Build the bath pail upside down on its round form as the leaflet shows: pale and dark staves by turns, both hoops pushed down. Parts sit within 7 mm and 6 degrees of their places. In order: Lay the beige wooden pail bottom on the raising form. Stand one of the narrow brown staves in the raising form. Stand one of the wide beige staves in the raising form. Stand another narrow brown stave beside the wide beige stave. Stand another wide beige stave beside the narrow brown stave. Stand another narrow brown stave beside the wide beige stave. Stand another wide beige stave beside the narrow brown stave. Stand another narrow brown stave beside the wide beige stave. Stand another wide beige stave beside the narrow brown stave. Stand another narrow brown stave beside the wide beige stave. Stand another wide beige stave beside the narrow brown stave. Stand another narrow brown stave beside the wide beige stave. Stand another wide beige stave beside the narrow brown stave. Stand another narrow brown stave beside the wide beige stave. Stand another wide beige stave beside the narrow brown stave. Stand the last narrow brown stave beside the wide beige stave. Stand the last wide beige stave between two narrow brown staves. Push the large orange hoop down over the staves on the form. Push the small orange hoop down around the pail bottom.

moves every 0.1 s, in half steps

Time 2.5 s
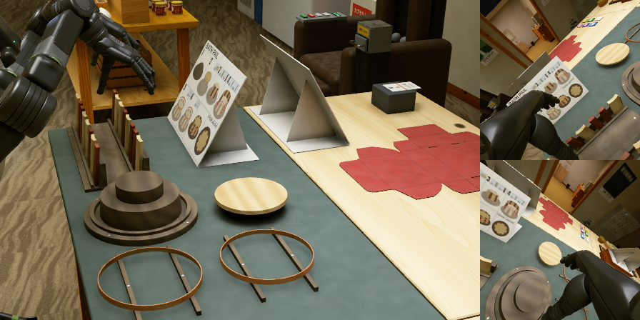C525 R430639651500600500599500516096t515488623i521606624m504606625r487607622l472604602e393622575 L409647736500600500401500484096t515512623i521394624m504394625r487393622l472396602e345636790

R498498498 L498498498
R496490498e513506505 L496490498e516508500
R492472497500500498500e525508511 L494472497500500498500e538512500
R492456497e530500517 L494456497e550508494
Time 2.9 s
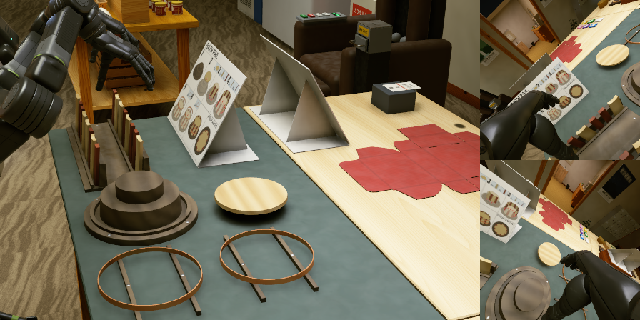C525 R429635651501600500599499516096t515488623i521606624m504606625r487607622l472604602e395623576 L408643736501600500401501484096t515512623i521394624m504394625r487393622l472396602e349638790

R496450498e526490517 L494450499e551500488
R500458500e520486516 L498458498e545498487
R504474500e518494514 L504474500e539504486
R506494499500500502500e517508510 L506494499500500502500e523510489
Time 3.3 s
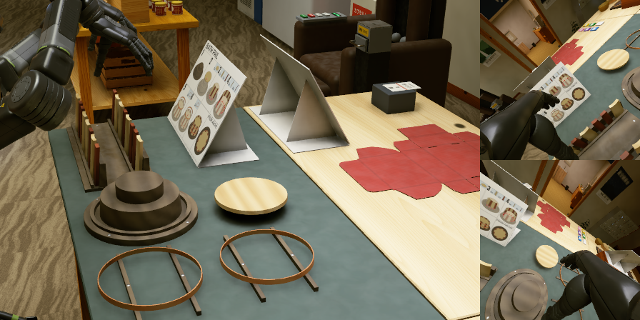C525 R429628651501600500599499516096t515488623i521606624m504606625r487607622l472604602e399620580 L408636736501600499401501484096t515512623i521394624m504394625r487393622l472396602e357638788

Re511512507 Le513508494
hold
hold
hold
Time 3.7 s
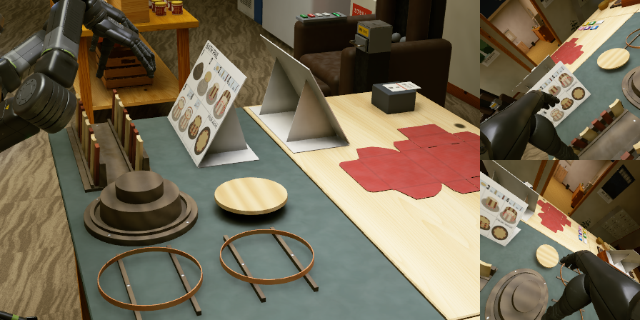C525 R430628651500600500599500516096t515488623i521606624m504606625r487607622l472604602e401622580 L409637736500600500401500484096t515512623i521394624m504394625r487393622l472396602e359639787

hold
R498498498 B500496502
B500486507
B501472513
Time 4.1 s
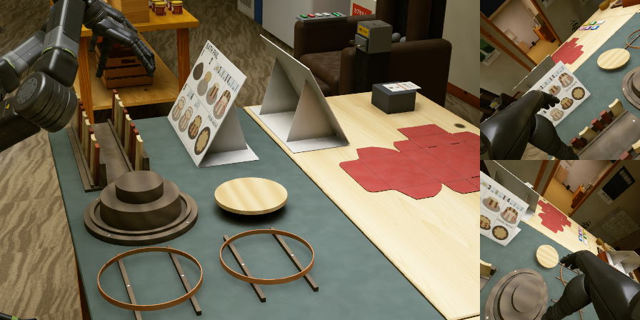C525 R430628651500600499598500517096t515488623i521606624m504606625r487607622l472604602e402622579 L408637736500600499402500483096t515512623i521394624m504394625r487393622l472396602e358639786

B502458519
B503447524
L501496492 B503439528
B503437529
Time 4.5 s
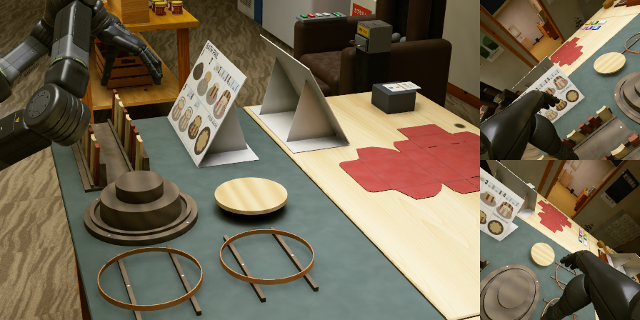C525 R436628635500600500597500524096t515488623i521606624m504606625r487607622l472604602e412622564 L408636718500600500403500476096t515512623i521394624m504394625r487393622l472396602e355638768

B503438529
L495498507500500500500 B503442527
B503451523
L498498500 B502462517
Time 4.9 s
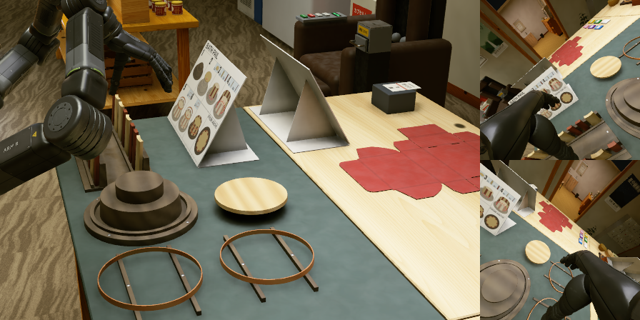C525 R443628621500600500595500531096t515488623i521606624m504606625r487607622l472604602e424622550 L409636702500600500405500469096t515512623i521394624m504394625r487393622l472396602e352639748

B501475512
hold
hold
hold
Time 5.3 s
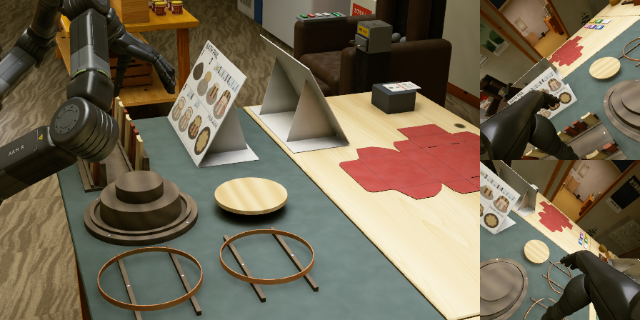C525 R444628621500600500595500533096t515488623i521606624m504606625r487607622l472604602e428621546 L409637701500600500405500467096t515512623i521394624m504394625r487393622l472396602e351639742

hold
hold
hold
hold
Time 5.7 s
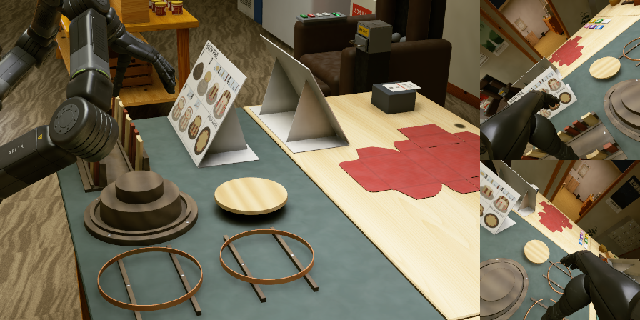C525 R444628620500600500595500533096t515488623i521606624m504606625r487607622l472604602e428622546 L409637700500600500405500468096t515512623i521394624m504394625r487393622l472396602e351639742

hold
hold
Lm500501500
Li498500500m500515500r500508501l500501501
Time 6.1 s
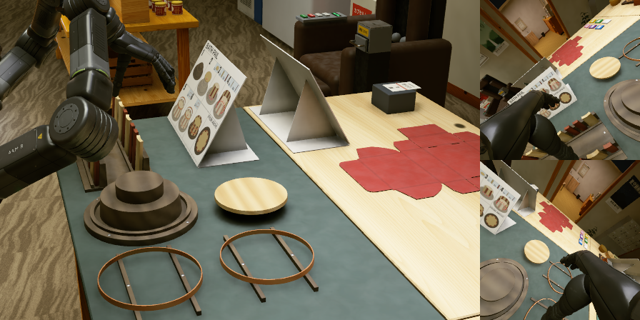C525 R444628620500600500595500533096t515488623i521606624m504606625r487607622l472604602e428622546 L409637701500600500405500467096t515512623i521394624m504395625r487393622l472396602e351639742

Li496500500m500547485r500538496l502520507
Li495500500m501555465r502563471l505552498
Lm502540454r502552451l507562471
Li498500500m502516465r502525452l505540452
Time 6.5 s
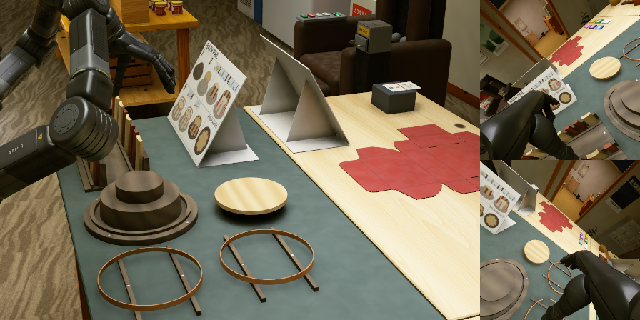C525 R444628620500600500595500533096t515488623i521606624m504606625r487607622l472604602e428622546 L409637701500600500405500467072t515512623i516396624m505454584r489459583l478458588e351639742

Lr501504474l502512464
Ll500499483
hold
Rm500499500 Lr500500498
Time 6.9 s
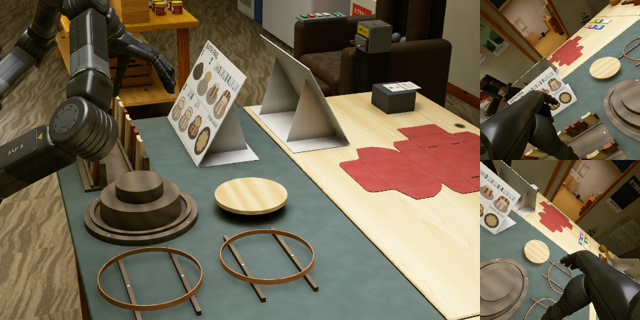C525 R444628620500600500595500533096t515488623i521606624m504606625r487607622l472604602e428622546 L409637701500600500405500467072t515512623i515394624m506456575r490460567l478461561e351639742

Ri498500500m500485500r500492501l500499501 Lr500500499l500500499
Ri496500500m500453485r500462496l502480507
Ri495500500m501445465r502438471l505448498
Rm502460454r502448450l507438471
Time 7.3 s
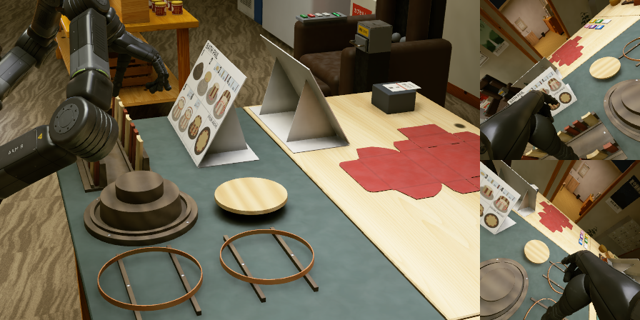C525 R444628620500600500595500533076t515488623i517605624m505552600r488552605l475564606e428622546 L409637701500600500405500467072t515512623i515394624m506456575r490460566l478461560e351639742

Ri498500500m502484465r503475452l505460452
hold
Rl500501483
Rl501500498
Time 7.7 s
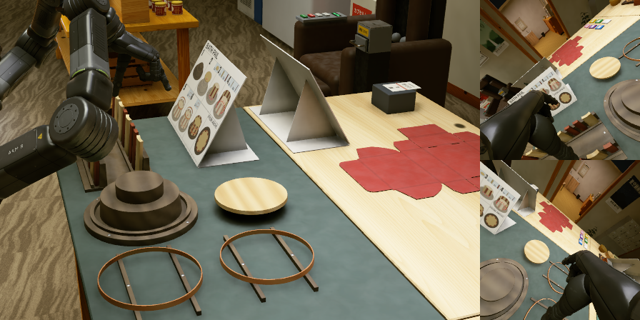C525 R444628620500600500595500533072t515488623i515605624m506544575r490540567l479539561e428622546 L409637701500600500405500467072t515512623i515394624m506456575r490460566l478461560e351639742

R506504499r500500499l501500498 L501502494498500500500
R520514500504500502500e498502486 L506508485496500498500e492498499
R543532503506500503500e495504474 L515520472492500497500e486492504
R567548507510500503500e499514472 L524532459487500495500e494500503
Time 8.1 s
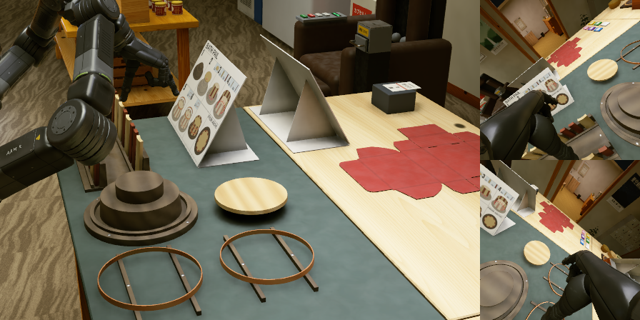C525 R450633621498600503594501533072t515488623i515606624m506544575r490540566l479539560e427622543 L411640697501600496405500467072t515512623i515394624m506456575r490460566l478461560e350638743

R586562510512500503500e514536482 L530542448483500494500
R600572515515500504500e525556491 L536550444479500494500
R605576518515500504500e526558497 L538550441479500492500
R603580517515500504500 L536554444479500492500
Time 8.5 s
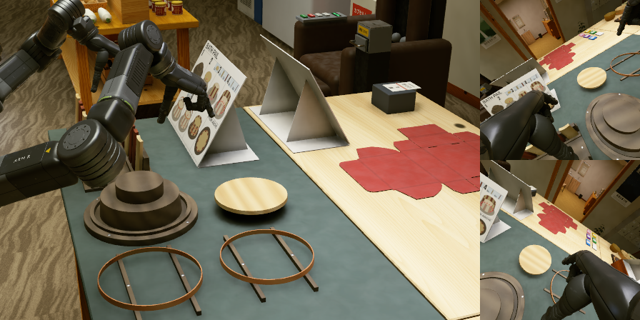C525 R471648625495599512594501533072t515488623i515606624m506544575r490540566l479539560e431631541 L419650685506598482405500467072t515512623i515394624m506456575r490460566l478461560e354642742

R601576517514502502500 L534550442479500490500
R603578517514502502500 L536552442477500493500
R594570516514500502500 L555550456481500494500
R578558513512500503500 L588546480489500495500
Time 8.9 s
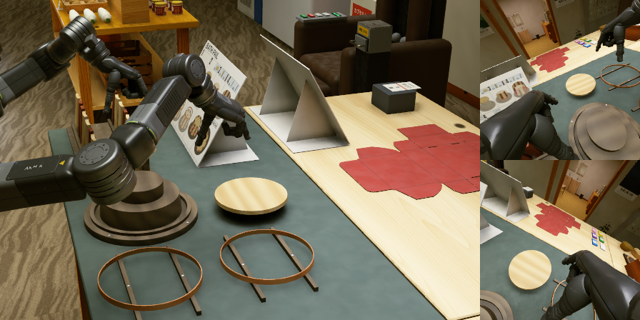C525 R491663629492597521594501533072t515488623i515606624m506544575r490540566l479539560e436642544 L430661675510594469405499468072t515512623i515394624m506456575r490460566l478461560e360649741

R558542512510500501500 L615540499496500496500
R545534509508500501500 L624536508e557522467
R539530508506500499500 L624534512e556516463
R539528508506502499500 L625532516e558514457
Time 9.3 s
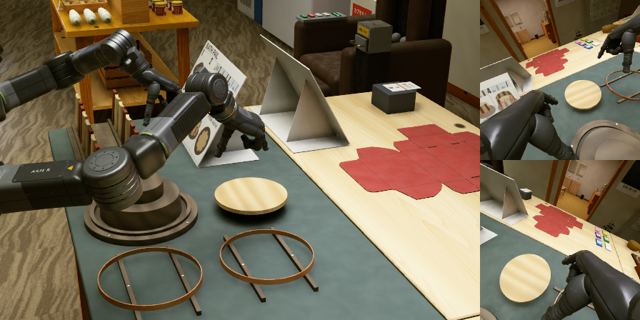C525 R501670631491596526594500533072t515488623i515606624m506544575r490540566l479539560e438647548 L455669676510594467405499468072t515512623i515394624m506456575r490460566l478461560e371654735

R539528506506502501500 L625532516e557514453
R537528506506500501500 L623532516
R537528506506500501500 L618532515
R535524506 L614530515
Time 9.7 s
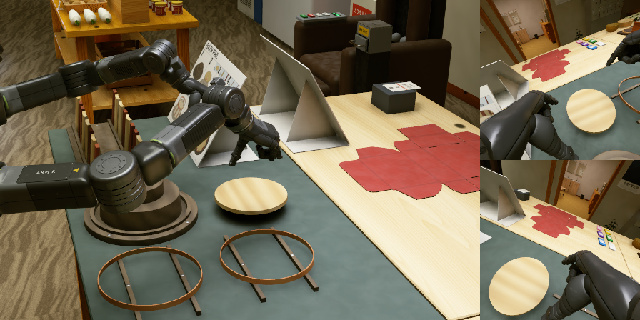C525 R509676633489595530595500532072t515488623i515606624m506544575r490540566l479539560e439651553 L480676679510594467405499468072t515512623i515394624m506456575r490460566l478461560e383656724

R531534507504500502500 L604538514
R527552507504500502500 L590556512
R519574504504500500500 L567574508
R510586503 L537588506e517538472
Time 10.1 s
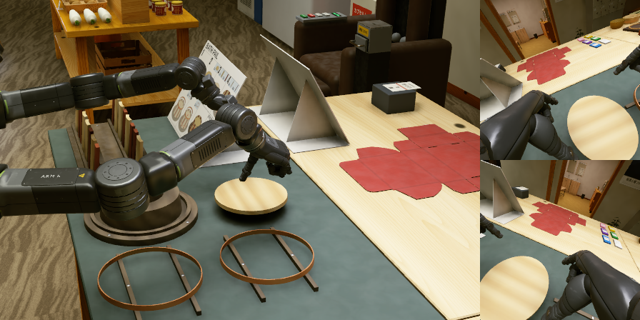C525 R514689634489594532594500533072t515488623i515606624m506544575r490540566l479539560e440657556 L497689681510594467405499468072t515512623i515394624m506456575r490460566l478461560e393660710

R502582500 L513582505e503538494
R498562500 L501562506
R496534500 L498534504
R496514500 L496512500
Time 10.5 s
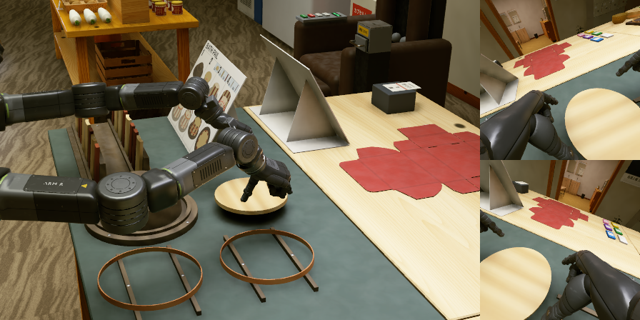C525 R515701634489594532594500533072t515488623i515606624m506544575r490540566l479539560e440664555 L498701682511594468405500468072t515512623i515394624m506456575r490460566l478461560e393667710

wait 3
L498498500
hold
R494494501
hold
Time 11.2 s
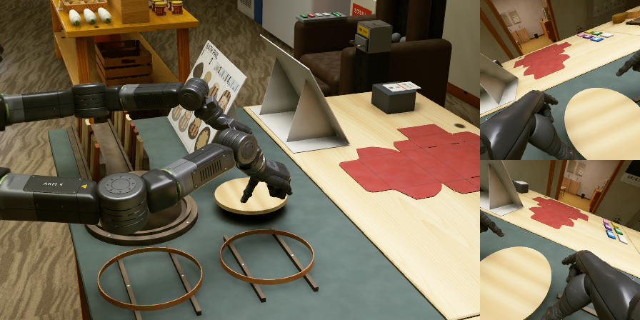C525 R514701634489594532595500533072t515488623i515606624m506544575r490540566l479539560e440664555 L498701682511594468405500468072t515512623i515394624m506456575r490460566l478461560e393667710

hold
hold
Ll502504499
hold
Ll502503500
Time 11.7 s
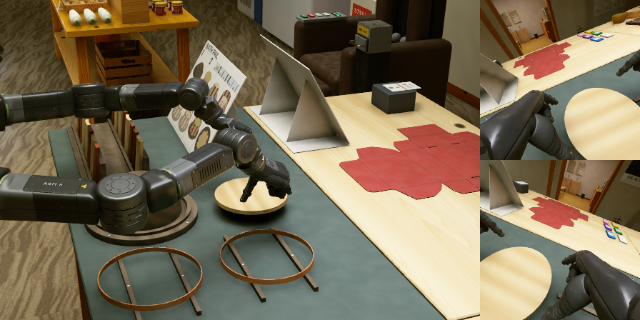C525 R514700634489594532595500533072t515488623i515606624m506544575r490540566l479539560e440664555 L498701682511594468405500468072t515512623i515394624m506456575r490460566l480464560e393667710

Ll501501501
hold
hold
Ll501500500
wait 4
L494496501
hold
L496496500
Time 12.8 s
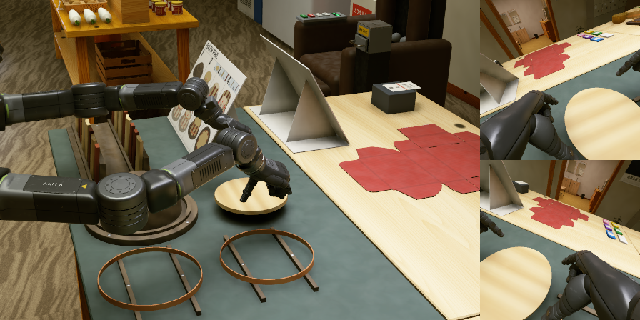C525 R514700634489594532595500533072t515488623i515606624m506544575r490540566l479539560e440664555 L498701682511594468405500468072t515512623i515394624m506456575r490460566l481465560e393667711

hold
hold
Rl502496500
hold
Rl501497501
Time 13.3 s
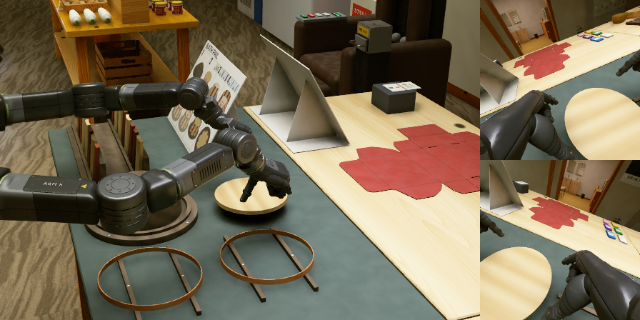C525 R514700634489594532595500533072t515488623i515606624m506544575r490540566l481535561e440664555 L498700682511594468405500468072t515512623i515394624m506456575r490460566l481465560e393667710

hold
hold
Rl501500500
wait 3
R494512505 L496512500
R493530509 L494530499
R489546511500500502500 L494546499
R489548511 L494548499
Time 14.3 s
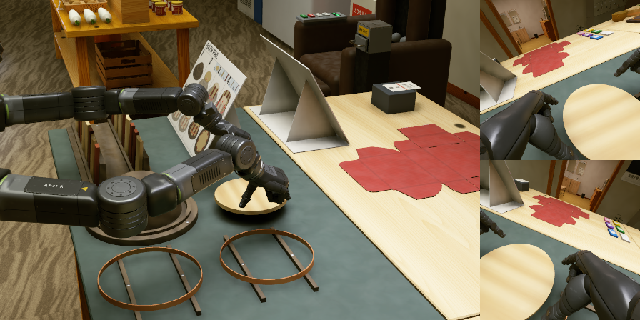C525 R513706635489594532595500533072t515488623i515606624m506544575r490540566l481535561e440666555 L498706681511594468405500468072t515512623i515394624m506456575r490460566l481465560e393670711

R491538509 L494540499
R495526507 L496526498
R495512507 L499512494
R493506511 L501504488
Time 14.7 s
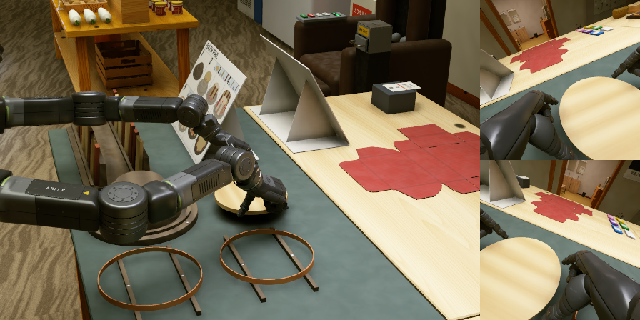C525 R513713637488594533595501533072t515488623i515606624m506544575r490540566l481535561e440669556 L497713681511594468405500468072t515512623i515394624m506456575r490460566l481465560e392673711

R492500515 L502500484
R492498517 L502498484
R492496517 L502498484
R492496517 L502498484
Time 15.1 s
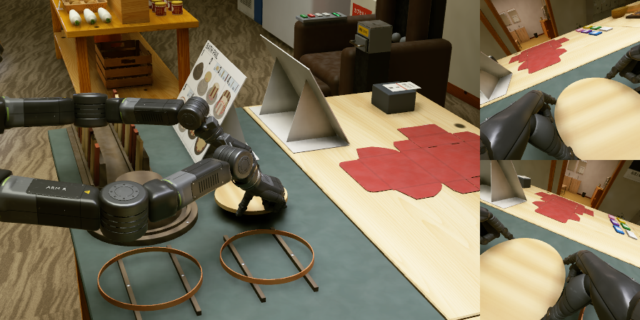C525 R512713640488594532595501532073t513487623i515606623m506544575r490540566l481535561e440669558 L498713678511594468405500467073t514513623i514393623m506456575r490460566l481465560e393674709

hold
Rt504501501 Lt503499501
R493498509t505501501
Lt504498501
hold
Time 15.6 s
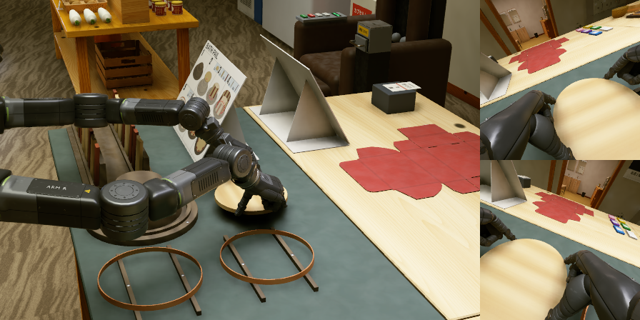C525 R511713641489594532595501532076t511485622i513608623m506544575r490540566l481535561e440669558 L499713677511594468406500467076t512515622i513392623m506456575r490460566l481465560e394674708

R493488507 L499488492
R493470507 L499470492
R487448506 L491448489e500472504
R470430503 L474428487
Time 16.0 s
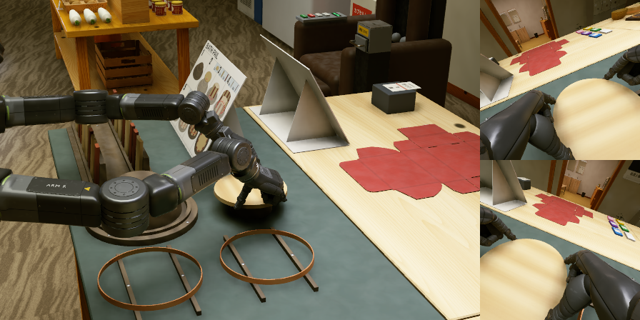C525 R511707641488594532595501532076t512485622i513608623m506544575r490540566l481535561e440667558 L498707677511594468406500467076t511515622i513392623m506456575r490460566l481465560e394671709

R450422500 L454422485
R433422495 L438422483
R421426495 L425428480
R415432494 L419432479
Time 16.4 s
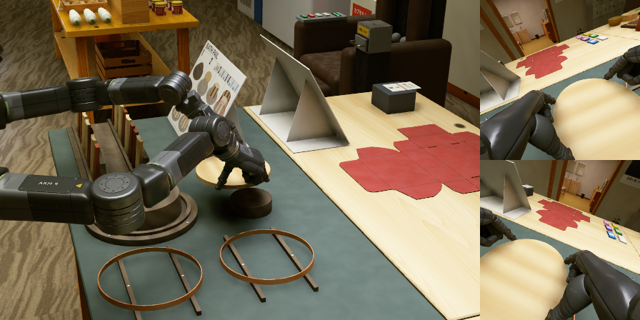C525 R498692639489594532595500532076t511484622i513608623m506544575r490540566l481535561e439660549 L485693675512594469406501467076t511515622i513392623m506456575r490460566l481465560e388665718

R409444492 L413444480e463476546
R402458491 L405458479
R396474492 L399474477
R394486490 L397486475
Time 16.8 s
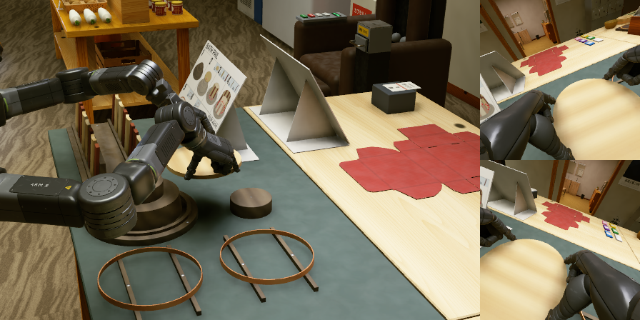C525 R479686636489594532595500532077t511484621i513608623m506544575r490540566l481535561e437657539 L466686672512594469406501467076t511515622i513392622m506456575r490460566l481465560e380662728

R392492490e486488463 L397494475
R392494490 L397496477
R392496488 L397496477
R392498488 L397498475e463496528
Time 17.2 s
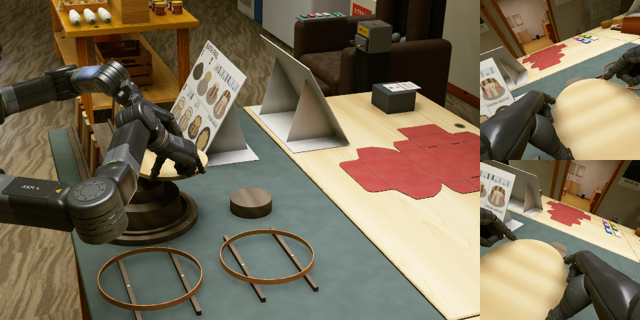C525 R458685632489594533595500532077t511484621i513608622m506544575r490540566l481535561e434655531 L446686668512594468406501467076t511515621i513392622m506456575r490460566l481465560e371663735

R398502489 L401502477e464494524
R404510491 L409510478e468500522
R425520494 L430520482
R458530499 L460532488
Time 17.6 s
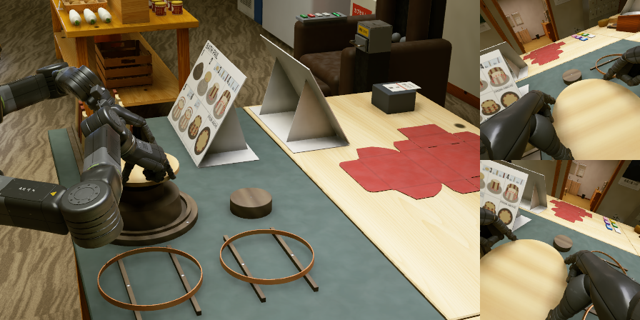C525 R442689630489594533595500532077t511484621i512608622m506544575r490540566l481535561e432655528 L430689666512594468406501467076t510515621i513392622m506456575r490460566l481465560e364663740

R482526502 L485528492
R494514503
hold
hold
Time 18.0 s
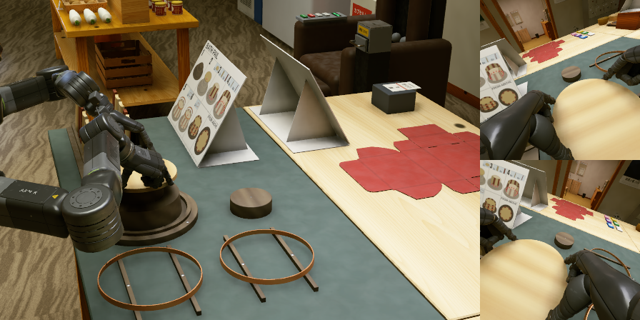C525 R441692630489594532595500532077t511484621i513608622m506544575r490540566l481535561e432657527 L429692665511594468406500467076t510515621i513392622m506456575r490460566l481465560e363665741

hold
R494502505500500500500 L497504494
R495508507 L498510496
R495512507 L498512496
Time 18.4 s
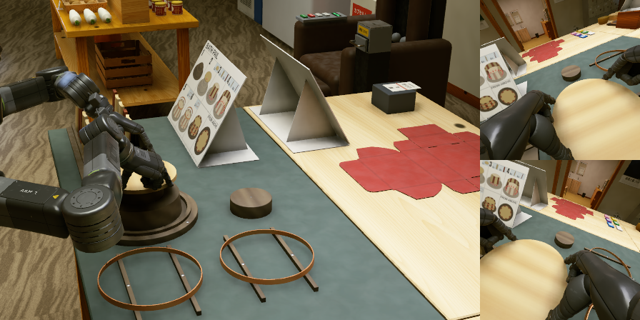C525 R441693630488594532595501532077t511484621i513608622m506544575r490540566l481535561e432657528 L429693666511594468406500467076t510515621i513392622m506456575r490460566l481465560e362666741

R494512505 L498510496
R494510505 L497510494
R494510505 L497510494
L497506494
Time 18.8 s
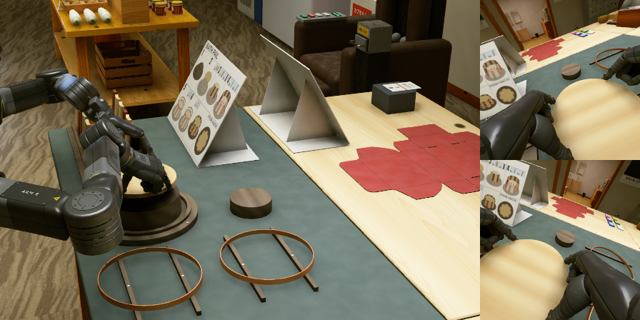C525 R441696630489594532595501532077t511484621i513608622m506544575r490540566l481535561e432659528 L429696666511594468406500467076t510515621i513392622m506456575r490460566l481465560e362667741

hold
hold
R501498490t504502501i502498501 L495498507t504498501i502502501
R505494475t502501500i501499500 L489496523t502499500i501501500
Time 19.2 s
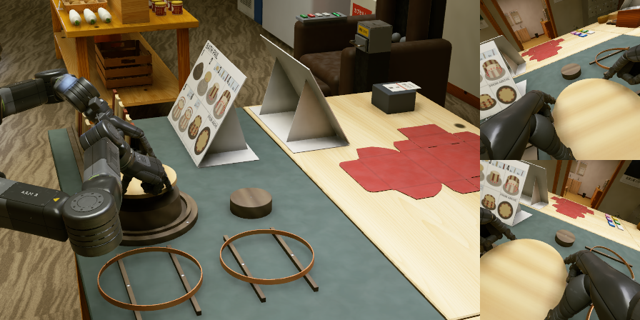C525 R441696629488594532595501532076t513485622i514607623m506544575r490540566l481535561e432659527 L428696667511594468405500468076t513515622i514393623m506456575r490460566l481465560e361668741

R510480461t499500500i499500500 L484480538t498500500i499500500
R513460454t498500500i499501500l500501500 L481460546t498501500i499499500l500499500
R513442456t501501501i501499501l499502499 L483442542t501499501i501501501
R512434464t503502501l499502499e477470470 L486434536t503499501l500499500e469466514
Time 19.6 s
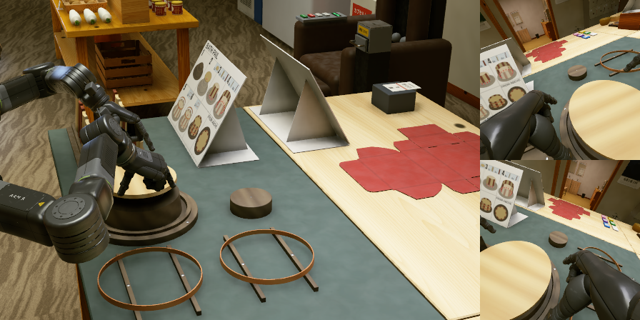C525 R444687620489594533595500532075t512485622i514607623m506544575r490540566l480536560e427657519 L425688675511594468405500468075t512514622i514393623m506456575r490460567l480465560e352665746

R507446475t503502501l499502499 L493444523t503498501l500499500e483470508
R504462483t502502501l500502499 L494462515l500499500
R501482492l500502500 L497482506i501500500l500499500
Ll500499500
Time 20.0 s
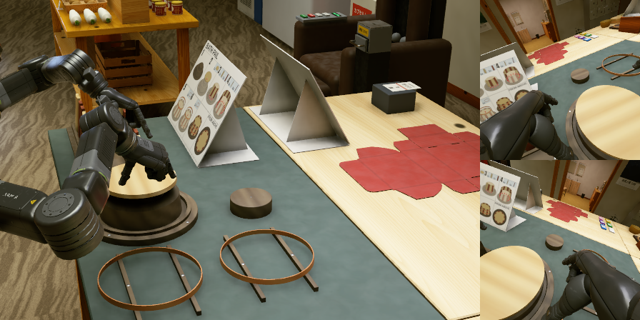C525 R445681617488594532595501532072t515487623i515605624m506544575r490540566l479538559e425653516 L424681678511594468405500468072t514513623i515396624m506456575r490460566l480464560e350660747

L498496500t501500500l500499500
Ll500499500
Ll500499500
hold
Li502497499m499500511
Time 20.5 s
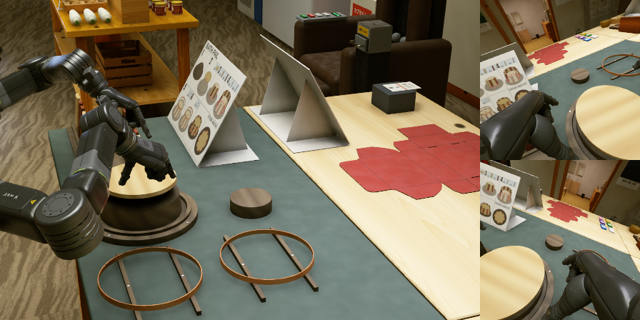C525 R445681617488594532595501532072t515488623i515605624m506544575r490540566l479539560e425653516 L424681678511594468405500468071t515513623i515397625m506456575r490460566l479462560e350660747

Li505497499m498486534l500499500
Li507497499m499463546
Li506497499m501443536
Lm502457516
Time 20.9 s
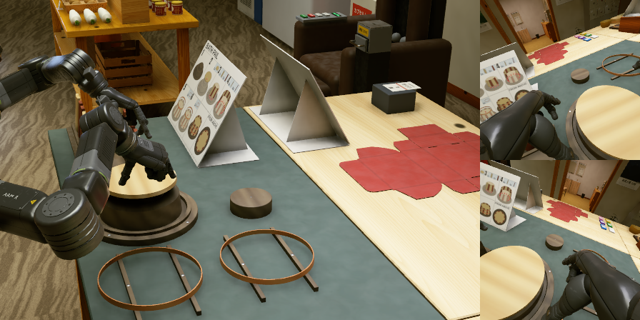C525 R445681617488594532595501532072t515488623i515605624m506544575r490540566l479539560e425653516 L424681678511594468405500468088t515513623i522398625m505421623r490460566l479461560e350660747

Lm501475502
Lm500489499
hold
hold
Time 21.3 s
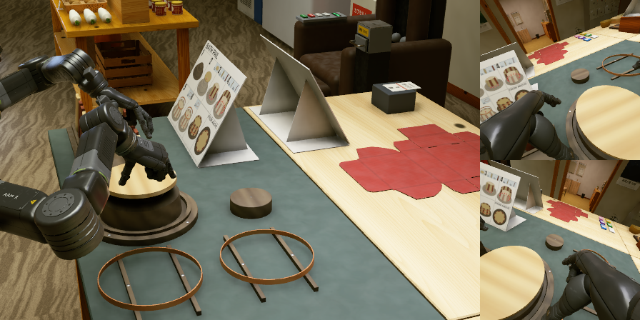C525 R445681617488594532595501532072t515488623i515605624m506544575r490540566l479539560e425653516 L424681678511594468405500468096t515513623i523398626m506395625r490460566l479461560e350660747

hold
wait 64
R499496492 L494498517t500491502i500502500m500504500
R498494482 L488498538502500502500t500485502i500507500m500510500
R497490472i501500500 L483496564504500504500t500484501i501508499m500512500
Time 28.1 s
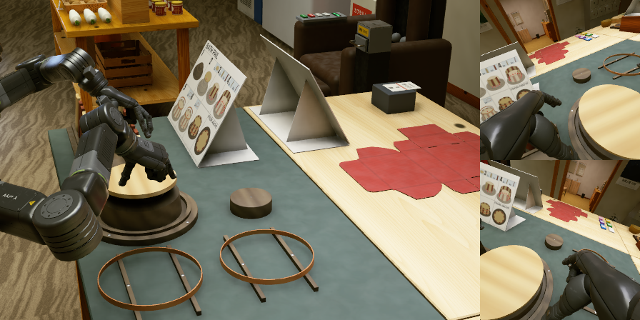C525 R445681616488594532595501532072t515488623i515605624m506544575r490540566l479539560e424653515 L423681682511594468405500468089t515504625i523402627m506398625r490460566l479461560e346661748

R496490464 L479494581507500505500t500489500i501506499m500512500
R498490460 L477494595507500505500t500491499i500507499m500512500
R497490458 L475494597507500505500t500488500i500511500m500512500
R497490458 L475494597507500505500t500487500i500511500m500512500
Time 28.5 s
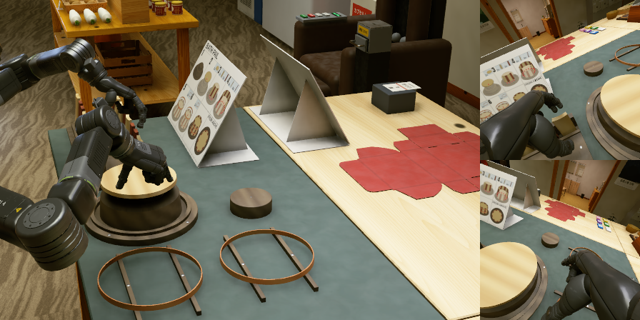C525 R445679608489594532595500532071t515488623i516603625m506544575r490540566l479539560e418654508 L419680700507596472405498468061t515490624i524414625m506415625r490460566l479461560e332661751

R497490458 L475494597507500505500t500489500i500512500m500512500
R497490458 L475496597507500505500t500491500i500512500m500512500
R497488458 L475496595509500505500t500491500i500512500m500512500e450494500
R497490456 L475494597509500505500t500498500i500502500m500502500r500500499e452494499
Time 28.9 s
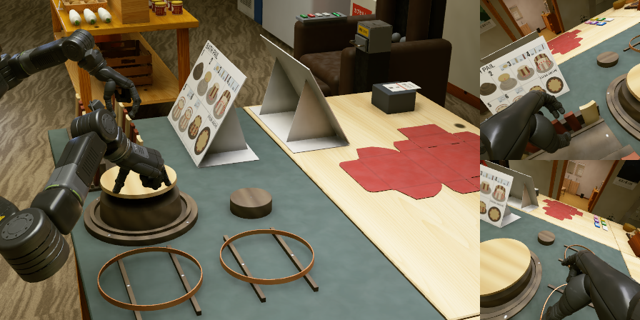C525 R445677600489594532595500532071t515488623i516603625m506544575r490540566l479539560e411656501 L414680721503597477406496468032t515477625i524429626m506430625r490460566l479461560e320661751

R497490456 L475492595508500503500t501486496i499507498m500507497r500500498l500499498e461494496
R497492458 L477494595507500505500t500498500i500504500m500503500r500500499l500499500
R497488458 L477494597507500505500t500493498i500506499m500504499l500500499
R499492458 L475498597507500505500t501483495i499510498m500509498r500499498l500500498
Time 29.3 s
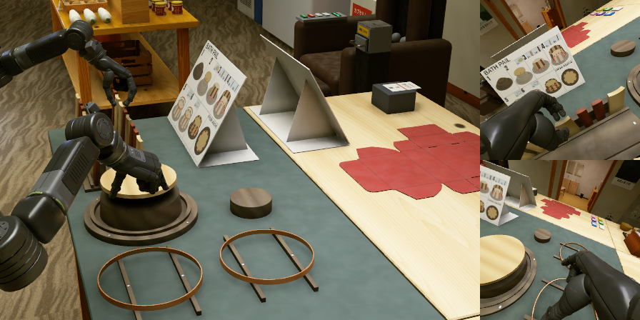C525 R444675591489594532595500532071t515488623i516603625m506544575r490540566l479539560e404656496 L409679741500598482406494468020t516470623i524435625m506435624r490460565l479461559e314660751

R499490458 L475494597509500505500t500501500i500501500m501500500r500500501l501500500
R499490458 L477494597509500505500t500494498i500504499m500504499r500500499l501500499
R497490458 L477494595509500505500t499512504i501494502m500495503r500500502l500500502
R499490456 L477494597509500505500m500496502
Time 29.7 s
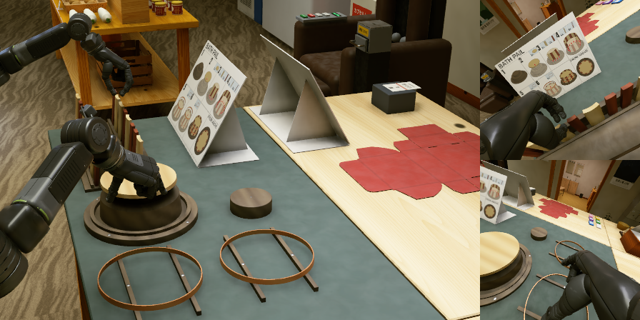C525 R444674583489594532595500532071t515488623i516603625m506544575r490540566l479539560e397658491 L404678762497599487406492467010t516464622i523439624m506438624r490460565l479461558e312660751

R499490458500500498500 L477494595509502505500
R499490458 L477494597509502505500i500499500
R497490458 L475494597509500505500t500501500
R497490458 L477496595508500503500
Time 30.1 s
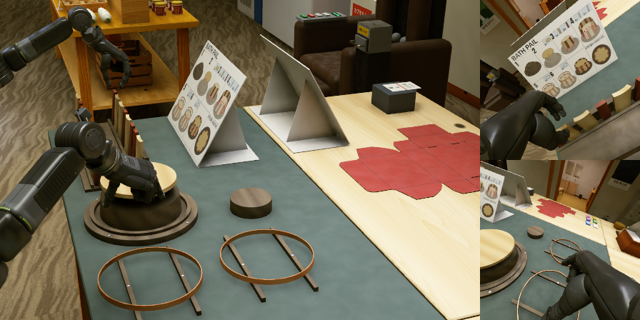C525 R444672574489594532595500532071t515488623i516603625m506544575r490540566l479539560e389659488 L399677782493599492406491468023t515472625i524435625m506434626r490460566l478461560e315660751

R499490458 L478500591506500503500e527488503
R500492466 L482516574506500503500
R499494476 L488530552506500503500
R498496486 L493536527
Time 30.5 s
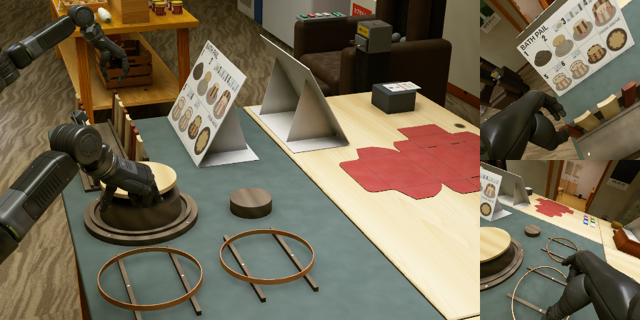C525 R444670567489594532595500532071t515488623i516603625m506544575r490540566l479539560e384660486 L395681798490599495406489468023t515472624i524435625m506434626r490460566l478461560e319659751

L497534510
L498520502
hold
hold
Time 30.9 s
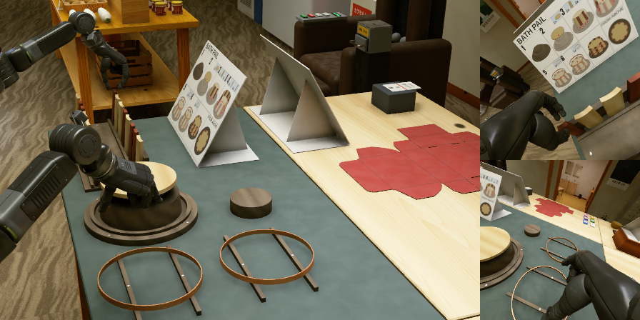C525 R444670567489594532595500532071t515488623i516603625m506544575r490540566l479539560e384660486 L394686800490599496406489468023t515472624i524435625m506434626r490460566l478461560e318660751

hold
R500498498
hold
R502498496 L502498498
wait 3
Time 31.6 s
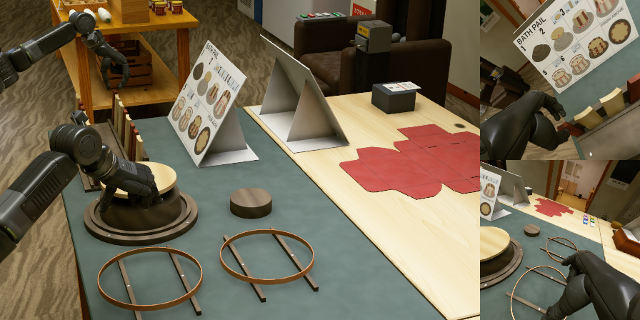C525 R444670566489594532595500532071t515488623i516603625m506544575r490540566l479539560e384660486 L395686799490599496406489468023t515472624i524435625m506434626r490460566l478461560e318660751

L497506510
L496516521502498500500
L496526519
L497528508
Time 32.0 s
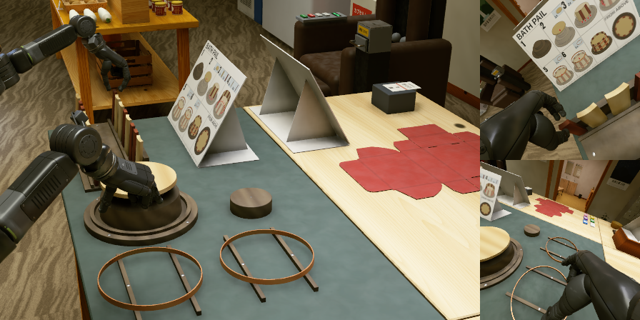C525 R444670566489594532595500532071t515488623i516603625m506544575r490540566l479539560e384660486 L394690803490599497406490467023t515472624i524435625m506434626r490460566l478461560e319661751

L498518502
hold
hold
hold
L500502500t500495500i500505500m500506500
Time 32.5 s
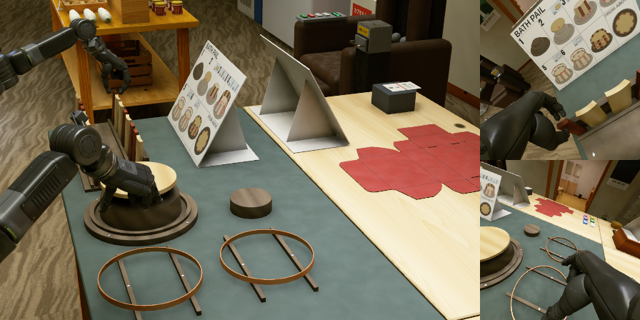C525 R444670566489594532595500532071t515488623i516603625m506544575r490540566l479539560e384660486 L394692803490599497406490467022t515472624i524435625m506434626r490460566l478461560e318662751

L500506500
L500506500t500495500i500505500m500506500
Lt500495500i500505500m500506500
Lt500496500i500505500m500506500
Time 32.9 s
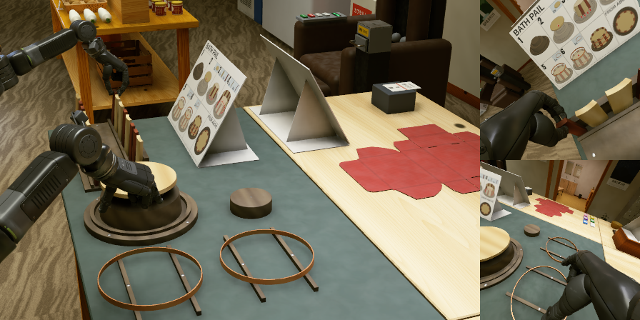C525 R444670566489594532595500532071t515488623i516603625m506544575r490540566l479539560e384660486 L394693803490599497406490467009t515466625i524441626m506442626r490460566l478461560e318662751

Lt500495500i500506500m500506500
Lt500498499i500501499m500502499
L498492498t500492498i499502499m500503498r500500499l501500499
L498478498t501488496i499503498m499504497r500500497l501500497
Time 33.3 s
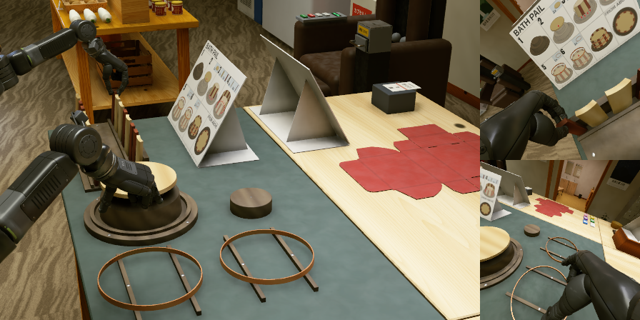C525 R444670566489594532595500532071t515488623i516603625m506544575r490540566l479539560e384660486 L394692803490599497406490467007t515465625i524443626m507444626r490460566l479461559e318662751

L500454500t501486495i499505498m499506497
L502422500t501488496i499506498r500500497l501500497
L502396498t501488496i499507498m500507497r500500497l500500498
L501376494r500500497l500500498
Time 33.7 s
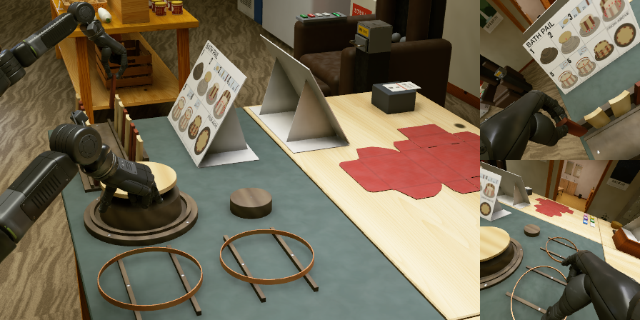C525 R444670566489594532595500532071t515488623i516603625m506544575r490540566l479539560e384660486 L394675803491600497406490467006t515464624i524443625m506444626r490460562l479461556e324658751

L500374484r500500497l500500498
L504396449500498502500e513462494
L510430410500494502500r500499497l500499498
L513464380500492502500
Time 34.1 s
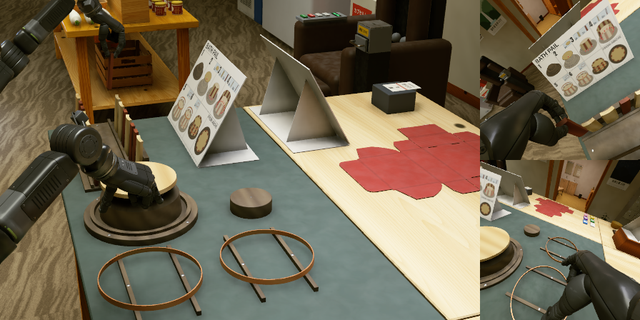C525 R444670566489594532595500532071t515488623i516603625m506544575r490540566l479539560e384660486 L396657791490599497407490464006t515464624i524443625m507444626r490459558l479460553e327651750

L513486368498492502500
L513498364496492504500r499499498l500499498
L515500363496492502500
L517500363496492502500
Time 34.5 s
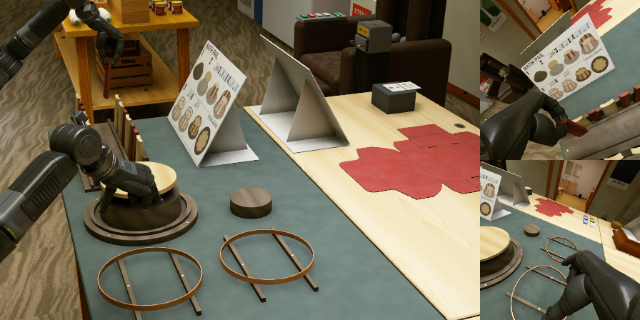C525 R444670566489594532595500532071t515488623i516603625m506544575r490540566l479539560e384660486 L399656763489599496410488459006t515464624i524443625m507444626r490458556l478459551e322654751

L515498363496492502500r500498499e512490501
L517498361496492502500
L515498363498492502500
R500498500 L517500361498492502500
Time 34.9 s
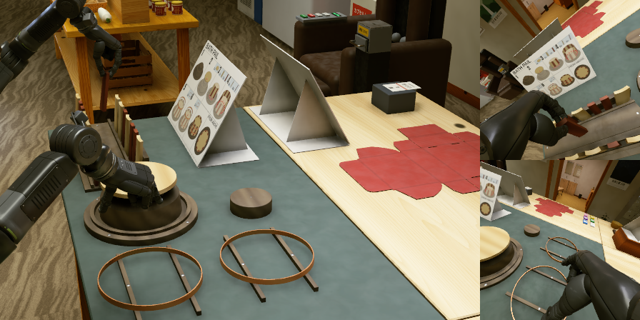C525 R444670566489594532595500532071t515488623i516603625m506544575r490540566l479539560e384661486 L402656735488599495412487454006t515464624i524443625m507444626r490457556l478459551e327652751

L515500363496492502500e555464490
Re500500500 L517498363496492502500e550442482
L515496363496492502500e545420475
L513500366496492504500e551416466
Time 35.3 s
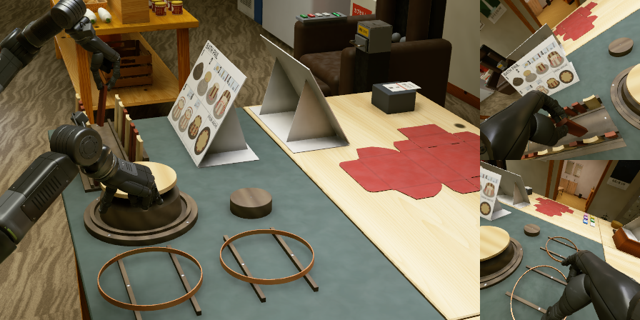C525 R444671566489594532595500532071t515488623i516603625m506544575r490540566l479539560e384661486 L405656707486599492416484449006t515464624i524443625m507444626r490457556l478459551e337642747

L515496365498492502500e553408456
L513500366498490502500e562412445
L513498368496490502500e573424435
L513498368496492502500e570424424
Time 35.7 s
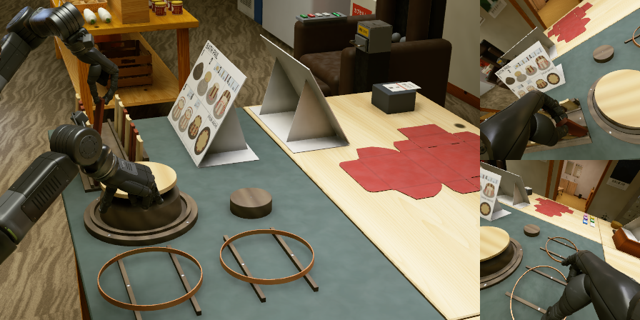C525 R444670566489594532595500532071t515488623i516603625m506544575r490540566l479539560e384661486 L408656679485598490419482444006t515464624i524443625m507444626r490457556l478459551e350624736

L515498367496492500500e567426414
L513496368498492500500e570436404
L513496366498492502500e573448397
L513498368496492502500e568458390
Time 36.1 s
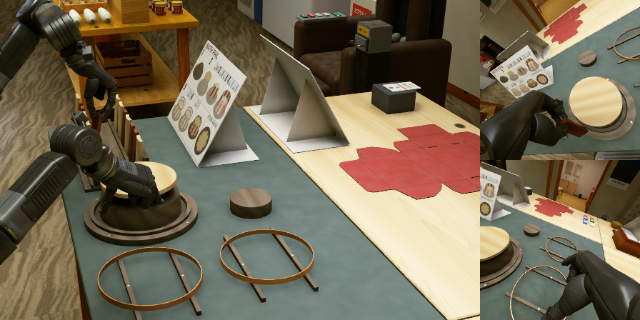C525 R444670566489594532595500532071t515488623i516603625m506544575r490540566l479539560e384660486 L412656652484598489423481439006t515464624i524443625m507444626r490457556l478459551e365610717

L514504372496492500500
L510534390502492496500
L506568413505494491500
L501598452509498487500
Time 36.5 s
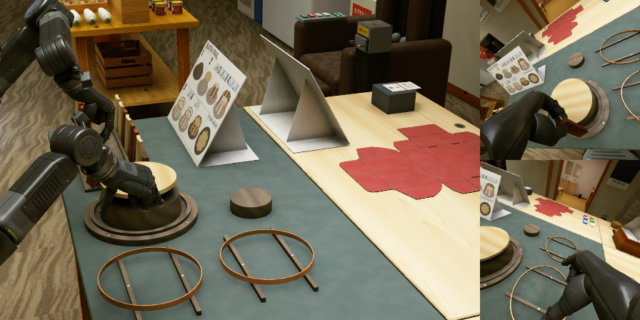C525 R444671566489594532595500532071t515488623i516603625m506544575r490540566l479539560e384660486 L414665630488599491426485435006t515464624i524443625m507444626r490457556l478459551e376606696

L498606482511500487500
L496590500509500489500
L496566502505500491500
L496546502
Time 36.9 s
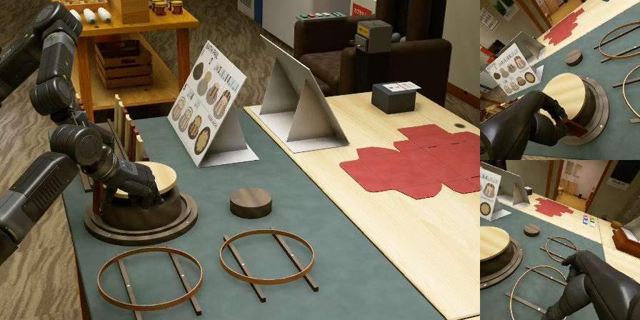C525 R444670566489594532595500532071t515488623i516603625m506544575r490540566l479539560e384660486 L414683630495600496425494434006t515464624i524443625m507444626r490457556l478459551e383610690

L498532502
L498518502
hold
hold
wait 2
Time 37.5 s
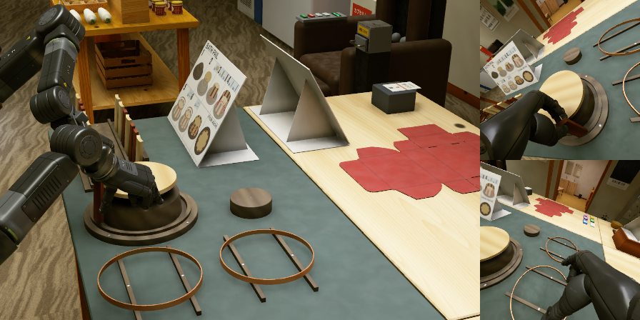C525 R444670566489594532595500532071t515488623i516603625m506544575r490540566l479539560e384660486 L414687630495600496425494434006t515464624i524443625m507444626r490457556l478459551e384612689

hold
L498498504
hold
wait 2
L503498506502504496500
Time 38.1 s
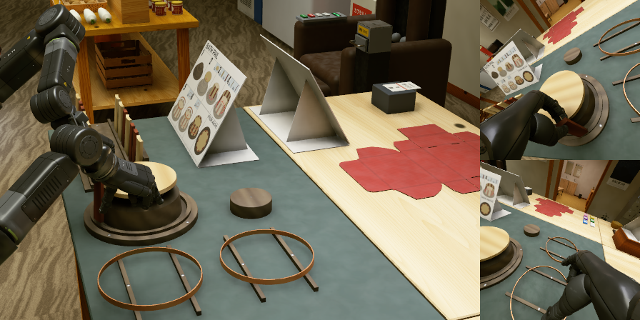C525 R444670566489594532595500532071t515488623i516603625m506544575r490540566l479539560e384660486 L414687630495600496425494434006t515464624i524443625m507444626r490457556l478459551e384612689

L505496509503508492500
L505498511503508494500
L505504509
L503510506
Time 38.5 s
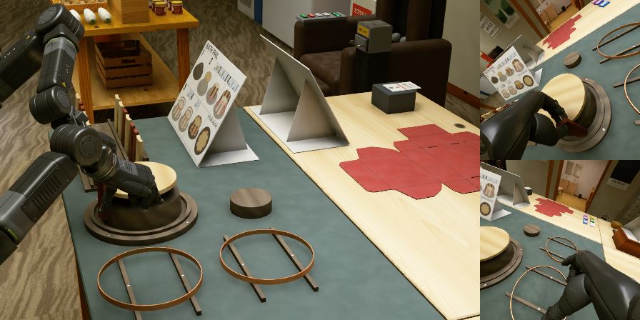C525 R444670566489594532595500532071t515488623i516603625m506544575r490540566l479539560e384660486 L415687632499600498422498438006t515464624i524443625m507444626r490457556l478459551e384612691

L500512502
L498512500498500500500
L498512500498500502500
L500508504496500504500
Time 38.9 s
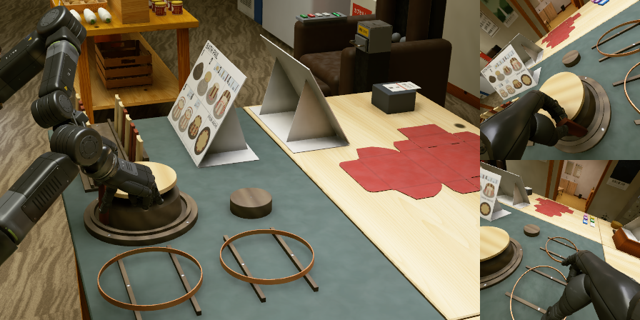C525 R444670566489594532595500532071t515488623i516603625m506544575r490540566l479539560e384660486 L416690632498600498422497438006t515464624i524443625m507444626r490457556l478459551e385614691

L500504504
L500502504496500502500
L500504502
hold
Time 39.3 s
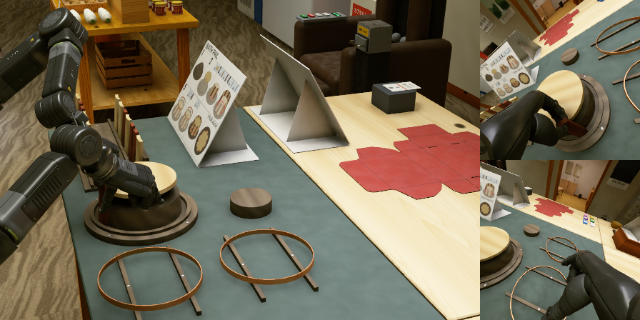C525 R444670566489594532595500532071t515488623i516603625m506544575r490540566l479539560e384660486 L416691632496600496422494438006t515464624i524443625m507444626r490457556l478459551e386615692

hold
hold
L498496502t501494499i499503499m500503499
L498494502t500501500i500501500m500501500
L498490502i500499500m500499500
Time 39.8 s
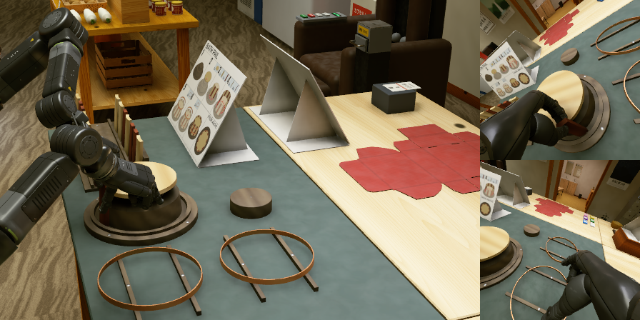C525 R444670566489594532595500532071t515488623i516603625m506544575r490540566l479539560e384660486 L416690632496600496422494438008t515466625i524443626m507443626r490457556l478459551e385615692

L498488502498500502500t500501500i500498500m500498500
L498474502495500507500t500501500i500497500m500497500
L499458506491500509500t500502500i500497500m500497500
L497440530489502513500t500506500i500493500m500492500r500502504l500500502
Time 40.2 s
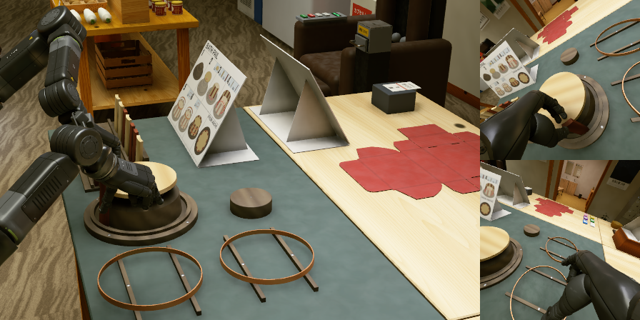C525 R444671566489594532595500532071t515488623i516603625m506544575r490540566l479539560e384660486 L416684633491599491422487439014t515468625i524439626m507440626r490457556l478459551e384614695

L495434559488502515500r500501503l500501503
L489454596491506511500t500503500m500496500r500502507l501502506
L486482622498508504500m499499500r500501504
L483498635502508500500m499500499r500500504l500500503
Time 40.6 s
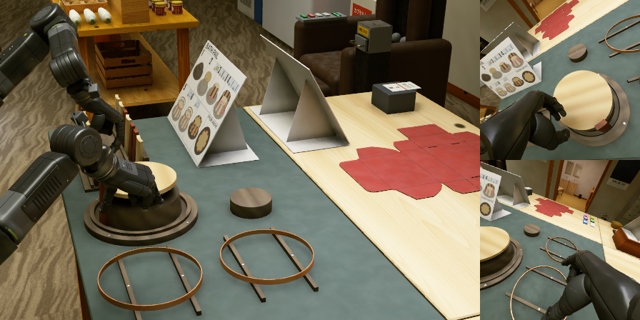C525 R444670566489594532595500532071t515488623i516603625m506544575r490540566l479539560e384660486 L414677653484598488421480443023t515472625i524434626m506434626r490459562l479461557e373617715

L481500637502508498500r500500502l500500502e411538607
L481500633502508498500r500500502e404540595
L483500633504508498500e399548588
L483500635504510498500r500500502l501500501e396556576
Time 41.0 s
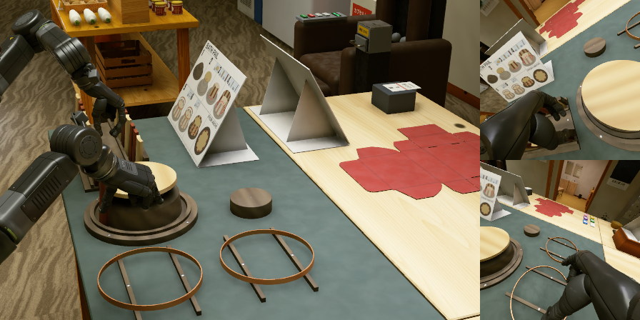C525 R444670566489594532595500532071t515488623i516603625m506544575r490540566l479539560e384660486 L411677681485598490417482447023t515472625i524434626m506434625r490459565l478461558e354626736

L483500635502510498500r500501501e396560562
L483498637502508498500r500501501e395560552
L483500635502508498500e402560539
L483500637504508498500e409558528
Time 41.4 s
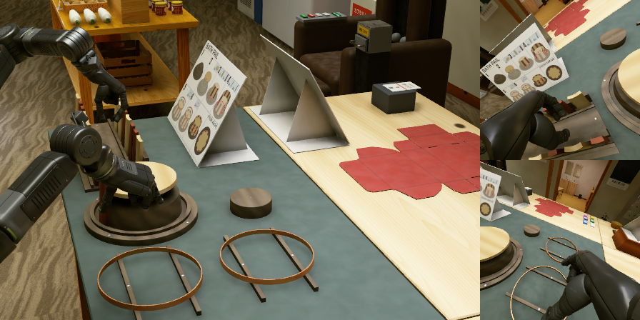C525 R444670566489594532595500532071t515488623i516603625m506544575r490540566l479539560e384660486 L407677709486599491414484452023t515472625i524434626m506434625r490460566l479461559e332639747

L483500635504508498500e418556519
L483498635502508498500e425544511
L483500635502510498500
L483498637504510498500
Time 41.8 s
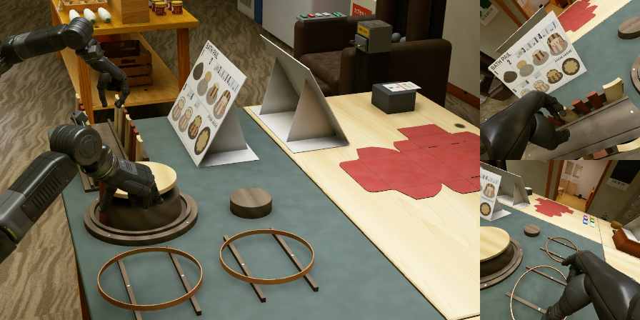C525 R444670566489594532595500532071t515488623i516603625m506544575r490540566l479539560e384661486 L404677737487599493411485458023t515472625i524434626m506434625r490460566l479461559e317648750

L483500633504508498500
L485500633504508498500
L485500635502508498500
L485500635502508498500
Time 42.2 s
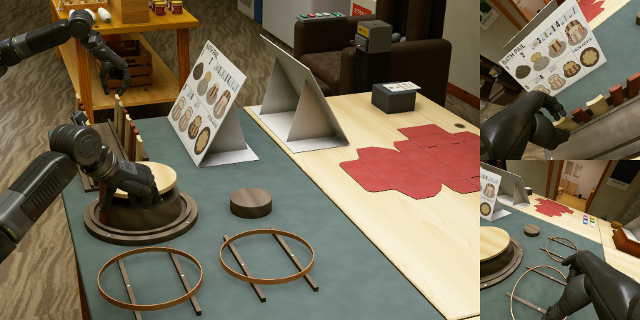C525 R444670566489594532595500532071t515488623i516603625m506544575r490540566l479539560e384661486 L401678765488599494408487463023t515472625i524434626m506434625r490460566l479461559e311653750

L485502631504508498500
L485516618504508498500
L489530600502508498500e512496499
L493546559
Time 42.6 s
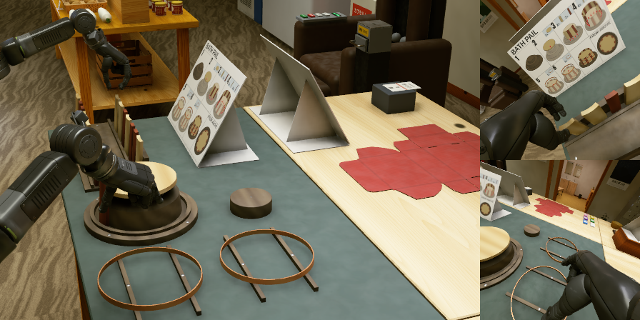C525 R444670566489594532595500532071t515488623i516603625m506544575r490540566l479539560e384660486 L398682788489599495406488468023t515472625i524434626m506434625r490460566l479461559e314653750

L498552520
L500550498
L502534496
L500516498502500498500
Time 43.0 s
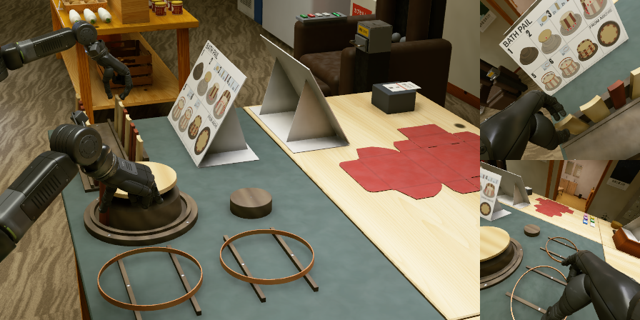C525 R444670566489594532595500532071t515488623i516603625m506544575r490540566l479539560e384660486 L398692789489599496406489468023t515472625i524434626m506434625r490460566l479461559e312655750

L500504498
hold
hold
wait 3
L502498496
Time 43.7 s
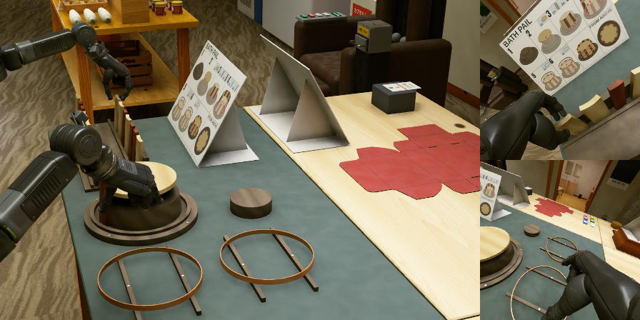C525 R444670566489594532595500532071t515488623i516603625m506544575r490540566l479539560e384660486 L398692789490599497406489468023t515472625i524434626m506434625r490460566l479461559e311656750

hold
hold
hold
L502502498t500493500i499506500m500505500
L504506498
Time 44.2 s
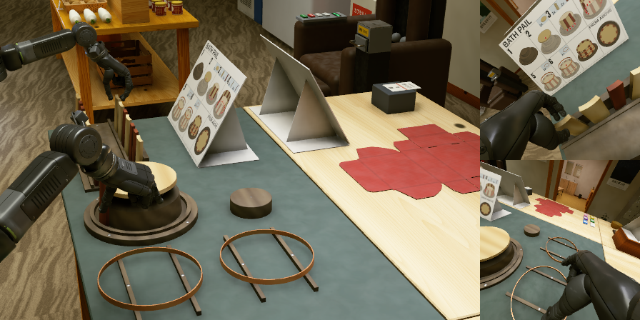C525 R444670566489594532595500532071t515488623i516603625m506544575r490540566l479539560e384660486 L398692788490599497406489468021t515471625i524435626m506435625r490460566l479461559e312656750

Lt500494499i500506499m500505500
Lt500494499i500506499m500505500
Lt500495500i500505500m500505500
Lt500501500i500499500m500505500
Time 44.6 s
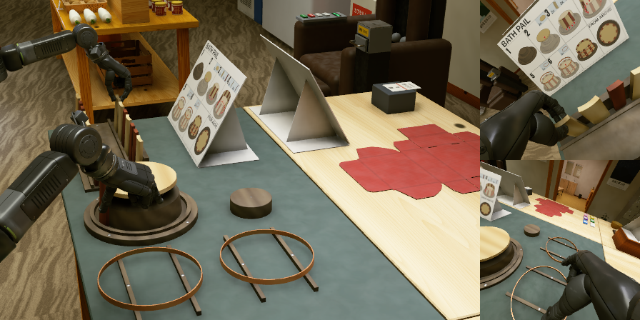C525 R444670566489594532595500532071t515488623i516603625m506544575r490540566l479539560e384660486 L399693788490599497406489468008t515465625i524442626m506442626r490460566l479461559e312656750

L500496500t500498499i500501499m500501499
L500494500t501493497i499503498m500502498r500500499l500500499
L500478498t501487496i499505499m500503498r500500497l500500497
L500458498i499505499m500504498
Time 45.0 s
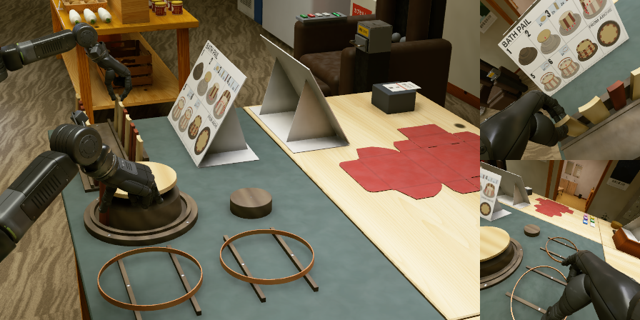C525 R444670566489594532595500532071t515488623i516603625m506544575r490540566l479539560e384660486 L399691788490599497406489468007t515464624i524442625m506442625r490460565l479461558e312656750

L500430498r500500497l501500497
L500406498i499506498m500505498r500500497l501499498
L502384498l501499498e534456496
L501378492r500500497l500500498
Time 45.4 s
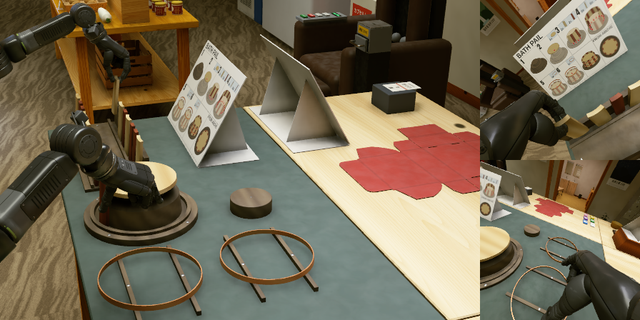C525 R444670566489594532595500532071t515488623i516603625m506544575r490540566l479539560e384660486 L399674788490599496406490468006t515463624i524442625m507442625r490460561l479460555e316650750

L502390462500500502500
L506416425r500499497l500500498
L508454394500500504500
L506482379
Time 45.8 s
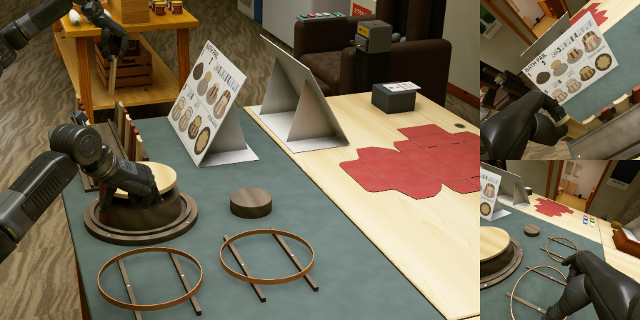C525 R444670566489594532595500532071t515488623i516603625m506544575r490540566l479539560e384660486 L400657775489599497406489468006t515463624i524442625m507442625r490459558l479460552e319645749

L508496370498500502500r500499499l500499499
L508498370496500502500e496494498
L509500368e506486497
L509498368498502504500r499499499l500499499e516480496
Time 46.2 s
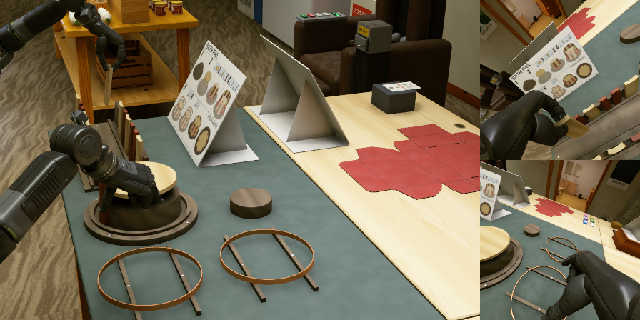C525 R444670566489594532595500532071t515488623i516603625m506544575r490540566l479539560e384660486 L401656749488599496406487468006t515463624i524442625m507442625r490458557l479459552e317644749

L509498368e524476495
L509498368496500502500e529468493
L510498372496500502500e537464490
L509498370e545456485
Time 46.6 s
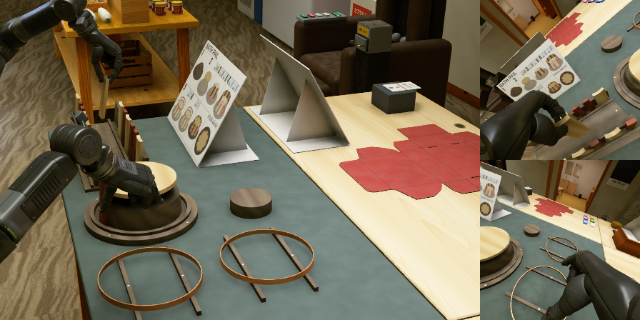C525 R444670566489594532595500532071t515488623i516603625m506544575r490540566l479539560e384660486 L403656722486599496406485468006t515463624i524442625m507442625r490458556l478458551e323638748

L508500372498500502500
L508498372498500502500
L508498372496500504500
L508498370e569438456
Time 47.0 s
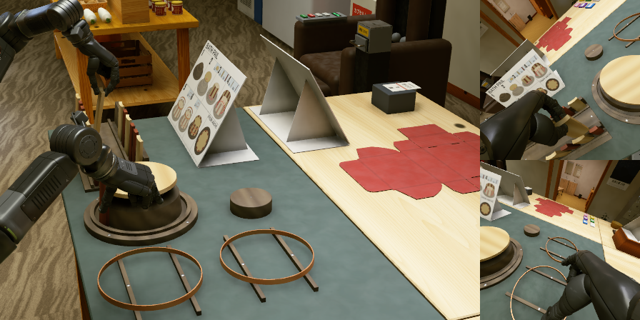C525 R444670566489594532595500532071t515488623i516603625m506544575r490540566l479539560e384660486 L405656695484599495407483468006t515463624i524442625m507442625r490458556l478458551e336628743

L508498374498500502500e569436448
L508498372498500502500e572438440
L508498372e575442431
L508498374498500502500e572446421
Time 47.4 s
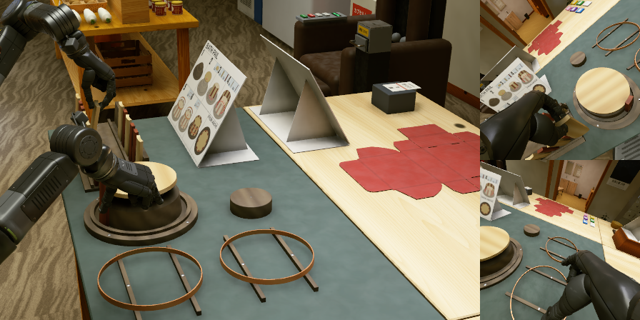C525 R444671566489594532595500532071t515488623i516603625m506544575r490540566l479539560e384660486 L407656669482598495407481468006t515463624i524442625m507442625r490458556l478458551e351615731

L508498372498500502500e571448414
L506508379e566458410
L503542401499500494500
L501580434503500488500
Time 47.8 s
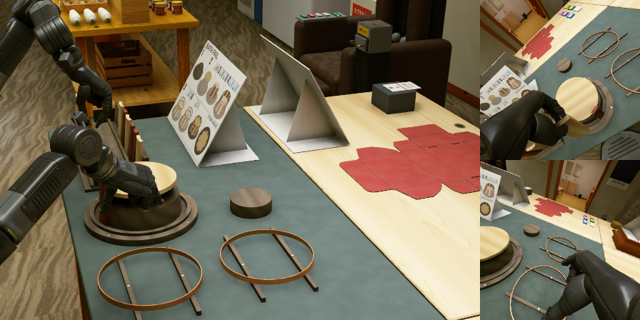C525 R444671566489594532595500532071t515488623i516603625m506544575r490540566l479539560e384660486 L409659644482598495407481468006t515463624i524442625m507442625r490458556l478458551e364606713

L496602468502500484500
L495600492502500484500
L496582502503500488500e523510485
L496560502503500492500
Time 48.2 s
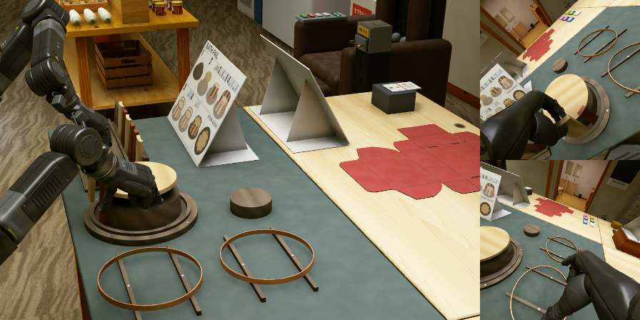C525 R444670566489594532595500532071t515488623i516603625m506544575r490540566l479539560e384661486 L409679640492600497406492468006t515463624i524442625m507442625r490458556l478458551e371609708

L498540500
L498530500
L498516502
hold
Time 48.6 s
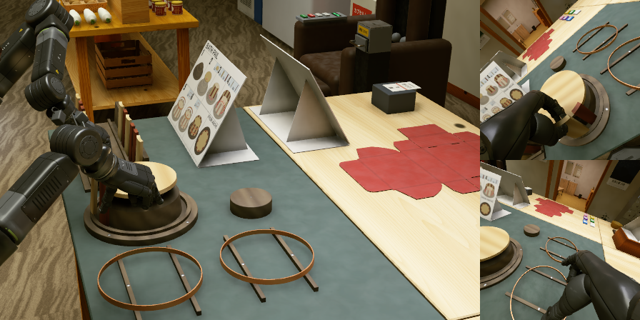C525 R444670566489594532595500532071t515488623i516603625m506544575r490540566l479539560e384661486 L409686640494600498406493468006t515463624i524442625m507442625r490458556l478458551e374610707

hold
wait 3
L498498504
hold
hold
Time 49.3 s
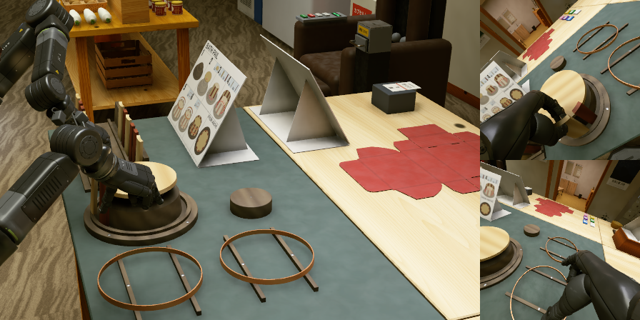C525 R444670566489594532595500532071t515488623i516603625m506544575r490540566l479539560e384661486 L409686640494600498406493468006t515463624i524442625m507442625r490458556l478458551e374610707

L496500502
hold
hold
L500498502499502492500
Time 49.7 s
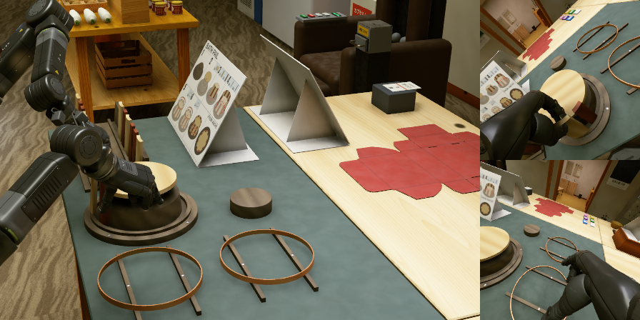C525 R444670566489594532595500532071t515488623i516603625m506544575r490540566l479539560e384661486 L409686640494600498406494468006t515463624i524442625m507442625r490458556l478458551e374610707

L502498504497504488500
L504500504497504490500
L504504504
L502508502500500498500
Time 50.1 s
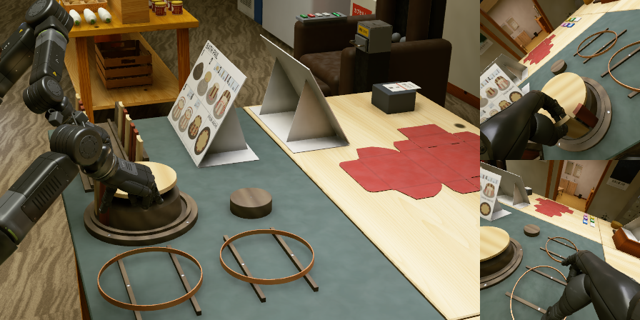C525 R444670566489594532595500532071t515488623i516603625m506544575r490540566l479539560e384661486 L410687641499600497405499470006t515463624i524442625m507442625r490458556l478458551e373611708

L502512500500498500500
L500514500
L500512500498496504500
L502508500496496504500
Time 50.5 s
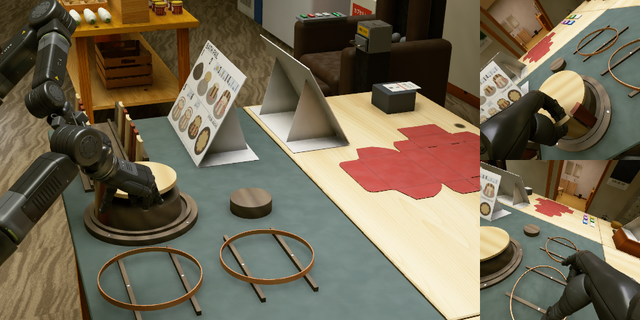C525 R444670566489594532595500532071t515488623i516603625m506544575r490540566l479539560e384661486 L410690640498600496405497468006t515463624i524442625m507442625r490458556l478458551e375612708

L504504498496494504500
L502504498
L500504500498498502500
hold
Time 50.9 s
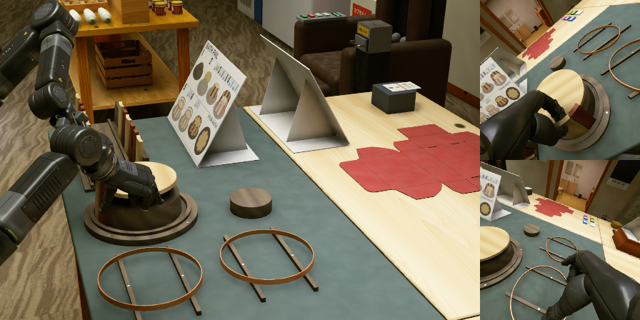C525 R444670566489594532595500532071t515488623i516603625m506544575r490540566l479539560e384661486 L411691640496600495406494466006t515463624i524442625m507442625r490458556l478458551e376613707

hold
hold
L498496502t501493498i499504499m499504499
L498494502t500498499i500501499m500501499
L498492502t500501500i500499500m500499500
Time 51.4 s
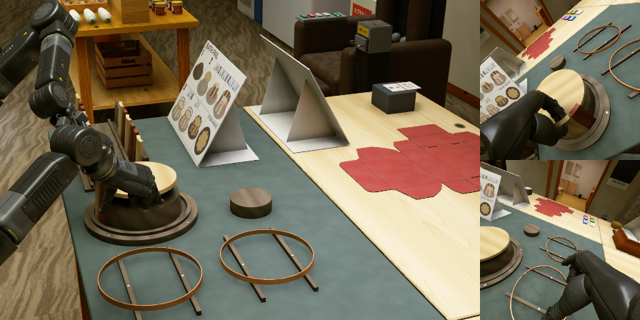C525 R444671566489594532595500532071t515488623i516603625m506544575r490540566l479539560e384661486 L411691640496600494406494466007t515464624i524442625m506442625r490458556l478458551e376613708

L498488500t500501500
L500474500499500506500t500501500i500498500m500498500e488488503
L499456506495500513500t500502500i500497500m500497500
L495440527494500519500t500505500i500494500m500494500r500501501l500501501
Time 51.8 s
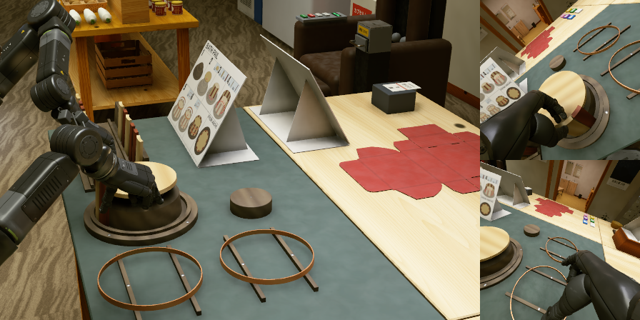C525 R444670566489594532595500532071t515488623i516603625m506544575r490540566l479539560e384660486 L411686640492599493407490466011t515466624i524440625m506439625r490458556l478458551e373612709

L486434556494500519500t500506500r500503503
L476454591495502513500r500501506l501502505
L465482617498502504500r500501505l501501504e412532596
L460498629t500501500l501502504
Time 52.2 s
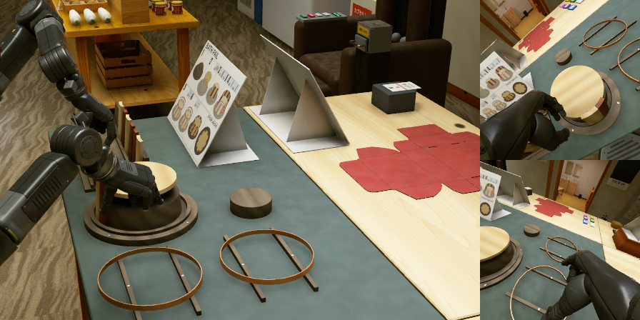C525 R444670566489594532595500532071t515488623i516603625m506544575r490540566l479539560e384660486 L406677657483598490408480467022t515471624i524435625m506435625r490460562l479460555e359616726

L460498629502500498500r500500502l501501503
L460500629504500498500r500500502
L460500629504500498500r500500502l500500502e381574568
L462500629504502498500r500500502e377578554
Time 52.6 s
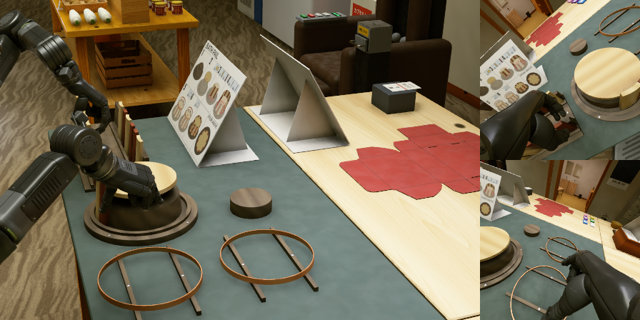C525 R444670566489594532595500532071t515488623i516603625m506544575r490540566l479539560e384661486 L399677683485598492407483467022t515472624i524435625m506435625r490460564l479461558e336630743

L460498631r500500502l500500501e378584540
L462498629504500498500l500500501
L462500629504500498500
L462500629
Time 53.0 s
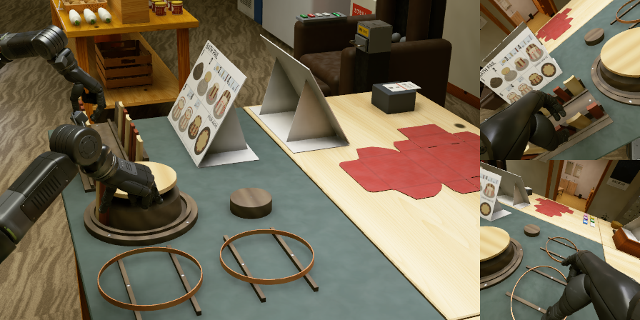C525 R444670566489594532595500532071t515488623i516603625m506544575r490540566l479539560e384660486 L391677710486599493407485467022t515472624i524435625m506435625r490460566l478461559e312648749

L462500631504500498500
L462498629
L462498629504502498500
L462498631
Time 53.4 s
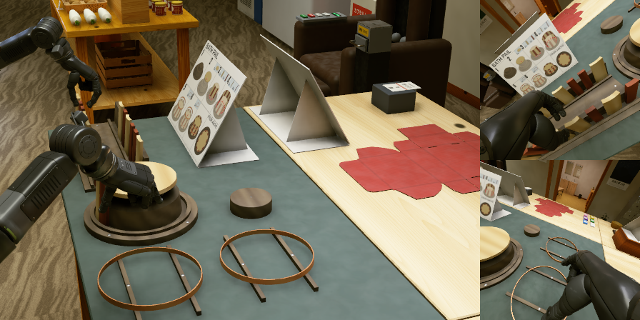C525 R444670566489594532595500532071t515488623i516603625m506544575r490540566l479539560e384660486 L383677737488599494406487468022t515472624i524435625m506435625r490460566l478461559e298661748

L464500629504502498500
L464500629e481524490
L464502627504500498500e491522493
L467514614504500498500
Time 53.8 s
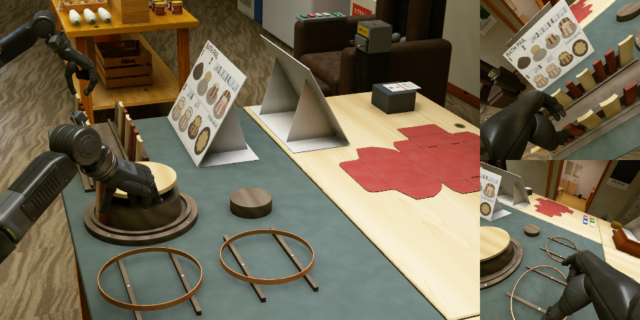C525 R444670566489594532595500532071t515488623i516603625m506544575r490540566l479539560e384661486 L375678763489599495406488468022t515472624i524435625m506435625r490460566l478461559e293667746

L473532598
L484548558
L496554521
L502548500
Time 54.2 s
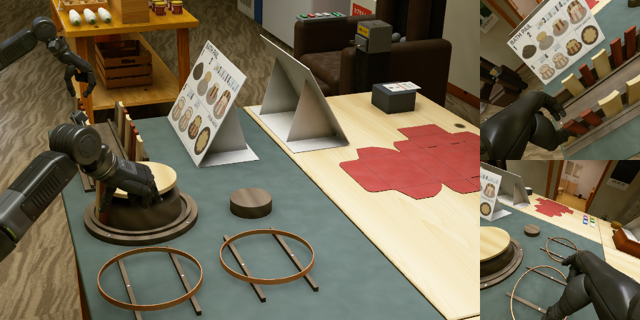C525 R444670566489594532595500532071t515488623i516603625m506544575r490540566l479539560e384660486 L371686777490599496406489468022t515472624i524435625m506435625r490460566l478461559e290670744

L502534498
L502516498
hold
L500500498
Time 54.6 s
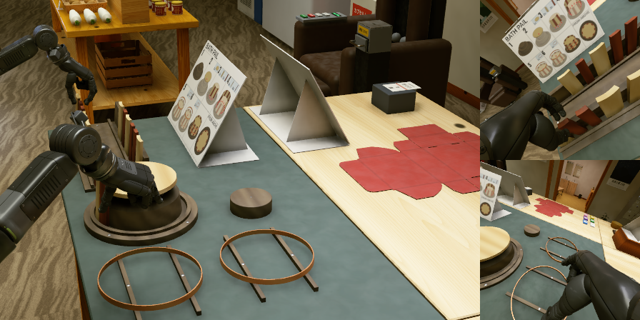C525 R444670566489594532595500532071t515488623i516603625m506544575r490540566l479539560e384660486 L371691777490599497406489468022t515472624i524435625m506435625r490460566l478461559e288671743

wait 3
L502498500
L504498498
hold
hold
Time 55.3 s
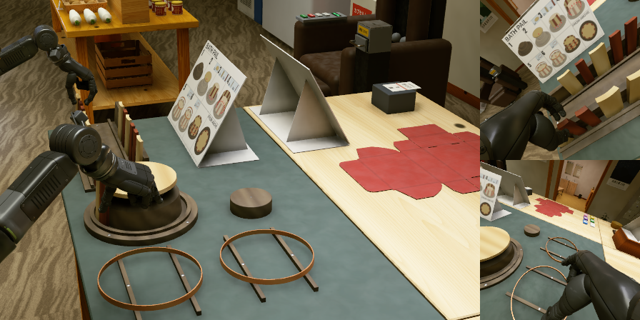C525 R444670566489594532595500532071t515488623i516603625m506544575r490540566l479539560e384660486 L372691776490599497406489468022t515472624i524435625m506435625r490460566l478461559e288671743

hold
L500504500t500495500i500505500m500505500
L502508500500498500500
L502508500i500505500m500505500
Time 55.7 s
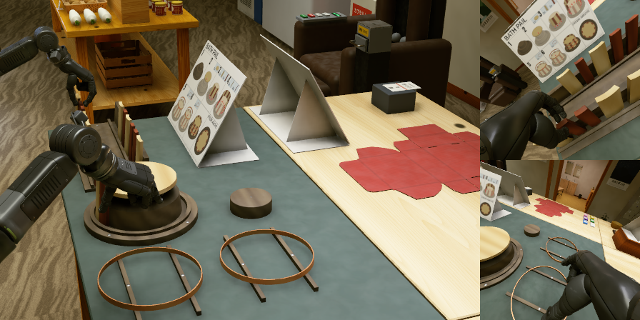C525 R444670566489594532595500532071t515488623i516603625m506544575r490540566l479539560e384660486 L372693776490599497406489467014t515468624i524439625m506439625r490460566l478461559e288671743

Lt500496500i500505500m500505500
Lt500496500i500505500m500505500
Lt500496500i500506500m500505500
Lt500499500i500501500m500501500
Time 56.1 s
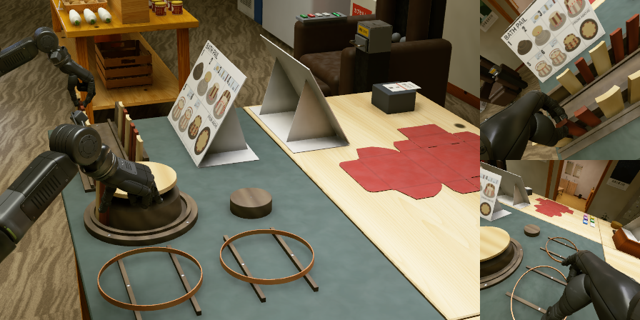C525 R444670566489594532595500532071t515488623i516603625m506544575r490540566l479539560e384660486 L372693776490599497406489467008t515466625i524444626m507443626r490460566l478461559e288671743

L500494500t500494498i499502498m500502498r500500499
L500478500t501489496i499504498m499504497r500500497l501499498
L500456500t501488496i499505498m499505497
L502426498r500500497l501499497
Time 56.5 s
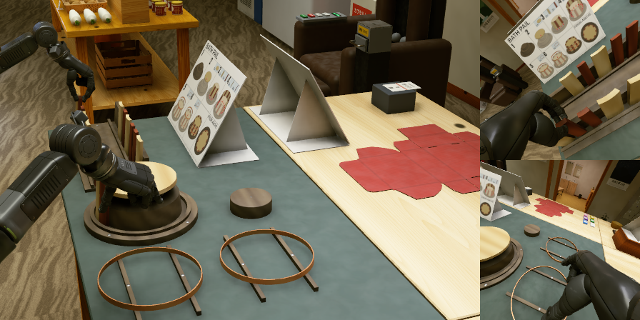C525 R444670566489594532595500532071t515488623i516603625m506544575r490540566l479539560e384660486 L372687777490599497406490467006t515464624i524443625m506443625r490460563l479461557e289670744

L502398498i498506498m500506498r500500497
L502376496r500500497l500500498
L503374488r500500497l500500498
L515396454500504502500
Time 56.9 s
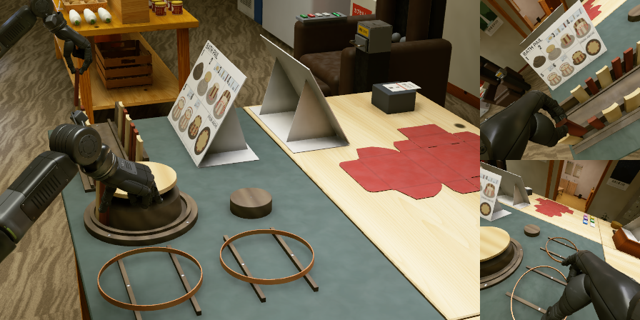C525 R444670566489594532595500532071t515488623i516603625m506544575r490540566l479539560e384660486 L372663775490599497406490467006t515465624i523443625m506444625r490460560l479460555e297661747

L525428415500508502500r500499497l500499498
L533462386500510504500
L536486375498512504500r500499498l500499498
L538498371498512504500
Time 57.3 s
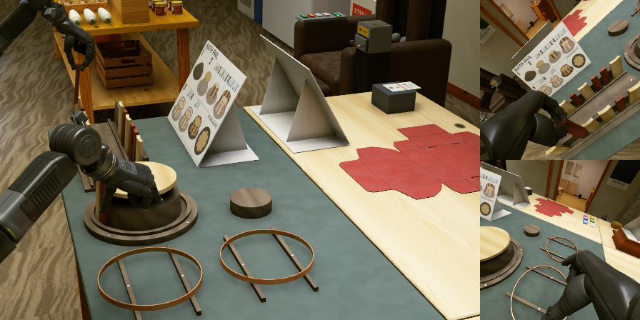C525 R444670566489594532595500532071t515488623i516603625m506544575r490540566l479539560e384660486 L379656752488599498404488475006t515465624i523443625m506444625r490459558l478459552e302656749

L538500371498512502500e522470502
Re500502500 L538500369498512502500r500499499l500499499e528458501
L538498371496512502500e536452500
L538500369496512502500e548450499
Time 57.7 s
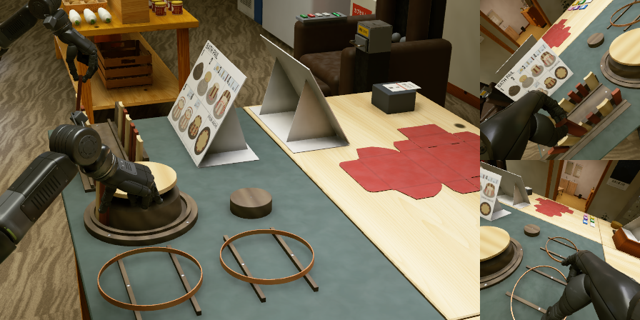C525 R444670566489594532595500532071t515488623i516603625m506544575r490540566l479539560e384661486 L386656725486599498403486483006t515465624i523443625m506444625r490458557l478458551e308648749

L540498369498512502500r499499499e558438493
L538500369498512504500
L538498369498512502500
L538498371496512502500
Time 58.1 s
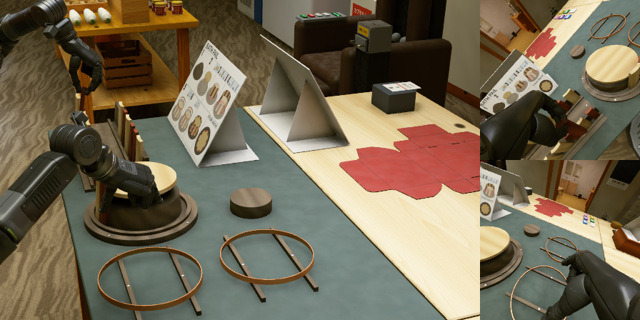C525 R444670566489594532595500532071t515488623i516603625m506544575r490540566l479539560e384661486 L394656698483599500402484491006t515465624i523443625m506444625r489458556l478458551e322635747

L538498369498512502500e585426464
L538500369498512502500e587424452
L538498369498512502500e590428442
L538498371498512502500e593436433
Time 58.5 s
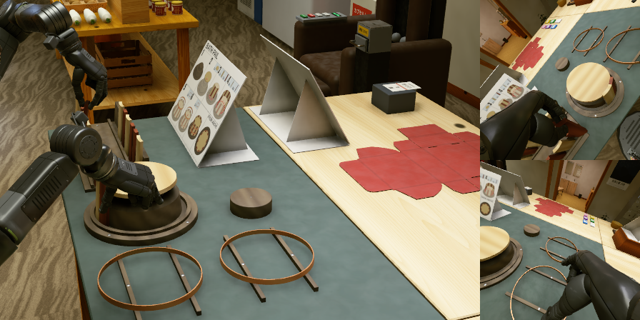C525 R444670566489594532595500532071t515488623i516603625m506544575r490540566l479539560e384661486 L402656671481598501402481499006t515465624i523443625m506444625r489458556l478458551e340620737

L536504375498512502500e591446429
L528536394498510496500e574468441
L521572419497508488500e558490461
L509600457496504484500e539512488
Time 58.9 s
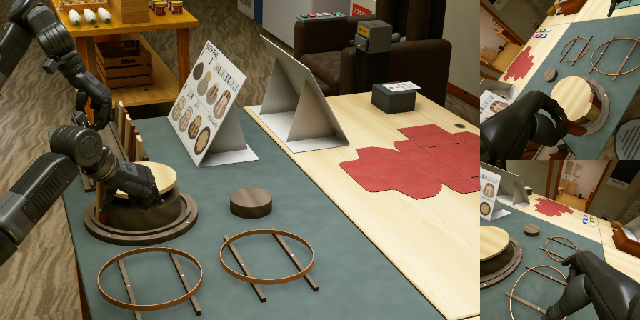C525 R444670566489594532595500532071t515488623i516603625m506544575r490540566l479539560e384661486 L407666651484599502401484506006t515465624i523443625m506444625r489458556l478458551e356612725

L501604488496502482500e523522505
L496592502496500484500
L496566502499500488500
L498544500499500494500
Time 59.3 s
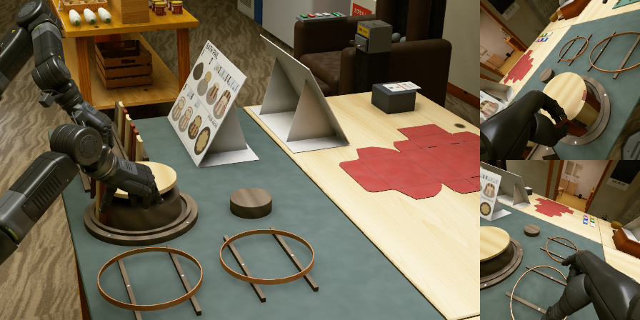C525 R444670566489594532595500532071t515488623i516603625m506544575r490540566l479539560e384661486 L408683650493600501400493507006t515465624i523443625m506444625r489458556l478458551e360616726

L498532500
L498518502
hold
hold
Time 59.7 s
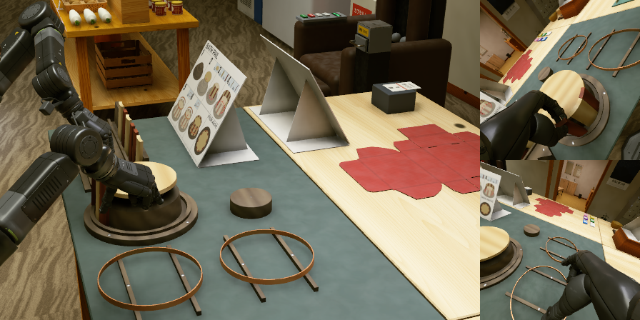C525 R444670566489594532595500532071t515488623i516603625m506544575r490540566l479539560e384661486 L408686650494600501400494507006t515465624i523443625m506444625r489458556l478458551e362618726

L498498502
Lt500489496i500505498r500499500
hold
hold
L496500504
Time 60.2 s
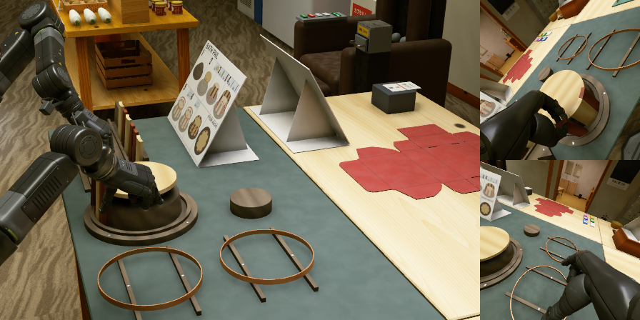C525 R444670566489594532595500532071t515488623i516603625m506544575r490540566l479539560e384661486 L408686650494600501400494507006t515465624i524444625m506443625r490457556l478458551e362618726

hold
hold
hold
L504496502501504494500
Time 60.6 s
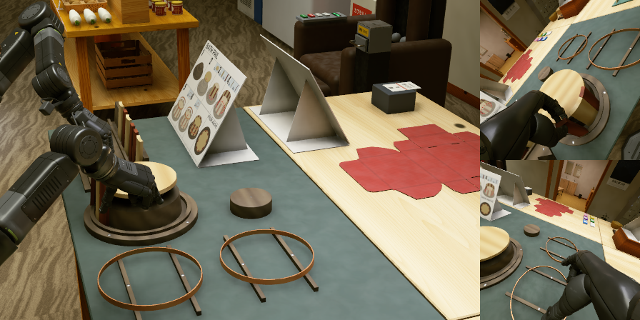C525 R444670566489594532595500532071t515488623i516603625m506544575r490540566l479539560e384661486 L407687651494600501400494507006t515465624i524444625m506443625r490457556l478458551e362618726

L508494501501508490500
L508498503
L506502501
L504508502
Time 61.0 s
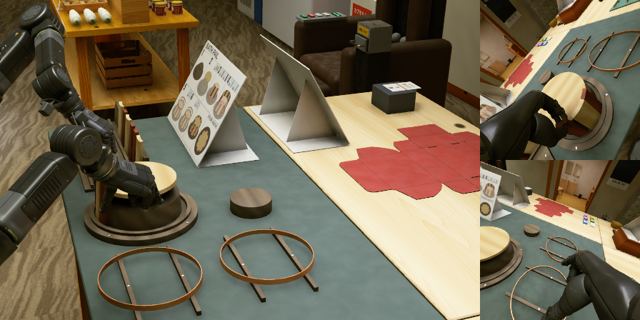C525 R444670566489594532595500532071t515488623i516603625m506544575r490540566l479539560e384661486 L410687651498600501401498510006t515465624i524444625m506443625r490457556l478458551e362619727

L500512500
L498514500500498502500
L500512498500496504500
L500508498500494504500
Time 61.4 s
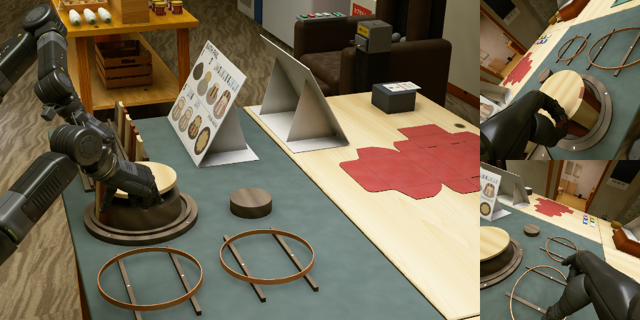C525 R444670566489594532595500532071t515488623i516603625m506544575r490540566l479539560e384661486 L410690650496600501400496508006t515465624i524444625m506443625r490457556l478458551e364620726

L500504496500494504500
L500504498
L502504500500500502500
L500502502
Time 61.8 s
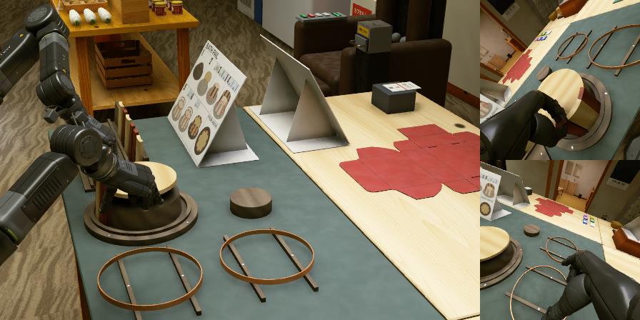C525 R444670566489594532595500532071t515488623i516603625m506544575r490540566l479539560e384661486 L410691650494600502400494506006t515465624i524444625m506443625r490457556l478458551e366620725

hold
hold
hold
L498496502t501492498i499503499m499504498
L498492502t500497499i500501499m500502499
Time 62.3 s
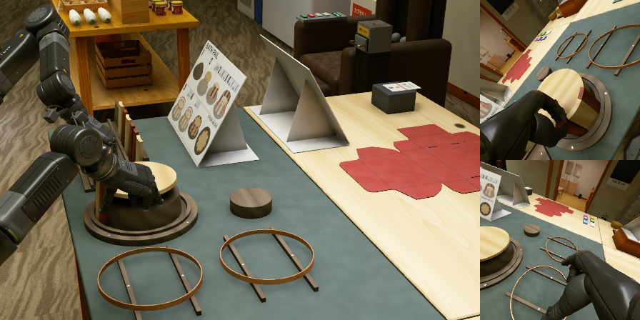C525 R444670566489594532595500532071t515488623i516603625m506544575r490540566l479539560e384661486 L410691650494600502400494507007t515465624i524443625m506443625r490457556l478458551e366620725

L498490500t500501500i500499500m500499500
L498488500498500502500t500501500i500499500
L500476502499500506500t500502500i500498500m500498500e491488495
L501460506501498512500t500502500i500497500m500497500e485480496
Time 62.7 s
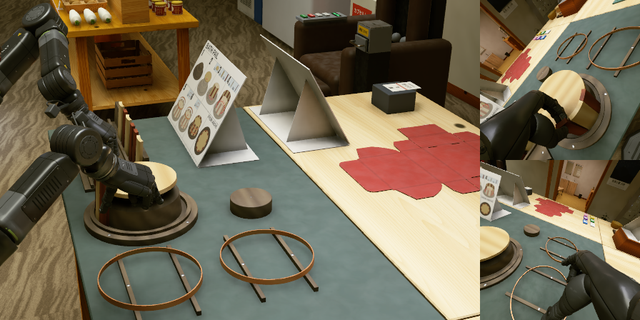C525 R444670566489594532595500532071t515488623i516603625m506544575r490540566l479539560e384661486 L410687650491600501401491506011t515467624i524441625m506441626r490457556l478458551e365619725

L495442523502498518500t500505500i500494500m500493500r500501501l500501501e472482505
L487436546500496522500i500494500m500493500r500500503l500500503
L475452581500494514500r500502506l500501504
L464480609498492504500r500501503l501502506
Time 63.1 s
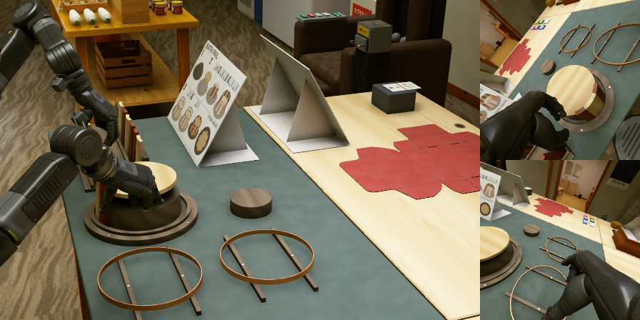C525 R444671566489594532595500532071t515488623i516603625m506544575r490540566l479539560e384661486 L407677662480598501402480503022t515471624i524435625m506434626r490459560l478459555e356618730

L460498623500490498500r500503504l501502503e394552576
L458502626500490498500r500502503l501500502e387560567
L460500623502490498500r500501503l500500502e387566555
L460500623502490498500e390576545
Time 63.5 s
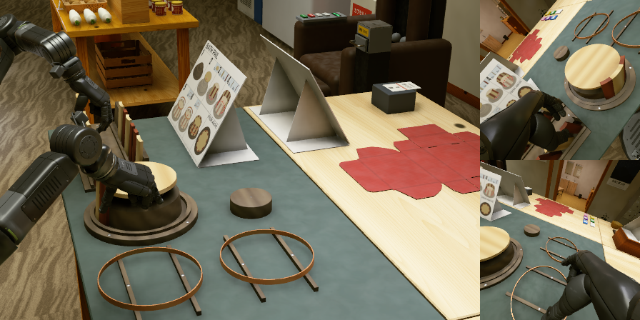C525 R444670566489594532595500532071t515488623i516603625m506544575r490540566l479539560e384661486 L398677687482598499402482496022t515472624i524435625m506434626r490461564l478460558e333631744

L462500623502490498500r500500502e393580534
L462500625500490498500r500499502l501501501e400582521
L462500623500490498500e411580510
L460500625502490498500e418576501
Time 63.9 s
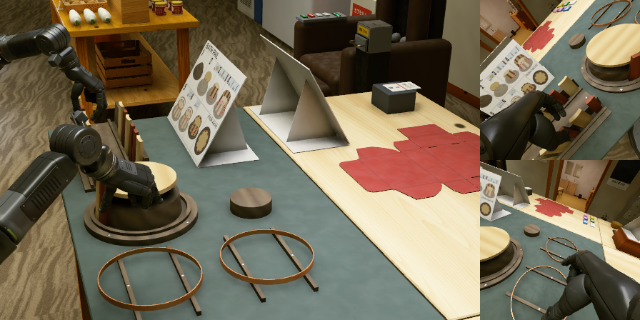C525 R444670566489594532595500532071t515488623i516603625m506544575r490540566l479539560e384661486 L390677712484599497402484489022t515472624i524435625m506434626r490460566l479461560e312648749

L462500625502490498500
L462500625502490498500
L462500623502490498500
L462500623502490500500
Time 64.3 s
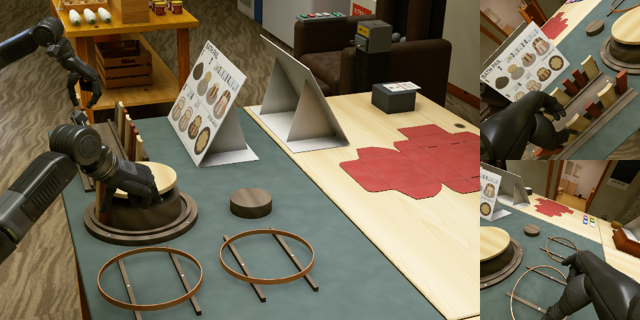C525 R444670566489594532595500532071t515488623i516603625m506544575r490540566l479539560e384661486 L382678738486599496403486482022t515472624i524435625m506434626r490460566l479461560e298661748

L462500625502490498500
L462500625502490498500e479528488
L462500623502490498500e487524493
L463498621504490498500
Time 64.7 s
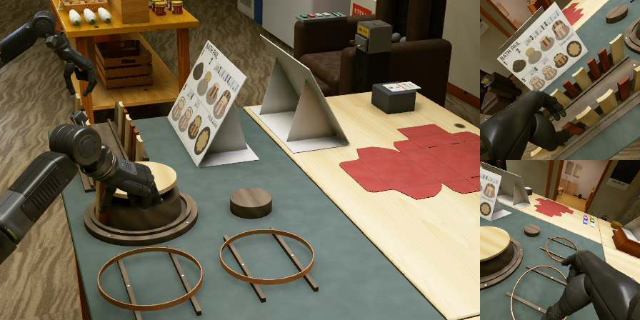C525 R444670566489594532595500532071t515488623i516603625m506544575r490540566l479539560e384661486 L374678763488599496404487475022t515472624i524435625m506434626r490460566l479461560e293667746

L463500621504490498500
L465502619502490498500
L470518606502492498500
L477536583502494500500
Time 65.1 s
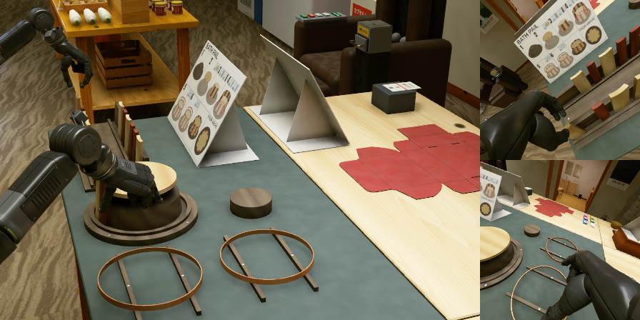C525 R444670566489594532595500532071t515488623i516603625m506544575r490540566l479539560e384661486 L367681786490599495405489469022t515472624i524435625m506434626r490460566l479461560e292667746

L487550548502496500500
L496550517e491522493
L502542500e489522493
L504530498
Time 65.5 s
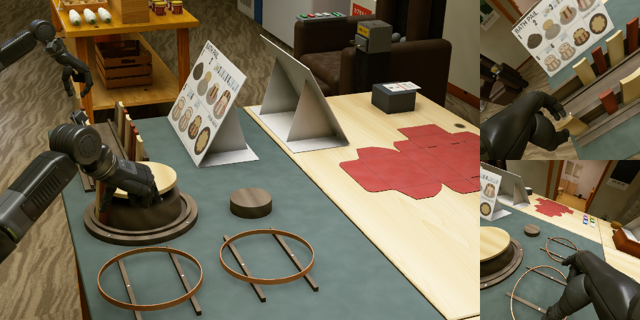C525 R444670566489594532595500532071t515488623i516603625m506544575r490540566l479539560e384661486 L366690791490599496406489468022t515472624i524435625m506434626r490460566l479461560e291670745

L502518498
hold
hold
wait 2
L502498498
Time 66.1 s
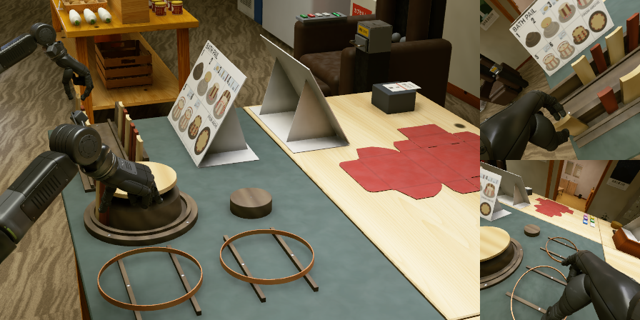C525 R444670566489594532595500532071t515488623i516603625m506544575r490540566l479539560e384661486 L366692790490599496406489468022t515472624i524435625m506434626r490460566l479461560e290670744

L504496496
hold
hold
hold
L502502500502500500500t500498500i500502500m500503499
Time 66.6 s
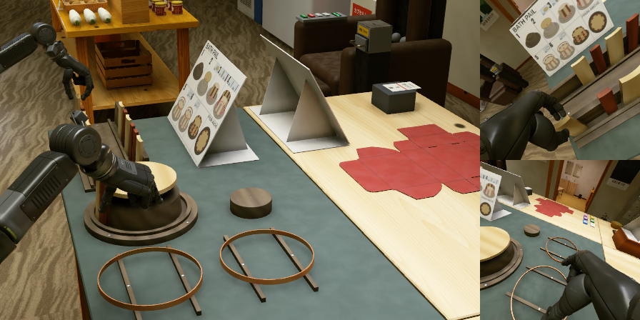C525 R444670566489594532595500532071t515488623i516603625m506544575r490540566l479539560e384661486 L366692790490599496406489468022t515472624i524435625m506434626r490460566l479461560e290670744

L502504502t500496500i500504500m500506499
L502502502t500496500m500505500
Lt500496500i500504500m500504500
Lt500496500i500504500m500504500
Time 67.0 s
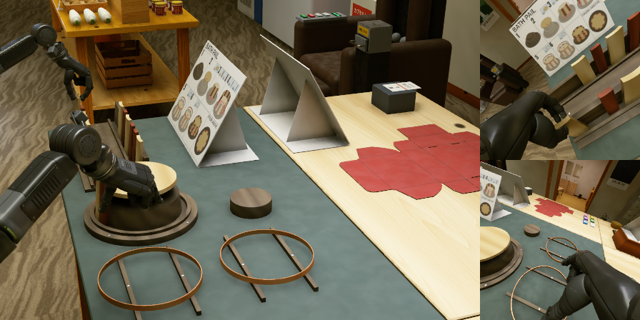C525 R444670566489594532595500532071t515488623i516603625m506544575r490540566l479539560e384661486 L366693790490599497406490468012t515467624i524440625m506440625r490460566l479461560e290670744

Lt500496500i500504500m500505500
Lt500496500i499504500m500504500
L500494498t500501500i499504500m499500500
L500478498t500497499i499501500m500501499
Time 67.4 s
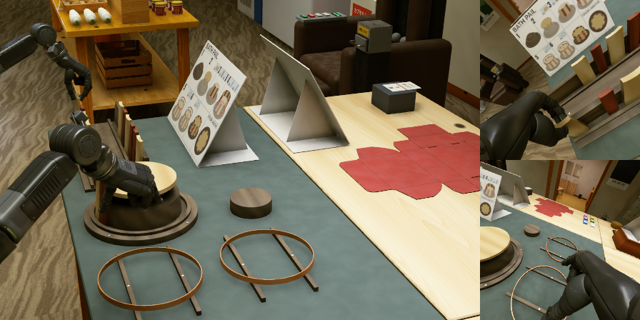C525 R444670566489594532595500532071t515488623i516603625m506544575r490540566l479539560e384661486 L366692790490599497406490468009t515467625i524443626m506443625r490460566l479461560e290670744

L502458500t501491497i499502499m500503498r500500498l500499498
L502430500500502502500t502487496i499503498m500505498r500500497l501500497
L502404498r500500497l501500497
L502382496t501490497i499505498m499506498r500500497l501500497
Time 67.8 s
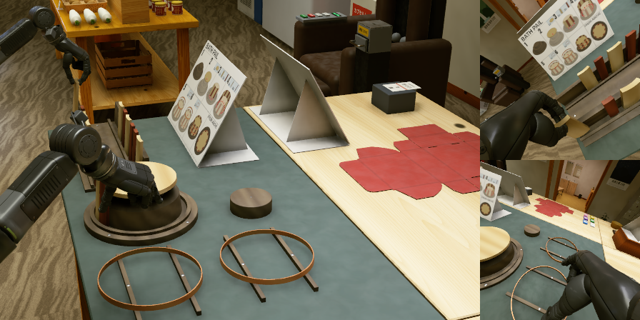C525 R444670566489594532595500532071t515488623i516603625m506544575r490540566l479539560e384661486 L366677790490599497406489469006t515464624i523442625m506443625r490460563l479461557e294665746

L505378489r500500497
L516392460500506502500r500500497l500500498
L526418427500512502500r500500497l500500498
L535454397500518502500
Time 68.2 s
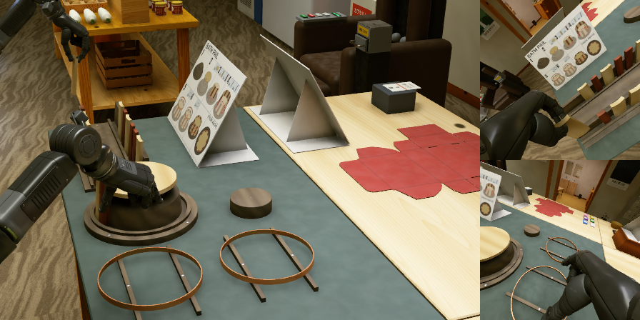C525 R444670566489594532595500532071t515488623i516603625m506544575r490540566l479539560e384661486 L370657781489599498404489474006t515464624i523442625m506444625r490460560l479461554e301656748

L541482383498520502500t500490497r500499497l500499498
L544498376498522504500
L544500376498522504500
L544500376498522502500r500499499l500499499
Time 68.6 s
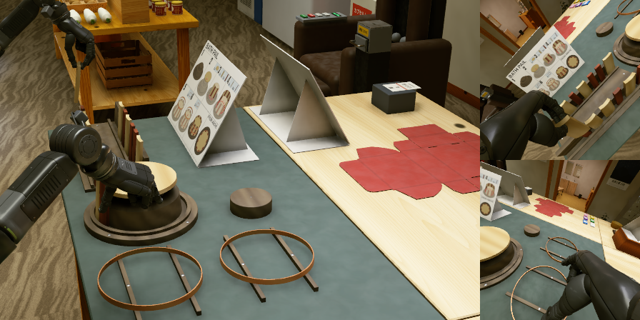C525 R444670566489594532595500532071t515488623i516603625m506544575r490540566l479539560e384661486 L378656755486599500402486489006t515464624i523443625m506443625r490459557l478460552e303655749

L544500374498520502500
L542500376498520502500
L544498374498522502500r499499499l500499499e536460500
L544500374496522502500
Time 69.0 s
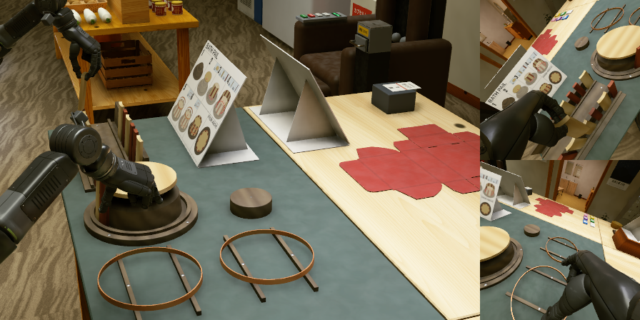C525 R444670566489594532595500532071t515488623i516603625m506544575r490540566l479539560e384661486 L387656730484599502401484504006t515464624i523443625m506443625r490458556l478458551e309649749

L542498376498522502500
L544500374498522502500
L544500376498520502500
L542500376498520502500e573444484
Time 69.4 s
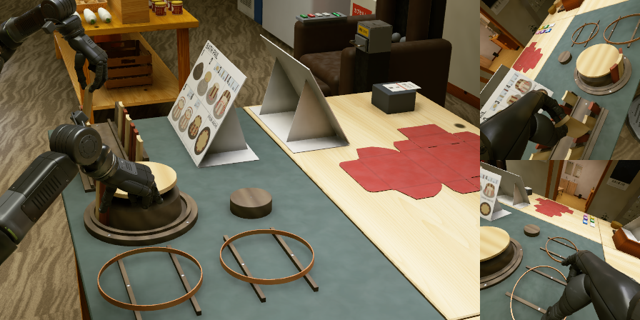C525 R444670566489594532595500532071t515488623i516603625m506544575r490540566l479539560e384661486 L396656705483598504403482518006t515464624i523443625m506443625r489458556l478458551e321639748

L542498376498522502500e579436473
L542498376498522502500e583438467
L542498376500520502500e590442460
L542500376500520502500e593446451
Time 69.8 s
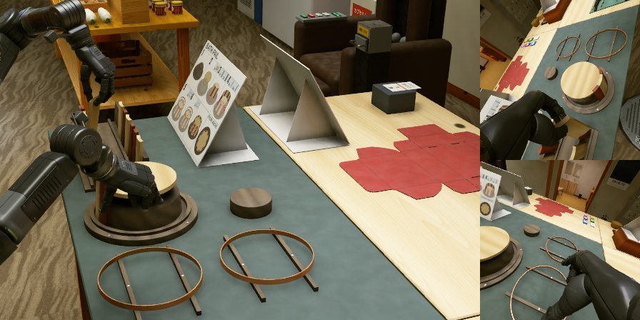C525 R444670566489594532595500532071t515488623i516603625m506544575r490540566l479539560e384661486 L405656679481598508408480533006t515464624i523443625m506443625r489458556l478458551e338626741

L541508383498520500500e589458450
L531542404495518494500t499490497i500505499r500499500e567488468
L521578435493512489500e541516491
L509602471492506485500e516538514
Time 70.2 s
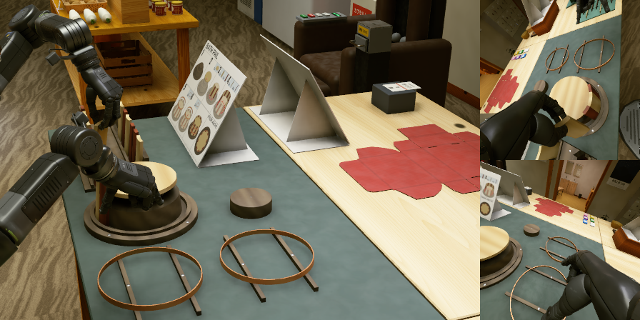C525 R445671566489594532595500532071t515488623i516603625m506544575r490540566l479539560e384661486 L411667661486599508411484543006t514464624i524443625m506443625r490457556l478458551e353622734

L501602494490502483500e497546527
L496584502492500487500
L494562503495500491500
L496542500
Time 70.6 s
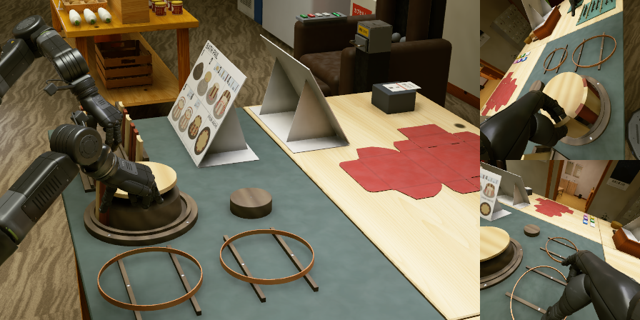C525 R444670566489594532595500532071t515488623i516603625m506544575r490540566l479539560e384661486 L411683661494600503411493544006t514464624i524443625m506443625r490457556l478458551e353630738

L498532502
L500516502
hold
L498500502
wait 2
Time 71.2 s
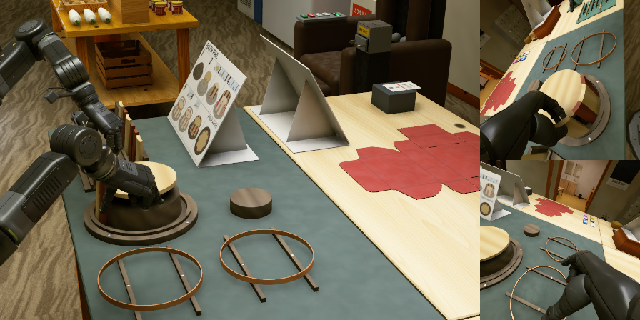C525 R444670566489594532595500532071t515488623i516603625m506544575r490540566l479539560e384661486 L411687661494600503410493544006t514464624i524443625m506443625r490457556l478458551e353633739

hold
hold
L496498504
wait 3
L500496498495500494500
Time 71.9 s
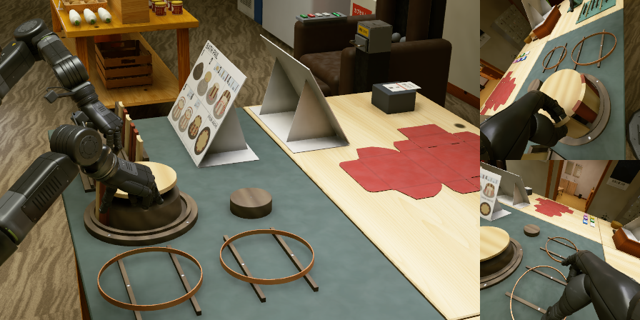C525 R444670566489594532595500532071t515488623i516603625m506544575r490540566l479539560e384661486 L411687661494600503410493544006t514464624i524443625m506443625r490457556l478458551e353633740

L504496496493502493500
L504498496495502494500
L504504498
L502508498
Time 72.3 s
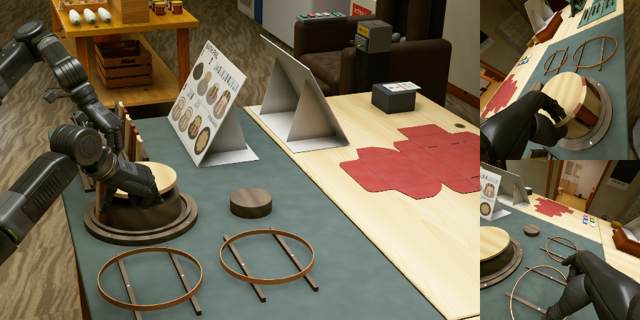C525 R444670566489594532595500532071t515488623i516603625m506544575r490540566l479539560e384661486 L412687660497600500411498545006t514464624i524443625m506443625r490457556l478458551e353634740

L500512498
L498512498500498500500
L498512498500496502500
L500510498500496504500
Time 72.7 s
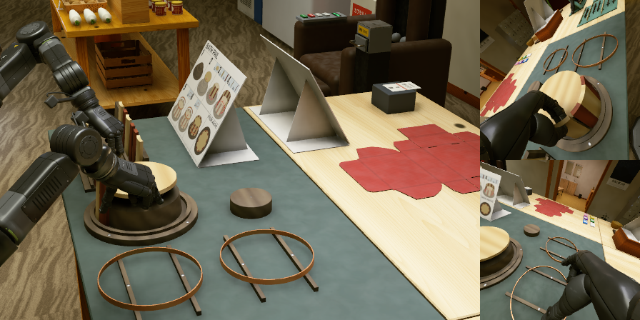C525 R444670566489594532595500532071t515488623i516603625m506544575r490540566l479539560e384661486 L412690660497600501410497544006t514464624i524443625m506443625r490457556l478458551e354635740

L500506496501496506500
L500504498500496504500t501490497
L498502500
L498502500
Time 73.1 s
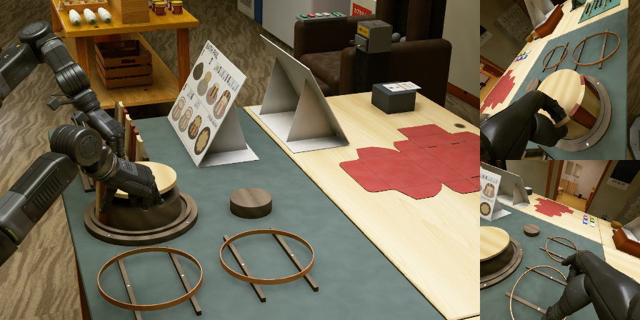C525 R444670566489594532595500532071t515488623i516603625m506544575r490540566l479539560e384661486 L413691659494600501409495542006t514464624i524443625m506443625r490457556l478458551e356634739

L498502500500500502500
hold
hold
L498498502t501492498i499503499m500504498
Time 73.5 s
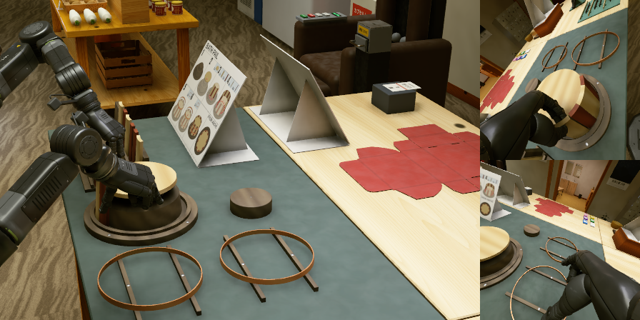C525 R444670566489594532595500532071t515488623i516603625m506544575r490540566l479539560e384661486 L413691659493600501409494542006t514465624i524443625m506443625r490457556l478458551e356634739

L496494502t500497499i500501499m500501499
L498492502t500501500i500499500m500499500e496490498
L498488502t500501500i500499500m500499500
L500476502502500504500t500502500i500498500m500498500
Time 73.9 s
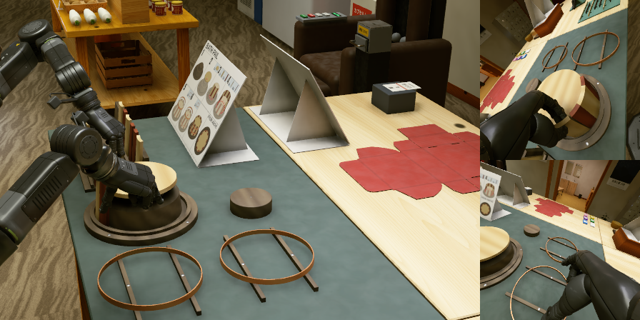C525 R444670566489594532595500532071t515488623i516603625m506544575r490540566l479539560e384661486 L412690659493600501409494542009t514466624i524442625m506442625r490457556l478458551e356633738

L498458504505500511500t500502500i500497500m500498500
L493440523508496517500t500505500i500494500m500494500r500501501l500501501
L484436550508490519500t501505500i500494500m500494500r500500503l500500503
L471454586505482511500m500495500r500501504l500501504
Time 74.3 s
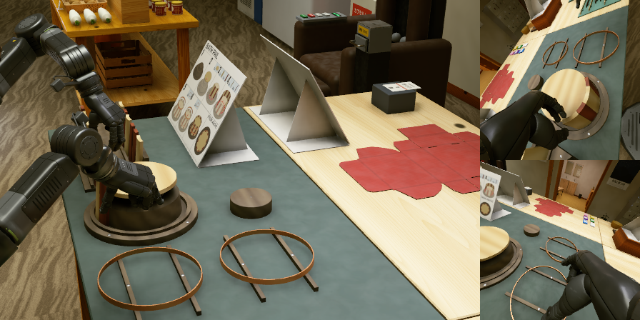C525 R445671566489594532595500532071t515488623i516603625m506544575r490540566l479539560e384661486 L411679663483598505409482538019t514471624i524437625m506437625r490458557l478458552e354628737

L461480615502476502500i500498500r501503505l501502506e401526547
L454498628500474498500r500502506e383544551
L452500628500474496500l501500502
L454500626502476496500r500499503l500500502
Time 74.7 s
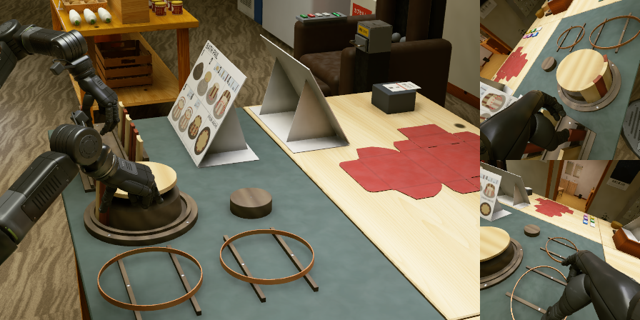C525 R444670566489594532595500532071t515488623i516603625m506544575r490540566l479539560e384661486 L402677688483598502404483522023t515472624i524435625m506434625r490460564l478460558e332637747

L456500626502476498500r500500502
L456500628502474498500
L456500628502474498500l501501501
L456500628502474496500
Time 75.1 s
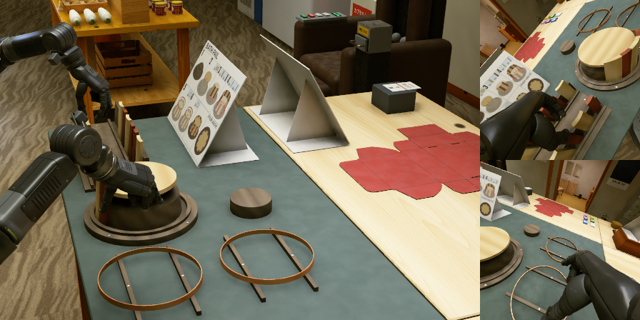C525 R444670566489594532595500532071t515488623i516603625m506544575r490540566l479539560e384661486 L393677713485599499401485504023t515472624i524435625m506434625r490460566l478461559e311651750

L456500630502474496500
L456500628502474498500
L458500626504474498500
L458500628504474498500
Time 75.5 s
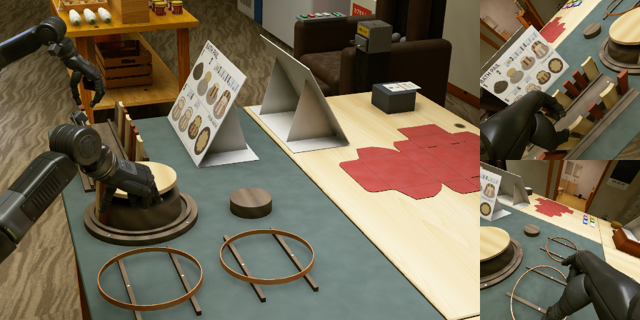C525 R444670566489594532595500532071t515488623i516603625m506544575r490540566l479539560e384661486 L384677740488599497402487486023t515472624i524435625m506434625r490460566l479461560e297661747

L458502624504476498500e468530487
L460518613502478498500e475532489
Re500498500 L470534592502480498500e477530489
L484548554
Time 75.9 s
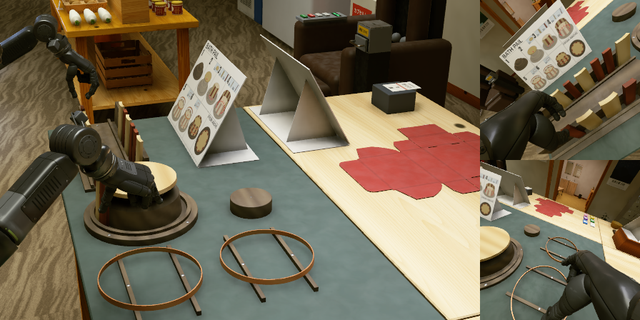C525 R444670566489594532595500532071t515488623i516603625m506544575r490540566l479539560e385661486 L376681762490599496405489470023t515472624i524435625m506434625r490460566l479461560e291668745

L494552519504496500500
L500550500
L502534498
L502518500
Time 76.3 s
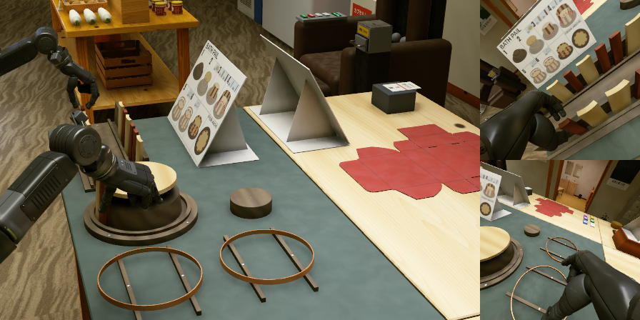C525 R444670566489594532595500532071t515488623i516603625m506544575r490540566l479539560e384661486 L375691765490599497406490468023t515472624i524435625m506434625r490460566l479461560e288670743

hold
hold
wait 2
L502498498
L504498498
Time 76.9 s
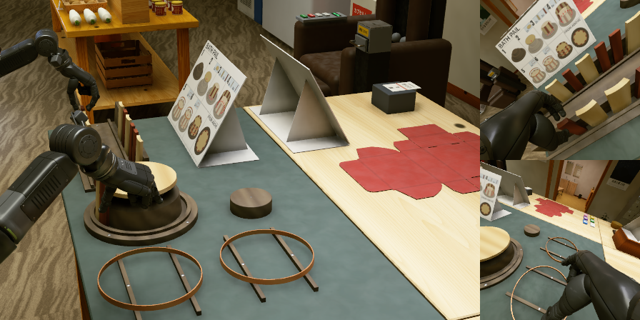C525 R444670566489594532595500532071t515488623i516603625m506544575r490540566l479539560e384661486 L375692765490599497406490468023t515472624i524435625m506434625r490460566l479461560e287670743

hold
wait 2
L500502498498500500500t500495500i500504500m500505500
L500506498
Lt500495500i500505500m500505500
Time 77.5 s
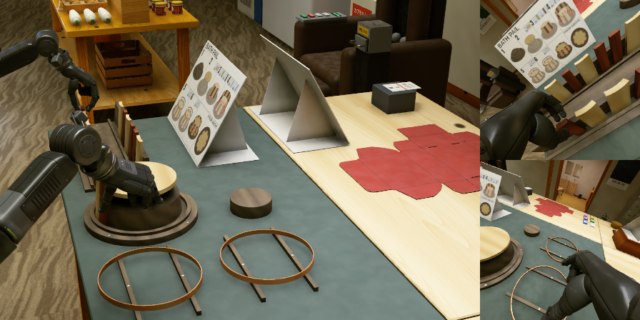C525 R444670566489594532595500532071t515488623i516603625m506544575r490540566l479539560e384661486 L376692765490599496406490468016t515469624i524438625m506438625r490460566l479461560e287670743

Lt500496500i500505500m500505500
L502500500t500496500i500505500m500505500
Lt500496500i500505500m500505500
L500498500t500501500i500505500m500501500
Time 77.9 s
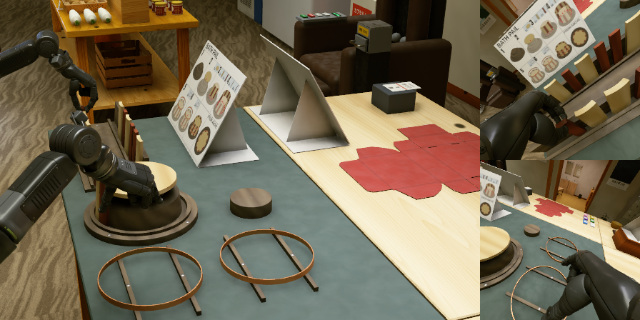C525 R444670566489594532595500532071t515488623i516603625m506544575r490540566l479539560e384661486 L376693765490599496406490468008t515466625i524443626m506443626r490460566l479461560e287670743

L500494500t500496498i499501499m500502498
L500478500t501490497i499502499m500503498r500499498l500500498
L502456500500502500500t502486496i499503498m500505498r500500497l501500497
L502424500i499505498r500500497
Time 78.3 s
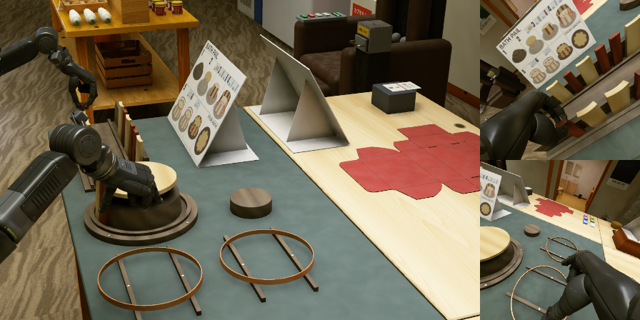C525 R444670566489594532595500532071t515488623i516603625m506544575r490540566l479539560e384661486 L376689765490599496406490469007t515464624i524443626m506443625r490460564l479461558e288669744

L502398500t501489497i499506498m500506498r500500497l501499497
L502378496m500506497r500500497
L505372487500504502500r500500497l500500498
L521396455500516502500r500500497l500500498
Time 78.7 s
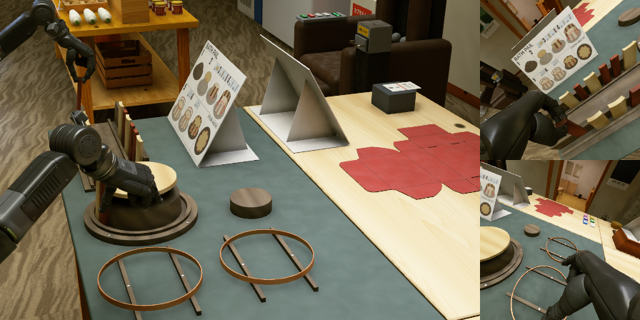C525 R444670566489594532595500532071t515488623i516603625m506544575r490540566l479539560e384661486 L376666764490599497405490470006t515464624i524443625m507443625r490460561l479460555e297661747

L539430417498528504500
L550464390498538504500r500499497l500499498e543454505
L553486379500542504500e536456502
L555496377500542504500
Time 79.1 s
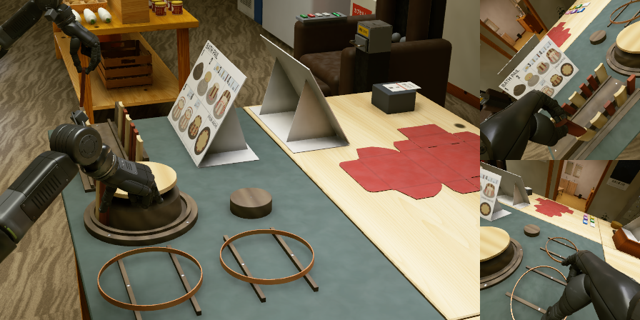C525 R444670566489594532595500532071t515488623i516603625m506544575r490540566l479539560e384660486 L385656744487599499401487494006t515464624i524443625m507443625r490459558l479460553e306651749

L554500375498544504500r500499499l500499499
L556498375498544504500
L556500373498544502500
L556500373498544502500r499499499l500499499
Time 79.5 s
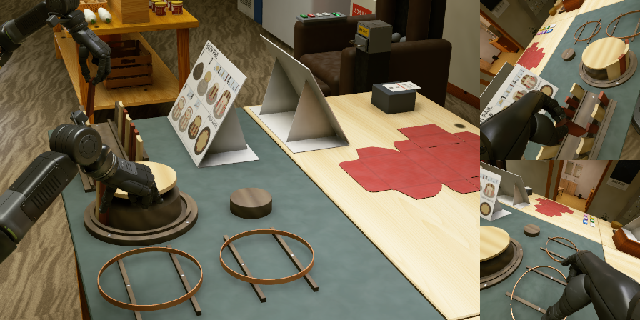C525 R444670566489594532595500532071t515488623i516603625m506544575r490540566l479539560e384661486 L396656719484599504404484524006t515464624i524443625m507443625r490458557l478459552e319642749

L556500373500544502500e583446483
L556498375500544502500e590444474
L554498375500544502500e595448467
L554500375500544502500e602458460
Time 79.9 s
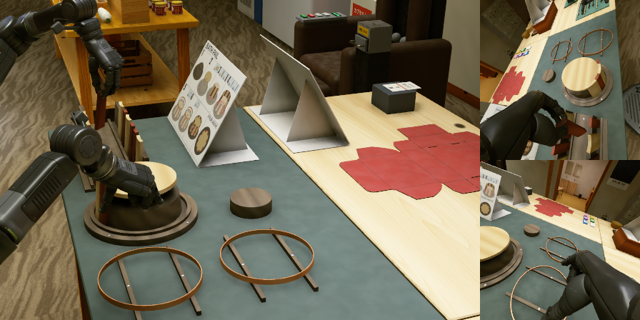C525 R444670566489594532595500532071t515488623i516603625m506544575r490540566l479539560e384661486 L408656693484598510417481552006t515464624i524443625m507443625r490458556l478458551e337631744

L553504377500542502500e602466454
L545536396496536496500e583494467
L533570422491528493500e551520488
L516598460487516489500
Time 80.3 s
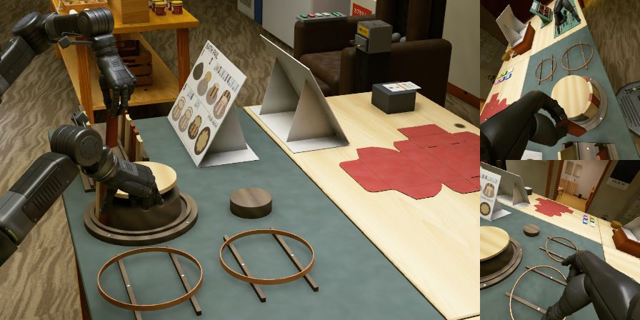C525 R445671566489594532595500532071t515488623i516603625m506544575r490540566l479539560e384661486 L417662671488598513433483572006t515464624i524443625m507443625r490458556l478458551e354628737

L501606490487506487500
L494590505487500487500
L494568505491498491500
L498546502
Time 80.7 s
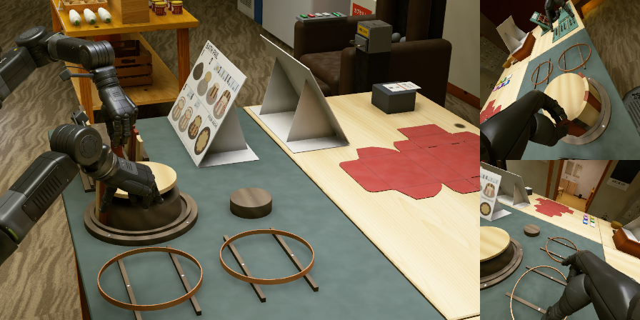C525 R444670566489594532595500532071t515488623i516603625m506544575r490540566l479539560e384661486 L418681669495600505434493575006t515464624i524443625m507443625r490458556l478458551e352639742

L498534500e496510504
L498520500
hold
hold
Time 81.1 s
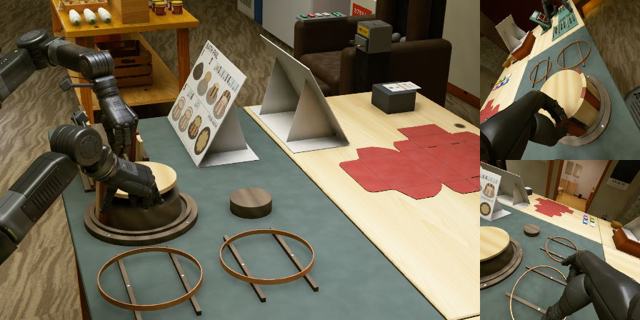C525 R444670566489594532595500532071t515488623i516603625m506544575r490540566l479539560e384661486 L418686669496600505434494575006t515464624i524443625m507443625r490458556l478458551e352641743

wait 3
L498498502
L496498502
L496498502
hold
hold
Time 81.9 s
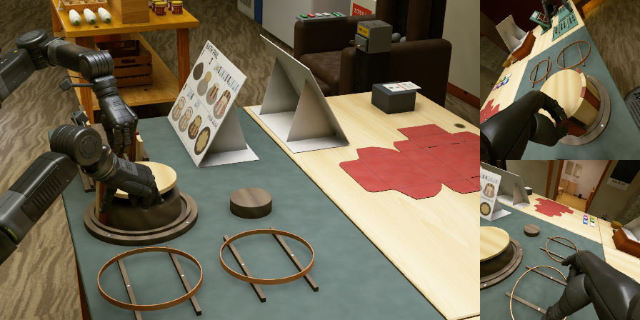C525 R444670566489594532595500532071t515488623i516603625m506544575r490540566l479539560e384661486 L418686670496600505434494575006t515464624i524443625m507443625r490458556l478458551e352641743

L500498496496508500500
L503500492492512499500
L505504491494510499500
L504506496498504500500
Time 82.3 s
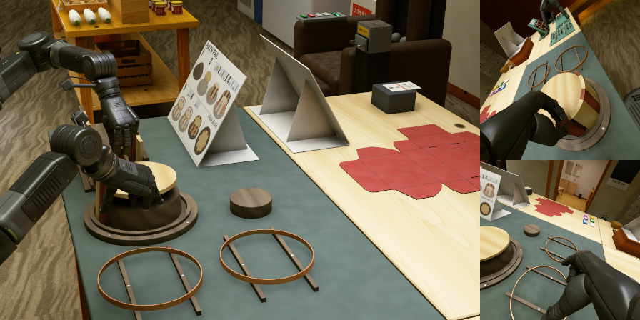C525 R444670566489594532595500532071t515488623i516603625m506544575r490540566l479539560e384661486 L419687668496600501438497579006t515464624i524443625m507443625r490458556l478458551e353643743

L500508498
L498510498
L496514498502498502500
L496512498502496502500
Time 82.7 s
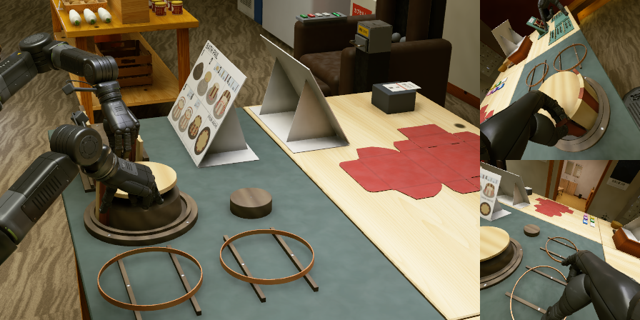C525 R444670566489594532595500532071t515488623i516603625m506544575r490540566l479539560e384661486 L419689667495600502438495578006t515464624i524443625m507443625r490458556l478458551e354643743

L496508496502494504500
L496504496502494504500
L498504496
L500504498502498502500
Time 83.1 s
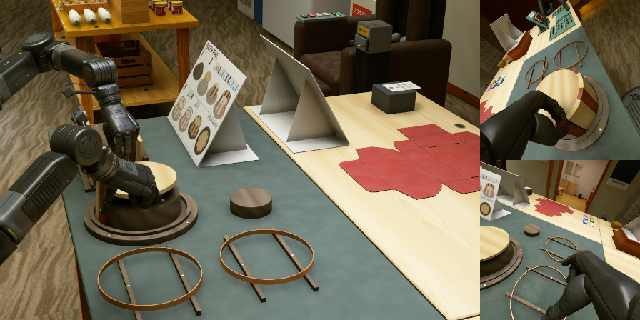C525 R444670566489594532595500532071t515488623i516603625m506544575r490540566l479539560e384661486 L418691666493600503436493576006t515464624i524443625m507444625r490458556l478458551e355643742

hold
hold
hold
L496496502t501494498i500502499m499502499
L498494502t500501500i500500501m500501500
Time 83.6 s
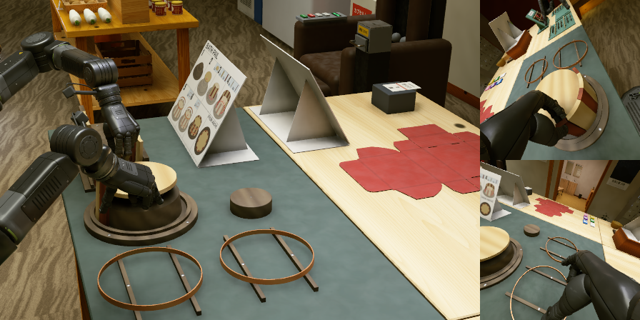C525 R444671566489594532595500532071t515488623i516603625m506544575r490540566l479539560e384661486 L418691666492600504435492576007t515465624i524443625m506443625r490458556l478458551e356642742

L498492502i500499500m500499500
L498488500t500501500i500499500m500498500
L498476500504500504500t500501500i500498500m500498500
L498460502509500507500t500503500i500497500m500497500e512470485
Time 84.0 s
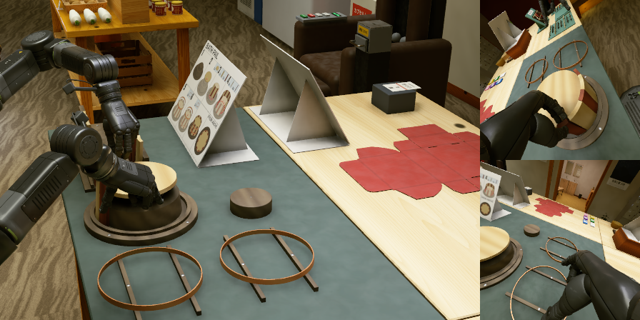C525 R444670566489594532595500532071t515488623i516603625m506544575r490540566l479539560e384661486 L418687667491599506435489576011t515467625i524441626m506441625r490458556l478458551e356641741

L498442520511494509500t500506500i500493500m500493500r500500503l501502502e500458486
L495434545513486511500t500505500r500501504l500501503
L489452582509474507500r501503504l501502506
L485480612502464502500r500501505l500501503
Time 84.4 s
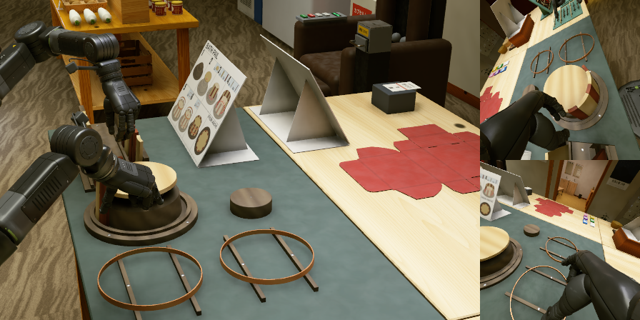C525 R445671566489594533595500532071t515488623i516603625m506544575r490540566l479539560e384660486 L417677678484598511427481565023t515472625i524434626m506434625r490460561l478460556e353635741

L481498631498458498500r500500504
L481502631500458496500r500499503l500500502e411528532
L482500629500458496500r500500502e414528526
L482500627502460496500r500500502e426530518
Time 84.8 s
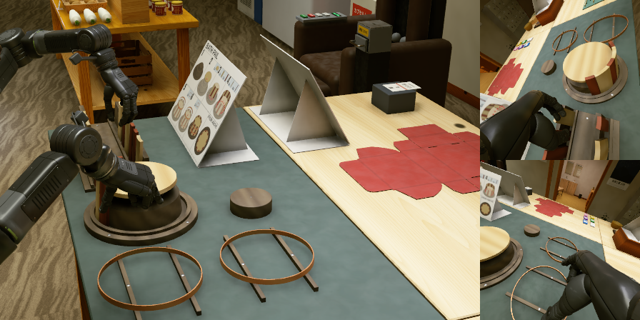C525 R444670566489594532595500532071t515488623i516603625m506544575r490540566l479539560e384661486 L414677705484599504410484541023t515472625i524434626m506434625r490459565l478460558e334641748

L482500629502460498500l501500502e433528514
L482500629502460498500e441526509
L484498629502458496500e448524506
L484500627502458496500l500501501e454522503
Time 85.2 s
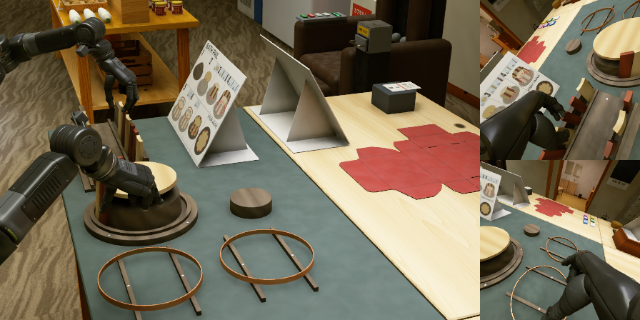C525 R444670566489594532595500532071t515488623i516603625m506544575r490540566l479539560e384661486 L410678731486599500402486513023t515472625i524434626m506434625r490459566l479460559e322647750

L484498629502458496500
L482500629502460496500
L482500627504460498500
L484504623504460498500
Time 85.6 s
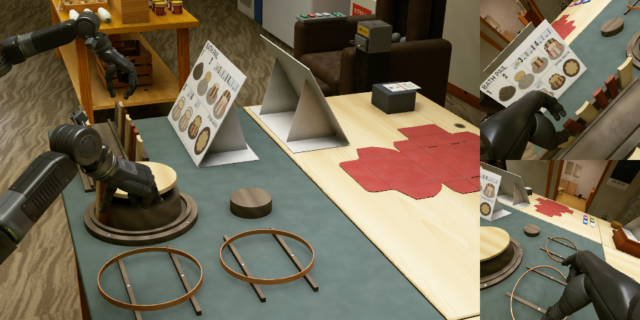C525 R444670566489594532595500532071t515488623i516603625m506544575r490540566l479539560e384661486 L407678758488599497402488484023t515472625i524434626m506434625r490459566l479461560e315651750

L488520606504466498500
L489538584504472498500
L493550547
L498552516502494500500
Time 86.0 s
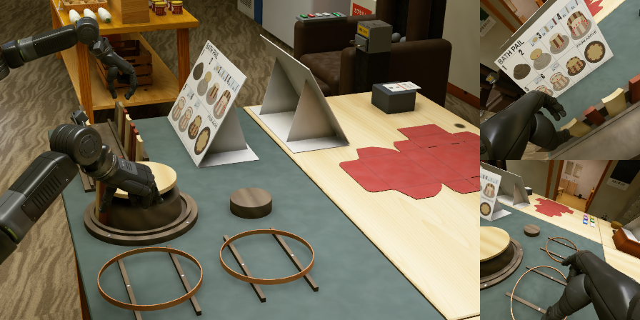C525 R444670566489594532595500532071t515488623i516603625m506544575r490540566l479539560e384661486 L405686772490599496406489469023t515472625i524434626m506434625r490459566l479461560e313654750

L500542500
L500530498
L500518498
hold
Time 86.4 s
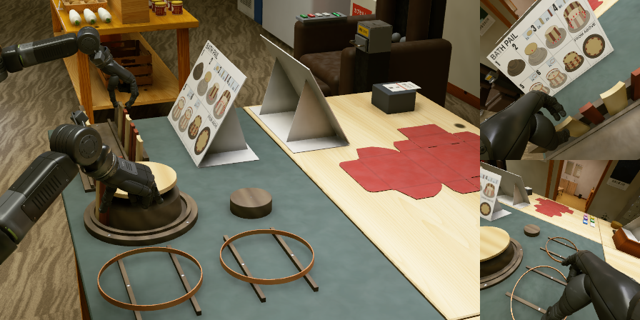C525 R444670566489594532595500532071t515488623i516603625m506544575r490540566l479539560e384661486 L405692772490599497406489468023t515472625i524434626m506434625r490459566l479461560e312656750

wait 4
L502496498
hold
hold
hold
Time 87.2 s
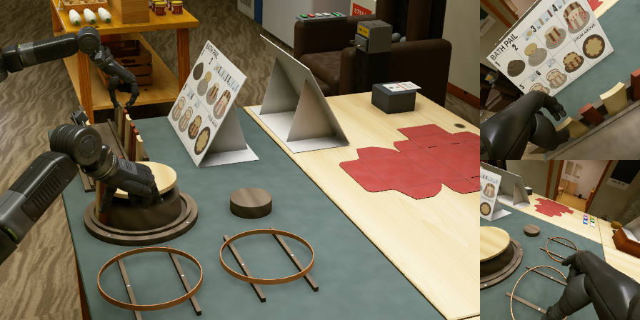C525 R444670566489594532595500532071t515488623i516603625m506544575r490540566l479539560e384661486 L405692772490599497406490468023t515472625i524434626m506434625r490459566l479461560e312656750

L498502498t500494500i500507500m500505500
L496504498498500500500
L494504499i500507500m500506500
Lt500495500i500507500m500506500
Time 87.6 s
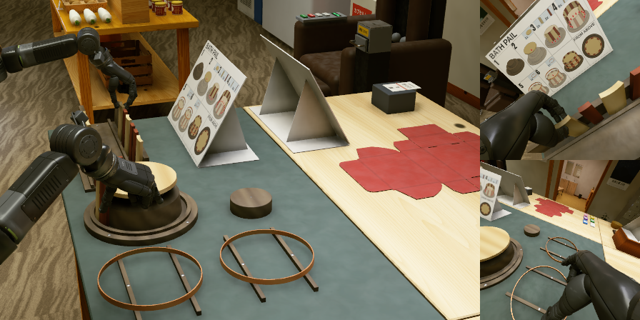C525 R444670566489594532595500532071t515488623i516603625m506544575r490540566l479539560e384661486 L404693772490599496406489468011t515467625i524442626m506440626r490459566l479461560e312656750

Lt500495500i500507500m500506500
Lt500500499i500503499m500506500
Lt500497499i499505498m500501499
L500494500t501491497i499505498m500502498l500500499
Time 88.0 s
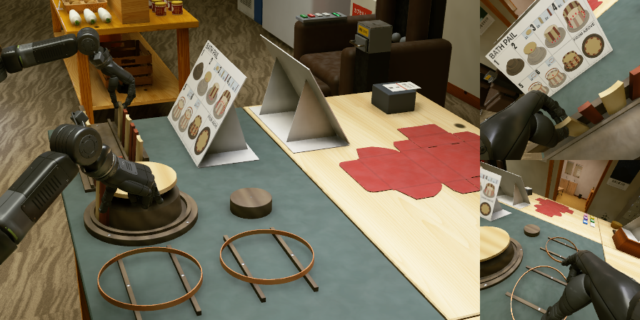C525 R444670566489594532595500532071t515488623i516603625m506544575r490540566l479539560e384661486 L404693772490599496406489468008t515467625i524445626m507444626r490459566l478461560e311656750

L500478500t501485496i498506498m499503498r500500497l501500497
L500456500t501485496i498507498m499505498e506486497
L500426498r500500497l501499497e512474497
L500400498t502487496i498508497m500506497r500500497l501499497
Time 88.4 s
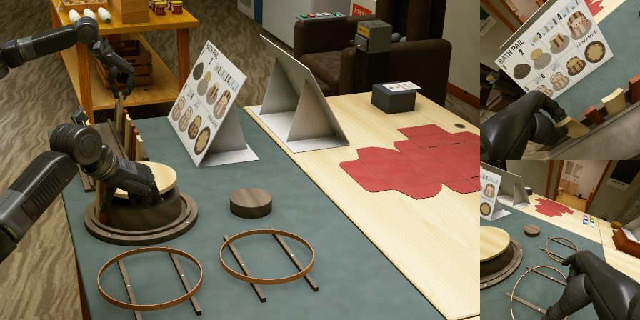C525 R444670566489594532595500532071t515488623i516603625m506544575r490540566l479539560e384660486 L405682772490599496406489468006t514465625i524445626m506443626r490459562l479461556e313653750

L500382498
L503376490500506500500r500500497l500500498
L511396454500520502500
L519422417500538504500r500499497l500500498
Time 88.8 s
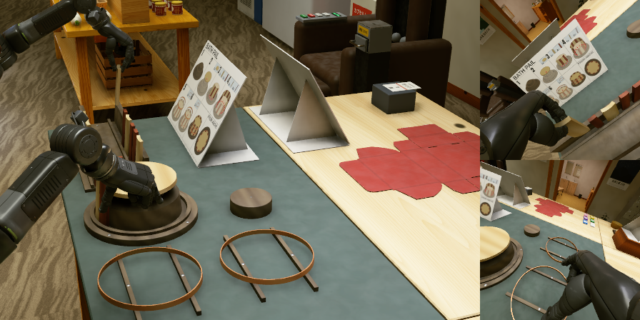C525 R444670566489594532595500532071t515488623i516603625m506544575r490540566l479539560e384661486 L406660766489599497403489477006t514465625i524445626m507444625r490460559l479460554e319646750

L526458388500550504500e525470493
L528482374500558504500
L528496372500558504500r499499498l500499499
L529498368498560504500
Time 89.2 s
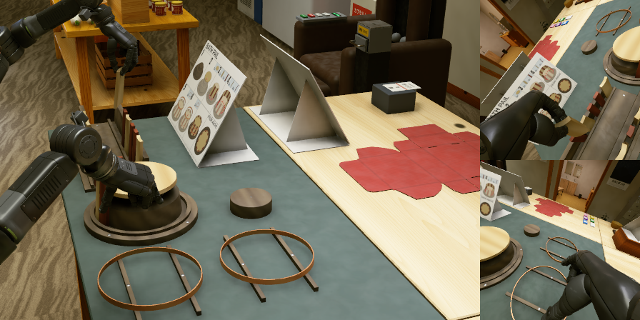C525 R444670566489594532595500532071t515488623i516603625m506544575r490540566l479539560e384661486 L412656741487599503402486517006t514465625i524445626m507444625r490458557l479460552e326641748

L529498368498560504500e549480490
L530498370500560504500r500499499l500499499e553474486
L528498370500560502500e560472481
L527500368500560502500
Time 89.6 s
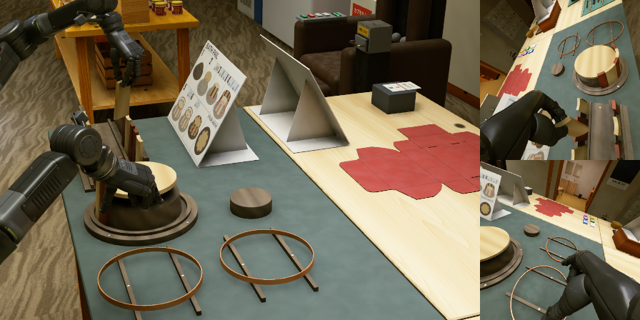C525 R444671566489594532595500532071t515488623i516603625m506544575r490540566l479539560e384661486 L418656714486599510419483556006t514465625i524445626m507444625r490457556l478459551e337636746

L528498370500558502500
L530498370500560502500
L528498370502560502500e587472454
L526506372502558502500
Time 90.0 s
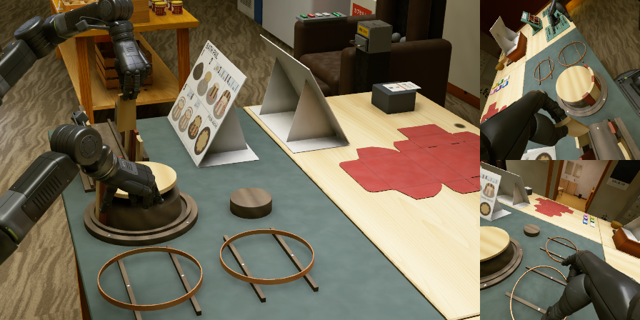C525 R444670566489594532595500532071t515488623i516603625m506544575r490540566l479539560e384661486 L424656688490598517449480584006t514465625i524445626m507444625r490457556l478458551e354631738

L520536395496548498500
L514576424489536495500
L504600465483518494500e510560519
L499606492481506494500e487562530
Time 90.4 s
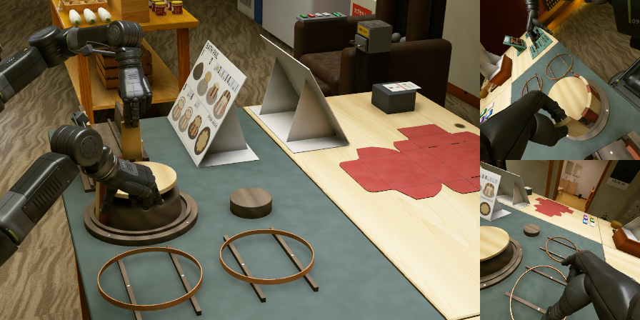C525 R445671566489594532595500532071t515488623i516603625m506544575r490540566l479539560e384661486 L427671674496599511468488594006t514465625i524445626m507444625r490457556l478458551e364637735

L497588506485500496500e481552528
L494562505491500495500e484538520
L496544502e493526511
L498532500e497518506
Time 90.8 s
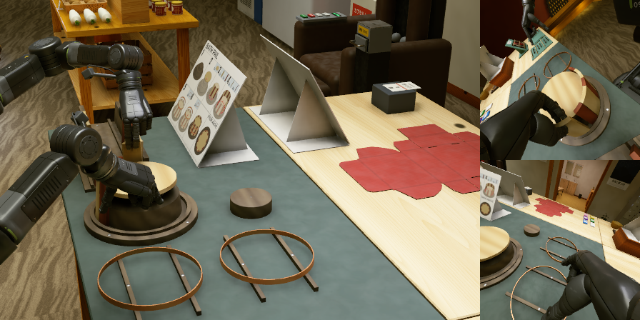C525 R444671566489594532595500532071t515488623i516603625m506544575r490540566l479539560e384661486 L427684674498600506469494595006t514465625i524445626m507444625r490457556l478458551e361645740

L500518502498498500500e500510502
Le496502502
hold
L496498500
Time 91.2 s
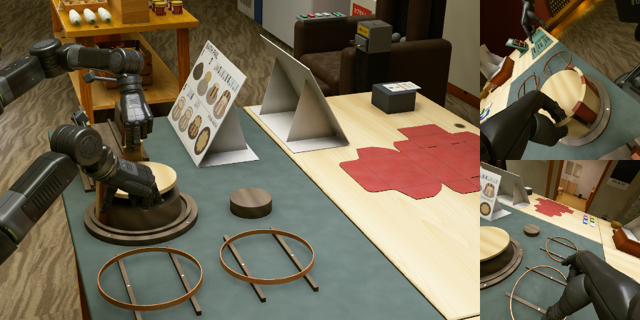C525 R444670566489594532595500532071t515488623i516603625m506544575r490540566l479539560e384661486 L427686674498600505468494595006t514465625i524445626m507444625r490457556l478458551e361646740

hold
L498498496500498500500
L499498492498494500500t503487496i499507498m499506497
L499500488496494500500
L499502490
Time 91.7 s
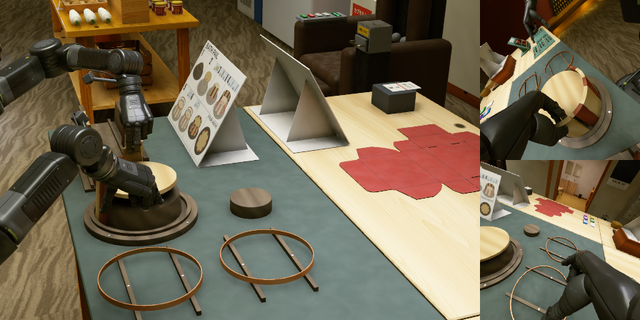C525 R444671566489594532595500532071t515488623i516603625m506544575r490540566l479539560e384661486 L427686673498600504465496594006t515465625i524445626m506444625r490457556l478458551e361646740

L497506494
L498510498500498500500
L496512500
L496512500504498500500
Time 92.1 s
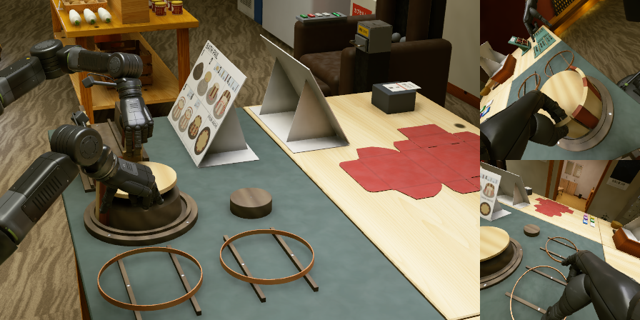C525 R445671566489594532595500532071t515488623i516603625m506544575r490540566l479539560e384661486 L427688672497600504464496593006t515465625i524445626m506444625r490457556l478458551e361647740

L496510498504496502500
L494506497504494504500
L494504499
L496502498504498502500
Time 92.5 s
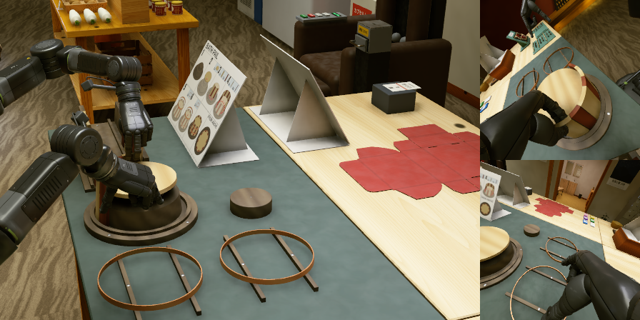C525 R445671566489594532595500532071t515488623i516603625m506544575r490540566l479539560e384661486 L427690671496600506461492592006t515465625i524445626m506444625r490457556l478458551e362647740

L498502500
hold
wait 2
L498496500t501493498i499504499m500503499
L498494500t501500500i500501500m500501500
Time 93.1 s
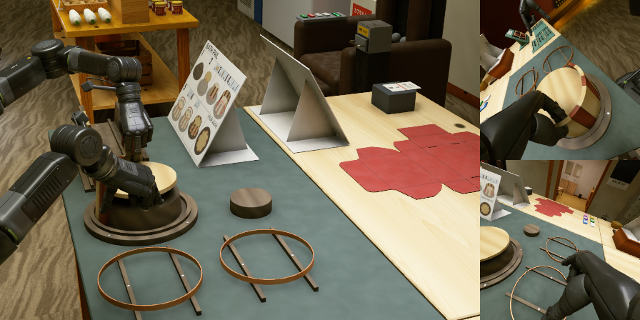C525 R444671566489594532595500532071t515488623i516603625m506544575r490540566l479539560e384661486 L427691671495600508461491592006t515465625i524445627m506444625r490457556l478458551e362646739

L498492500t500501500i500499500m500499500
L498488502t500501500i500498500m500498500
L498476500504500502500t500501500i500497500m500497500
L496460502508498503500t500502500i500497500m500497500
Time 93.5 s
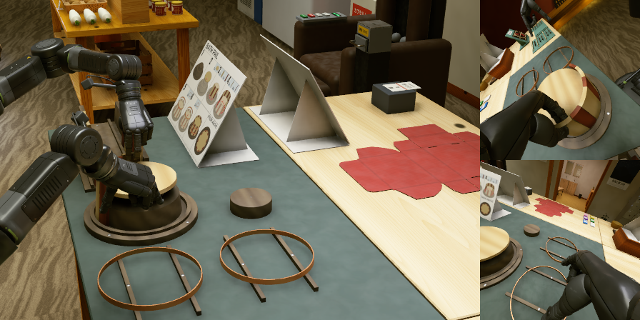C525 R444671566489594532595500532071t515488623i516603625m506544575r490540566l479539560e384661486 L427688671495599509461490592011t515468625i524443627m506441626r490457556l478458551e363645739

L496442515513492505500t500507500i500488500m500492500r500500503l500501503e501456488
L492434537515482506500t500505499i499491499m500494499r500501504e483450494
L484452574509464505500i499495499m500496500r500502507l501502506e452472518
L478480607502448502500t500500499m500499500e422500539
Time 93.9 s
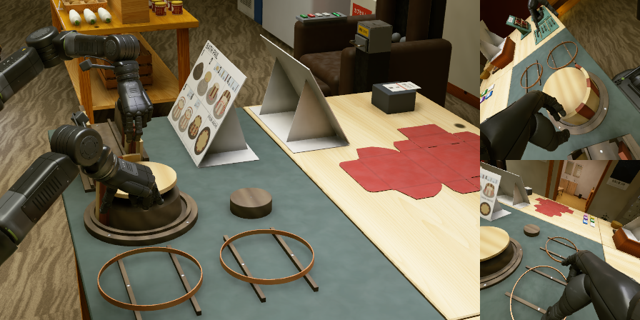C525 R445671566489594532595500532071t515488623i516603625m506544575r490540566l479539560e384661486 L425677678489598516450481585024t515473624i524433626m506435625r490459560l478460555e359637738

L474498628498440498500r500499503l500500503e403516547
L474500628498440496500r500500502l500500502e406518539
L476500624500438496500t500500501r500500502
L477498621500440496500
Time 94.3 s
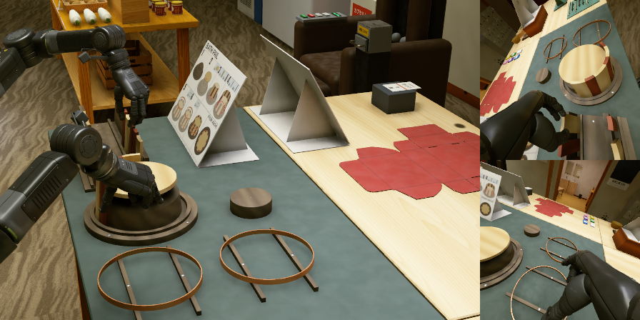C525 R444670566489594532595500532071t515488623i516603625m506544575r490540566l479539560e384660486 L420677704486599508419484556024t515472624i524434626m506434625r490459564l478461559e340641747

L476500624500440496500r500501501l501500501
L476500624500440496500r500501501
L474500624502438496500
L475500622502440496500e446516504
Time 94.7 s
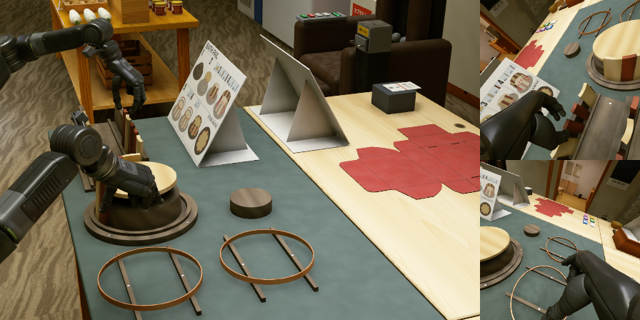C525 R444670566489594532595500532071t515488623i516603625m506544575r490540566l479539560e384660486 L415678729487599501402487516024t515472625i524434626m506434625r490460566l479461559e325647750

L475500622502440496500e452510501
L477504617502442498500
L479520599502452498500
L484542574502464498500
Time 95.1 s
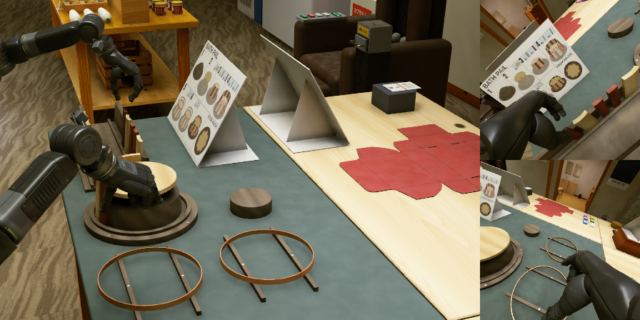C525 R444670566489594532595500532071t515488623i516603625m506544575r490540566l479539560e384661486 L411679752490599496403489477024t515472625i524434626m506434625r490460566l479461559e317650750

L491552541502480500500
L497550512502492500500
L502540500
L500530498
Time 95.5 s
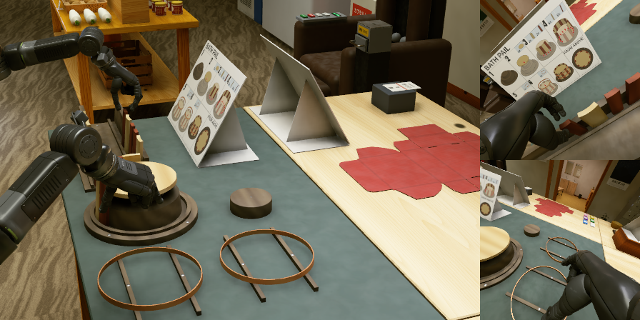C525 R444670566489594532595500532071t515488623i516603625m506544575r490540566l479539560e384661486 L410690758490599496406490468023t515472625i524434626m506434625r490460566l479461559e315654751

L500516498
hold
hold
hold
L496500496t500494500i500506500m500505500
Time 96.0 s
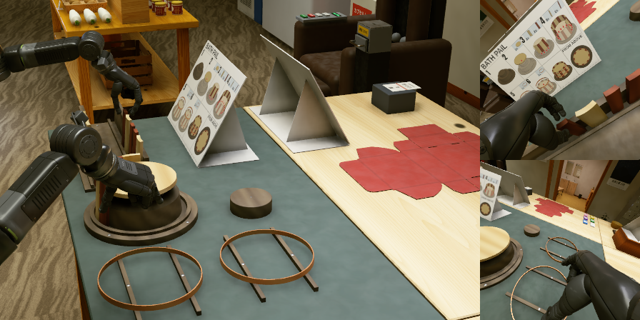C525 R444670566489594532595500532071t515488623i516603625m506544575r490540566l479539560e384661486 L410692758490599496406490468023t515472625i524434626m506434625r490460566l479461559e314654751

L494502497
L496502496t500494500i500507500m500505500
L498500498t500494500i500507500m500505500
Lt500494500i500507500m500505500
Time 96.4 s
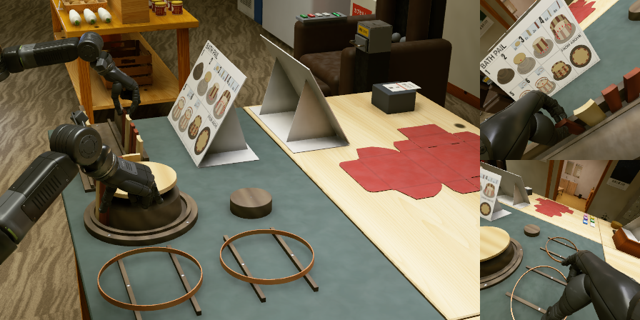C525 R444670566489594532595500532071t515488623i516603625m506544575r490540566l479539560e384661486 L409693757490599496406490468010t515466625i524442626m506440626r490460566l479461559e313655751

Li500507500m500505500
Lt500495498i499503498m500501499
L500494500t501490496i499505497m500503498r500500498l500500499
L500480500t502485495i498505497m500504497r500500497l500500497
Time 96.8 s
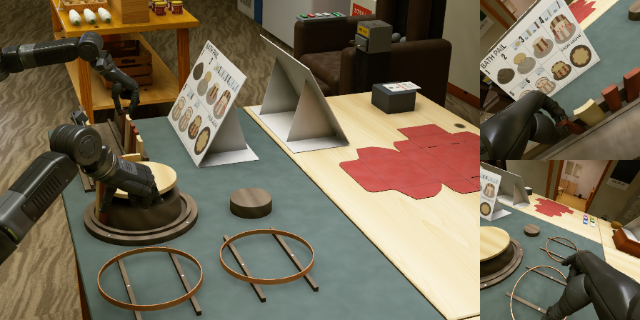C525 R444670566489594532595500532071t515488623i516603625m506544575r490540566l479539560e384661486 L409692757490599496406490468007t515465625i524444626m506442626r490460565l479461559e313655751

L500460500i499506497m500505497r500500497
L500432498t502487496r500500497l501500497
L500406498i499507498m499506498r500500497
L500386500r500500497l501499498e524458495
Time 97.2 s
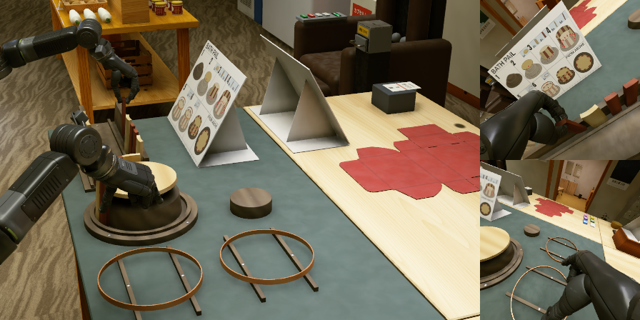C525 R444670566489594532595500532071t515488623i516603625m506544575r490540566l479539560e384661486 L409680757491599496406490468006t515463625i524443626m507442625r490460561l479461556e316652750

L501378494500504502500r500500497l500500498
L510392467500520504500
L521416435501540506500i498508497r500499497l500500498
L532450410501556506500
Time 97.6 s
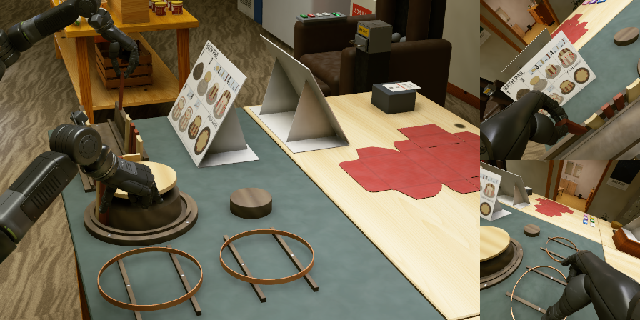C525 R444670566489594532595500532071t515488623i516603625m506544575r490540566l479539560e384661486 L411659751488599498403488481006t515464625i524444626m506442626r490460558l479460553e324642749

L538478393499568508500
L540498387499572508500i498507497r500499499l500499499e561476487
L539500385501572508500e566474482
L537498385503572508500e572472476
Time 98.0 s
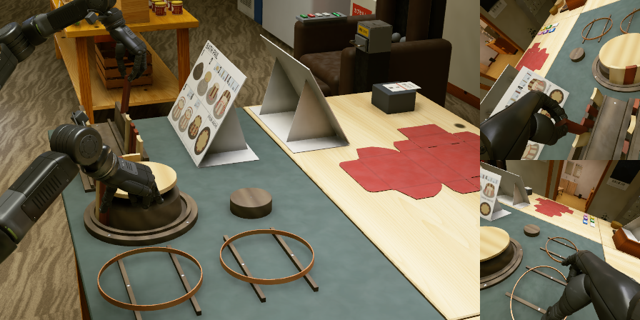C525 R444670566489594532595500532071t515488623i516603625m506544575r490540566l479539560e384660486 L419656729483598506406482529006t515464625i524443626m506442626r490459557l478459552e336637746

L537498385503572508500t502488496r499498499l500499499e579476471
L535498385503572508500e585478464
L535496383503572506500
L535500385505572506500
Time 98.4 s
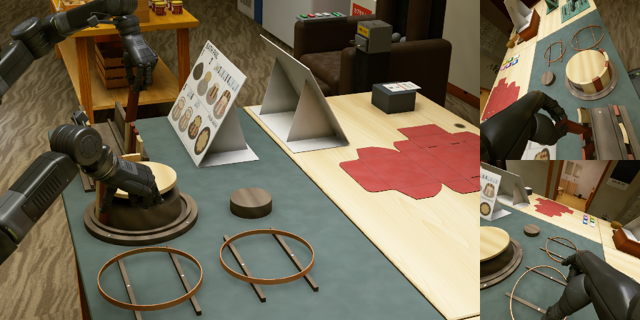C525 R444671566489594532595500532071t515488623i516603625m506544575r490540566l479539560e384661486 L427656705484597518434476571006t515464625i524444626m506442625r490457556l478458551e354632739

L535498385506572503500
L534502388506572503500e589488434
L530510392502570502500e581492432
L521544419492560499500e556522463
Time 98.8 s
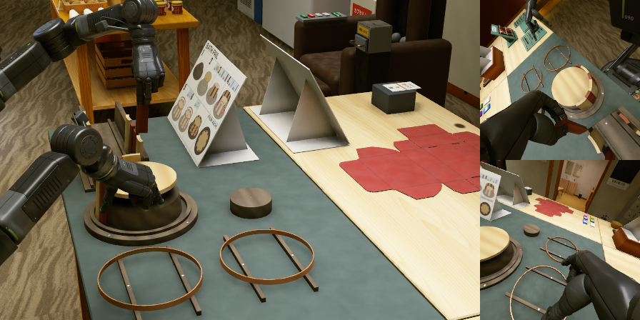C525 R445670566489594532595500532071t515488623i516603625m506544575r490540566l479539560e384661486 L435657682493596528478471593006t515464625i524444626m506442625r490457556l478458551e372629726

L514584448480548498500e536560496
L504602483472532497500e509578527
L500600502472522499500e498580532
L497576506478512500500e495560525
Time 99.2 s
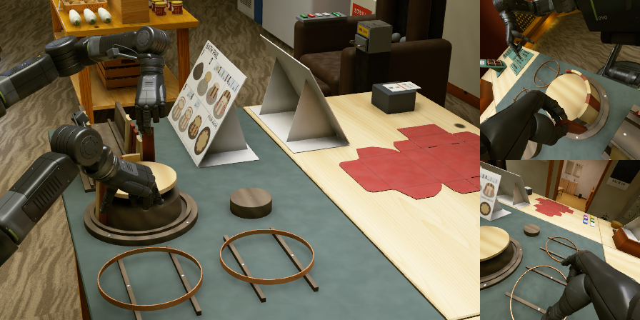C525 R445671566489594532595500532071t515488623i516603625m506544575r490540566l479539560e384661486 L437675675500599513504487599006t515464625i524444626m506442625r490457556l478458551e376643728

L496558502486506500500
L496540500494502499500
L498528500
L498516502498500500500
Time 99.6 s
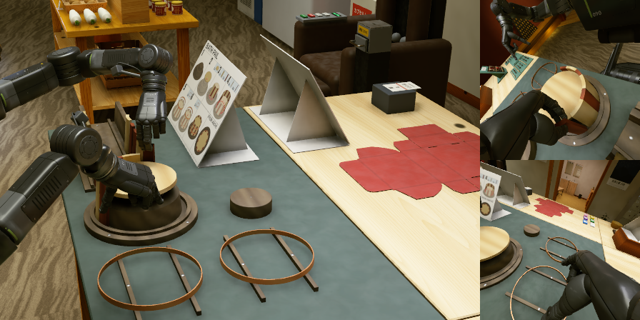C525 R444670566489594532595500532071t515488623i516603625m506544575r490540566l479539560e384661486 L437685675500600507507493600006t515464625i524444626m506442625r490457556l478458551e376650731

hold
hold
hold
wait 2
L496498502
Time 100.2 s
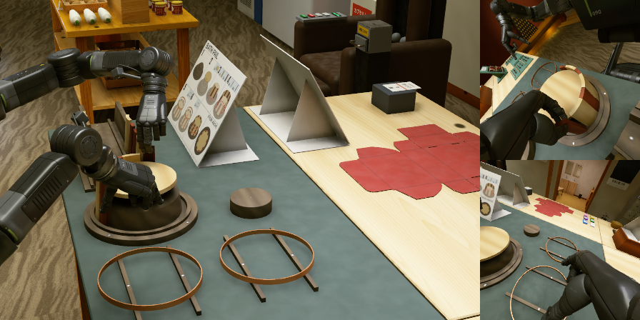C525 R444671566489594532595500532071t515488623i516603625m506544575r490540566l479539560e384661486 L437686675500600506507494600006t515464625i524444626m506442625r490457556l478458551e375650731

hold
L496498502
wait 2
L496498496502496498500
L495500491502492496500
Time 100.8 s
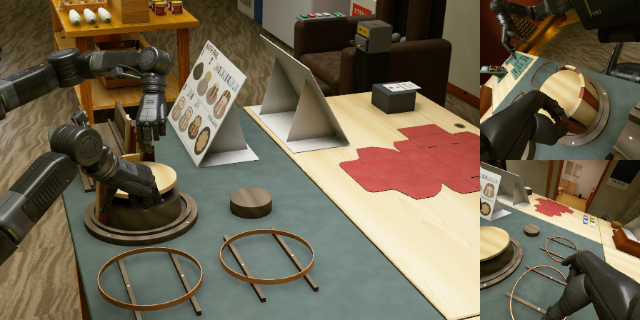C525 R445671566489594532595500532071t515488623i516603625m506544575r490540566l479539560e384661486 L437686675501600506506494600006t515464625i524444626m506442625r490457556l478458551e375650731

L495502491500494496500
L495504492
L498508496
L496510498
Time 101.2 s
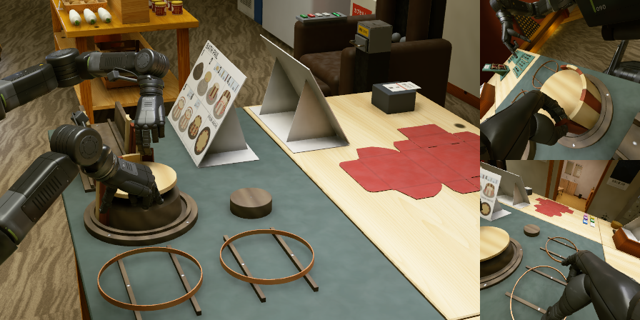C525 R444670566489594532595500532071t515488623i516603625m506544575r490540566l479539560e384661486 L437688673502600506503494600006t515464625i524444626m506442625r490457556l478458551e374651732

L496512500502498500500
L494512501504496500500
L494510499506496499500
L494506499506494499500
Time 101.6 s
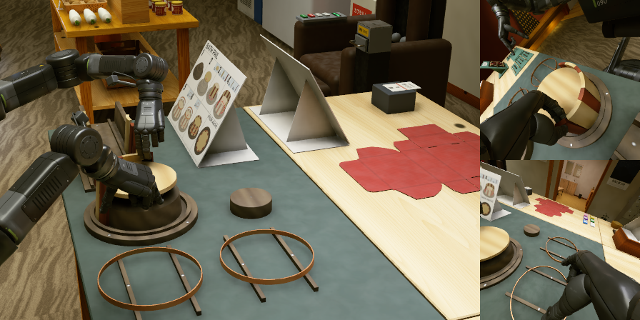C525 R444670566489594532595500532071t515488623i516603625m506544575r490540566l479539560e384661486 L436690673502600509501491600006t515464625i524444626m506442625r490457556l478458551e374651732

L494502499
L496502500502498500500
hold
hold
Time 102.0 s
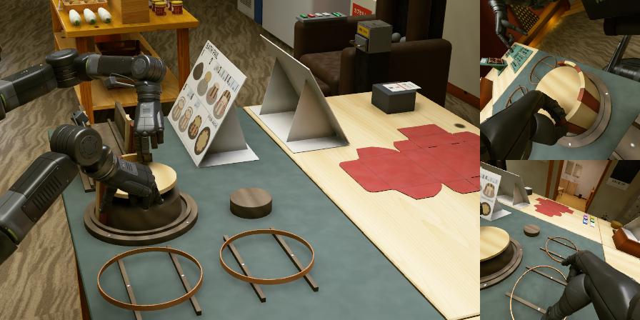C525 R444671566489594532595500532071t515488623i516603625m506544575r490540566l479539560e384661486 L436691673502599511499489599006t515464625i524444626m506442625r490457556l478458551e374651732

hold
L498498500t501494498i499503499m500503498
L496494500t499500500i500500501m500501500
L496492502t500501500i500499500m500499500
L498486502t500501500i500499499m500498500e500486498
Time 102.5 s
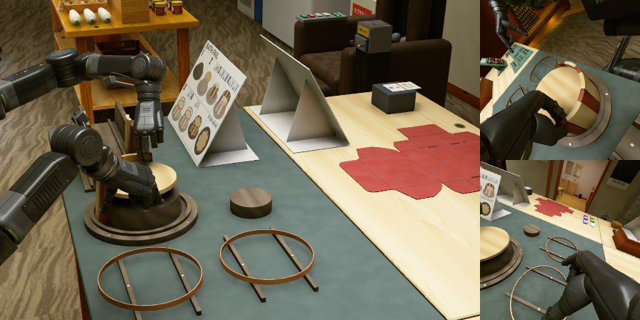C525 R445671566489594532595500532071t515488623i516603625m506544575r490540566l479539560e384661486 L436690673502599511499489599009t515466625i524442626m506441626r490457556l478458551e374651732

L498474500504500500500t500502500i500498499m500497500
L496458502508498499500t500502500i500497500m500497500
L484442516512488501500t500507500i500492500m500493500r500501504l500501503
L470434538514472502500t500505500m500495500
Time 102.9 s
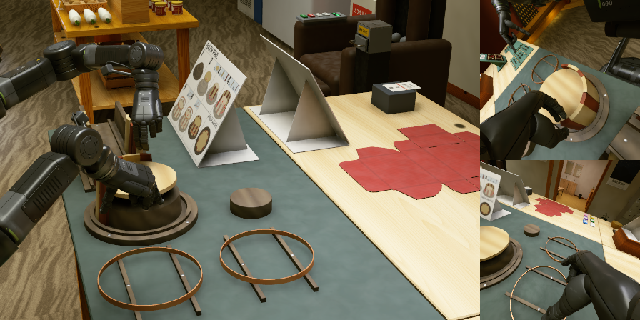C525 R445671566489594532595500532071t515488623i516603625m506544575r490540566l479539560e384661486 L434681675501598517494483598019t515470625i524437625m506436625r490458558l478459552e373645732

L450452570508452501500i500496500r500502507l501502506
L432480596500434500500e389490567
L424498609496426500500r500499503l500500503e365506570
L422500609496424498500r500500502l500500502e362514558
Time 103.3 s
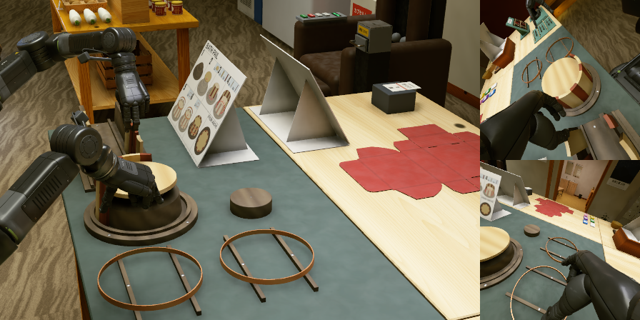C525 R444670566489594532595500532071t515488623i516603625m506544575r490540566l479539560e384661486 L420677694492598516451482585023t515472625i524434626m506434626r490459563l478460557e353642743

L423500605496426498500r500500502e366522543
L424500607496426498500
L424498607498426498500r500501501l501500501
L422500607498426498500r500501501
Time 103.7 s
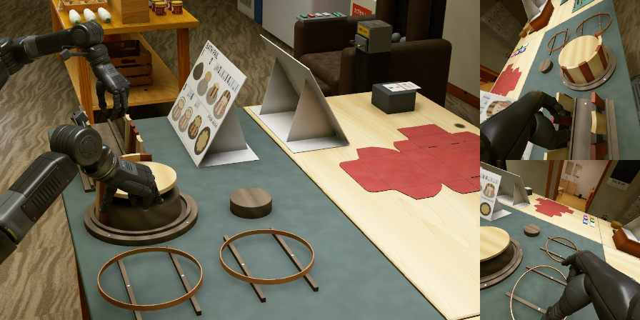C525 R444670566489594532595500532071t515488623i516603625m506544575r490540566l479539560e384661486 L405678716488599508414485548023t515472625i524434626m506434626r490460565l479461559e325649750

L424498607498426498500
L424500607500426498500
L425500605500428496500
L425502605500428496500
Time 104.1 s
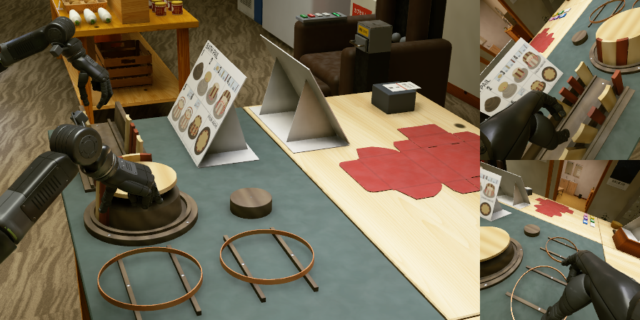C525 R444670566489594532595500532071t515488623i516603625m506544575r490540566l479539560e384661486 L389678738489599499401489498023t515472625i524434626m506434626r490460566l479461559e303658749

L434518592502436498500
L448536574502450500500
L470550542502470500500e462526482
L490552515e476520487
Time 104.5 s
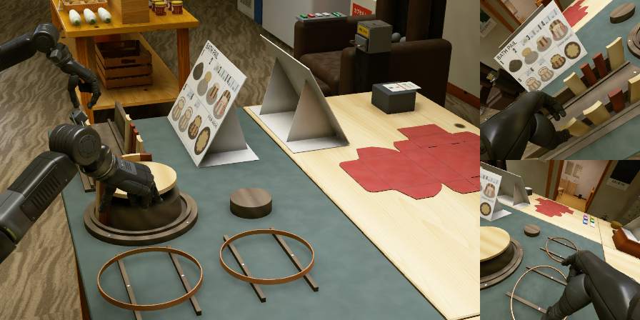C525 R444670566489594532595500532071t515488623i516603625m506544575r490540566l479539560e384661486 L380686750491600496406490468023t515472625i524434626m506434626r490460566l479461559e290665745

L500546500e487512491
L502532500e491504493
L502518500e496502496
Le500502498
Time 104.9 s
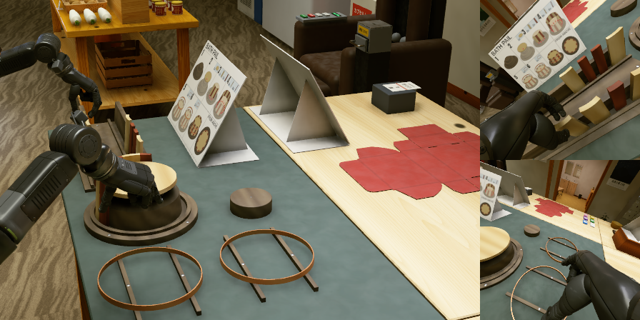C525 R444670566489594532595500532071t515488623i516603625m506544575r490540566l479539560e384661486 L380692750491600497406490468023t515472625i524434626m506434626r490460566l479461559e288667743

hold
L500498500
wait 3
L502500498
L504500498
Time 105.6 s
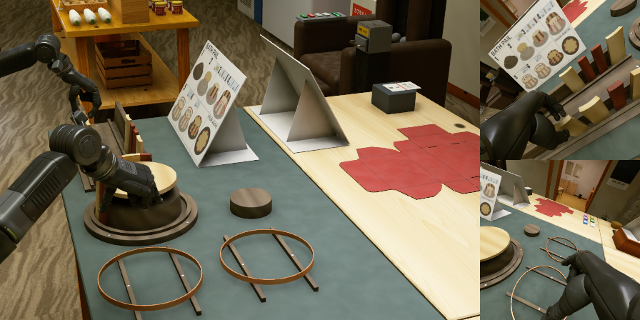C525 R444670566489594532595500532071t515488623i516603625m506544575r490540566l479539560e384661486 L380692750491600497406490468023t515472625i524434626m506434626r490460566l479461559e288667743

hold
hold
hold
L500502502498500502500t500493500i500506500m500505500
L500506502
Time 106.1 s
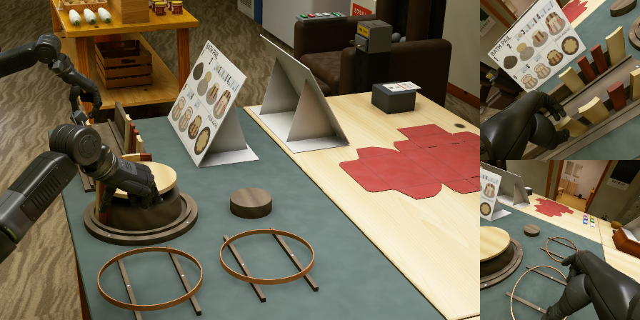C525 R444670566489594532595500532071t515488623i516603625m506544575r490540566l479539560e384661486 L380692750490599497406489468021t515471625i524436626m506435626r490460566l479461559e288667744

L500504502t500493500i500506500m500506500
Lt500494500i500506500m500506500
Lt500494500i500506500m500506500
Lt500499499i500502499m500506499
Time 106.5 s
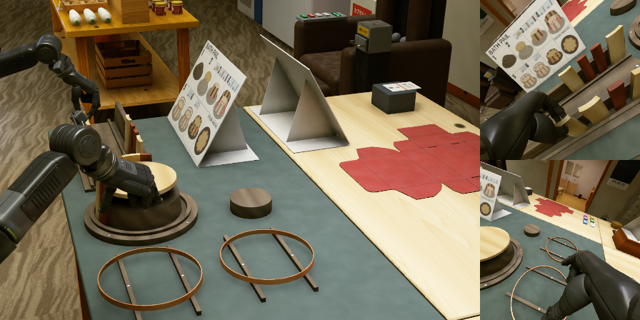C525 R444670566489594532595500532071t515488623i516603625m506544575r490540566l479539560e384661486 L380693750490599496406489468008t515465626i524442626m506442626r490460566l479461559e288667744

Lt501493498i499503499m500502499
L500496500500502500500t501488496i499505498m500502498r500500498l500500499
L500480500t501484495i499506498m500504497r500500497l500500497
L500458500i499507497m500506497r500500497
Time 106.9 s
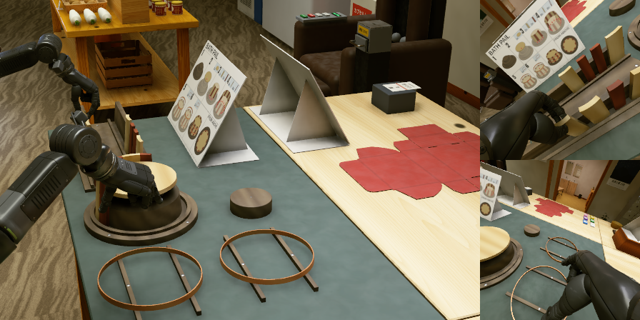C525 R444670566489594532595500532071t515488623i516603625m506544575r490540566l479539560e384661486 L380691750489599496406489469006t515464625i524443626m506442626r490460564l479461558e288667744

L502428500r500500497l501500497
L502404500r500500497
L504382498r500500497l501499498
L507378493500504500500t502486495r500500497l500500498
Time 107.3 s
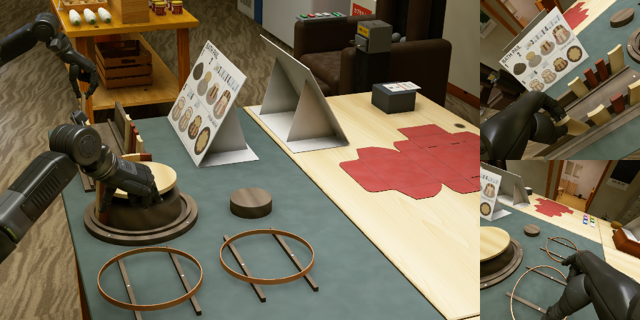C525 R444670566489594532595500532071t515488623i516603625m506544575r490540566l479539560e384661486 L380673750490599496406489469006t514464625i524443625m507442625r490460561l479460555e295662747

L527394471500524502500
L550420444499546506500r500499497l500500498
L569456420499562508500e580444509
L578484411499570506500e579446503
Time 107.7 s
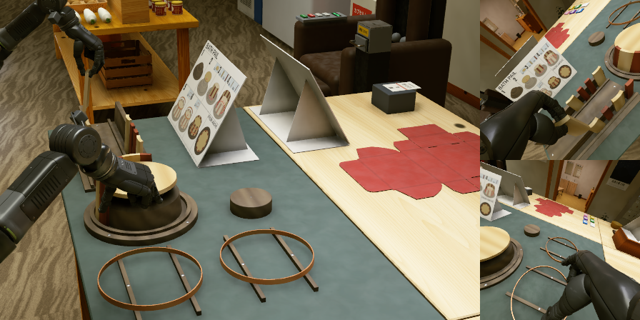C525 R444670566489594532595500532071t515488623i516603625m506544575r490540566l479539560e384661486 L389657740486599499401486496006t515463625i524443625m507442625r490459557l479460552e310651750

L580496406501574506500r500499499l500499499
L580500406501576506500
L580500404503576506500
L578500407503574506500r499499499l500499499
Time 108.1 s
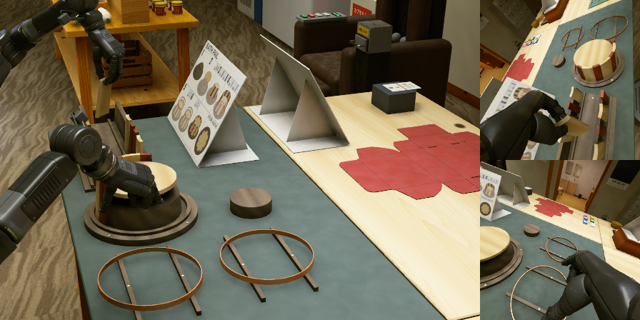C525 R444670566489594532595500532071t515488623i516603625m506544575r490540566l479539560e384661486 L405656722483598509414481547006t515463625i524443625m507442625r490459557l478459552e330642749

L578498407502574504500
L578498407502574504500e618470458
L576498407504574504500e617470447
L574498407506574501500e616478437
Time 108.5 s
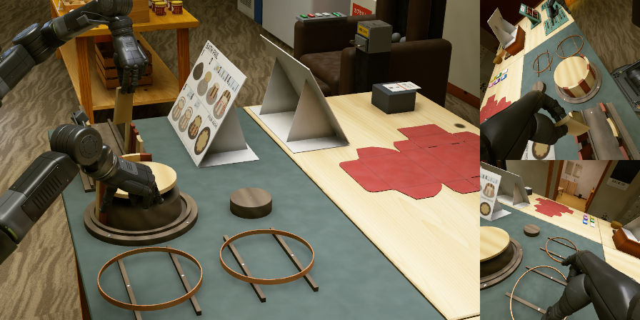C525 R444670566489594532595500532071t515488623i516603625m506544575r490540566l479539560e384661486 L422656703487597520450477583006t515463625i524443625m507442625r490458556l478458551e354636740

L574500405506574501500e620482422
L574498407506574501500e614484409
L572500409506574499500t503486496i498506498m499507497r500499500e609488397
L571506412502574498500e599498392
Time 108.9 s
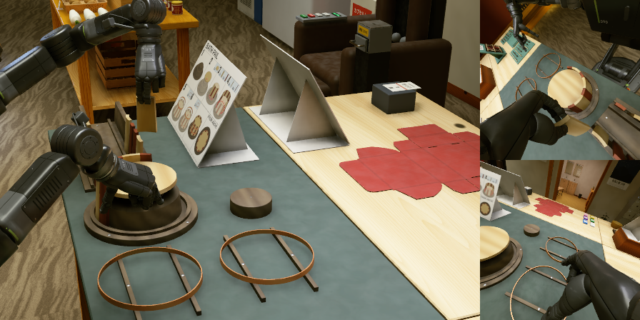C525 R445671566489594532595500532071t515488623i516603625m506544575r490540566l479539560e384661486 L438656684499596528499472596006t515463625i524443625m507442625r490458556l478458551e378633722

L556538429492566499500e577522417
L539576453482554504500e553550452
L520600482477538507500e531566488
L506602499475524509500e517572508
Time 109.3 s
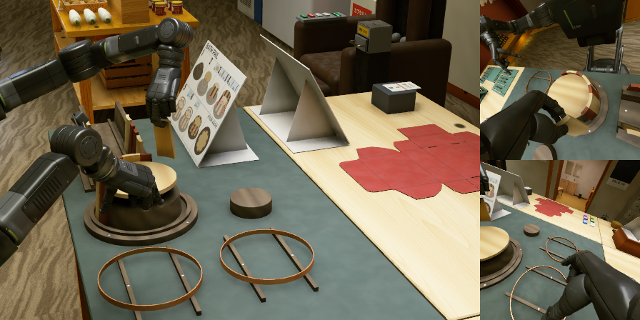C525 R445671566489594532595500532071t515488623i516603625m506544575r490540566l479539560e384661486 L448670672506598517537482591006t515463625i523442626m506443625r490457556l478458551e390641711

L499584506479514506500e506562515
L496560502487508506500e505544508
L496540500492504503500e501528506
L496530500
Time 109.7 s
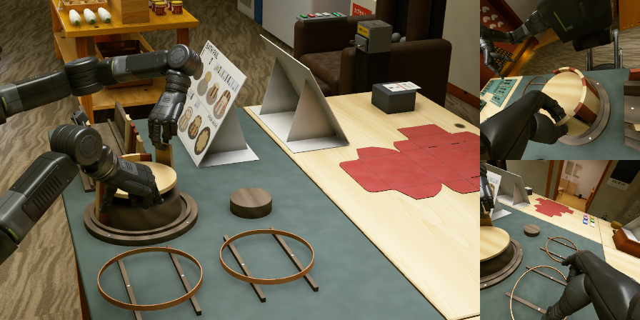C525 R444671566489594532595500532071t515488623i516603625m506544575r490540566l479539560e384661486 L448684672502600505545494589006t515463625i523442626m506443625r490457556l478458551e391651713

L498516502
hold
hold
hold
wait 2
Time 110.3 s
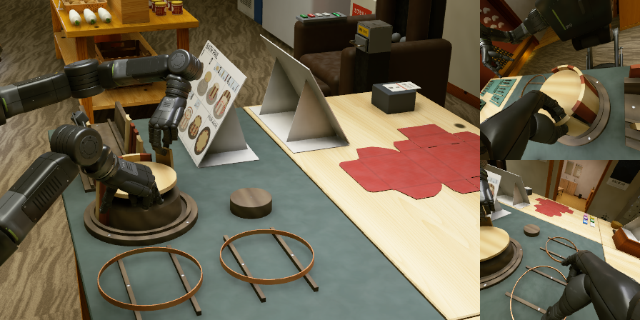C525 R444670566489594532595500532071t515488623i516603625m506544575r490540566l479539560e384661486 L448686672502600505544495589006t515463625i523442626m506443625r490457556l478458551e391653714

L494496503
hold
hold
hold
L494498497500504500500
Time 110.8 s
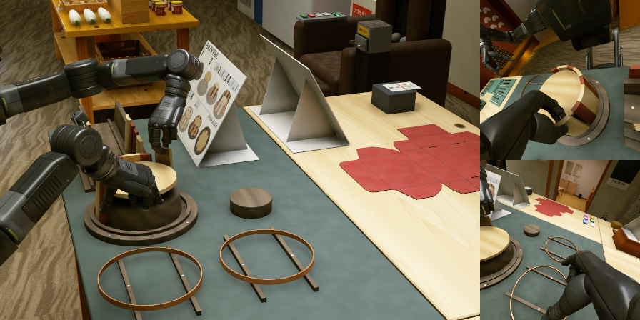C525 R444670566489594532595500532071t515488623i516603625m506544575r490540566l479539560e384661486 L448686672502600505544495589006t515463625i523442626m506443625r490457556l478458551e390653714

L489500493500508500500
L489502491t501487495i499507498
L493504493
L496508496
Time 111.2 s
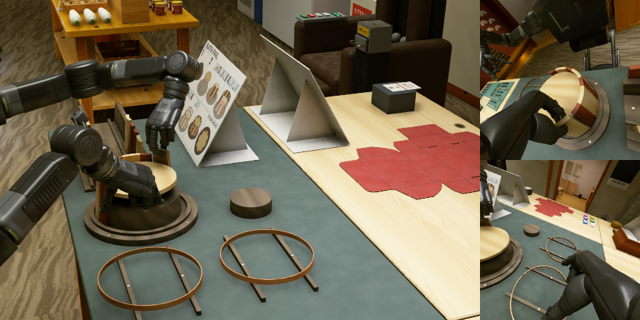C525 R444671566489594532595500532071t515488623i516603625m506544575r490540566l479539560e384661486 L446687671502600505548495588006t515463625i524443626m506443625r490457556l478458551e391653714

L496512500
L496512502502498498500
L494512501504496498500
L492508501504494498500
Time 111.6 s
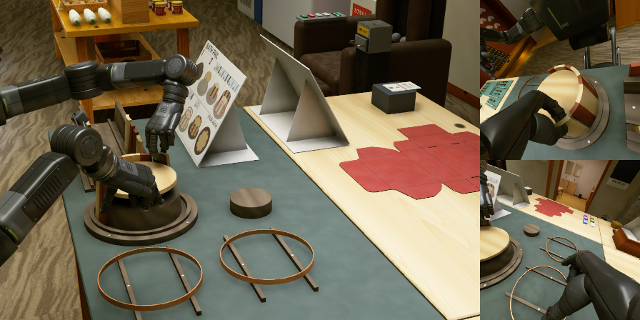C525 R445671566489594532595500532071t515488623i516603625m506544575r490540566l479539560e384661486 L446690671503600506546493588006t515463625i524443626m506443625r490457556l478458551e390655715

L492504501504494500500
L494502501504496500500
L496504500
L496502500502500498500
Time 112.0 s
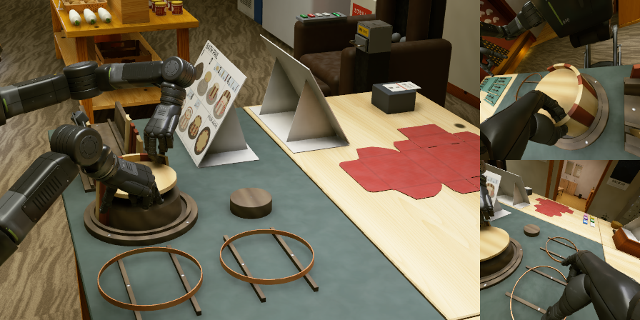C525 R444670566489594532595500532071t515488623i516603625m506544575r490540566l479539560e384661486 L445691670503600509544491589006t515464625i524443626m506443625r490457556l478458551e389655716

hold
hold
hold
L498496502t501493498i500503499m500503499
L498494502t501500500i500500501m500501500
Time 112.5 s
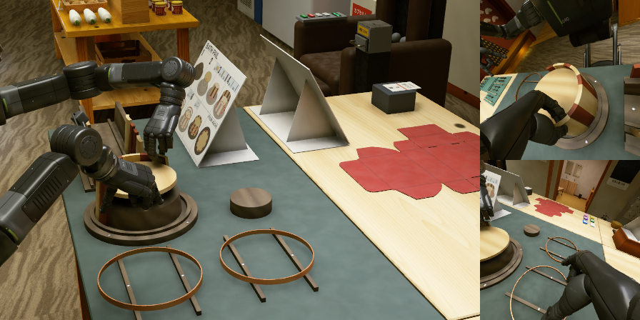C525 R444671566489594532595500532071t515488623i516603625m506544575r490540566l479539560e384661486 L445691671504599509544490589006t515464625i524443626m507443625r490457556l478458551e389655717

L498492500t500501500i500499500m500499500
L498486500t500501500i499498500m500498500
L496474500504500498500t500501499i500498499m500497499
L494458503508498495500t500502500i500497500m500497500
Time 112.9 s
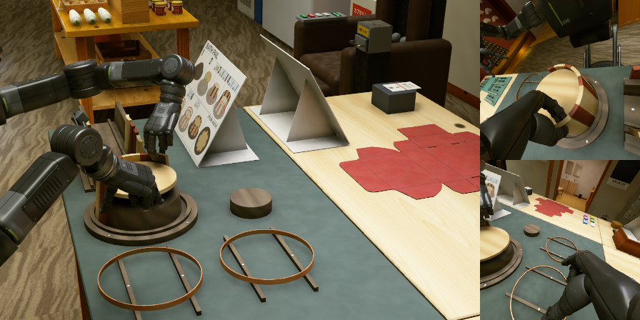C525 R445671566489594532595500532071t515488623i516603625m506544575r490540566l479539560e384661486 L445688671504599510544489589010t515466625i524441626m507441625r490457556l478458551e389653716

L486440518511486495500t500507500i500493500m500493500r500500503l500501503e483456512
L474434541513468494500t500506500i500494500m500495500r500501504
L460454571508448497500r501503505l501502506
L448486592500434500500r500502505l501501503
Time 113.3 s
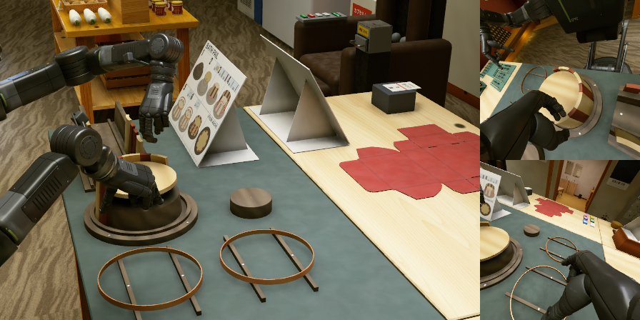C525 R444670566489594533595500532071t515488623i516603625m506544575r490540566l479539560e384661486 L441677678504598519524480595023t515472624i524434626m507435625r490459560l478460554e382646723

L444502607496424500500r500500504l500500503e392508597
L443504605496424500500r500499503l500500502e385508585
L441500603498424500500r500500502e385508571
L441502601498424500500r500500502e382512560
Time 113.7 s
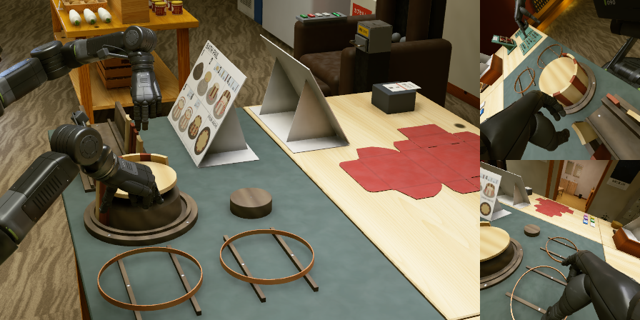C525 R444670566489594532595500532071t515488623i516603625m506544575r490540566l479539560e384661486 L429678700494598516472483594023t515472624i524434626m507435625r490459564l478460558e359648741

L441500603498422498500l501500501e379514550
L441502605498424498500r500500501e385512537
L443502603498424498500
L443502603498424498500l500501501
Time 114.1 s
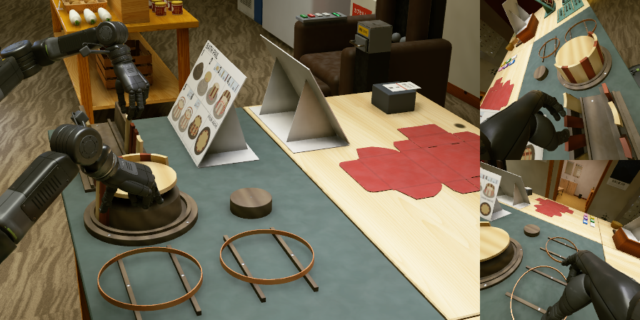C525 R444670566489594532595500532071t515488623i516603625m506544575r490540566l479539560e384660486 L417679721488599510426485566023t515472624i524434626m507435625r490459566l479460559e335651750

L441504603498424496500
L441502603500424496500
L441502603500424498500
L443502601500426498500
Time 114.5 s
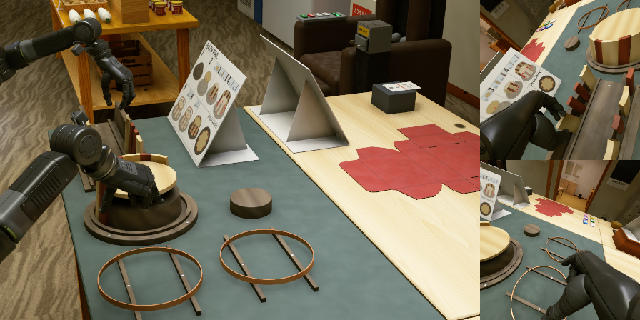C525 R444670566489594532595500532071t515488623i516603625m506544575r490540566l479539560e384660486 L405680742488599501402488518023t515472624i524434626m507435625r490459566l479461560e315655751

L448502592502432498500
L453502582502438498500
L465500562502454500500
L477500543502468500500
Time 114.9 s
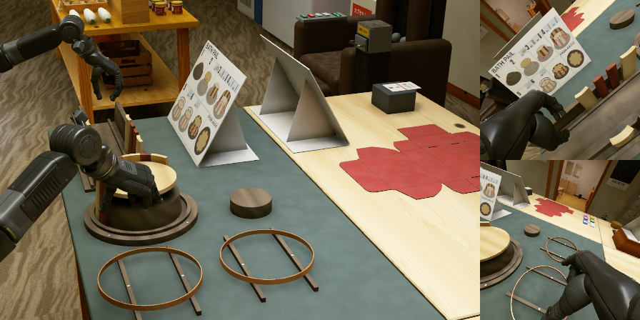C525 R444670566489594532595500532071t515488623i516603625m506544575r490540566l479539560e384660486 L395681759490599496404489475023t515472624i524434626m507435625r490459566l479461560e305658749

L490500521
hold
hold
L500498498500500500500
hold
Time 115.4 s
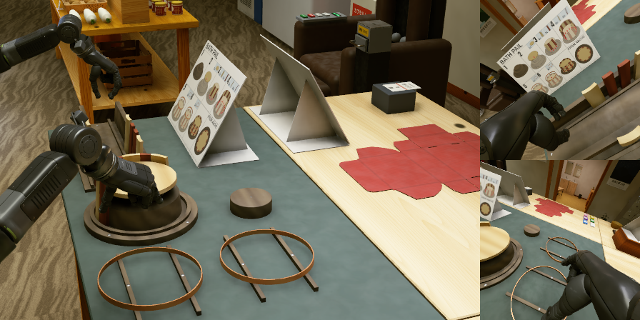C525 R444670566489594532595500532071t515488623i516603625m506544575r490540566l479539560e384660486 L394681761490599496406489468023t515472624i524434626m507435625r490459566l479461560e304659749

hold
hold
hold
L502500498
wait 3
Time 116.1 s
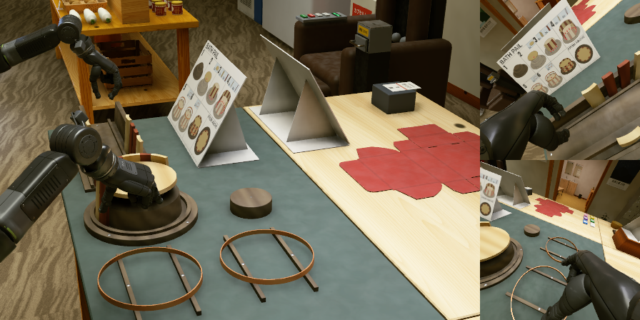C525 R444670566489594532595500532071t515488623i516603625m506544575r490540566l479539560e384660486 L394681761490599496406490469023t515472624i524434626m507435625r490459566l479461560e304659749

B501496500
B505486499
B510472499
B515458499
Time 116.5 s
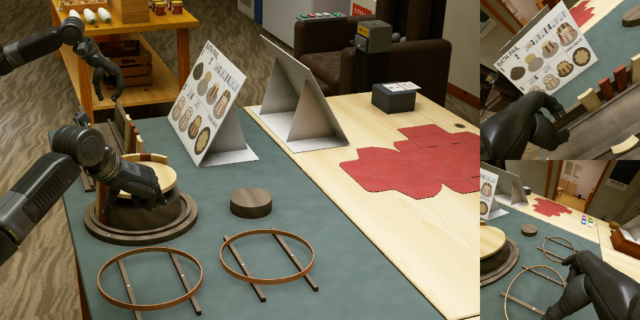C525 R448670561490594532595499532071t515488623i516603625m506544575r490540566l479539560e387660481 L399681756491599496406490469023t515472624i524434626m507435625r490459566l479461560e308659745

L511494489502500502500 B518449499
B519444498
B518445498
B516452498
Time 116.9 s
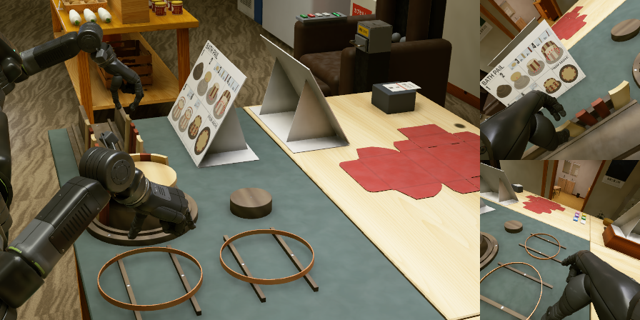C525 R464671540489594533595500531071t515488623i516603625m506544575r490540566l479539560e401660462 L416681735490599497406489469023t515472624i524434626m507435625r490459566l479461560e323658726

B513462499
B508477499
hold
hold
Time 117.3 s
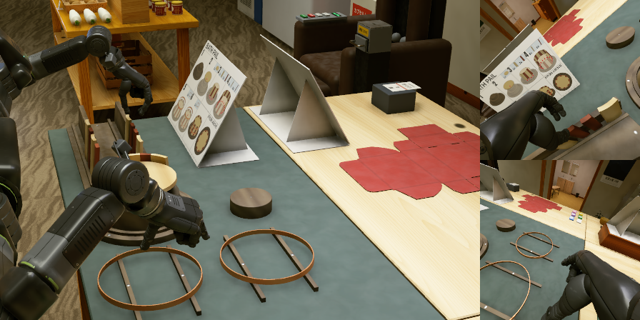C525 R469671532489594533595500531071t515488623i516603625m506544575r490540566l479539560e408660453 L421681728490599497405489469023t515472624i524434626m507435625r490459566l479461560e330659717

hold
hold
hold
hold
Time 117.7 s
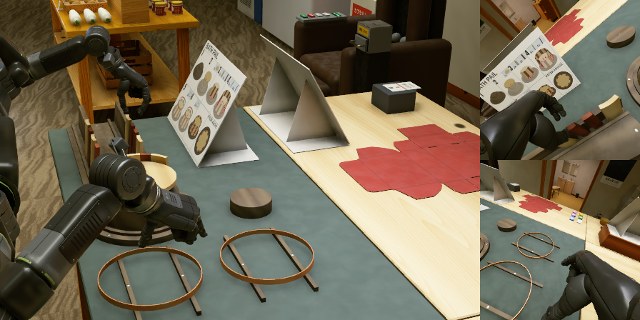C525 R468670533490594532595500531071t515488623i516603625m506544575r490540566l479539560e407660453 L420681729490599496405489469023t515472624i524434626m507435625r490459566l479461560e330658717

hold
hold
L498512502
L496526500
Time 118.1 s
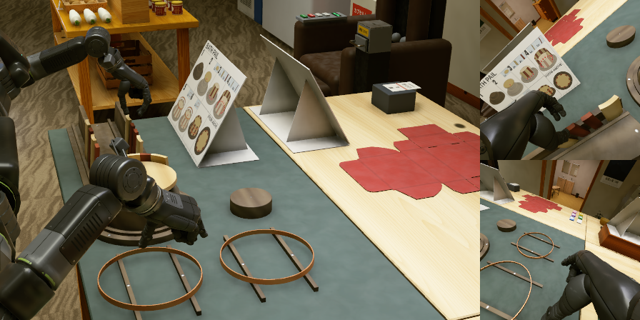C525 R469670533490594532595500531071t515488623i516603625m506544575r490540566l479539560e407660453 L420682729490599496405489469023t515472624i524434626m507435625r490459566l479461560e330659717

L494538501
L496540502
L498538502
L498530500
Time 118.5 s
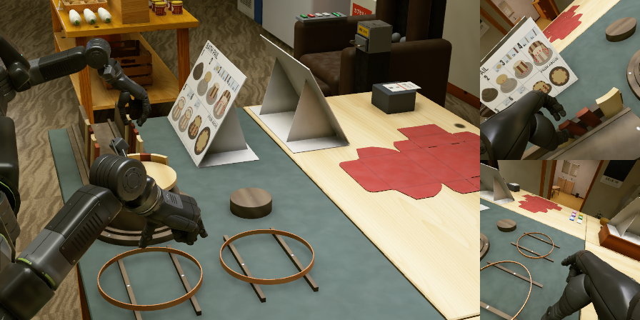C525 R469670533490594532595500531071t515488623i516603625m506544575r490540566l479539560e407660453 L420691729490599497405489469023t515472624i524434626m507435625r490459566l479461560e327660717

L498516498
hold
hold
hold
L502500500500498500500t500495500i500507499m500505500
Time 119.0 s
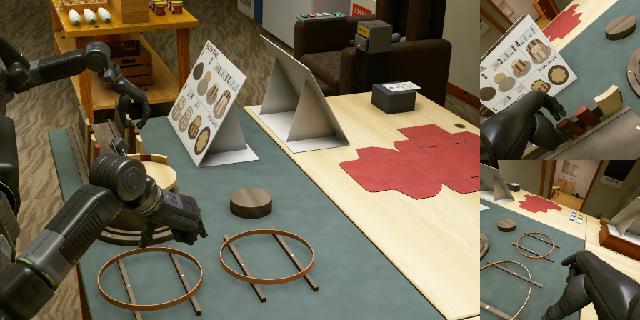C525 R469670533490594532595500531071t515488623i516603625m506544575r490540566l479539560e407660453 L420692729490599496406489469023t515472624i524434626m507435625r490459566l479461560e326660716

L504504500
Lt500495500i500506500m500505500
Lt500496500i500504500m500505500
Lt500496500i500504500m500505500
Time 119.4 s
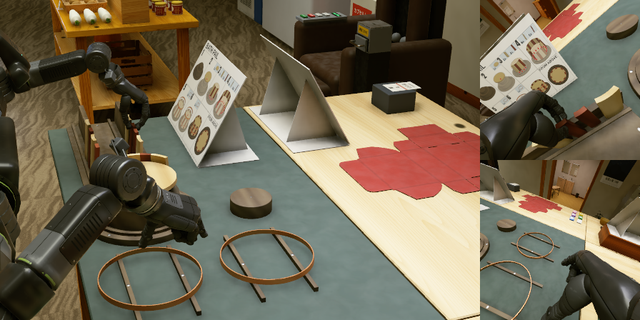C525 R469670533490594532595500531071t515488623i516603625m506544575r490540566l479539560e407660453 L420693729490599496406489468010t515466625i524442625m507442625r490459566l479461560e326660717

Lt500495500i500505500m500505500
Lt500500499i499500500m500503500
L500494500t500495498i499502499m499501499
L500478500t501490497i499503498m499503498r500500497l500499498
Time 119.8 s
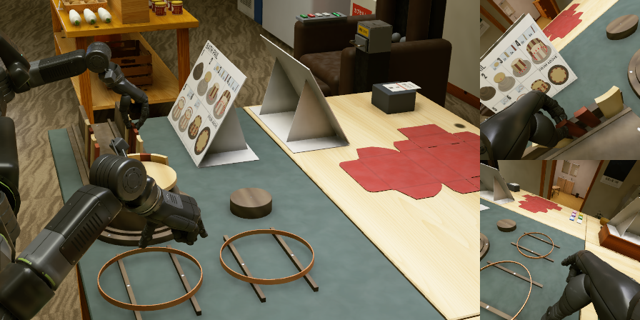C525 R469670533490594532595500531071t515488623i516603625m506544575r490540566l479539560e407660453 L420692729490599496406489468008t515466624i523443625m506444625r490459566l479461560e326660717

L500456500t501487496i499505498m499504497l501500497
L500426500r500500497l501499497
L500400498i499506498m500505498r500500497l501499497
L502378498r500500497
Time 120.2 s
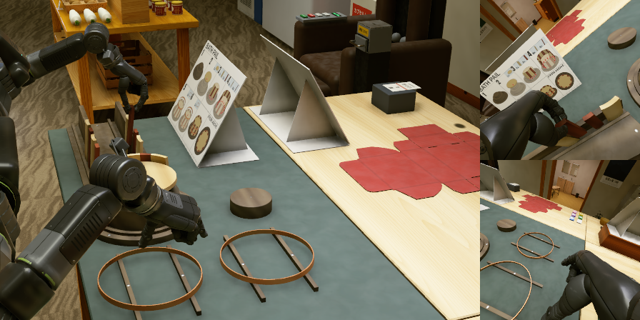C525 R468670533490594532595500531071t515488623i516603625m506544575r490540566l479539560e407660453 L420676729490599496406490468006t515464624i523443625m506443625r490459562l479460556e330658717

L503374494500506502500r500500497l500500498
L515394474500530504500r500500497l500500498
L527426453500554504500e561464501
L535462438501570506500r500499497l500499498e556470498
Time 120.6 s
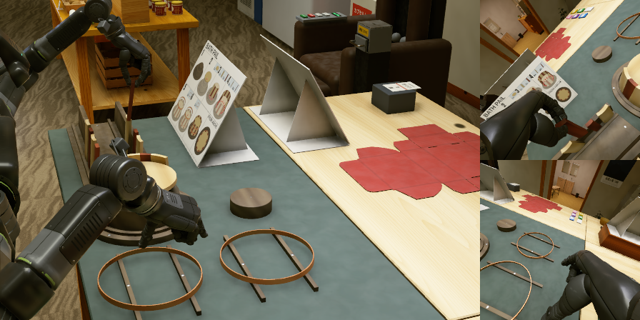C525 R469670533490594532595500531071t515488623i516603625m506544575r490540566l479539560e407660453 L424657723488599499401488493006t515464624i524443625m506443625r490459559l479460553e342652719

L537484433501574506500e554476498
L539500433501576508500e556484496
L539498433501576506500r499499499l500499499
L537498431501578506500
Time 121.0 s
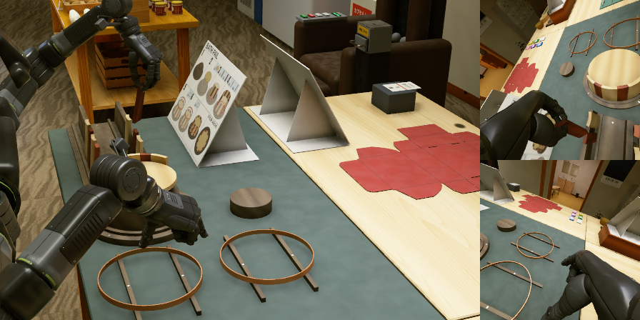C525 R469670533490594532595500531071t515488623i516603625m506544575r490540566l479539560e407660453 L432656709485598508412483545006t515464624i524443625m506443625r490458557l478458551e354648718

L537498431502576504500
L537498431504576504500
L535500434504576504500
L533498434504576504500
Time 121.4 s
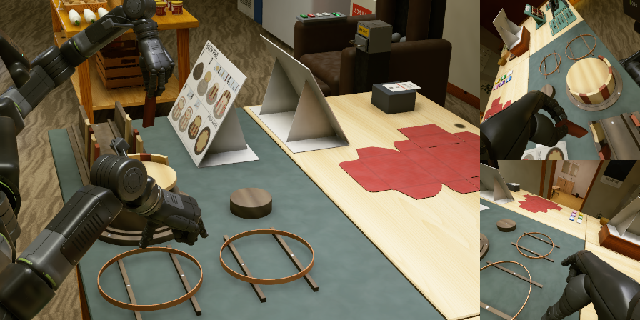C525 R469670533490594532595500531071t515488623i516603625m506544575r490540566l479539560e407660453 L439656696489598519449479583006t515464624i524443625m506443625r490458556l478458551e369645715

L533498434504576504500e577480469
Re498500500 L535498432504576504500e566466464
Re500500502 L533496432506578501500e558452459
L531498434506576499500e553448456
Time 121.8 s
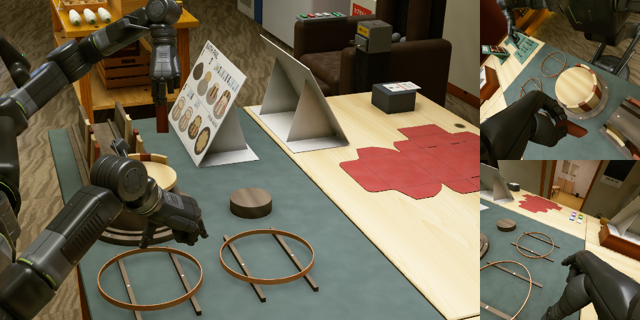C525 R469671533490594532595500531071t515488623i516603625m506544575r490540566l479539560e407660453 L447656682500597526500474597006t515464624i524443625m506443625r490458556l478458551e383639708

L531496434506576497500e553450452
L531498436506576497500e552454448
L529504438504576498500e550464448
L526536449494570503500e546486459
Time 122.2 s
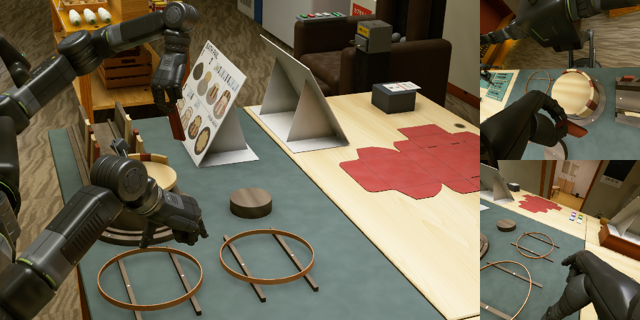C525 R469670533490594532595500531071t515488623i516603625m506544575r490540566l479539560e407660453 L454657669515596525549471582006t515464624i524443625m506443625r490458556l478458551e394630697

L522572463485562510500e543518473
L512600485480544516500t500490497m500506497r500499499e539548492
L506606499478526519500e528564503
L500588504482514516500
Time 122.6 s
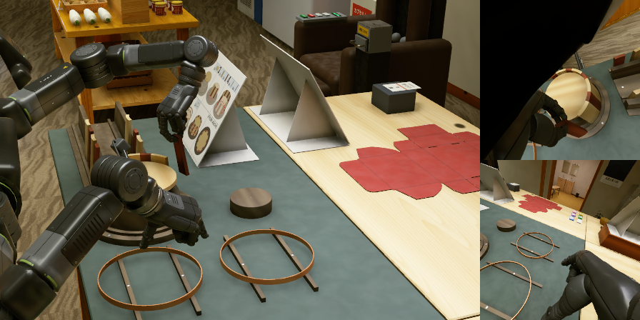C525 R469671533490594532595500531071t515488623i516603625m506544575r490540566l479539560e408661453 L457677665508599508573489568006t515465624i523444625m507444625r490457556l478458551e401638694

L498564504489508511500
L496542500
L496532500
L496518502500500500500
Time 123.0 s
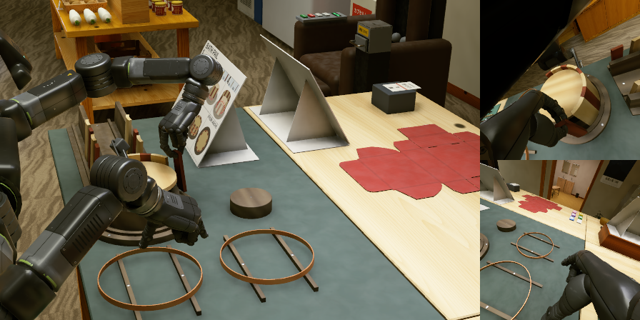C525 R469670533490594533595500531071t515488623i516603625m506544575r490540566l479539560e408661453 L457686665505600505575493566006t515465624i523444625m507444625r490457556l478458551e403644695

L498506502
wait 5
L496498502
hold
hold
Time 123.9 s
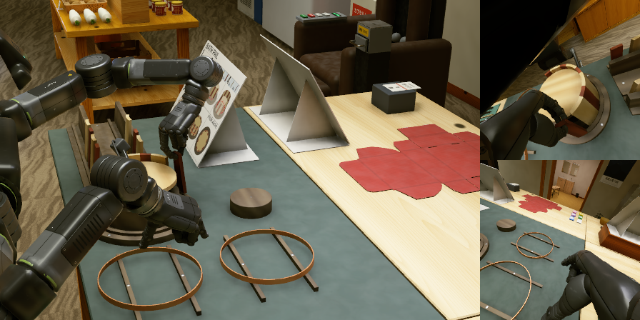C525 R469671533490594532595500531071t515488623i516603625m506544575r490540566l479539560e408661453 L457686665505600504575494566006t515465624i523444625m507444625r490457556l478458551e403645696

L496498502
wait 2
L490496497498504504500
L483496496497506508500
L483500494
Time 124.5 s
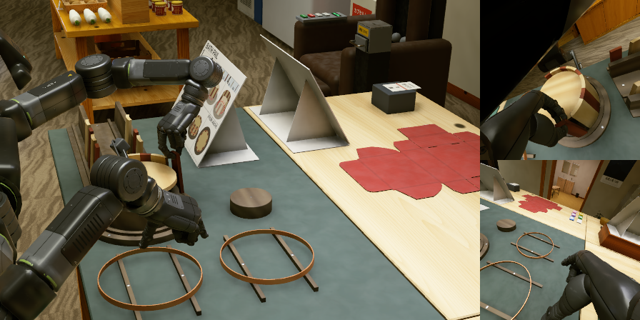C525 R469670533490594532595500531071t515488623i516603625m506544575r490540566l479539560e408661453 L455686665502600503576496565006t515465624i523444625m507444625r490457556l478458551e403645695

L487504495
L494508499
L496510502
L496512502e494502503
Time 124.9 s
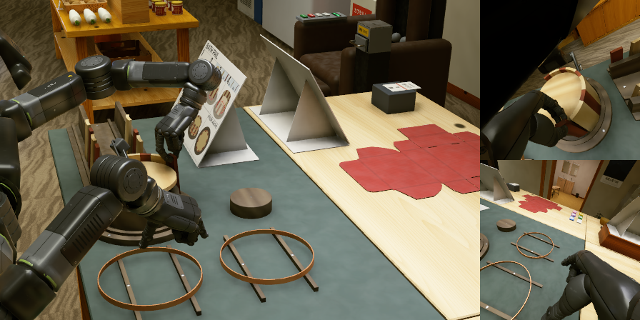C525 R469670533490594532595500531071t515488623i516603625m506544575r490540566l479539560e408661453 L454688664501600503577497564006t515465624i523444625m507444625r490457556l478458551e403646696

L494512503502498498500e492498505
L492508503504496498500
L492506503504494498500
L494504501504496498500
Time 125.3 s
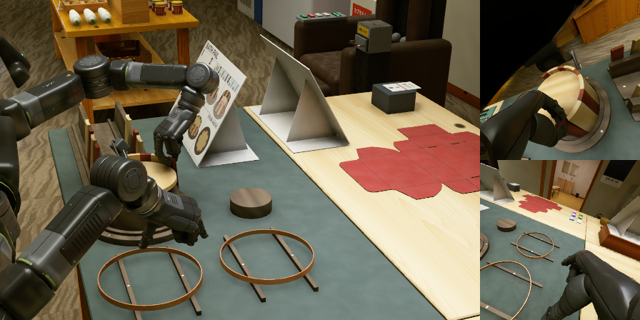C525 R469671533490594532595500531071t515488623i516603625m506544575r490540566l479539560e407660453 L453690664502600505575495566006t515465624i523444625m507444625r490457556l478458551e401646697

L496504500
L496502500502500498500
hold
Lt502490497i499505498m499506497
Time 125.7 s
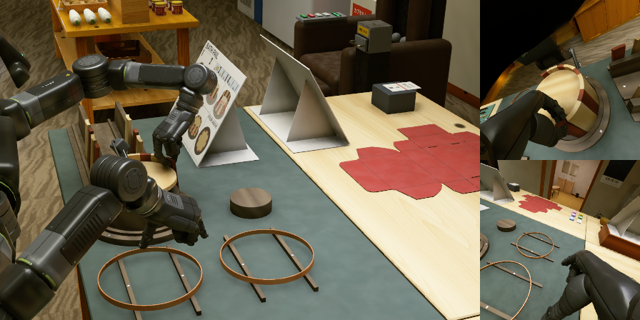C525 R469670533490594532595500531071t515488623i516603625m506544575r490540566l479539560e407660453 L453691664503600507574493566006t515465624i523444625m507444625r490457556l478458551e400646698

hold
hold
L498496500t500495499i500502500m500503499
L498492500t499500500i500501500m501500500
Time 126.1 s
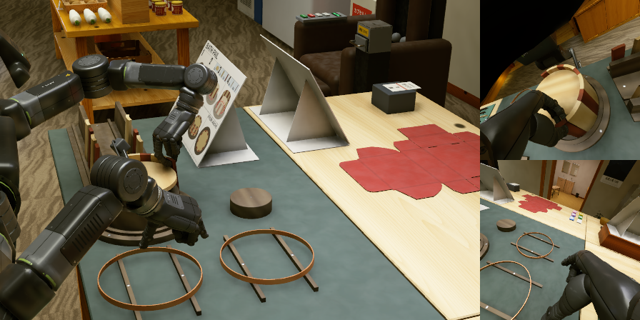C525 R469671533490594532595500531071t515488623i516603625m506544575r490540566l479539560e407660453 L453691664503600507574493566007t515465624i524443625m507444625r490457556l478458551e400646698

L498490502t500501500i500499500m500499500
L498488502t500501500i500498500m500498500
L496476500504500496500t500501500i500497500m500498500
L494460501507496491500t500502500i500497500m500497500
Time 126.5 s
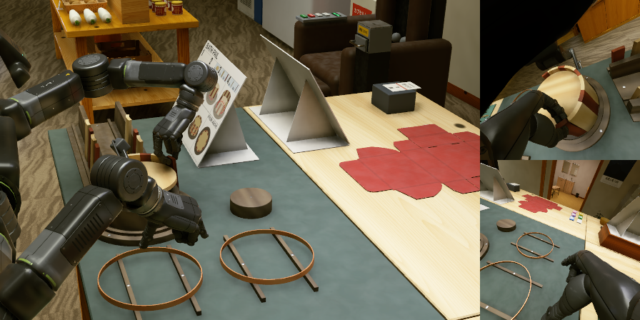C525 R469671533490594532595500531071t515488623i516603625m506544575r490540566l479539560e407660453 L453688664504600507574492566011t515467625i524441625m507442625r490457556l478458551e400645698

L487440513513484487500t500505500i500494500m500493500r500501504l501502502
L481436530515468486500l500501503e454460523
L472454552509450491500i500496500r500502507l501502505e440472537
L467482566502434498500m499498500l500501504e431496544
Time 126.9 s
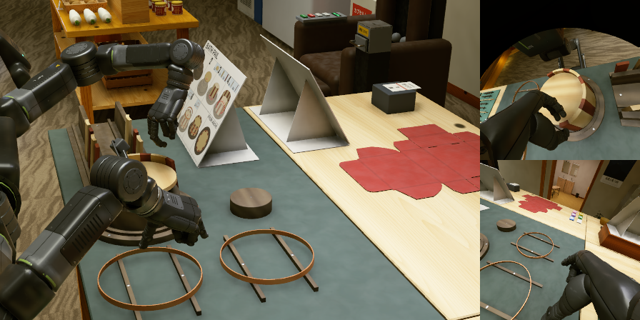C525 R469671533490594533595500531071t515488623i516603625m506544575r490540566l479539560e407660453 L450677670509598518558480579021t515471625i524435625m507435625r490459560l478460554e392638702

L464498576496426500500r500500503e423512549
L465502578496424500500r500500502l500500502e419514545
L462500575496426500500r500500502e416512540
L464498573498426500500r500500502l501500502
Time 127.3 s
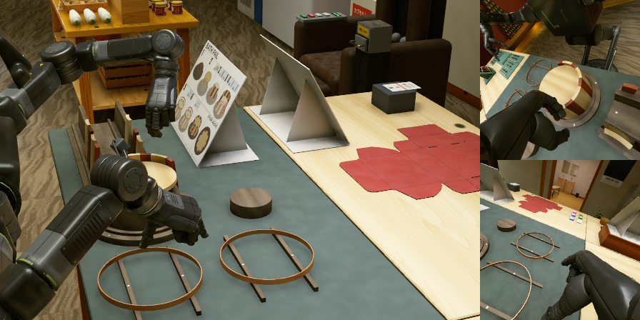C525 R469671533490594532595500531071t515488623i516603625m506544575r490540566l479539560e407660453 L443677686499598517510483598022t515472624i524435625m506434625r490459564l478461558e375641712

L462498575498426498500r500500502
L462498575498426498500
L462500577498426498500
L464500576498426498500
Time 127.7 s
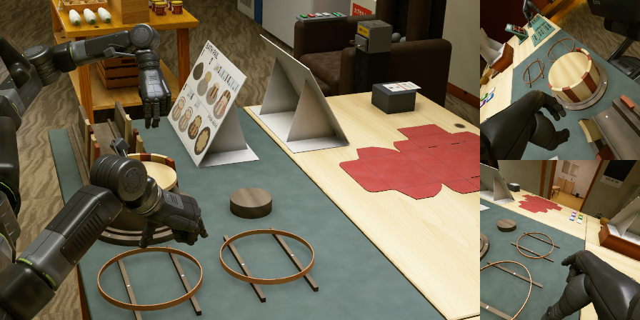C525 R469670533490594532595500531071t515488623i516603625m506544575r490540566l479539560e407660453 L435678701492599513458484590023t515472624i524435625m506434625r490459566l479461559e358645717

L464500574500426498500e422518509
L464498574500426498500e426516504
L464498574500426498500
L462500575500424498500
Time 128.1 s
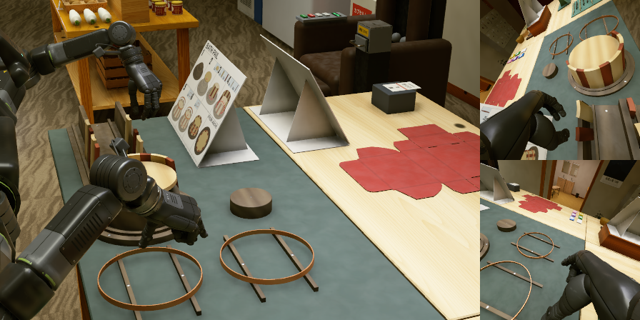C525 R469670533490594532595500531071t515488623i516603625m506544575r490540566l479539560e407660453 L427678716488599506418486556023t515472624i524435625m506434625r490459566l479461559e343649718

L462500575500426498500
L464500574502426496500
L462498577502424498500
L464502573502426498500
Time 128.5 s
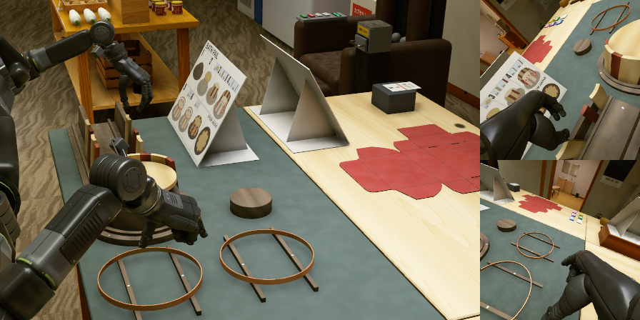C525 R469670533490594532595500531071t515488623i516603625m506544575r490540566l479539560e407660453 L420678732488599500401488506023t515472624i524435625m506434625r490459566l479461559e332655718

L467518564502436498500
L474538553502446498500
L483550532502468500500
L495552511
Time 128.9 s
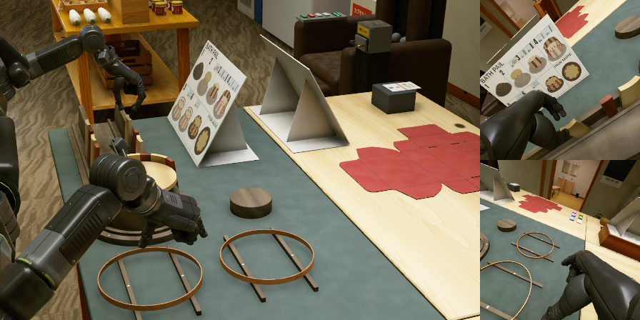C525 R468670533490594532595500531071t515488623i516603625m506544575r490540566l479539560e407660453 L414685743490599496406490469023t515472624i524435625m506434625r490459566l479461559e326660716

L500544500500498502500
L500534498
L500518498
hold
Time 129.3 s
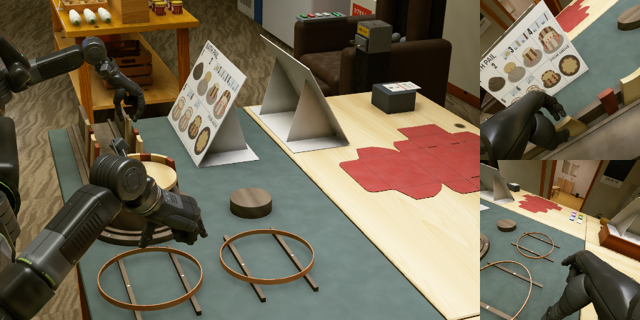C525 R469670533490594532595500531071t515488623i516603625m506544575r490540566l479539560e407660453 L414692743490599496406489468023t515472624i524435625m506434625r490459566l479461559e324661716

hold
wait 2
L502498498
L504498498
hold
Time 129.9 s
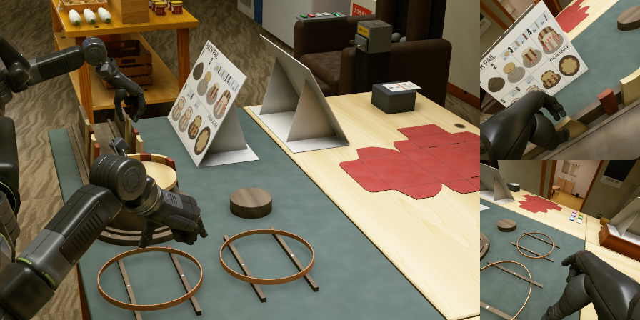C525 R468670533490594532595500531071t515488623i516603625m506544575r490540566l479539560e407660453 L415692743490599496406489468023t515472624i524435625m506434625r490459566l479461559e325661716

hold
hold
L498502500502502498500t500495500i500505500m500504500
L498504502
Lt500495500i500505500m500504500
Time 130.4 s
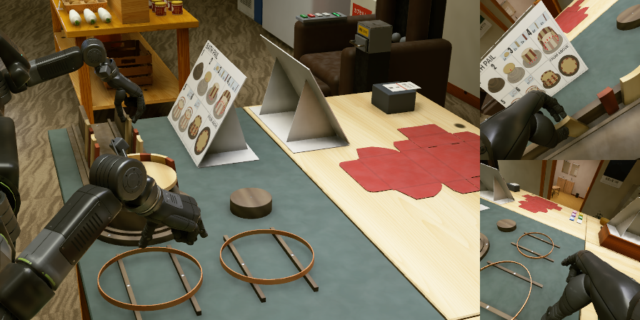C525 R468670533490594532595500531071t515488623i516603625m506544575r490540566l479539560e407660453 L414693743490599497406490469015t515468625i524439625m506437625r490459566l479461559e324661716

L500498502t500495500i500505500m500504500
Lt500495500i500505500m500504500
Lt500495500i500505500m500504500
Lt500500499i500501499m500504500
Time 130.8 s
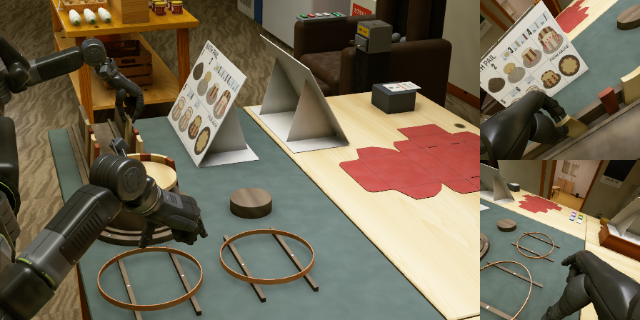C525 R468670533490594532595500531071t515488623i516603625m506544575r490540566l479539560e407660453 L414693743491599497406490469008t515465625i524442626m506442625r490459566l479461559e324661716

L500494500t500500499m500505500
L500480498t500495499i499503499m500500499
L500458498t501489498i499505500m500500499r500500499
L500428498t501485496i499507499m500502498r500500497l500500497
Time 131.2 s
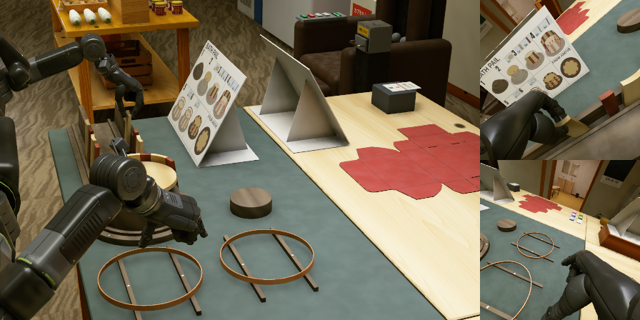C525 R468670533490594532595500531071t515488623i516603625m506544575r490540566l479539560e407660453 L414687743491600497406490469007t515464625i524443626m506442625r490459566l479461559e325661716

L500404500t501485496i499508498m500506498
L502384498t501487496m500507497r500500497
L503378494500506502500t502487496i498507497r500500497l501499498e545452503
L515390472500526502500l501499498e547446503
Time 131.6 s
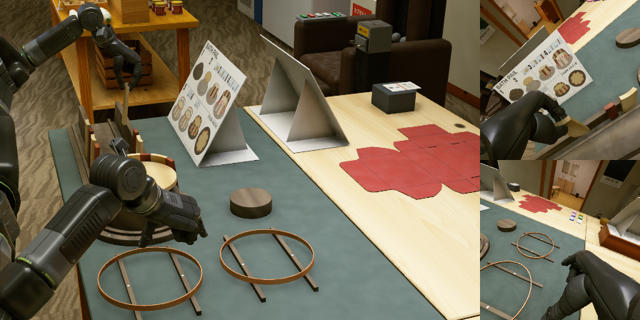C525 R469670533490594532595500531071t515488623i516603625m506544575r490540566l479539560e407660453 L415664742490599497405490472006t514464625i524444626m507442625r490459562l479460555e332654717

L525418451500546504500r500500497l501499498
L535458434501562506500l500500498
L540482427501570506500r500499497l500500498
L540498423501574506500
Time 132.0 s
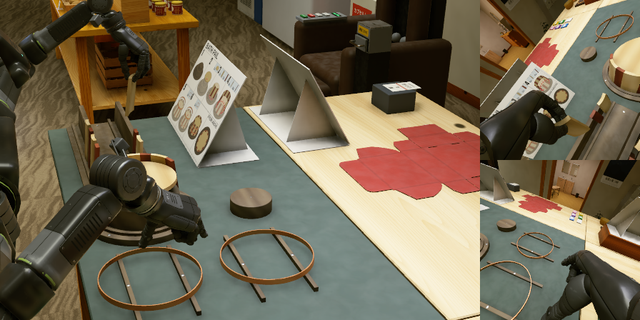C525 R469670533490594532595500531071t515488623i516603625m506544575r490540566l479539560e407660453 L422656729486599503402486516006t515464625i524444626m507442625r490459559l479459553e341646718

L540498423501574506500r500499498l500499498
L539498421500574504500e552472494
L540498423500574504500m499506497r500499498
L537498421502574504500
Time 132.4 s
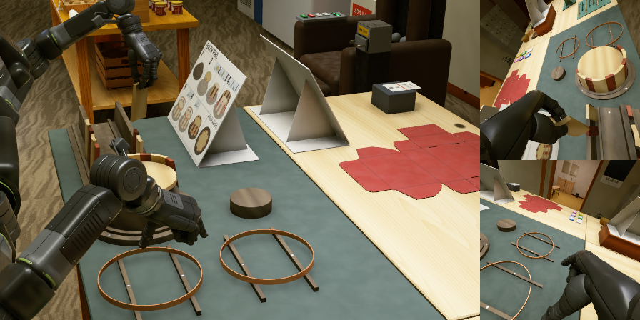C525 R469670533490594532595500531071t515488623i516603625m506544575r490540566l479539560e407660453 L430656713487598512424483563006t515464625i524444626m507442625r490458557l478459551e352641717

L537498421504574504500
L537498421504574504500
L538498423504574504500e574476478
L538498423504574502500e574476474
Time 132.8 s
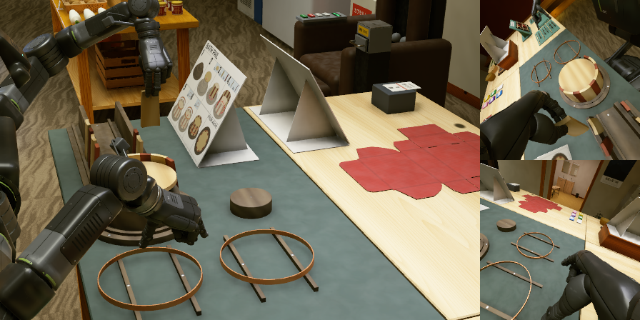C525 R469670533490594532595500531071t515488623i516603625m506544575r490540566l479539560e407660453 L438656698493598521467478592006t515464625i524444626m506442625r490458556l478459551e366637713

L536498424504574502500e575480469
L536500424504574502500e575486465
L536498424504574500500e576486461
L534496426504574500500e569482456
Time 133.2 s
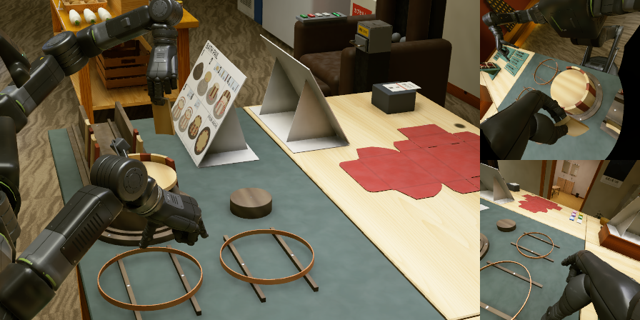C525 R469670533490594532595500531071t515488623i516603625m506544575r490540566l479539560e407660453 L447656682505597524518475595006t515464625i524444626m506442625r490458556l478459551e382633706

L534496424504574500500e571482450
L534498426506572497500e560476447
L536498426506574495500e556464439
L534498430504574496500e549466438
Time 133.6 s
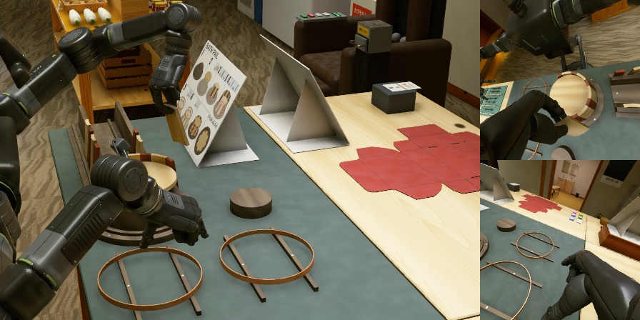C525 R469671533490594532595500531071t515488623i516603625m506544575r490540566l479539560e407660453 L455656667519596522563471572006t515464625i524444626m506442625r490458556l478459551e395628695

L533508432502574498500e553478438
L528542445495566507500t503487496r499499499e549496448
L520578464490554517500e546516461
L512600485487536524500e543536475
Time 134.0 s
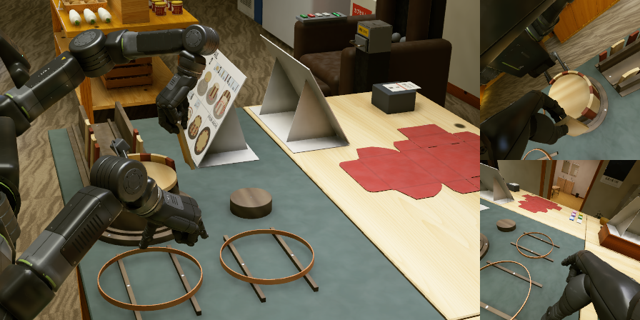C525 R469671533490594532595500531071t515488623i516603625m506544575r490540566l479539560e407660453 L461667656519598509590479540006t515464625i524443626m506442625r490457556l478458551e405626685

L506600497489524525500e538544482
L500582504492514519500e529534487
L498560502495508513500
L498540500
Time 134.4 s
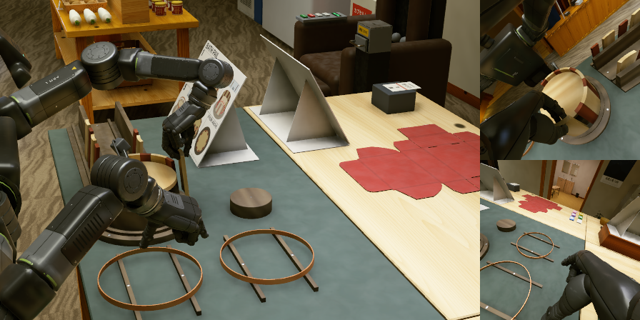C525 R469670533490594532595500531071t515488623i516603625m506544575r490540566l479539560e407660453 L461683655506600502595493532006t515464625i524443626m506442625r490457556l478458551e411634682

L498530500
L498516502500500500500
hold
hold
L496498500
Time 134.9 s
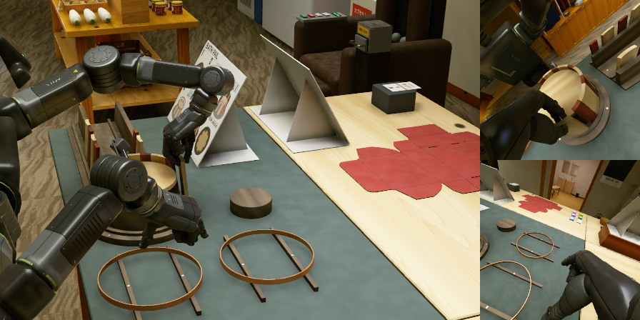C525 R469670533490594532595500531071t515488623i516603625m506544575r490540566l479539560e407660453 L461686655506600502595494532006t515464625i524443626m506442625r490457556l478458551e411636682

hold
hold
L492498505502500502500
L487498506
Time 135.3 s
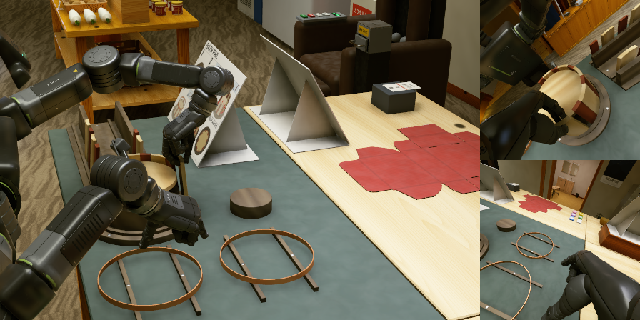C525 R469671533490594532595500531071t515488623i516603625m506544575r490540566l479539560e407660453 L461686656506600503595494532006t515464625i524443626m506442625r490457556l478458551e411636682

L486500504502498502500
L488504499
L492508499
L496512500
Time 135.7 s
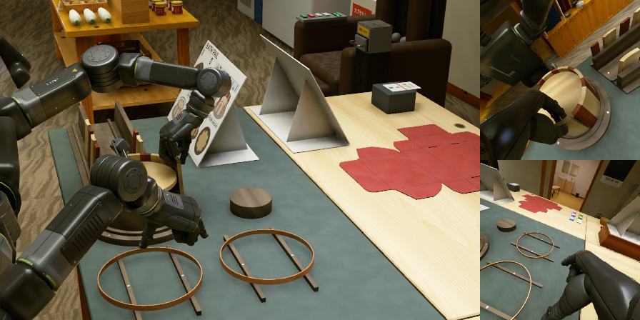C525 R469670533490594532595500531071t515488623i516603625m506544575r490540566l479539560e407660453 L459688656505600504594494532006t515464625i524443626m506442625r490457556l478458551e410636684

L496512502502498498500
L494512505502498496500
L494508505502496496500
L494504505502494496500
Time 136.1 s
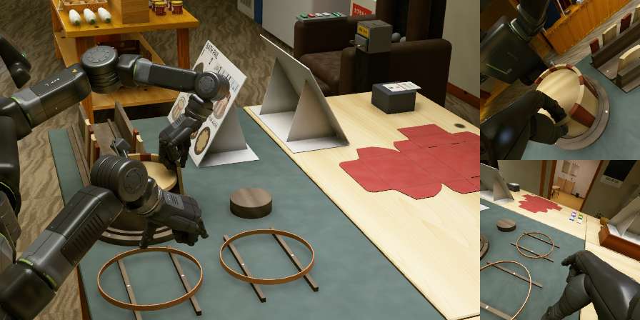C525 R469671533490594532595500531071t515488623i516603625m506544575r490540566l479539560e407660453 L458690656507600505594492534006t515464625i524443626m506442625r490457556l478458551e409637686

L494502503502496496500e492490505
L494502503
L496502500500500498500
hold
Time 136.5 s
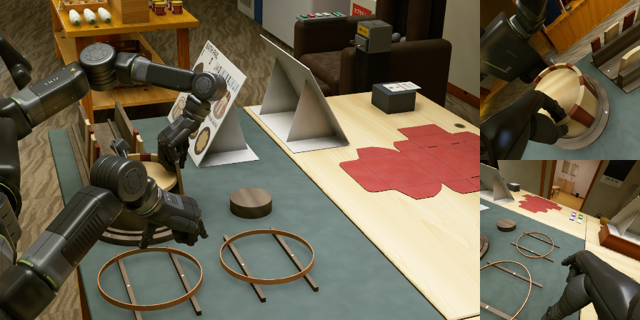C525 R469670533490594532595500531071t515488623i516603625m506544575r490540566l479539560e408661453 L458691656509599506593490536006t515464625i524443626m506443625r490457556l478458551e408636686

hold
hold
L498498500t501493498i500503499m500503499
L498494500t501500500i500501500m500501500
L498492500t500501500i500499500m500499500
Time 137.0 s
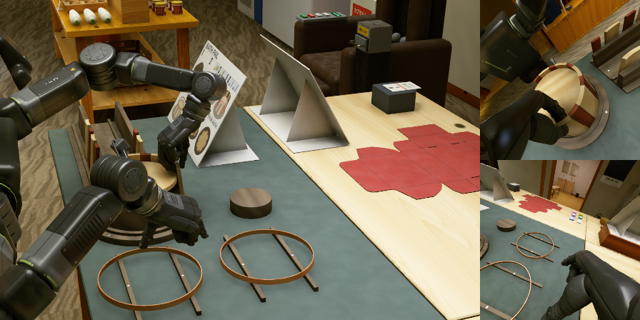C525 R469671533490594532595500531071t515488623i516603625m506544575r490540566l479539560e408661453 L458691656509599506593490536008t515465625i524443626m506442625r490457556l478458551e408636687

L498488502t500501500i499498500m500498500
L496474502502500496500t500501500i500498500m500497500
L494458503505498491500t500502500i500497500m500497500
L489440511507484487500t500508499i500493499m500492500r500501504l500500502
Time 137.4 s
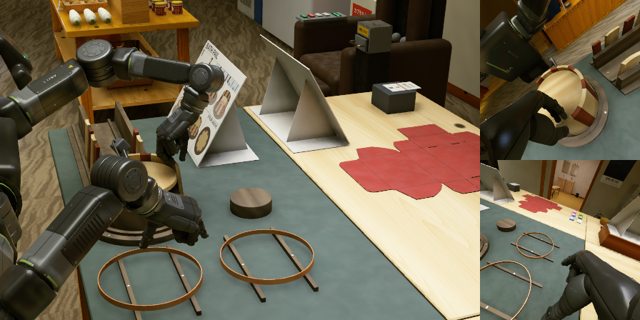C525 R469671533490594532595500531071t515488623i516603625m506544575r490540566l479539560e408661453 L458685657512599509592485537013t515467625i524440626m506439625r490457556l478458551e407634687

L482434522507466487500t500506499m500494500l500501503e460462523
L476454537503446492500m500497500r500502507l501503504e450472536
L473482545500432498500l501502505e445488544
L472502552496424500500r500499503l500500503e442506553
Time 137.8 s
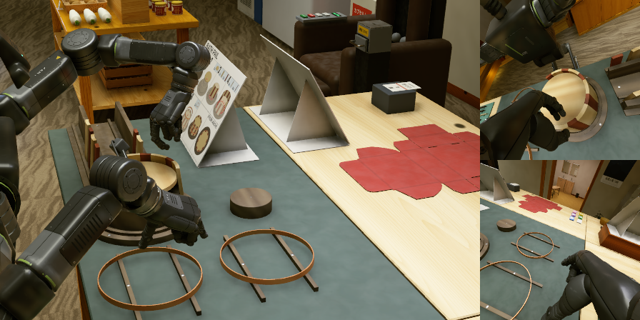C525 R469670533490594532595500531071t515488623i516603625m506544575r490540566l479539560e407660453 L453677665512598516569480569023t515472624i524434625m506434625r490459563l479461557e397628694

L472500553496424500500r500500502l500500503e435504552
L470500554498424500500r500500502e431506550
L470496552498424500500e429508546
L470498552496424500500l501500501e424508543
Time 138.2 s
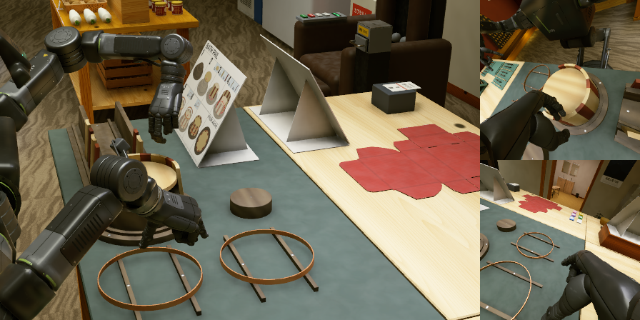C525 R469671533490594532595500531071t515488623i516603625m506544575r490540566l479539560e407660453 L447677675502598518523482596024t515472624i524434625m506434625r490459565l478461559e383630704

L470498554496424500500r500501501e424510539
L470498554498422498500e417508535
L470500554498424498500
L470498552498424498500e419530531
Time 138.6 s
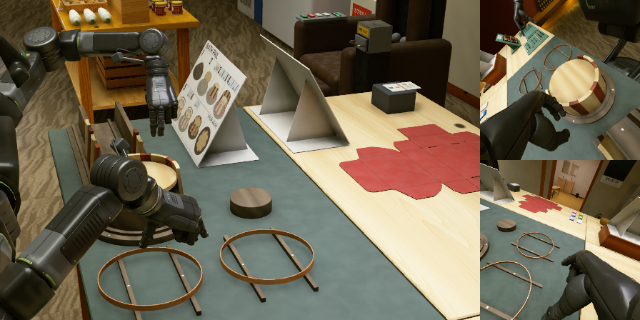C525 R469670533490594532595500531071t515488623i516603625m506544575r490540566l479539560e407660453 L441678686494599515470484594024t515472624i524434625m506434625r490460566l479461559e367632711

L470500554498424498500e421534527
L472498553498424498500
L470498554498424498500
L470500552500424498500
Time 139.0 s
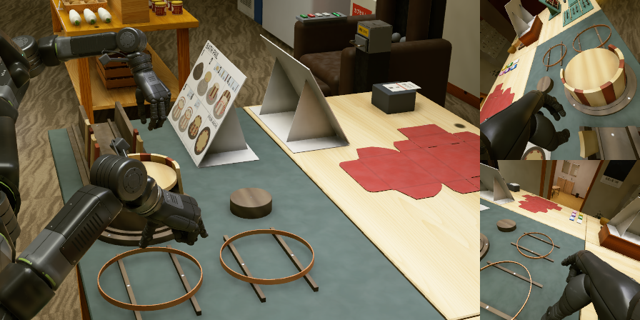C525 R469670533490594532595500531071t515488623i516603625m506544575r490540566l479539560e407660453 L435678697489599508425486565024t515473624i524434625m506434625r490460566l479461559e350639716

L470500552500424498500
L470498552500422498500e443548508
L470498552500424498500e450548506
L470500554502424498500
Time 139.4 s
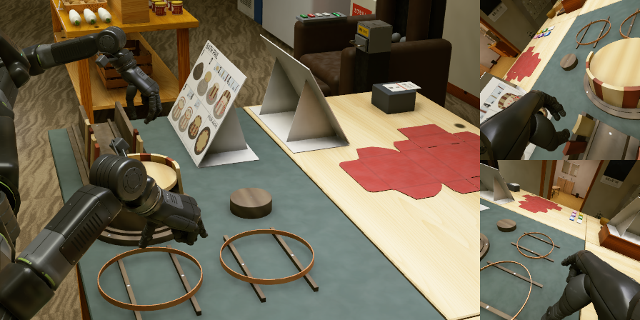C525 R469670533490594532595500531071t515488623i516603625m506544575r490540566l479539560e407660453 L429678708488599501402488516024t515473624i524434625m506434625r490460566l479461559e338647718

L472502553502424498500
L473516547502430498500
L476534541502440498500
L487548524502464500500
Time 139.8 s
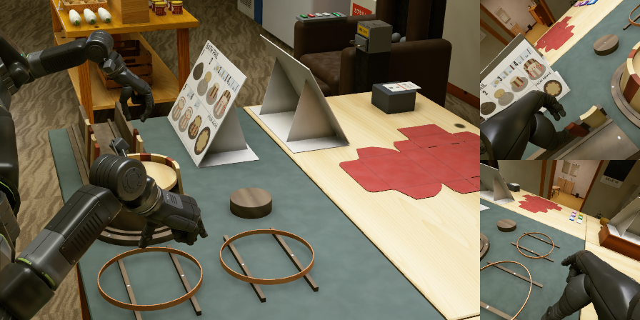C525 R468670533490594532595500531071t515488623i516603625m506544575r490540566l479539560e407660453 L424683717491599497405490470024t515473624i524434625m506434625r490460566l479461559e331654717

L495554509
L500546500
L500536498
L500518498
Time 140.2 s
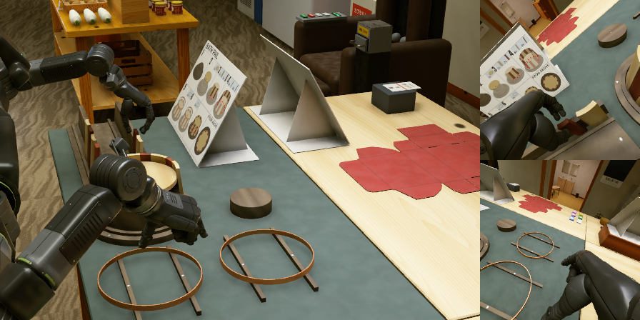C525 R469670533490594532595500531071t515488623i516603625m506544575r490540566l479539560e407660453 L424692717490599497406490468024t515473624i524434625m506434625r490460566l479461559e329658717

hold
hold
L498502496498502500500t500497500i500502500m500502500
L495506494t500495500i500504500m500504500
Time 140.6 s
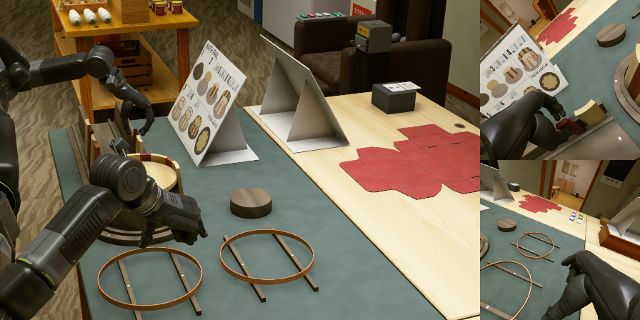C525 R469670533490594532595500531071t515488623i516603625m506544575r490540566l479539560e407660453 L423692717490599496406489469021t515471624i524435625m506435625r490460566l479461559e329658717

L495504494m500504500
Lt500496500i500504500m500504500
Lt500496500i500504500m500504500
Lt500496500i500504500m500504500
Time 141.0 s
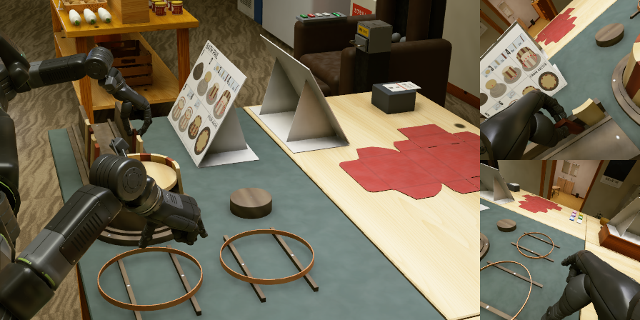C525 R469670533490594532595500531071t515488623i516603625m506544575r490540566l479539560e407660453 L423693716490599496405489469010t515466624i524440625m506440625r490460566l479461559e328659717

Lt500496500i500504500m500505500
L500494500t499500500i500505500m500505500
L500478500t500498499i500501500m500501500
L500458500t500492497i499501499m500501498r500500499l500500499
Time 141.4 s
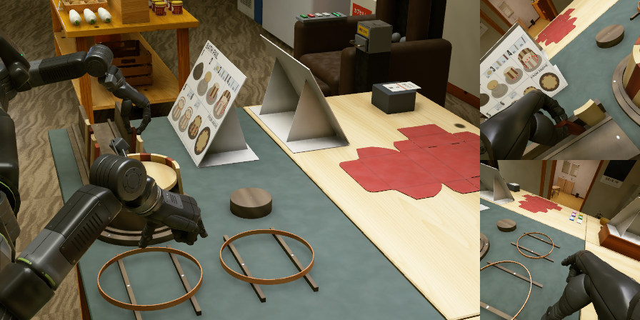C525 R469670533490594532595500531071t515488623i516603625m506544575r490540566l479539560e407660453 L423690716490599496405489469008t515466625i524443626m507443626r490460566l479461559e328658717

L500428500t501487496i499502499m499502498r500500497l500500497
L500402500t501488496i499504498m499504497l501500497
L500380500500502500500t501490497i499505498m499505498r500500497
L504374496500508500500i499506498m500506498r500500497l501499498
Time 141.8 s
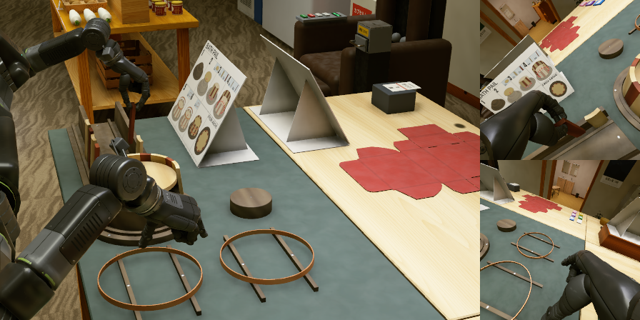C525 R469670533490594532595500531071t515488623i516603625m506544575r490540566l479539560e407660453 L423670717490599496405490470006t515463624i523442625m506442625r490460562l479461556e332652717

L512394479500528502500l500500498
L522426459500550504500r500500497l500500498e540448496
L528460448500568504500r500499497l500500498e542458495
L530484444498574504500e542466495
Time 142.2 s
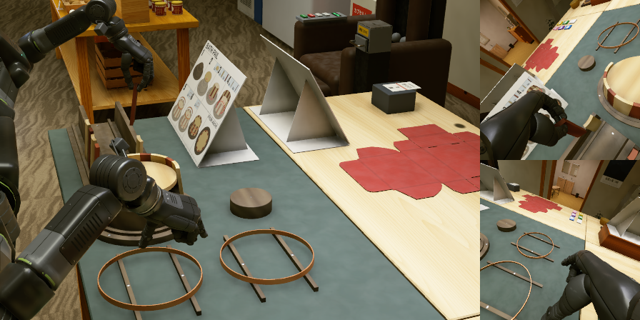C525 R469670533490594532595500531071t515488623i516603625m506544575r490540566l479539560e407660453 L427656708487599501401487507006t515463624i523442625m506443625r490460559l479460553e341642717

L530500444498576504500r500499498l500499498e546472495
L532498442500576504500
L530500442502576504500
L530498442502576504500r500499498l500499499
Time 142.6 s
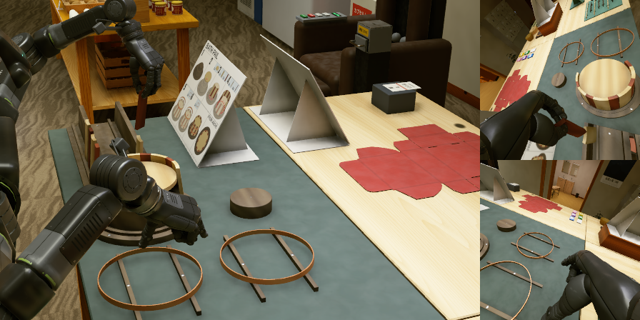C525 R469670533490594532595500531071t515488623i516603625m506544575r490540566l479539560e407660453 L434656697487599509419484557006t515463624i523442625m506443625r490459557l478460552e351637715

L528498445502576502500
L528498445502576502500e568478482
L528498443504576502500r500498499e572478478
L528498443504576502500e571474472
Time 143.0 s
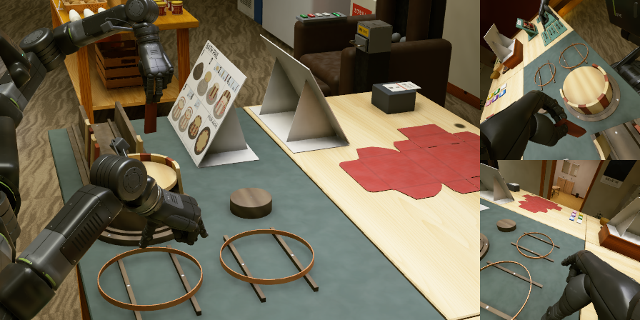C525 R469670533490594532595500531071t515488623i516603625m506544575r490540566l479539560e407660453 L440656685492598518460481590006t515463624i523442625m506443625r490457556l478459551e365633712

L526498443504576502500e571476468
L526498445504576502500e572478464
L526498445504574500500e572488464
L526498443504576500500e572486458
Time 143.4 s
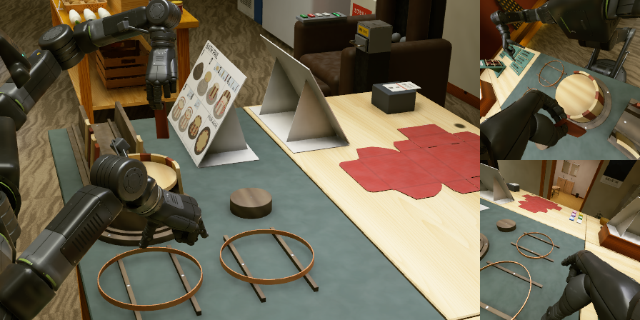C525 R469670533490594532595500531071t515488623i516603625m506544575r490540566l479539560e407660453 L446656674503597522512478597006t515463624i523442625m506443625r490457556l478459551e380628705

L526498445504576498500
L524496447504576498500
L524498447504576498500
L526498447504576498500e556492447
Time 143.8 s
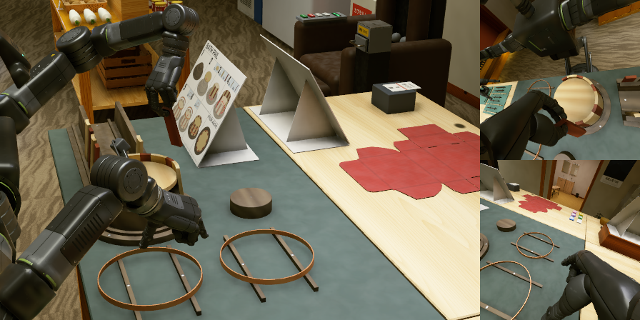C525 R469671533490594532595500531071t515488623i516603625m506544575r490540566l479539560e407660453 L452656663516597520560475576006t515463624i523442625m506443625r490457556l478459551e394627696

L524498447504576496500e548480444
L524496447504576496500e537468439
L524498449504576496500e527460437
L525504451502574496500e521460437
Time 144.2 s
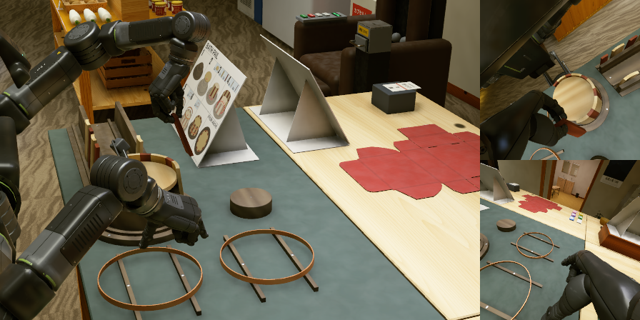C525 R469671533490594532595500531071t515488623i516603625m506544575r490540566l479539560e407660453 L459656651527596510590471533006t515463624i523442625m506443625r490457556l478459551e402621683

L524538459499568506500e530482442
L519572470496558517500e539510453
L512598485497542527500e544530461
L506602497497526528500e543540469
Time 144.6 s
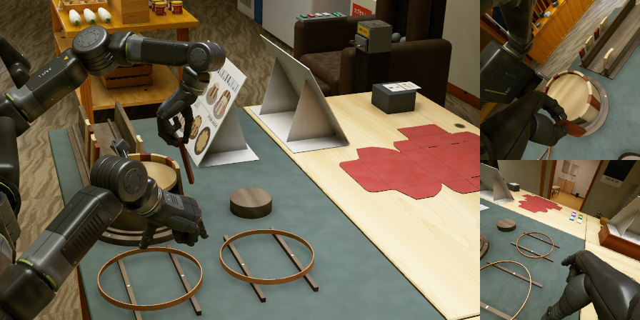C525 R469671533490594532595500531071t515488623i516603625m506544575r490540566l479539560e408660453 L462672645515599500599485499006t515463624i523442625m506443625r490457556l478459551e410622673

L502586502500514522500e534536476
L498564502502508514500e524530485
L496542500501504506500e518526496
L496532500
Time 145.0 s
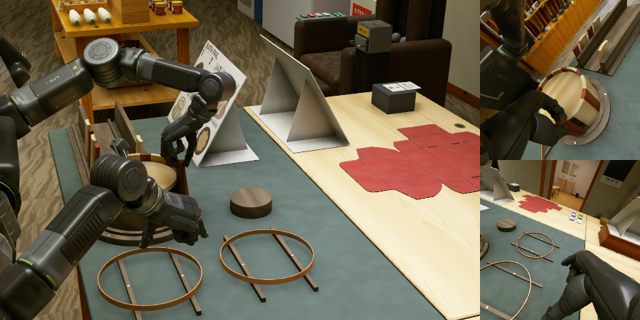C525 R469670533490594532595500531071t515488623i516603625m506544575r490540566l479539560e407660453 L462685645506600500600494493006t515463624i523442625m506443625r490457556l478459551e415628670

L498518502
hold
hold
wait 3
L496498502
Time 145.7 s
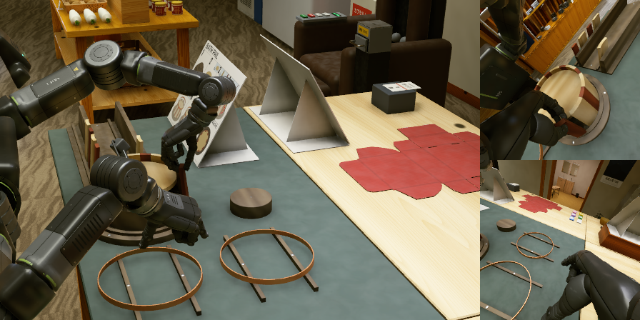C525 R469671533490594532595500531071t515488623i516603625m506544575r490540566l479539560e407660453 L462686645506600499600494494006t515463624i523442625m506443625r490457556l478459551e415630671

L494498503
hold
hold
hold
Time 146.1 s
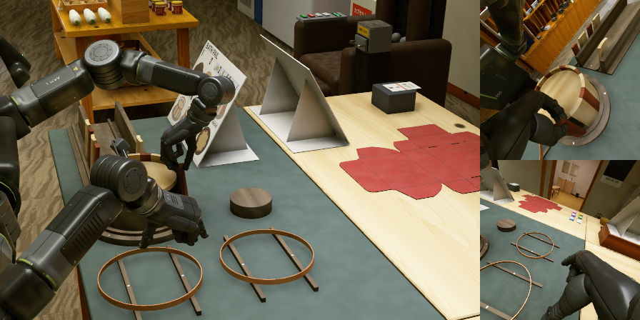C525 R469670533490594532595500531071t515488623i516603625m506544575r490540566l479539560e407660453 L462686645506600499600494494006t515463624i523442625m506443625r490457556l478459551e415630672

L494498503503514506500e504496485
L489500505503526510500e503484475
L488502503503520508500e502482478
L490504501
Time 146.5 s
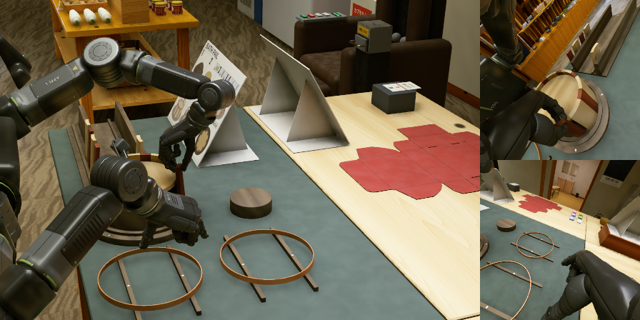C525 R469670533490594533595500531071t515488623i516603625m506544575r490540566l479539560e407660453 L460687646502600501598499482006t515463624i523442625m506443625r490457556l478459551e415628668

L492506503
L494512505
L496514504500498498500
L496512504500496496500
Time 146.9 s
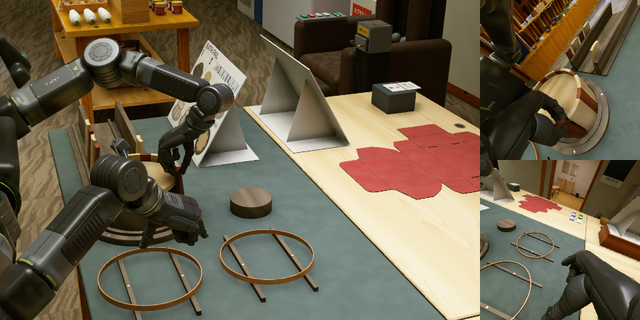C525 R469671533490594532595500531071t515488623i516603625m506544575r490540566l479539560e407660453 L460690646502600501598498482006t515463624i523442625m506443625r490457556l478459551e415628669

L497506506499492494500
L495504509501490494500e494508519
L495502509e496510517
L494504505500498498500e497510512
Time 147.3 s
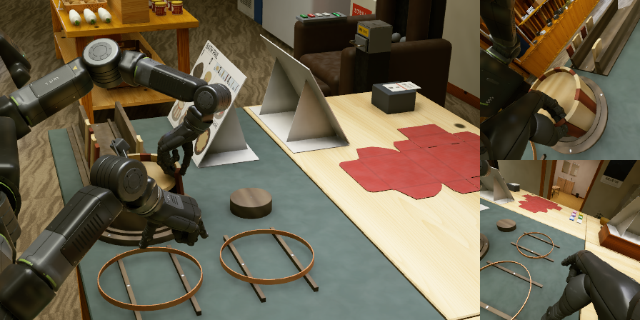C525 R469671533490594532595500531071t515488623i516603625m506544575r490540566l479539560e407660453 L459691648506600501599495487006t515463624i523442625m506443625r490457556l478459551e414629673

Lt501491498m499506497l500499500e499506506
hold
hold
hold
hold
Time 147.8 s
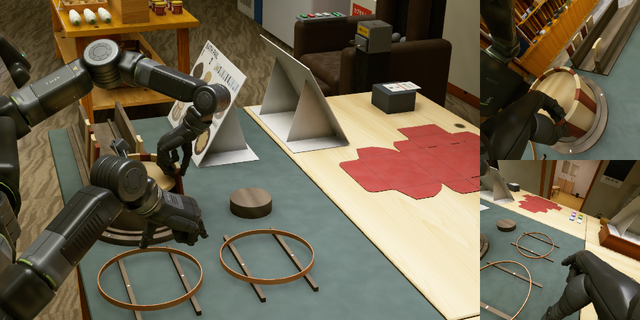C525 R469671533490594532595500531071t515488623i516603625m506544575r490540566l479539560e407660453 L459691648506600501599494487006t515464624i523442625m506443625r490457555l478458551e414630674

L498496502t501493498i499504499m500504498
L498494502t500498499i500501499m500501499
L498490500t500501500i500499500m500499500
L498488500500500498500t500501500i500499500m500499500
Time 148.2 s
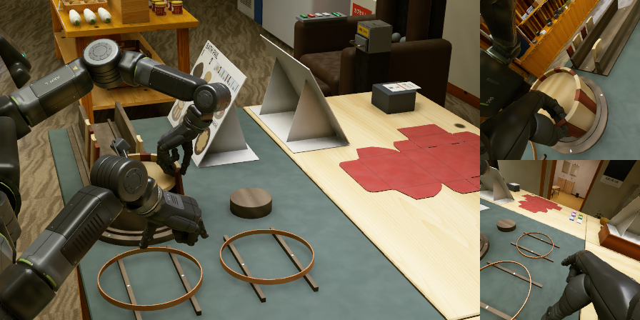C525 R469671533490594532595500531071t515488623i516603625m506544575r490540566l479539560e407660453 L459690648506600501599494487009t515465625i523441625m506442625r490457555l478458551e414630673

L496474500499500492500t500502500i500498500m500498500
L492460505498498486500t500502500i500498500m500497500
L483440514498484480500t500506500i500494500m500494500r500501501l500501501
L471434527498468478500t500506500r500501502l500500503e445456544
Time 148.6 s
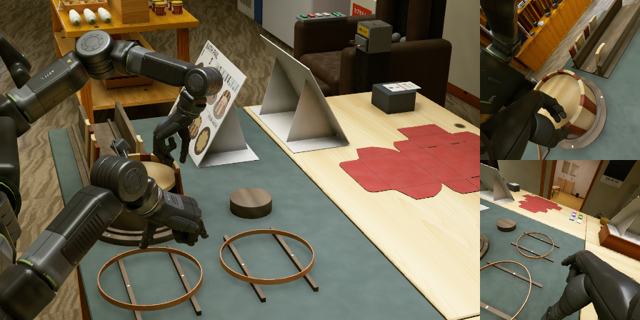C525 R469671533490594533595500531071t515488623i516603625m506544575r490540566l479539560e407660453 L458681649516599501599484494017t515469625i523437625m506437625r490457556l478458552e409625677

L459452545498448486500m500496500r500502506l500501504e436466556
L448480556500432496500r500501504l501502505e436484562
L447498562498424502500r500502506e437498563
L447500562498424502500r500501505l500500502e431500562
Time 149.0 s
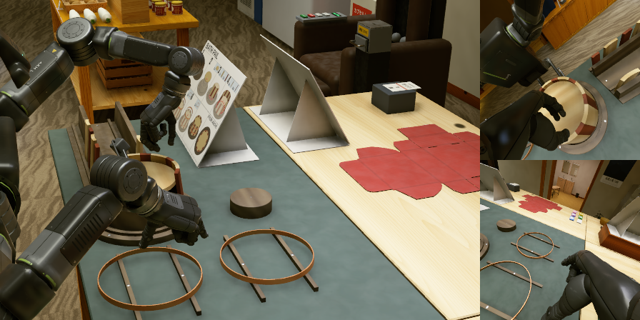C525 R469671533489594532595500531071t515488623i516603625m506544575r490540566l479539560e407660453 L448677661517598509589480540023t515472625i523434625m506434625r490460563l478460557e396621690

L445500563498424502500l500500502
L444498561498426502500e419522568
L445498563496426502500r500500501l501501502e417532566
L447500564496424502500e415544564
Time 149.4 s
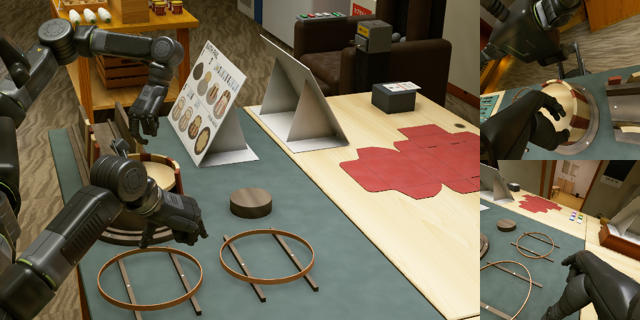C525 R469671533490594533595500531071t515488623i516603625m506544575r490540566l479539560e407660453 L437677673510598515557482580023t515472625i523434625m506434625r490460566l479461559e379624703

L447500564498424500500
L445500563498424500500
L445498563498424500500e400550541
L447498562498424500500
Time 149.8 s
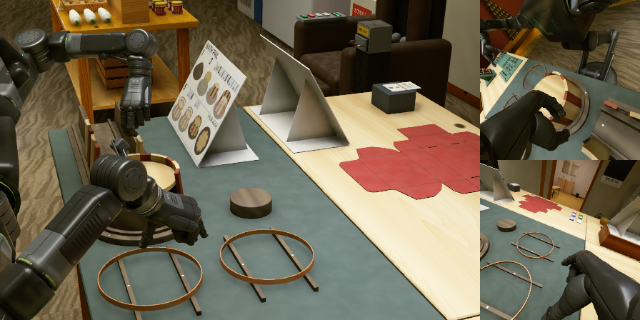C525 R469670533490594533595500531071t515488623i516603625m506544575r490540566l479539560e407660453 L426678686501599516507484598023t515472625i523434625m506434625r490460566l479461559e359633714

L447500564498424500500
L447500562498424500500
L447498562498424500500
L449498562498426500500
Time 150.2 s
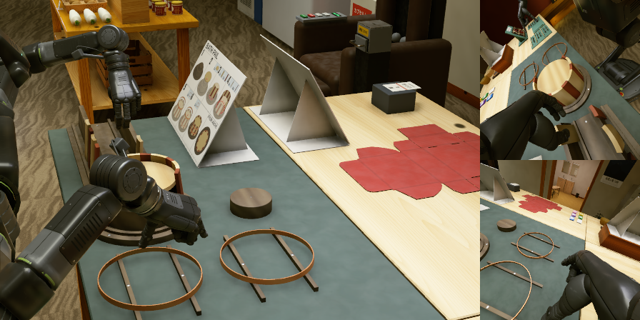C525 R469670533490594532595500531071t515488623i516603625m506544575r490540566l479539560e407660453 L415678699493599512455486588023t515472625i523434625m506434625r490460566l479461559e339646717

L447500564498424498500
L447500564498424498500
L447498564500424498500
L447498562500426500500
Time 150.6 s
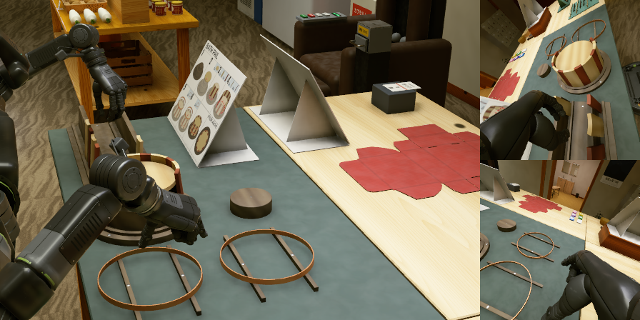C525 R468670533490594532595500531071t515488623i516603625m506544575r490540566l479539560e407660453 L404678712490599506416488552023t515472625i523434625m506434625r490460566l479461559e324661716

L447500562500424500500
L447500562500424500500e456544481
L447500564500424500500
L449502562502426500500
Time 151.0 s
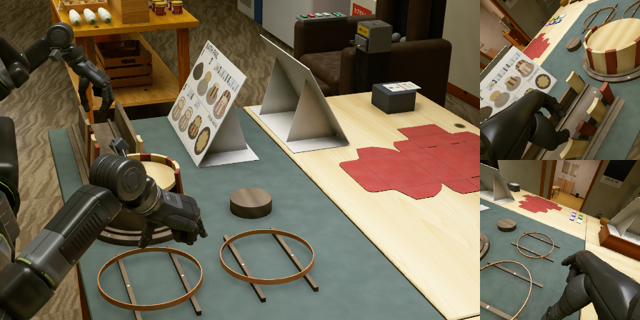C525 R468670533490594532595500531071t515488623i516603625m506544575r490540566l479539560e407660453 L392678725489599499401489501023t515472625i523434625m506434625r490460566l479461559e315671712

L454516556502432498500
L461534547502444500500
L477550529500466500500
L493552511e480528482
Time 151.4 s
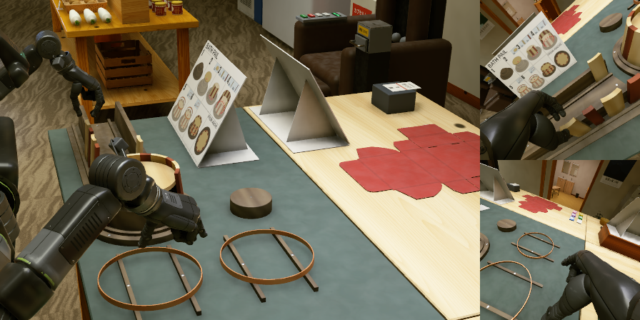C525 R468670533490594532595500531071t515488623i516603625m506544575r490540566l479539560e407660453 L385686733491600496406490468023t515472625i523434625m506434625r490460566l479461559e308678707

L500546500
L502534498
L502520498
hold
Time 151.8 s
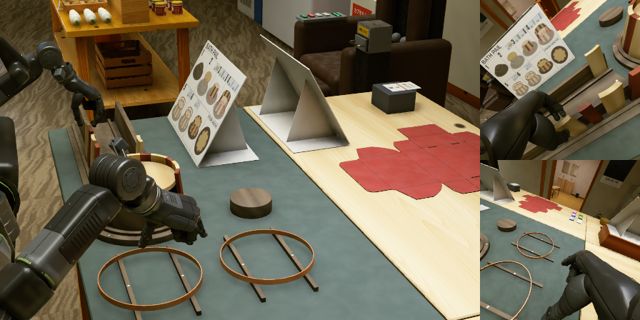C525 R468670533490594532595500531071t515488623i516603625m506544575r490540566l479539560e407660453 L386692733491600496406490468023t515472625i523434625m506434625r490460566l479461559e305681705

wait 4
L504498500
hold
L504500500
hold
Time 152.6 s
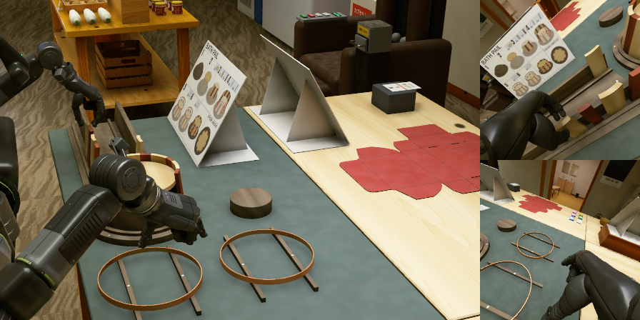C525 R468670533490594532595500531071t515488623i516603625m506544575r490540566l479539560e407660453 L386692733491600496406490468023t515472625i523434625m506434625r490460566l479461559e305681705

hold
hold
L500500500502500502500t500494500i500505500m501504500
L498502502502502504500
Li500505500m500505500
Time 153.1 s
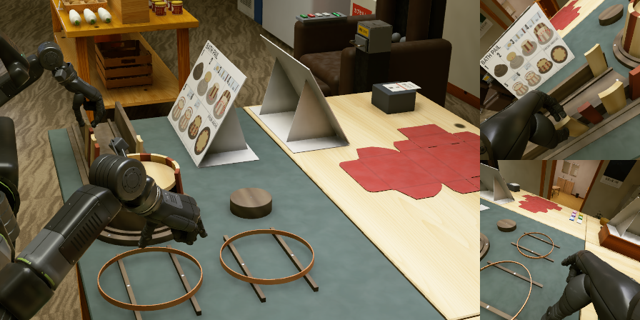C525 R468670533490594532595500531071t515488623i516603625m506544575r490540566l479539560e407660453 L386693733490599497406489469016t515468625i523438626m507437625r490460566l479461559e305681705

Lt500495500i500505500m500505500
Lt500495500i500505500m500505500
Lt500495500i500506500m500505500
Lt500500499i500501500m500503500
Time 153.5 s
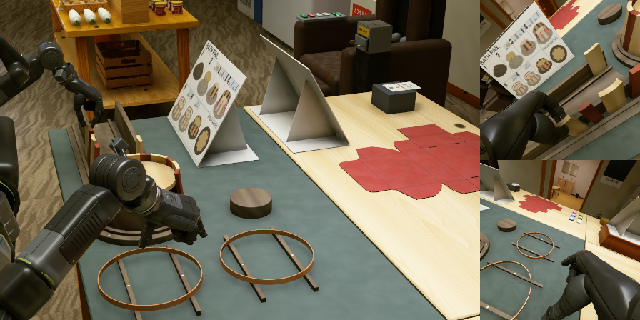C525 R468670533490594532595500531071t515488623i516603625m506544575r490540566l479539560e407660453 L386693734489599497406489469008t515465625i524442626m507442626r490460566l479461559e305680705

L500494500t500494498i500503499m500501499
L500478500t501489496i499504498m499503498r500500497l500500498
L502456500t501485496i499506498m499504498
L504426500t502487496m499505498r500500497l501500497e527478521
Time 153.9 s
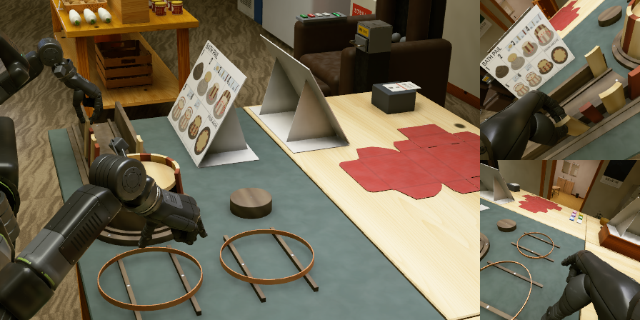C525 R468670533490594532595500531071t515488623i516603625m506544575r490540566l479539560e407660453 L386689734489599497406489469006t515464624i524443626m506442625r490460564l479461558e307679706

L502398500r500500497
L502374498500502500500m500506497l501499498
L507372491500508502500r500500497l500500498
L525398471500530502500
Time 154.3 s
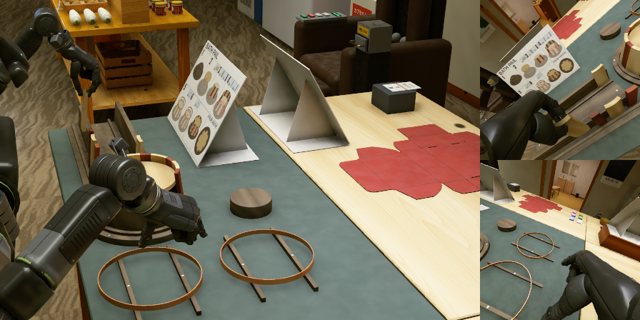C525 R468670533490594532595500531071t515488623i516603625m506544575r490540566l479539560e407660453 L386666733489599497405489471006t515463624i524443626m506442625r491460561l479460555e315669712

L541430449498556504500i498507497r499500497l500500498
L549466434498572504500
L552488428500576504500r500499498l500499498
L554498427500576504500
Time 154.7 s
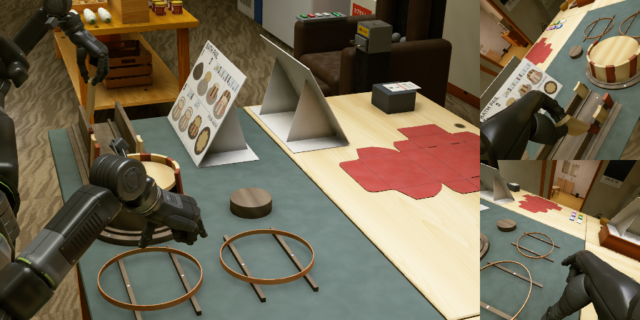C525 R468670533490594532595500531071t515488623i516603625m506544575r490540566l479539560e407660453 L395656721487599503402486516006t515464624i523443625m506443625r490460558l479460553e324658716

L554500427500578504500
L554500427500578504500t501488496r499499499l500499499
L552502428500578504500
L552500426500578504500e561454501
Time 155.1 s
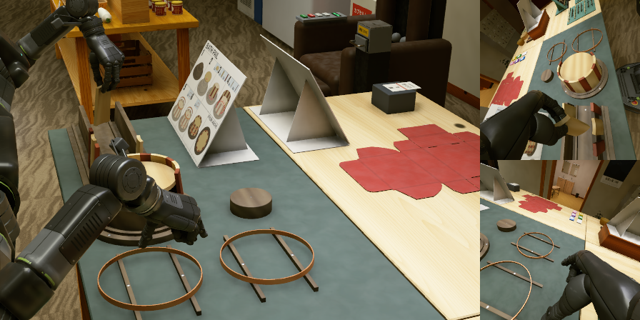C525 R468670533490594532595500531071t515488623i516603625m506544575r490540566l479539560e407660453 L406656707487599512426483565006t515464624i523443625m506442625r490458557l478459552e335650718

L550500428502578504500i499506498r500499499l500499499
L550498428502576502500
L550500426502578502500
L550500428502578502500
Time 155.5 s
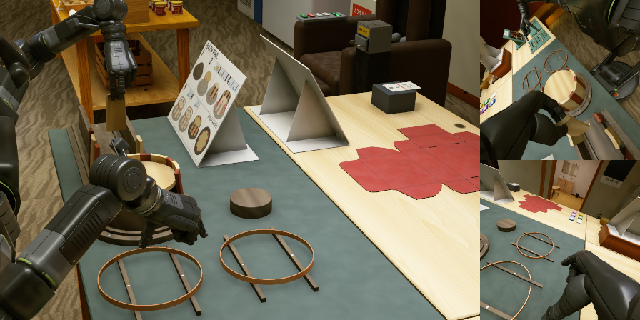C525 R469670533490594532595500531071t515488623i516603625m506544575r490540566l479539560e407660453 L417657692494598519472480594006t515463624i523443625m506442625r490458556l478458551e351641717

L548498430502578500500
L548498428504578500500e590466474
L548498430504576500500e589468468
L548500430504576500500e590472462
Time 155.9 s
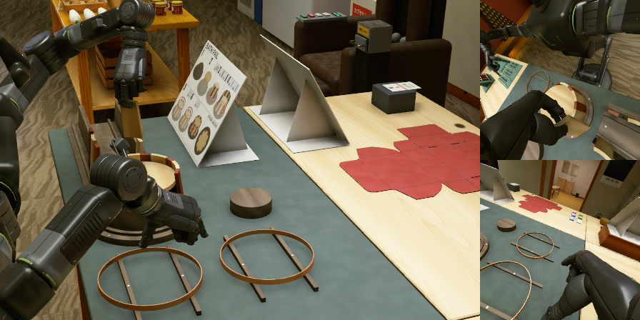C525 R469670533490594532595500531071t515488623i516603625m506544575r490540566l479539560e407660453 L427656677505597522525477594006t515463624i523443625m506442625r490458556l478458551e369634712

L548500430502578498500e594478455
L547498432502578498500e589480450
L547498432502578498500e584480444
L547498432502578496500e571462436
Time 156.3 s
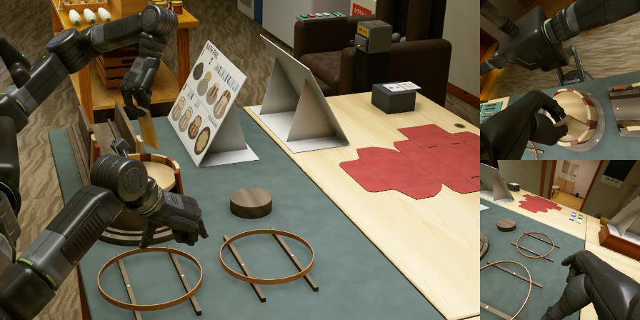C525 R469670533490594532595500531071t515488623i516603625m506544575r490540566l479539560e407660453 L438656663517597517571475566006t515463624i523443625m506442625r490458556l478458551e388630702

L547500432502578496500e560452429
L547496432501576494500e548446424
L547498434501576494500e543450421
L549498434501578494500e541456417
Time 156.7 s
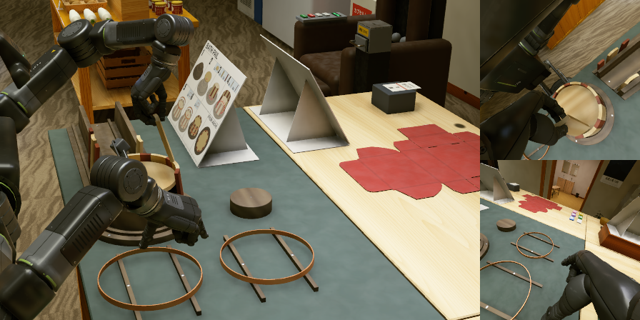C525 R469671533490594532595500531071t515488623i516603625m506544575r490540566l479539560e407660453 L449657648527596506594473520006t515463624i523443625m506442625r490458556l478458551e398620686

L547504436500578496500e539466419
L542532445501572506500e544488427
L535568458502564516500e551510434
L522596477507546523500e551532450
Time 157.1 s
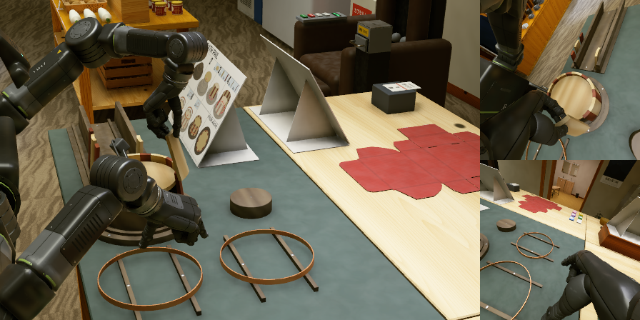C525 R469670533490594532595500531071t515488623i516603625m506544575r490540566l479539560e407660453 L458663636522597494593477471006t515463624i523443625m506442625r490458556l478458551e408617671

L509606493509528527500e548542458
L502590500508516521500e535540474
L498566500508508513500e526530481
L496544500505504506500
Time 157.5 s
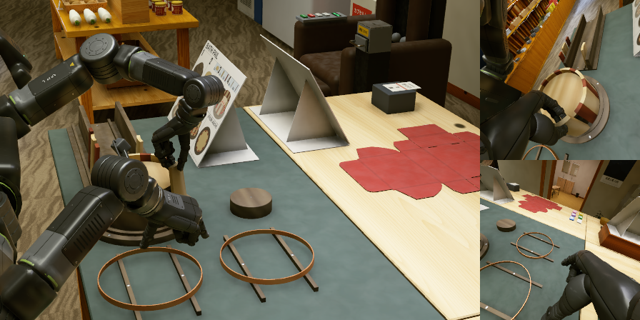C525 R469670533490594532595500531071t515488623i516603625m506544575r490540566l479539560e408660453 L459682635506600497590493456006t515463624i523443625m506442625r490458556l478458551e415625665

L496534500
L496518502
L498504502
hold
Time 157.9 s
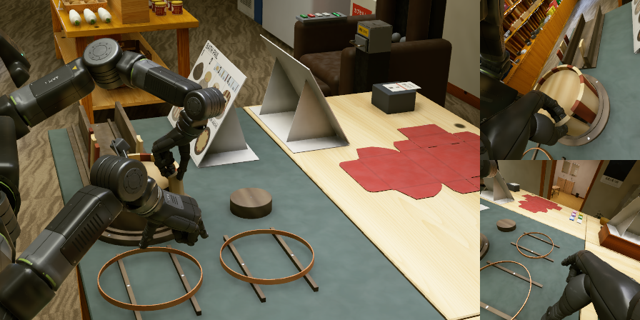C525 R469671533490594532595500531071t515488623i516603625m506544575r490540566l479539560e407660453 L459687635505600498590495456006t515463624i523443625m506442625r490458556l478458551e417627665

hold
hold
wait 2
L494498503
hold
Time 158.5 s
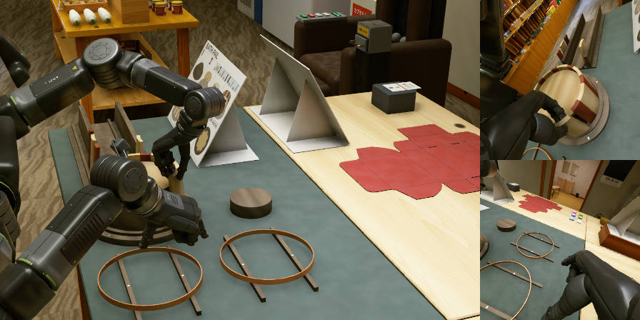C525 R469671533490594532595500531071t515488623i516603625m506544575r490540566l479539560e407660453 L459687635505600498590494456006t515463624i523443625m506442625r490458556l478458551e417627665

hold
hold
L493496507498502502500
L489494509498502504500
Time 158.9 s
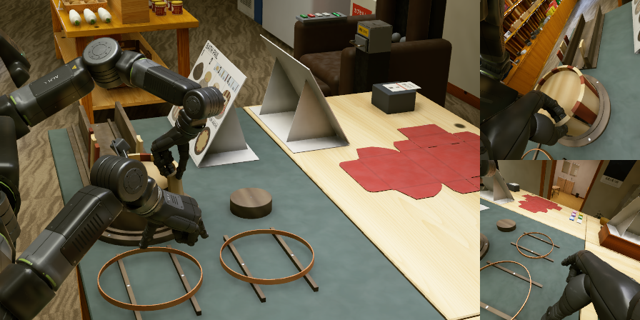C525 R469671533490594532595500531071t515488623i516603625m506544575r490540566l479539560e407660453 L458687636504600497589495455006t515463624i523443625m506442625r490458556l478458551e416627666

L489498509
L491502507
L492508505
L496512502
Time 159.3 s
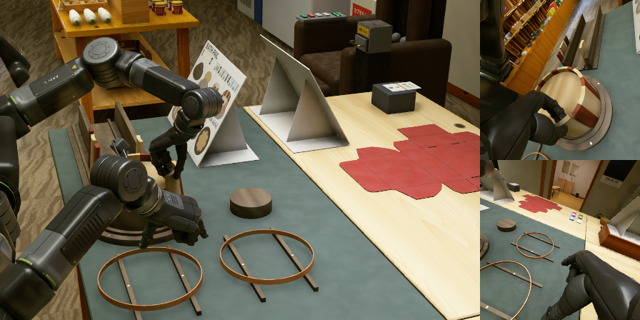C525 R469670533490594532595500531071t515488623i516603625m506544575r490540566l479539560e407660453 L457688637503600497589496455006t515463624i523443625m506442625r490458556l478458551e416627668

L498514502498498498500
L496512504498496496500
L497508506497494494500
L497504506499494494500e493494507
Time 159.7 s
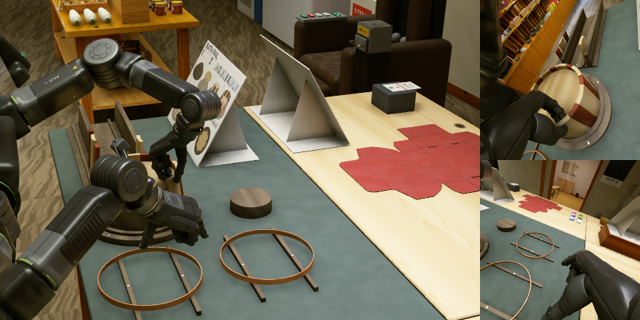C525 R469670533490594532595500531071t515488623i516603625m506544575r490540566l479539560e407660453 L457690637506600496590493458006t515463624i523443625m506442625r490458556l478458551e415628670

L496502504
L496502502500500498500
hold
L496500502
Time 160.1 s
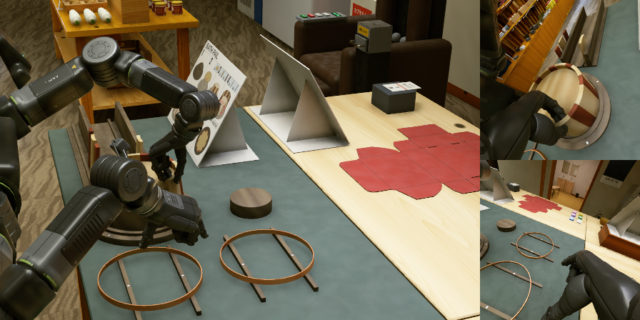C525 R469670533490594533595500531071t515488623i516603625m506544575r490540566l479539560e408660453 L457691638508600496591491458006t515463624i523443625m506443625r490458556l478458551e415628670

hold
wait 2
L498496500t500494499i500503499m500503499
L498494500t500501500i500501500m500501500
L498492500i500499500m500499500
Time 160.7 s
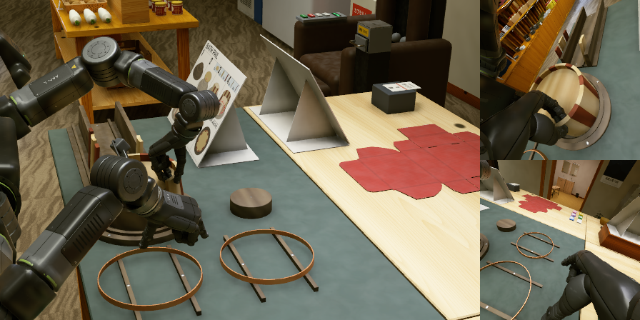C525 R469671533490594532595500531071t515488623i516603625m506544575r490540566l479539560e408660453 L457691638508600496591491458007t515465625i524442626m506442625r490458556l478458551e415628670

L498488502500500498500t500501500i500498500m500498500
L496474502497500494500t500501500i500497500m500497500
L494460505495496491500t500502500i500497500m500497500
L487442513494484485500t500506500i500494500m500494500r500500503l500502503e467466526
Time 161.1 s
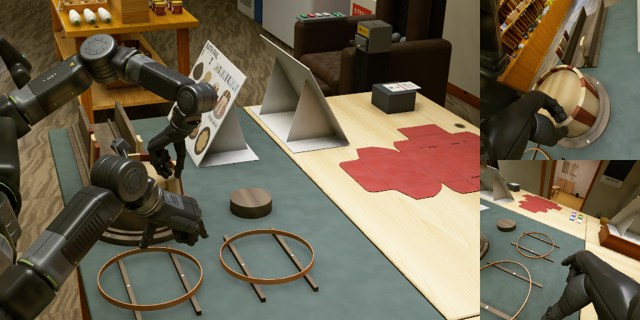C525 R469671533490594532595500531071t515488623i516603625m506544575r490540566l479539560e408660453 L457686638511599494591488459012t515467625i523440626m506439625r490458556l478458551e412625672

L479434527494470485500r500501504l500501503e452460538
L469452544497450488500r500502507l501502505e449470548
L464484556498434498500l501500503e454490554
L463500563498426502500r500500504l500500503e456500555
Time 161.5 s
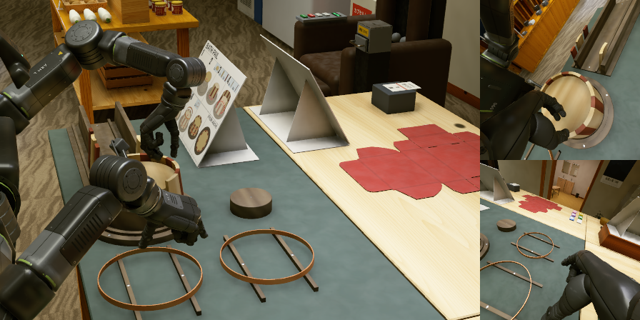C525 R469670533490594533595500531071t515488623i516603625m506544575r490540566l479539560e407660453 L452677646520598498597480490022t515472625i524435626m506434625r490460563l478460556e403620681

L463502563498424502500r500500502l500500502e448502558
L461500563500426502500r500500502e444502557
L461500563500426502500r500500502l500500501e440504555
L461500561498426502500l500500501e436510556
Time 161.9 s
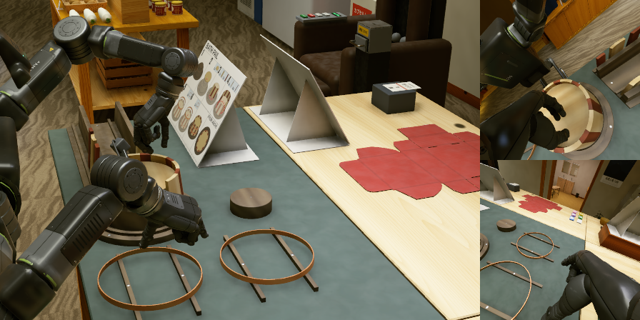C525 R469670533490594533595500531071t515488623i516603625m506544575r490540566l479539560e407660453 L444678659518598508589481541022t515472625i524435626m506434625r490460565l478460558e391620693

L461502563498424502500r500500501e433526562
L463500563498426502500e430532560
L463500563498426502500e424540559
L461500563498426502500l501501501e419540553
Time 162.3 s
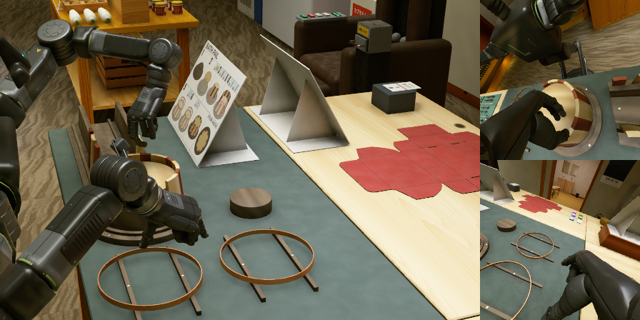C525 R469670533490594533595500531071t515488623i516603625m506544575r490540566l479539560e407660453 L437678672510599514555483582022t515472625i524435626m506434625r490460566l478460558e376626706

L463502563498426502500e419544547
L463500563498426500500e416542540
L463502565498424500500e411538532
L463500563498426500500
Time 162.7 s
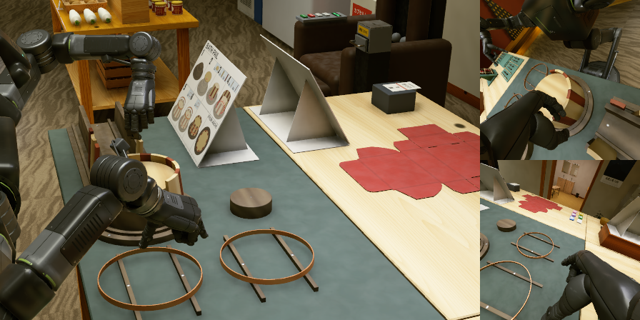C525 R469671533489594532595500531071t515488623i516603625m506544575r490540566l479539560e407660453 L429679685501599515506485599022t515472625i524435626m506434625r490460566l479461559e359635714

L463500565498426500500
L463502563498426500500e419556517
L463500565498424500500
L463500565498424500500
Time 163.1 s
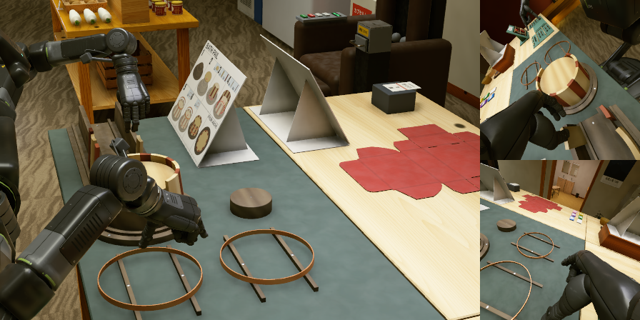C525 R469670533490594532595500531071t515488623i516603625m506544575r490540566l479539560e407660453 L421680698494599512455486588022t515472625i524435626m506434625r490460566l479461559e342645717

L465500562500428498500
L465502562500426498500
L463500565500424500500
L463500565498426500500
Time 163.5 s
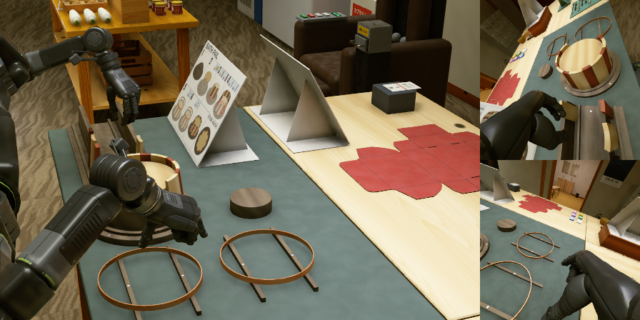C525 R468670533490594532595500531071t515488623i516603625m506544575r490540566l479539560e407660453 L414680711490599507416488553022t515472625i524435626m506434625r490460566l479461559e329656717

L463500565500426500500
L463502563500426498500
L463502561500426498500
L466502556500432500500
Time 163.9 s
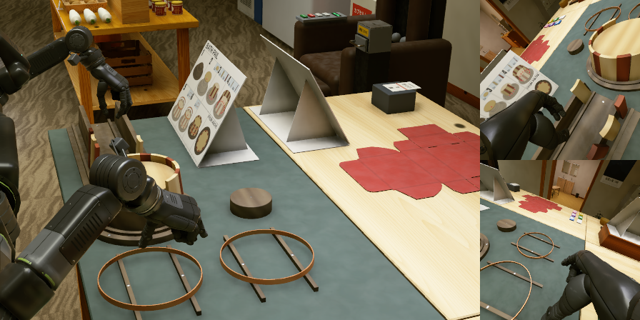C525 R468670533490594532595500531071t515488623i516603625m506544575r490540566l479539560e407660453 L406681724489599499401490503022t515472625i524435626m506434625r490460566l479461559e320666714

L471500550502442500500
L480500538502456500500
L487500526500470500500
L493498513500484500500
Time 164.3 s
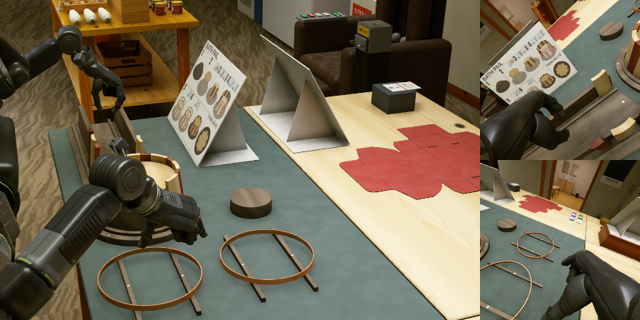C525 R468670533490594532595500531071t515488623i516603625m506544575r490540566l479539560e407660453 L401681732491599496405490470022t515472625i524435626m506434625r490460566l479461559e317669713

hold
hold
hold
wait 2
L504500498
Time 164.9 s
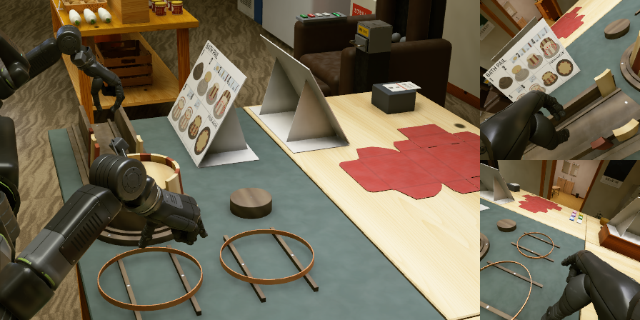C525 R468670533490594532595500531071t515488623i516603625m506544575r490540566l479539560e407660453 L401681733491599496406490468022t515472625i524435626m506434625r490460566l479461559e317669713

hold
hold
L502498498
hold
hold
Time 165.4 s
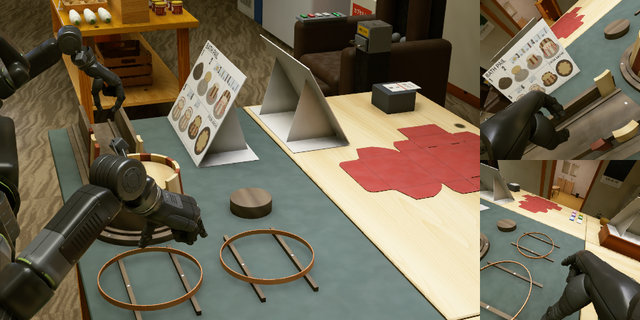C525 R468670533490594532595500531071t515488623i516603625m506544575r490540566l479539560e407660453 L401681732491599496406490468022t515472625i524435626m506434625r490460566l479461559e317669713

B496497500
B486491501
B474482501
L493492491502500500500 B467477502
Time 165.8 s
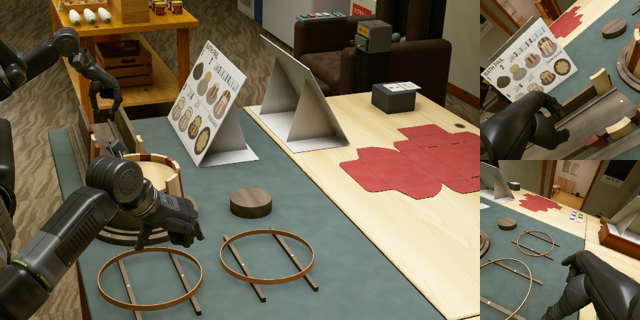C525 R466671530489594532595500532071t515488623i516603625m506544575r490540566l479539560e404660448 L398682729490599495406489468022t515472625i524435626m506434625r490460566l479461559e313669708

B469478501
B480487501
hold
hold
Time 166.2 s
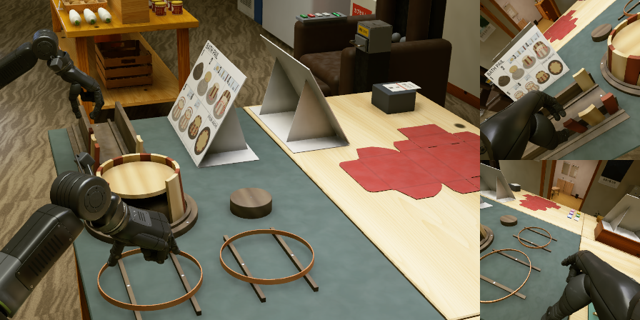C525 R457670518490594533595499532071t515488623i516603625m506544575r490540566l479539560e398660440 L389680717491600497406491468022t515472625i524435626m506434625r490460566l479461559e306669699

hold
hold
hold
hold
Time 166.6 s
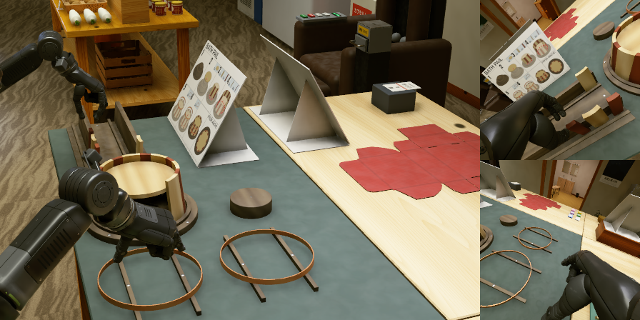C525 R459670521490594532595500532071t515488623i516603625m506544575r490540566l479539560e398660440 L390681719490599496406490468022t515472625i524435626m506434625r490460566l479461559e306669700

hold
hold
hold
hold
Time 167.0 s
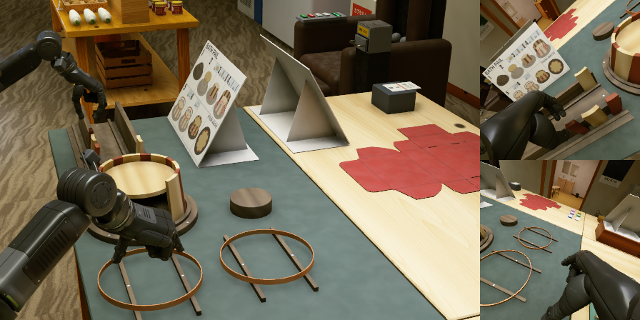C525 R459670520490594532595500532071t515488623i516603625m506544575r490540566l479539560e398660440 L390681719491599496406490468022t515472625i524435626m506434625r490460566l479461559e306669700

L502510500
L502524502500498500500
L504536504
L504540504500498500500
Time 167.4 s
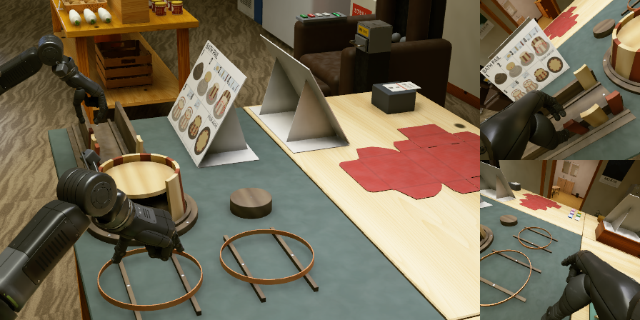C525 R458670520490594532595500532071t515488623i516603625m506544575r490540566l479539560e398660440 L391685719490599496406490467022t515472625i524435626m506434625r490460566l479461559e305670699

L502538502
L500530500
L500516498
hold
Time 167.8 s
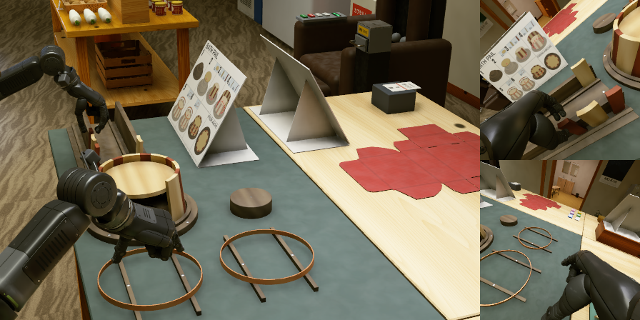C525 R458670520490594532595500532071t515488623i516603625m506544575r490540566l479539560e398660440 L391692720490599496406490466022t515472625i524435626m506434625r490460566l479461559e303671698

hold
L502498500
hold
L502500500t500493500i500506500m500505500
L502504502502498502500
L502504502t500493500i500506500m500506500
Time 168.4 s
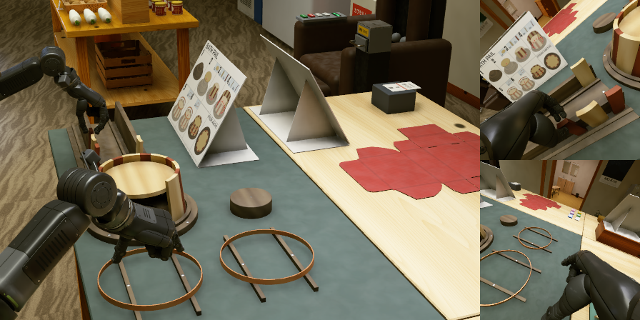C525 R458670520490594532595500532071t515488623i516603625m506544575r490540566l479539560e398660440 L391692720490599497407490466014t515467625i524439626m506438626r490460566l479461559e303671698

L502502500t500494500i500506500m500506500
Li500506500m500506500
Lt500499499m500501499
Lt501493497i499503498m500502498r500500499
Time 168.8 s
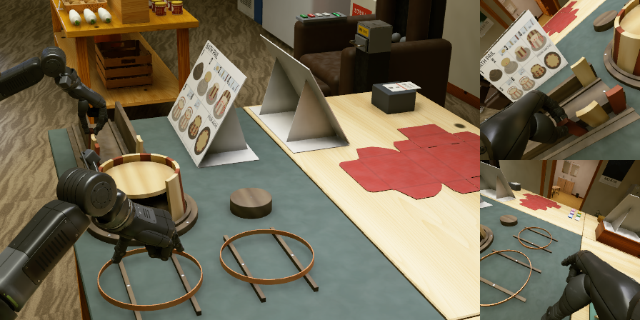C525 R458670520490594532595500532071t515488623i516603625m506544575r490540566l479539560e398660440 L391693720490599497407489465008t514466626i524444626m507442626r490460566l479461559e303671698

L500498500t502487496i499504498m499503498r500500497l500500498
L500488500t502484495i499505498m499506498l501500497
L500470500t502486496i499506498r500500497
L502444500m500506497r500500497l501499497
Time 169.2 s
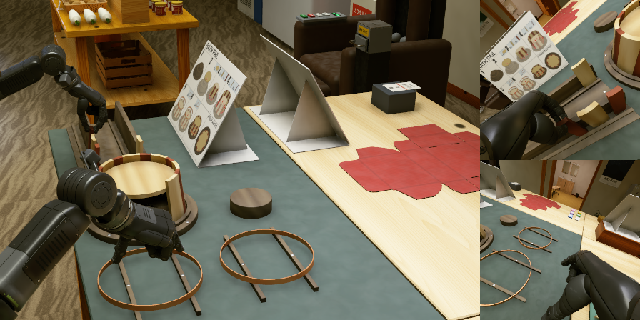C525 R458670520490594532595500532071t515488623i516603625m506544575r490540566l479539560e398660440 L391690720490599497407490465006t515463625i524443626m506442626r490460563l479461557e304670698

L502416500r500500497
L502390498r500500497l500500498
L502378498r500500497l500500498
L514384480498490502500
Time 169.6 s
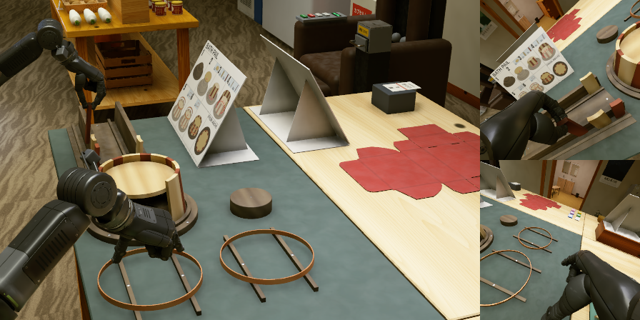C525 R458670520490594532595500532071t515488623i516603625m506544575r490540566l479539560e398660440 L391670720490599497407490465006t515463625i524443626m507442625r490460560l479460554e310663702

L535406450498472504500r500499497l500499498
L556440421499456506500e557432508
L567472402497446506500e561430505
L571492395496440504500r500499499l500499499e568424498
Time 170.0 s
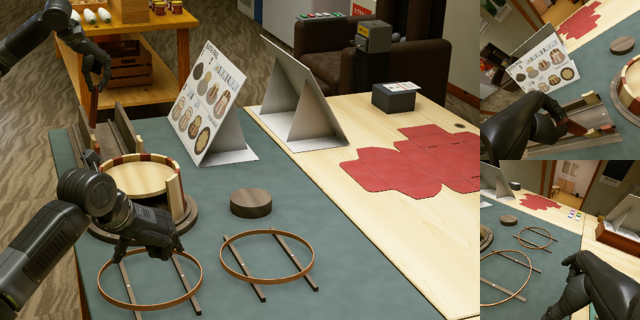C525 R459670520490594532595500532071t515488623i516603625m506544575r490540566l479539560e398660440 L401656706489599492420486442006t515463625i524443626m507442625r490459557l479459552e322649704

L572500393494440505500
L570498393494438505500
L572498391492438505500i498507497r499499499
L572500391492438503500e608414458
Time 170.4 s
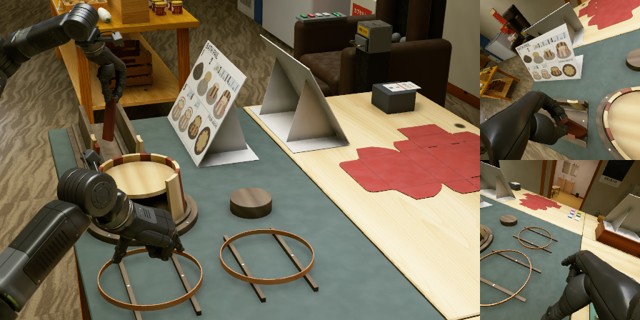C525 R459670520490594532595500532071t515488623i516603625m506544575r490540566l479539560e398660440 L416656683490598484452481414006t515463625i524443626m507442625r490458556l478458551e341633701

L570500391492438501500e602410442
L569498394494438501500e596406425
L569496394494436501500e599416414
L569496394494436499500e601438410
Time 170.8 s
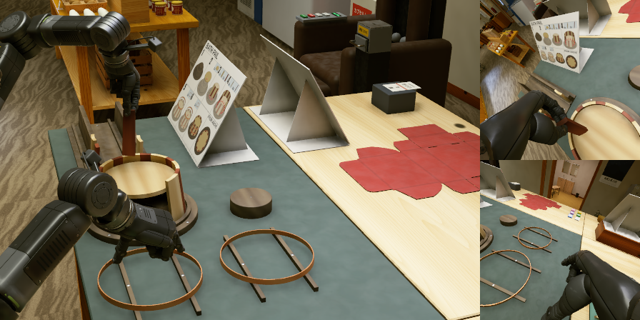C525 R459670520489594532595500532071t515488623i516603625m506544575r490540566l479539560e398660440 L431657661497597477493477403006t515463625i523443625m507442625r490458556l478458551e362614686

L568498392492438497500e591446401
L568500392492438497500e587458396
L567498394494438497500e584472392
L558524405500442500500e583492396
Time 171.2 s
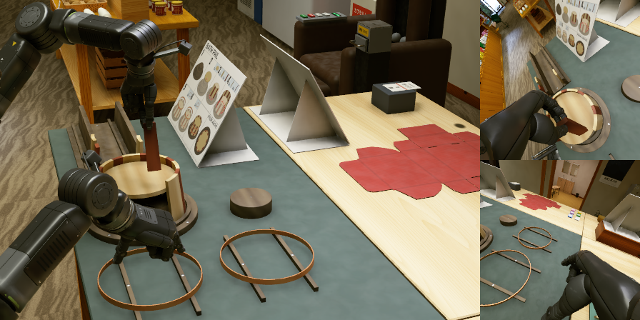C525 R459670520489594532595500532071t515488623i516603625m506544575r490540566l479539560e398660440 L446657638509596474535473410006t515463625i523443625m507442625r490458556l478458551e381606665

L546560426511450505500e580512406
L529590454519460510500e574530425
L512602479522472514500e566542446
L501592494520484514500e550542464
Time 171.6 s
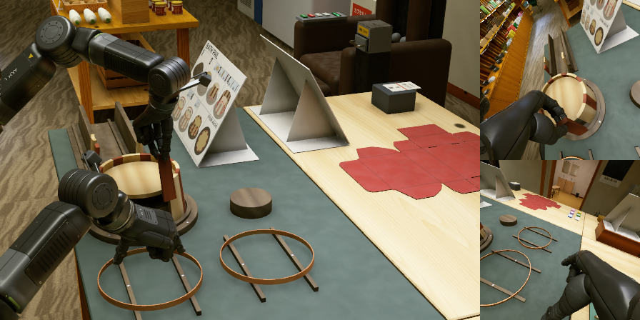C525 R459671520489594532595500532071t515488623i516603625m506544575r490540566l479539560e398660440 L453673627509599489562486423006t515463625i523443625m507442625r490458556l478458551e397611649

L498570500513490511500e536534476
L496550502507494505500
L496536500502498502500
L496524502
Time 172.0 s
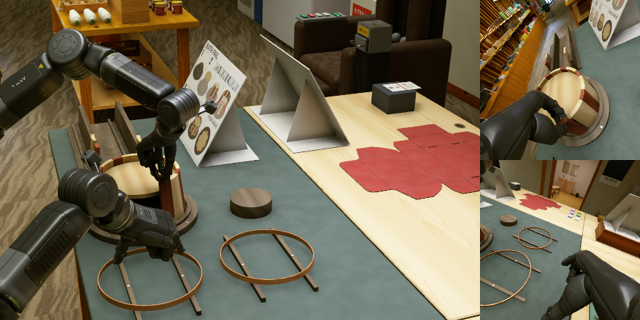C525 R459670520489594532595500532071t515488623i516603625m506544575r490540566l479539560e398660440 L453685628504600496566494425006t515463625i523443625m507442625r490458556l478458551e402616646

L498510502
L498500502
hold
hold
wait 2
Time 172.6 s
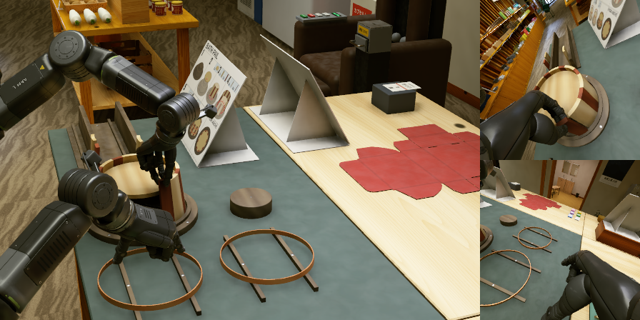C525 R459671520489594532595500532071t515488623i516603625m506544575r490540566l479539560e398660440 L453687628504600496566494425006t515463625i523443625m507442625r490458556l478458551e402617646

L494496503
hold
hold
hold
L492496503500500502500
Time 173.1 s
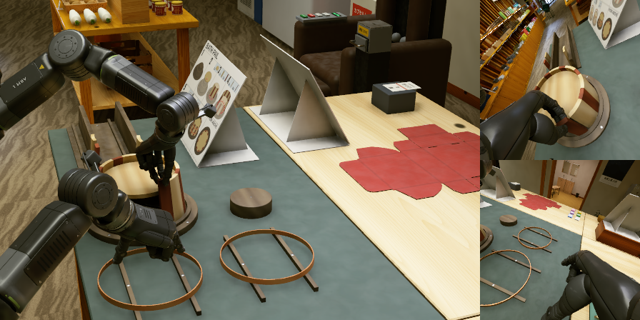C525 R459670520489594532595500532071t515488623i516603625m506544575r490540566l479539560e398660440 L452687628504600496566494425006t515463625i523443625m507442625r490458556l478458551e402617647

L487496506
L487498506
L489504505
L494508505
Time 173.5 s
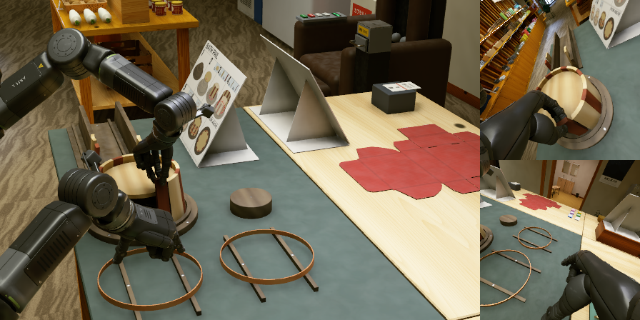C525 R459670520489594532595500532071t515488623i516603625m506544575r490540566l479539560e398660440 L450687629503600496566495425006t515463625i523443625m507442625r490458556l478458551e401616648

L496512504t501487496m499505498r500499500
L498514504
L498512504498498498500
L499506506498494496500
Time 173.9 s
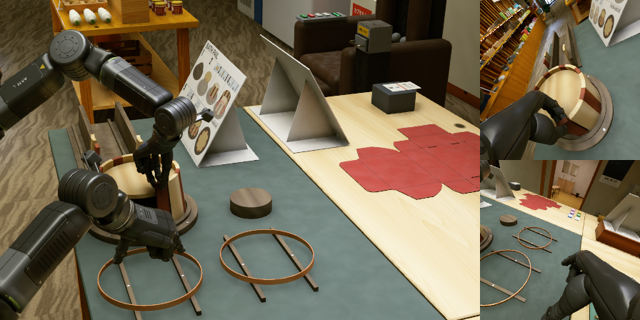C525 R459671520489594532595500532071t515488623i516603625m506544575r490540566l479539560e398660440 L450690629503600495566495425006t514463625i523443625m506442625r490457556l478458551e402617649

L499504506497494494500
L498504504497496494500
L496502504
L496500502
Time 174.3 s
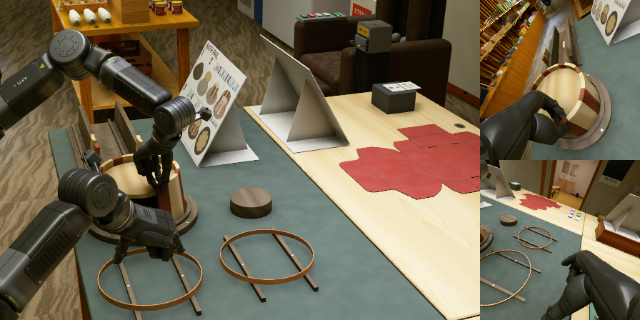C525 R459670520489594532595500532071t515488623i516603625m506544575r490540566l479539560e398660440 L450691630507600494568491428006t514463625i523443625m506442625r490457556l478458551e401617651

L496500502498500500500
hold
hold
L498498500t501490497i500505499m500504499
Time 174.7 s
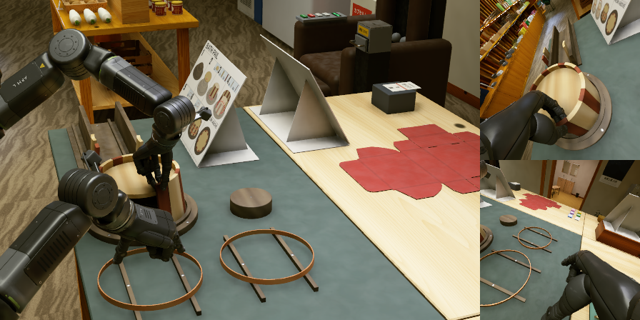C525 R459671520489594532595500532071t515488623i516603625m506544575r490540566l479539560e398660440 L450691630506600493568491428006t514463625i523443625m506442625r490457556l478458551e401618651

L498494500t500497499i500502499m500501499
L498492500t500501500i500499500m500499500
L498488502t500501500
L496474502498500496500t500502500i499498500m500498500
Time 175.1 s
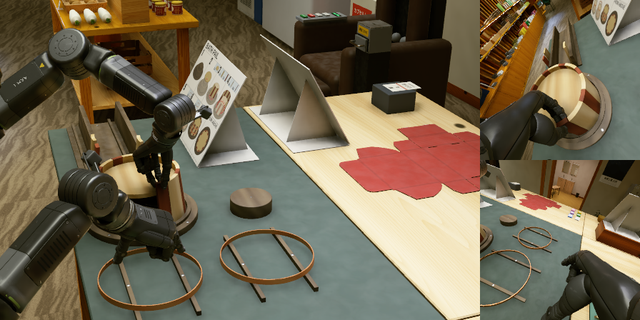C525 R459671520489594532595500532071t515488623i516603625m506544575r490540566l479539560e398660440 L450689630506600493568491428009t514465625i524442626m506440625r490457556l478458551e401617651

L495456507493502493500t500502500i500498500m500498500
L489440523489516489500t500506500i500495500m500494500r500501501l500501501e455464533
L483436546487534489500t501507500i500494500m500494500r500500503l500500503
L476454571491554495500t501505500i500495500m500496500r500501504l500501503
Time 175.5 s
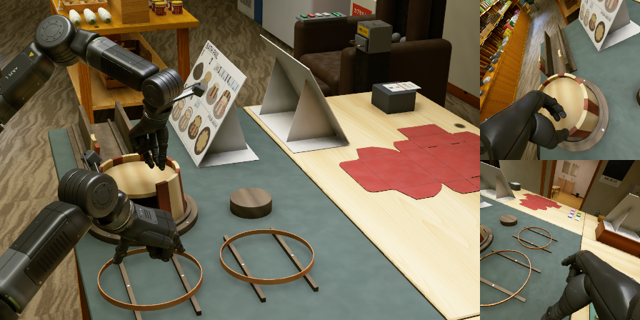C525 R459670520489594533595500532071t515488623i516603625m506544575r490540566l479539560e398660440 L448678636511598484555480419021t514472625i523436626m506434625r490458558l478459553e392611658

L472482590498568500500l501502506
L471500598504574502500r500503504e430502578
L471500598504576500500r500502504l500500503e422506579
L469500596506578499500l500500502e416516580
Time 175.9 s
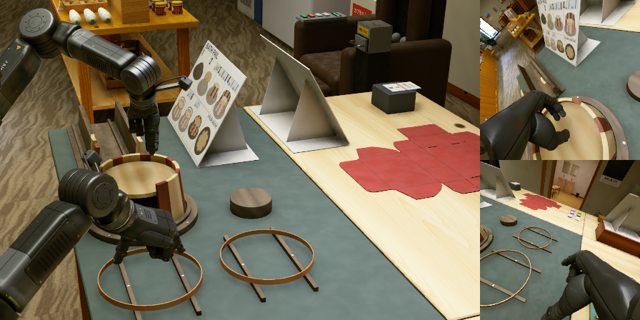C525 R459670520489594532595500532071t515488623i516603625m506544575r490540566l479539560e398660440 L443677655501598482506482402024t515473625i523434626m506434625r490460563l478460558e377611675

L469498596504578500500r500500502e413540588
L469500596504576500500t500499500r500500502e410562591
L469500598504576500500e405570583
L469502596506576497500e402580573
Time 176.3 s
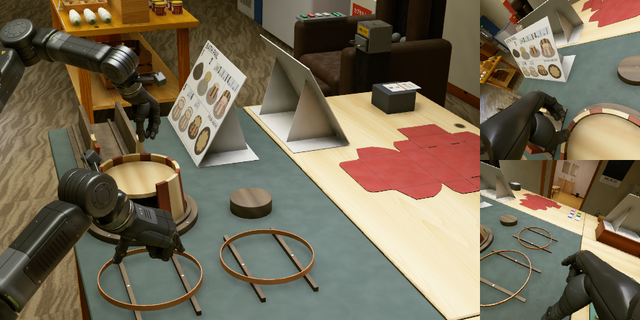C525 R459670520489594532595500532071t515488623i516603625m506544575r490540566l479539560e398660440 L436678675493599487454485412023t515472625i523434626m506434625r490460565l478461559e359622693

L469500596504578498500e400584562
L467500596504578498500e402578545
L469502596504576496500
L472518588504570496500
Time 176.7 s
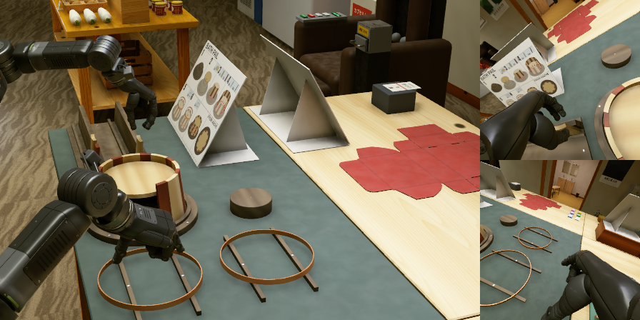C525 R459670520489594532595500532071t515488623i516603625m506544575r490540566l479539560e398660440 L430678695490599493415488448023t515472625i523434626m506434625r490460565l478461559e339638702

L474534575504560498500
L483550544502538498500
L494554515
L500546500
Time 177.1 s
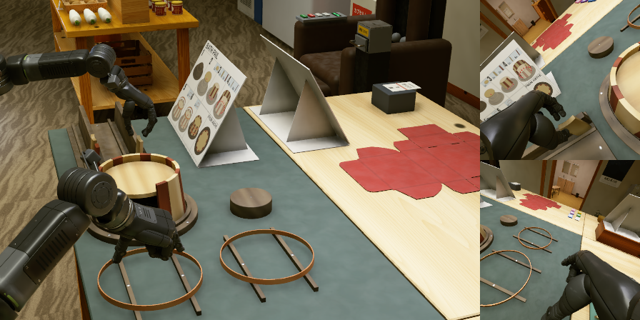C525 R459670520490594532595500532071t515488623i516603625m506544575r490540566l479539560e398660440 L427689703490599496406490469023t515472625i523434626m506434625r490460565l478461559e331647705

L500534498
L500518498
hold
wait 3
L500500500
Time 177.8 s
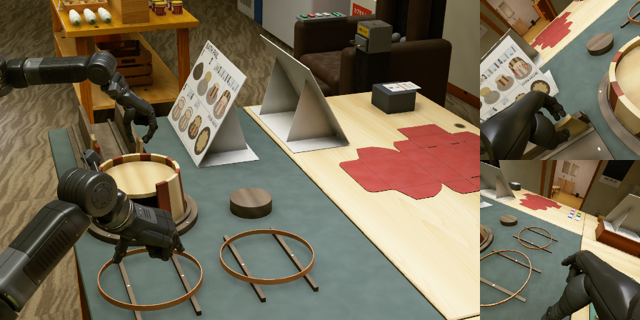C525 R459670520489594532595500532071t515488623i516603625m506544575r490540566l479539560e398660440 L427692703490599497406490468023t515472625i523434626m506434625r490460565l478461559e331649705

L500500498
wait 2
L500498500
hold
Lt500496500i500503500m500503500
L500502500t500493500i500506500m500505500
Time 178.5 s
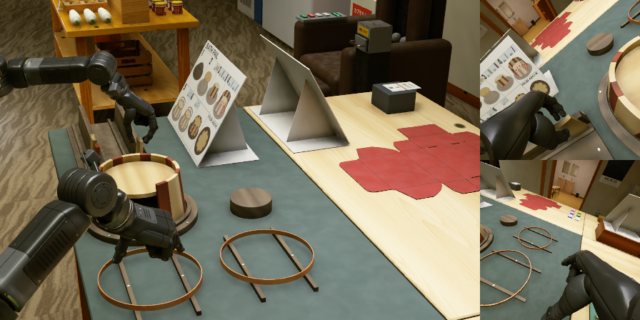C525 R459670520489594532595500532071t515488623i516603625m506544575r490540566l479539560e398660440 L428692703490599497406490468021t515471625i523435626m506435625r490460565l478461559e331649705

L500504502m500505500
Lt500494500i500506500m500505500
Lt500494500i500506500m500505500
Lt500494500i500506500m500505500
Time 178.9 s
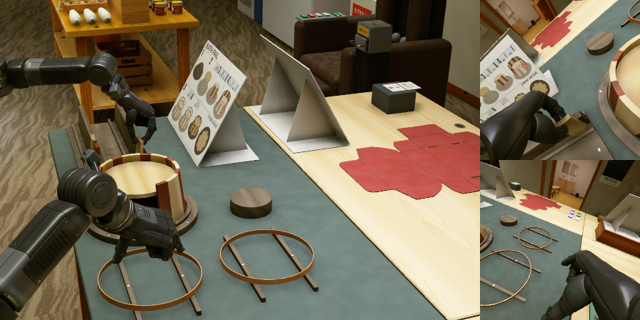C525 R459670520489594532595500532071t515488623i516603625m506544575r490540566l479539560e398660440 L428693703490599497406490468008t515464625i524442626m506441626r490460565l478461559e331649705

Lt500497499i500502499m500501499
Lt501492497i499504498m500502498
L500496500t501487495i499505497m500504497r500499498l501500498
L500480500t502485495i499507498m500506498r500500497
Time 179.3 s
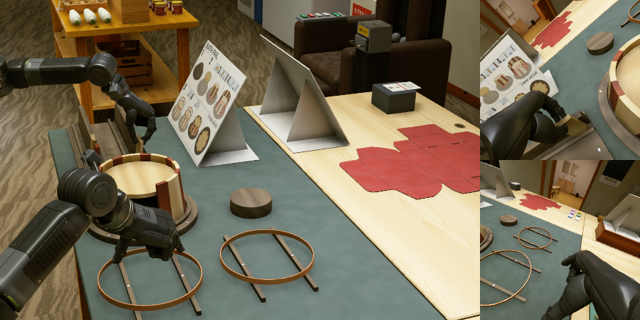C525 R459670520489594532595500532071t515488623i516603625m506544575r490540566l479539560e398660440 L428693703490599497406490468007t515463625i524442626m506442625r490460565l478461559e331649705

L500458500i499507498r500500497l501499497
L500428498t501487496r500500497e508472495
L500404498500500502500r500500497l501500498
L500382498r500500497l500500498
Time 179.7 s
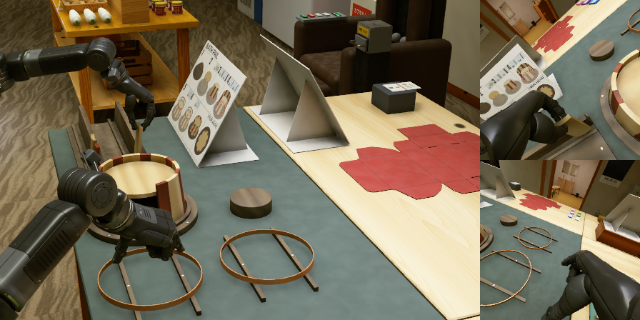C525 R459670520489594532595500532071t515488623i516603625m506544575r490540566l479539560e398660440 L428680703490599497406490468006t515463625i524443626m506442626r490460561l479460556e333644704

L501378492500496500500
L508392461500478500500r500499497l500500498e530438483
L514416426498458504500
L518450395498442504500r500499498l500499498
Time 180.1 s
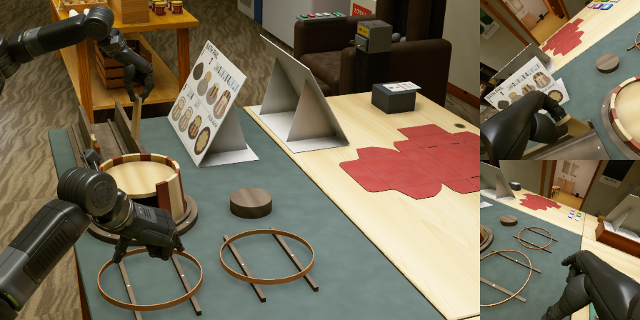C525 R459670520490594532595500532071t515488623i516603625m506544575r490540566l479539560e398660440 L429659696490599495412489455006t515463625i524443626m506442626r490459558l479460553e339633701

L521482381498434504500
L522498375496430504500e573424452
L522498375496428504500t502487495m499506497r500499499l500499499e583418436
L520496377496428502500e588424426
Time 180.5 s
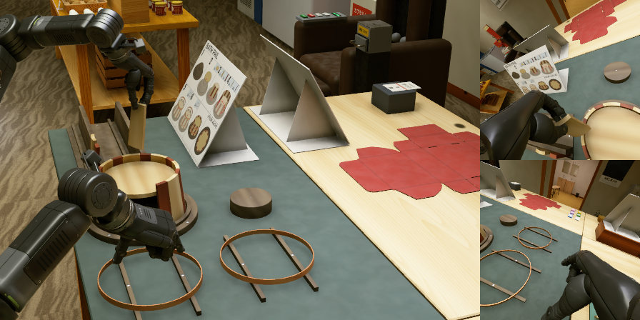C525 R459670520489594532595500532071t515488623i516603625m506544575r490540566l479539560e398660440 L434656671491599488443485419006t515463625i524443626m506442626r490459557l478459552e353617691

L520498373496428502500e593434415
L520498375494430501500t502487496r499498499e590444407
L520498375494430501500e587454400
L520498375494428501500e583462394
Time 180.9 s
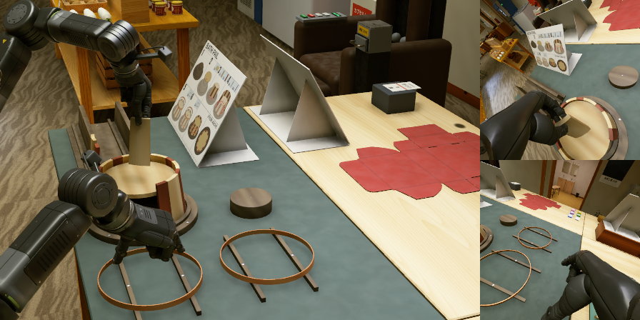C525 R459670520489594532595500532071t515488623i516603625m506544575r490540566l479539560e398660440 L438656644498598483489483402006t515463625i524443626m506442625r490457556l478458551e372605672

L519508381496432500500e577476397
L515540404502444500500e569494412
L508578433510460501500
L504600467512480503500
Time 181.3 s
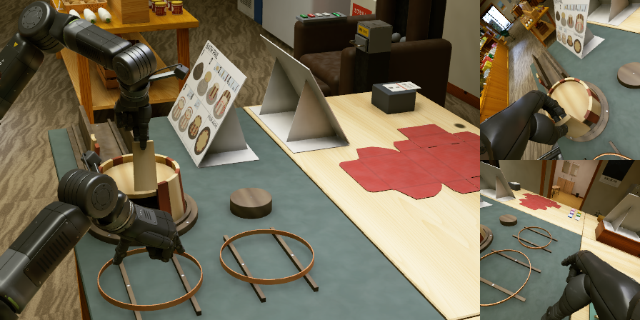C525 R459671520489594532595500532071t515488623i516603625m506544575r490540566l479539560e398660440 L442664623504599486529485405006t515463625i524443626m506442625r490457556l478458551e386603654

L501600490513494505500
L498582500511500505500
L496560500508500503500
L496542500e515510488
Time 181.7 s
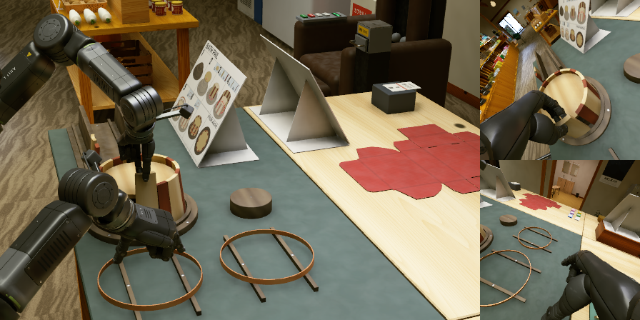C525 R459670520489594532595500532071t515488623i516603625m506544575r490540566l479539560e398660440 L442682622501600494532494405006t515463625i524443626m506442625r490457556l478458551e394609650

L498530500e509506493
L498516502
hold
hold
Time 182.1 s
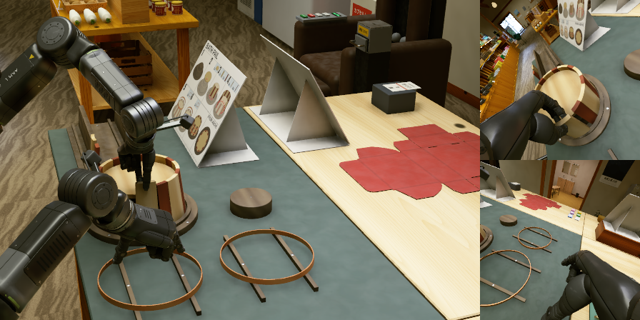C525 R459670520489594532595500532071t515488623i516603625m506544575r490540566l479539560e398660440 L442687622501600494532494405006t515463625i524443626m506442625r490457556l478458551e396610650

hold
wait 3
L496498502
Li498508497m500505498
hold
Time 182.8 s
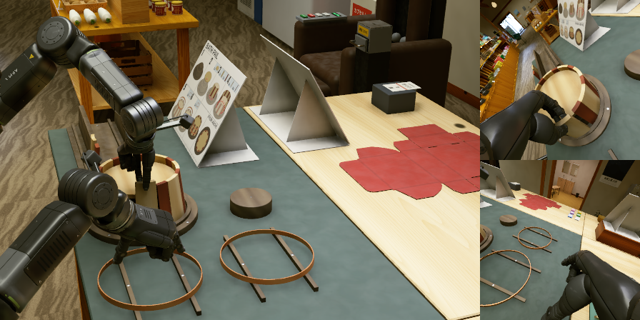C525 R459671520489594532595500532071t515488623i516603625m506544575r490540566l479539560e398660440 L442687622501600494532494405006t515463625i524443626m506442625r490457556l478458551e396610650

hold
L496496504506502499500
L497496508510504499500
L495500509508502499500
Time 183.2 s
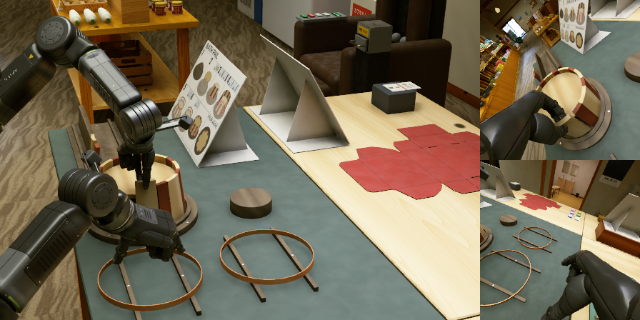C525 R459671520489594532595500532071t515488623i516603625m506544575r490540566l479539560e398660440 L442686623501600498530498405006t515463625i523443626m506442625r490457556l478458551e396610649

L495506509
L497510506
L498512504
L498512502498498498500
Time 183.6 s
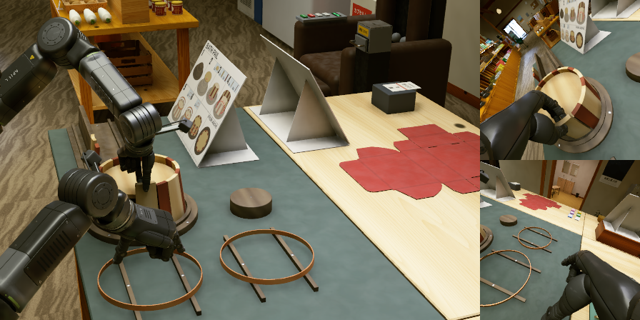C525 R459670520489594532595500532071t515488623i516603625m506544575r490540566l479539560e398660440 L442689624502600499531498405006t515463625i523443626m506442625r490457556l478458551e396610649

L498510502496498498500
L500506504496496496500
L501504506496494496500
L501504506
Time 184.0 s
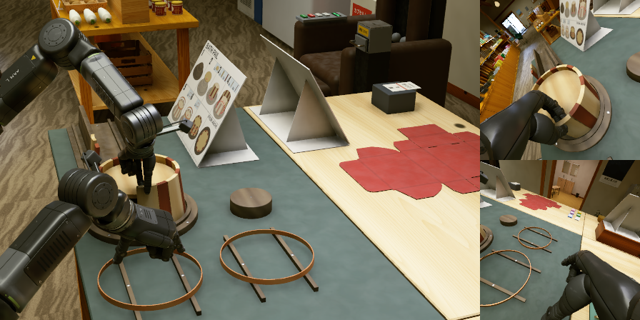C525 R459670520489594532595500532071t515488623i516603625m506544575r490540566l479539560e398660440 L443690625504600496534495406006t515463625i523443626m506442625r490457556l478458551e396611651

L498504504498498498500
hold
hold
hold
L498496502t501493498i499504499m500503499
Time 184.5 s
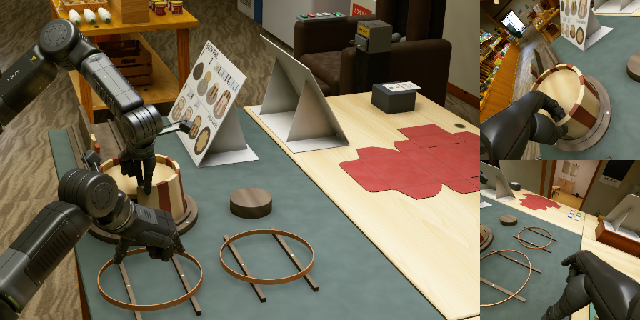C525 R459671520489594532595500532071t515488623i516603625m506544575r490540566l479539560e398660440 L443691625504600495534494406006t515463625i523443626m506442625r490457556l478458551e396612651

L498492502t501500500i500501500m500501500
L498490500t500501500i500499500m500499500
L496488500498500500500t500501500i500498500m500498500
L496476502494500499500t500501500i500498500m500497500
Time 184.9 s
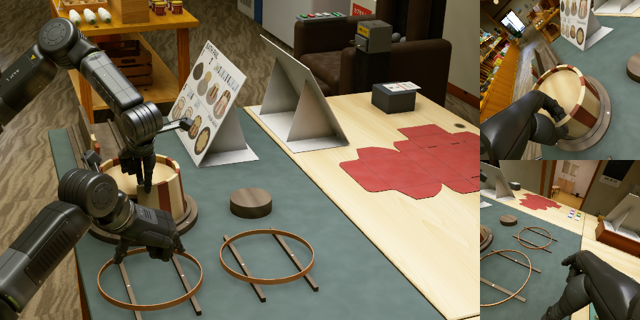C525 R459671520489594532595500532071t515488623i516603625m506544575r490540566l479539560e398660440 L443689625504600494534494406010t515466625i524441626m506440626r490457556l478458551e396611652

L495460507487502495500t500502500i500497500m500497500
L487442524481512494500t500507500i500493500m500493500r500502504l501502502
L473436543479528494500m500496500l500501503
L456454573488548497500m500497500r500502507l501502506e410488593
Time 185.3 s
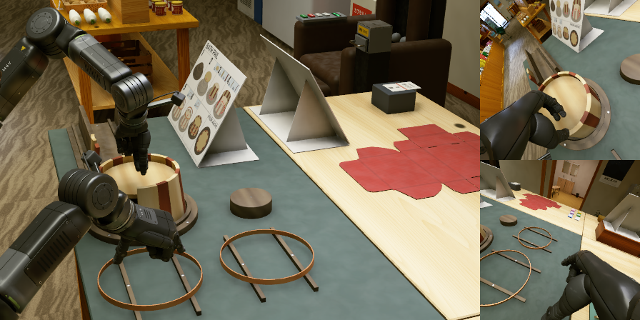C525 R459671520489594533595500532071t515488623i516603625m506544575r490540566l479539560e398660440 L439678630506598482521481404022t515472625i524434626m506434626r490459559l478460554e386608662

L440482595498564500500r500500504e401504602
L433498604504572500500t500500499i500500499r500500504l500500503e389524607
L433500604504574500500l500500502e384554614
L433502604506574499500r500500502e378582612
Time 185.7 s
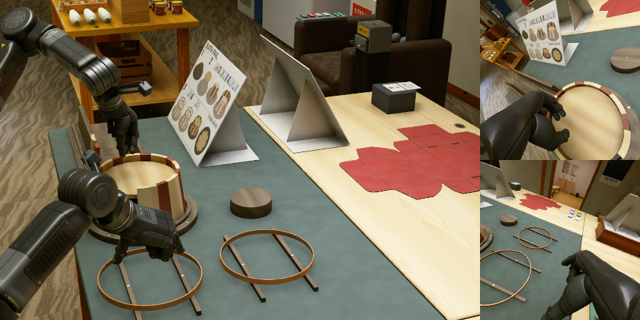C525 R459671520489594533595500532071t515488623i516603625m506544575r490540566l479539560e398660440 L426677651497598483471482406023t515472624i524434625m506434626r490459564l478461558e364613684

L433500606506574499500e367600602
L431500604506572499500r500501501l501500501e363620584
L431502604506572499500r500501501
L431502604504574498500
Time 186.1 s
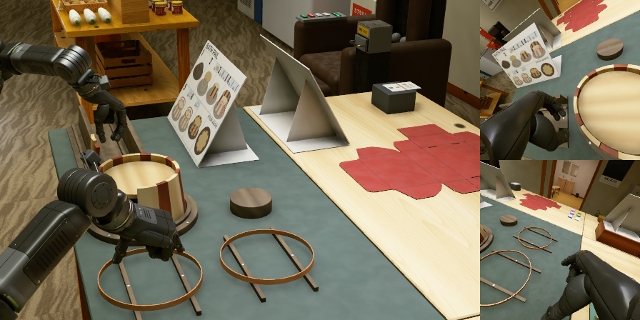C525 R459670520489594532595500532071t515488623i516603625m506544575r490540566l479539560e398660440 L412678673491599490428486432023t515472624i524434625m506434626r490460566l479461559e336637702

L435504602504572496500
L442522589504564496500
L454540570504550498500
L474552539504530500500
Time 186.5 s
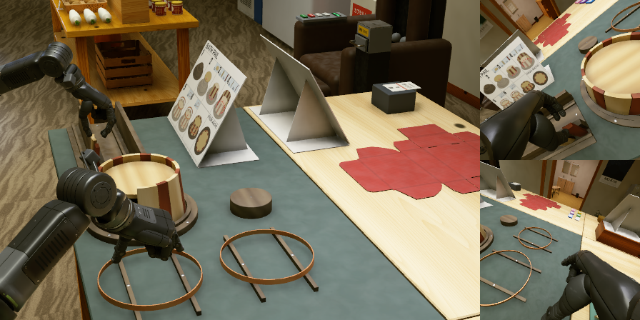C525 R458670520490594532595500532071t515488623i516603625m506544575r490540566l479539560e398660440 L401683690490599495406489466023t515472624i524434625m506434626r490460566l479461559e314661702

L492552515
L500544500
L500532498
L500516500500500500500
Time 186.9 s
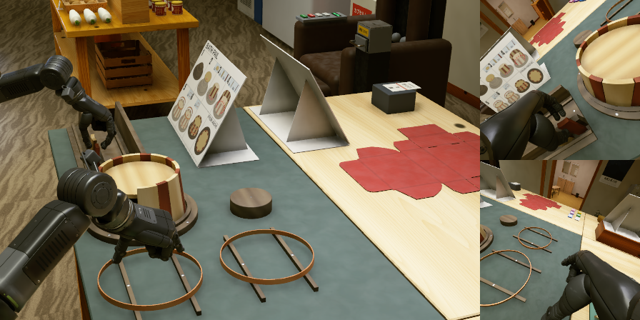C525 R459670520490594532595500532071t515488623i516603625m506544575r490540566l479539560e398660440 L400692691490599497406490468023t515472624i524434625m506434626r490460566l479461559e309666701

L500506500
hold
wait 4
L502500500
L504500498
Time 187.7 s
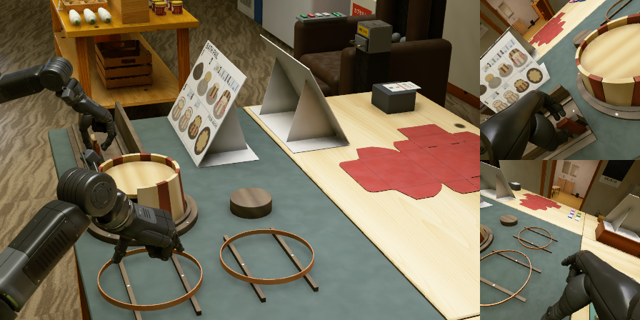C525 R459670520490594532595500532071t515488623i516603625m506544575r490540566l479539560e398660440 L401692691490599496406490469023t515472624i524434625m506434626r490460566l479461559e309666701

hold
hold
hold
L500500502500496500500t500496500i500504500m500505499
L500502502500494500500m500505499
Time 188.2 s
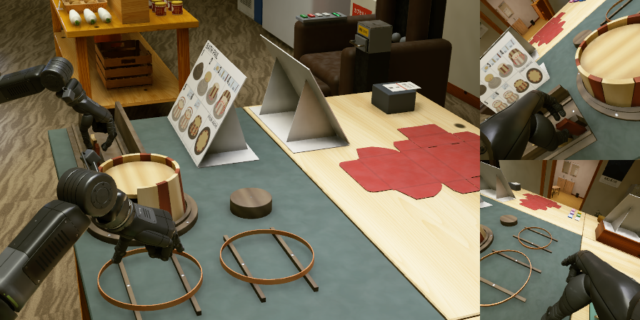C525 R459670520490594532595500532071t515488623i516603625m506544575r490540566l479539560e398660440 L401692691490599496406490468021t515471624i524435625m506435625r490460566l479461559e309666701

Lt500496500i500504500m500505500
Lt500497500i500504500m500504500
Lt500497500i500504500m500504500
Lt500497500i500504500m500505500
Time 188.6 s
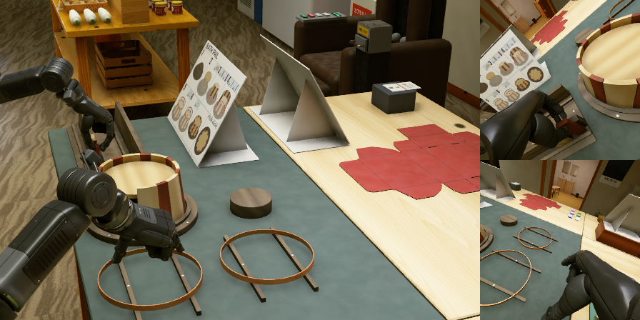C525 R459670520490594532595500532071t515488623i516603625m506544575r490540566l479539560e398660440 L401693691490599496406490466011t515467624i524440625m506441625r490460566l479461559e309666701

Lt500496500i500504500m500504500
L500494500t500501500i500505500m500500501
L500478500t500499500i500502500m500501500
L502456500t501494498m500503498
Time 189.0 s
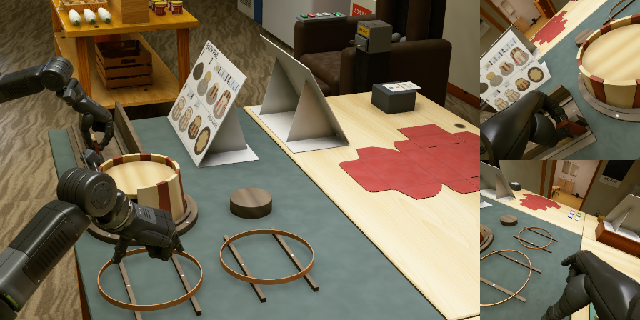C525 R459670520490594532595500532071t515488623i516603625m506544575r490540566l479539560e398660440 L401691691490599496407489466009t515467625i524444626m506443626r490460566l479461559e310665701

L502426500t501489497i499501499m500505498r500500497l500500498
L502398500t501487496i499504498m500506497
L502378498500498500500i499505498r500500497l501500497
L505374489500494502500i499506498r500500497
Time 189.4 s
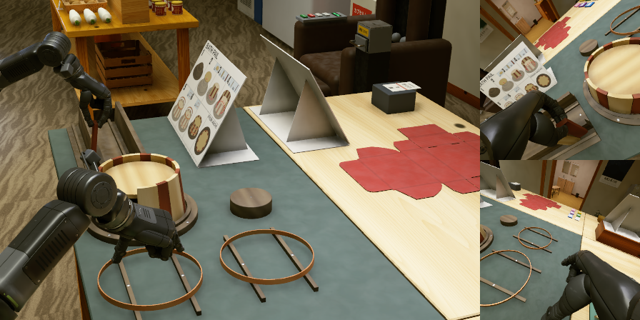C525 R459670520490594532595500532071t515488623i516603625m506544575r490540566l479539560e398660440 L401672691491599496407490466006t515465624i524443625m507444625r490460563l479461557e315658703

L521396455500480502500l501499498
L537430419498462504500r500500497l500500498
L550464390499448506500
L555486381497442506500r500499497l500500498e604392474
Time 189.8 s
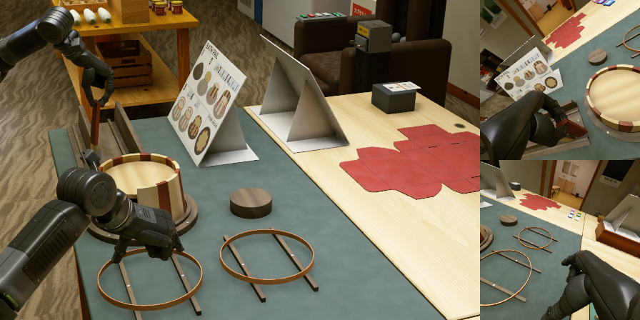C525 R458670520490594532595500532071t515488623i516603625m506544575r490540566l479539560e398660440 L407656676489599493418487445006t515465624i524444625m507444625r490460560l479460554e331639703

L555498379496442504500e606388456
L553496379496442502500r500499498l500499498e608388438
L553496379496440502500e612398423
L553496379494440503500e614412409
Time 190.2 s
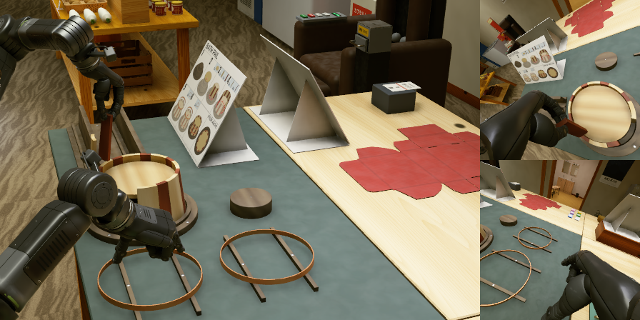C525 R459670520490594532595500532071t515488623i516603625m506544575r490540566l479539560e398660440 L419656651491599487447484417006t515465624i524444625m507444625r490459557l478460552e353617691

L555500377494440501500r500499499l500499499e611426397
L551504382494442501500e603444394
L543534399500450500500e593466401
L531568420508462497500r499499499
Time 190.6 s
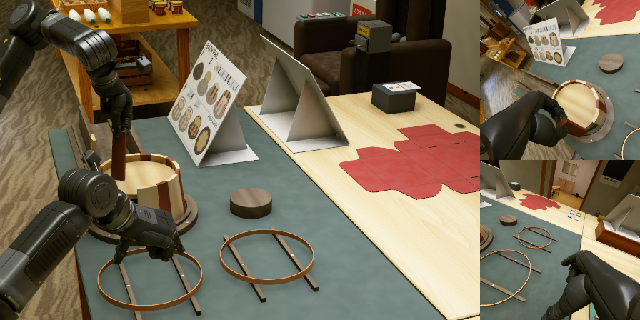C525 R459670520489594532595500532071t515488623i516603625m506544575r490540566l479539560e398660440 L430658627496598482484482403006t515465624i524444625m507444625r490458557l478459551e375605670

L517598456514478496500
L504606483516492496500
L498590500512498499500
L496566500508500499500
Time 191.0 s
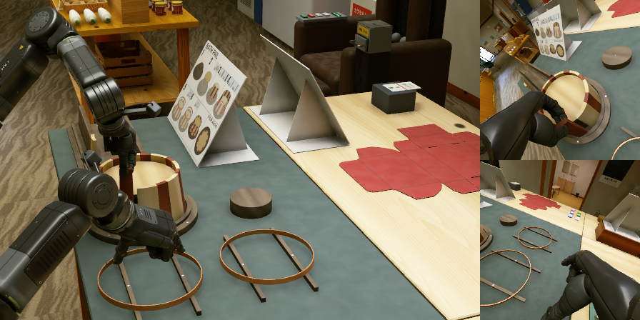C525 R459671520489594532595500532071t515488623i516603625m506544575r490540566l479539560e398660440 L432679621499600492494492401006t515465624i524444625m507444625r489458556l478459551e387608661

L498544500
L498532500
L498516502
L496506502
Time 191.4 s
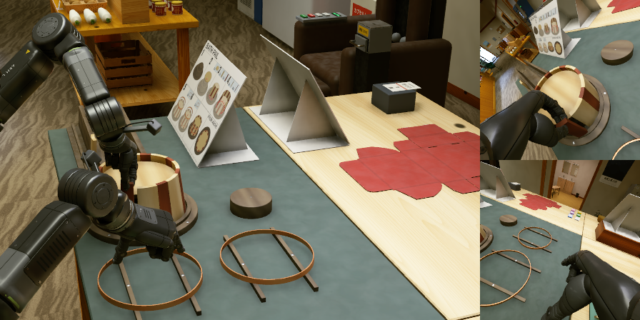C525 R459670520489594532595500532071t515488623i516603625m506544575r490540566l479539560e398660440 L432686621499600494493494400006t515465624i524444625m507444625r489458556l478459551e390611660

hold
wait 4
L496496502
hold
hold
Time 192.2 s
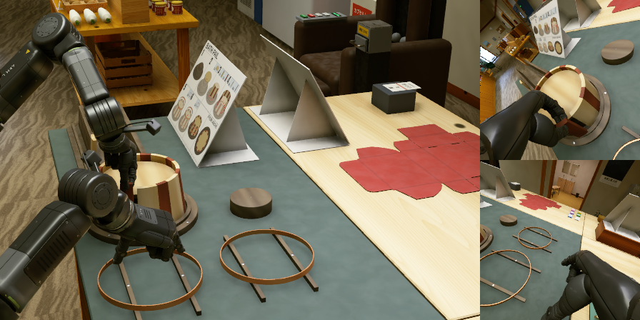C525 R459670520489594532595500532071t515488623i516603625m506544575r490540566l479539560e398660440 L432686621499600494493493400006t515465624i524444625m507444625r489458556l478459551e390611661

hold
L501500508506502497500e497492492
L501500512508504495500
L501502512506504497500
L501504510
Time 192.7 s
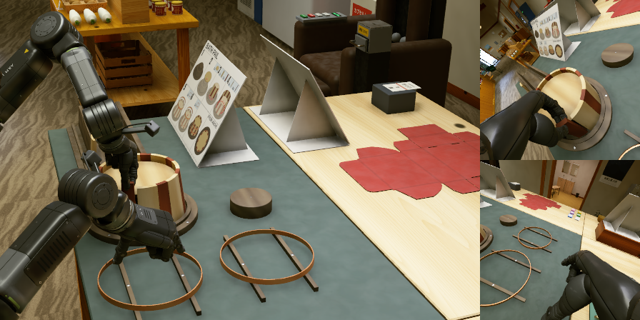C525 R459671520489594532595500532071t515488623i516603625m506544575r490540566l479539560e398660440 L432687623501600497491497400006t515465624i524444625m507444625r489458556l478459551e390610660

L499508506
L498512502
L500514502498498500500t502489497m499505499r500499500
L500512504496496498500
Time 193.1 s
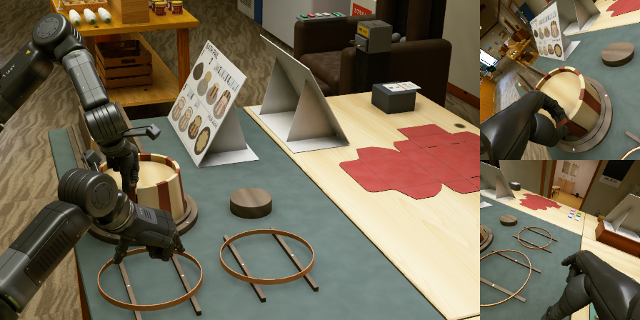C525 R459670520489594532595500532071t515488623i516603625m506544575r490540566l479539560e398660440 L433689623500600497492497400006t515465624i524444625m507444625r489457556l478459551e391611660

L502508504496496498500
L502504504496494498500
L502504504496496498500
hold
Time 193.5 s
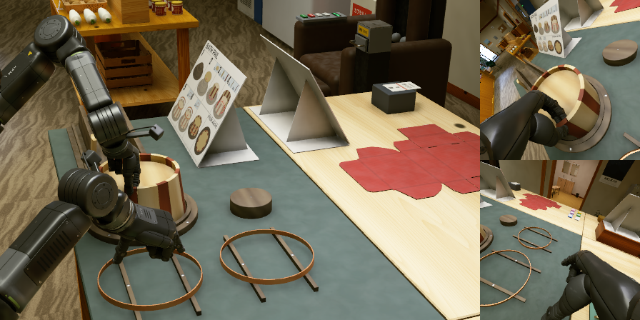C525 R459670520489594532595500532071t515488623i516603625m506544575r490540566l479539560e398660440 L434691624502600494495494400006t516465624i524443625m506444626r490457556l478459551e391612662

L498502502498500500500
hold
hold
L498498500t500492497i499504498m500504498
L496496500t500497499i500501499m500501499
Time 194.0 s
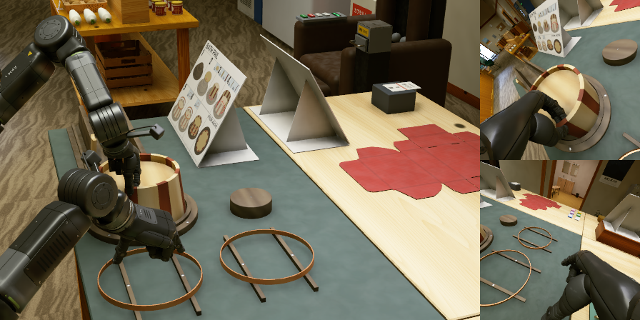C525 R459671520489594532595500532071t515488623i516603625m506544575r490540566l479539560e398660440 L434691624501600493495493400006t516465624i524443625m506444626r490457556l478459551e391613662

L498492502t500501500i500499500m500499500
L498488502t500501500i500499500m500499500
L498476502494500499500t500502500i500498500m500498500
L496462504488502499500t500502500i500497500m500498500
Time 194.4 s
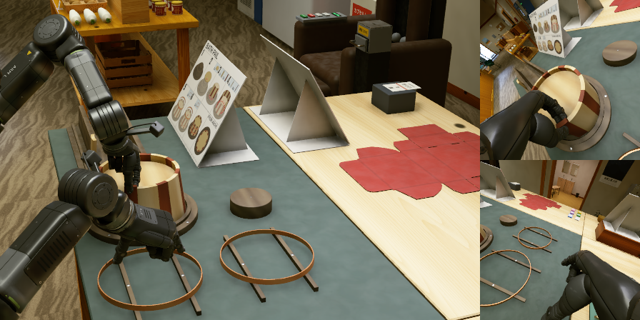C525 R459671520489594532595500532071t515488623i516603625m506544575r490540566l479539560e398660440 L434689624501600492495492400010t515467624i524442625m507442626r490457556l478459551e390612663

L489444523482508502500t500505500i500494500m500493500r500501501l500501501
L479436543480516502500t500505500i500494500m500492499r500500503l500501504
L464454574488530501500m500494499r500501504l500501503e413508584
L453480600498542500500r500501503l501502503e402524592
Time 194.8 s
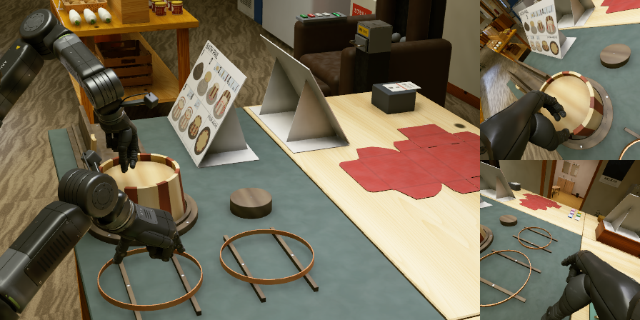C525 R459670520489594533595500532071t515488623i516603625m506544575r490540566l479539560e398660440 L430678632499598480484481403022t515472624i524435625m507434625r490458559l478460554e377612676

L446496613504548500500r500503504l501502503e390542597
L446500613504548500500r500502504l501501503e383558590
L446502613504548500500r500502503e374574583
L446502613504548500500m500501500r500500502l501500502e373588569
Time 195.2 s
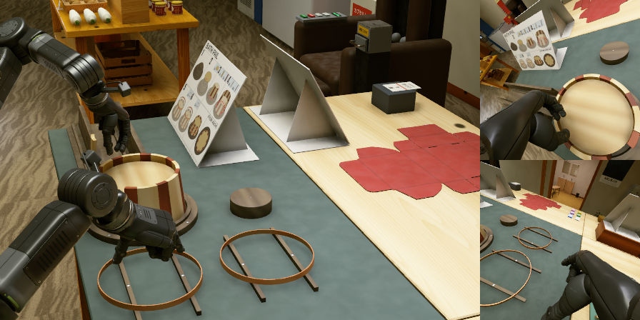C525 R459671520489594532595500532071t515488623i516603625m506544575r490540566l479539560e398660440 L419678655493598484452482414023t515472624i524435625m507434625r490460564l478461558e352623695

L444500613506548497500r500500502e367600555
L446500611506548497500
L446500609504548498500r500499501l500499501
L446500613504550498500
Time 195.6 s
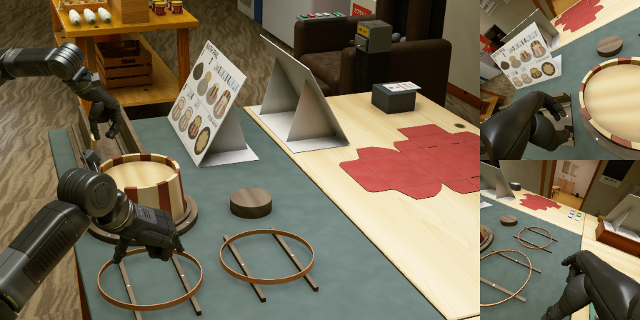C525 R459670520489594532595500532071t515488623i516603625m506544575r490540566l479539560e398660440 L408678678491599489426486434023t515472624i524435625m507435625r490460565l479461559e326646704

L446502613506550497500
L448504609506546497500
L454522594504540498500
L466542570502532498500
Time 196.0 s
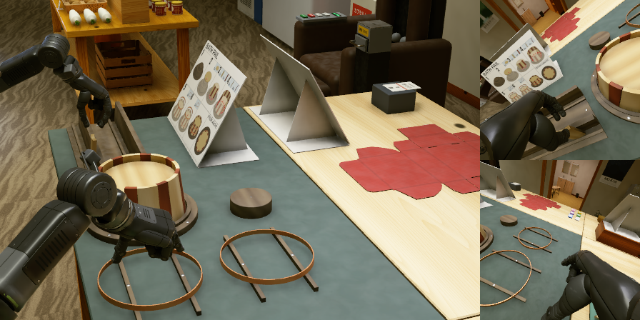C525 R458670520490594532595500532071t515488623i516603625m506544575r490540566l479539560e398660440 L397680700490599495409489461023t515472624i524435625m507435625r490459566l479461560e311665702

L482552538502518500500
L493552513
L500542500
L502530498
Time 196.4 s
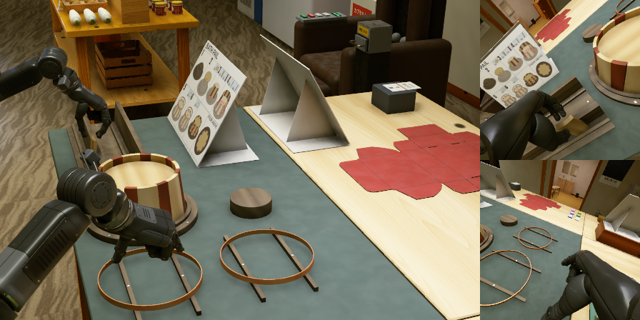C525 R459670520490594532595500532071t515488623i516603625m506544575r490540566l479539560e398660440 L395690705490599496406489468023t515472624i524435625m507435625r490459566l479461560e305671699

L502516498
hold
L500500500
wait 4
L502498500
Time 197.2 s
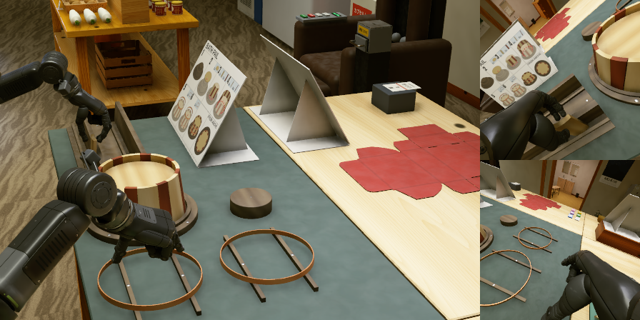C525 R458670520490594532595500532071t515488623i516603625m506544575r490540566l479539560e398660440 L395692705490599496406489468023t515472624i524435625m507435625r490459566l479461560e305671699

L504500500
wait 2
L500498500
hold
L500498500500502500500t500495500i500504500m500505500
L500500500502504500500
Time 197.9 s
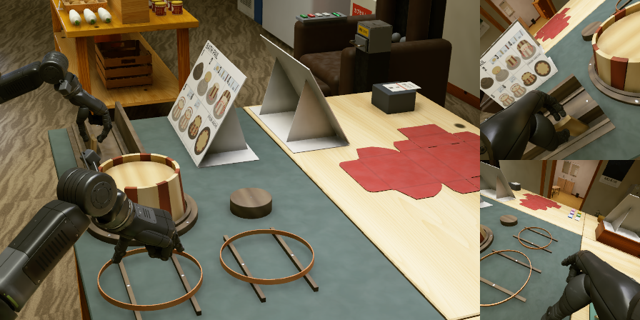C525 R458670520490594532595500532071t515488623i516603625m506544575r490540566l479539560e398660440 L395692705490599496406489468021t515471624i524435625m507436625r490459566l479461560e305671699

L500502500t500495500i500504500m500505500
Lt500496500i500505500m500505500
Lt500496500m500505500
Lt500496500i500505500m500505500
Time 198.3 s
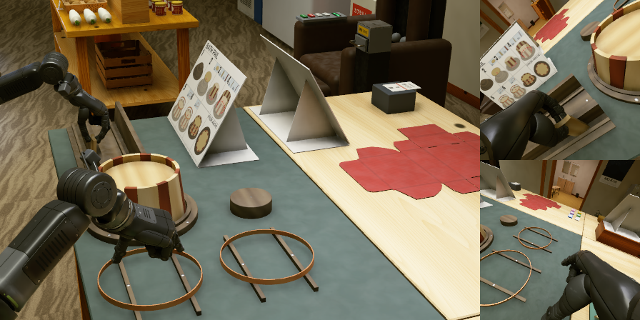C525 R458670520490594532595500532071t515488623i516603625m506544575r490540566l479539560e398660440 L395693705490599497405490469009t515466624i524441625m507442626r490459566l479461560e305671699

Lt499500500i500505500m500501500
L500498500t500498499i500501499m500502499
L500488500t500492498i499501499m499503498r500500499l500500499
L502470500t501487496i499502498m499505497r500500497l500500497
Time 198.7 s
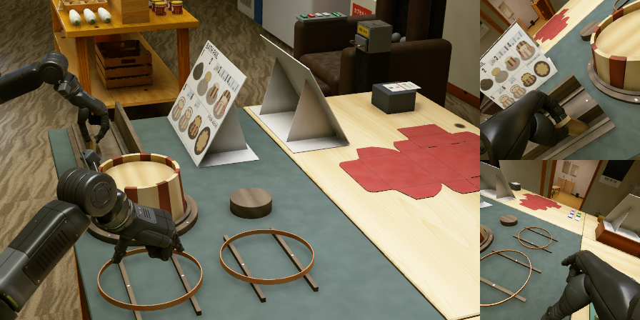C525 R459670520490594532595500532071t515488623i516603625m506544575r490540566l479539560e398660440 L395692705490599497405490469008t515466625i524443625m507444625r490459566l479461559e305671699

L502442500t501487496i499505499m499505498l501500497
L502414500i499506498r500500497
L500390498m500506498r500500497l501499498
L502374496l501500498
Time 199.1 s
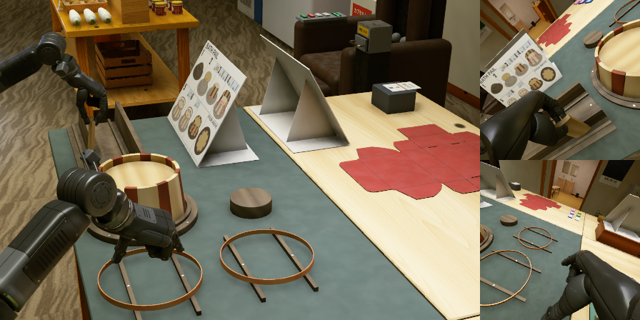C525 R458670520490594532595500532071t515488623i516603625m506544575r490540566l479539560e398660440 L395676705490600497405490469006t515464624i524443625m506443626r490460562l479460556e310665701

L509382477500494502500r500500497l500500498
L522408441498484504500l500500498
L532442406498474504500m499506497r500499497l500500498
L538472387498468504500
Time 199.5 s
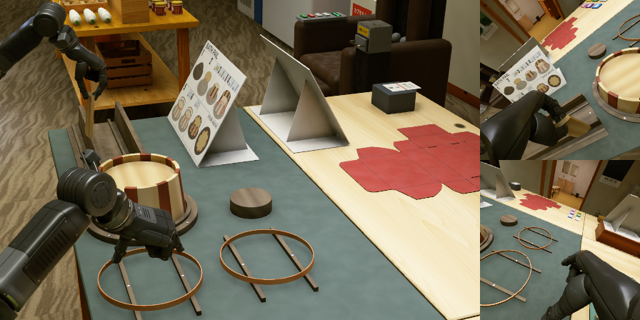C525 R459670520490594532595500532071t515488623i516603625m506544575r490540566l479539560e398660440 L399657694489599496409488460006t515464624i524443625m506444626r490459559l479460553e320651704

L540492377498466504500r500499498l500499498e562422495
L542498374496464504500e573414488
L542498376496464502500e580410479
L542498374496464502500r499499499l500499499e593408467
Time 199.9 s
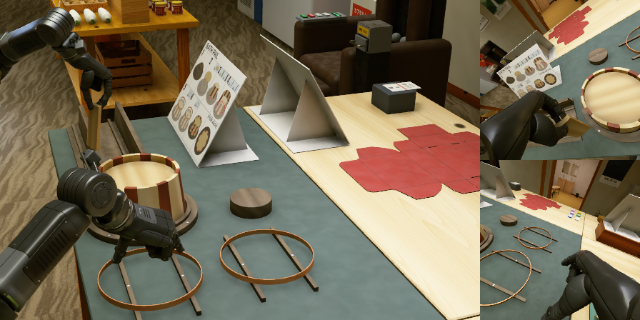C525 R459670520490594532595500532071t515488623i516603625m506544575r490540566l479539560e398660440 L407656669488599492422485439006t515464624i524443625m506444625r490459557l478459552e335635701

L540498377496464502500e595406453
L540498377494464503500e596402437
L540498377494464503500e594404421
L540498377494464503500e595414411
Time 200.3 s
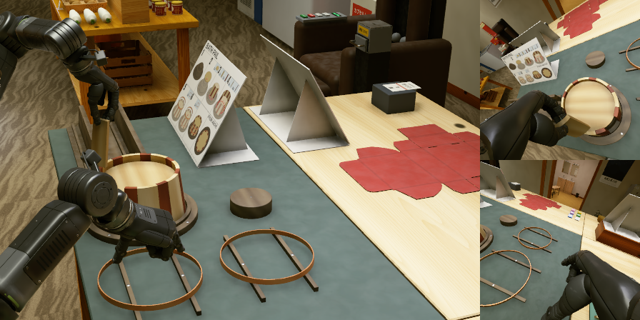C525 R459670520490594532595500532071t515488623i516603625m506544575r490540566l479539560e398660440 L416656643489598486440482422006t515464624i524443625m506444625r489458556l478458551e354615689

L536522389498468500500e589440415
L528558412504474496500
L516590444509484493500
L503602477513492490500
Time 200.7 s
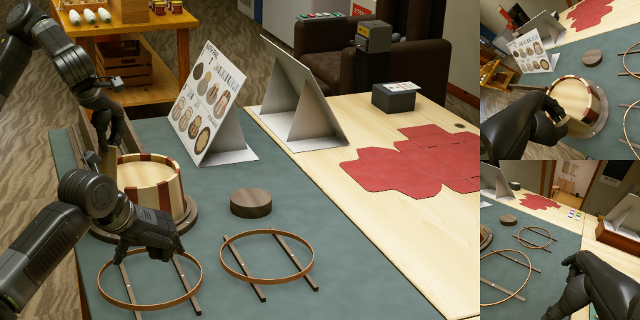C525 R459671520489594532595500532071t515488623i516603625m506544575r490540566l479539560e398660440 L422667624493599488455486412006t515464624i524443625m506444625r489458556l478458551e372606674

L498594496511498493500
L496572502509500495500e532510482
L498552500e523504485
L498536500502500498500e517508492
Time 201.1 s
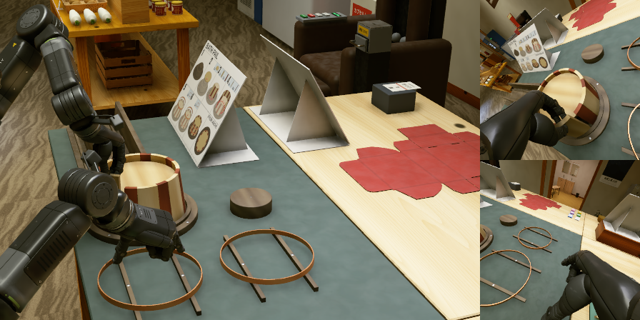C525 R459671520489594532595500532071t515488623i516603625m506544575r490540566l479539560e398660440 L422683623497600495456494411006t515464624i524443625m506444625r489458556l478458551e379608670

L498524500
hold
L498502502
hold
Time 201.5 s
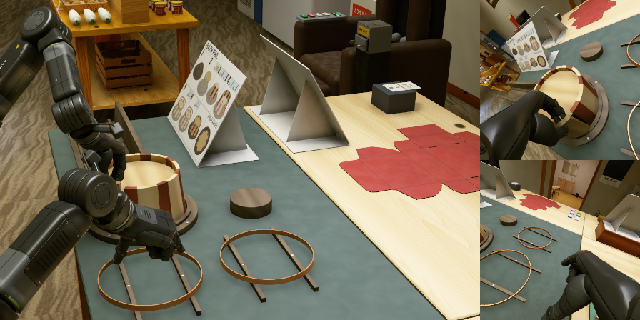C525 R459670520489594532595500532071t515488623i516603625m506544575r490540566l479539560e398660440 L422687623497600495455494411006t515464624i524443625m506444625r489458556l478458551e381609670

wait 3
L496498502
hold
hold
L498498502
hold
hold
L502498504502502500500
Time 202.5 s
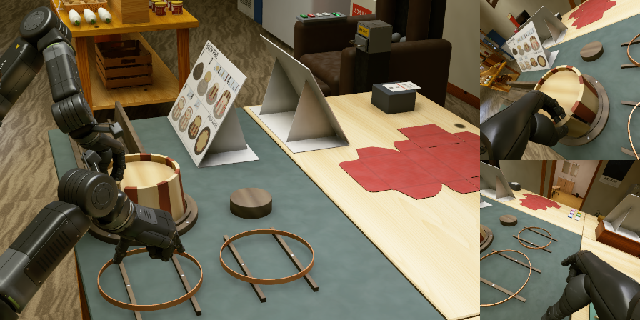C525 R459670520489594532595500532071t515488623i516603625m506544575r490540566l479539560e398660440 L422687624497600495455494411006t515464624i524443625m506444625r489458556l478458551e381610670

L507498505504502502500
L507498505506502499500
L503500506506502497500
L501500506
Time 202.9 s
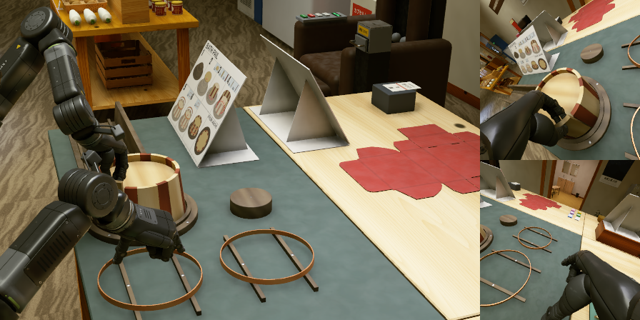C525 R459671520489594532595500532071t515488623i516603625m506544575r490540566l479539560e398660440 L424687625498600499454498411006t515464624i524443625m506444625r489458556l478458551e381609669

L501500506502500500500
L501500506
L501502506498500500500
L500506504496500500500
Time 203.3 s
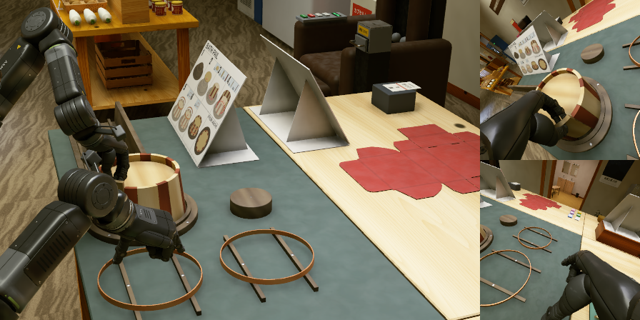C525 R459670520489594532595500532071t515488623i516603625m506544575r490540566l479539560e398660440 L424687625497600498454497411006t515464624i524443625m506444625r489458556l478458551e381610670

L498510502
L498514502498500502500
L498514502496500502500
L498510504
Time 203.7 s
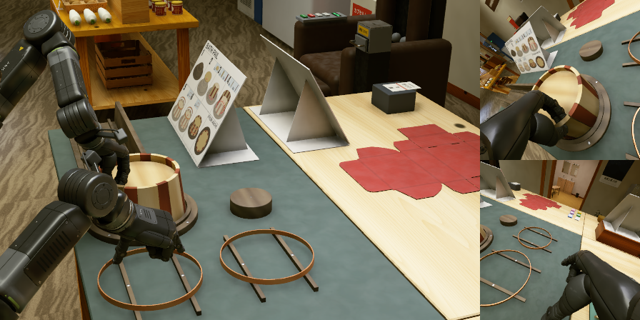C525 R459670520489594532595500532071t515488623i516603625m506544575r490540566l479539560e398660440 L424690625496600496454495411006t515464624i524443625m506444625r489458556l478458551e382611671

L498504504496500500500
L500502504496500500500t500489497m500506497r500499500
L500502504
L498502502498500500500
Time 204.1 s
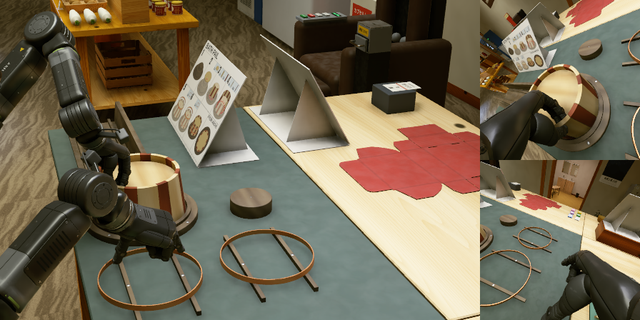C525 R459670520489594532595500532071t515488623i516603625m506544575r490540566l479539560e398660440 L424691626496600494454493411006t515465624i524443625m506444625r490457556l478458551e382613672

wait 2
L498500502
hold
L498498502t500494498i499503499m500503499
L498496502t499500500i500501500m500501500
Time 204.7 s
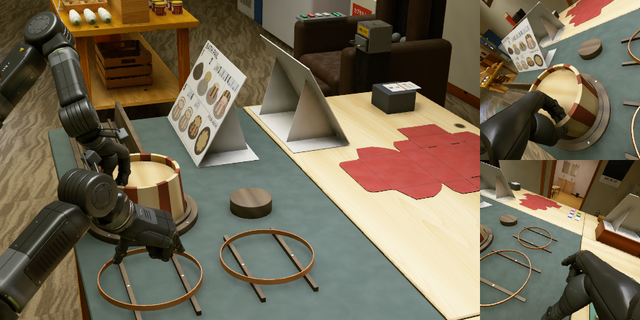C525 R459671520489594532595500532071t515488623i516603625m506544575r490540566l479539560e398660440 L424691626495600494454492411007t515465625i523443625m506444625r490457556l478458551e382613672

L498494500t500501500i500499500m500499500
L498490500t500501500i500498500m500498500
L500484502498500502500t500502500i500497500m500498500
L500476504494500503500t500502500i500497500m500497500
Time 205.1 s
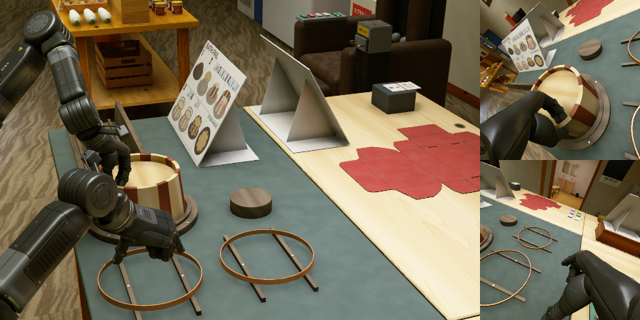C525 R459670520489594532595500532071t515488623i516603625m506544575r490540566l479539560e398660440 L424689626494600493454491412012t514467625i524440625m506441626r490457556l478458551e381612673

L498464504491500505500t500506500i500494500m500493500r500502503l500501503
L498448504487500506500r500503504
L498448502487500508500i500496500r500502506l501502506e472492515
L500456502489500505500r500500504e477492511
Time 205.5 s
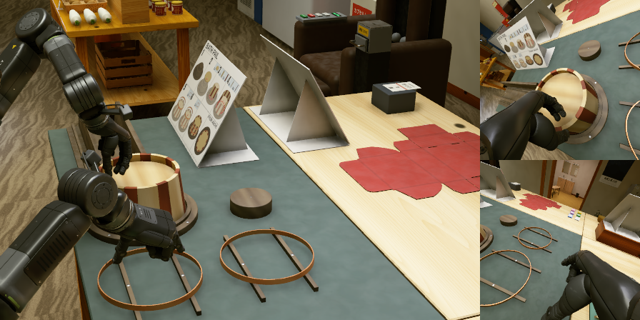C525 R459670520489594532595500532071t515488623i516603625m506544575r490540566l479539560e398660440 L424679626490598484455482413023t514472625i524435625m506435626r490460562l478460556e376612676

L500472502492500505500t501500500r500500503l500500503
Lr500500502l500500502
Lr500500502
Lr500500502
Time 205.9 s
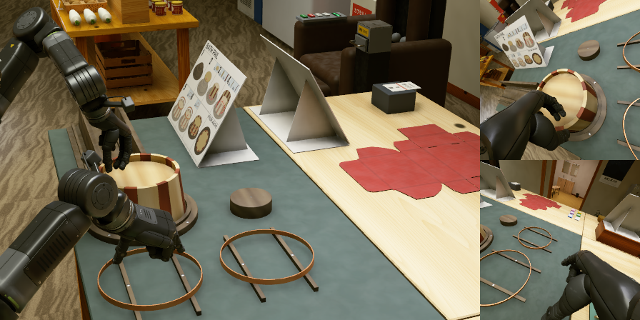C525 R459671520489594532595500532071t515488623i516603625m506544575r490540566l479539560e398660440 L424677626489598482455479413023t515472625i524434625m506435626r490460565l478461559e374611677

Lr500500502l501500501
hold
Lt500504501i500494502m499503497
Lt500516502i498481503m499515485
Lt500529501i496471501m499521468
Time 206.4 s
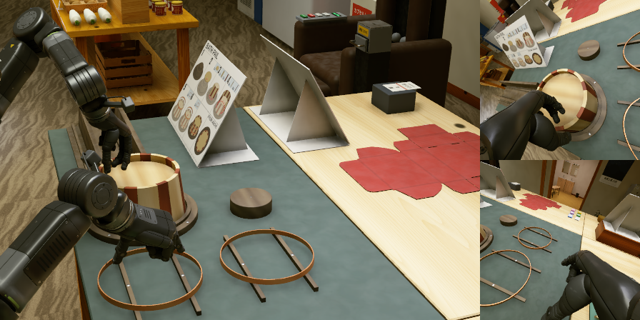C525 R459670520489594532595500532071t515488623i516603625m506544575r490540566l479539560e398660440 L424677626489598482455479413034t515482626i523421628m506446615r490460566l479461559e374611677

Lt500533498i493470497m500517457
Lt500524496i494479495m501507470
Li496490497
Lm500500495
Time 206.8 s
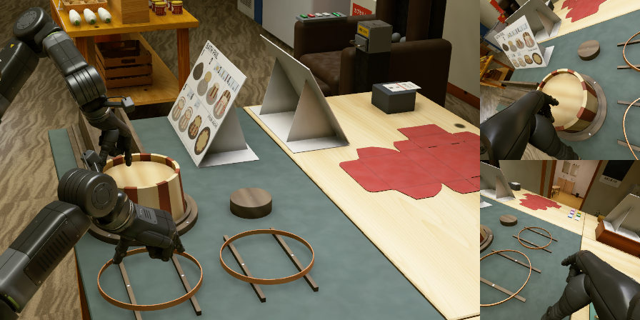C525 R459670520489594532595500532071t515488623i516603625m506544575r490540566l479539560e398660440 L424677626489598482455479413069t515511623i516397625m506458578r490460566l479461559e374611677

Li499497499m500499496
hold
Lm500499498
R498498502 L498498500500500498500
R501502510500496500500 L499500492500502496500
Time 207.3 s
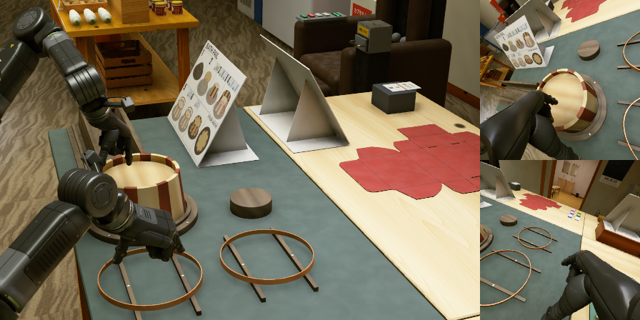C525 R459670520489594532595500532071t515488623i516603625m506544575r490540566l479539560e398660440 L424677626489598482455479413072t515512623i515394624m506456574r490460566l479461559e374611677

R504506522500492500500 L502502480499506492500
R512510537500488500500 L506504463500512486500
R518514550500484500500 L509504451500518480500
R521518558500480500500 L510504443499520476500
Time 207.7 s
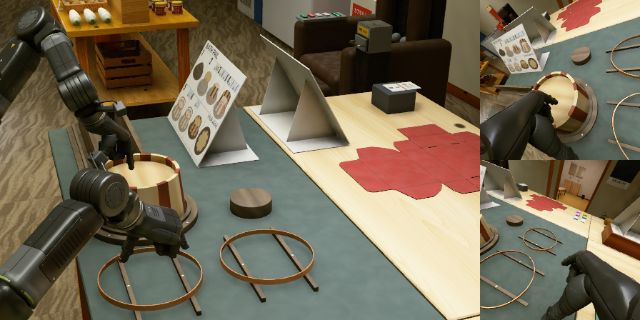C525 R461673526487594531592500539071t515488623i516603625m506544575r490540566l479539560e404659442 L426678619497598483447484417072t515512623i515394624m506456574r490460566l479461559e377610674

R521518564500480500500 L511506438497522474500
R519520564500480498500 L511506436495524474500e519490472
R519520564500480498500 L511508436493524475500e519492472
R519530562500478500500 L511516438493524475500e525498471
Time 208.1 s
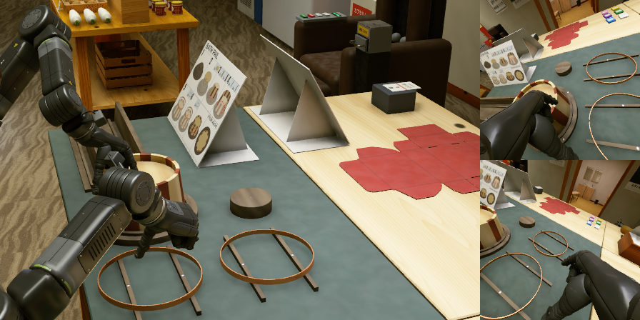C525 R466677539482594529585500553071t515488623i516603625m506544575r490540566l479539560e416658448 L429680606511597480432493427072t515512623i515394624m506456574r490460566l479461559e381608668

R521544560500480500500 L510532443493524475500
R515568545500484500500 L507560457494518481500
R507586529502490500500 L503582473495510489500
R502592514 L501590488
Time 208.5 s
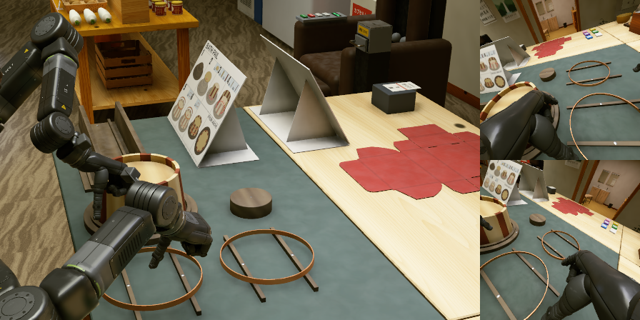C525 R469691549478594526578501562071t515488623i516603625m506544575r490540566l479539560e423661453 L432691596521594474423500437072t515512623i515394624m506456574r490460566l479461559e390612662

R498586504500500498500e491514495 L498584496498502498500e548540478
R496566500e493508495 L496566500e538536484
R496542500 L496544502e530540495
R498520500 L498522502e518530502
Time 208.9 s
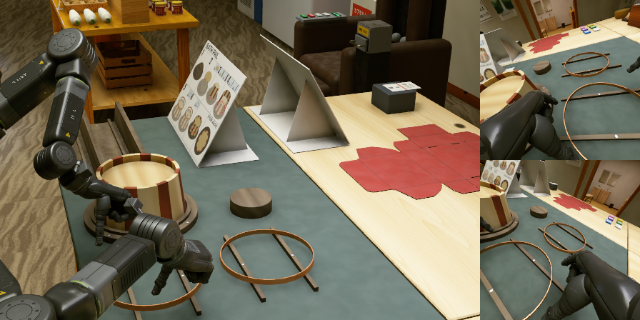C525 R469705549479594526578500563071t515488623i516603625m506544575r490540566l479539560e422663453 L432705595521594473422500437072t515512623i515394624m506456574r490460566l479461559e399621660

Le508516501
hold
hold
hold
hold
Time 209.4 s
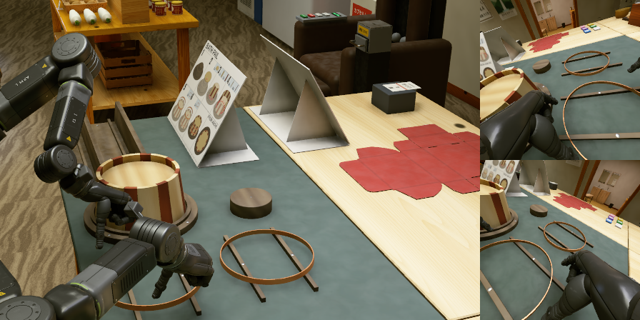C525 R469706549479594526578500562071t515488623i516603625m506544575r490540566l479539560e422663452 L432706595521594473422500437072t515512623i515394624m506456574r490460566l479461559e400623660

R496498504
hold
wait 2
Ll502504500
hold
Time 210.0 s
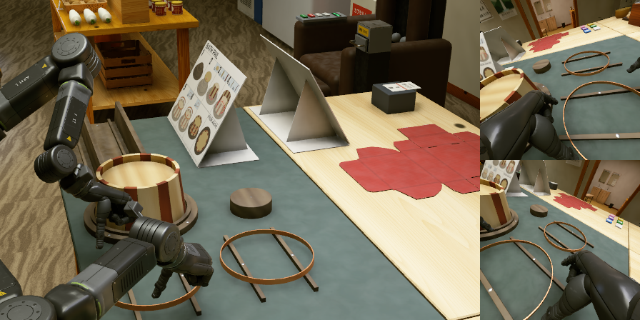C525 R469706549479594526578500562071t515488623i516603625m506544575r490540566l479539560e422663453 L432706595521594473422500437072t515512623i515394624m506456574r490460566l479462559e400623660

hold
Ll501502501
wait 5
Rl502497500
hold
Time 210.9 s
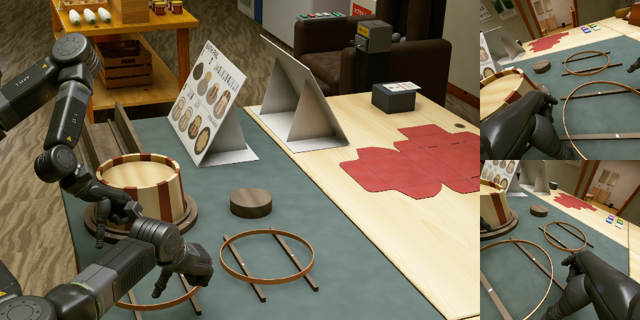C525 R469706549479594526578500562070t515488623i516603625m506544575r490540566l480537560e422663453 L432706595521594473422500437072t515512623i515394624m506456574r490460566l480466561e400623660

Rl502497500
Rl501498501
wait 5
R494516505 L496516502e513526505
R493534509 L496536504e523554511
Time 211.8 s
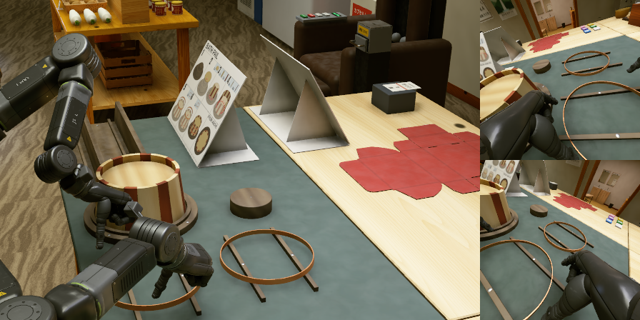C525 R469707550479594526578500562070t515488623i516603625m506544575r490540566l481534561e422664453 L432707595521594473422500437072t515512623i515394624m506456574r490460566l480466561e400624660

R491548511 L497548506e527562507
R493546511502500500500e502502502 L497548506500500498500e525560505
R491534509e502504502 L496536502e516550502
R489522509 L498526498e514544502
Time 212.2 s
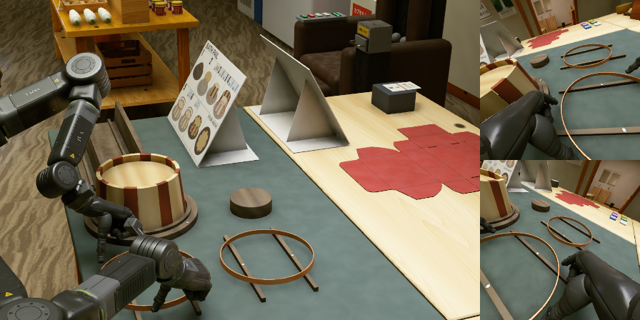C525 R468717551478594527578500563070t515488623i516603625m506544575r490540566l481534561e423665453 L432717596521594473422500437072t515512623i515394624m506456574r490460566l480466561e405636662

R487510513 L505508491e510528501
R488502515 L507502489e509528495
R486498516 L509498487e509526493
R486498516 L509498487e508522497
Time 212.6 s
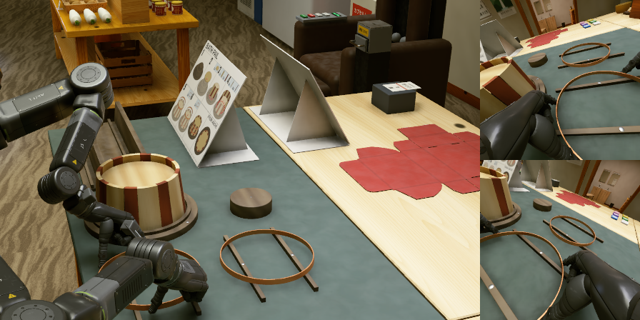C525 R466718554479594527578500562071t513487623i514603624m506544575r490540566l481534561e424666454 L433719594522594473422500437073t513513623i514394623m506456574r490460566l480466561e407642662

R487498513 L507498489e506512495
Ri502502500 Lt505499501e504506496
Rt506501501 Lt506500501
hold
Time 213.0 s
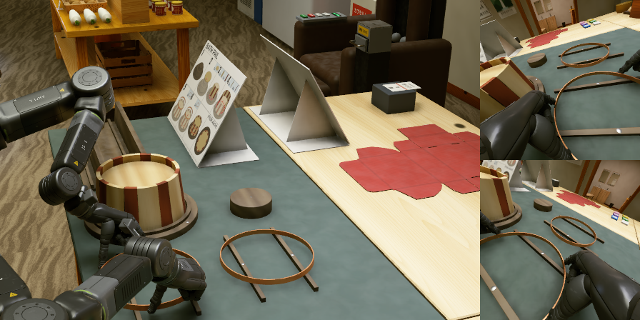C525 R465718555479594527578500562074t510486622i512607623m506544575r490540566l481534561e424666455 L434719593522594474422500437075t510514622i512393623m506456574r490460566l480466561e408644662

Rt506501501i502498501
R493488507 L502486496t506498501
R492470505 L502468496
R493444507 L502444498
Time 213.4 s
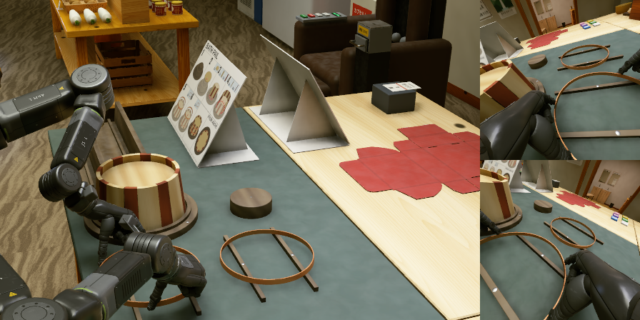C525 R465715555479594527578500562075t509485622i512607623m506544575r490540566l481534561e424666455 L434715593521594474422500437076t510515621i512393623m506456574r490460566l480466561e407642662

R493420507 L500422498e479450506
R493404507e504490504 L500404498e471436509
R493392507e507474505 L500392498e463434512
R491388511 L500386502e457436515
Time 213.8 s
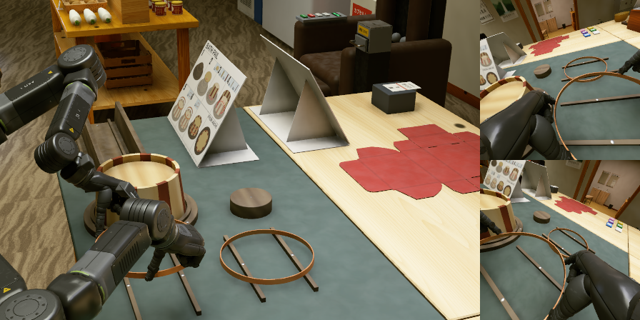C525 R465696555479594527578499562075t509485621i512607623m506544575r490540566l481534561e425662455 L434696594522594474422500437076t510515621i512392623m506456574r490460566l480466561e401631665

R490390517 L499390506
R486404536 L495404527
R481430565500500500500 L488430558500504500500
R474456591500502500500 L486456586
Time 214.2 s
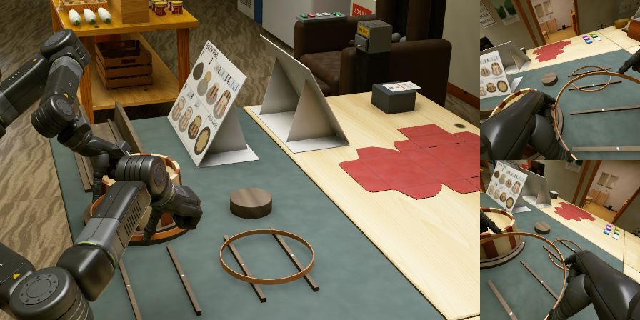C525 R463680563479594527579500562075t509485621i512607623m506544575r490540566l481534561e431656460 L432680602521594474422500438076t511515621i512392622m506456574r490460566l480466561e390623674

R470478606 L483480601498504498500e408522593
R470490608500502502500 L481492603498504498500
R470496608500504502500e556476588 L479496603500504498500
R470496606502504500500e549472593 L481496603500504500500
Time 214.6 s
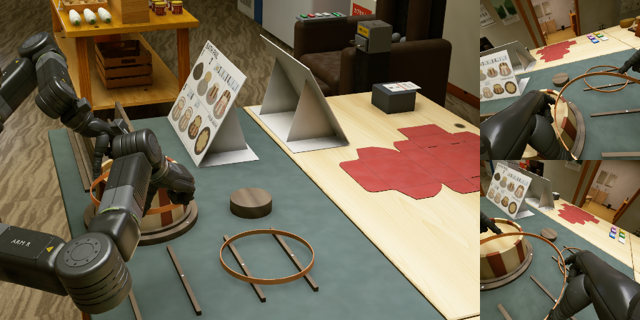C525 R459678584479594527580501560075t509485621i512607623m506544575r490540566l481534561e443652477 L429678624521594473420500440076t510515621i512392623m506456574r490460566l480466561e370630692

R470496606 L481496603500504500500
R468496608502502500500 L481498603500506500500
R470498608500504500500 L481498601
R470496608502504500500 L481496603500504498500
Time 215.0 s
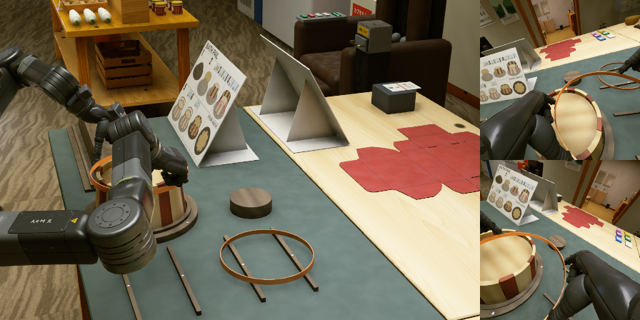C525 R454678605480594527582500558075t509485621i512607623m506544575r490540566l481534561e451648497 L425678646519594472419500442076t510515621i512392622m506456574r490460566l480466561e346643703

R470496606502504500500 L481496601500504498500
R471500602 L483502597500504498500
R473508598502502500500 L484508590500504498500
R478518575502502500500 L488518568500504498500
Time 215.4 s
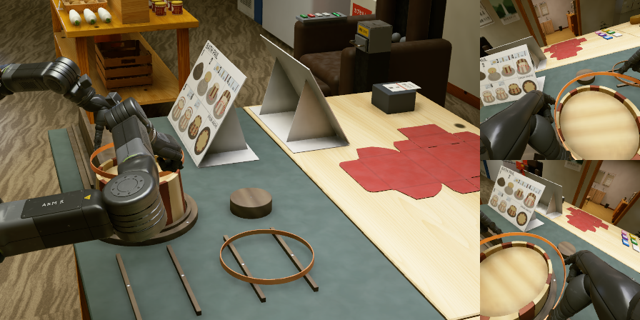C525 R449680625481594528583500556075t509485621i512607623m506544575r490540566l481534561e453646517 L421680666520594472417500444076t510515621i512392622m506456574r490460566l480466561e327653705

R485528542 L494528535
R492528515e500504518 L499528506
R494514503e501502506
hold
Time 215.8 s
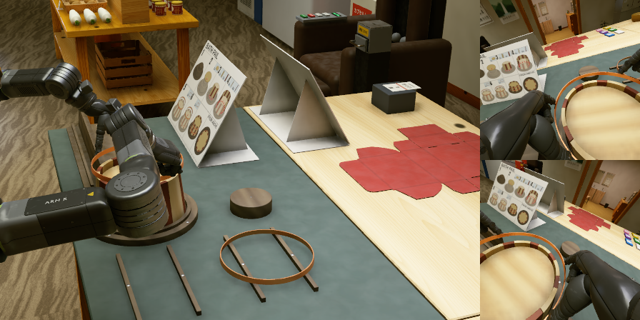C525 R449684628481594528583500555075t509485621i512607623m506544575r490540566l481534561e454647523 L421685669519594472417500444076t510515621i512392622m506456574r490460566l480466561e322657704

hold
hold
R492500503 L501500490
R492502501 L503504488
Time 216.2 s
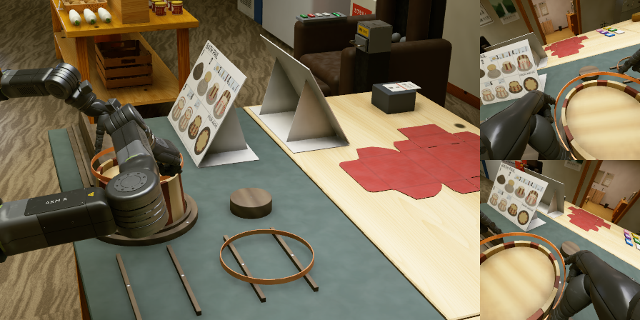C525 R448685628481594528583500555076t509485621i512607623m506544575r490540566l481534561e454647523 L421685669519594472417500444076t510515621i512392622m506456574r490460566l480466561e322657704

R492508501 L502510486
R492512503 L502512486
R492516503 L501516488
R492518503 L501518490
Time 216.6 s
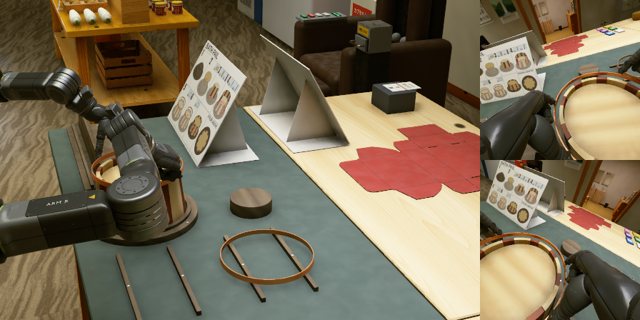C525 R448688628481594528583500555076t508485621i511607622m506544575r490540566l481534561e454649523 L421689669519594472417500444076t509515621i512392622m506456574r490460566l480466561e321658704

R492522503 L501524490
R492530503 L501530490
R492540503 L501540490
R492546503 L501546490
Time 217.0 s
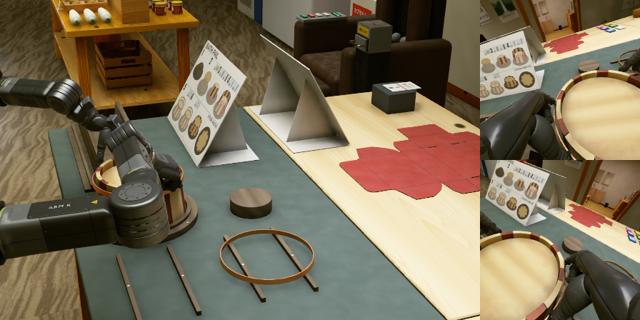C525 R448695628481594528583500555076t508485621i511607622m506544575r490540566l481534561e454652523 L421696669519594472417500444076t509515621i512392622m506456574r490460566l480466561e320659704

R492550503 L501550490
R494550503 L501550490
R494548503 L503548490
R492544503 L503542490
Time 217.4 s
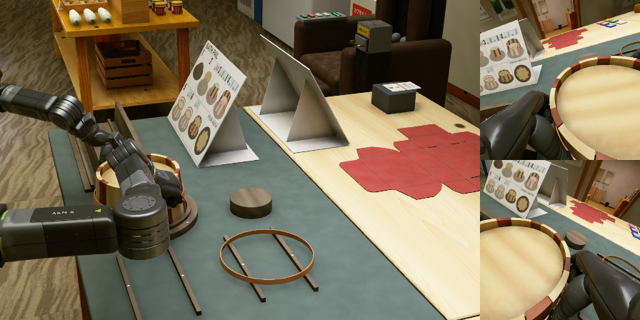C525 R448706628481594528583500555076t508485621i511607622m506544575r490540566l481534561e455658523 L421707669519594472417500444076t509515621i512392622m506456574r490460566l480466561e320661704

R492532503 L501530490
R492516503 L501516490
R492508503 L501508490
R492506503 L501506490
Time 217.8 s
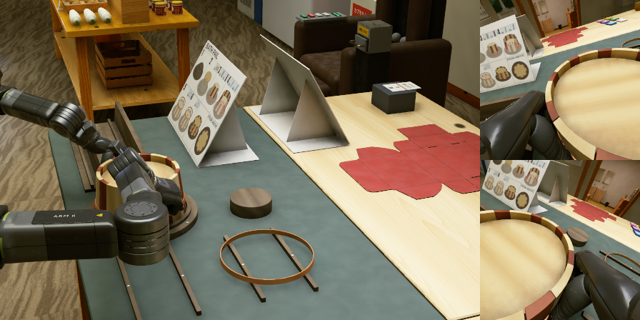C525 R448710628481594528583500555076t508485621i511608622m506544575r490540566l481534561e455661523 L421711669520594472417501444076t510515621i512392622m506456574r490460566l480466561e320661704

hold
hold
hold
R501500490t504501501i502499501 L492498503t503499501i502501501
R509496477t500501500i499500500 L484494516t499500500i499500500
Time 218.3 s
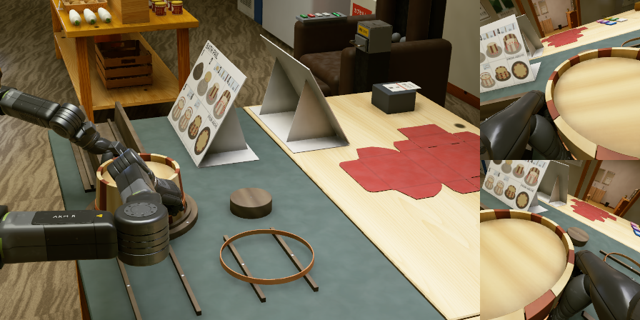C525 R449710627481594529583500555076t510485622i512608622m506544575r490540566l481534561e455662522 L421711669520594472417501444076t511515622i513392622m506456574r490460566l480466561e319662704

R517482470t498500500i499500500 L479482525t498501500i499500500
R519460470t499500500i500499500l500501500 L479462525t500503499i500499500l500499500
R512430479t504501501i503499501 L486430516t503500500i502501501
R505408487t505502501i503499501l500501500 L495404507t504498501i503502501l500499500
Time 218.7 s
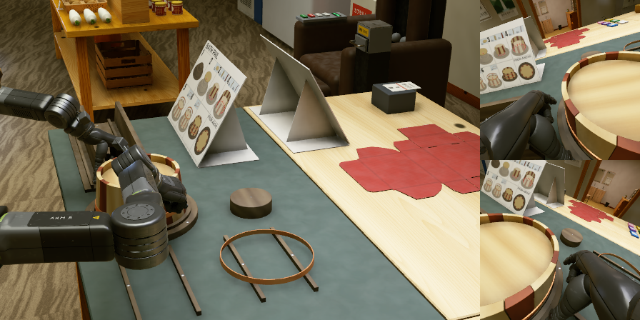C525 R452703622481594529583500556074t510486622i512607623m506544575r490540566l480535561e455658516 L417704674520594471417501444078t511517621i513392623m506456574r490460566l480465561e312662702

R502390496t504501501l500501500 L498388500l500499500
R505394493i501499501l500501500 L504392496t502497501l500499500
R522412479500504500500t501500500l500501500 L528412483500504502500l500499500e556472512
R540442461500508500500t501501500i501500500l500501500e494478485 L559442467500508502500t501499501l500498500e580456515
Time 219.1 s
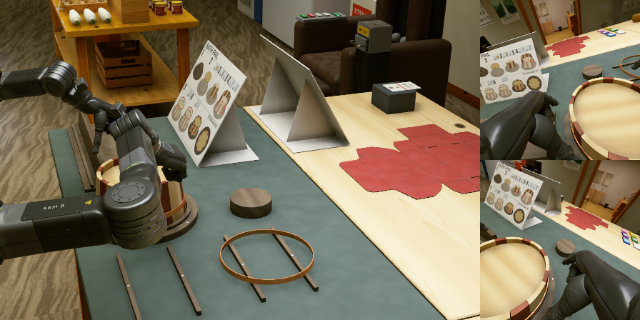C525 R453683621481594529584500555073t514487623i514606624m506544575r490540566l480536561e454647514 L419683674519594471417500445071t515513622i515397625m506456574r490460566l479464560e318659704

R560470447500512500500i501500500l500501500e495490454 L583470452500512500500i500497499
R566494440500512502500l500501500e494498448 L595488447502514500500
R569496438500514500500t499500500l500501500 L598498445500514500500l500499500
R568498440500514500500l500501500 L596498445500512498500
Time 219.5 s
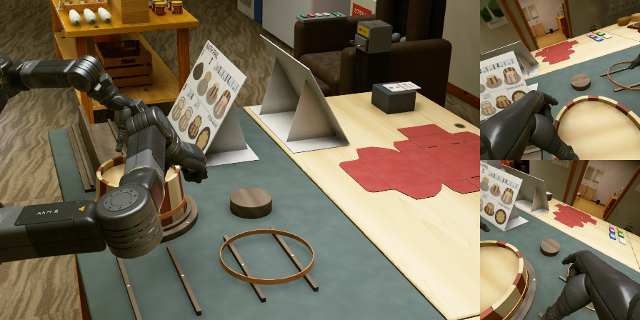C525 R467679610483594530588500547072t515488623i515606624m506544575r490540566l479537560e452646504 L437680664516594470412500453072t515512623i515396624m506456574r490460566l479462560e339649705

R568500440500514500500l500501500 L596500445500512498500
R568500440500514500500t501500500l500501500 L598498445500514498500l500499499
R568500440500514498500 L598498445500514498500e601476470
R566500440500512498500l500501499 L597498447500512498500
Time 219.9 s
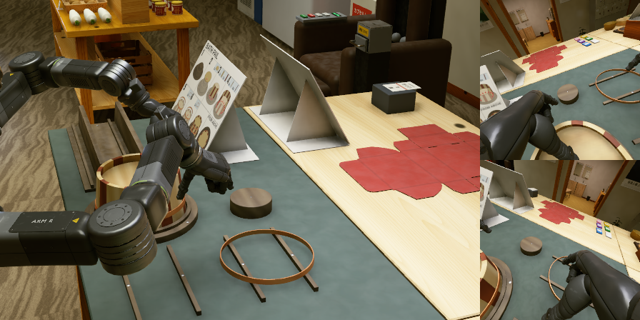C525 R481680598487594532592500538072t515488623i515606624m506544575r490540566l479538560e451648496 L457680653513594468408499462072t515513623i515395624m506456574r490460566l479461560e361644700

R567500438500512500500 L597498447502512498500
R568498440500514500500 L595500447500512498500
R568498440500514500500 L598500445500514498500
R566498442500514500500 L597500447500512498500
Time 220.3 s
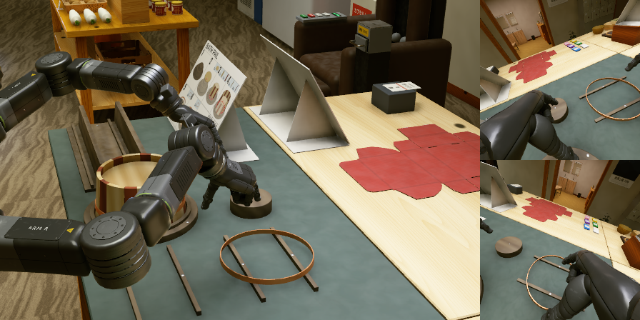C525 R496680586489594533595500530072t515488623i515606624m506544575r490540566l479539560e449650490 L478680642510594467404500471072t515512623i515395624m506456574r490460566l479461559e381643691

R568500440500514498500 L597500447500512498500e591500429
R566500442500514498500 L597500449500512498500
R566506442500514500500 L595506449502512498500
R562518447500512500500 L591518451500512498500
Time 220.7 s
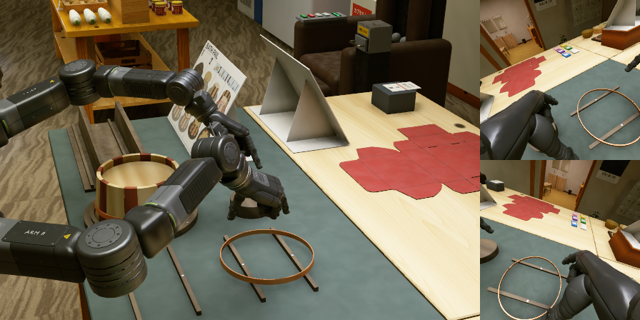C525 R510681574493594534598500520072t515488623i515606624m506544575r490540566l479539560e448652486 L498681631506594467402499480072t515513623i515395624m506456574r490460566l479461559e399644675

R550548458500510498500 L572548462500510498500
R533576470500508498500 L550578476500506498500
R515592486e499534492 L523594491
R502588498 L506592501e508544495
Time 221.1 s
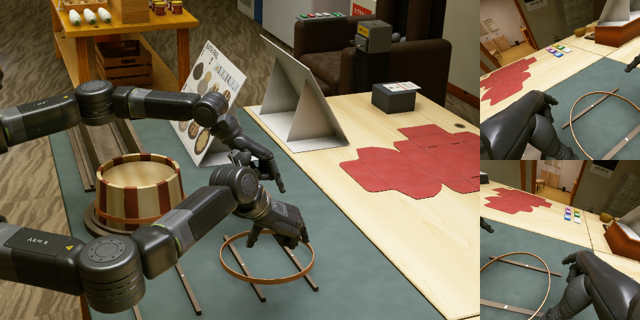C525 R519695567494594534599500515072t515488623i515606624m506544575r490540566l479539560e448658484 L509695624505594466401499485072t515513623i515395624m506456574r490460566l479461559e408653664

R496568502 L498572502500500498500
R496546502 L496546502
R498524500 L496524500
hold
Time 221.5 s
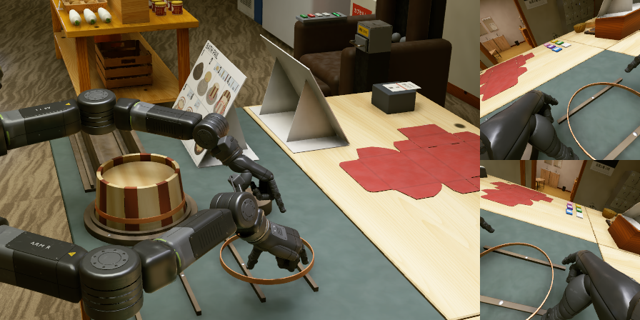C525 R518706567495594534599500515072t515488623i515606624m506544575r490540566l479539560e447662484 L510706624505594466401500485072t515513623i515395624m506456574r490460566l479461559e408658665

hold
hold
hold
hold
L496496500
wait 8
Ll502503500
hold
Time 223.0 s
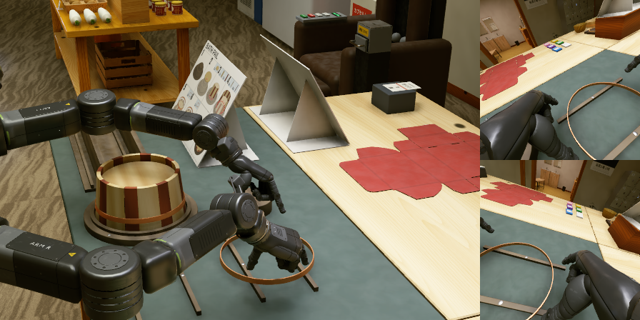C525 R518706567495594534599500515072t515488623i515606624m506544575r490540566l479539560e447662484 L509706624505594466401500485072t515513623i515395624m506456574r490460566l479463560e408658665

Ll502503500
Ll501502501
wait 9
Rl502496500
hold
Rl502497500
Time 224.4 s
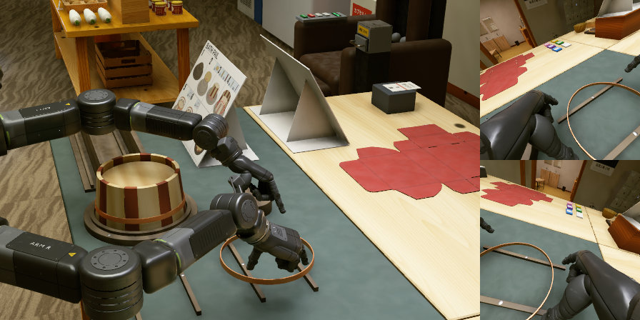C525 R518706567495594534599500515072t515488623i515606624m506544575r490540566l480536560e447662484 L509706624505594466401500485072t515513623i515395624m506456574r490460566l480465561e408658665

Rl501499501
Rl501499501
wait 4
R496512502 L496512498
R494528505 L496530496
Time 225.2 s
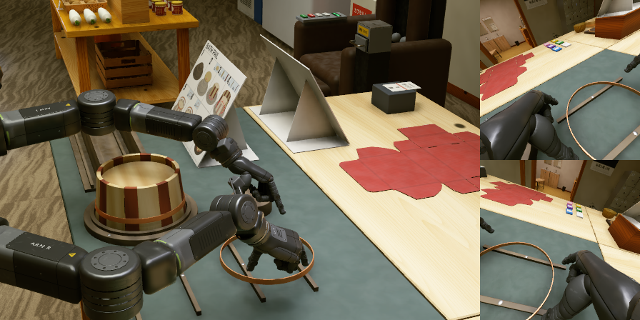C525 R518708567495594534599500515072t515488623i515606624m506544575r490540566l481534561e447662484 L509708624505594466401500485072t515513623i515395624m506456574r490460566l480465561e408659665

R493544507 L495546494
R493546509 L497548494
R495538507 L498538496
R494524505 L496526498
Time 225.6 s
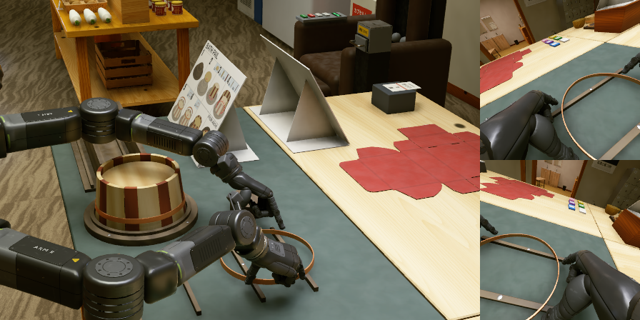C525 R518717568495594534599500515072t515488623i515606624m506544575r490540566l481534561e448666485 L509717623505594466401500485072t515513623i515395624m506456574r490460566l480465561e408664664

R497512508 L497512494
R496504515 L499506488
R496498517 L500500484
R494498517 L500498484
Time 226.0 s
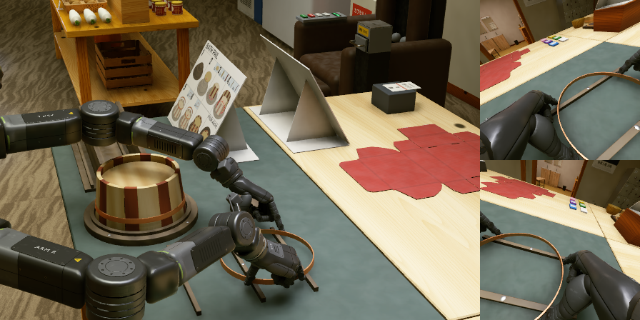C525 R517718571495594534599500515072t515488623i515606624m506544575r490540566l481534561e448667486 L510719621505594466401500485072t515513623i515395624m506456574r490460566l480465561e409665663

R494498519 L498496484
R494498519 L498496484
L498498486e507494489
R495496513t504500501
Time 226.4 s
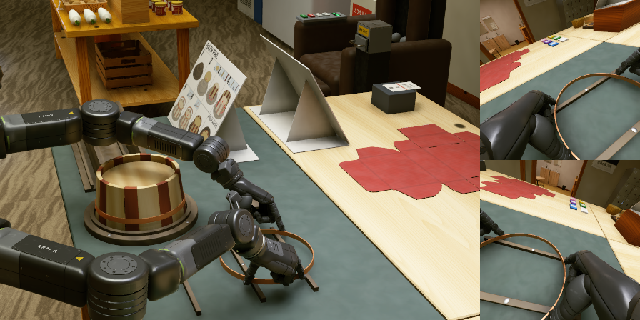C525 R517719572495594533599500514074t511486622i513607623m506544575r490540566l481534561e449667488 L510719619505594467401500484074t511514622i512394623m506456574r490460566l480465561e410664662

hold
Lt505499501
hold
R493488509 L497488490
R493470509 L497470492
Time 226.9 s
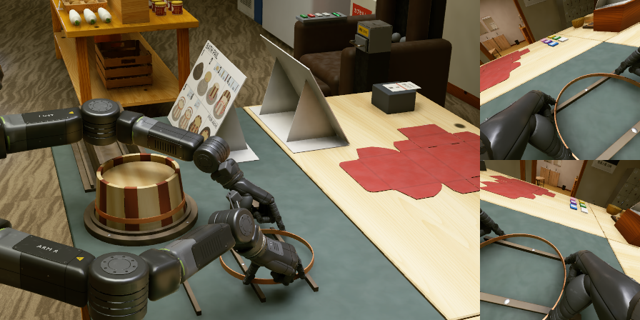C525 R517718573495594533599500515076t510485622i513608622m506544575r490540566l481534561e449667488 L510718619505594467401500484074t511514622i512394623m506456574r490460566l480465561e410663662

R489444511 L491446495
R482424516 L482426502
R469412526 L471412509
R457408533 L460408517
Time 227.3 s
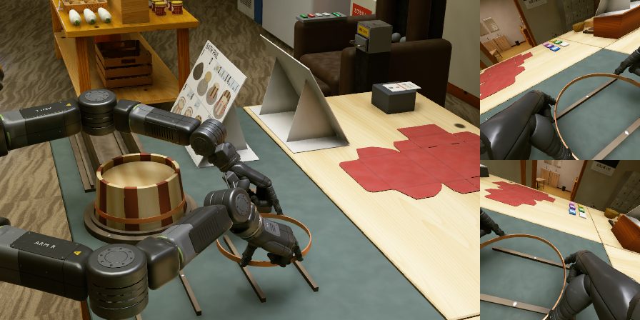C525 R515706574495594534599500514076t510485622i513608622m506544575r490540566l481534561e449662487 L507706621506594467401500484074t511514622i513394623m506456574r490460566l480465561e408657666

R452406538 L452406522e470448540
R448404540 L450404524e466446538
R444408543 L447408526
R439416545e505456526 L441418531
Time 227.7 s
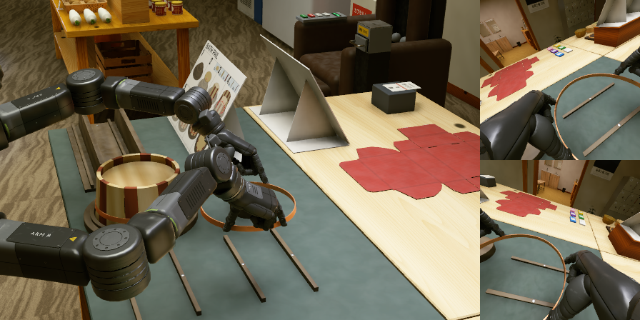C525 R505688581495594534599500514076t510485621i513608622m506544575r490540566l481534561e449654489 L498688627506594467401501484074t511515622i512394623m506456574r490460566l480465561e400647675

R429434552e505460530 L432434536
R420456557e506468532 L422456543
R412476562 L415476548
R409488565 L411490550
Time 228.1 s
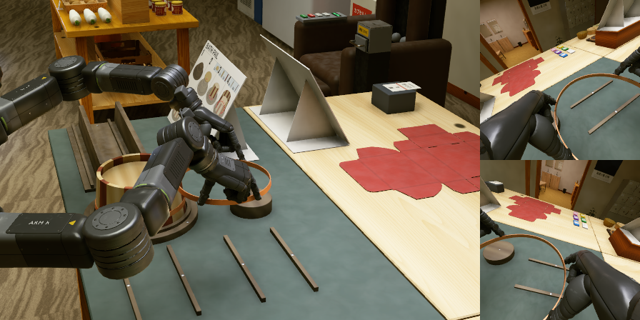C525 R491679590495594534599500514076t510485621i513608622m506544575r490540566l481534561e450647494 L483679637506594467401501484075t511514622i512394623m506456574r490460566l480465561e387643687

R407494565 L409494551
R407496565 L409496551
R407496565 L409496551
R407496565 L409496551e410510540
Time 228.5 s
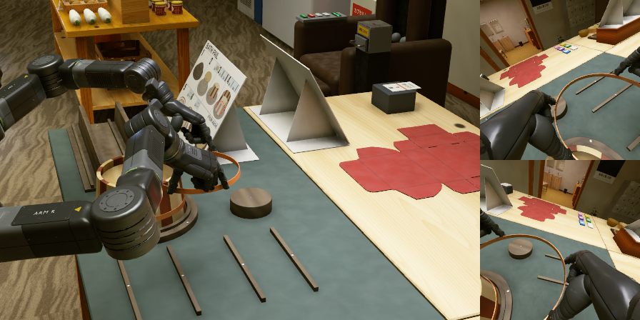C525 R473678602495594533599500515076t510485621i513608622m506544575r490540566l481534561e452644503 L466679649506594467401501484075t511515622i512394623m506456574r490460566l480465561e369646698

R407496565 L409496551
R408496563 L411496548
R408496561 L413496548
R408496561e492474585 L413496548
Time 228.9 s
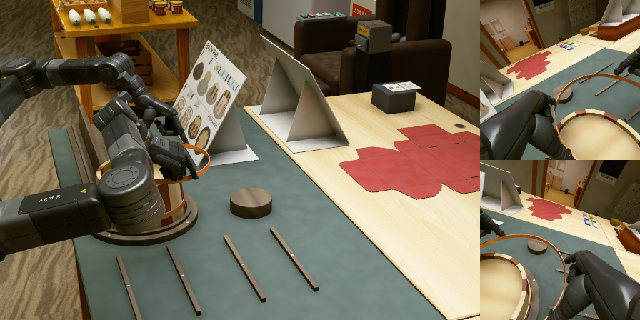C525 R455678615495594533599500515077t509484621i513608622m506544575r490540566l481534561e452640518 L448678661506594466401501484075t510515622i512394623m506456574r490460566l480465561e349649704

R412500558 L415502546
R418510556 L420510543
R436520543 L439520531
R464530524 L465530512
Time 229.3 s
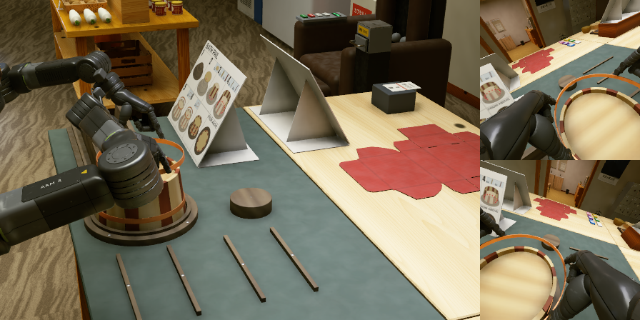C525 R439681625496594533599499515077t510484621i513608622m506544575r490540566l481534561e450637533 L432681671506594466401501484075t510515622i512394623m506456574r490460566l480465561e332655706

R487528508 L487528495
R496514502
hold
hold
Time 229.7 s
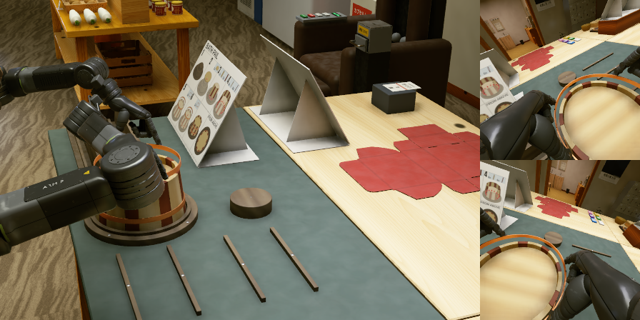C525 R438685626495594533599500515077t509484621i513608622m506544575r490540566l481534561e450639534 L431685672505594466401500484075t510515622i512394623m506456574r490460566l480465561e330656705

hold
R498500502 L499502490
R500506500 L501508488
R498514500 L500514486
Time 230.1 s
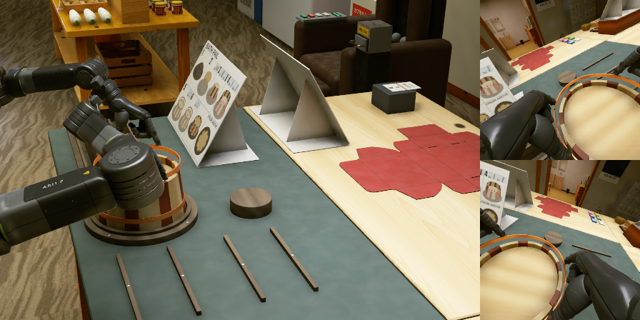C525 R438685626495594533599500515077t509484621i513608622m506544575r490540566l481534561e450640534 L431686672506594466401500484075t510515622i512394623m506456574r490460566l480465561e330656706

R498518500 L501516488
R496520502 L499520488
R496520502 L499522490
R496528502 L499530490
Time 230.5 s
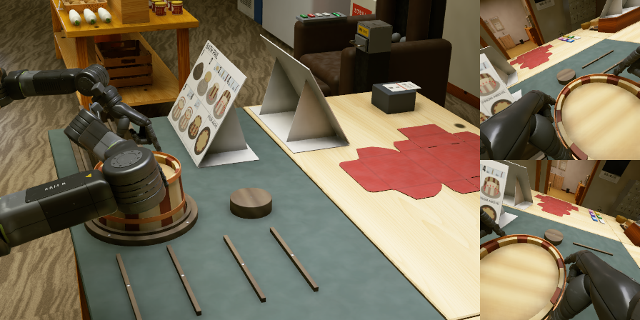C525 R438690625495594533599500515077t509484621i513608622m506544575r490540566l481534561e451642535 L431690671505594466401500484075t510515622i512394623m506456574r490460566l480465561e330657706

R498536502 L499534490
R496530502 L499530490
R496518504 L499520490
R496510502 L499512490
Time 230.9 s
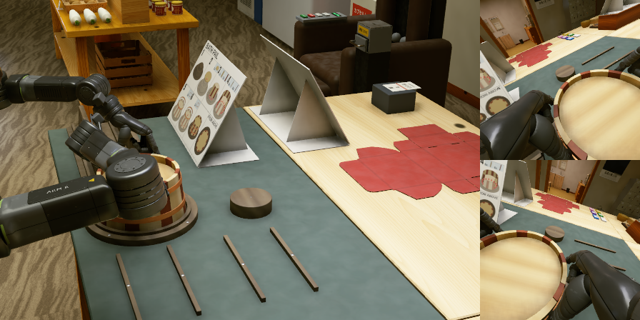C525 R438696625495594533599500515077t509484621i512609622m506544575r490540566l481534561e452645535 L431696671505594467401500484075t510515622i512394623m506456574r490460566l480465561e329659706

R496508502 L497508490
hold
hold
hold
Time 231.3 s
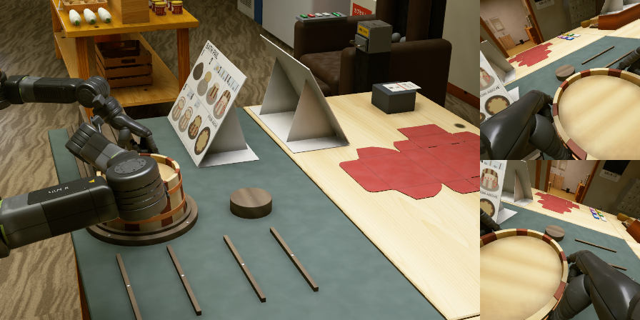C525 R438697625495594534599500515077t509484621i513609622m506544575r490540566l481534561e452646535 L431697671506594466401501484075t510515622i512393623m506456574r490460566l480465561e329659705

R499500488t503501501i501498501 L496500504t503499501i502501501
R503498472t500501500i501500500 L494498521t500499500i499500500
R509490455500498500500t499500500i500501500 L488492540500498500500t499500500i499500500
R516480444500496500500t500501500i500504498l500501500 L482480552500496500500t499500500i500499500l500499500
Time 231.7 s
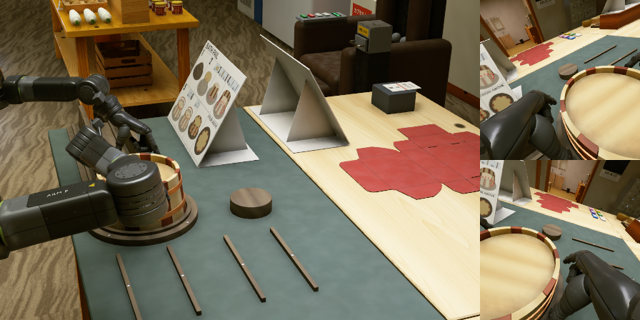C525 R440696619495594534599500516077t510485622i513610622m506544575r490540566l481534561e453646530 L430697677506594466401500484075t511514622i512393623m506456574r490460566l480465561e327659705

R525464433500492500500t503501501i501500500l499502499 L471464562500492500500t502499501i502501501l499498499
R534454426500488500500t504502501i502497501l499502500 L462452571500488500500t503498501i502501501l499497499
R540446423500486500500i501496502 L456446575500486500500t503499501i502501501
R540444423500486500500l500501500 L456444577500486500500
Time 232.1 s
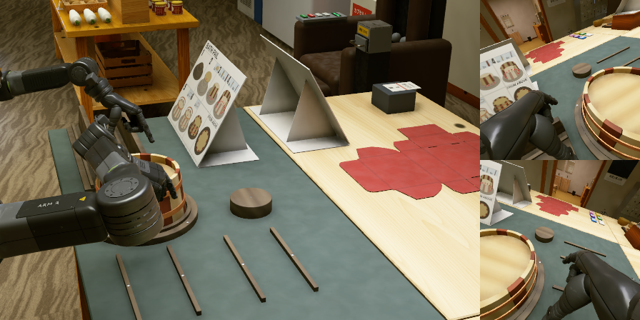C525 R447687605492594533597500524074t514487622i515608623m506544575r490540566l479536561e453643510 L422688692509594466403500476073t514513623i515395624m506456574r490460566l479463560e319660704

R538448427500486500500i500498501l500502500 L460448571500488500500i501500500l500499500
R533456434500488500500t501501501 L463454563500490500500l500499500
R526464449500492500500 L471464550502492502500
R516476466500494502500t501500500l500501500 L482476532502494502500
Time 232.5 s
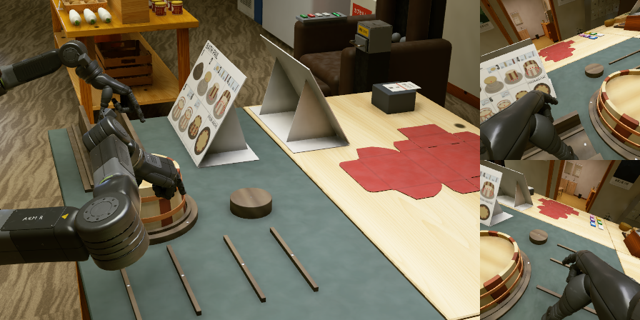C525 R453679593490594533595500531072t515488623i515606623m506544575r490540566l479538560e448643492 L416679704511594467405500469073t514513623i515394624m506456574r490460566l478462560e314660703

R508488483l500501499 L492488515
L496494504500498500500
hold
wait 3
R500498496
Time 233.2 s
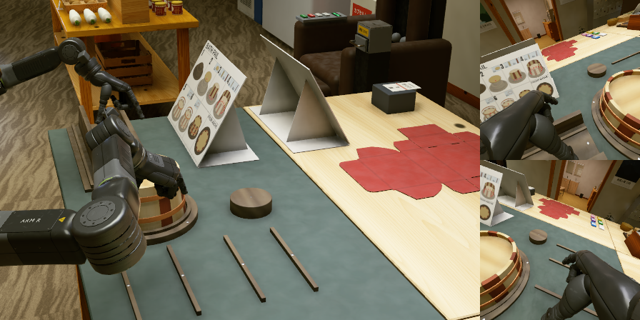C525 R454678592489594533595500532072t515488623i515606623m506544575r490540566l479539560e448643489 L415679706511594468405500468073t515513623i515394624m506456574r490460566l478462560e314660703

R499498494 L499498494
R499498494 L501498492
hold
hold
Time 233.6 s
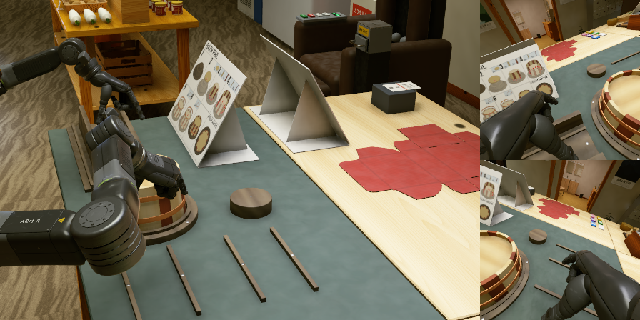C525 R454678591489594533595500532072t515488623i515606623m506544575r490540566l479539560e447643489 L415679705511594468405500468073t515513623i515394624m506456574r490460566l478462560e314660703

hold
L498496498
hold
hold
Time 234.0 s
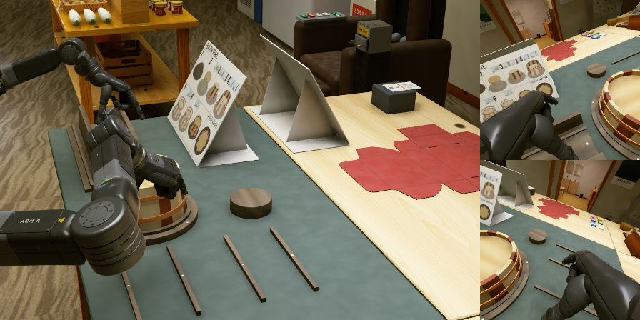C525 R454678591489594533595500532072t515488623i515606623m506544575r490540566l479539560e447643489 L415679705511594468405500468073t515513623i515394624m506456574r490460566l478462560e314660703

hold
hold
hold
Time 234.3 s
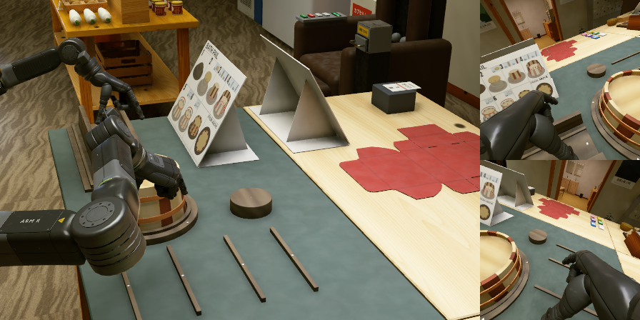C525 R454678591489594533595500532072t515488623i515606623m506544575r490540566l479539560e447643489 L415678705511594468405500468073t515513623i515394624m506456574r490460566l478462560e314660703

hold
hold
hold
hold
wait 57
done
